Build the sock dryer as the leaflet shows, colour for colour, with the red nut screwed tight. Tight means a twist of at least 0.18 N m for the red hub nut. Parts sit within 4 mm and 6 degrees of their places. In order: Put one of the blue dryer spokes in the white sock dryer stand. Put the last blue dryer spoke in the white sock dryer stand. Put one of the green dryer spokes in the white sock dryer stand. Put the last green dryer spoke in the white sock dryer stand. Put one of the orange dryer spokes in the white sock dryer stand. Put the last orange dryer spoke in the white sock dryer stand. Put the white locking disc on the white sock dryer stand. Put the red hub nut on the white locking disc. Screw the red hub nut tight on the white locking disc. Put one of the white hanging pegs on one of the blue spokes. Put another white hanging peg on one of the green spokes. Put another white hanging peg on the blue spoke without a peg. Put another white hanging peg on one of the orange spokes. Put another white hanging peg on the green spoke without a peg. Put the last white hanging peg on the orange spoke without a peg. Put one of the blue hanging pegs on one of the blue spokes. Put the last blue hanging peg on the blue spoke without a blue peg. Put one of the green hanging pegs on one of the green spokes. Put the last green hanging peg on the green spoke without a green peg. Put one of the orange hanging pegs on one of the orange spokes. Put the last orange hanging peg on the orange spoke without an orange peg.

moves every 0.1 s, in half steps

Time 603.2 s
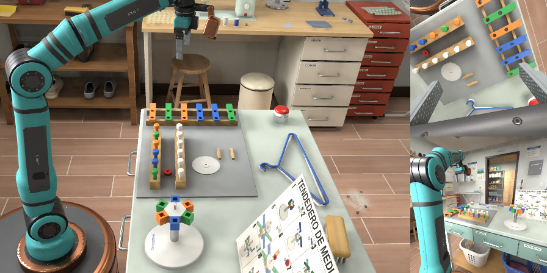C536 R491660588500600500517500599110

R498498498
E492490
E473469
E454447
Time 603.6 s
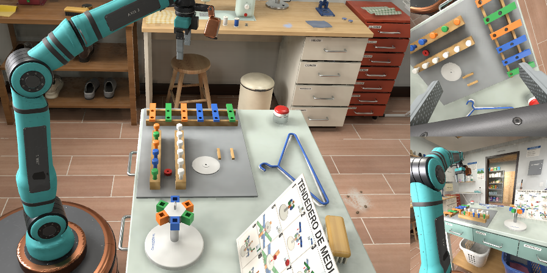C536 R491660588500600500517500599110

E448440
E460454
hold
hold
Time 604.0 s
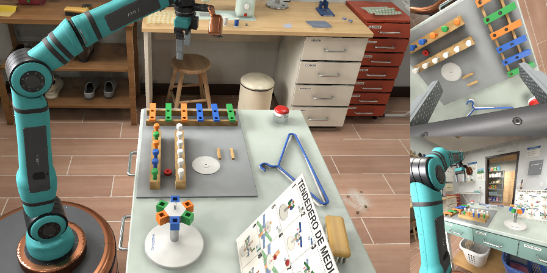C536 R491660588500600500517500599110

hold
hold
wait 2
R502520514500504500460
R509548529500510500460
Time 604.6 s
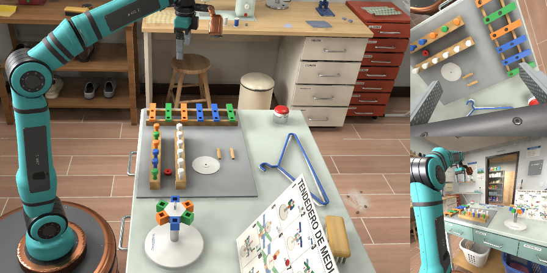C536 R491660588500600500517500599110

R519578549500528500460
R524596561500548500460
R526606568502566500500
R527610569502574499500
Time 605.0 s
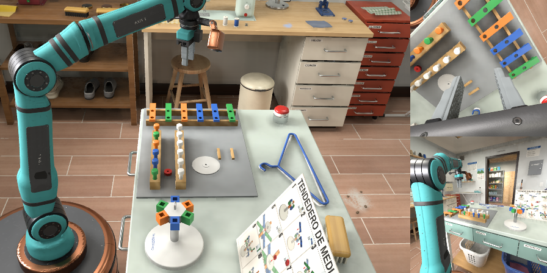C536 R496676599500600500541500591045

R527612569502578499500
R527612568500580500500
R526612566500582500500
R525614565500582500500
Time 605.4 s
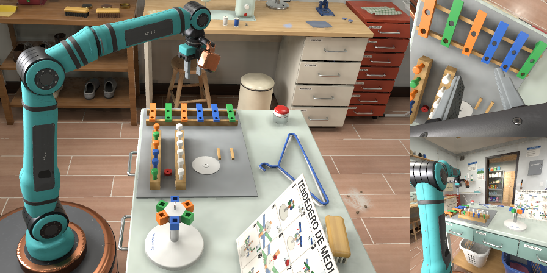C536 R501697611499600500579501561045

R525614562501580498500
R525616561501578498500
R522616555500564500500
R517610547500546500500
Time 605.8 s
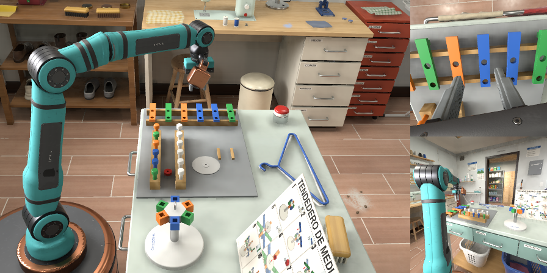C536 R506718622500600500598500518045

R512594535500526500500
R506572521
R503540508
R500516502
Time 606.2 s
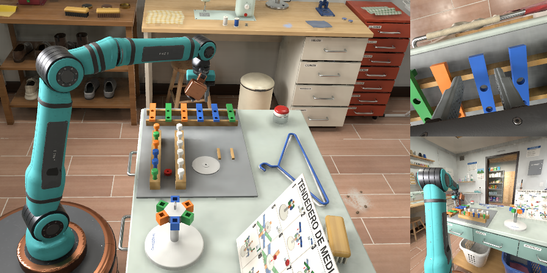C536 R508732627500600500600500507045

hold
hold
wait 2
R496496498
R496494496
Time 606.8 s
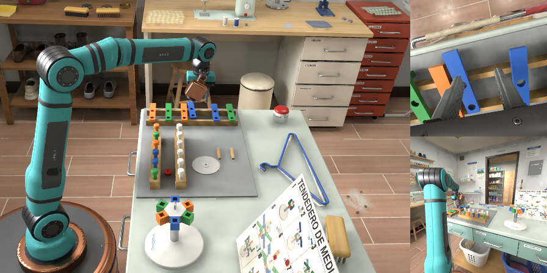C536 R508733627500600500600500507045

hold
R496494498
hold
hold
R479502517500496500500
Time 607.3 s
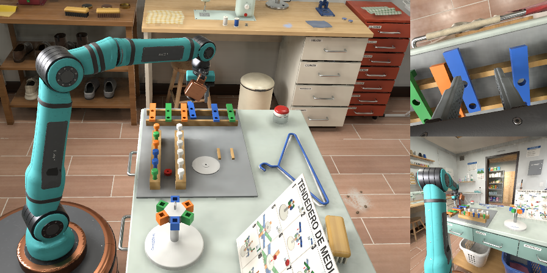C536 R507732627500600500600500507045

R459506535500492500500
R446508548500490498500
R448508544500492498500
R465504527
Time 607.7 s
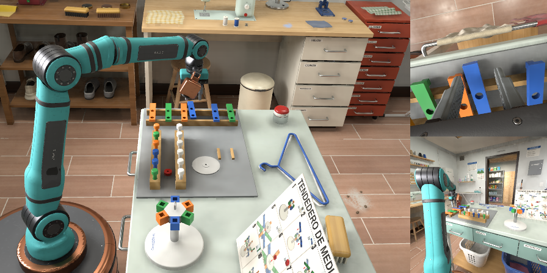C536 R500734634501600500599499512045

R482500512
hold
hold
hold
R498510500
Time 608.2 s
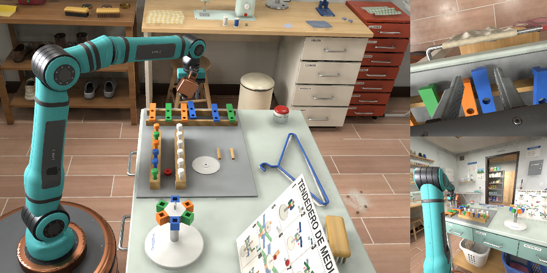C536 R498734636501600500599500512045

R498522500
R498530500
R498526500500498500500
R498516498
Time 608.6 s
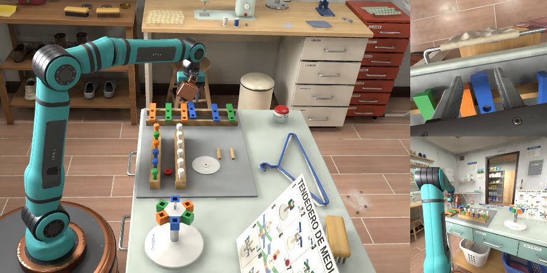C536 R498738636500600500599500512045

hold
R498498498502500500500
hold
R498496500500500500460
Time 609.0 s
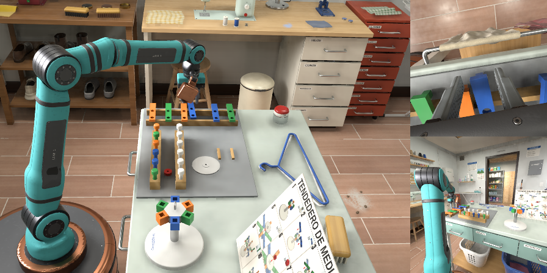C536 R498740636500600500599500513045

R498498500500500500460
R498498500500500500461
hold
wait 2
R498464498
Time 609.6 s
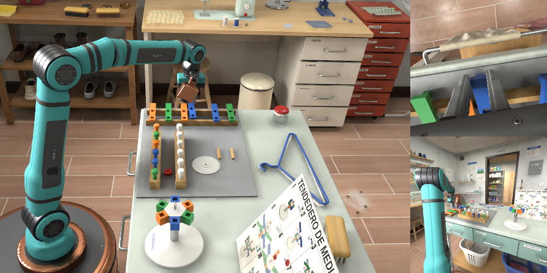C536 R498740636500600500599500513023

R499430496
R498388486
R496372469
R496372437
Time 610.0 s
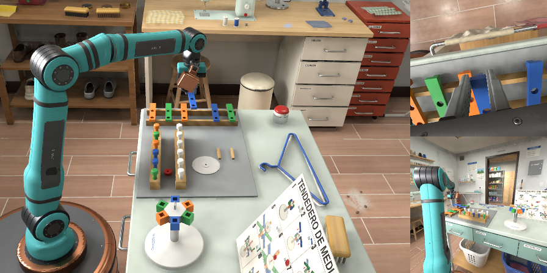C536 R498727635500600500599500513023

R495388404
R495412374500502500500
R493434358
R494454350
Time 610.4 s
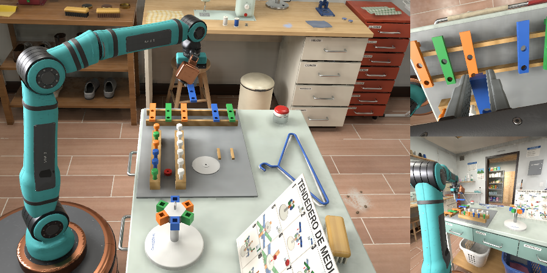C536 R498708615500600501599500513023

R492468346498502500500
R493476344
R492478342
R494478340498502500500
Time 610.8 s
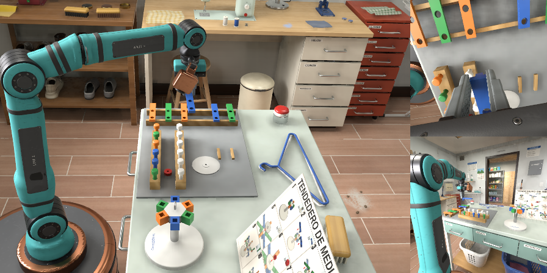C536 R497703588500600501599500512023

R494480340
R494480340
R493480340498502500500
R493480340
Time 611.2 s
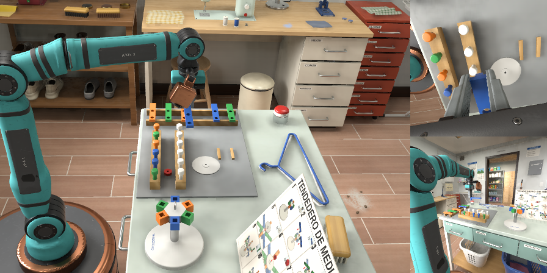C536 R496700564500600502599500511023

R495480340496504500500
R495480340
R493480342
R494482343498502500500
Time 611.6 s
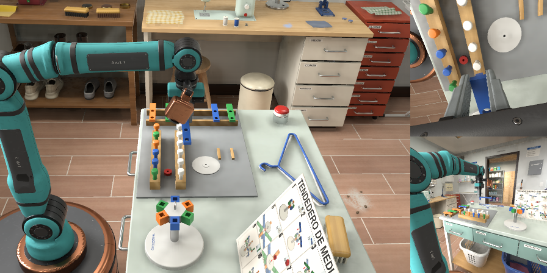C536 R495696533500600501600500509023

R494484341
R494484341498502500500
R494486341
R495488341496502500500
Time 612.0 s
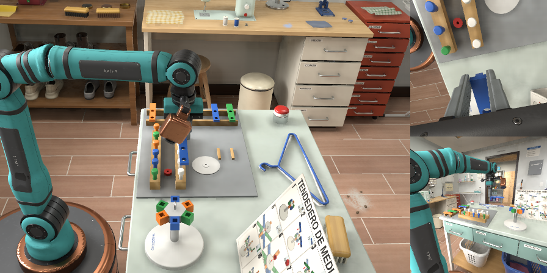C536 R494693505500600502600500508023

R495492339
R495494339498504500500
R494496339
R495500341
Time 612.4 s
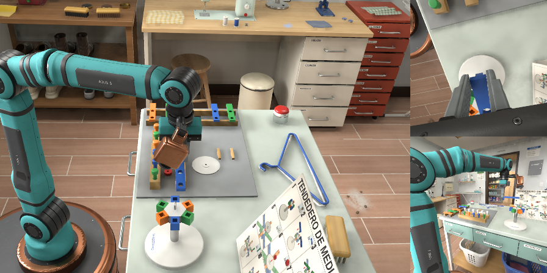C536 R494692481500600502600500507023

R494502343
R496514349
R494526365
R496546401
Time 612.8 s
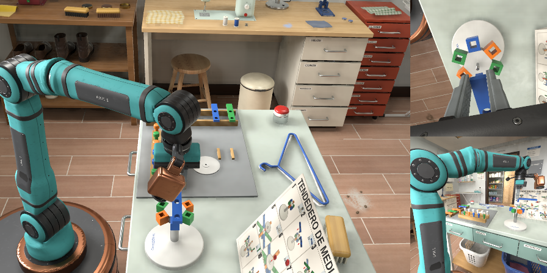C536 R493694451500600502600500507023

R496554444
R498544478
hold
hold
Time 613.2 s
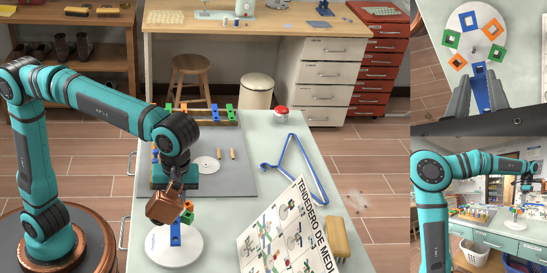C536 R493702443500600501600500507023

R500498500
hold
hold
hold
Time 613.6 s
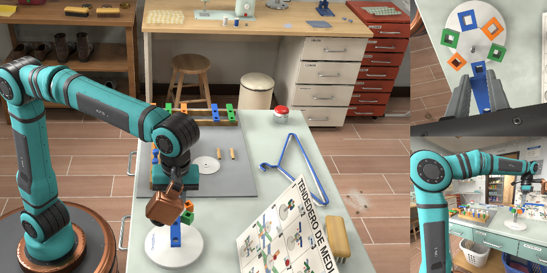C536 R493702443500600501600500507023

R498498504
R498498506
hold
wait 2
R500502506498502500500
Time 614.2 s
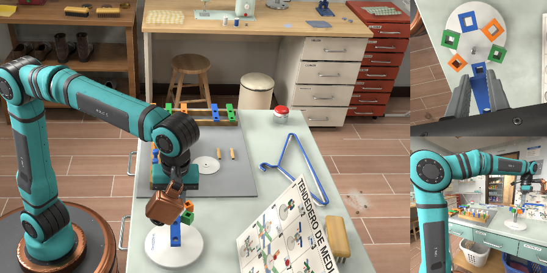C536 R493702444500600501600500507023

R499506508
R499510508
R500510506500502500500
R498514504
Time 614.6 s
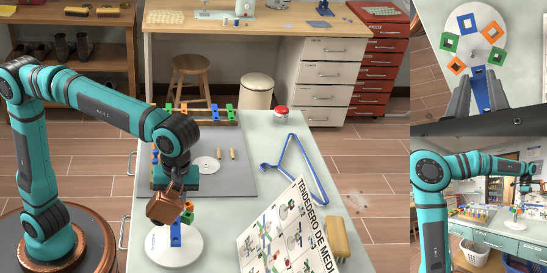C536 R493704444500600500600500506023

R498518504
R498522502
R498526502
R500526502
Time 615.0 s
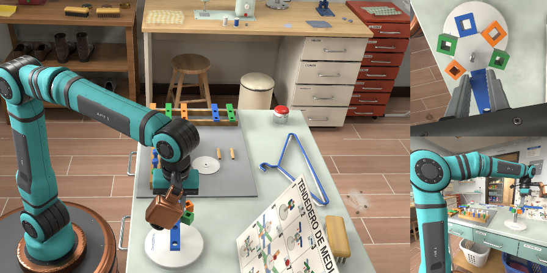C536 R493707445500600500600500505023

R500524502
R500514502
hold
hold
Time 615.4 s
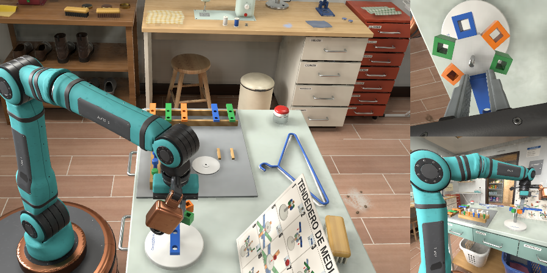C536 R493711445500600500600500505023

R498498502
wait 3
R498498502500500500515
R498498502500500500513
hold
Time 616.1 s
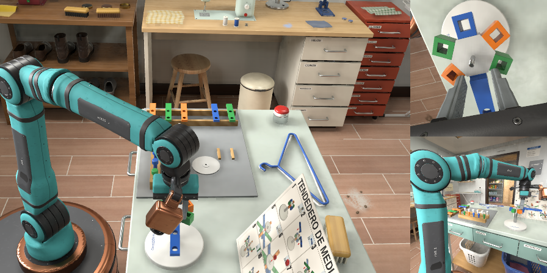C536 R493711445500600500600500505036

hold
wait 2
R500466504500500500508
R501436512
R506412544
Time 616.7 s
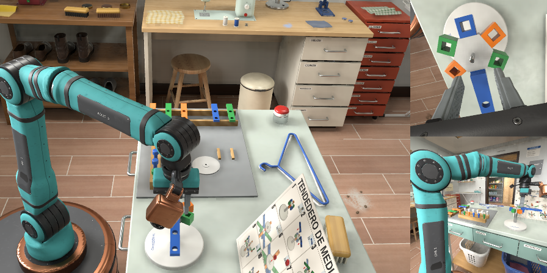C536 R493707445500600500600500505044

R512414581
R518438619
R521468641
R523492653
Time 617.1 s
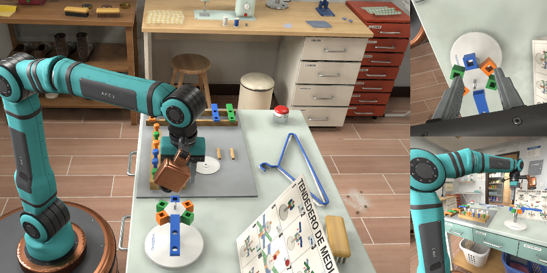C536 R497695466500600500600500505044

R522500657
R525504657
R525508655
R523514655
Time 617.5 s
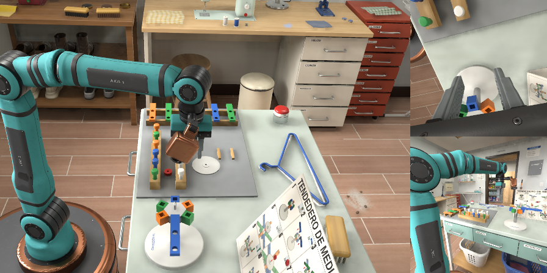C536 R501696493500600499600500505044

R523518655502498498500
R523522655
R525524655
R524526653
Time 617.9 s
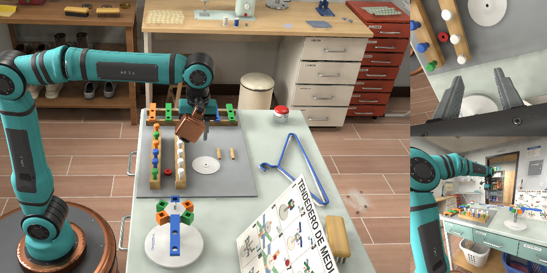C536 R506700520500600499600500506044

R524528653
R524530654
R526530654
R524530654
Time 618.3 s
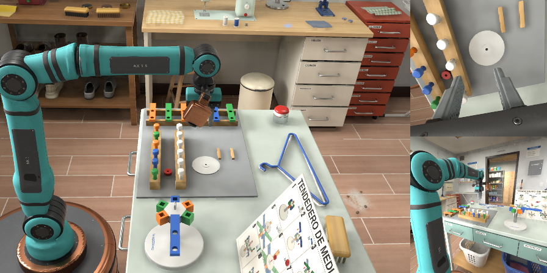C536 R510705547500600499600500506044

R524530654
R524530654502498500500
R524530654
R524530652
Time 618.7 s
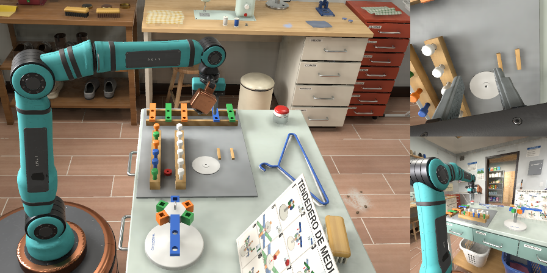C536 R514710570500600499600500506044

R525530652
R525530652
R525534652
R523538650
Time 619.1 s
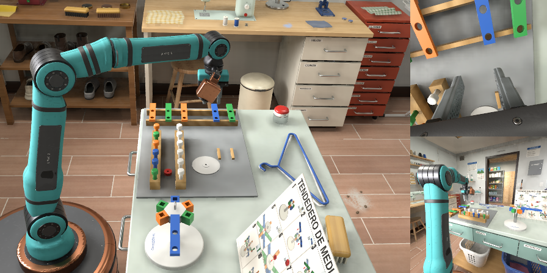C536 R519716600500600499600500507044

R523544646
R522554638
R519562621
R514566589
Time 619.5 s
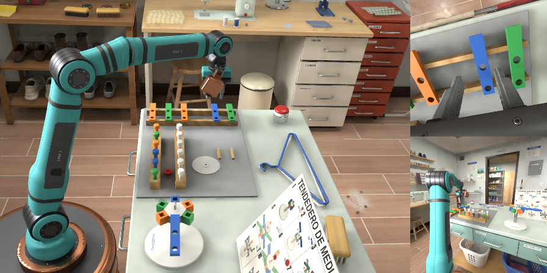C536 R523724621500600499600500507044

R508562557
R504542526
R499520510
hold
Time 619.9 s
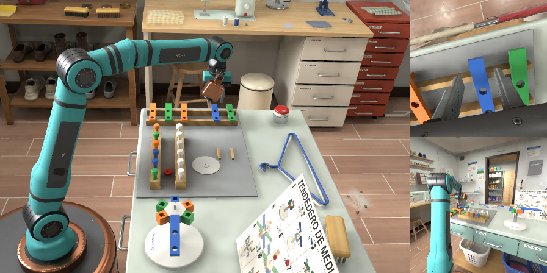C536 R524733629500600500600500507044

hold
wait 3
R498496496
R496496494
hold
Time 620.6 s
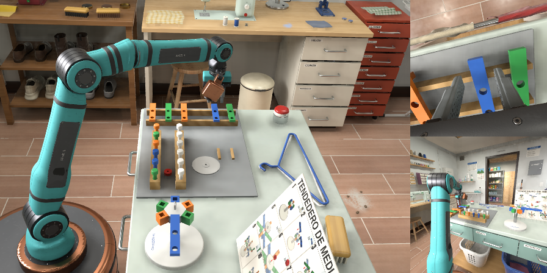C536 R524733629500600500600500507044

hold
hold
R498514498
R498532500
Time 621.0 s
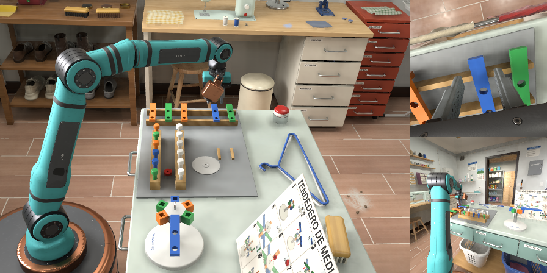C536 R524734628500600500600500507044

R498540500
R498536500
R496520498
hold
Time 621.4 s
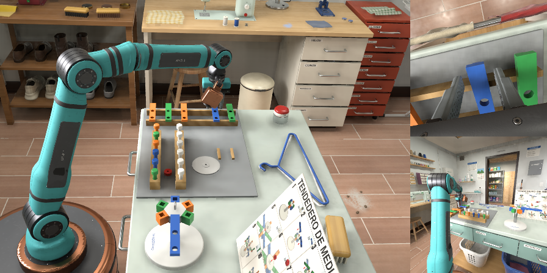C536 R524740628500600500600500507044

R498500498
hold
R498498500500500500460
R498496500500500500460
R498496500500500500460
R498496498
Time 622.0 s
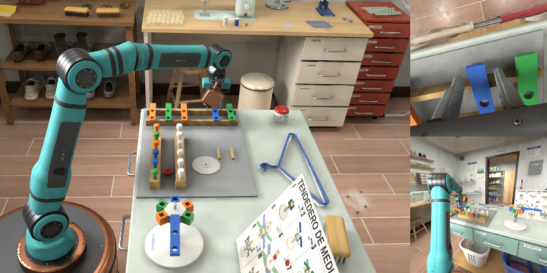C536 R524740629500600500600500507044

hold
R498498498500500500475
hold
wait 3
R498464498
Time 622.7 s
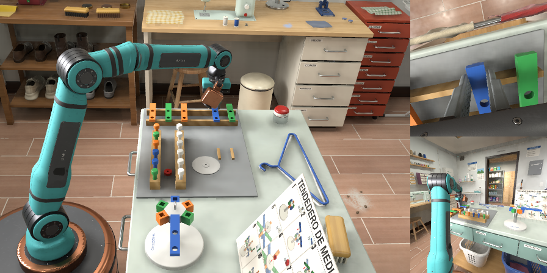C536 R524740629500600500600500507023

R498430496
R495392482500496500500
R490376463500492500500
R483384427500480500500
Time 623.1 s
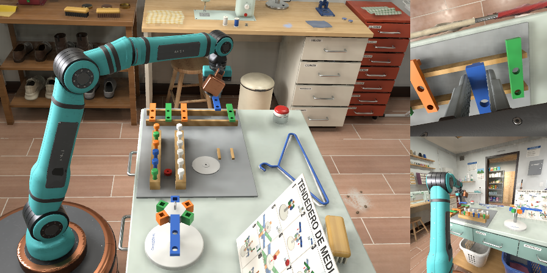C536 R523723625500600500600500510023

R477404394500466500500
R473432368500446500500
R470452361500430500500
R471468362501420498500
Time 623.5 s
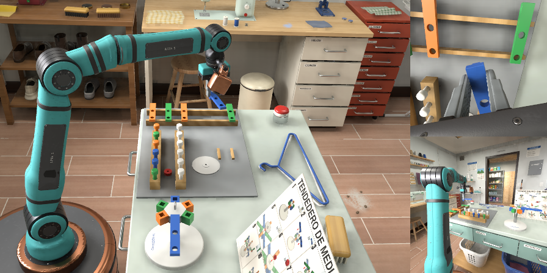C536 R519711603500600501591500542023

R471476363498416499500
R472482365498414499500
R473482365498412499500
R473484365499412499500
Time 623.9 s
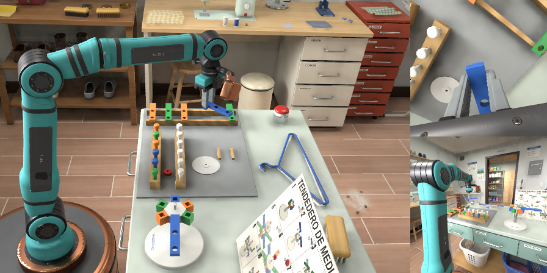C536 R515708582500600501562500579023

R471484365499412498500
R471484367499414498500
R473484366499412498500
R473484367499412498500
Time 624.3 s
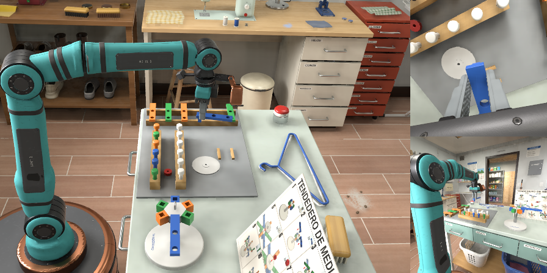C536 R510706556500600501506499600023

R473484366498412500500
R471484368498412500500
R473484367498412500500
R471484367498412499500
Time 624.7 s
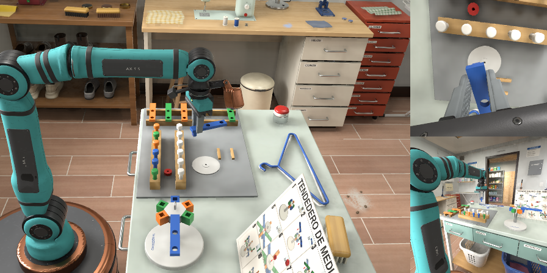C536 R505703532500600501454499589023

R473484368498414499500
R472486368498414499500
R472486366500412500500
R472488366499412501500
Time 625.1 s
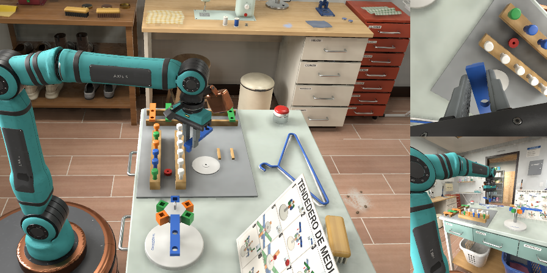C536 R501701512501600501419500558023

R472490362498414501500
R472492358498420501500
R471492353498430501500
R472496355498446500500
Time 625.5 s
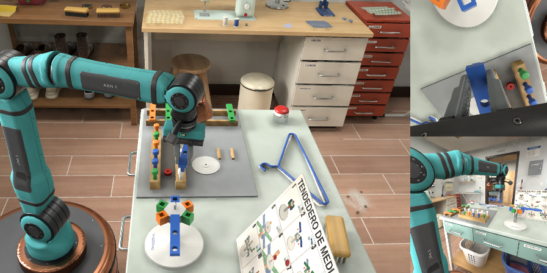C536 R496700484500600501400500508023

R472502362498462500500
R477516391498480500500
R483524422
R492522458
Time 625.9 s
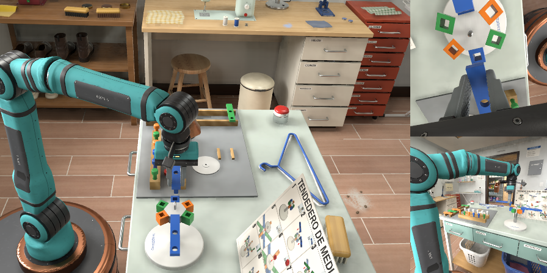C536 R492703466500600501400500495023

hold
hold
R498498502
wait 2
R498498502500498500500
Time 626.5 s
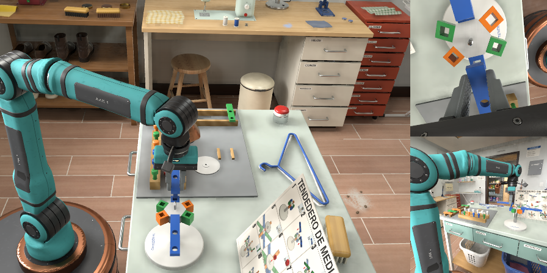C536 R492704464500600500400500495023

R498500502
R498504502
R498508502
R498512502
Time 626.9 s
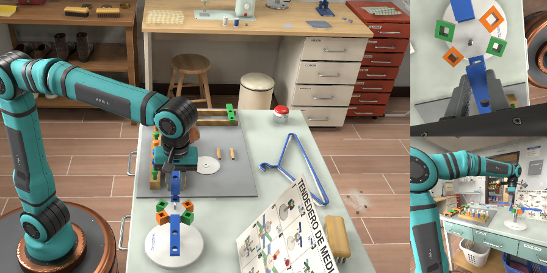C536 R492705464500600500400500494023

R498518502
R498524502
R498526502
R498526500
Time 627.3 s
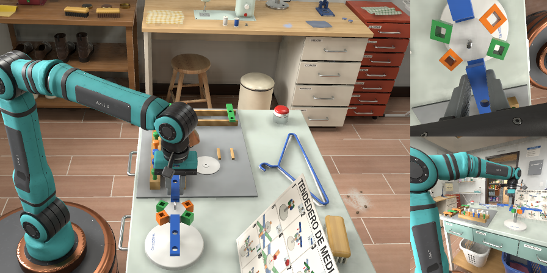C536 R492709464500600500400500494023

R498518502
R498510502
hold
hold
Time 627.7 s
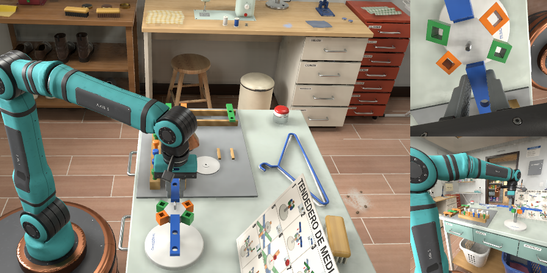C536 R492711465500600500400500494023

R498500500500500500515
R498500500500500500513
hold
R498496502
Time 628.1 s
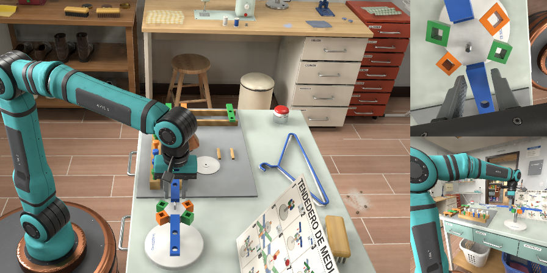C536 R492712464500600500400500494036

hold
hold
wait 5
R498498504
hold
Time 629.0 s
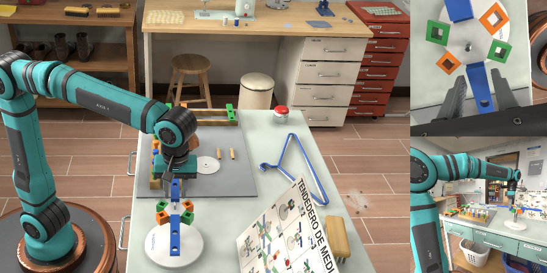C536 R492712465500600500400500494036

hold
hold
R497470510500500500508
R497446526
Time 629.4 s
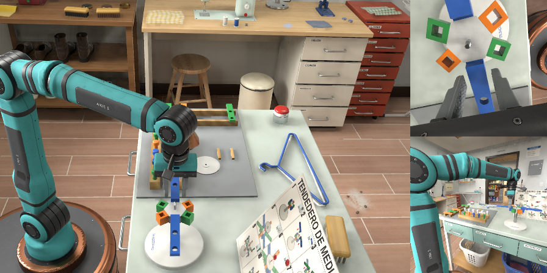C536 R492709465500600500400500494044

R492442566
R488460607
R484480637
R481494649
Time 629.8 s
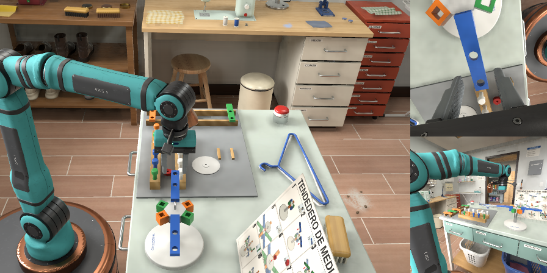C536 R490703484500600500400500494044

R483504653
R483510653
R483514653
R483518653
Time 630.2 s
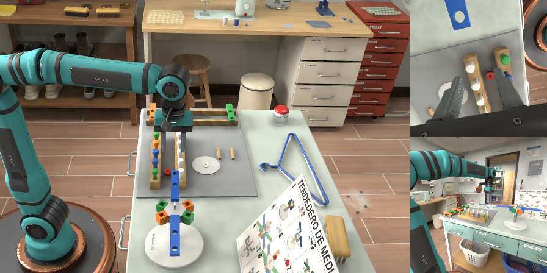C536 R488704507500600499400500494044

R483520653
R482520653
R483520651
R483520651
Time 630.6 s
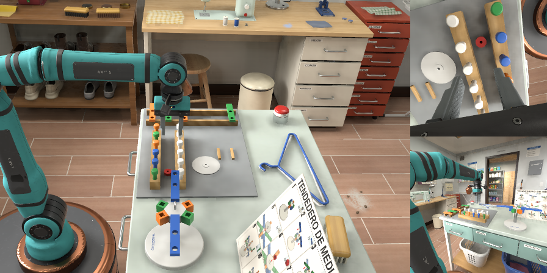C536 R485709537500600499400500494044

R483520651
R482522651
R482522653502498500500
R482522653
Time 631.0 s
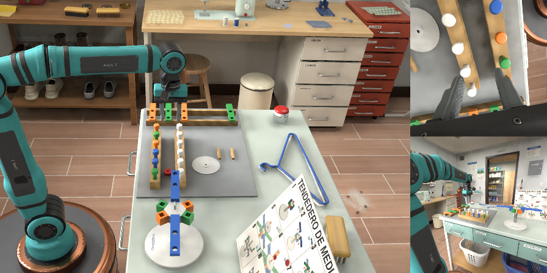C536 R482712564500600499400500494044

R482522653
R483522651
R483522651
R483524651
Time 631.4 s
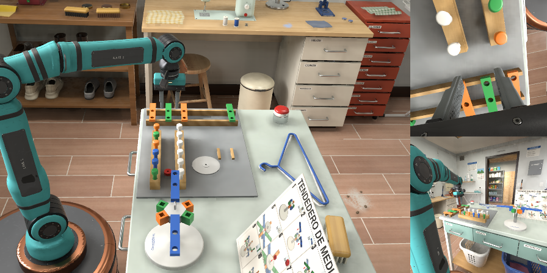C536 R479716587500600499400500493044

R483528651
R483536647
R484546637
R485556621
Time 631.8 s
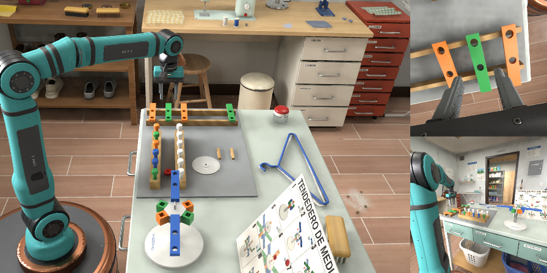C536 R477723616500600499400500493044

R488560589
R492558556
R496540526
hold
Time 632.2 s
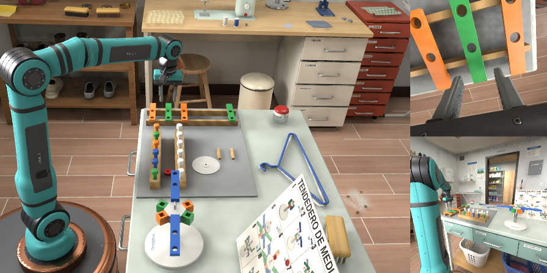C536 R475732625500600499400500493044

hold
hold
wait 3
R498498496
hold
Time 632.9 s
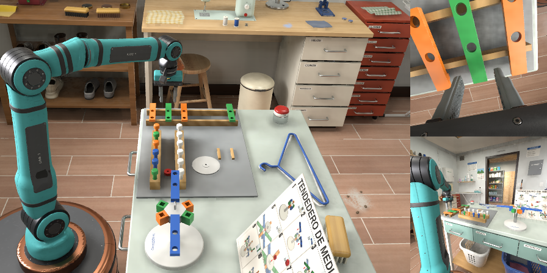C536 R476733626500600500400500493044

hold
hold
hold
R498514498
R498530498
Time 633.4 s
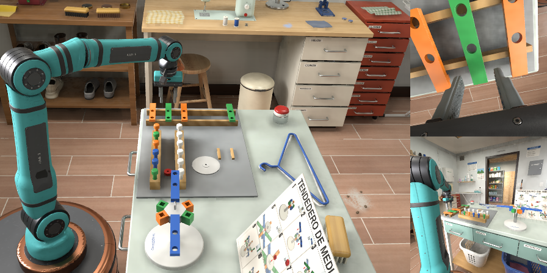C536 R476734625500600500400500493044

R500540498
R500536498
R498522498
hold
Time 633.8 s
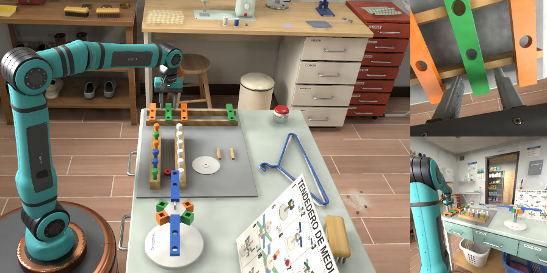C536 R476741625500600500400500493044

hold
hold
R498498500502498498460
R498498500502498498460
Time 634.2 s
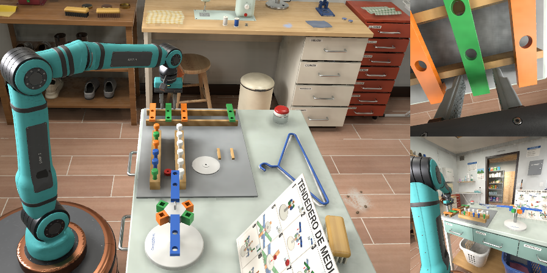C536 R476741625500600500400500493029

R498496498500500500460
hold
hold
hold
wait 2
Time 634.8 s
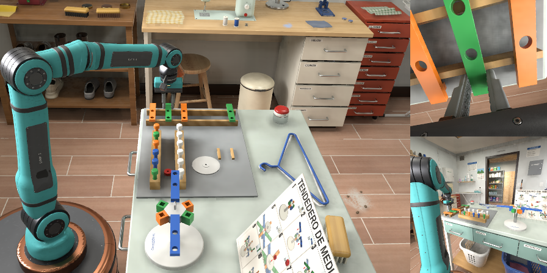C536 R476740625500600500400500493023

R498466500
R498432496
R499394484
R499380462500504500500
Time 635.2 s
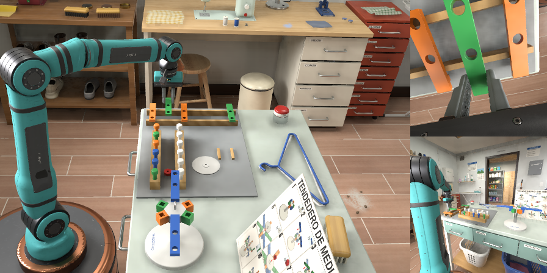C536 R476734625500600500400500493023

R501386428500512500500
R501404394500524500500
R502430368500536500500
R502450354500548500500
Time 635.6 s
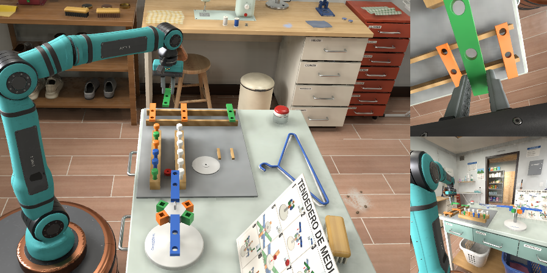C536 R476714609500600501400500506023

R503466350498556500500
R503474346498564498500
R503480345498566499500
R502482343497568499500
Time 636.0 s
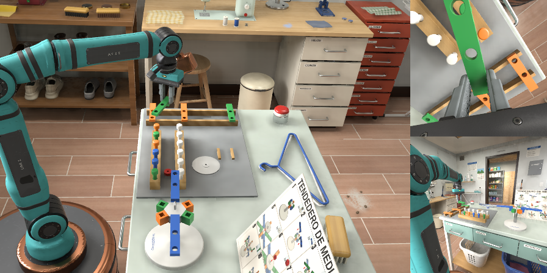C536 R477709586500600501407499536023

R503484344498568501500
R503484343497568499500
R505484345497568500500
R504482344497566500500
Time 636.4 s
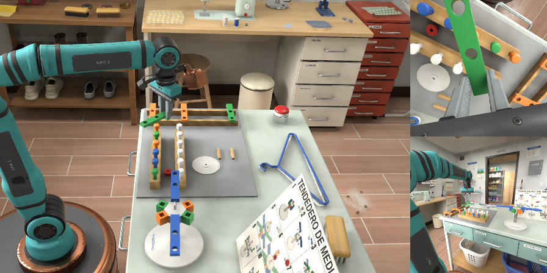C536 R478706555500600502433499574023

R505484344497568500500
R505484343497568500500
R502484344496568500500
R503484344496566500500
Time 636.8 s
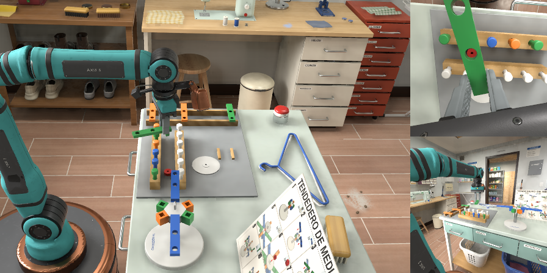C536 R479703531500600502464498593023

R504486344496566501500
R505488344498568502500
R504490343498568502500
R504490344498564500500
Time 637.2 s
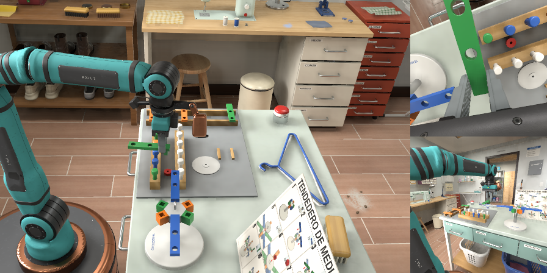C536 R480701501500600502509498600023

R503494345496558500500
R502496345496548501500
R504500349496536501500
R504506360498524501500
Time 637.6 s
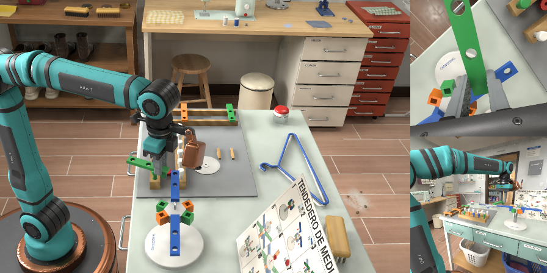C536 R481700477500600501537499593023

R503518390498514501500
R500526420
R498522456
R500512482
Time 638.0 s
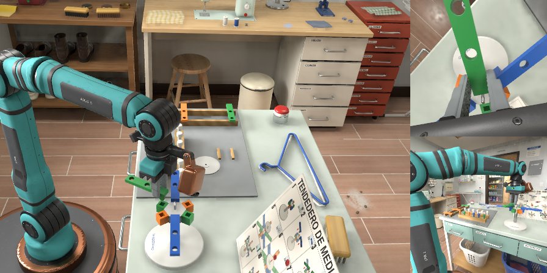C536 R481703458500600501545499589023

hold
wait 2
R498498501
hold
hold
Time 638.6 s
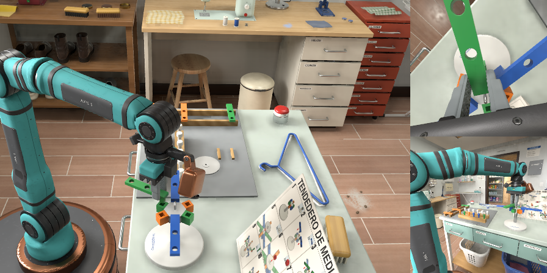C536 R482704457500600500545500589023

R497498504
hold
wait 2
R499502503
R499508503500502500500
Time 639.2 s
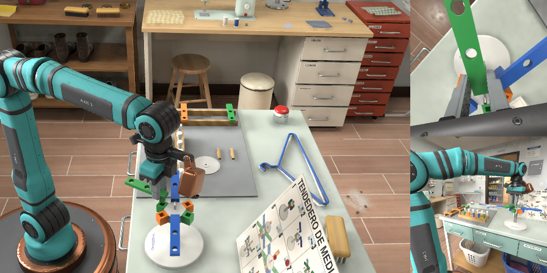C536 R481704458500600500545500589023

R499514503
R498516501
R498520501
R498524501
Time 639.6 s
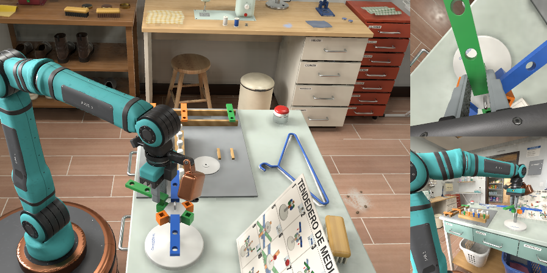C536 R482707458500600500546500589023

R499526503
R499524503
hold
R499506503
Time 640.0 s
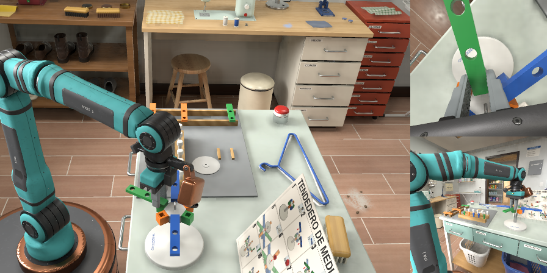C536 R481712458500600500546500589023

hold
hold
R498498501500500500500
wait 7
R498498501500500500515
R498498501500500500513
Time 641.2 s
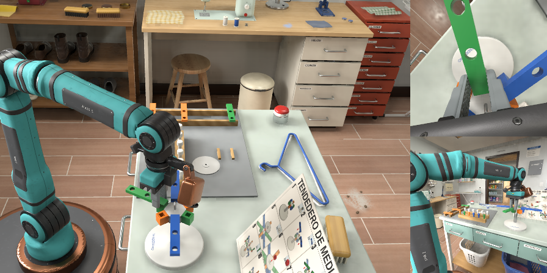C536 R481712458500600500546500589024

hold
hold
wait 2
R499466507500500500508
R505438518
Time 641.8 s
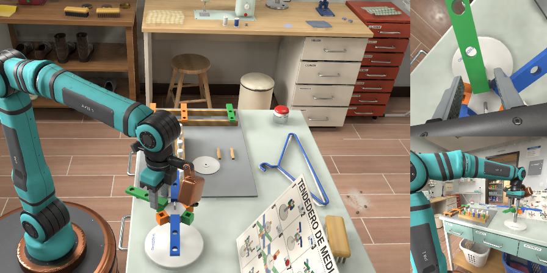C536 R482709458500600500546500589044

R518426556500502500500
R532440596500504500500
R541464632500510500500
R546484648502514499500
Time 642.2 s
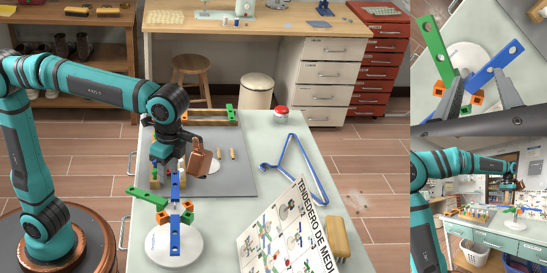C536 R487700475500600499549501587044

R548500654502522499500
R550508654502526499500
R549512653502530499500
R549514653502530499500
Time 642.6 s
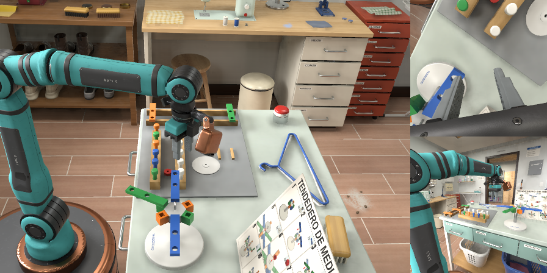C536 R496701501500600499562500578044

R549518654502532499500
R550520654502532499500
R549522653503532500500
R550524652503532500500
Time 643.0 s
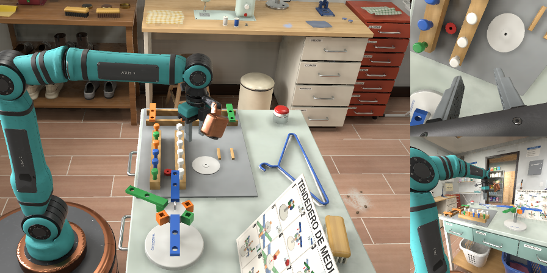C536 R505705528500600499576500565044

R550524651503532500500
R550524651503532500500
R550524653503532500500
R549526652503532499500
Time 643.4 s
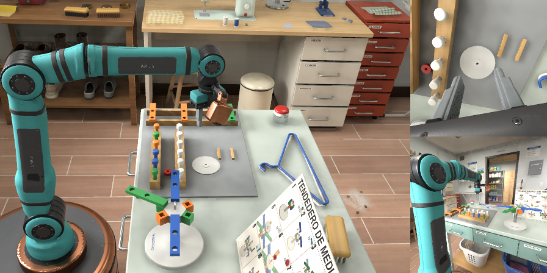C536 R513708551500600500586500551044

R548524651503532499500
R549524652502532501500
R549524651502532501500
R551526650502532501500
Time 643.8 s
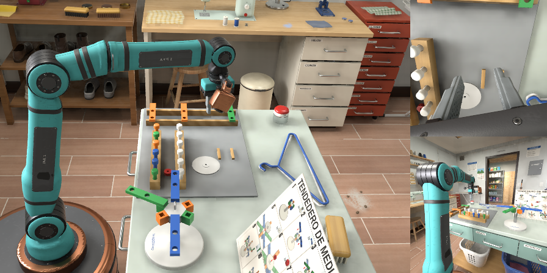C536 R523713581500600500595501531044

R549526651503532499500
R549528650502530499500
R548532650502526499500
R549538646502522500500
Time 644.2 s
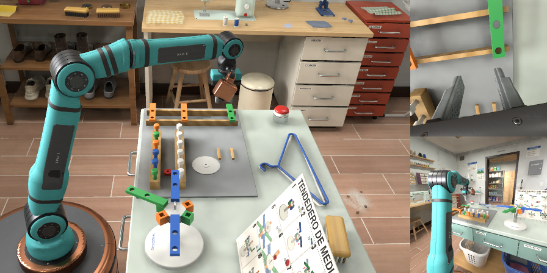C536 R531718604500600500599500516044

R545548637502516500500
R541558622502512500500
R529564591
R519562558
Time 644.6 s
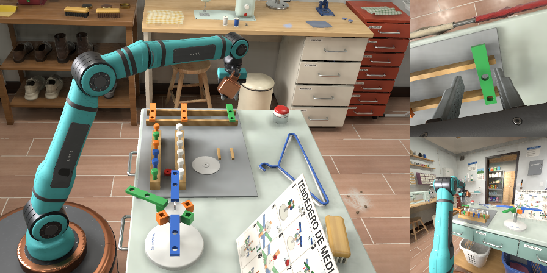C536 R538727626500600500600500507044

R508542527
hold
hold
hold
hold
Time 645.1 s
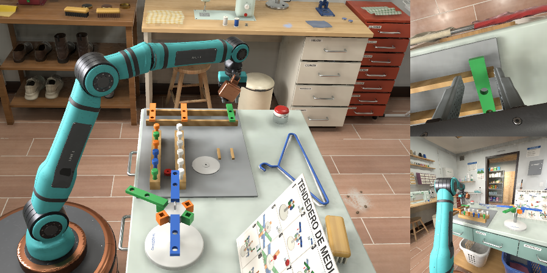C536 R540733630500600501600500507044

hold
hold
R498496496
hold
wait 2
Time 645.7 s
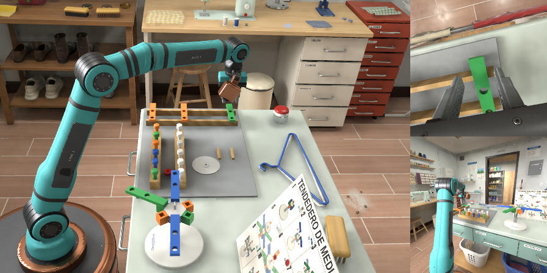C536 R540733630500600501600500507044

hold
R498514500
R498530500
R498540500
R498534498
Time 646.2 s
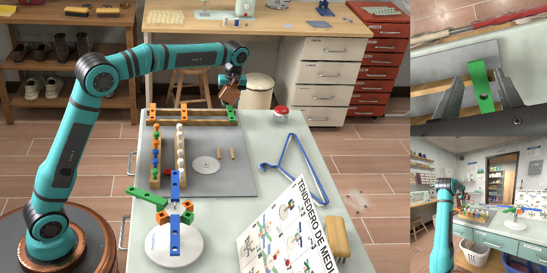C536 R540736630500600501600500507044

R498522498
hold
hold
hold
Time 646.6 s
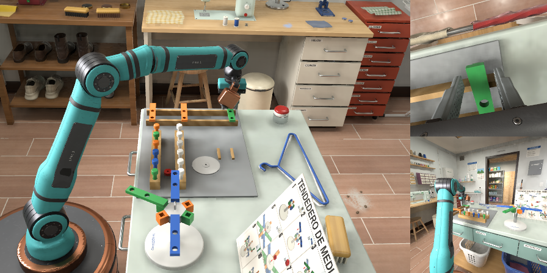C536 R540740630500600501600500507044

R498496498500500500460
R498496498500500500460
R498496498500500500466
hold
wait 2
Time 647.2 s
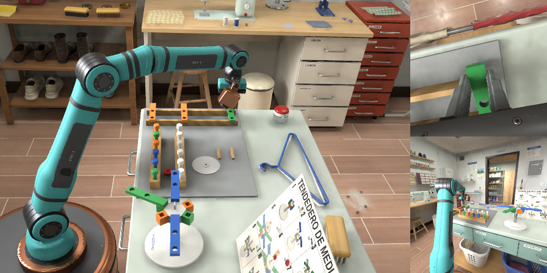C536 R540740630500600500600500507023

R498464500
R496428496
R493390481
R489376459500498498500
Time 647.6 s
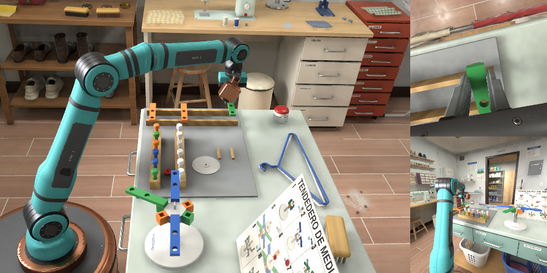C536 R540733629500600500600500507023

R484384423500494500500
R476404390500490500500
R472432365500486500500
R469450354498480500500
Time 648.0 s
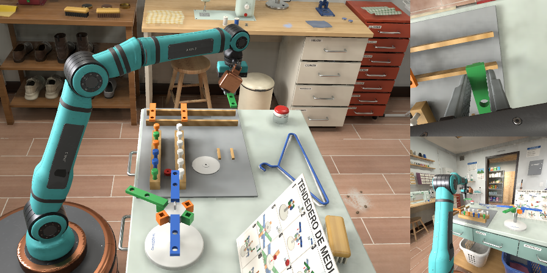C536 R536713612500600501599500512023

R467466348498476500500
R469476345498472500500
R466480344498470500500
R467482343498470500500
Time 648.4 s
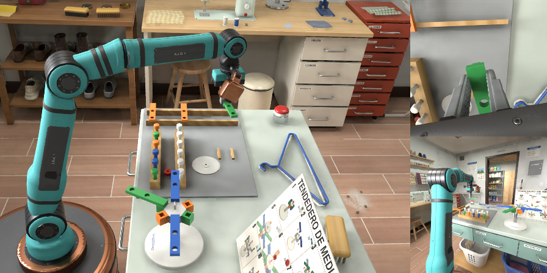C536 R531709586500600501596500528023

R468482344498470499500
R468482344498470499500
R466482344498470499500
R466484344498470499500
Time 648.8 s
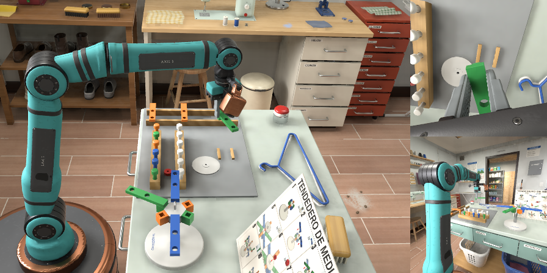C536 R526706559500600501589500546023

R467484341498470499500
R468484343498470499500
R468482342498470499500
R469482343497470500500
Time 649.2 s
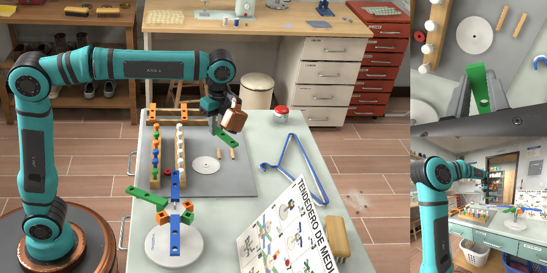C536 R521704535500600501581499559023

R468484343497470500500
R468486344497468500500
R468488344499468499500
R467488342499470499500
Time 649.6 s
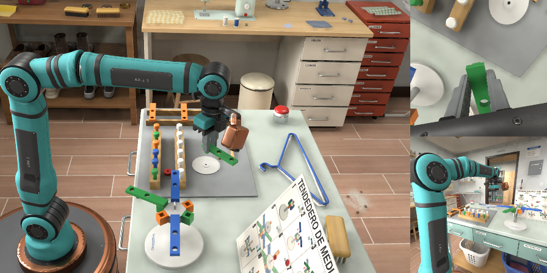C536 R515701504500600501566499575023

R468490342497470500500
R469492343497472500500
R470496344498474501500
R468498344498480501500
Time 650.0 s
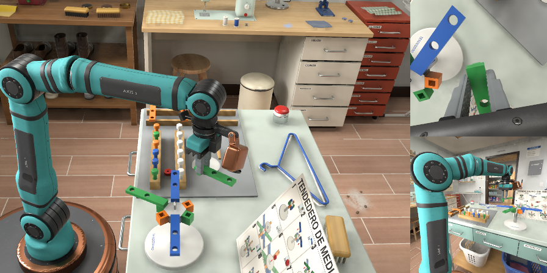C536 R510700480500600501554499584023

R468500348498484501500
R470504358497490499500
R476516388
R484526421
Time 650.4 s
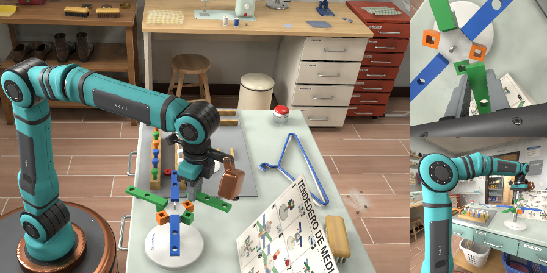C536 R505701452501600501546499589023

R490522458
hold
hold
R498498501
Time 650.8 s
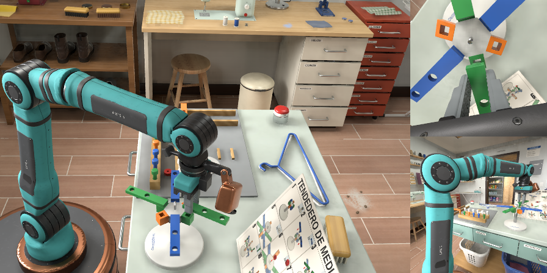C536 R503704446500600500546500589023

hold
hold
hold
R500498504
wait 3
R497502504500498500500
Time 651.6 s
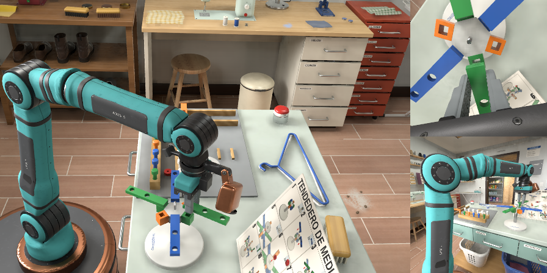C536 R504704446500600500546500589023

R497506504
R497512504
R497514504
R497520504
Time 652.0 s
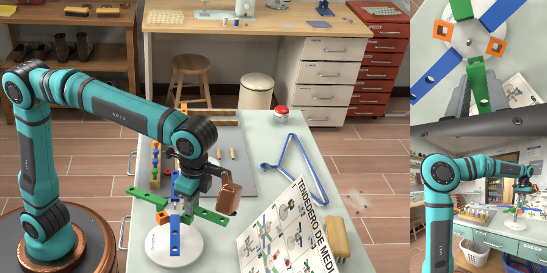C536 R504706447500600500545500589023

R499524503
R499526503
R499522503
R499514503
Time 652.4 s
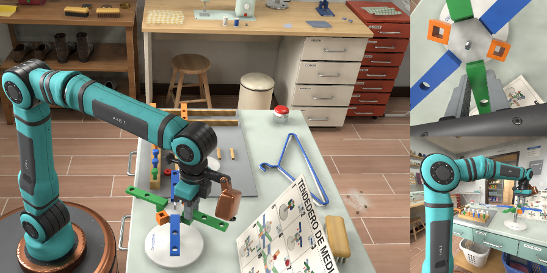C536 R504710447500600500545500589023

hold
hold
R499498503
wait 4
R499498503500500500500
hold
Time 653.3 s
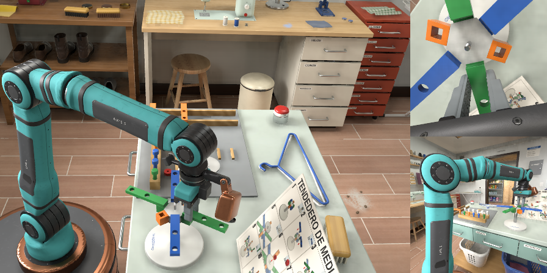C536 R504711447500600500545500589023

hold
R499496503500500500514
R499498503500500500513
hold
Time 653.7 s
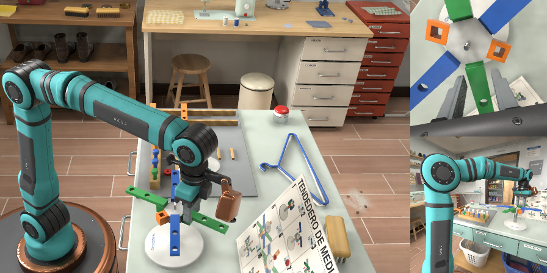C536 R504711447499600500545500589036

R496498502
hold
hold
hold
R499466507499500498508
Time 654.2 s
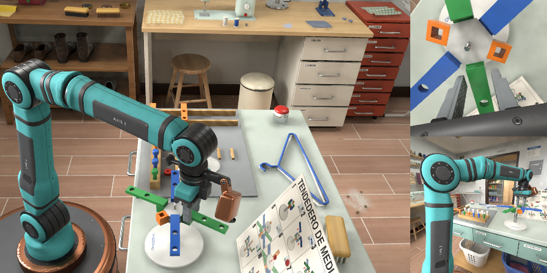C536 R503711447499600500545500589036

R498438519
R494426561
R491438603500504500500
R490462640500510500500
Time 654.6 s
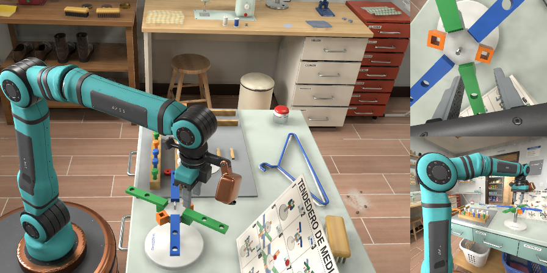C536 R503701455500600500545500589044

R489480654500516500500
R488496660502522499500
R488502661502526499500
R486508661502530499500
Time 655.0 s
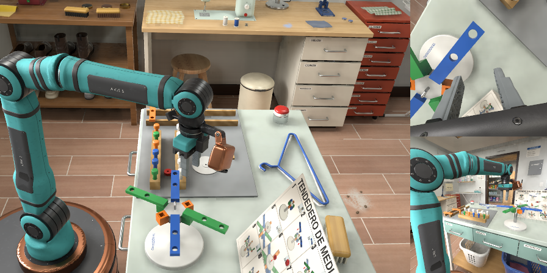C536 R502699479500600499554500584044

R487512660503530501500
R488514661503532500500
R488518659503532500500
R487520659501532499500
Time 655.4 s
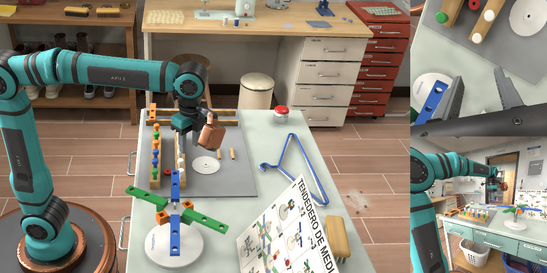C536 R499702510500600500570500571044

R488524658500532500500
R488524659501532501500
R486524659503534500500
R487524658503534500500
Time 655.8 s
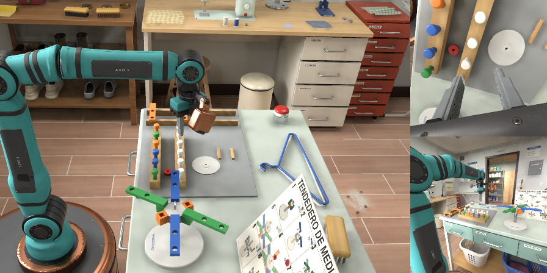C536 R498706538500600499583501556044

R487524657503532499500
R488526658502532501500
R488528659502532501500
R487526660503532499500
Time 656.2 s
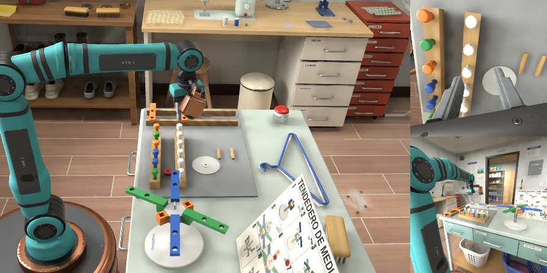C536 R496710562500600499591500541044

R487528659503532499500
R487526657502532501500
R489528657502532501500
R489534656502528500500
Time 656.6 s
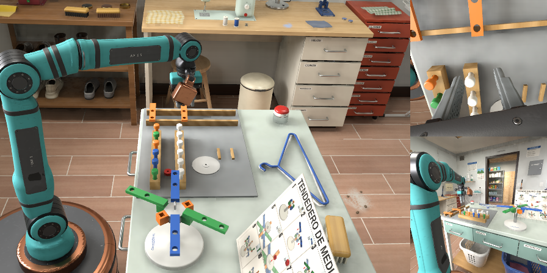C536 R494716593500600499598500519044

R487540654504522501500
R487550644504516501500
R491558630502510500500
R493564596502506500500
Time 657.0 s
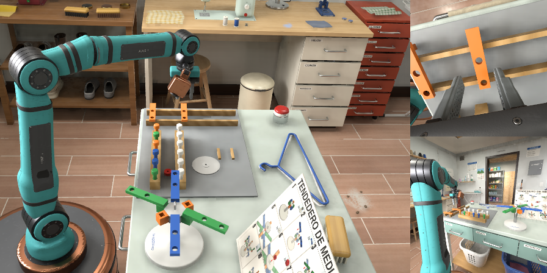C536 R492724619500600499600500508044

R495562562
R496542528
R497520510
R498504500
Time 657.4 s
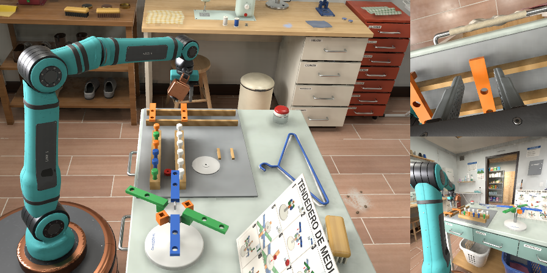C536 R492733627500600500600500507044

hold
hold
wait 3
R498498496
hold
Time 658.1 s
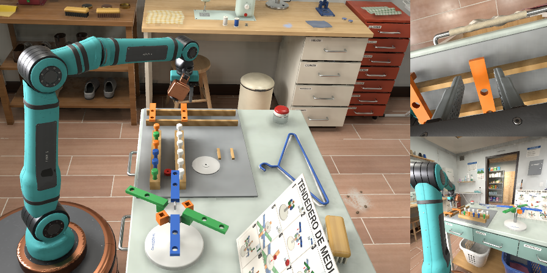C536 R492733627500600500600500507044

R496496496
hold
hold
hold
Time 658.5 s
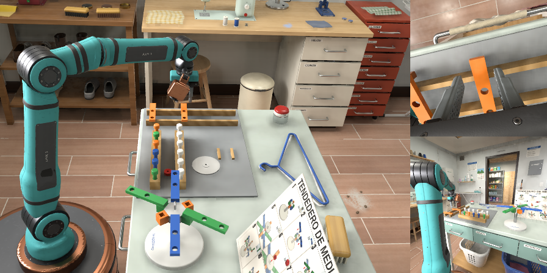C536 R491733627500600500600500507044

R499498480
R503496464
R501496464
R499494480
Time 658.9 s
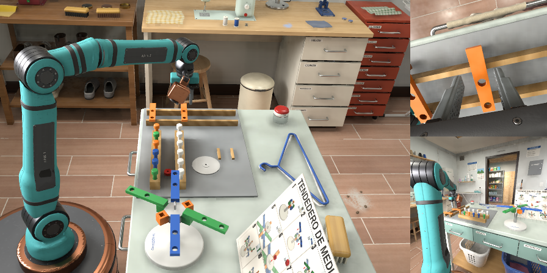C536 R492733622500600500600500507044

hold
hold
R499512514
R498528528
R498540528
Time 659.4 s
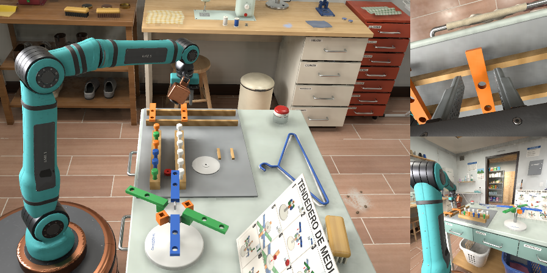C536 R492734623500600500600500507044

R497540516
R496526504
hold
hold
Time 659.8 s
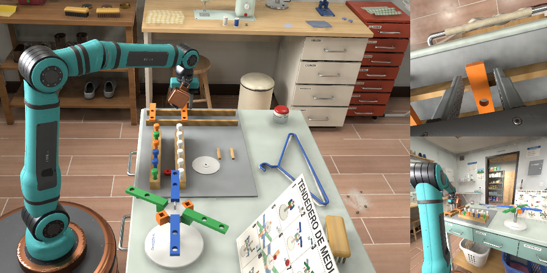C536 R492741626500600500600500507044

hold
R498496500500500500460
R498496500500500500460
R498496500500500500460
R498498498500500500477
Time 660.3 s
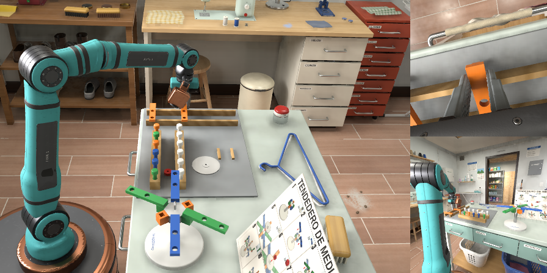C536 R492740626500600500600500507023

hold
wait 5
R498466498
R498432496
R499392484
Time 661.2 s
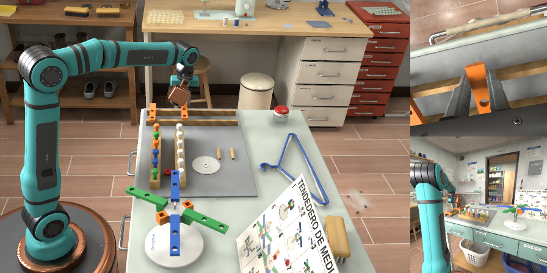C536 R492736626500600500600500507023

R501378464500496500500
R503384428500488500500
R504404394500476500500
R505430368500464500500
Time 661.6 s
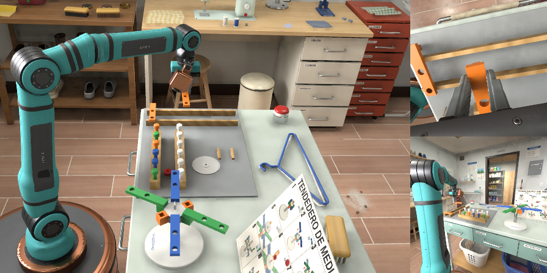C536 R493717616500600500599500514023

R506450355500454500500
R508466349498444498500
R509474344499438498500
R508478345499434497500
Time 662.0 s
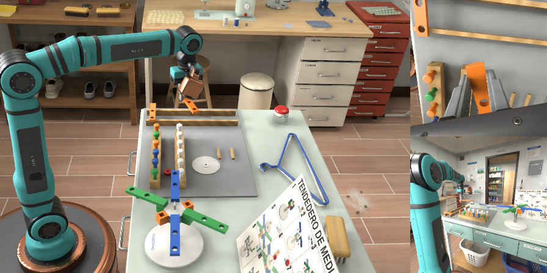C536 R494709590500600501590500544023

R508482345498434499500
R508484344498434499500
R508484344497434498500
R507482343497434497500
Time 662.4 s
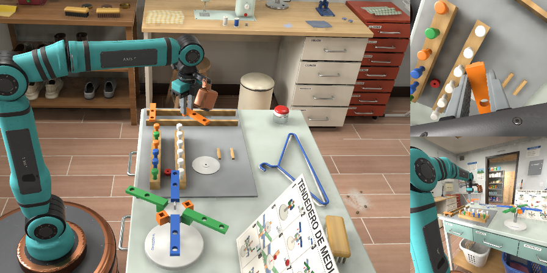C536 R496707567500600501569499572023

R507482344497434500500
R508482343497434499500
R510484344497434499500
R508484345497432499500
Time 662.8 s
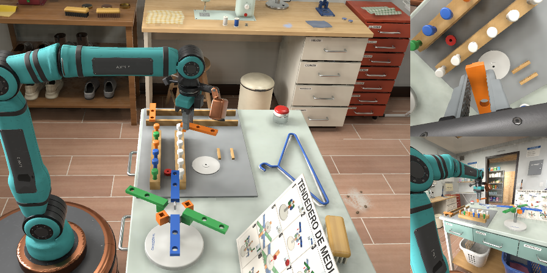C536 R498703536500600501530499595023

R508484345497432499500
R509486345498432498500
R509486344498434498500
R509488344498434500500
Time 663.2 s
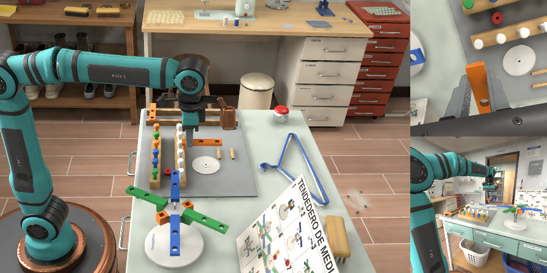C536 R500701509500600501489499599023

R508490344498436500500
R510494343498442500500
R507496345498452499500
R508500350497464501500
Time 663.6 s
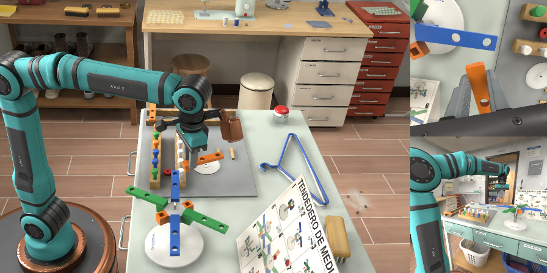C536 R501700485500600501458499591023

R507506360497476501500
R507518389
R503526422498494499500
R501522458
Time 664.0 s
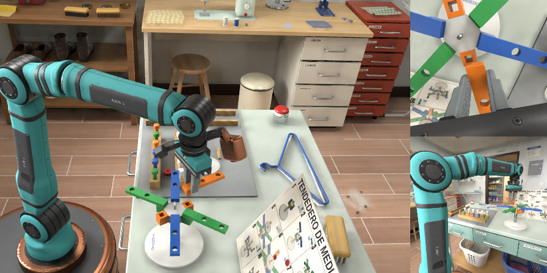C536 R503701463500600501446499584023

hold
R499502497
hold
hold
hold
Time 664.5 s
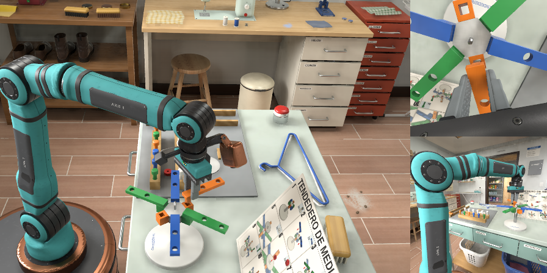C536 R503704459500600500445500584023

hold
R500498504
hold
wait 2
R499502502
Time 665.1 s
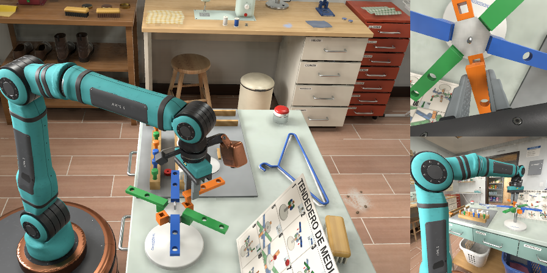C536 R503704459500600500445500584023

R499506502
R498512503
R498516503
R496520502
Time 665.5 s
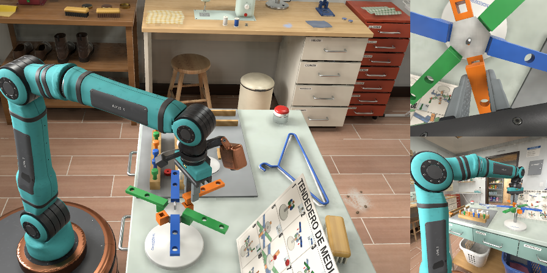C536 R503707459500600500445500584023

R497524501500500500500
R499526502
R499524502
R499514502
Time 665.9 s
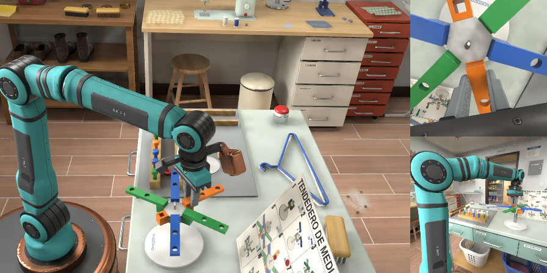C536 R503711459500600500445500584023

hold
hold
R499500502500500500515
R499500502500500500513
hold
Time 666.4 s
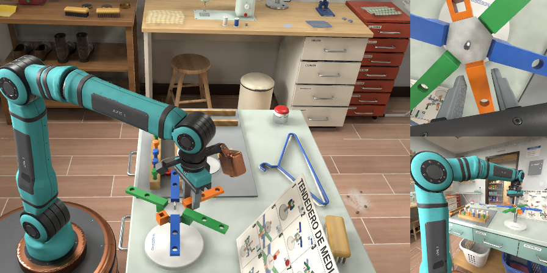C536 R503712459500600500445500584037

hold
hold
hold
R497466505500500500508
R495438516
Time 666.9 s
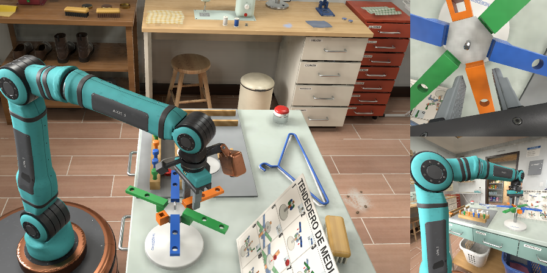C536 R503712459500600500445500584039

R486426551500498500500
R474438591500496500500
R466460626500490500500
R461482642500484500500
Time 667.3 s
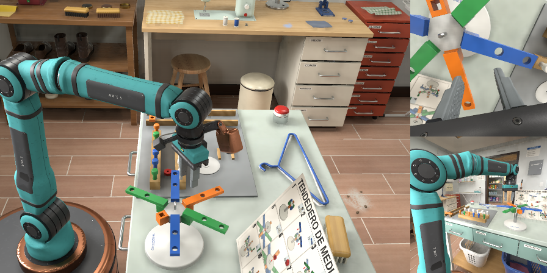C536 R500700472500600500443500582044

R460498647500478500500
R459506648500474500500
R461510647503470500500
R460514648503468500500
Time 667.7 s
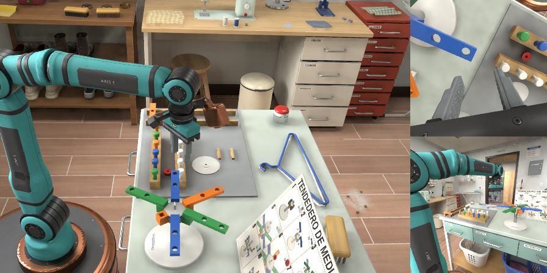C536 R493700498500600499432501573044

R461518647503466500500
R461520646501466499500
R460522646503466500500
R460522648503468500500
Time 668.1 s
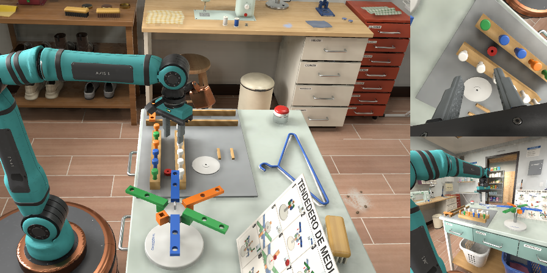C536 R487703520500600499420501560044

R461526647503468500500
R459526646503466501500
R460524644503466501500
R461524647502466499500
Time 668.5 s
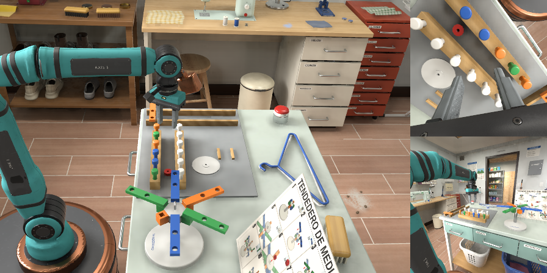C536 R480708546500600499409500542044

R461524647502468499500
R461524647503468501500
R460526647503466501500
R460526647502466501500
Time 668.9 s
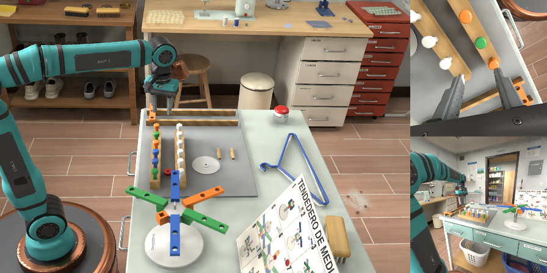C536 R473713575500600499402500521044

R459528647502468500500
R459528646502470500500
R461534645502472502500
R462540640502476502500
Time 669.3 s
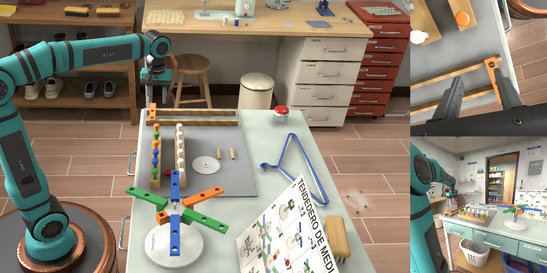C536 R467717597501600499400501504044

R464550632502484502500
R469558617502490500500
R476562585502494500500
R485558553
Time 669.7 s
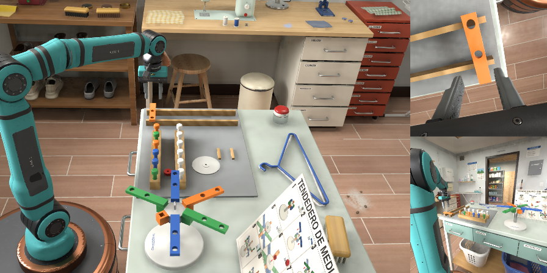C536 R461727621500600499400500494044

R492540526
hold
R498504502
hold
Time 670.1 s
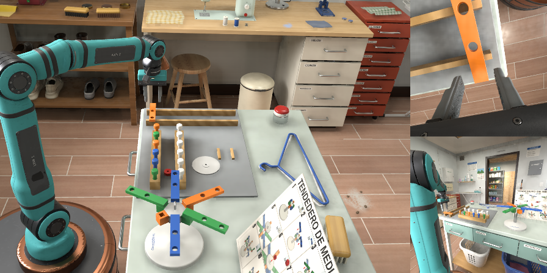C536 R460733625500600499400500493044

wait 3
R498496498
R498496496
hold
hold
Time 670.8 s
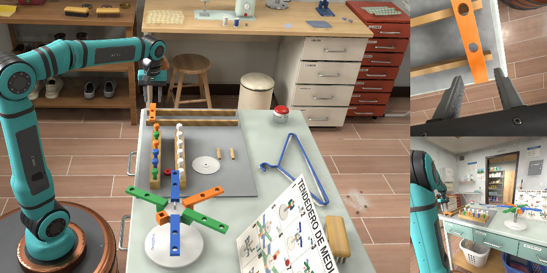C536 R460733624500600500400500493044

hold
R496516498
R496532498
R496540496
R498536496
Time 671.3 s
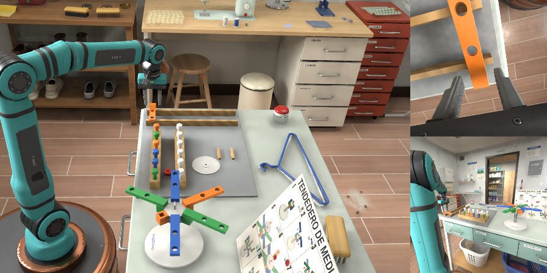C536 R460737624500600500400500493044

R498522498
hold
hold
hold
R498496498502500500460
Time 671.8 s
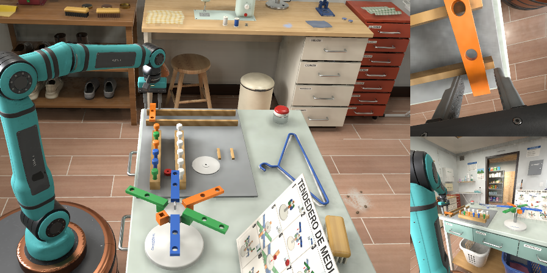C536 R460740624500600500400500493044

R498496498500500500460
R498496498500500500460
R498498500500500500476
hold
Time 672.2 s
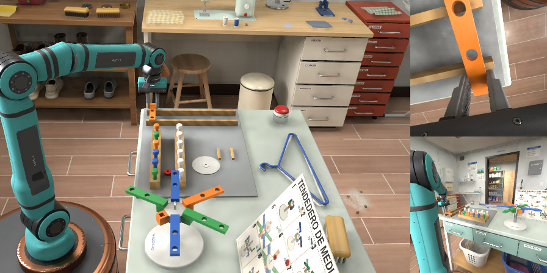C536 R460740624500600500400500493023

R498498498
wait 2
R498466498
R498432498
R499392490
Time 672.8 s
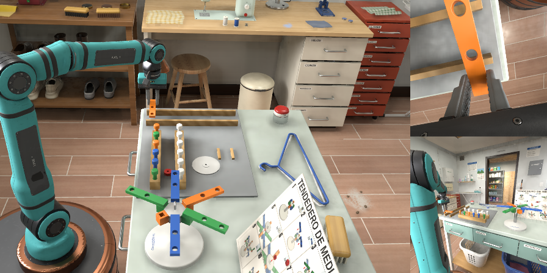C536 R460736624500600500400500493023

R500374476500502500500
R504372448500504500500
R507382418500508500500
R512404389500514500500
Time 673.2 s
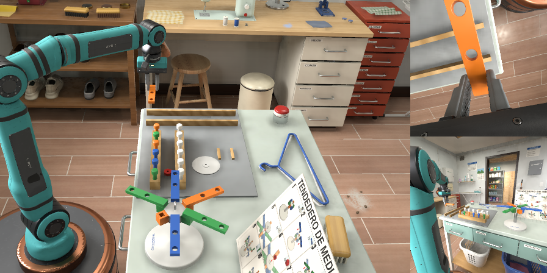C536 R461712614500600501400500496023

R514424370498518500500
R515446358498524500500
R516460352498526500500
R517470349498528498500
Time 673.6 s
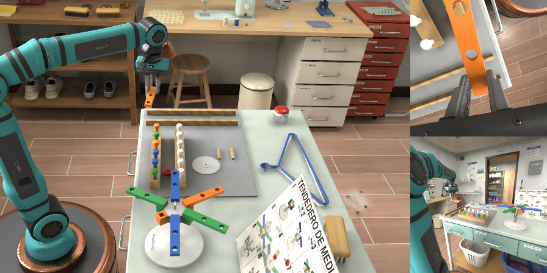C536 R464703590499600501401499510023

R516476348498528498500
R516478349498530498500
R515478347498530500500
R516478347496530501500
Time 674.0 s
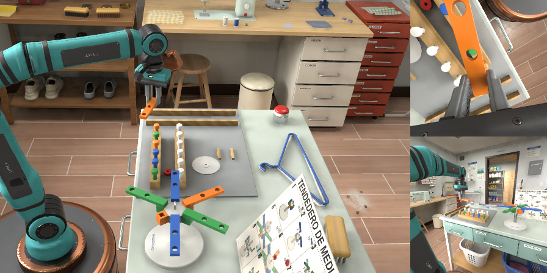C536 R467699563500600502404499528023

R518478348496530499500
R517480347496530499500
R518480348497530499500
R517480347497530499500
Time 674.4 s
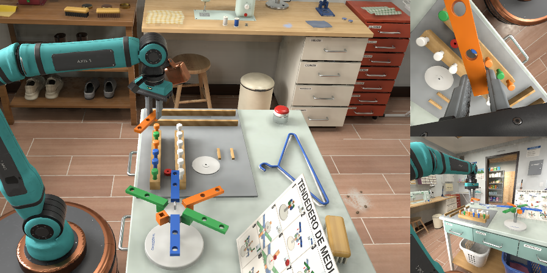C536 R471695537500600502411499545023

R517480347497530499500
R517480347496530500500
R517482347496528500500
R518484346497528502500
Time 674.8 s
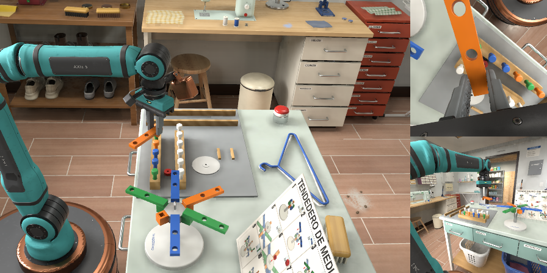C536 R474692510500600501420499560023

R517486347497530500500
R516488347497530500500
R517490347497530500500
R519494346497528500500
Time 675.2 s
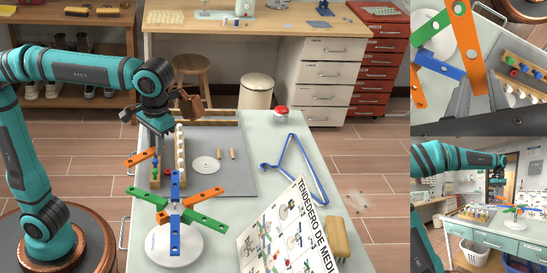C536 R477690484500600501432499574023

R517498345497526500500
R518502346497522500500
R516506349497520500500
R515530366497514500500
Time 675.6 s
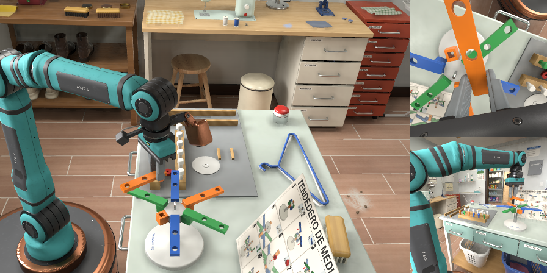C536 R480690457501600501443500582023

R511558390499510502500
R506572430
R503570463
R500548488
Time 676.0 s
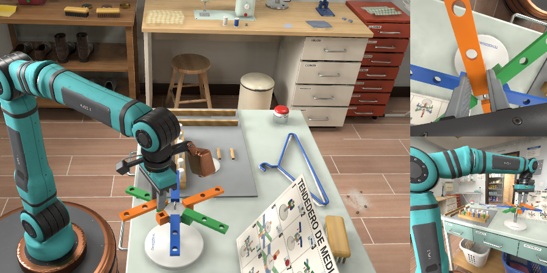C536 R482702445500600501445499584023

hold
R500504500498500499500
hold
R499498502
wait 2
R500498504
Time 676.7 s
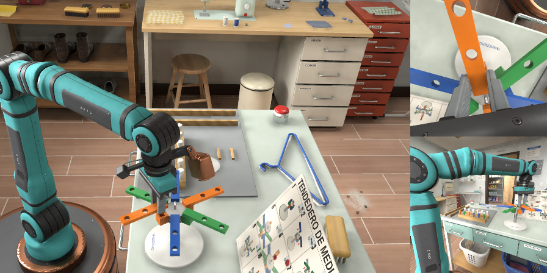C536 R482704445500600500445500584023

R498498506
hold
hold
hold
R499502502
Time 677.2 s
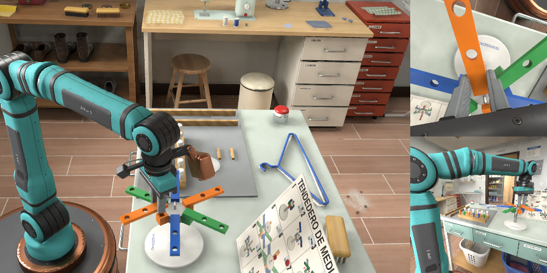C536 R482704446500600500445500584023

R497508501
R497514501
R497516501
R499520502
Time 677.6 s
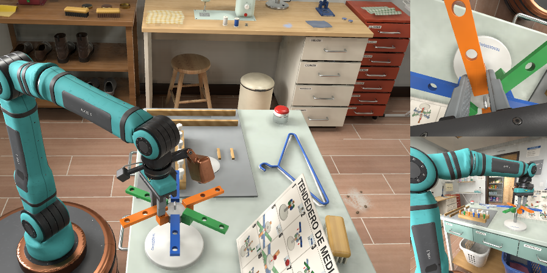C536 R482706445500600500445500584023

R499524502
R498526503
R498522503
R498514503
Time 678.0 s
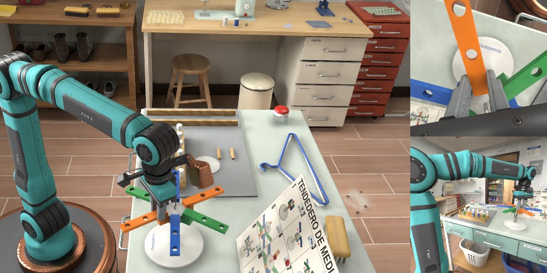C536 R482711445500600500446500584023

hold
hold
R499498502500500500500
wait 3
R499498502500500500515
R499498502500500500513
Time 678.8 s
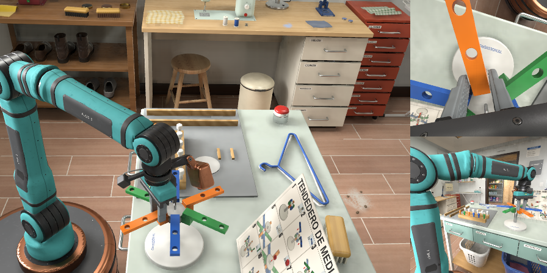C536 R482711445500600500446500584029

hold
hold
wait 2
R498466506500500500540
R502438518500500500540
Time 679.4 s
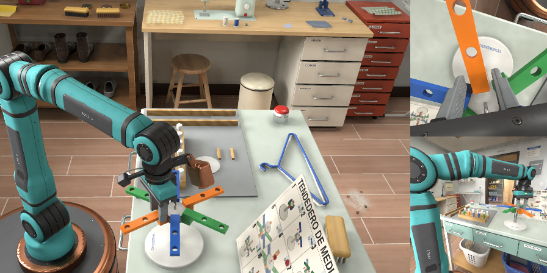C536 R482710445500600500446500584037

R516426556500500500540
R531438599500500500540
R544462631500500500533
R548482646
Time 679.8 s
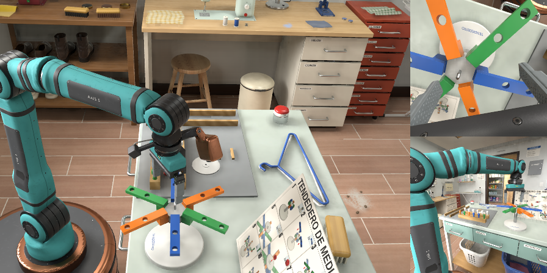C536 R487700459500600500446500584110

R549498651
R548508653
R549518652501498498500
R548530649
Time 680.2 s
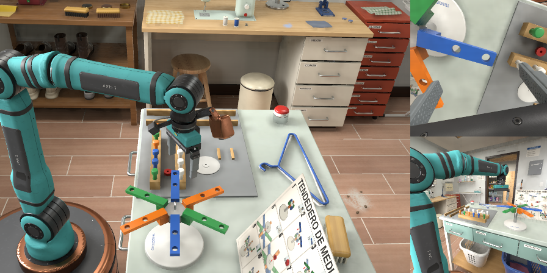C536 R497701489500600499445501584110

R549542647
R546554644
R547566639
R544574635
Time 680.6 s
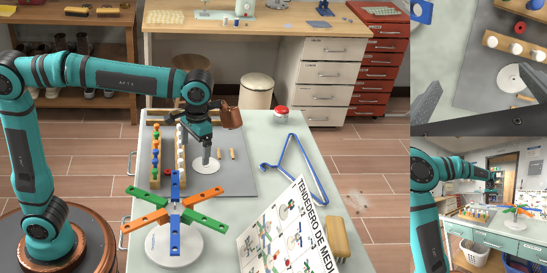C536 R505711514500600499445501583110

R543584630503498499500
R541590623
R536598611
R531602596
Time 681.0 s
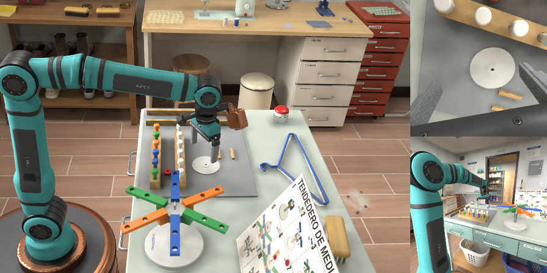C536 R512725532500600499444500583110

R522596568
R512580542
R505550518
hold
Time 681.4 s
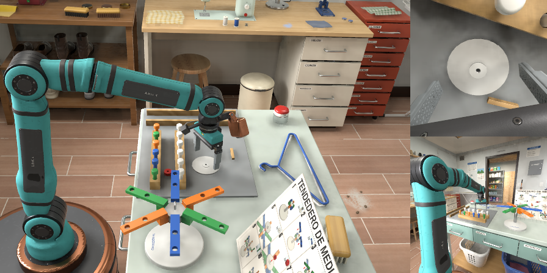C536 R515740542500600500444500583110

R497504501
hold
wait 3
R499498497
R499496494
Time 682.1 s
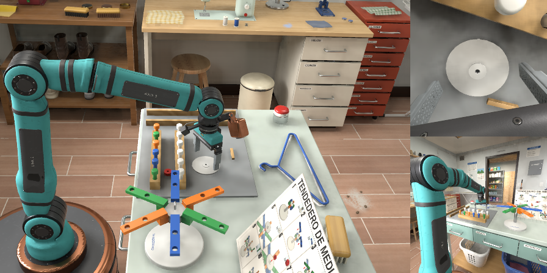C536 R515740542500600500444500583110

hold
hold
hold
R497514501
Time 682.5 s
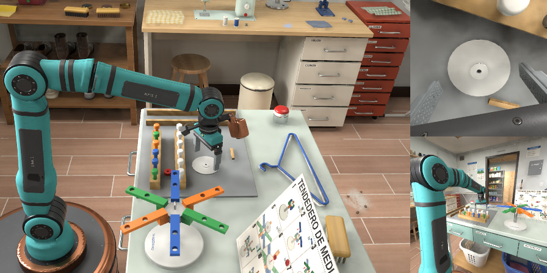C536 R515740542500600500444500583110

R499528502
R500536500
R498530499
R498520499
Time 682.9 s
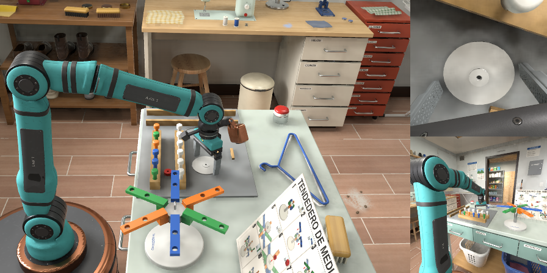C536 R515746542500600500444500583110

hold
hold
hold
R497496501500500500460
R497496501500500500460
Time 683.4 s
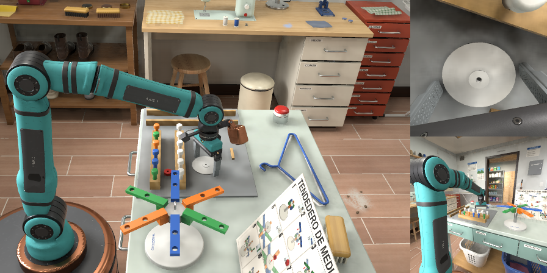C536 R515747542500600500444500583109

R498498499500500500460
R498498499500500500490
R498498499500500500490
R498498499500500500490
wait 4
R498466499
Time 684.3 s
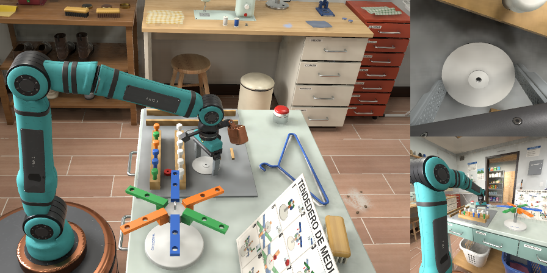C536 R515747542500600500444500583098

R497430498
R495390489
R491370477
R485364454
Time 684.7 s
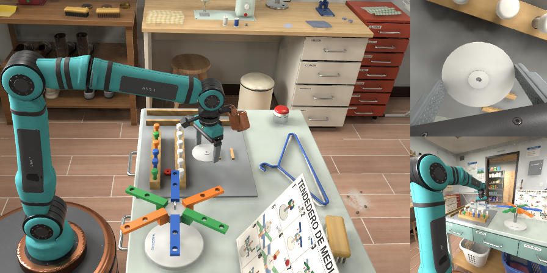C536 R515731540500600500444500583098

R480370429
R474388403500502500500
R469404385
R464424370
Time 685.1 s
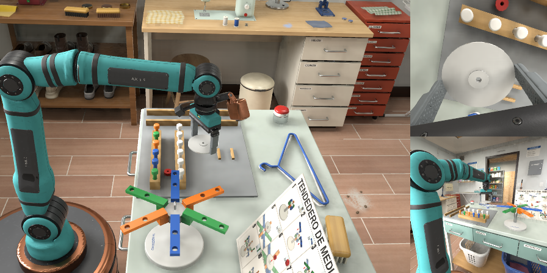C536 R511711525500600501445499583098

R462438362
R461452355
R461458352
R459468351497502501500
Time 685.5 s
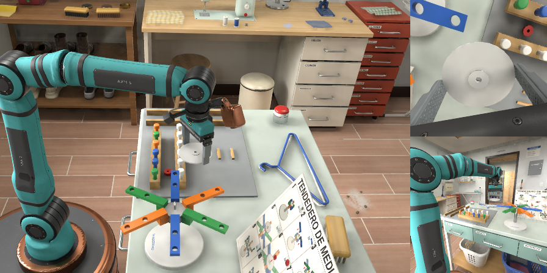C536 R504701498500600501445499583098

R459476351
R460486350
R459494350
R461500354
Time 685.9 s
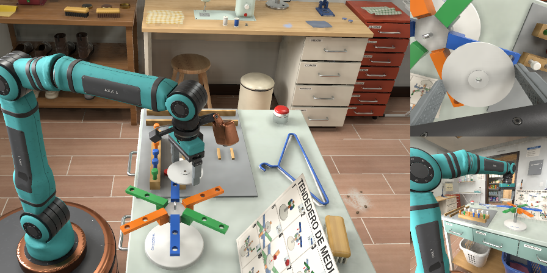C536 R497698471501600501445499584098

R463506365
R470516391
R479526422
R487524458
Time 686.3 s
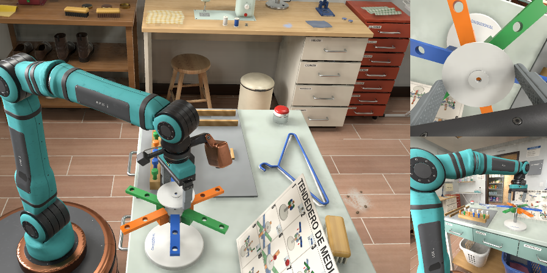C536 R493701453500600501445499584098

hold
hold
hold
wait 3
R499498504
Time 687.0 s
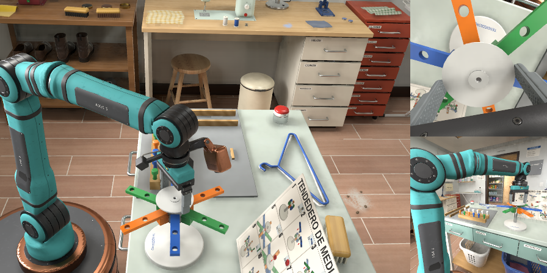C536 R492702452500600500445500584098

hold
hold
hold
R499502502
R499506502
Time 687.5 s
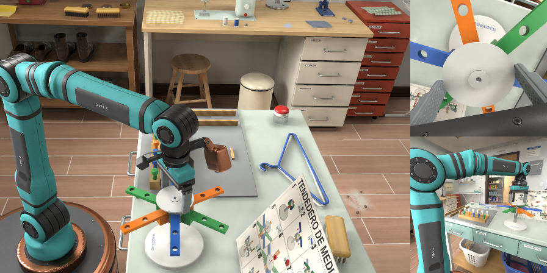C536 R492703452500600500445500584098

R499512502
R499514502
R499518502
R499518502
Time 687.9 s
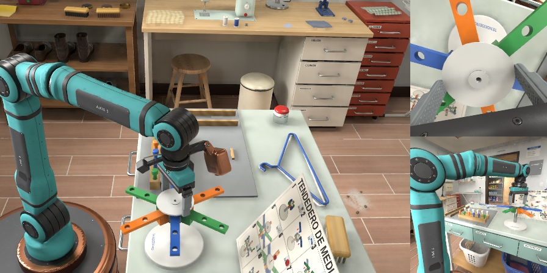C536 R492706452500600500445500584098

R499518502
R497516501
hold
R499504502
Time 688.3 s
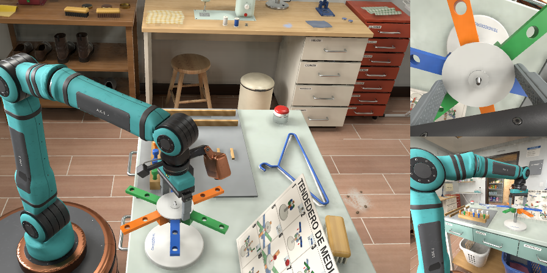C536 R492709452500600500445500584098

R499500502
hold
hold
R499498502
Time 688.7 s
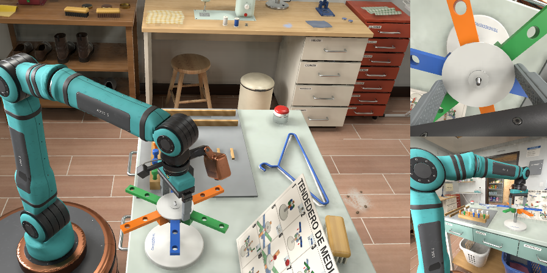C536 R493709452500600500445500584098

hold
hold
hold
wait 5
R499498502500500500514
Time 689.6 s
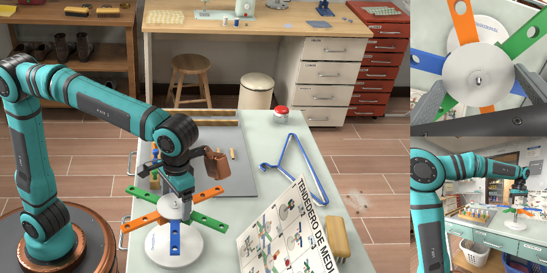C536 R493709452500600500445500584098

hold
hold
hold
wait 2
R497468505500500500460
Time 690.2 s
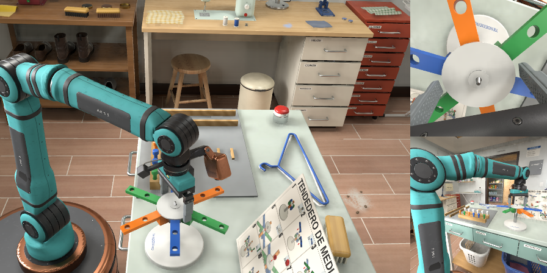C536 R493709452500600500445500584110

R495440516500500500460
R491426551500502500460
R486436591500506500468
R482460624500510500500
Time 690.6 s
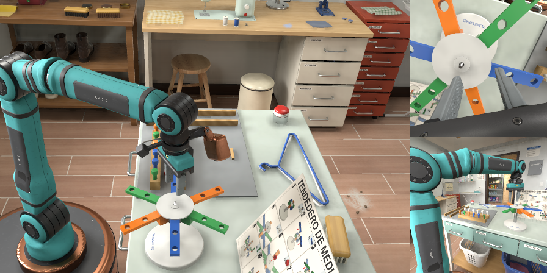C536 R491698462500600500447500585044

R480482641500514500500
R479502646500516500500
R479516647500518500500
R477534645501520498500
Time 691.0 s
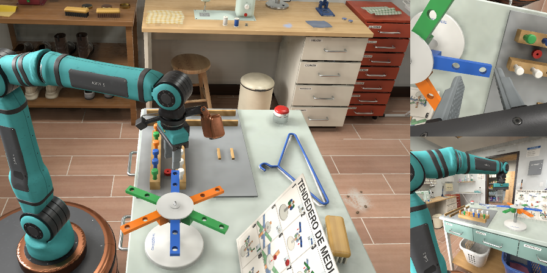C536 R488698484500600499455500589044

R480550640503520499500
R479566632503520499500
R483580624502520501500
R482594615502520501500
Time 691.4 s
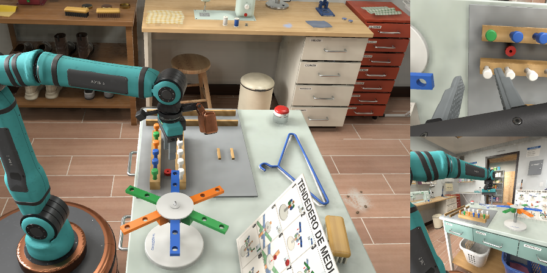C536 R485710510500600499467500594044

R484602607503518499500
R487608590503514499500
R488608574501510498500
R492598550
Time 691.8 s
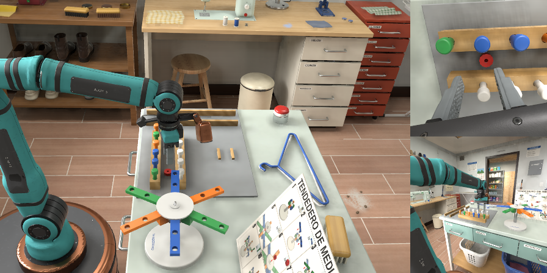C536 R483729526500600499475501597044

R494580530
R495548513
hold
hold
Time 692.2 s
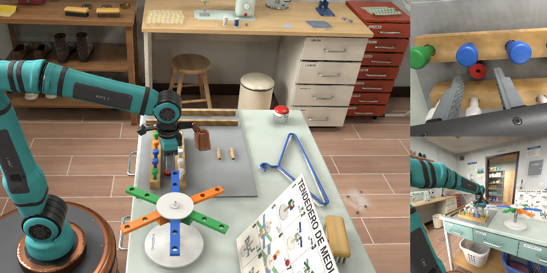C536 R482738528500600500476500597044

hold
R500498500
hold
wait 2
R499498498
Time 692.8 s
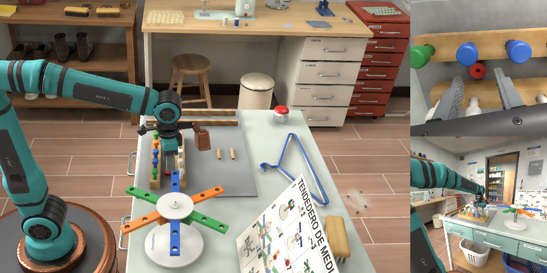C536 R482738528500600500476500597044

hold
hold
hold
R498518500500516500500
R498538500500530500500
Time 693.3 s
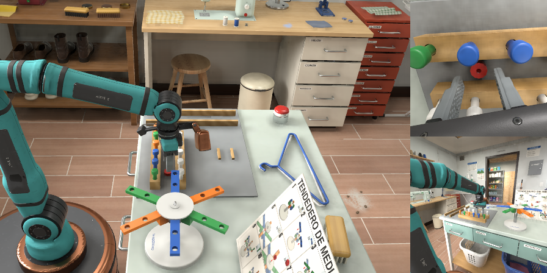C536 R482738528500600500478500597044

R500548500500536500500
R500544500500530500500
R498526500500520500500
hold
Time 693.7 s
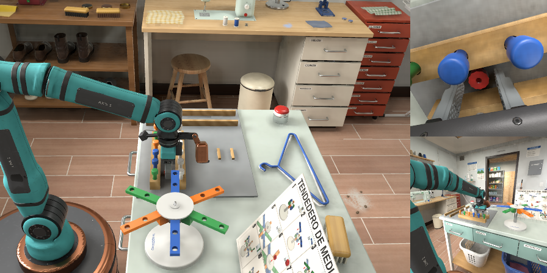C536 R483746528500600500496500600044

hold
hold
R498498500500500498460
R498498500500500498460
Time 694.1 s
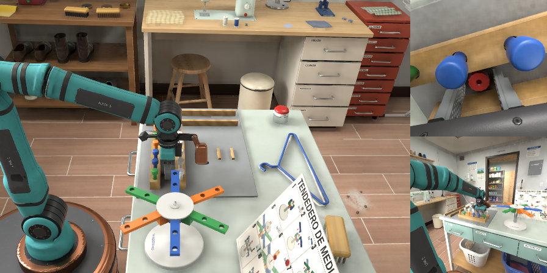C536 R482747528500600500498500600030

R498498500500500500460
hold
hold
hold
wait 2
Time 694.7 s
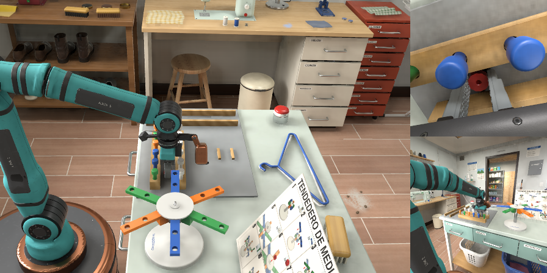C536 R482747528500600500498500600026

R498468500
R498434500500498500500
R500394496500492498500
R500374488500480500500
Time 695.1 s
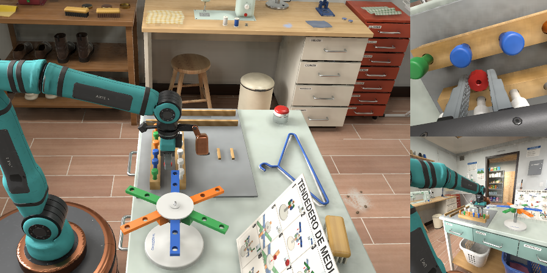C536 R483734527500600500495500600026

R501370476500458500500
R502380464500436500500
R505398450500422500500
R506414440500416502500
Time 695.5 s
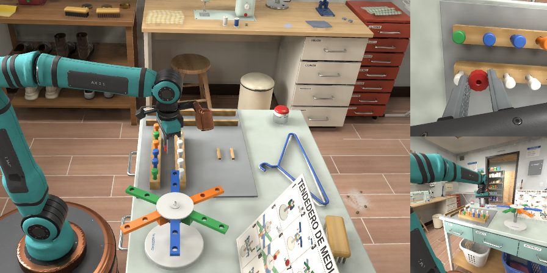C536 R483714521501600500458500591026

R509430433499416502500
R509442425499414502500
R508450417500416500500
R509458412500416500500
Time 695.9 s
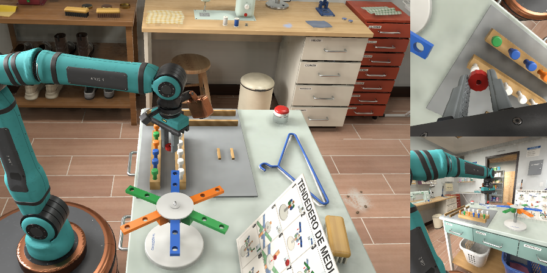C536 R485704508500600501418500558026

R510466410500416500500
R510472409498414501500
R511478407497414499500
R509482405498414501500
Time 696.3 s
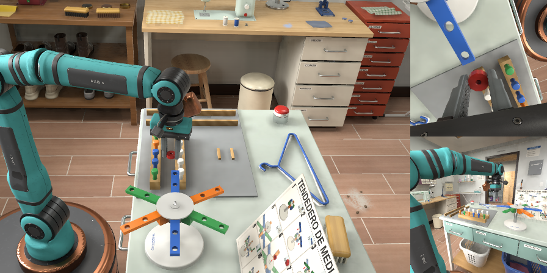C536 R487699491500600501400500509026

R511488405498416500500
R512492404498416500500
R510494403498416500500
R510498398498416500500
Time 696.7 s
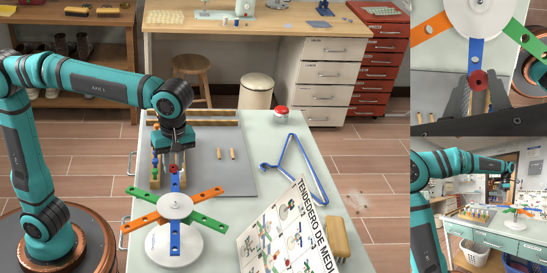C536 R490698474500600501409501458026

R513500389497426501500
R515506385497440501500
R513516402497462500500
R508526428500480500500
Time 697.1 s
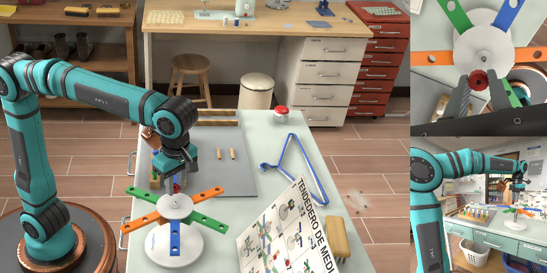C536 R492700455500600501429501430026

R503520462
R500512486
R499502499497500500500
hold
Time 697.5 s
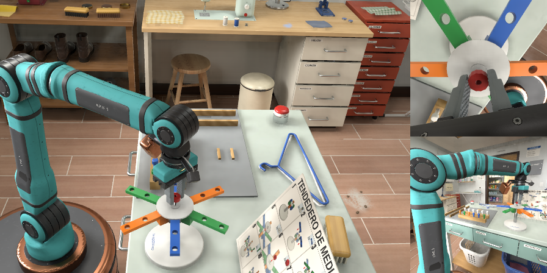C536 R492702452500600500430500429026

hold
R497500503
R496504501
R496508501
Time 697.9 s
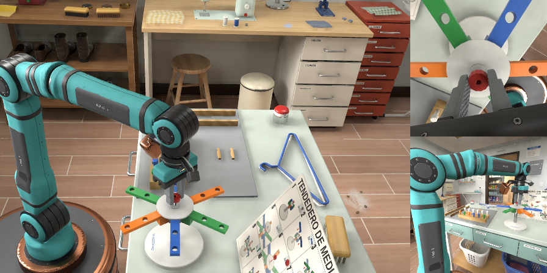C536 R492703452500600500430500429026

R499512501
R499516501
R499516501
R497512503
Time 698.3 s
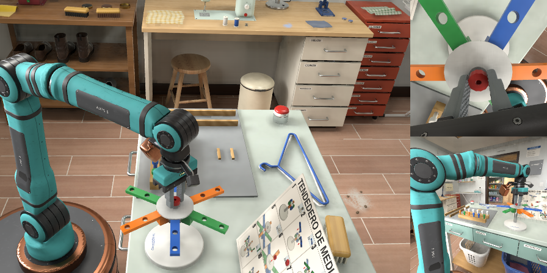C536 R492706452500600500430500429026

hold
hold
R497502500500546500500
R497502500500590500500
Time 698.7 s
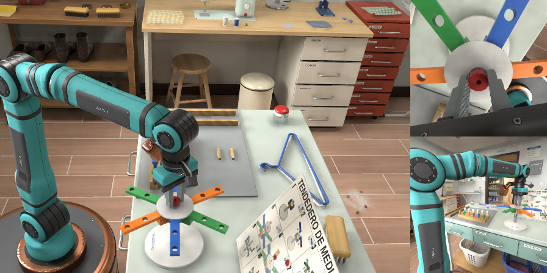C536 R492706452500600500421500439026

R497502500500624500500
R497502501500632500500
R497502501500634500500
R498502502500634500500
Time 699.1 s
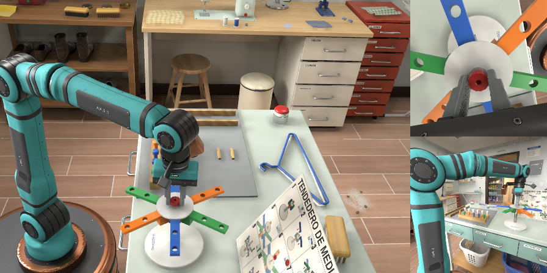C536 R492706452500600500400500504026

R498502500500634500500
R498502500500632500500
R498502501500632500500
R497502500500634500500
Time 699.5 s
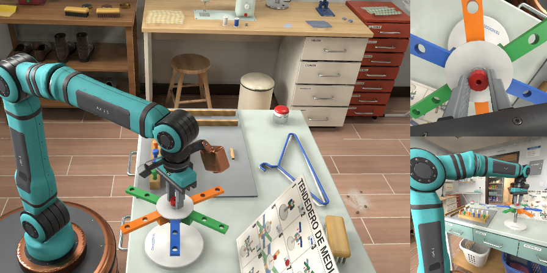C536 R492706452500600500442500581026

R497502500500634500500
R497502501500634500500
R497502501500634500500
R498502502500634500500
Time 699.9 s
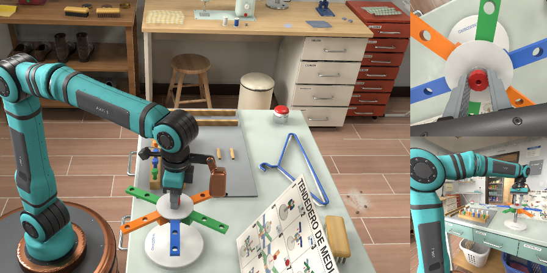C536 R492706452500600500520500598026

R498502500500634500500
R496502501500632500500
R498502501500632500500
R497502500500634500500
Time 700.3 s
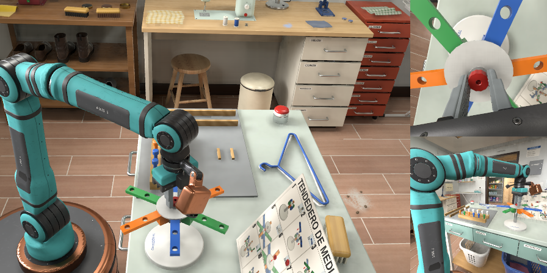C536 R492706452500600500579500562026

R497502500500634500500
R497502501500634500500
R498502501500634500500
R498502502500634500500
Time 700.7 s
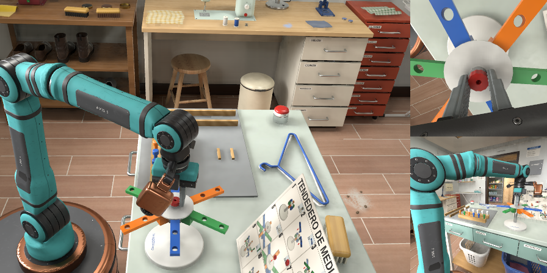C536 R492706452500600500599500485026

R498502500500634500500
R498502501500634500500
R498502501500634500500
R497502500500632500500
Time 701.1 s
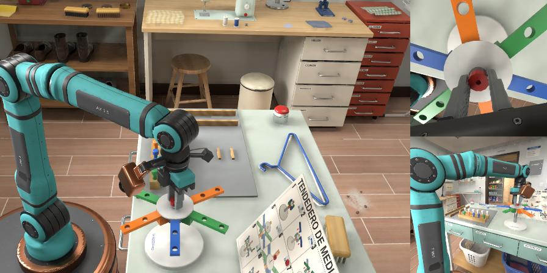C536 R492706452500600500548500412026

R497502501501632498500
R497502501500634500500
R498502502500614500500
R498502502500570500500
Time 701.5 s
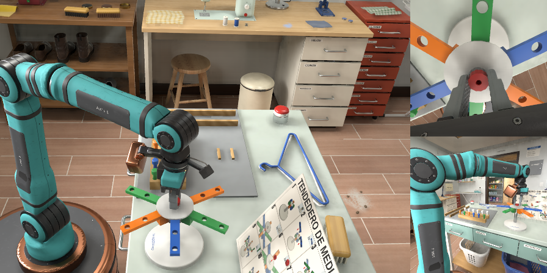C536 R492706452500600500482500402026

R498502500500530500500
hold
hold
hold
R498498501
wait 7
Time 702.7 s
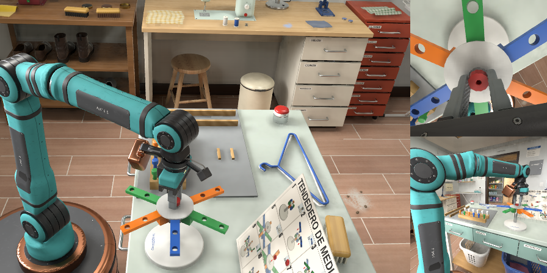C536 R492706452500600500469500405026

R498498501500500500514
R498498501500500500509
hold
hold
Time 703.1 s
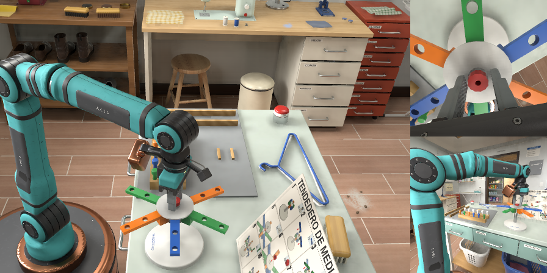C536 R492706452500600500469500405035

R499496503500492500500
R499498503500456500500
R497498503500412500500
R496498501500380500500
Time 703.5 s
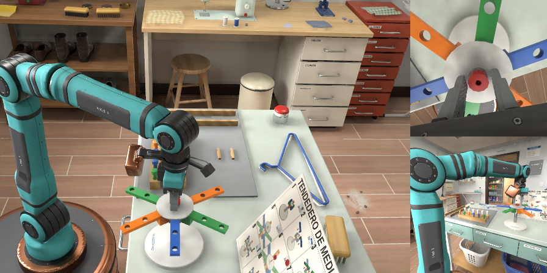C536 R492706452500600500501500400035

R498498500500370498500
R498498502500368498500
R499498502498368499500
R498498503498366499500
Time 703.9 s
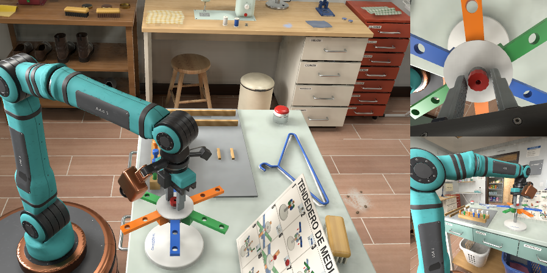C536 R492706452500600501566500425035

R499498501499366499500
R498498501500368500500
R498496501500368500500
R499498502498368500500
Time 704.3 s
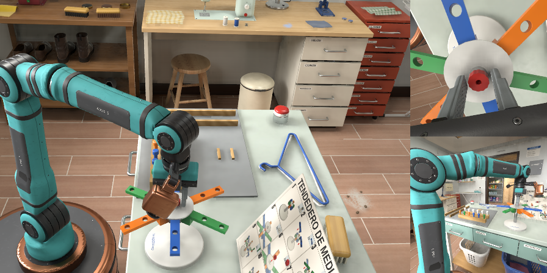C536 R492706452500600501600500507035

R498498502498368498500
R498498502500368498500
R497496501501368498500
R497496501500368500500
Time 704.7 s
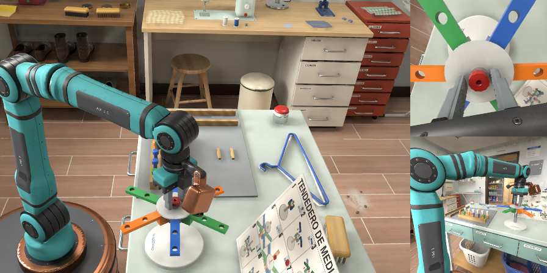C536 R492707452500600500571500571035

R497496503499368499500
R497498502500368500500
R499498503500366500500
R498498500500366500500
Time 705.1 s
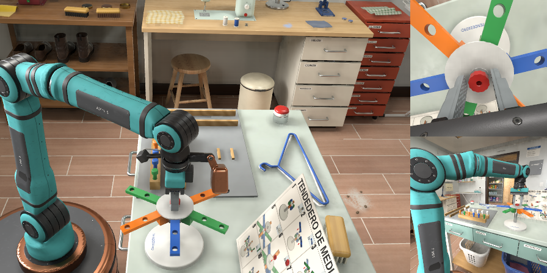C536 R492706452500600500487500599035

R498498502500368498500
R498498501500368500500
R499498502502368501500
R499498502502368501500
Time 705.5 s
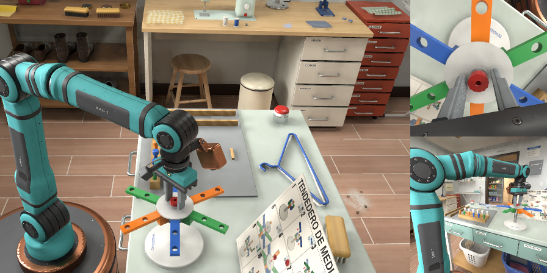C536 R492706452500600500425500566035

R498498501500368500500
R497496502500368500500
R499496503500368500500
R498498502500370500500
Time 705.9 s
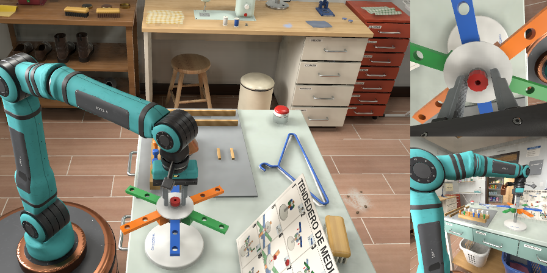C536 R492706452500600500400500491035

R500498500500374500500
R498498501500404500500
R499498502499444502465
hold
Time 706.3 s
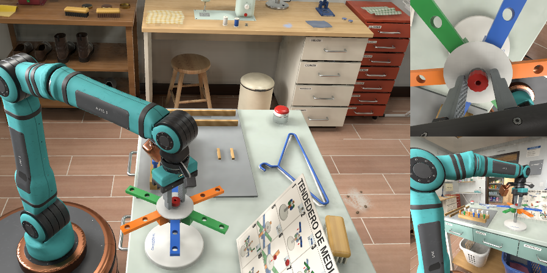C536 R492706452500600500425500434027

hold
hold
R497498500500502500500
R497498500500530500500
R497498500500572500500
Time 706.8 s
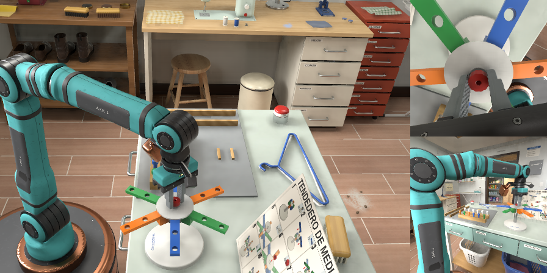C536 R492706452500600500423500436026

R497498500500608500500
R497498501500626500500
R497498501500632500500
R498498502500632500500
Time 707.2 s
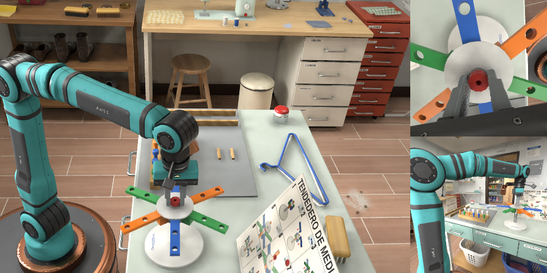C536 R492707452500600500400500501026

R496498500500632500500
R496498501500632500500
R496498502500632500500
R496498501500632500500
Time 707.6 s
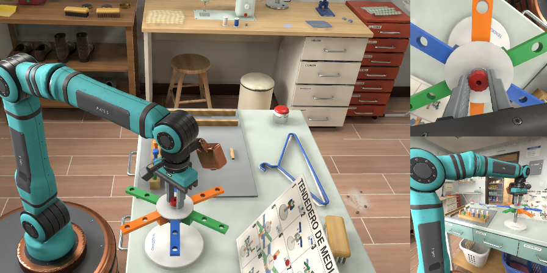C536 R492707452500600500425500566026

R497498500500632500500
R497498501500632500500
R497498501500632500500
R498498502500632500500
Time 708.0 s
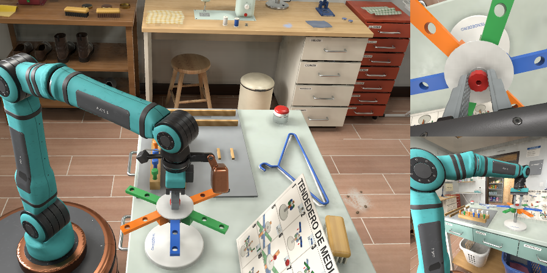C536 R492707452500600500505500600026

R496498500500632500500
R496498501500630500500
R496498502500630500500
R496498501500630500500
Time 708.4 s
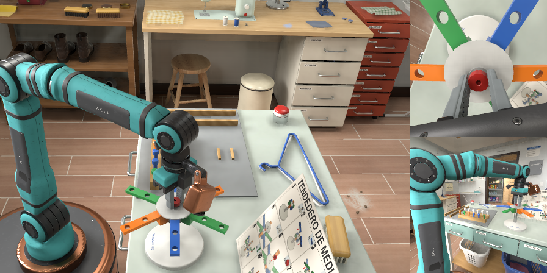C536 R492707452500600500576500565026

R497498500500632500500
R497498501500632500500
R497498501500630500500
R498498502500630500500
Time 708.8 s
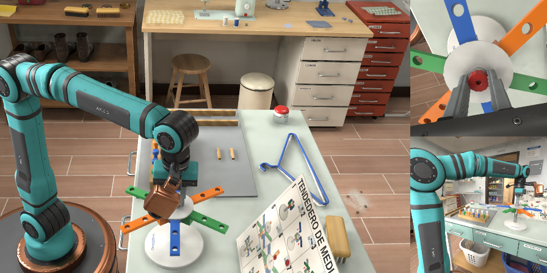C536 R492707452500600500600500490026

R496498500500630500500
R496498501500632500500
R496498502500632500500
R497498500500630500500
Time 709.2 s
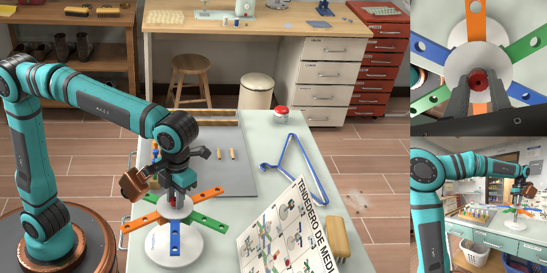C536 R492707452500600500562500421026

R497498500500630500500
R497498501500630500500
R498498501500624500500
R498498502500586500500
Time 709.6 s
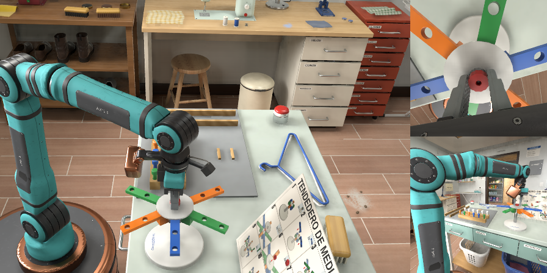C536 R492707452500600500487500401026

R496498501500544500500
hold
hold
hold
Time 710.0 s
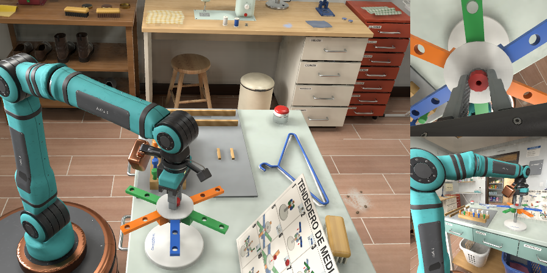C536 R492707452500600500468500405026

R498498501500500500500
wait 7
R498498501500500500515
R498498501500500500509
hold
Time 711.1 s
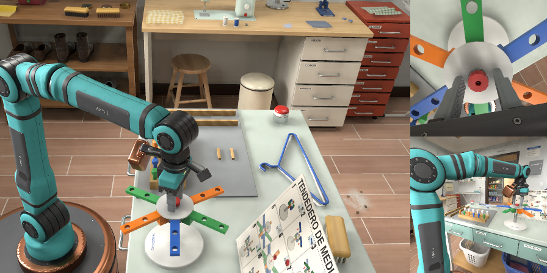C536 R492707452500600500468500405034

R499496503500474500500
R497496503500434500500
R497496503500400500500
R496498501500382500500
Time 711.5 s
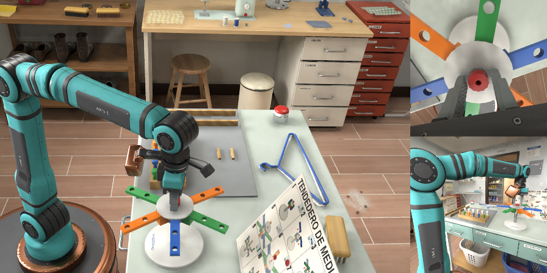C536 R492707452500600501499501400035

R498498500498374500500
R500498502498370500500
R499498502498368499500
R498498503500366500500
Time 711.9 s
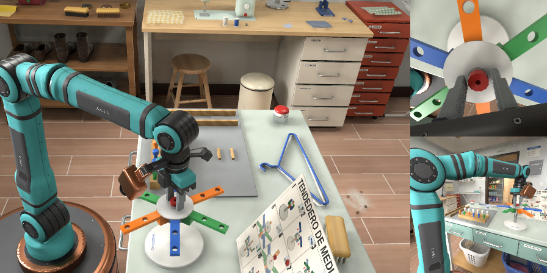C536 R492707452500600500570500429035

R497498503500366500500
R498498501500368500500
R498496501499368498500
R498496500500368498500
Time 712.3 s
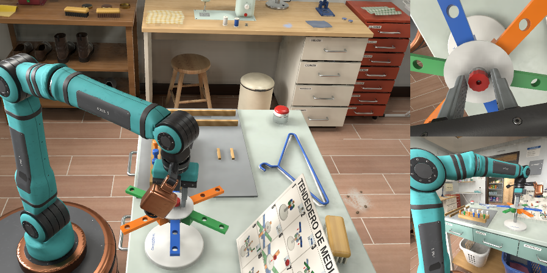C536 R492707452499600500600501493035

R498496502500368498500
R498498501500368500500
R499498502500368500500
R499498502500366500500
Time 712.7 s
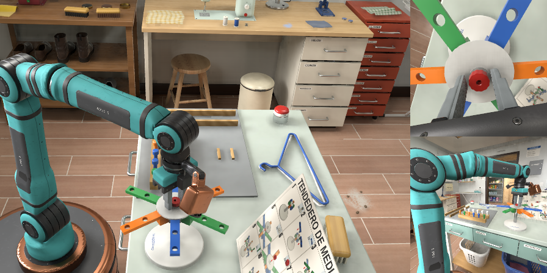C536 R492707452499600500566500575035

R497498503500366497500
R497498502501368497500
R496496501499368498500
R498498502500368500500
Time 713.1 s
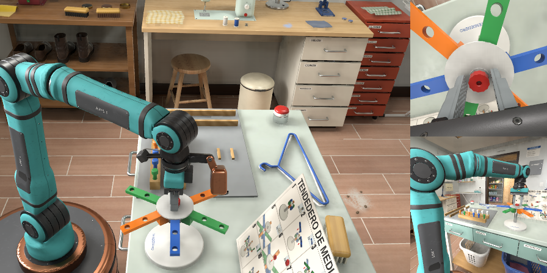C536 R492707452500600500501500600035

R500498502500368500500
R499498502500368500500
R497498501500368500500
R497498500500368500500
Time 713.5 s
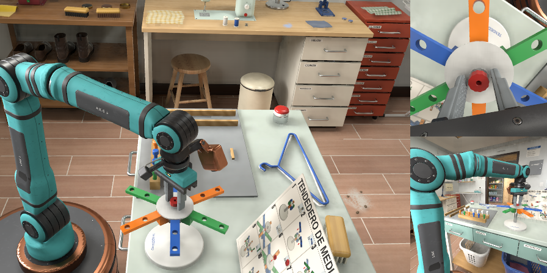C536 R492707452500600500421501561035

R498498501500368500500
R499498503500368500500
R499498502501368502500
R498496502500370502500
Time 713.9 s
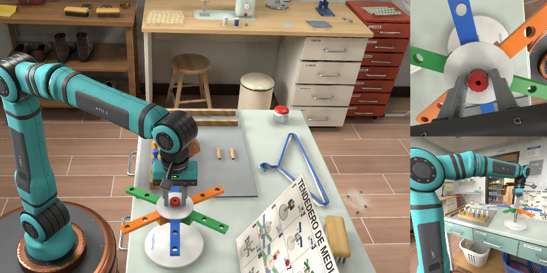C536 R492707452501600500401501485035

R498498502500380502500
R497498501500416500500
R499498502500456500465
R499496502
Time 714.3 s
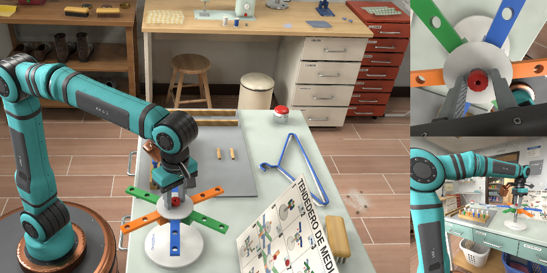C536 R492707452500600500425500434028

hold
hold
R497496500500506500500
R497496500500542500500
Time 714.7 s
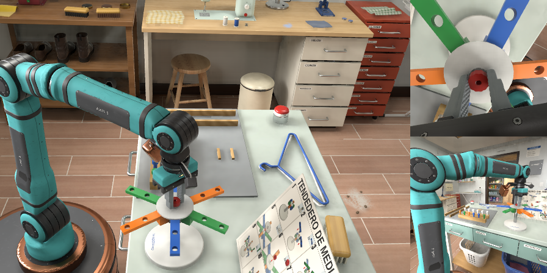C536 R492707452500600501425500433025

R497496500500584500500
R497498500500616500500
R497498501500628500500
R497498501500632500500
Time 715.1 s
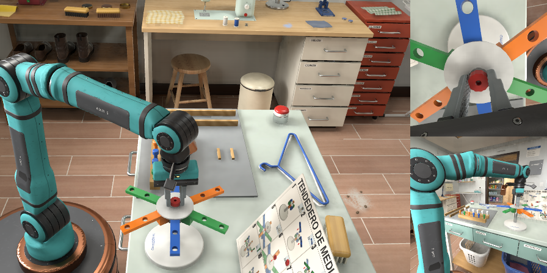C536 R492707452500600500400500497025

R498498500500632500500
R496498500500632500500
R496498501500632500500
R496498500500632500500
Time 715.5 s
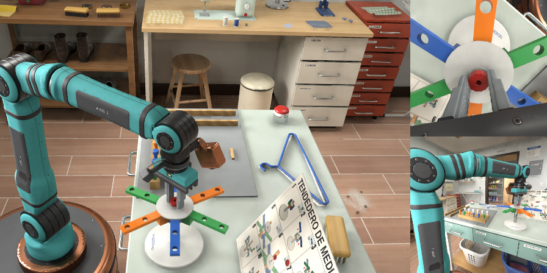C536 R492707452500600500428500570025

R497498500500634500500
R497498500500634500500
R497498501500632500500
R496498501500632500500
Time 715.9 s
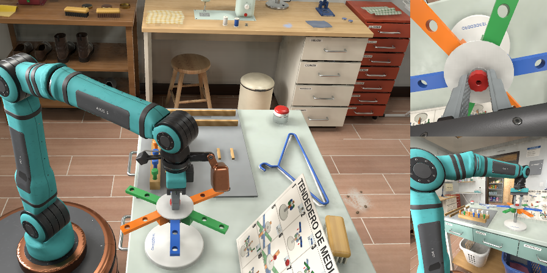C536 R492707452500600500501500600025

R496498502502632500500
R496498500502632500500
R496498501500632500500
R497498502500632500500
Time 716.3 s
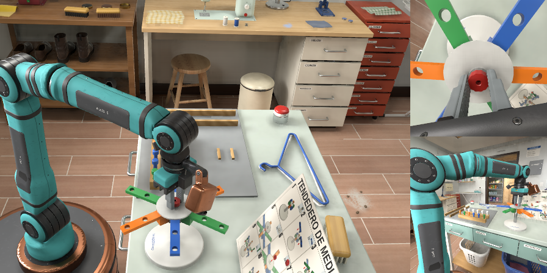C536 R492707452500600500573500569025

R496498501500632500500
R496498502500632500500
R497498501500632500500
R498498501500632500500
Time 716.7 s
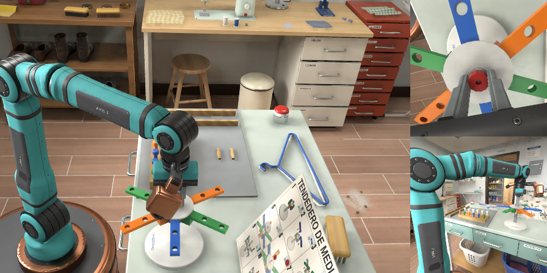C536 R492707452500600500600500505025

R496498502500632500500
R496498501500632500500
R496498501500630500500
R497498502500630500500
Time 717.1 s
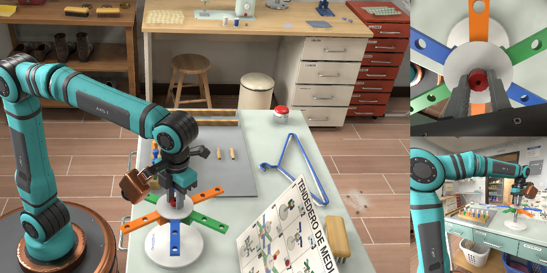C536 R492707452500600500566500425025

R499498501500630500500
R497498500501632498500
R497498501501632498500
R498498502502614500500
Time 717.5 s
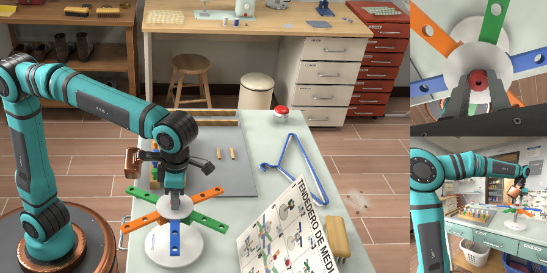C536 R492707452500600500491500400025

R498498502502572500500
R498498500502532500500
hold
hold
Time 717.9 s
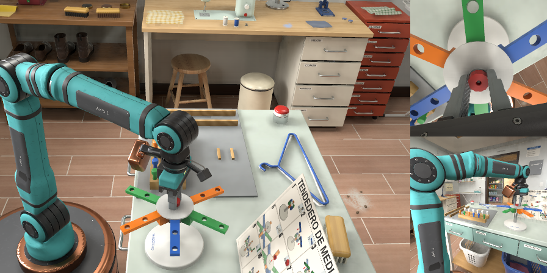C536 R492707452500600500469500405025

hold
R498498501500500500515
R498498501500500500510
hold
hold
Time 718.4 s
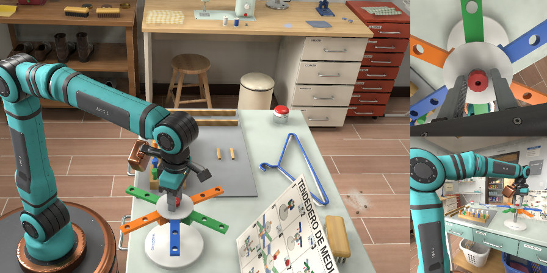C536 R492707452500600500469500405035

R497496503500482500500
R497496503500440500500
R499496502500400500500
R498498500500376500500
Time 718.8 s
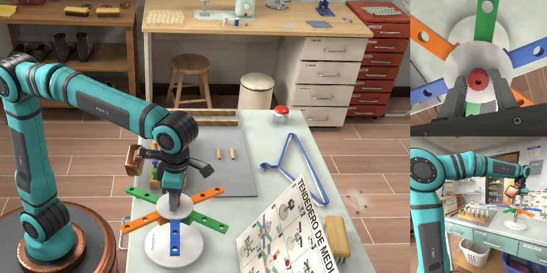C536 R492707452500600500498500400035

R498498500500368500500
R498498502500368500500
R499496502498368499500
R499496502498368499500
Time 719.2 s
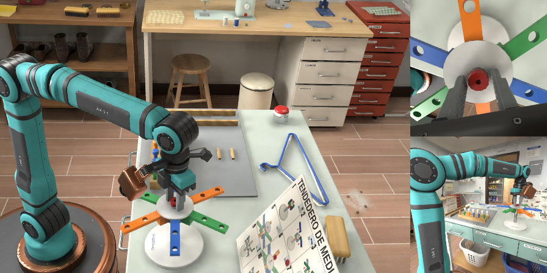C536 R492707452500600500571501429035

R499496501499366499500
R497498502500366500500
R499498503500368500500
R498498502500368500500
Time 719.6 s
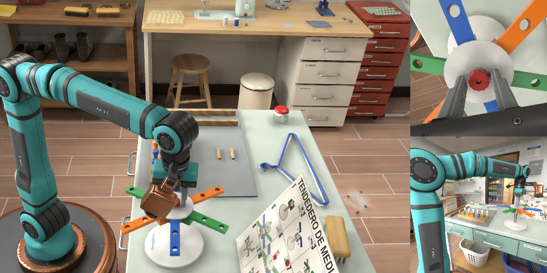C536 R492707452499600500600501504035

R498498502500368498500
R498498501500368498500
R497498501501368498500
R499498502498368499500
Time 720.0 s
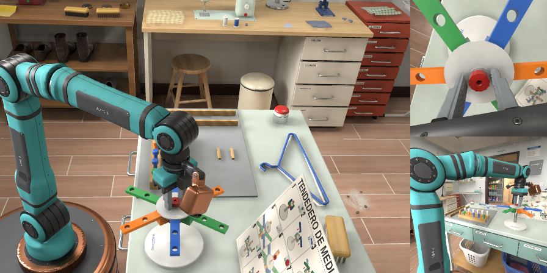C536 R492707452500600500566500575035

R498498501499368498500
R498496504500368500500
R497496503500368500500
R498498502500366500500
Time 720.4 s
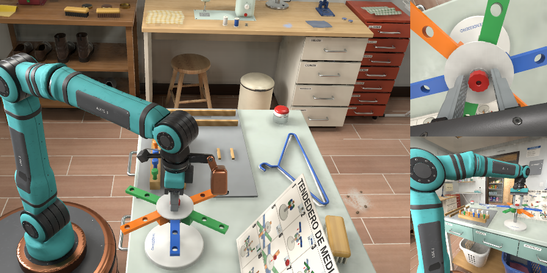C536 R492707452500600500491500600035

R498498500500366500500
R498498499500368500500
R499498502502368501500
R499498502502368501500
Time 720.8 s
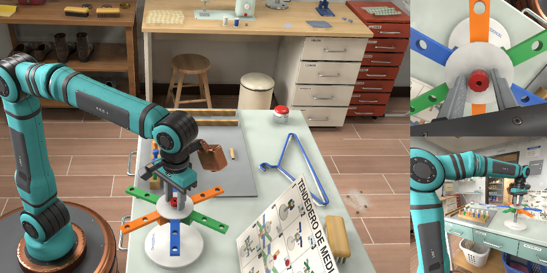C536 R492707452500600499427501569035

R498498501500368500500
R498498501500368500500
R497496503500368500500
R498498502500372500500
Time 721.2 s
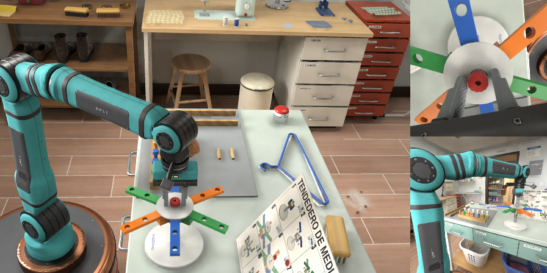C536 R492707452500600500401500484035

R498498502500380500500
R499498502500416500500
R499496502499456502465
hold
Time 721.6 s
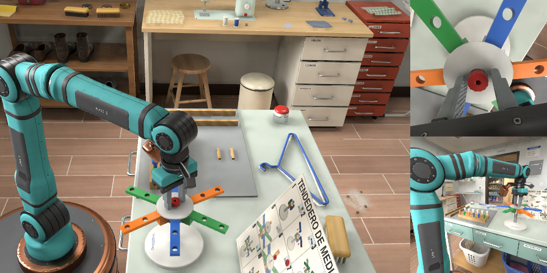C536 R492707452501600500424501435035

hold
hold
R497498500500506500500
R497498500500540500500
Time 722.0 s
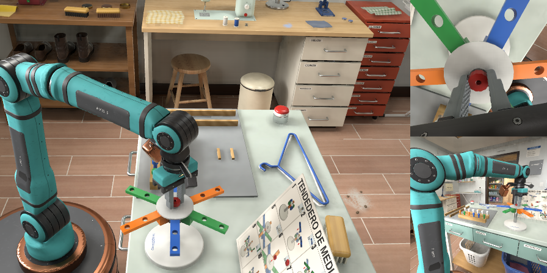C536 R492707452500600500424500435025

R497498500500584500500
R497498500500616500500
R497498501500630500500
R497498501500632500500
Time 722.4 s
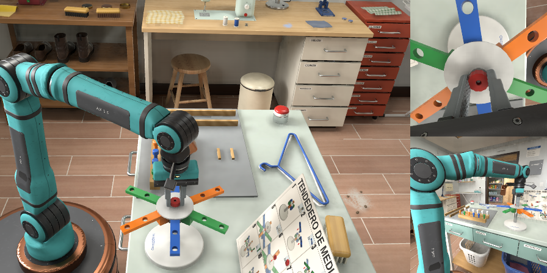C536 R492707452500600500400500497025

R498498502500632500500
R498498500500632500500
R496498501500632500500
R496498502500632500500
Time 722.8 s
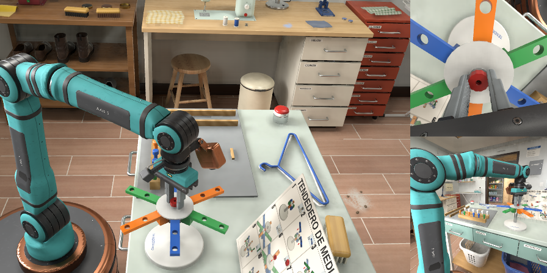C536 R492707452500600500428500570025

R497498500500632500500
R497498500500632500500
R497498501500632500500
R498498501500632500500
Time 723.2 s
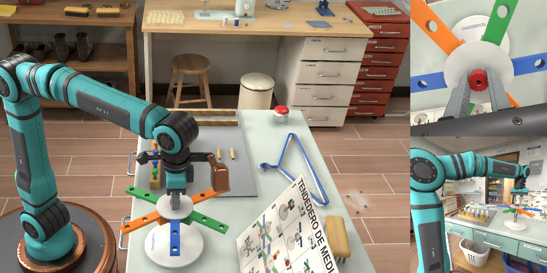C536 R492707452500600500501500600025

R496498502500632500500
R496498500500630500500
R496498501500630500500
R497498502500630500500
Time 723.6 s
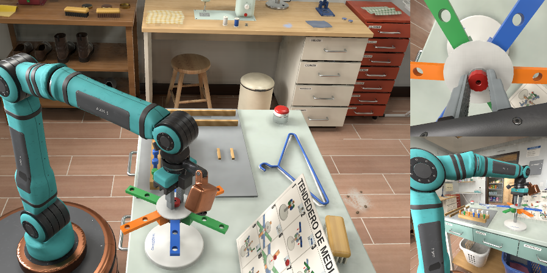C536 R492707452500600500573500568025

R496498501500632500500
R497498500500632500500
R497498501500630500500
R498498501500630500500
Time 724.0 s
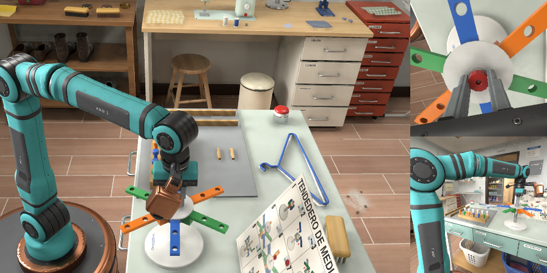C536 R492707452500600500600500495025

R498498502500630500500
R496498501500632500500
R496498501500632500500
R497498502500630500500
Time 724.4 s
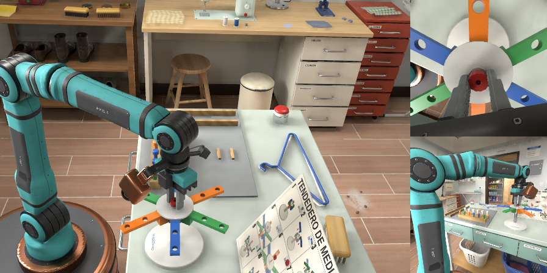C536 R492707452500600500572500431025

R497498500500630500500
R497498500500630500500
R497498501500632500500
R498498502500614500500
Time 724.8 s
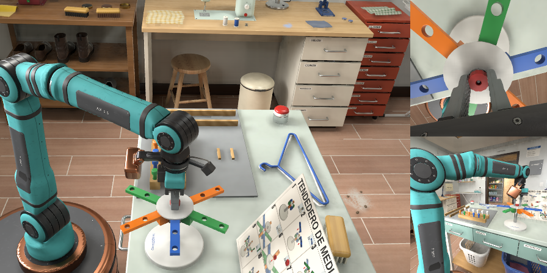C536 R492707452500600500501500400025

R498498502500574500500
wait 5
R496498501
hold
hold
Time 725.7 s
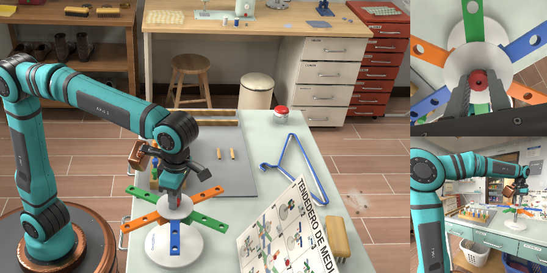C536 R492707452500600500469500405025

R495498504500500500515
R495498504500500500510
hold
hold
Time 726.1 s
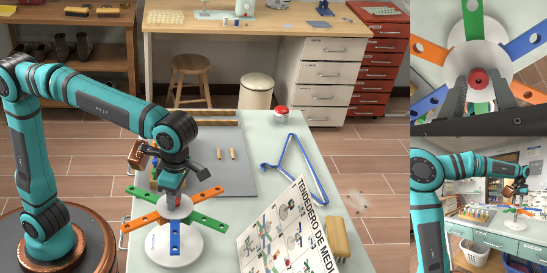C536 R492707452500600500469500405035

R500498500500482500500
R498498501500440500500
R498498501500400500500
R498498502500376500500
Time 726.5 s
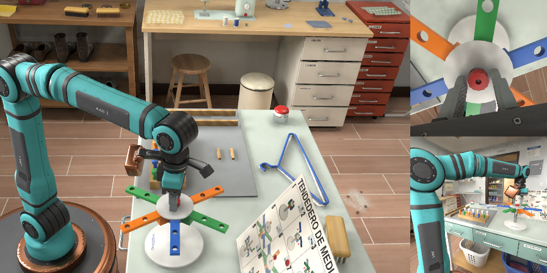C536 R492707452500600500498500400035

R498498502500368500500
R498498502500366500500
R497496501500366500500
R499496502498366499500
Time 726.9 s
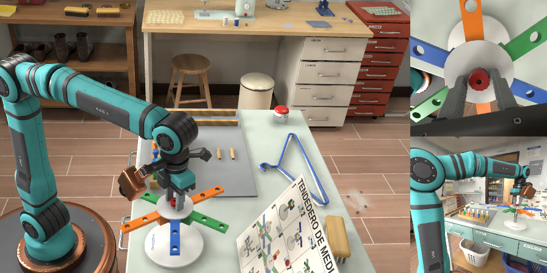C536 R492707452500600500571501430035

R499496501499366499500
R499498503499366498500
R499498503500366500500
R498498502500366500500
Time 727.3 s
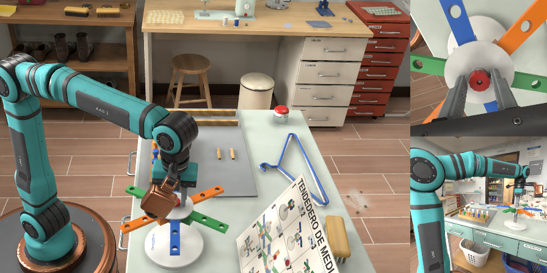C536 R492707452500600500600500505035

R498498502500366500500
R498498501501366498500
R497498501501366498500
R497496500500366497500
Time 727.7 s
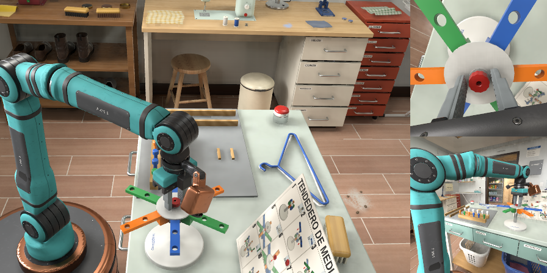C536 R492707452500600500564500577035

R497496503499368498500
R497498504499372498500
R499498502500392500500
R498498500500432500500
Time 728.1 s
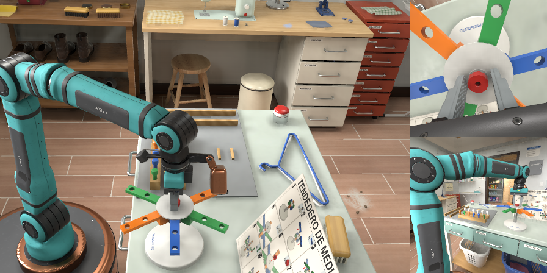C536 R492707452500600500499500600035

R498498500500472500465
R498498502
hold
hold
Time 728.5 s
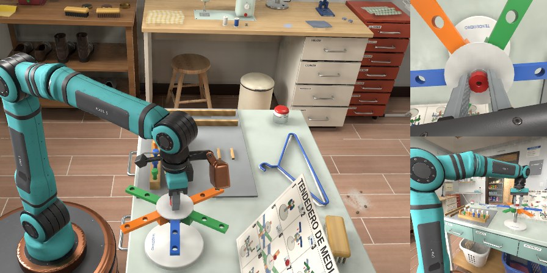C536 R492707452500600500479500598025

R499498504500516500500
R497498504502556500500
R497498504500594500500
R498498502500618500500
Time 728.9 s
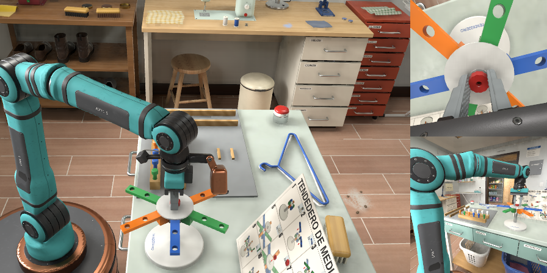C536 R492707452500600500498500600025

R498498502500624500500
R499498502500626500500
R498498501500626500500
R498498501500626500500
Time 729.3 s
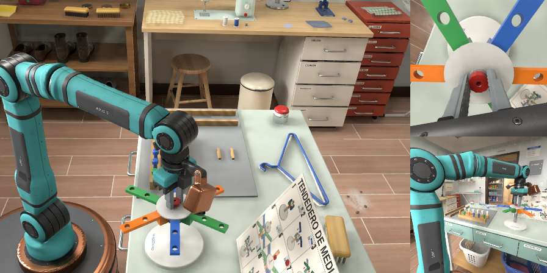C536 R492707452500600500574500567025

R497498500500626500500
R497498501500626500500
R496498501500624500500
R496498499500624500500
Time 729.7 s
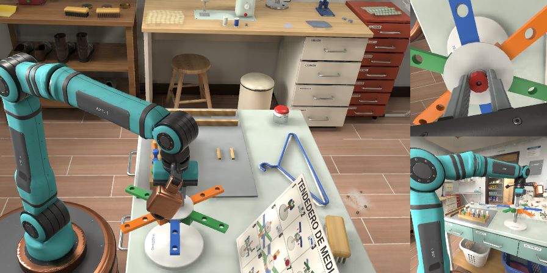C536 R492707453500600500600500497025

R496498500500624500500
R494498499500622500500
R494498501501614502500
R493498500501604502500
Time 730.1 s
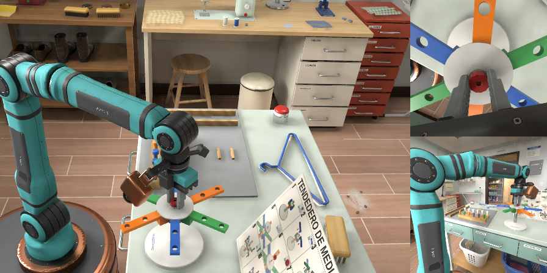C536 R493707452501600500572500430025

R493498501501590501500
R492498501502576501500
R493498501501556503500
R493498501501534503500
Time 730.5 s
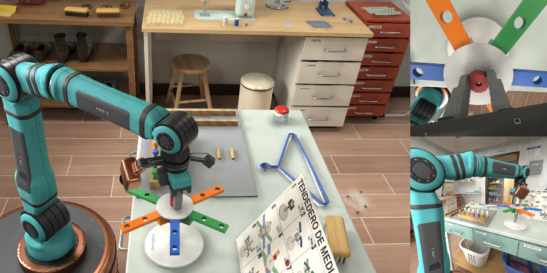C536 R493707452501600500535499406025

hold
hold
hold
R498498501500500500500
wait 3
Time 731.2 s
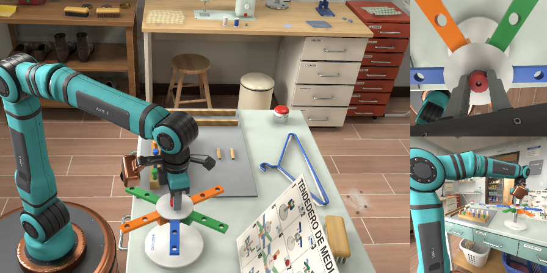C536 R493707452501600500526500403025

R499498502
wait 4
R499498502500500500514
R499498502500500500511
hold
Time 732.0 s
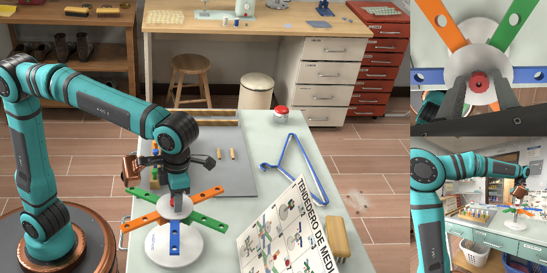C536 R493707452500600500526500403036

hold
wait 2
R495468503500502500500
R491436510500500500505
R493412535500484500500
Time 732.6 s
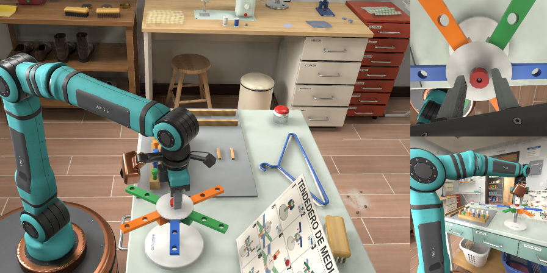C536 R493705452500600500526500403036

R496414563500462500497
R501438582500440500500
R501466585500426500500
R500488582500418500500
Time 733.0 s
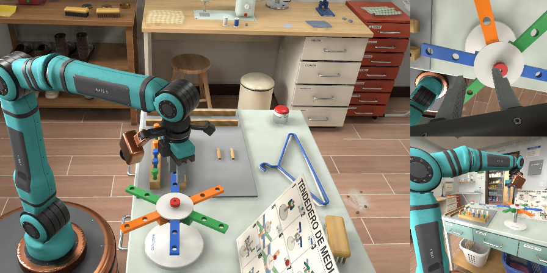C536 R492691465500600500554500416038

R500496578500416500500
R501500577500416500500
R501504575500416500500
R500510576500418500500
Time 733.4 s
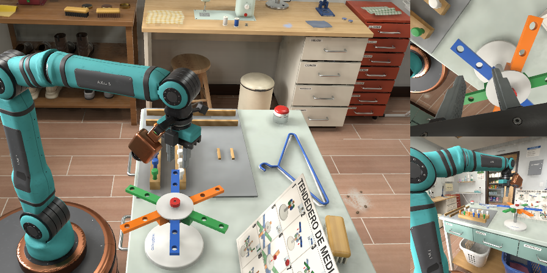C536 R493692478500600500588500453038

R499514575502418499500
R500520573502418499500
R500526570502416500500
R501532568500416498500
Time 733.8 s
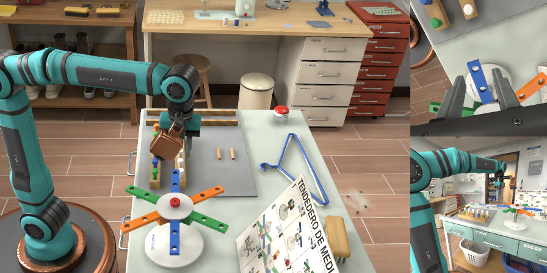C536 R493695489500600500600500496038

R498536566500416498500
R498540562500416498500
R500546558500416500500
R500550555500418500500
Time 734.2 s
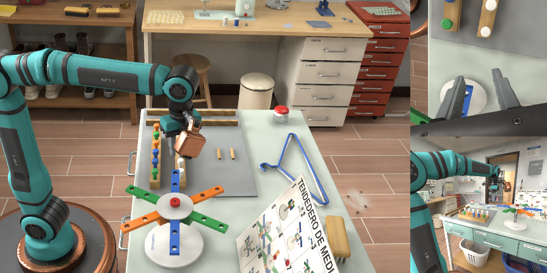C536 R493703502500600500585500552038

R501558552500418500500
R499570553501426498500
R499584551501436499500
R499584538502458499500
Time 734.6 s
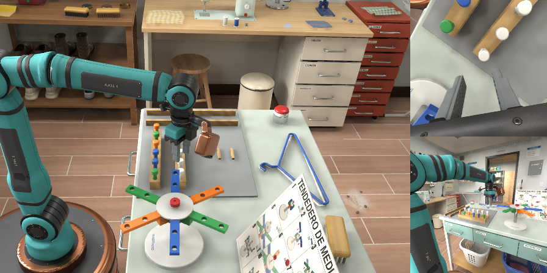C536 R494715511500600499552500585038

R498572523
R498544510502494499500
hold
R498502501
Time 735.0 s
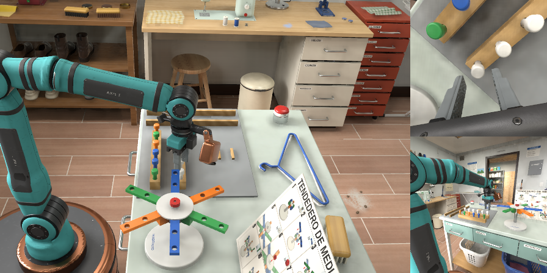C536 R494725514500600500544500590038

hold
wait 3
R499498498
hold
hold
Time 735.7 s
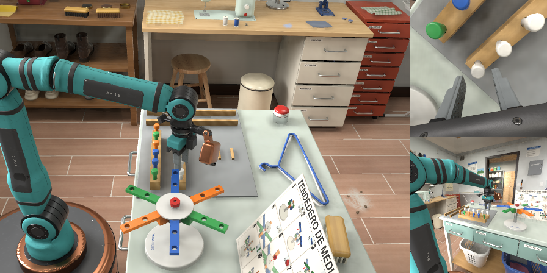C536 R494725514500600500544500590038

hold
R497514499
R497530499
R497538499
R499534498
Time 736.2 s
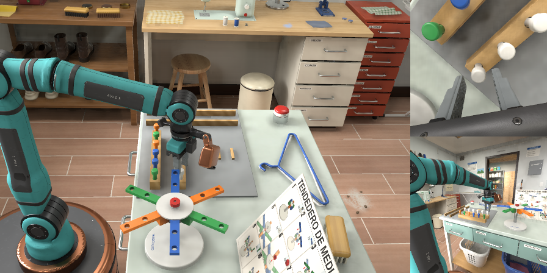C536 R494728514500600500544500590038

R497520499
R498510501
hold
hold
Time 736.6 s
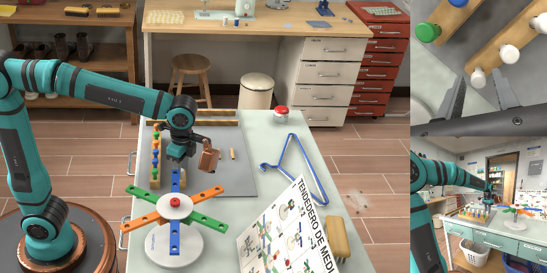C536 R494732514500600500544500590038

R497498499500500500462
hold
hold
hold
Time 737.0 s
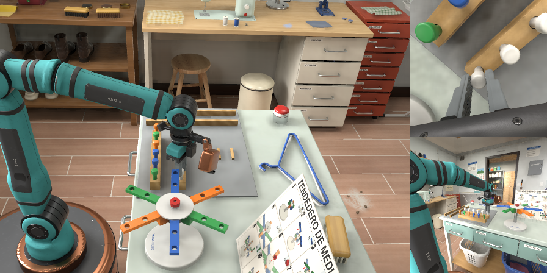C536 R494732514500600500544500590020

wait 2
R500470500
R500442500
R498414501
R497400499
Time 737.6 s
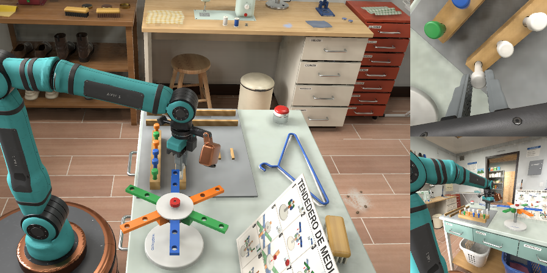C536 R494724514500600500544500590020

R497382490
R498368474
R497366445
R496376415
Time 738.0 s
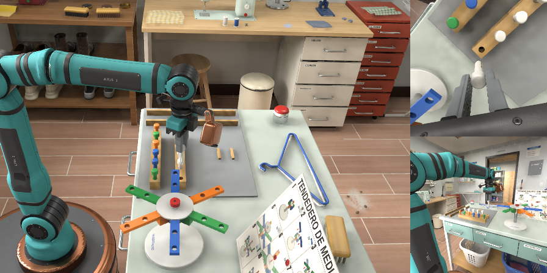C536 R494703510501600500544499590020

R496400384
R497426363
R497450350498502501500
R496468343
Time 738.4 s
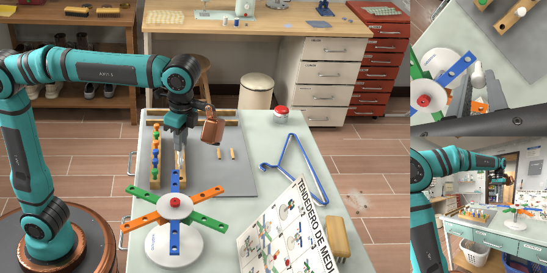C536 R494688488500600501545499590020

R496482339
R497490338
R497496338
R497500338
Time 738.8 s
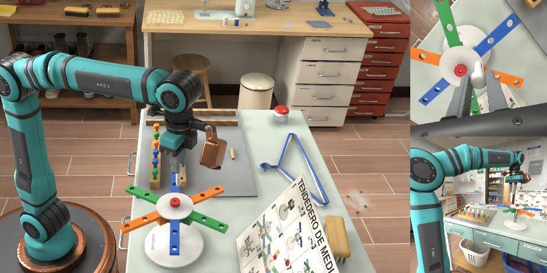C536 R494685463500600501545499589020

R495506343
R497514356
R496528390
R497542428
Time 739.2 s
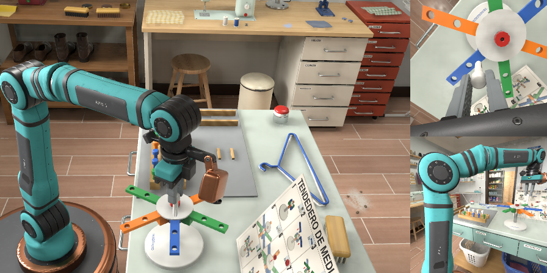C536 R493687435500600501545499589020

R498534465
R498518487
hold
hold
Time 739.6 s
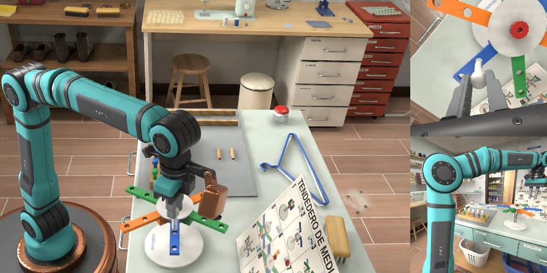C536 R493692430500600500545500589020

R499498503500502500500
hold
hold
R499502503
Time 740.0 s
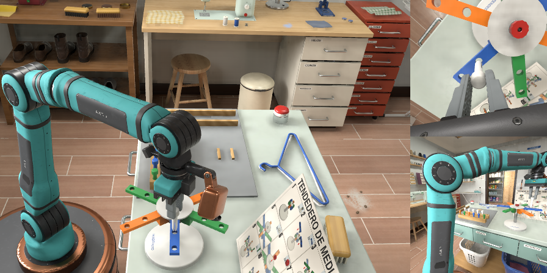C536 R493692430500600500546500589020

R499506503
R499512503
R499516503
R497526504
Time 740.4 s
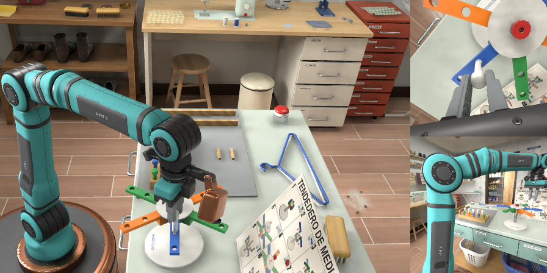C536 R493695430500600500546500589020

R499534503
R496540502
R498540501
R498538501
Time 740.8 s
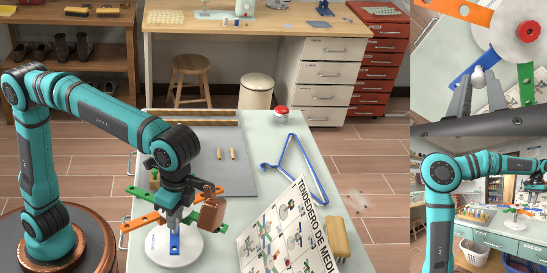C536 R493702430500600500546500589020

R499534503
R499532503
R497528504
R497518504
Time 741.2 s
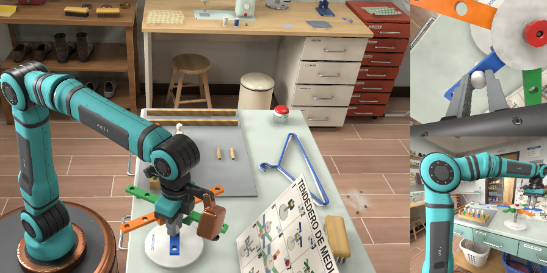C536 R493708430500600500546500589020

hold
hold
R498500501500500500514
hold
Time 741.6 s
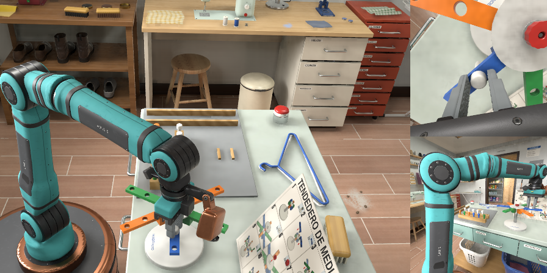C536 R493709430500600500546500589026

hold
hold
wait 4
R498496505
hold
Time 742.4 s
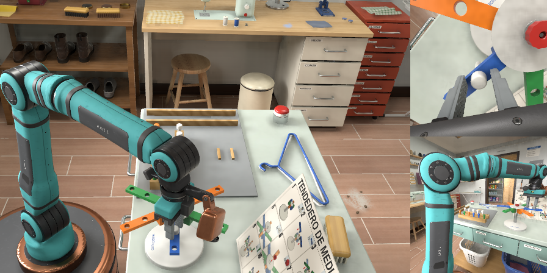C536 R493709430500600500546500589034

hold
hold
hold
R498468505500500500504
R498440514
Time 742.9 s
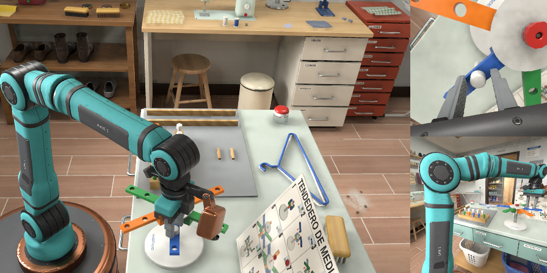C536 R493706431500600500546500589039

R499426550
R499434590
R500458626
R496478641500498500500
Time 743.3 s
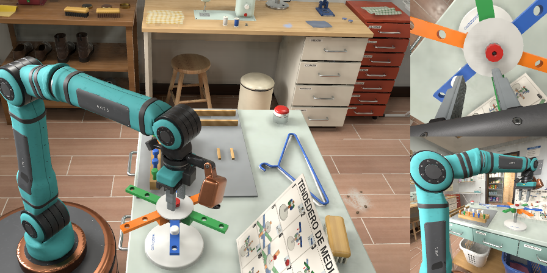C536 R494697443500600500546500589038

R497494648
R498498649
R498502651
R498506651
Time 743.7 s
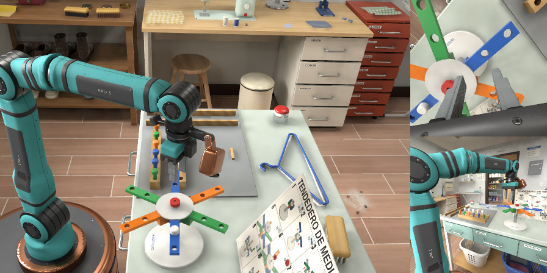C536 R493697472500600500545500589038

R497514649
R498524647
R497534645502498499500
R498542642
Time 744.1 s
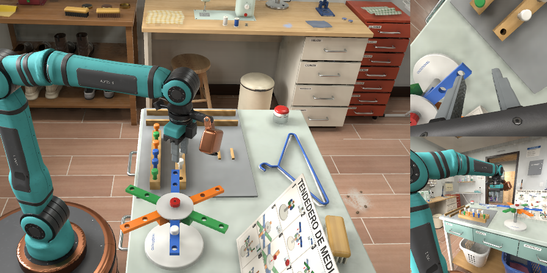C536 R493701498500600499545501590038

R497552640
R499564632
R498576617
R498584599
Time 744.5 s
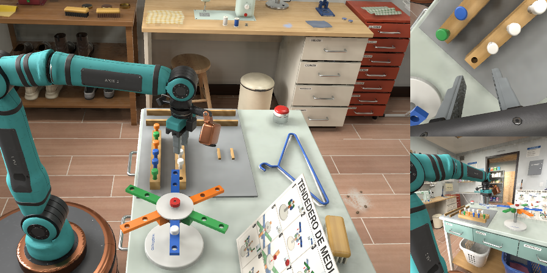C536 R493713520500600499544501590038

R498580568
R497570539
R499544516
R498522505
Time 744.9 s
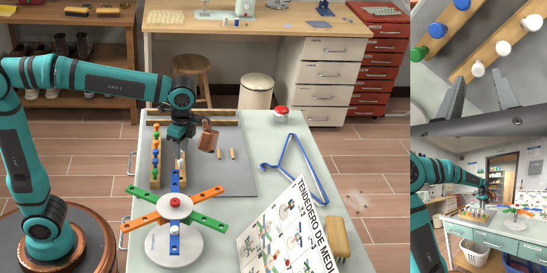C536 R493724527500600500544500590038

hold
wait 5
R499498498
hold
hold
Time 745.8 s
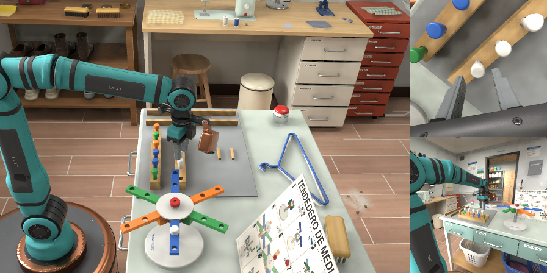C536 R493724527500600500544500590038

R497498499
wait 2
R497516499
R497532499
R497540499
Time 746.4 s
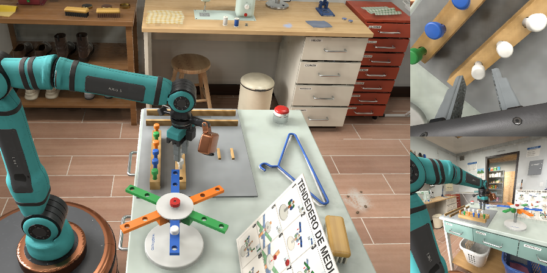C536 R493727527500600500544500590038

R498534501
R498522501
hold
hold
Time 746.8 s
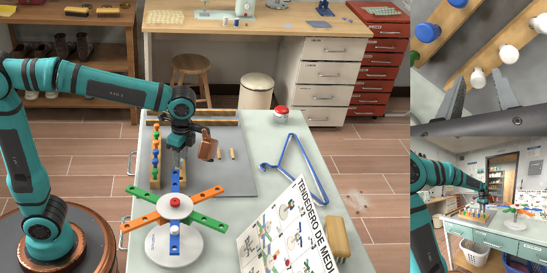C536 R493732527500600500544500590038

hold
R497498499500500500462
hold
hold
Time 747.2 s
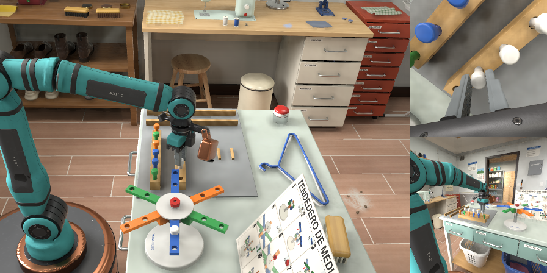C536 R493732527500600500544500590021

hold
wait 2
R500470500
R500440500
R498414501
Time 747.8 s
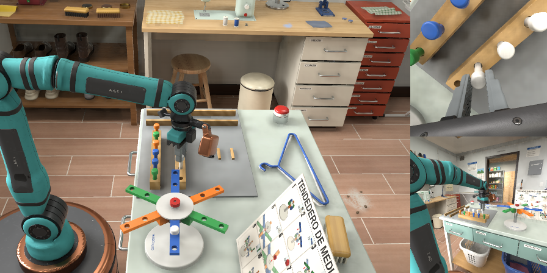C536 R493728527500600500544500590020

R496402497
R500386487
R505370469
R514372437
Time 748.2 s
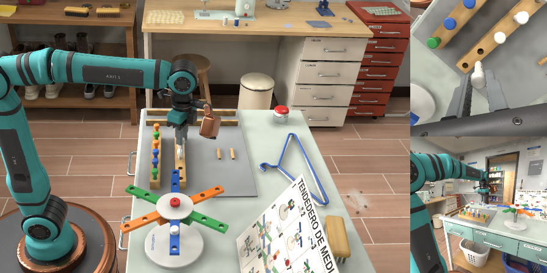C536 R494706524500600500544500590020

R518388406
R525414378
R529436361498502501500
R531456351
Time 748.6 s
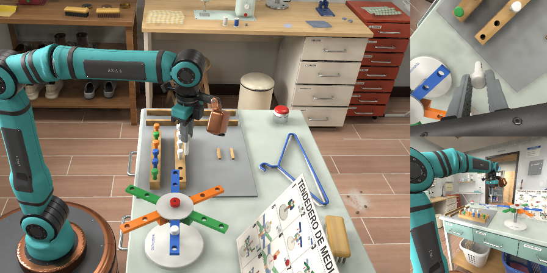C536 R498692506500600501545499590020

R533470345
R531482343
R532490341497502499500
R532496341
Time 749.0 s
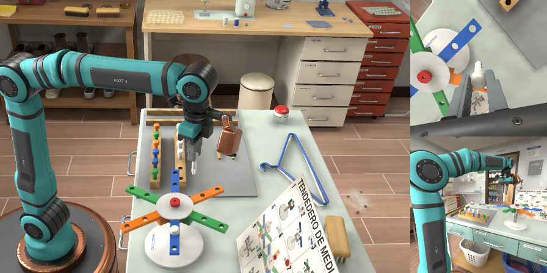C536 R505688476500600501546499589020

R533500342
R532502348
R530506358
R523516387
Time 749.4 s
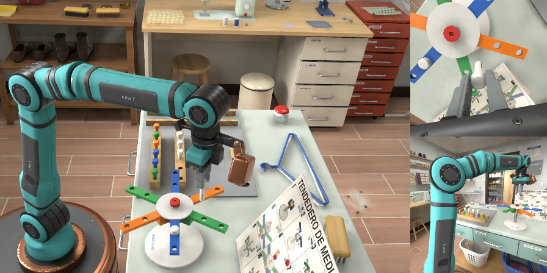C536 R510688450500600500546499589020

R514526418
R507522456
hold
hold
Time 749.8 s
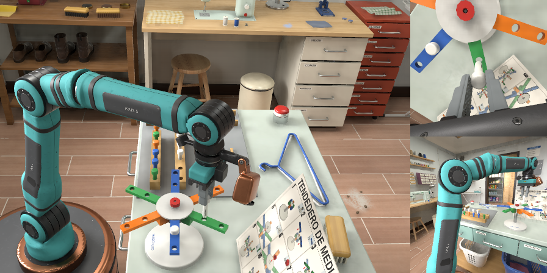C536 R512692442500600500546500589020

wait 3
R499498503
hold
hold
R498502505
R497508506
R497512506
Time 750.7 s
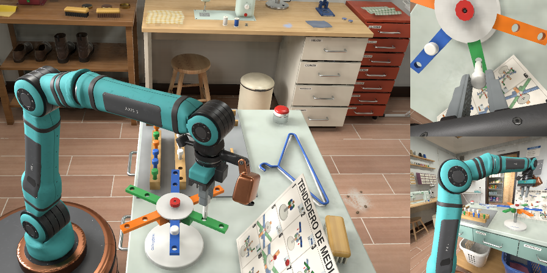C536 R512693442500600500546500589020

R497516504
R497526504
R499536503
R499540503
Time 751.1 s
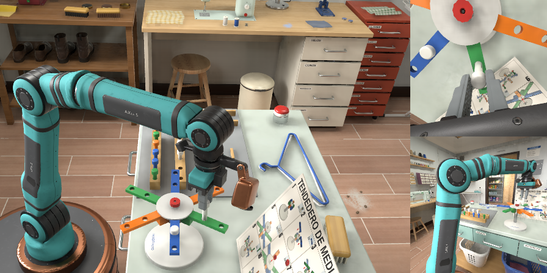C536 R512696442500600500546500589020

R497540504
R499538503
R496536502
R498532501
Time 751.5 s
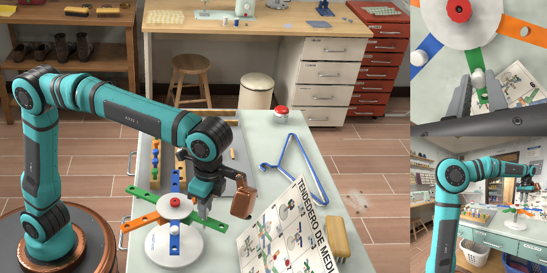C536 R512705442500600500546500589020

R498528501
R499518503
hold
hold
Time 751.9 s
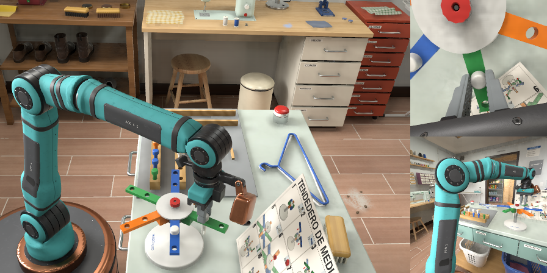C536 R512709442500600500546500589020

R497500504500500500515
R497500504500500500514
hold
hold
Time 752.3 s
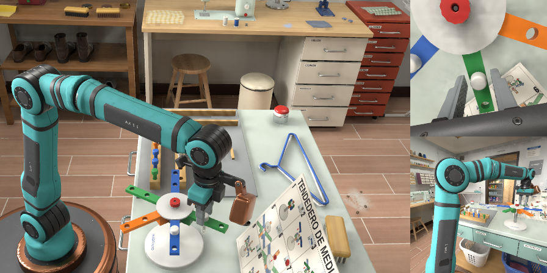C536 R512709442500600500546500589034

R498496501
hold
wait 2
R498468505500500500504
R497438515
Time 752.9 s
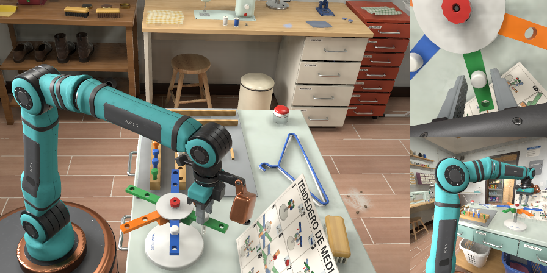C536 R512708442500600500546500589034

R488426551
R480436592
R473458626
R470478642
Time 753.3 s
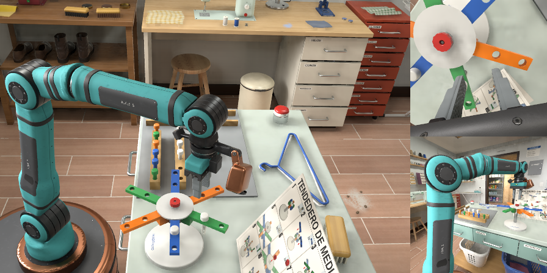C536 R509697458500600500546500589038

R468494647
R469500649
R469504649
R469510649502498499500
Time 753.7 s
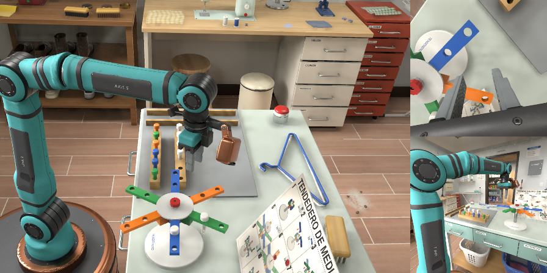C536 R504697484500600499546501589038

R468520647
R469528644
R468534644
R470540643
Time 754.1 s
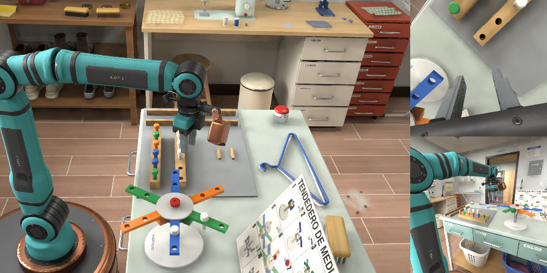C536 R499701507500600499545501589038

R470550641503498501500
R471560633
R475572620
R477578603
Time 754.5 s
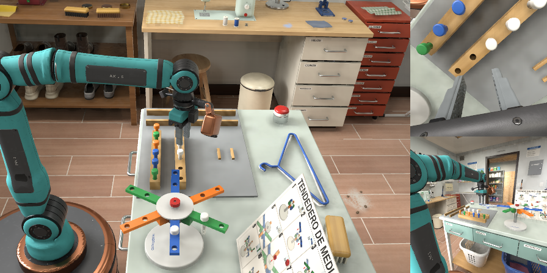C536 R494713532500600499544501590038

R484576572
R490568543
R495546518
R496522506
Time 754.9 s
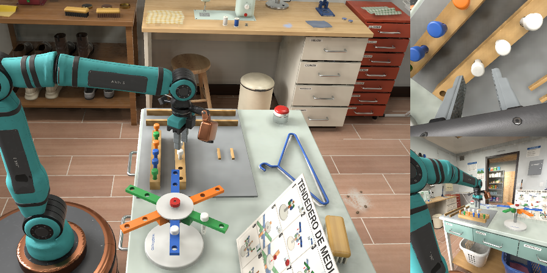C536 R492724540500600500544500590038

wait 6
R497498499
hold
hold
R498516496
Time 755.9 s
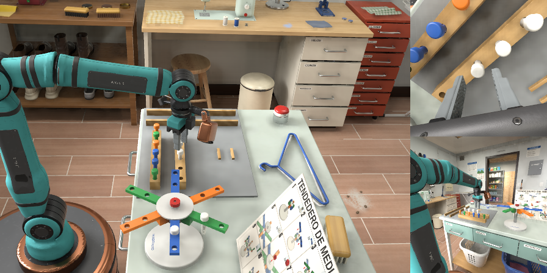C536 R492724540500600500544500590038

R498532496
R496540497
R497534499
R497522499
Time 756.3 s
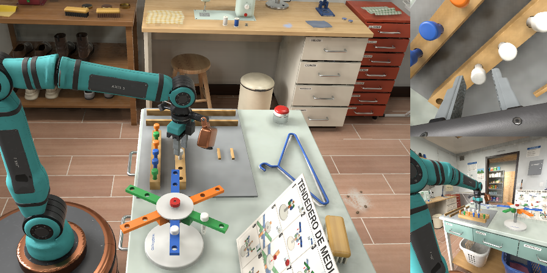C536 R492731540500600500544500590038

hold
hold
hold
R498496501499500498462
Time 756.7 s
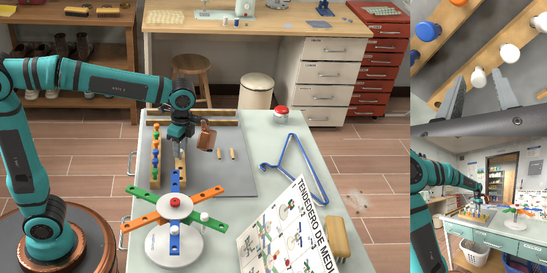C536 R492732540500600500544500590038

hold
hold
hold
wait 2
R497474499
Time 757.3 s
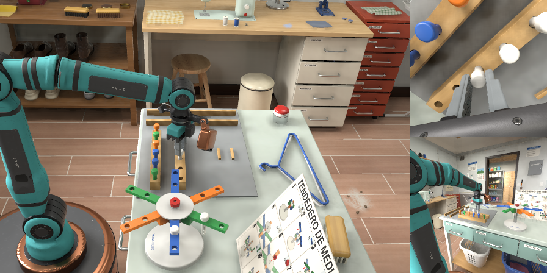C536 R492732540500600500544500590020

R497446499
R497422499
R497412499
R499398489
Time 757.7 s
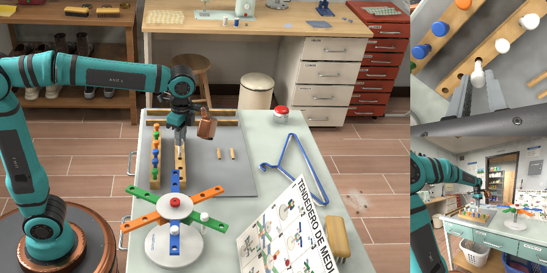C536 R492719540501600500544500590020

R498384474
R497382444
R496392415
R498414387
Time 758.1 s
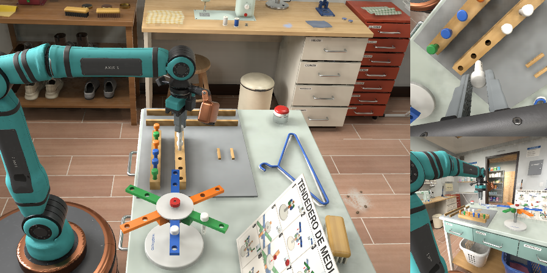C536 R492699529501600501544499590020

R498432369499502503500
R496448361
R496458357498502501500
R495466355497502499500
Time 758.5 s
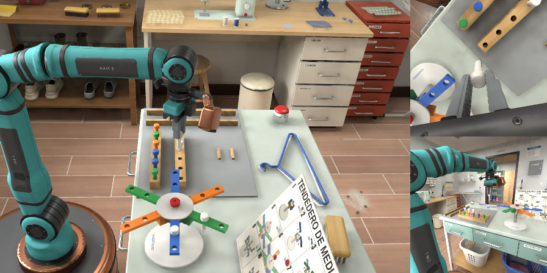C536 R492691508500600501545499589020

R496476352
R495486357
R497500367498502501500
R496514396
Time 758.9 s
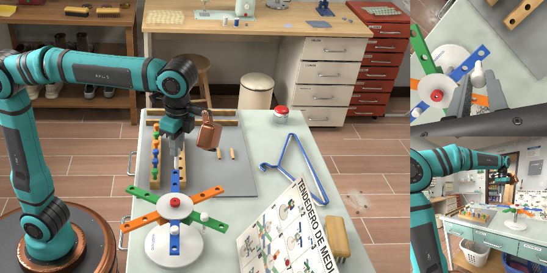C536 R492688481500600501546499589020

R496526426
R498522461
R498512483
hold
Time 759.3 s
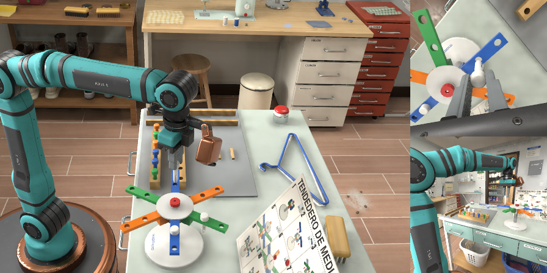C536 R491692474500600500546500589020

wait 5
R496498502
hold
hold
R498502501
R497508504
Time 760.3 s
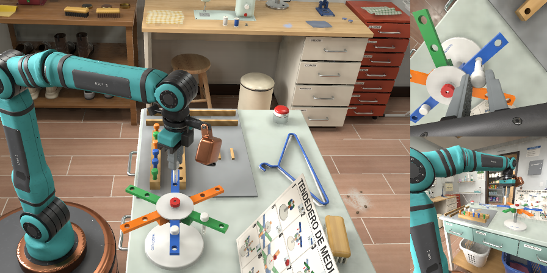C536 R491692474500600500546500589020

R497512504
R496516502
R498526501
R498536501
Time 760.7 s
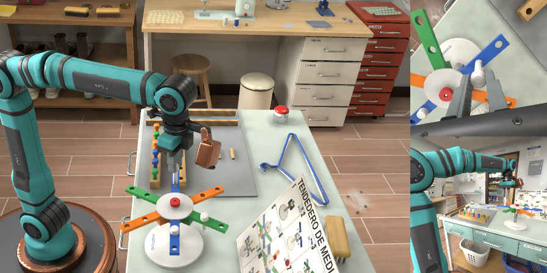C536 R491694474500600500546500589020

R498542501
R498540501
R498538501
R498534501
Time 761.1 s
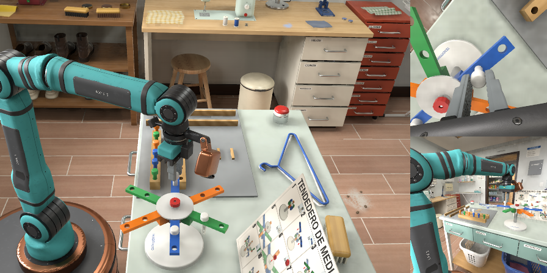C536 R491703474500600500546500589020

R498534501
R498530501
hold
R498508501
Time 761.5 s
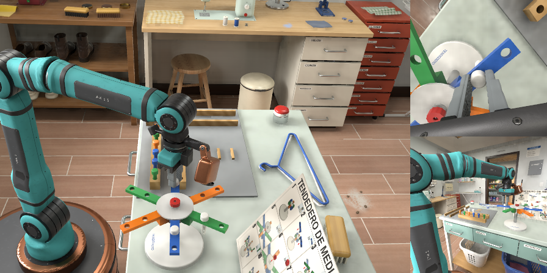C536 R491708474500600500546500589020

hold
hold
R498498501500500500515
R498498501500500500514
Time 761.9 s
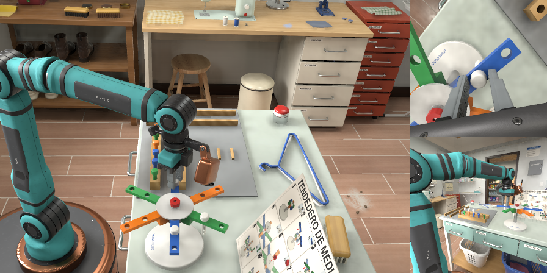C536 R491709474500600500546500589035

hold
hold
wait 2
R498466505500500500504
R497436515
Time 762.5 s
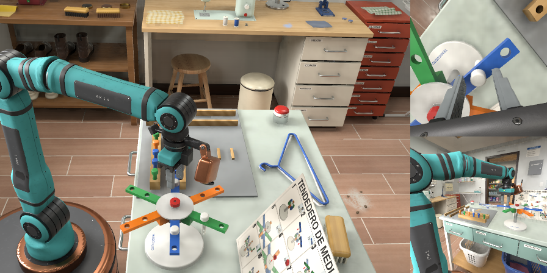C536 R491706474500600500546500589038

R497424556
R497440598
R498472634500498500500
R499500649
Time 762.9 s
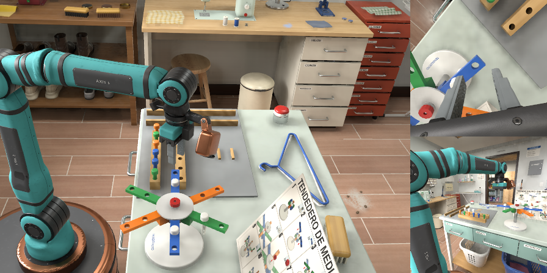C536 R491697491500600500546500589038

R499522654
R498534654502498499500
R498538654
R498542654502498499500
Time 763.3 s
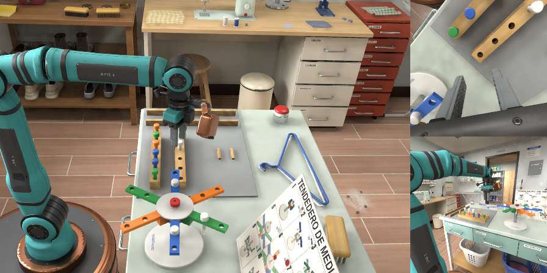C536 R491703518500600499545501589038

R498548651
R498556647
R497566636
R497576620502498499500
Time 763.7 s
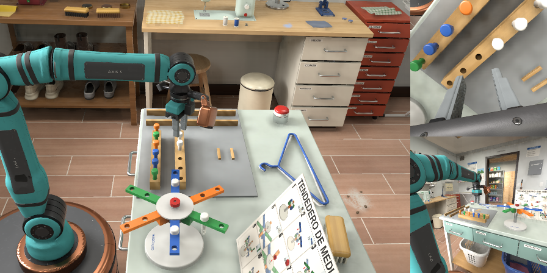C536 R491713543500600499545501590038

R497578587
R497570553
R498546523
hold
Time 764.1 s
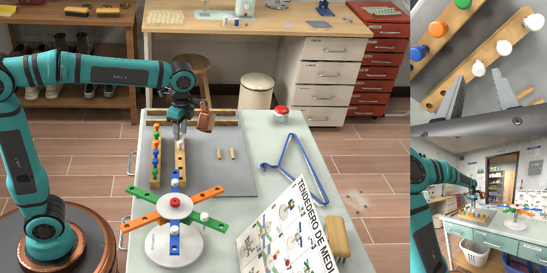C536 R491724553500600499544501590038

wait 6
R499498498
hold
hold
R497498499
hold
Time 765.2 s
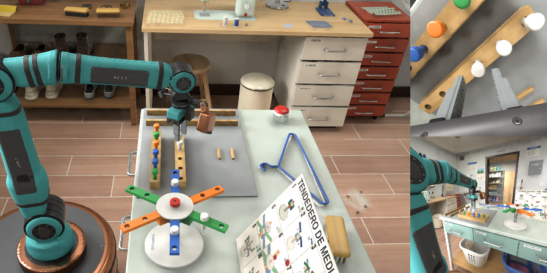C536 R491724553500600500544500590038

R497508499
R497524499
R497536499
R497538499
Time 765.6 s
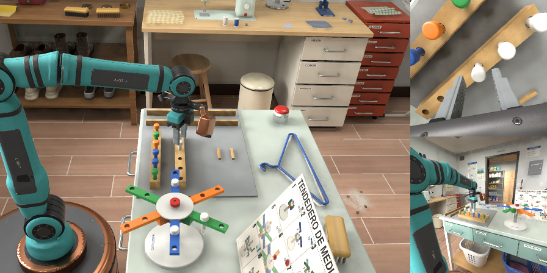C536 R491729553500600500544500590038

R497528499
hold
R497504499
hold
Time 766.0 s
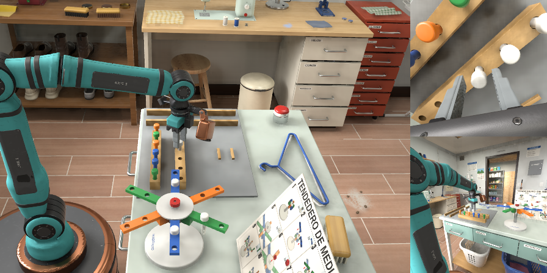C536 R491732553500600500544500590038

R497498499500500500462
hold
hold
hold
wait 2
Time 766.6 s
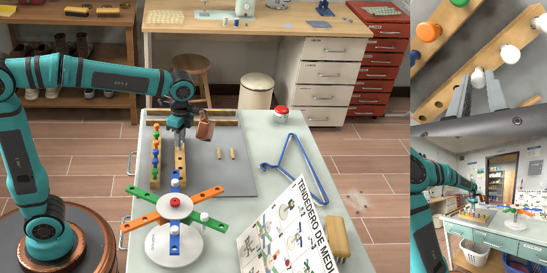C536 R491732553500600500544500590020

R500470500
R500442500
R498414501
R498402496
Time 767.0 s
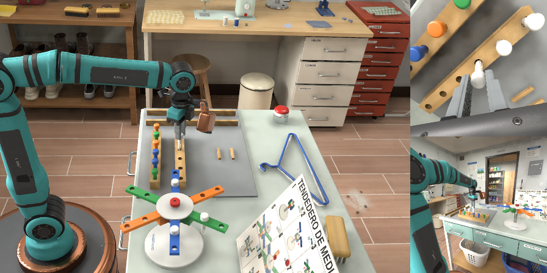C536 R491724553500600500544500590020

R502388477
R507378452
R515386417
R523404388500502500500
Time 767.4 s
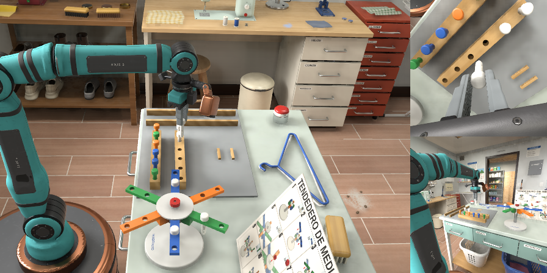C536 R493702543501600500544500590020

R528428366
R530444354
R530458349498502501500
R530464344
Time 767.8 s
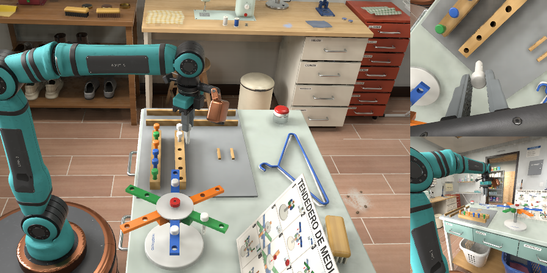C536 R498693522500600501545499589020

R531470343
R533476342
R532482342
R532488342498502501500
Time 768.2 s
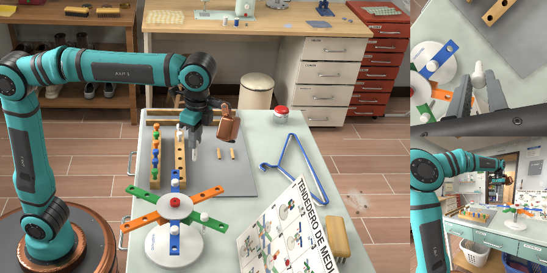C536 R505688491500600501545499589020

R531494348
R529502358
R522516385
R514526418
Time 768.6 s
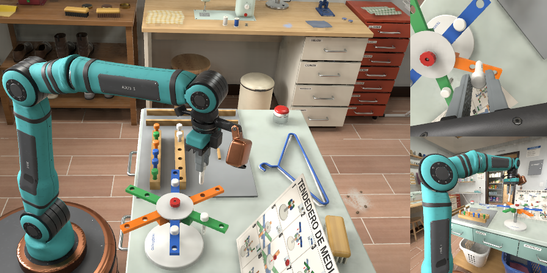C536 R510689468500600501546499589020

R507524456
hold
R500504496
hold
hold
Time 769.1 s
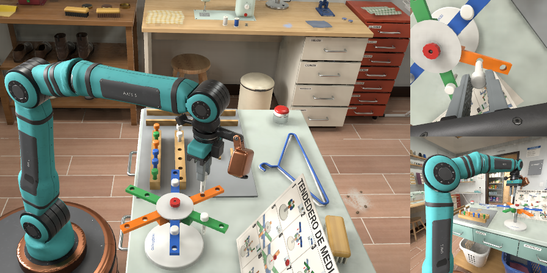C536 R510692464500600500546500589020

hold
hold
R497496504
hold
hold
R499498503
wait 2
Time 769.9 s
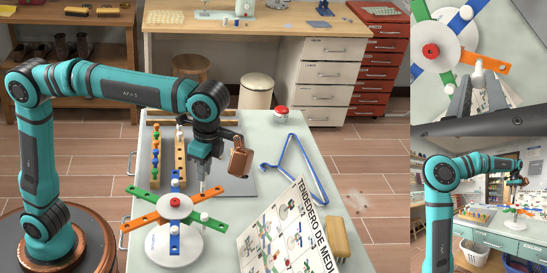C536 R511692464500600500546500589020

R498502501
R500508500
R501514502
R501516502
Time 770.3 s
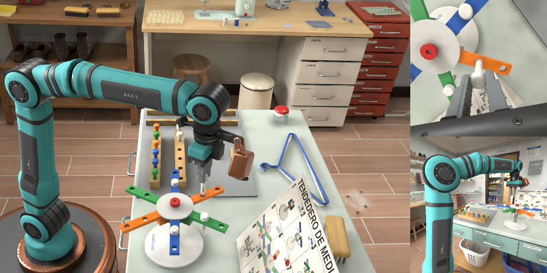C536 R511694464500600500546500589020

R499526503
R496534502
R496540502
R498540501
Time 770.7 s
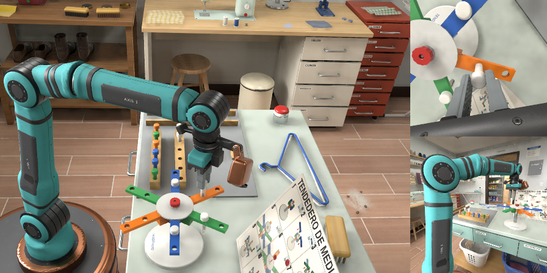C536 R511700464500600500546500589020

R498538501499500498500
R498536501
R498532501
R498528501
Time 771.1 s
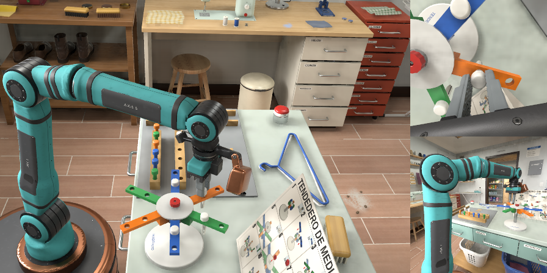C536 R511707464500600500546500589020

R498518501
R498508501
hold
hold
R498500501500500500515
R498500501500500500514
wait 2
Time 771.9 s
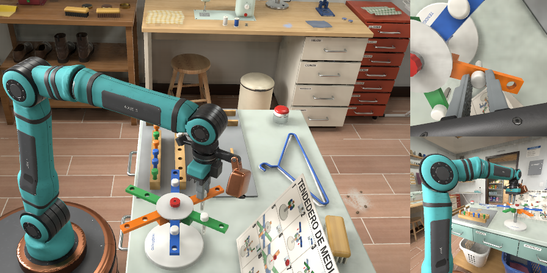C536 R511709464500600500546500589020

hold
hold
hold
hold
R496470509500500500504
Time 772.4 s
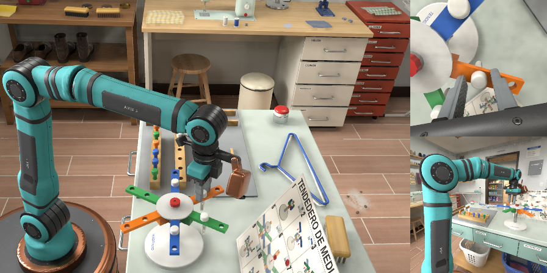C536 R511709464500600500546500589034

R494444523
R487440561
R478458601
R472480632
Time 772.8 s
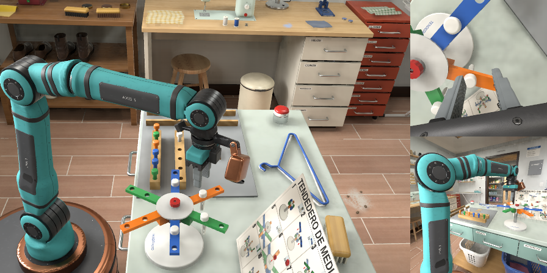C536 R509701473500600500546500589038

R469496645
R468506647
R469514647
R470516646502498499500
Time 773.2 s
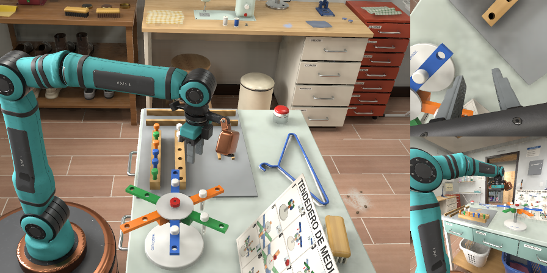C536 R504701498500600499546501589038

R470520646
R470522646
R469524644503498501500
R468526644
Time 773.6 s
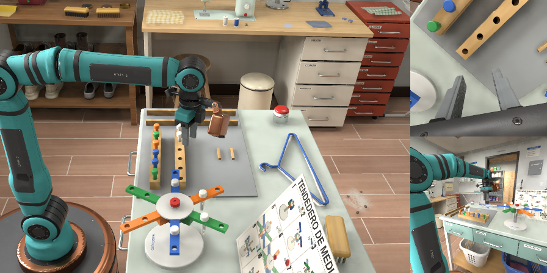C536 R500705520500600499545500589038

R470530643
R469534643
R472542640
R473550630
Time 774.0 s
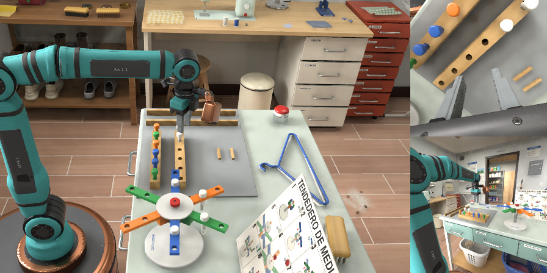C536 R494711548500600499545500589038

R477560615502498499500
R481562583
R487560551
R494540523
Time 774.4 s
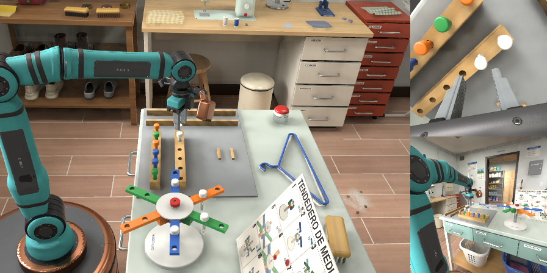C536 R491720564500600499544500590038

hold
hold
hold
hold
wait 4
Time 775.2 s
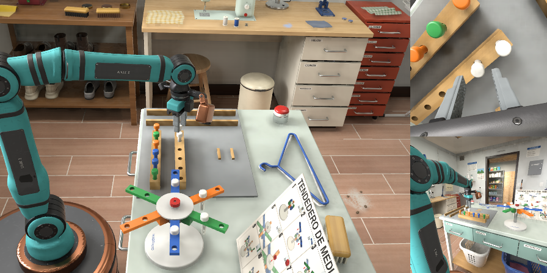C536 R490724566500600500544500590038

R498516496
R496532497
R496540497
R497536499
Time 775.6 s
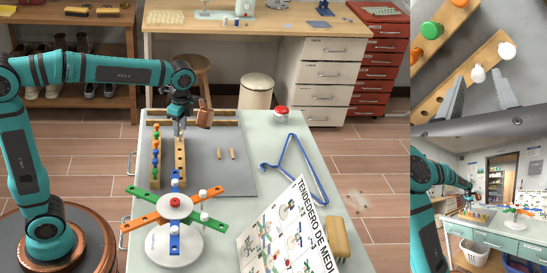C536 R490729566500600500544500590038

R497522499
hold
hold
hold
R499498498500500500462
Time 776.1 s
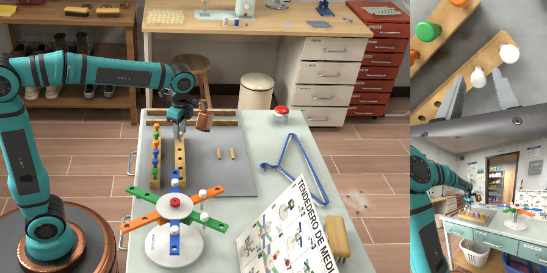C536 R490732566500600500544500590038

hold
hold
hold
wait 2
R497470499
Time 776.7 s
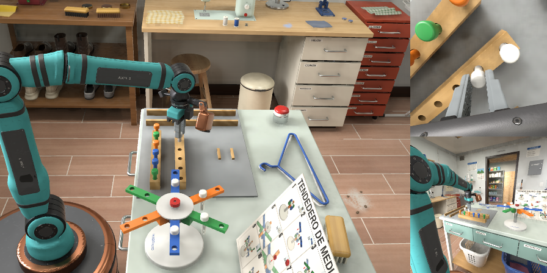C536 R490732565500600500544500590020

R497442499
R497416499
R496404495
R495390476
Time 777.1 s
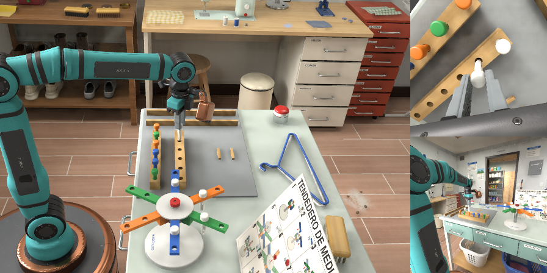C536 R490720565501600500544500590020

R491382449
R484390412
R477408384
R474430364498502501500
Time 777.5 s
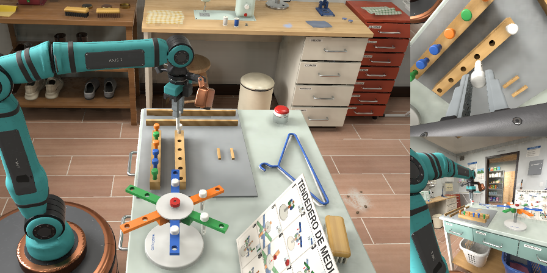C536 R489703556500600501544499590020

R473448353
R472460347
R472466344
R472470344
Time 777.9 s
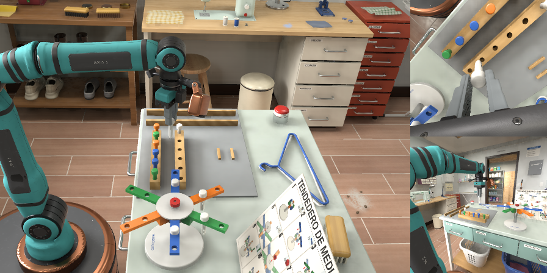C536 R484693527500600501545499589020

R472474344498502501500
R471478343
R471480343
R470484343
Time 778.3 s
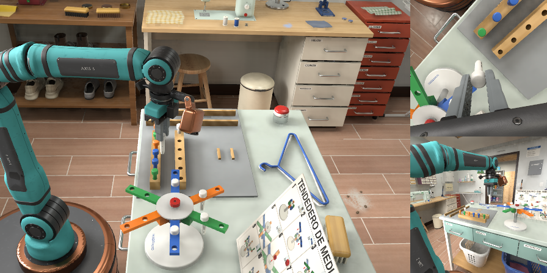C536 R479689499500600501545499589020

R470488343
R472496348
R475504358
R478516386
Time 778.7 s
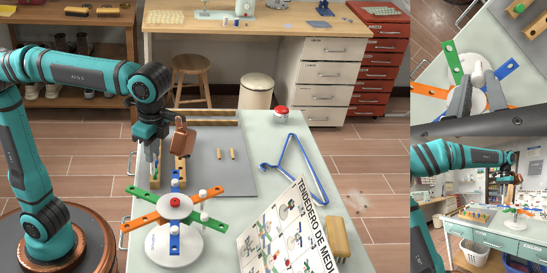C536 R475688476500600501546499589020

R483526419497502499500
R489522456
R494514480
hold
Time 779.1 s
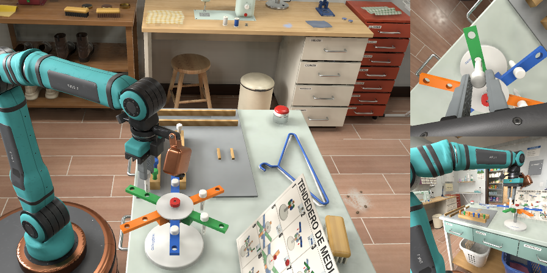C536 R473691462500600500546499589020

hold
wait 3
R499498503
R500498504
hold
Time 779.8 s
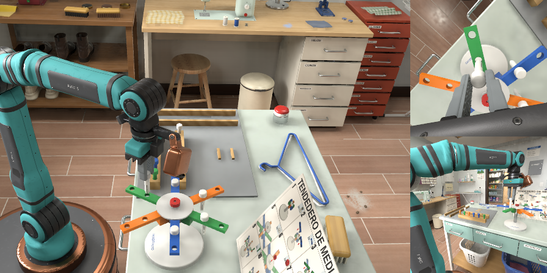C536 R473692462500600500546500589020

hold
hold
R496504500
R496508500
R496514500
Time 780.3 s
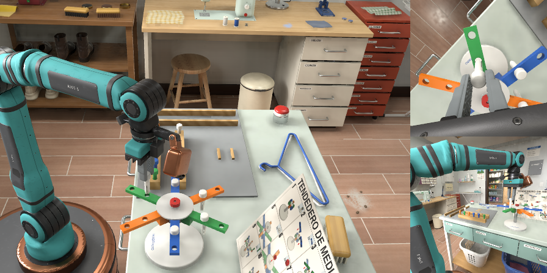C536 R473693462500600500546500589020

R498516501
R498526501
R498536501
R498540501
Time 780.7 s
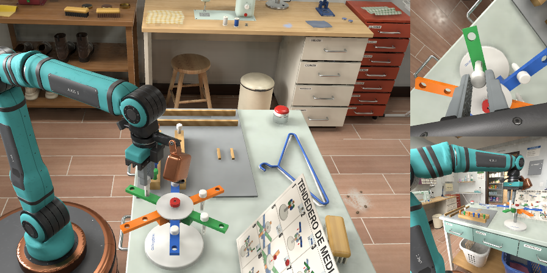C536 R473697462500600500546500589020

R498540501
R498538501
R496536502
R498534501
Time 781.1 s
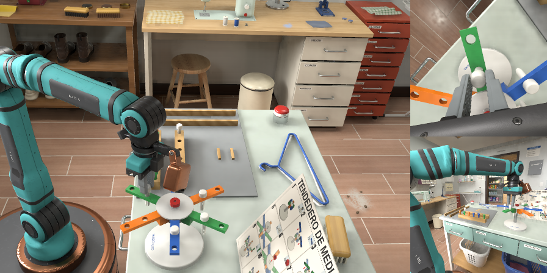C536 R473705462500600500546500589020

R497528504
R499518503
hold
R498500501
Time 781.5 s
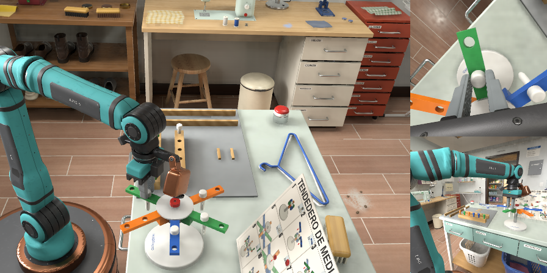C536 R473708462500600500546500589020

hold
hold
R498500501500500500514
hold
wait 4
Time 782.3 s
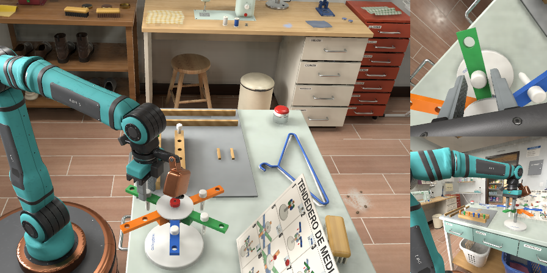C536 R473709462500600500546500589034

R498466505500500500504
R498438514
R505426552
R511438594
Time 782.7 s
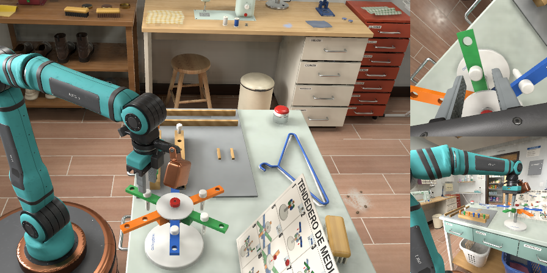C536 R473703464500600500546500589038

R518462628500498500500
R519484644
R520504650
R520514652
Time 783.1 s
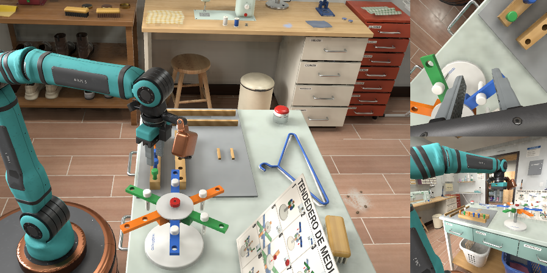C536 R477697488500600499546501589038

R520518652
R520522652
R519526650502498499500
R519528650
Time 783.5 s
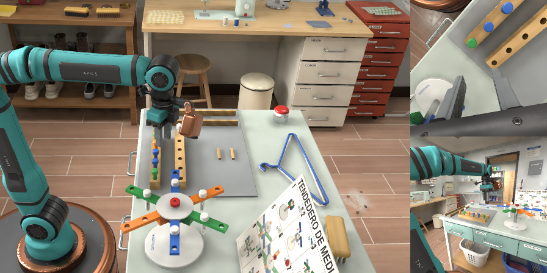C536 R480701515500600499545501589038

R518528650
R520528651
R520530651
R519534649503498501500
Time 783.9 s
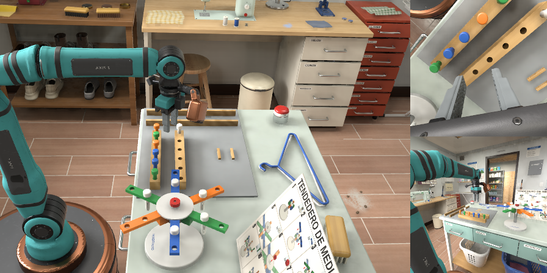C536 R483705538500600499545501589038

R519538648
R519544645
R518554636
R516562619
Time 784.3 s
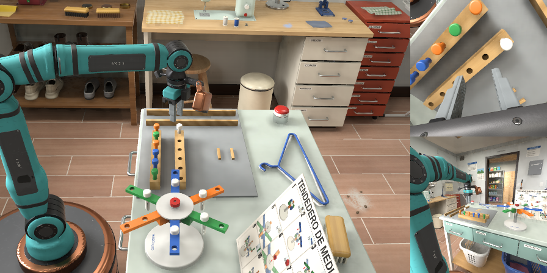C536 R487712563500600499544501590038

R511566586
R507562555
R502542526
hold
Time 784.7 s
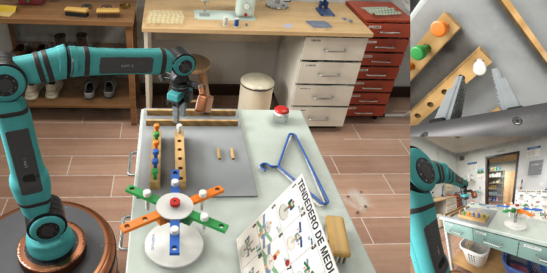C536 R489723578500600499544501590038

hold
hold
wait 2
R498498496
hold
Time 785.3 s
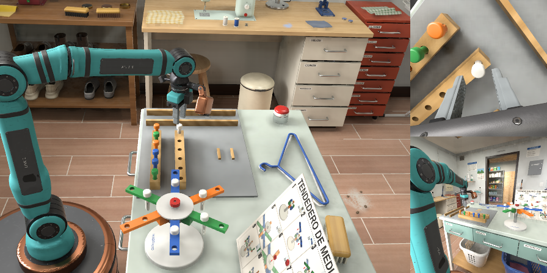C536 R489724579500600500544500590038

hold
hold
R497514499
R496530497
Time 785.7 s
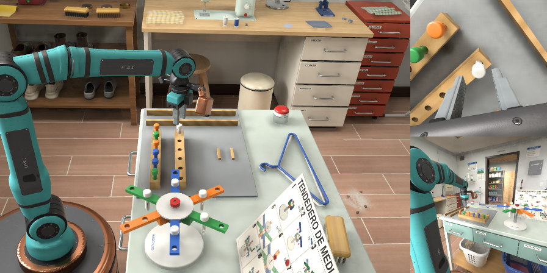C536 R489726579500600500544500590038

R496540497
R499536498
R499522498
hold
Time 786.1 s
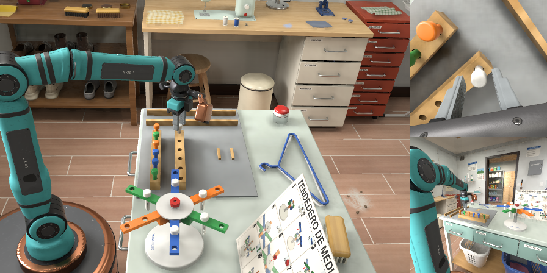C536 R489732578500600500544500590038

hold
R497498499
R497498499500500500462
hold
hold
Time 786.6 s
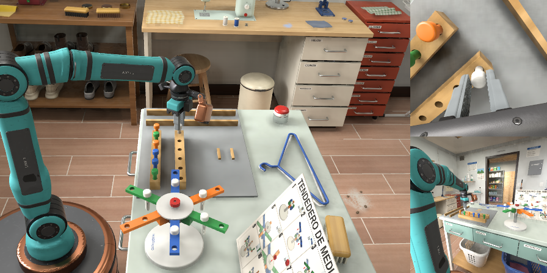C536 R489732578500600500544500590023

hold
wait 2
R497470499
R497444499
R497418499
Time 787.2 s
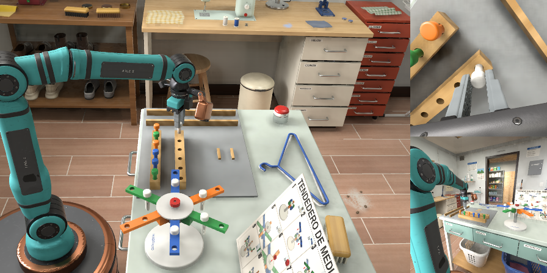C536 R489728578500600500544500590020

R498406496
R497392479
R494382456
R488386421
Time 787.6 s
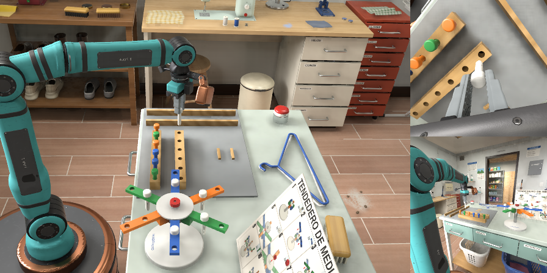C536 R489713577500600500544500590020

R486402393
R483426370
R482444358
R481458351
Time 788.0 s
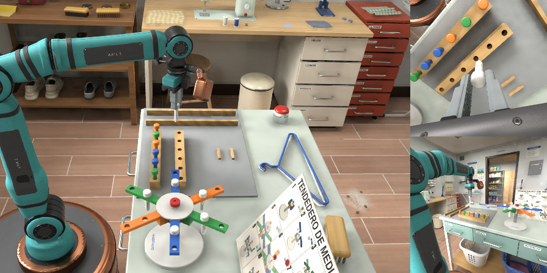C536 R487696555500600501544499590020

R479466348497502499500
R481472347
R481474347
R482476346
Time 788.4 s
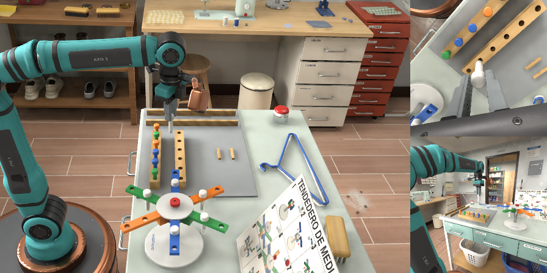C536 R484691532500600501545499589020

R481476346
R479478345
R479482345
R480484344498502501500
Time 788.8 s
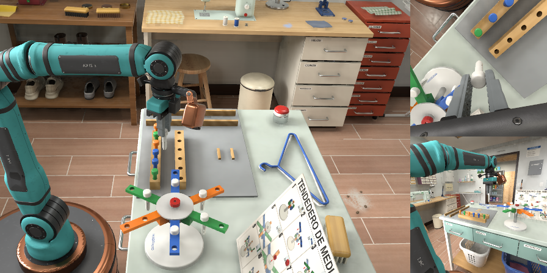C536 R481687502500600501545499589020

R481488346
R483492345
R481496344
R481498344
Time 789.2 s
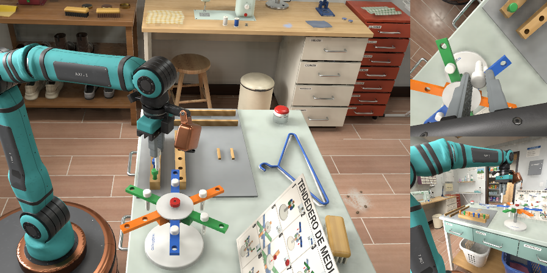C536 R478685475500600501546499589020

R480502346
R481506353
R482514363
R488530396
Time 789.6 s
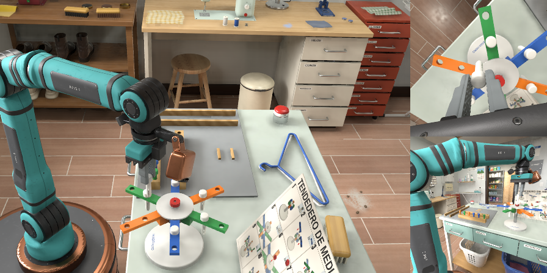C536 R475686449500600501546499589020

R490542433
R495534469
R496518488
hold
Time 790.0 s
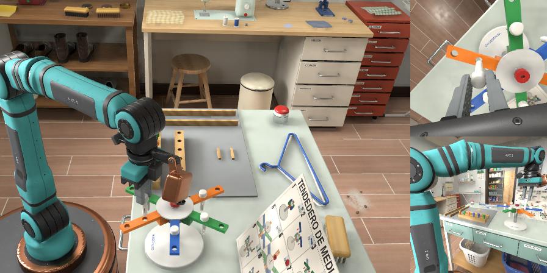C536 R474692440500600500546500589020

hold
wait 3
R500498504
R498498505
hold
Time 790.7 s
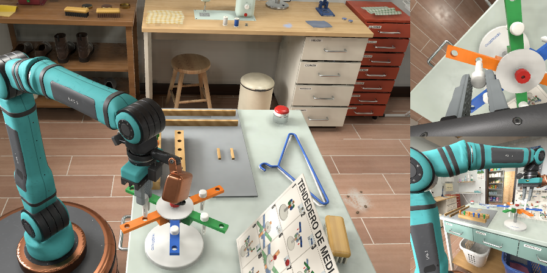C536 R474692440500600500546500589020

hold
hold
R498502501
R498508501
R498512501
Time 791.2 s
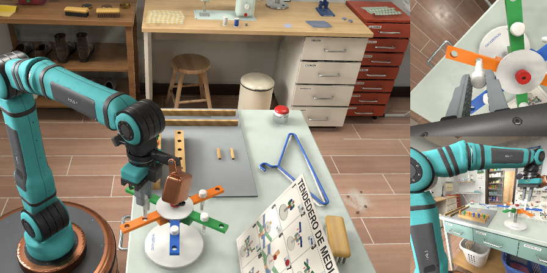C536 R474693440500600500546500589020

R498516501
R499526503
R497534504
R497540504
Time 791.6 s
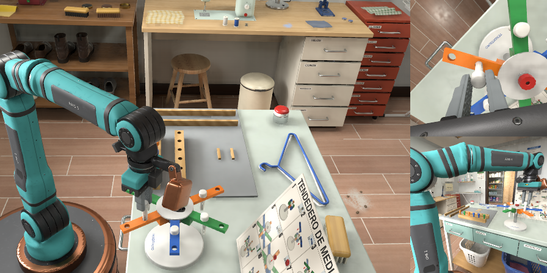C536 R474698440500600500546500589020

R496540502
R498538501
R498536501
R499532503
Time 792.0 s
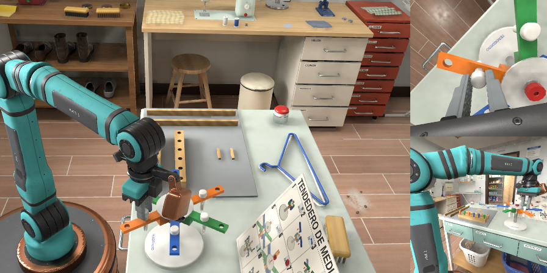C536 R474704440500600500546500589020

R497528504
R499518503
hold
hold
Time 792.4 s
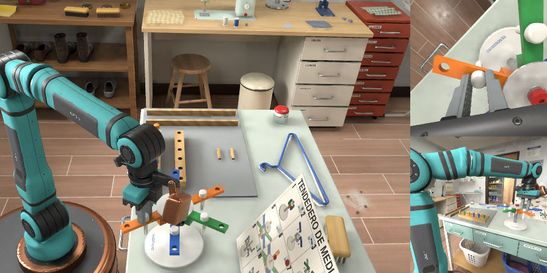C536 R474708440500600500546500589020

hold
R496498502500500500514
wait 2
R499498503
hold
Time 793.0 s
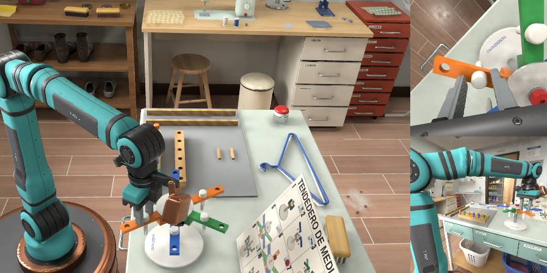C536 R474709440500600500546500589034

hold
R498468505499500498504
R498440514
R496426549
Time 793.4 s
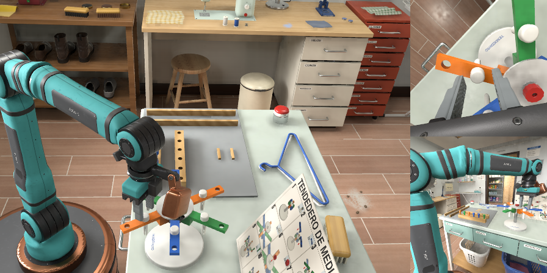C536 R474705441500600500546500589038

R497434589
R495458626
R495478642
R494494649
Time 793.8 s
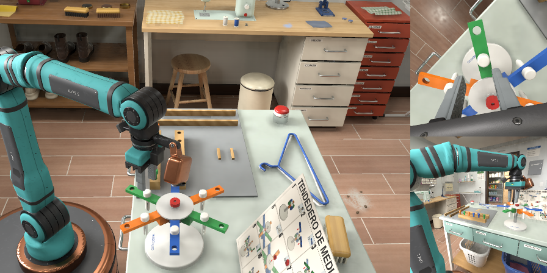C536 R473696462500600499546500589038

R495502651
R495508651
R494514649503498501500
R494522649
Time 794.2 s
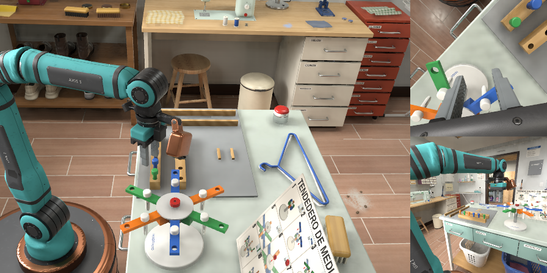C536 R472698489500600499545501589038

R494530647
R495538646
R494544644
R495550641502498499500
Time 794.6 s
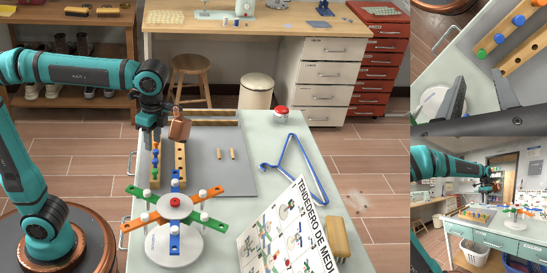C536 R472704514500600499545501589038

R495558637
R496570623
R496578605
R496578573
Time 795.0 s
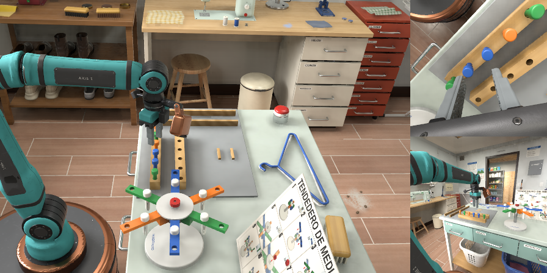C536 R471717535500600499544501590038

R497568544
R498544519
R497522508
hold
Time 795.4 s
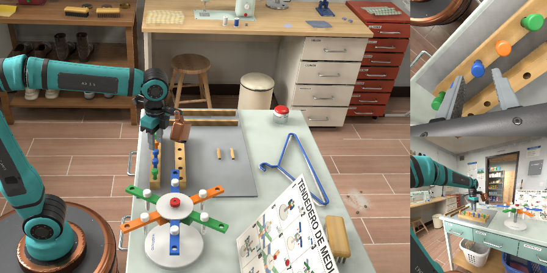C536 R471724538500600500544500590038

R498500501
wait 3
R497498499
R498498496
hold
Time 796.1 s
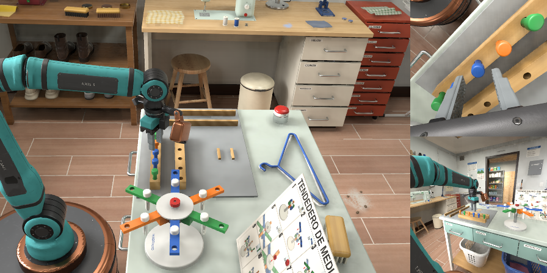C536 R471724538500600500544500590038

hold
R498498501
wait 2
R498514501
R497532499
R497540499
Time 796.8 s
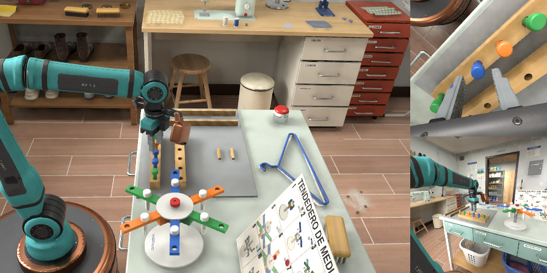C536 R471727538500600500544500590038

R497536499
R498522501
hold
hold
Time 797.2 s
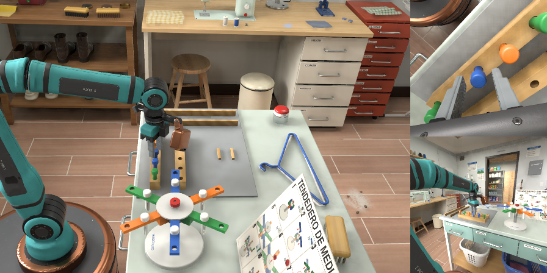C536 R471732538500600500544500590038

hold
R497498499500500500462
hold
hold
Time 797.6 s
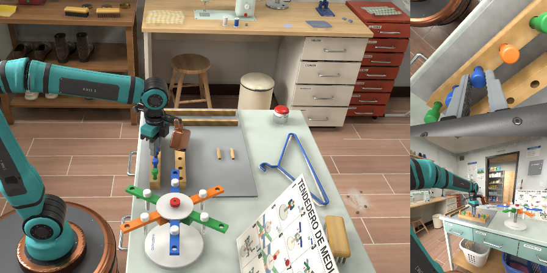C536 R471732538500600500544500590021

R498498501
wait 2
R498472501
R498444501
R497420499
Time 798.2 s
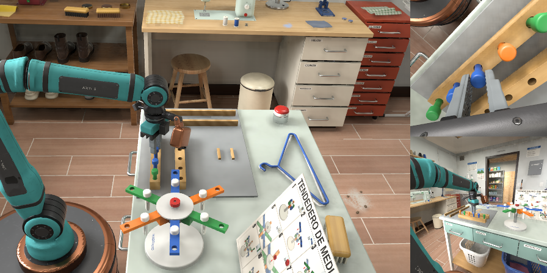C536 R471728538500600500544500590020

R498408496
R503392488
R508380471
R521382443
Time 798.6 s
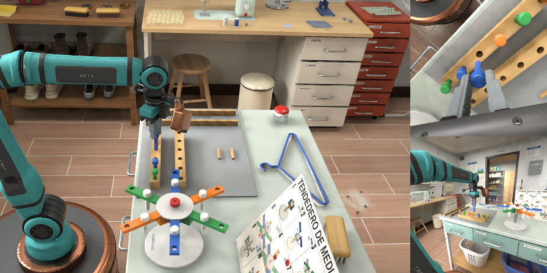C536 R472710536500600500544500590020

R531394413500502500500
R541416389
R545434373
R549448364498502501500
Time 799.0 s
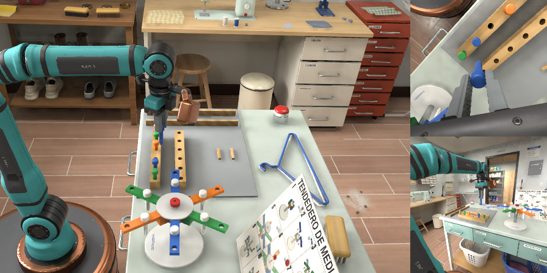C536 R478694519500600501545499589020

R549458361
R548470364
R546484374497502499500
R536506399
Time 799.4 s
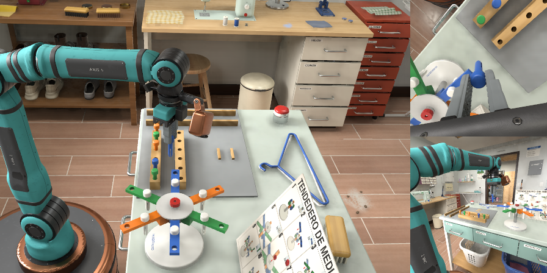C536 R487688496500600501546499589020

R525524429
R512524462
hold
hold
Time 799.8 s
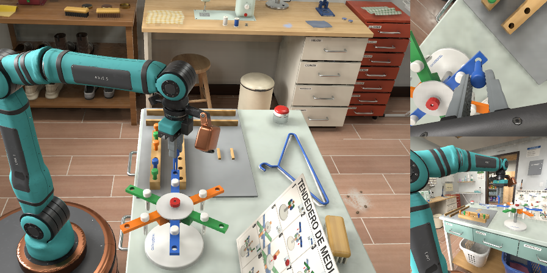C536 R491692487500600500546500589020

hold
R497504499
R497508499
R497514499
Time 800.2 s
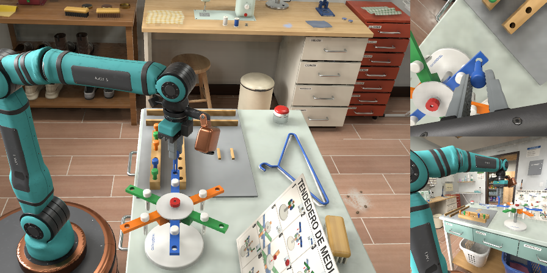C536 R491693486500600500546500589020

R498516501
R498526501
R498536501
R498542501
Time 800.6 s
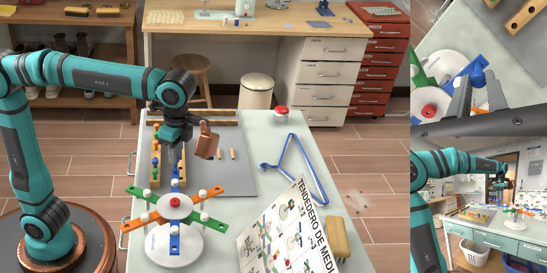C536 R491698486500600500546500589020

R497540499
R497538499
R498534501
R498534501
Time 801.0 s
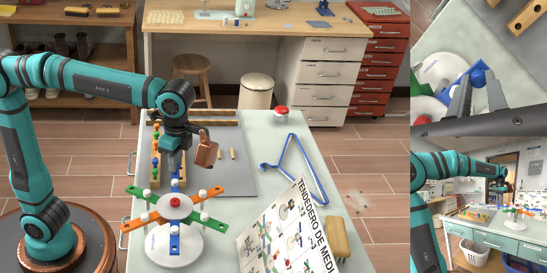C536 R491705486500600500546500589020

R498530501
R498520501
hold
hold
hold
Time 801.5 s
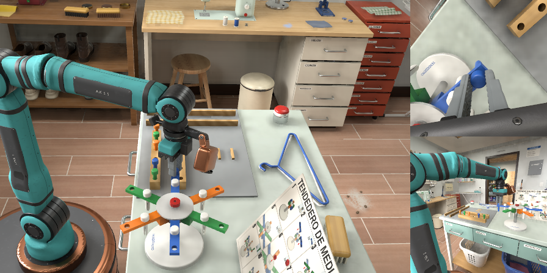C536 R491709486500600500546500589020

R498498501500500500515
R498498501500500500514
hold
R497498499
hold
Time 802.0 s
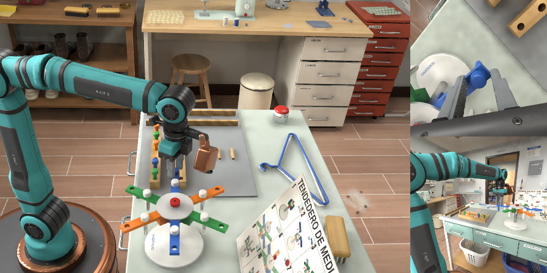C536 R491709486500600500546500589034

hold
R498498501
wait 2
R496470505500500500504
R491446514
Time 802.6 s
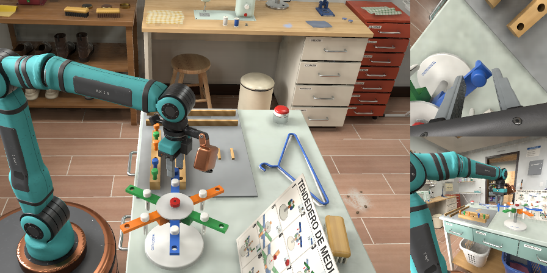C536 R490706487500600500546500589038

R477444546
R459468582
R445502612500498500500
R440526619
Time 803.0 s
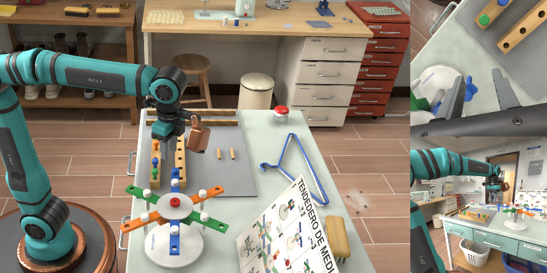C536 R485701498500600500546500589038

R440548619
R444560614502498499500
R450574600
R459582582502498499500
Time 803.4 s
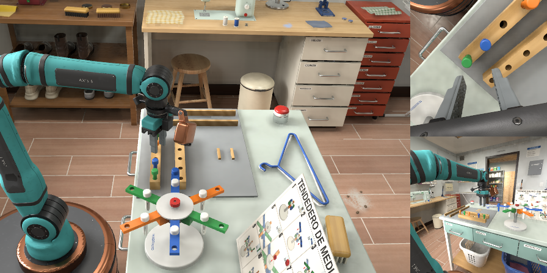C536 R474713520500600499545500589038

R472580555
R484568530
R493542513
R496520504
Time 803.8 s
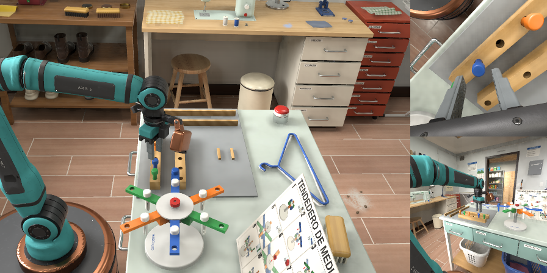C536 R472724525500600500544500590038

hold
hold
hold
R497514499
R497530499500498500500
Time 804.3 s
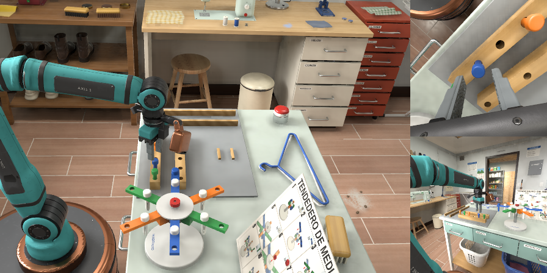C536 R472725525500600500544500590038

R498540501
R500536500
R498522501
hold
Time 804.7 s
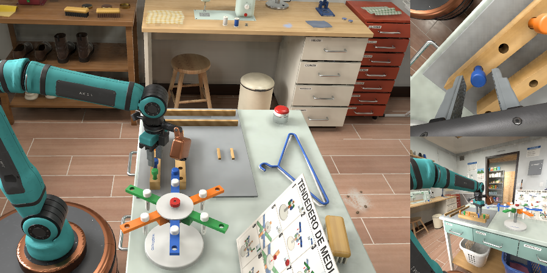C536 R472732525500600500544500590038

hold
hold
R499498498500500500462
hold
hold
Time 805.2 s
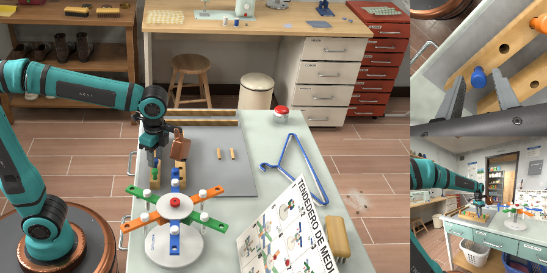C536 R472732525500600500544500590038

R498498501
hold
hold
hold
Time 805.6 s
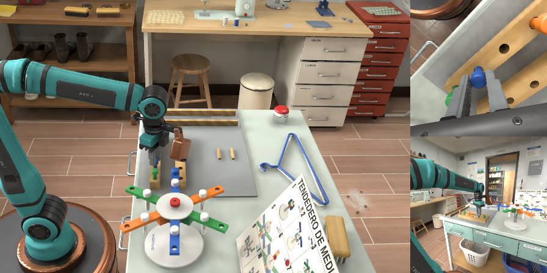C536 R472732525500600500544500590021

hold
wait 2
R498472501
R498444501
R498416501
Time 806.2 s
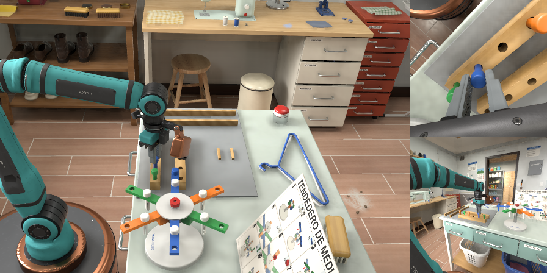C536 R472730525500600500544500590020

R499404498
R501386488
R502372472
R509370445
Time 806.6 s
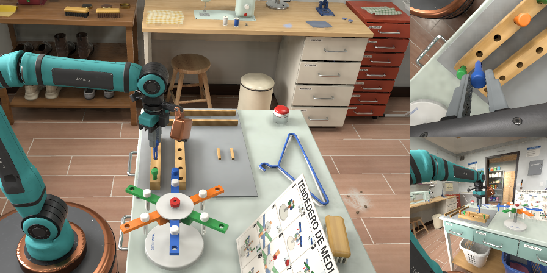C536 R472709523500600500544500590020

R514382415
R523406387498502501500
R527428367
R527446355498502501500
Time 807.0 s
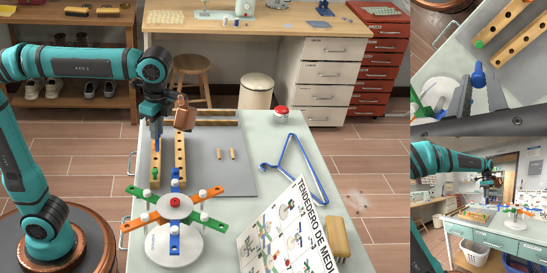C536 R476691506500600501544499590020

R528460350
R529472347
R530482344
R530492344
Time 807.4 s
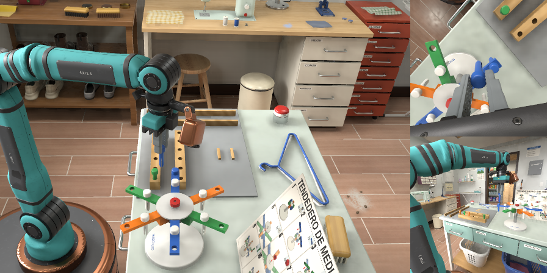C536 R481686483500600501545499590020

R529498343498502501500
R530500344
R530500344
R529500344
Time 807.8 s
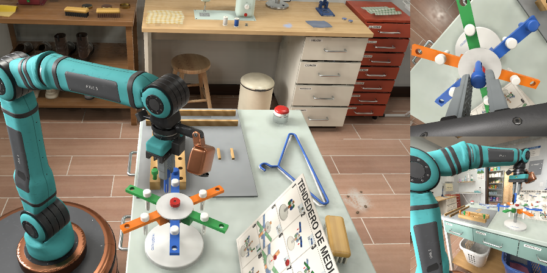C536 R487685453500600501545499589020

R529502344
R530506351
R527514363
R519530396
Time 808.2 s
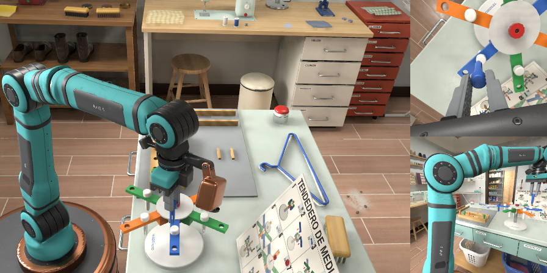C536 R492686427500600501545499589020

R510540432
R504532469
R502516490
hold
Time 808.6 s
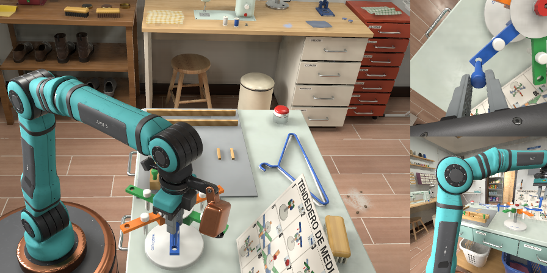C536 R494692418500600500545500589020

hold
R498498501
hold
R499504503
R499508503
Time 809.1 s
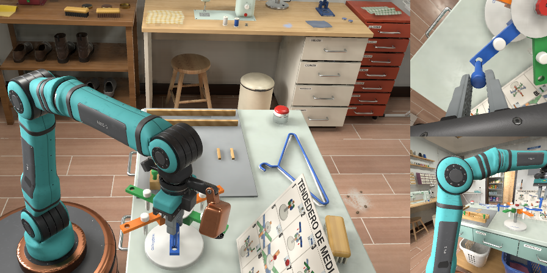C536 R494692417500600500545500589020

R499512503
R499516503
R497524504
R497534504
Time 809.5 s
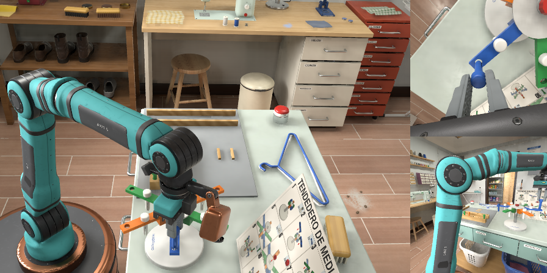C536 R494695417500600500545500589020

R499540503
R498542501
R499538503
R499534503
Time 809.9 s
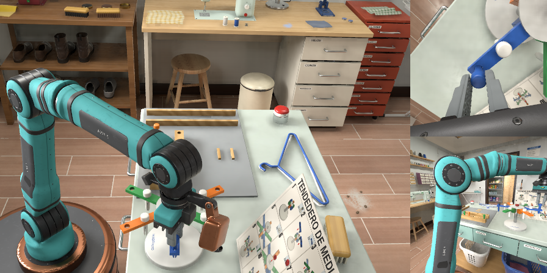C536 R494703417500600500545500589020

R499532503
R498528501
R496518502
R497506504
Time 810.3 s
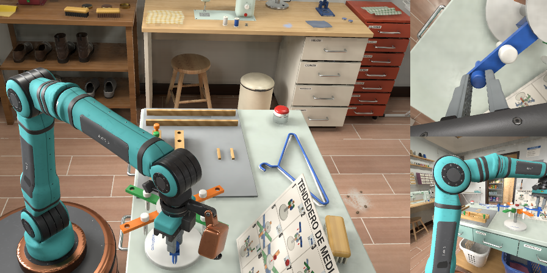C536 R494708417500600500545500589020

hold
hold
hold
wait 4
R499498503500502500515
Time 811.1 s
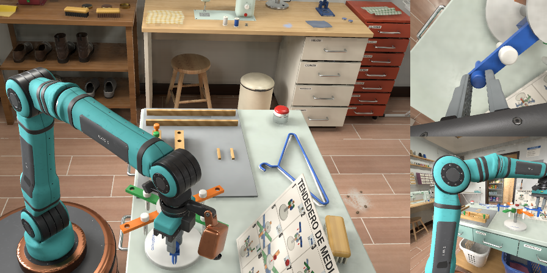C536 R494708418500600500545500589020

R499498503500502500514
hold
R497498504
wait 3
R498468505499500498504
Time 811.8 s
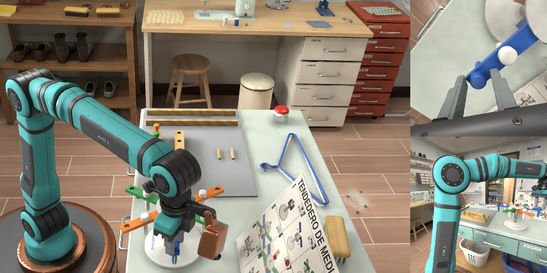C536 R494709418500600500546500589034

R497438515
R487424549500496500500
R479434590500492500500
R471458623500486500500
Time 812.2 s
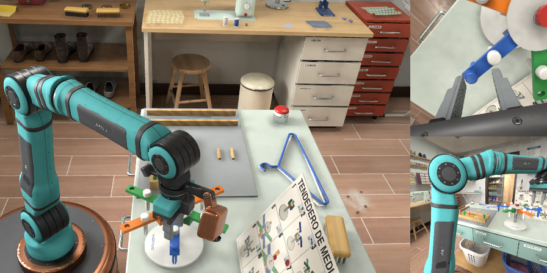C536 R493699425500600500544500590038

R466478639500482500500
R464492645500478500500
R465498646500474500500
R465502647500472500500
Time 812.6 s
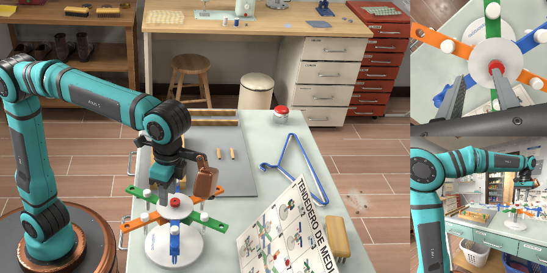C536 R488696446500600500535500594038

R466506647502472499500
R466514646502472499500
R466522645502472500500
R466534644502472500500
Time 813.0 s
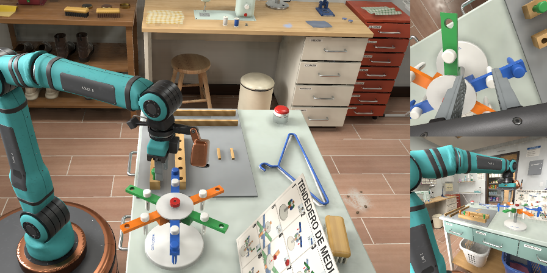C536 R481698475500600499516501599038

R468544641502474500500
R469554636502474500500
R469564629502476500500
R472576615502480500500
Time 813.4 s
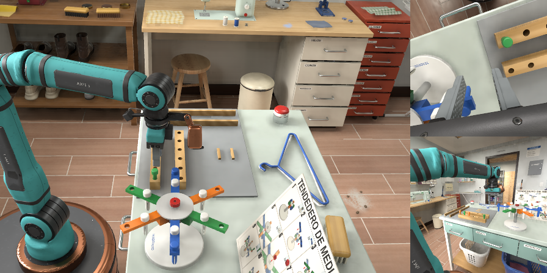C536 R476708499500600499500501600038

R476582596502486500500
R484580565
R490570538
R495546516
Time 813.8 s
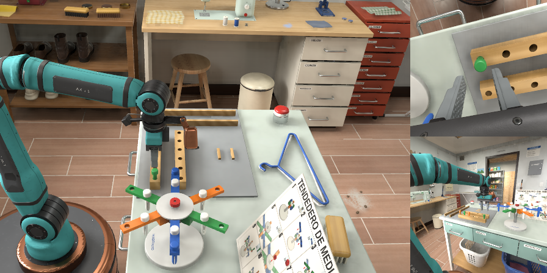C536 R473722512500600499493501600038

hold
hold
hold
hold
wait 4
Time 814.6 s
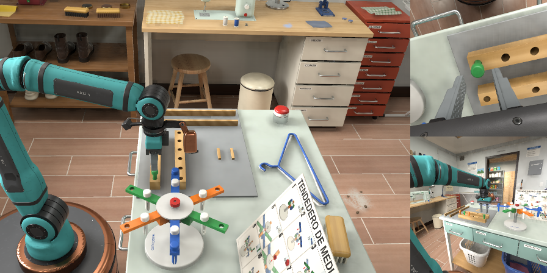C536 R473724513500600500494500600038

R500516498
R500532498
R498540498500498500500
R498536500
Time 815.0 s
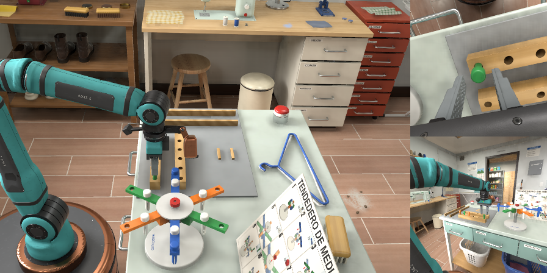C536 R473730512500600500493500600038

R498522500
hold
hold
hold
R496498500500500500462
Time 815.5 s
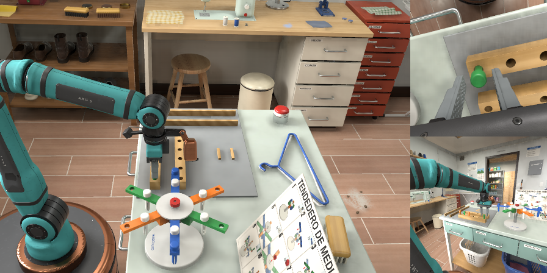C536 R473732512500600500493500600038

hold
R498498500
hold
hold
hold
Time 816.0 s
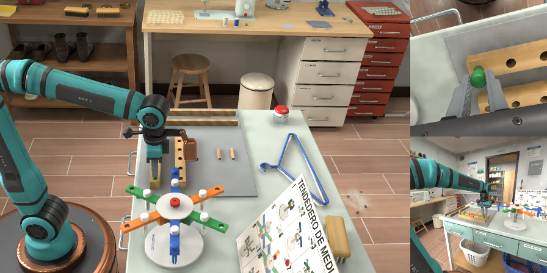C536 R473732512500600500493500600021

R498474500
R498448500
R498426500
R498416500
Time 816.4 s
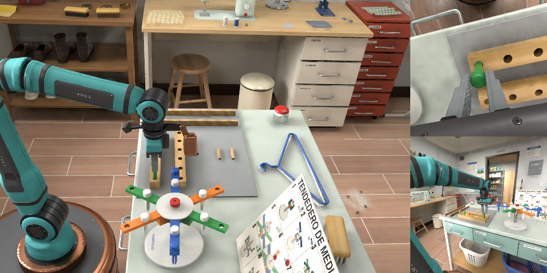C536 R473727512500600500493500600021

R496400496
R495384490
R490376469500502500500
R486378447
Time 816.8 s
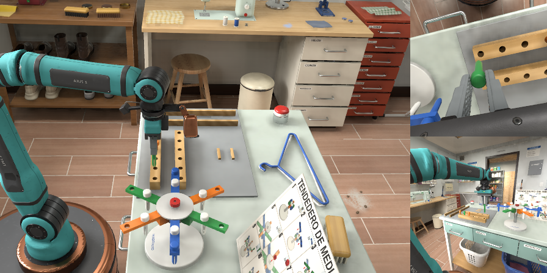C536 R472706510500600500493500600021

R478394416
R471416394
R466440378498502500500
R464462370
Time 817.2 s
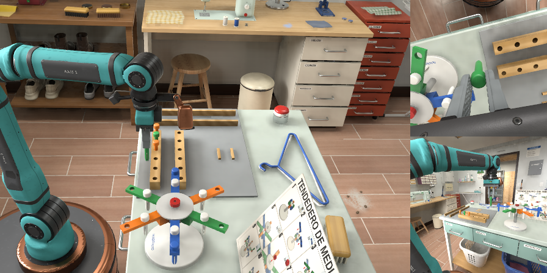C536 R469691496500600501494499600021

R466480370
R468498378
R473514402
R479526431
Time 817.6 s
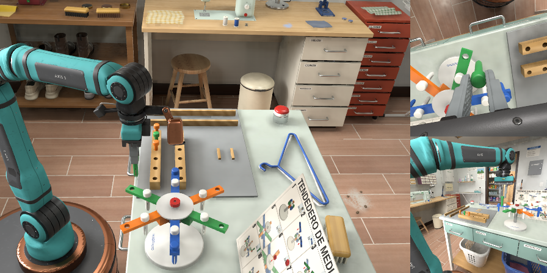C536 R464688474501600501495499600021

R488522463
hold
hold
hold
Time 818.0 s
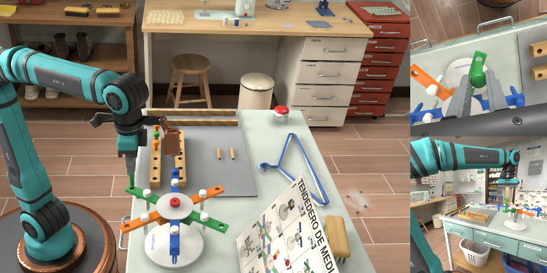C536 R462692468500600500494500600021

R496504500
R496510500
R498514500
R498518500
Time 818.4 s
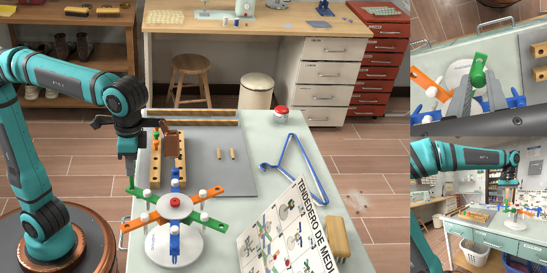C536 R462693468500600500494500600021

R498526500
R498536500
R498540502
R498542500
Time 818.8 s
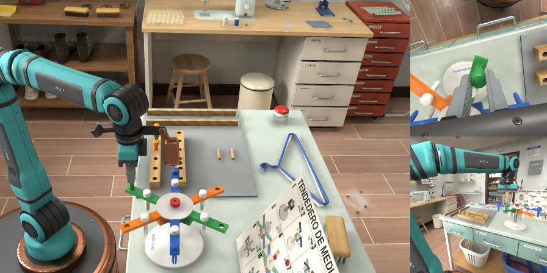C536 R462700468500600500494500600021

R498538500
R498536500
R498534502
R498530502
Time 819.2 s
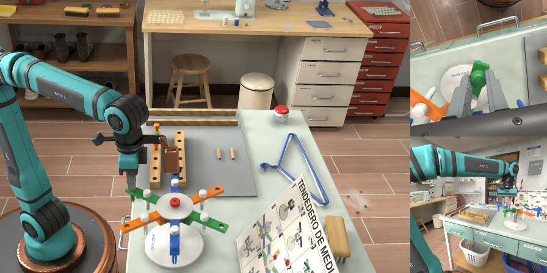C536 R462707468500600500494500600021

R498520502
hold
R498500500
hold
hold
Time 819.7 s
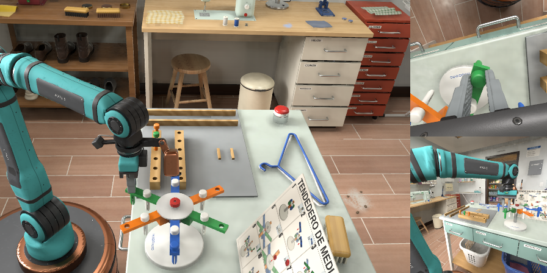C536 R462708468500600500494500600021

R498500500500502500515
R498500500500502500514
hold
hold
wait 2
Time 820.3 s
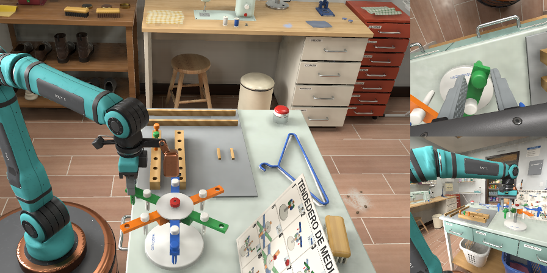C536 R462709467500600500495500600035

R500464506500500500503
R499434516
R503424556
R505442600
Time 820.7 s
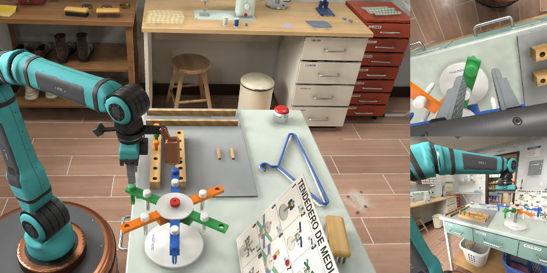C536 R462699473500600500495500600038

R508474636500498500500
R509502653
R510520659
R511528659
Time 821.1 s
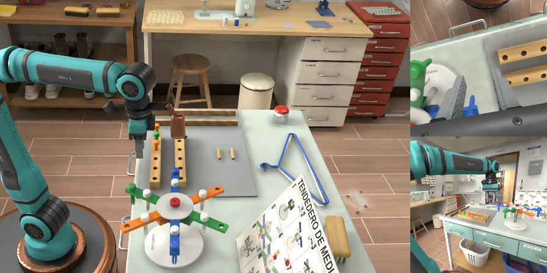C536 R464699499500600499495501600038

R509530661
R509532661
R509534661
R511536659504498498500
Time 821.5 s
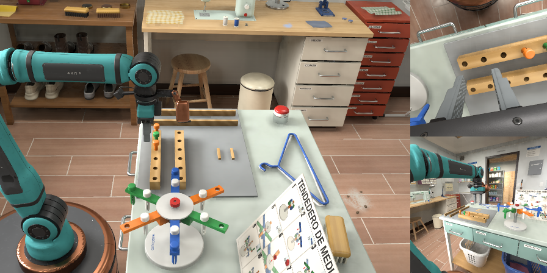C536 R466705527500600499494501600038

R509540657
R509546655
R509556647502500500500
R508566633
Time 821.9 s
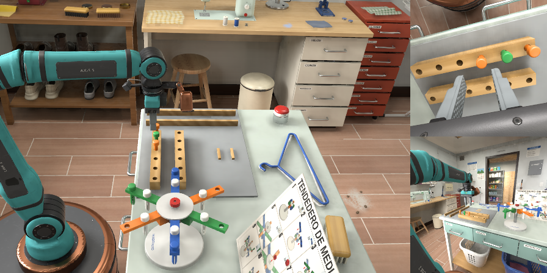C536 R468714553500600499494501600038

R506570599
R502566562
R500544530
hold
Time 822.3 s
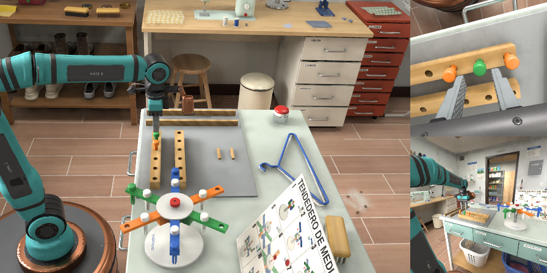C536 R469724564500600499494501600038

hold
R498500500
hold
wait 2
R498516500
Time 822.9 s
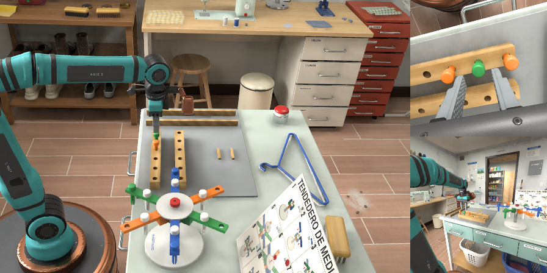C536 R469724564500600500494500600038

R498532500
R498540500500498500500
R498536500
R496522500
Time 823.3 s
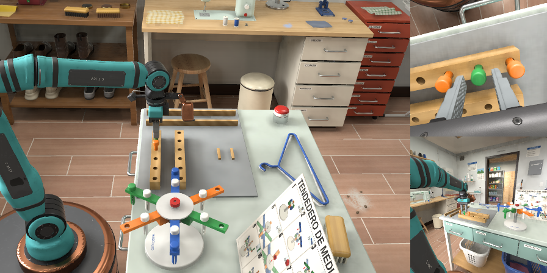C536 R469731564500600500493500600038

hold
R498500500
hold
R498498500500500500463
hold
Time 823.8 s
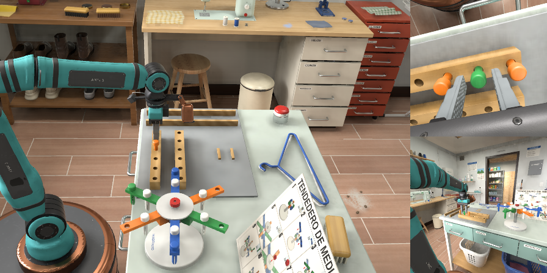C536 R469732564500600500493500600032

hold
hold
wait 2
R498472500
R498444500
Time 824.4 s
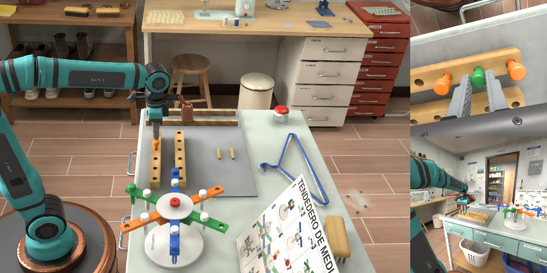C536 R469731564500600500493500600021

R498418500
R498408496
R505392482
R515382461
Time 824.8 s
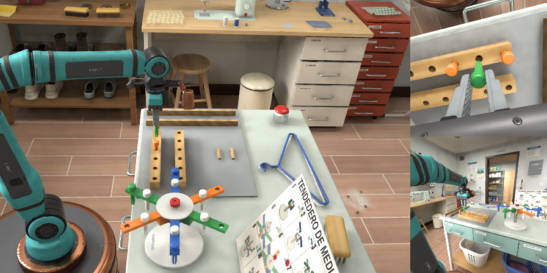C536 R469716563500600500493500600021

R529386430
R539402403
R549424381
R554440370498502500500
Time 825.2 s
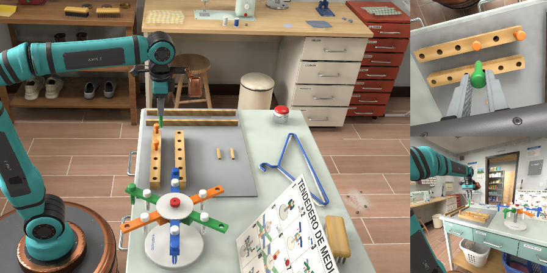C536 R476698549500600501493499600021

R556454362
R556464360
R557470357
R557472357
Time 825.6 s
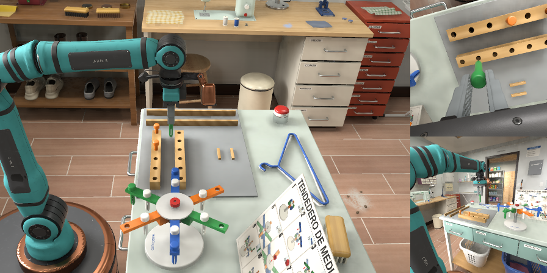C536 R486691525500600501494499600021

R557476355
R557478355
R559482355
R559484355498502500500
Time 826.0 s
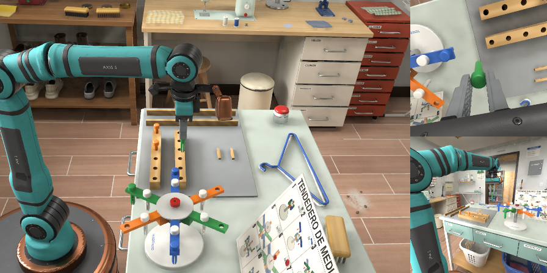C536 R496686500500600501494499600021

R559490355
R559494355
R558498355
R558500355
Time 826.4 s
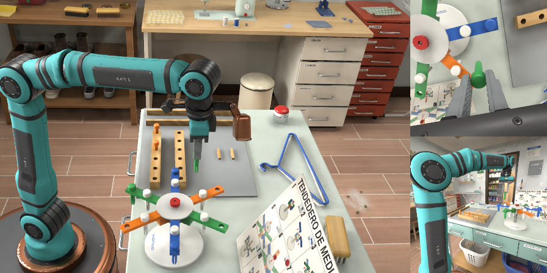C536 R506685478500600501495499600021

R558500355
R560502357
R557506363
R551514374
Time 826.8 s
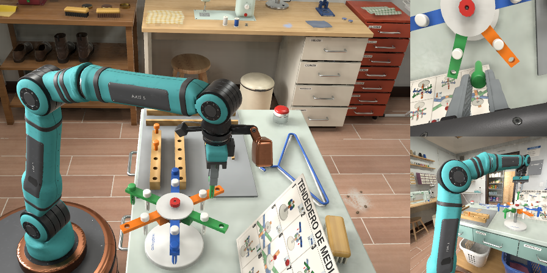C536 R516685453500600500495500600021

R537530406
R523540439
R511532473
hold
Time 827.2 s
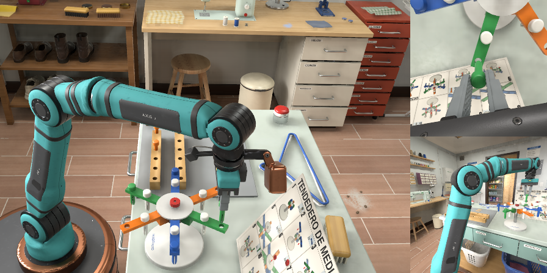C536 R523691437500600500495500600021

R500502500
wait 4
R498496504
hold
hold
R500502504
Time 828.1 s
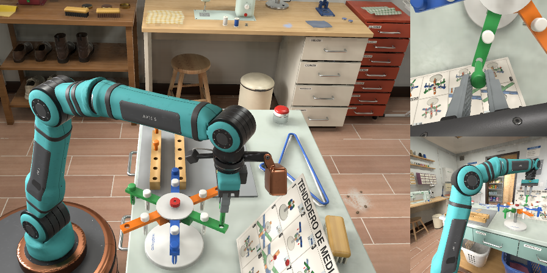C536 R523692436500600500495500600021

R500508506
R500512506
R498516506
R498526504
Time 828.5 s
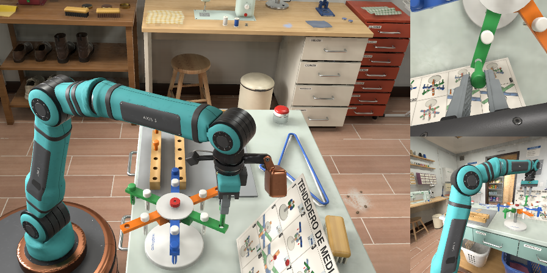C536 R523694437500600500495500600021

R498534502
R500540502
R498540502
R498538502
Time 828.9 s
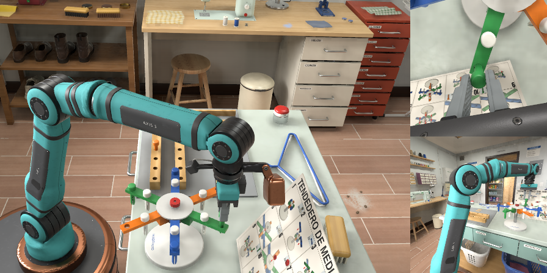C536 R523700437500600500495500600021

R498536502
R498532502
R500528504
R498518504
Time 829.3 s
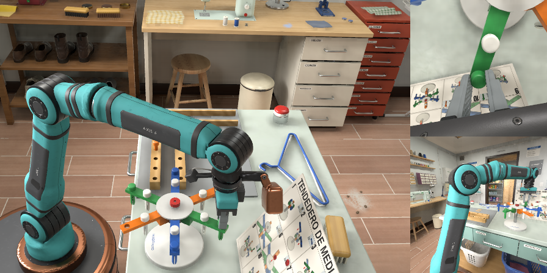C536 R523707437500600500495500600021

hold
hold
hold
R498498502500500500515
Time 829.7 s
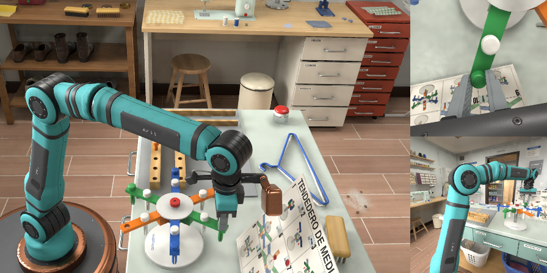C536 R523709437500600500495500600021

R498498502500500500514
hold
hold
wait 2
R498462504500500500503
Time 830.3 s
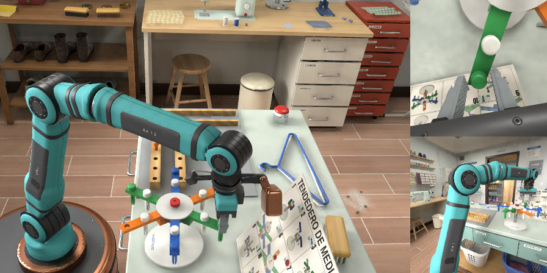C536 R523709437500600500495500600035

R495430512
R484408545
R468414582
R452440620
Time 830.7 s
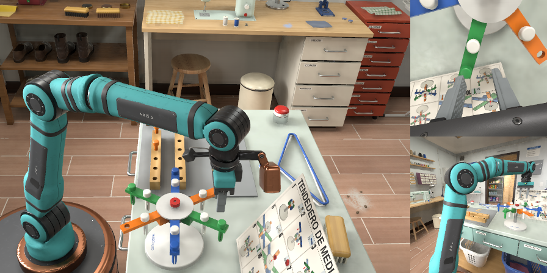C536 R521696443500600500495500600038

R442466639
R440490649
R440496651
R440500653
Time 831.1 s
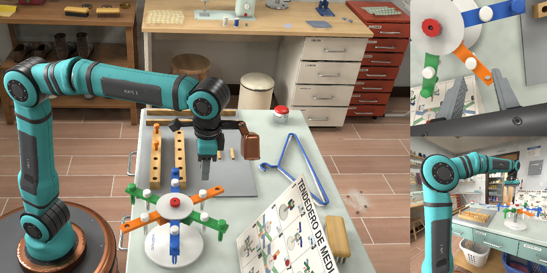C536 R510692471500600499495500600038

R440504653
R440510651
R440514651
R440520649
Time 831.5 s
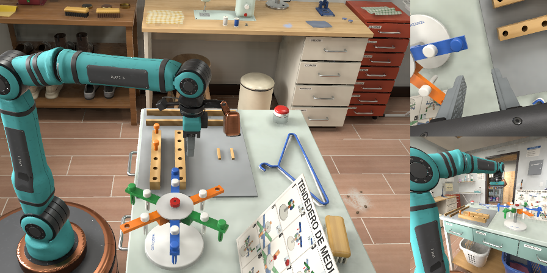C536 R499694498500600499495501600038

R440524649502498500500
R440528649
R441530649
R442534649
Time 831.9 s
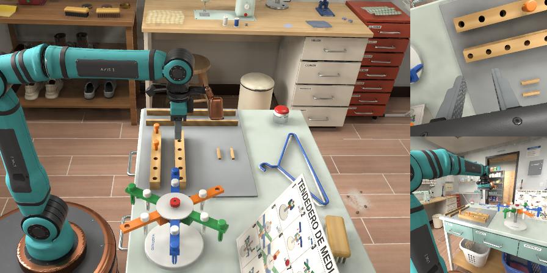C536 R489700524500600499494501600038

R442536649
R440536646
R440538646
R442542645
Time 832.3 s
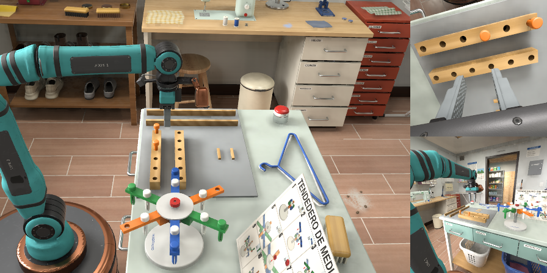C536 R479706550500600499494501600038

R443550643
R447560635
R452566621
R464570590
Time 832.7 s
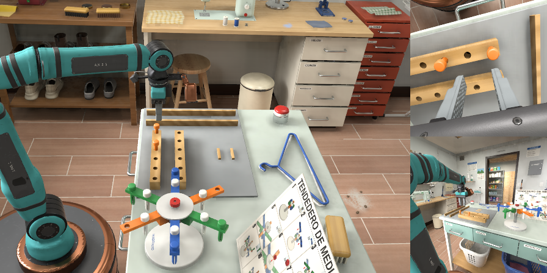C536 R471715570500600499494501600038

R476566557
R488544527
hold
hold
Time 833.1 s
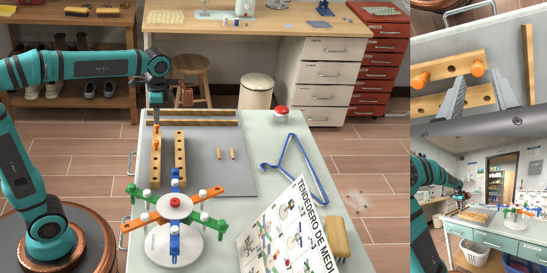C536 R468724577500600500494500600038

hold
hold
hold
R498500498
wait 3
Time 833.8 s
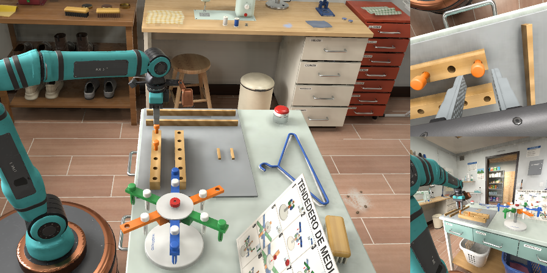C536 R468725577500600500494500600038

R498514498
R496530498500498500500
R496540498
R496534498
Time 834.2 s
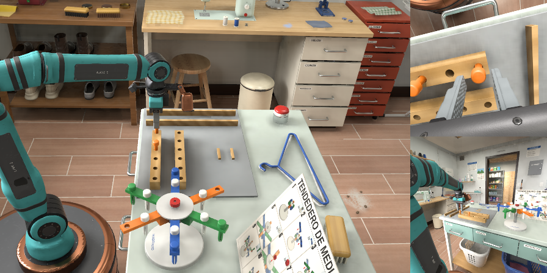C536 R468729577500600500493500600038

R498522498
hold
hold
hold
R498498500500500500463
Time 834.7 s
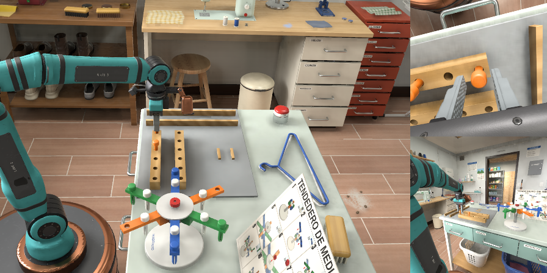C536 R468732577500600500493500600038

hold
hold
hold
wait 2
R498470500
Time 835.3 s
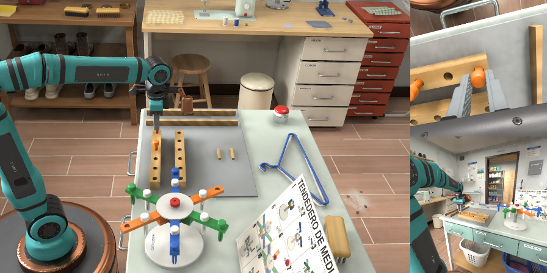C536 R468732577500600500493500600021

R498442500
R498416500
R498404496
R508392477
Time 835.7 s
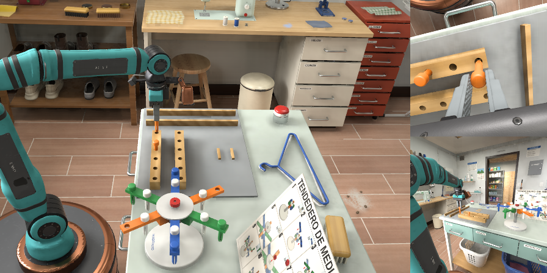C536 R468720577500600500493500600021

R522384451
R538394419
R552412394
R561436374
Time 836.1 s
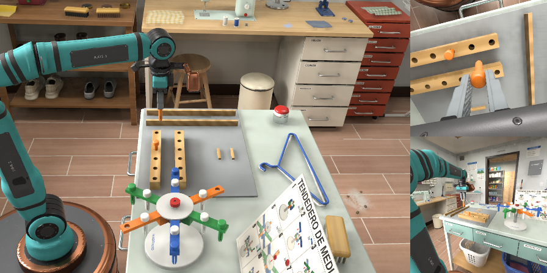C536 R474702565500600501493499600021

R566454365
R569468361
R569472359
R569476357
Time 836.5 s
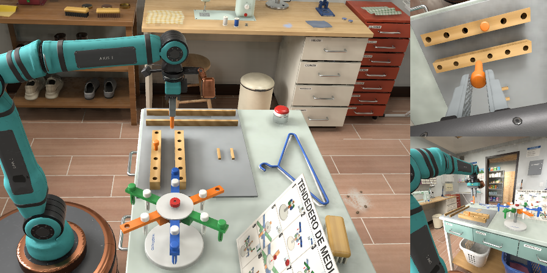C536 R486695542499600501493499600021

R569478357498502498500
R569478357
R568478356
R569480356496500500500
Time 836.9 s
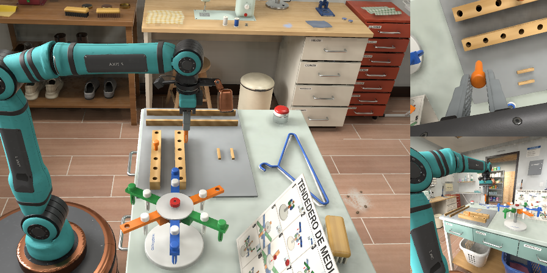C536 R499691517500600501494499600021

R569482356
R569486356
R569490358
R567496362
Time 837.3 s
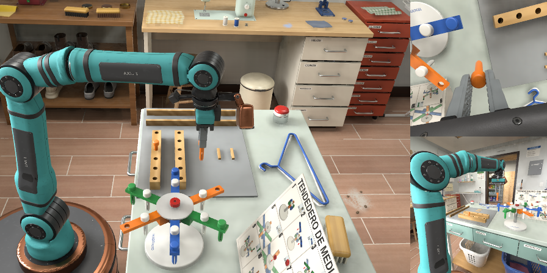C536 R511688492500600501494499600021

R562502372
R551516397
R535526426
R519522459
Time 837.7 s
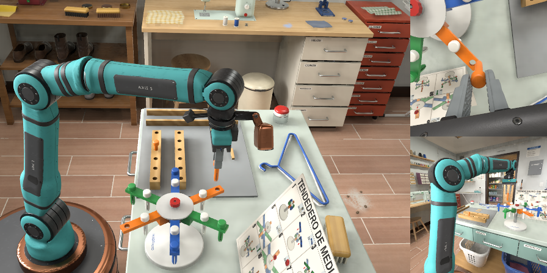C536 R520690473500600500494500600021

hold
hold
hold
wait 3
R500498502
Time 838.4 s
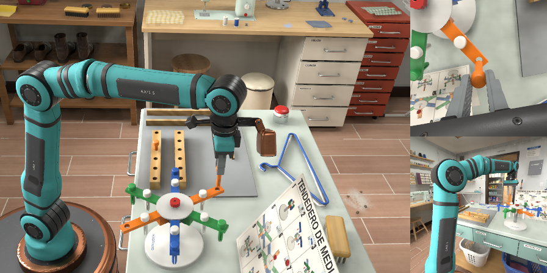C536 R522691471500600500494500600021

hold
hold
R498498502
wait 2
R496504502
R496508502
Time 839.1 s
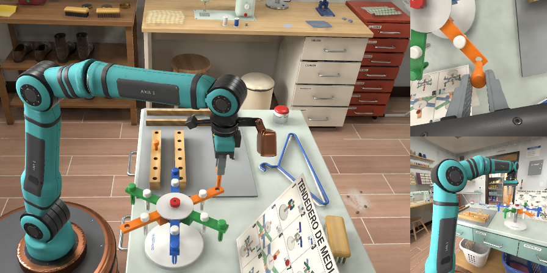C536 R522692471500600500494500600021

R496514502
R498516502
R498526502
R498534502
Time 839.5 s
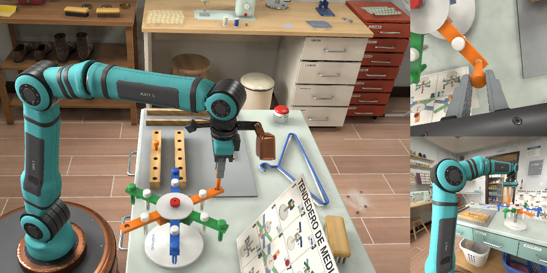C536 R521695471500600500494500600021

R498540500
R498540500
R498538502
R498536502
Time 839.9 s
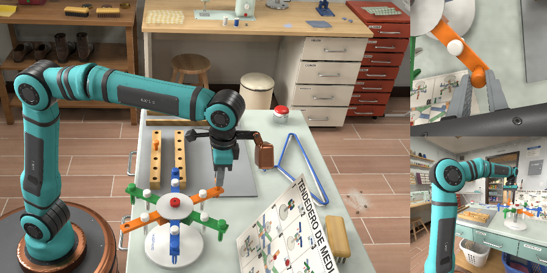C536 R522703471500600500494500600021

R498532502
R498528500
R498518502
R498508502
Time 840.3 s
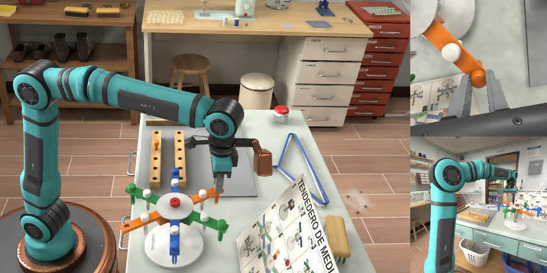C536 R521708471500600500494500600021

R498500502
hold
hold
R498500502500500500514
hold
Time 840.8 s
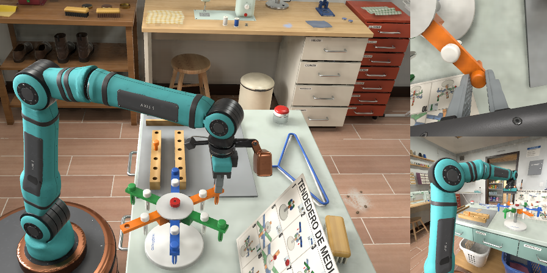C536 R521708471500600500494500600022

hold
hold
R498496500
hold
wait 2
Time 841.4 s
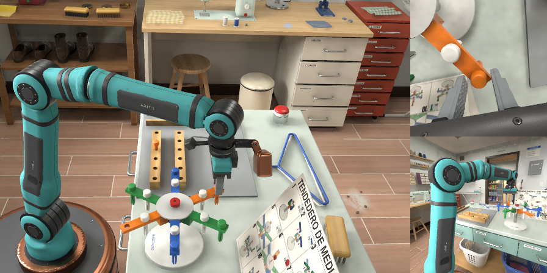C536 R521709471500600500494500600035

R496466506500500500503
R489436515
R467424550
R442438587
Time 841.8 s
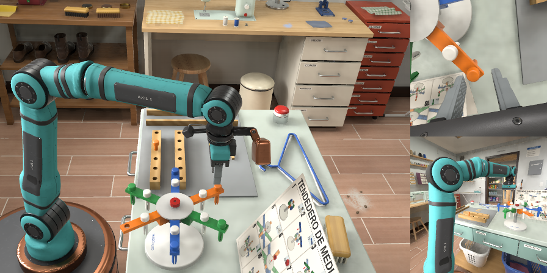C536 R518700475500600500494500600038

R425466618
R416492629
R415512633
R413524633
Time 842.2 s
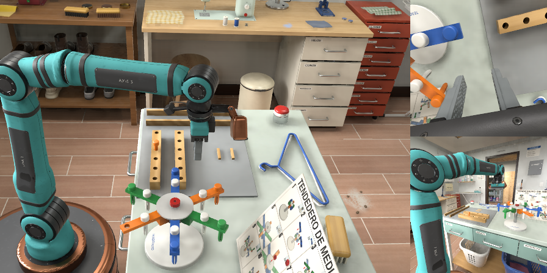C536 R504698498500600499494501600038

R413528633
R413532633
R413534633
R416538631
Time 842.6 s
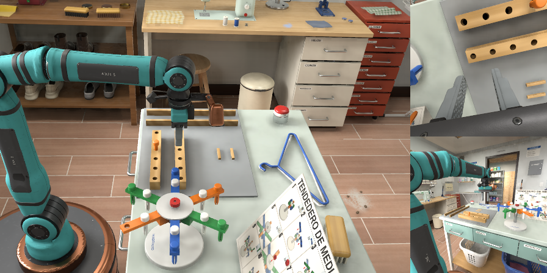C536 R491703518500600499494501600038

R416544629
R418550627
R422560619
R431568606
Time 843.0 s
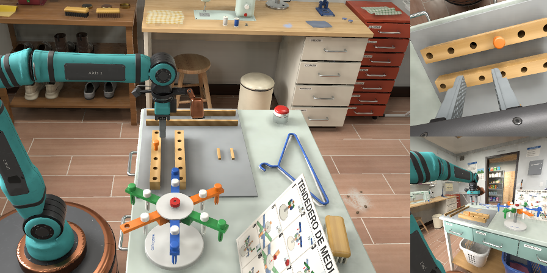C536 R475713543500600499494501600038

R449572577
R467568548
R482546523
R493522510502498500500
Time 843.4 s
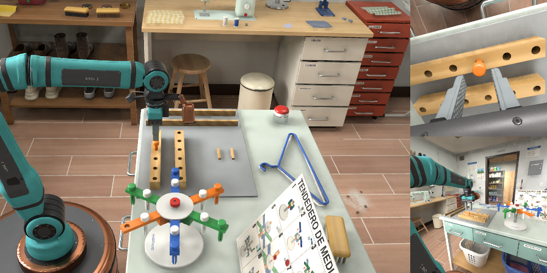C536 R470724551500600499494501600038

hold
hold
R498498500
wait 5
R496514498
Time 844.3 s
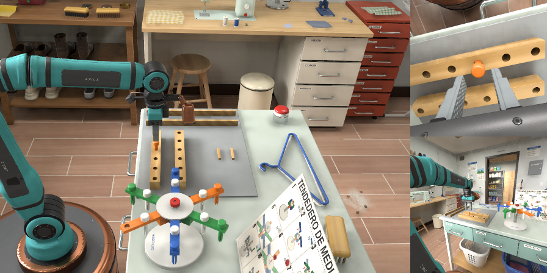C536 R470725551500600500493500600038

R496530498
R498540498
R498536500
R498522500
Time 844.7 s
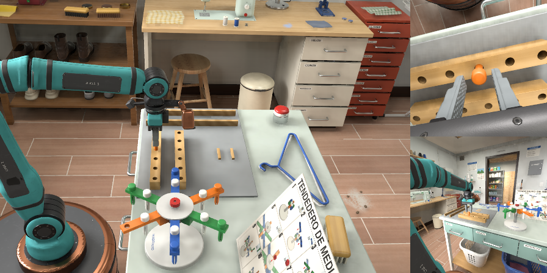C536 R470730551500600500493500600038

hold
hold
hold
R498498500500502500463
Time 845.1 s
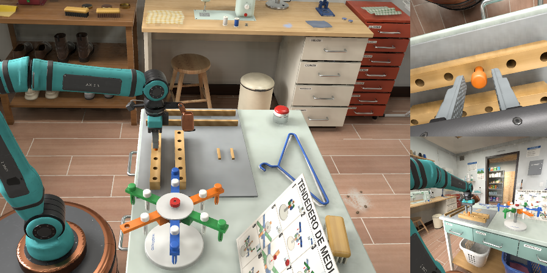C536 R470732551500600500493500600038

hold
hold
hold
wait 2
R498470500
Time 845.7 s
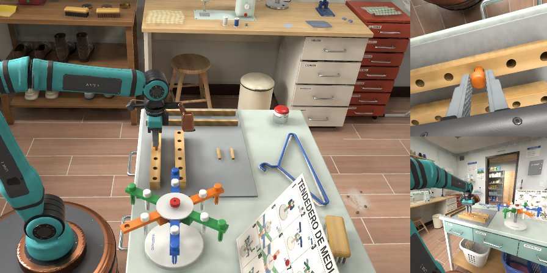C536 R470732551500600500494500600021

R498442500
R498414500
R498400496
R497384478
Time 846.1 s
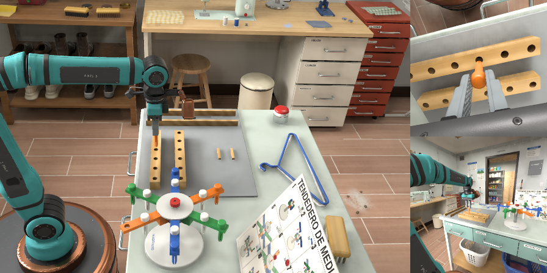C536 R470717551500600500494500600021

R497374454
R493382417
R491398387
R489422363
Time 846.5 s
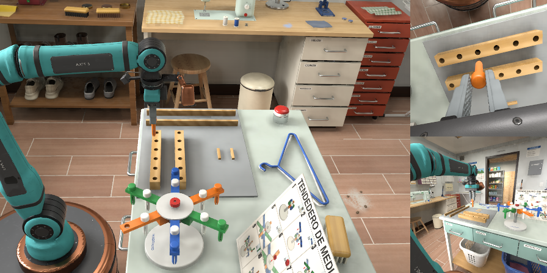C536 R469697536500600501494499600021

R490438351
R490454345
R490462341
R488468339
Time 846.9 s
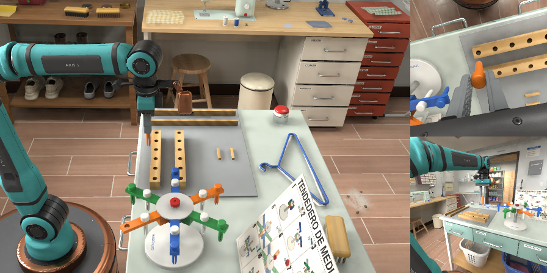C536 R468689509500600501494499600021

R488472337
R488478337
R488482337
R488488337
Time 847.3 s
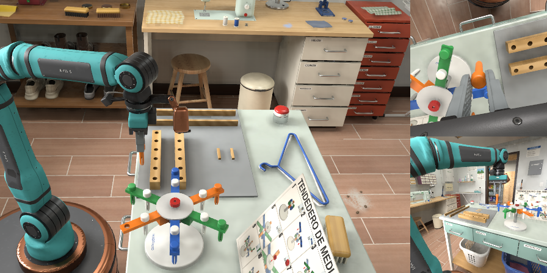C536 R466685481500600501494499600021

R488494337
R488498335
R488500337498502500500
R488504341
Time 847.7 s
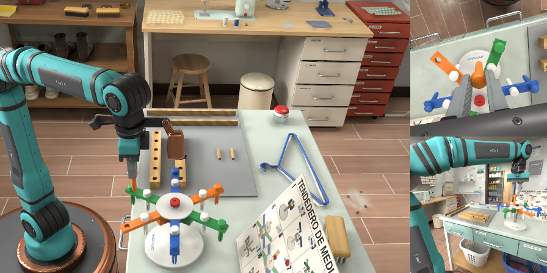C536 R465685452501600501494499600021

R489512353
R492530387
R494542426
R496534466
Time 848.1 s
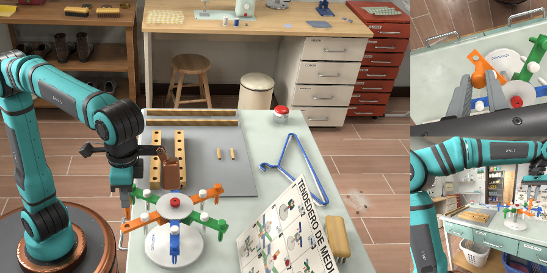C536 R464690434500600501495499600021

R497518488
hold
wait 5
R500496504
hold
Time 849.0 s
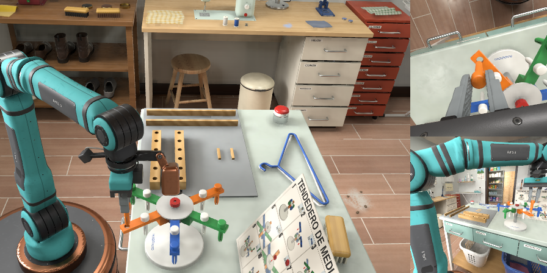C536 R463692433500600500494500600021

hold
hold
R496500504
R494502506
R494504506
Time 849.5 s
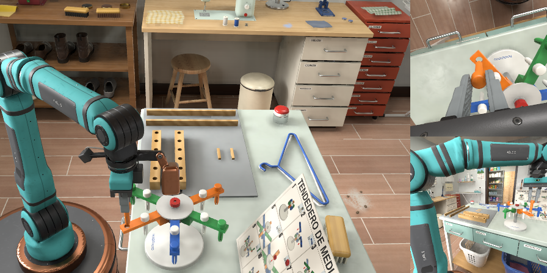C536 R463692433500600500494500600021

R496504504
R498510502
R498516502
R498528502
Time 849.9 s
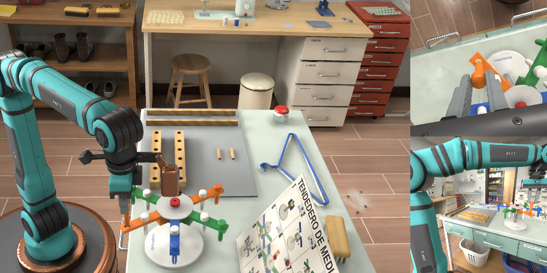C536 R463694433500600500494500600021

R498536502
R498540502
R498540502
R498538504
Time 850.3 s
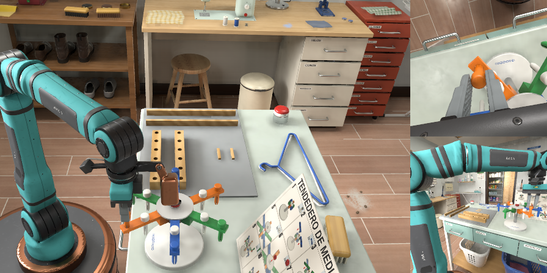C536 R463700433500600500494500600021

R498536502
R500532502
R498528502
R498518502
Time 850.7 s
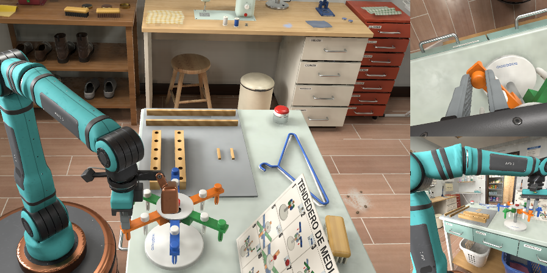C536 R463707433500600500494500600021

hold
hold
hold
R500498504500500500515
R500498504500500500514
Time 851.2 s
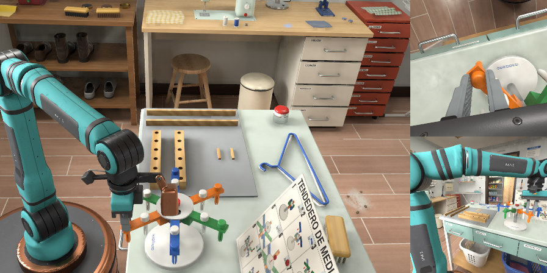C536 R463708433500600500494500600021

hold
R498498502
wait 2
R498470502
R498438504500500500540
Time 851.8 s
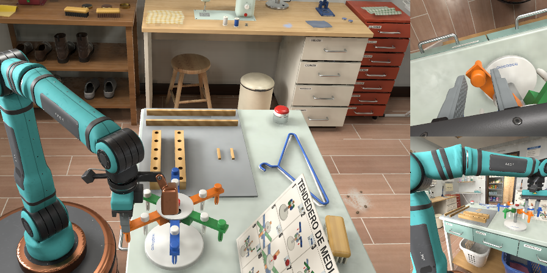C536 R463706433500600500494500600036

R493402510500500500540
R491382518500500500540
R485370527500500500540
R482366537500500500523
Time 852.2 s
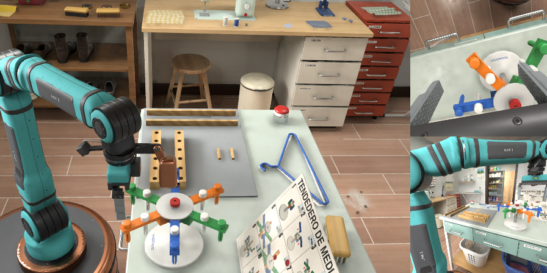C536 R462689436500600500494500600108

R478364545
R475366551
R473374553
R473386551
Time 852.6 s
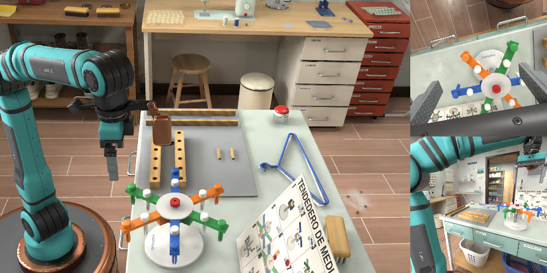C536 R458663445501600500494500600110

R478406543
R482428535
R489458521
hold
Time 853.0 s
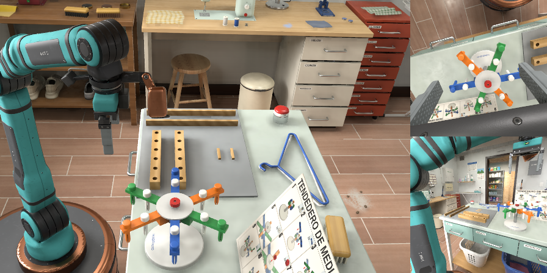C536 R455652450500600500494500600110

R496494504
hold
hold
hold
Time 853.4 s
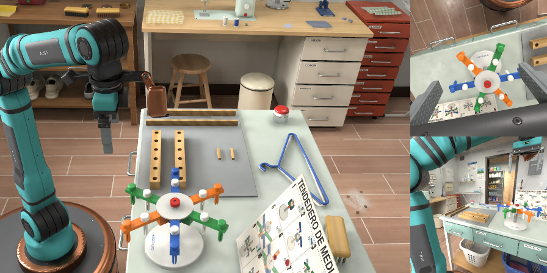C536 R455652450500600500494500600110

hold
hold
hold
hold
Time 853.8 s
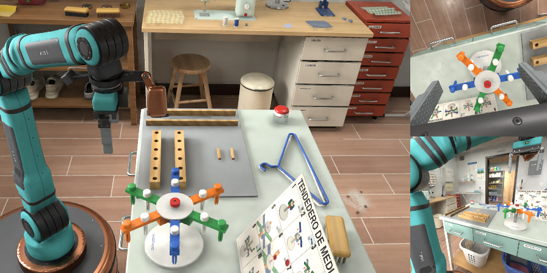C536 R455652450500600500494500600110

done
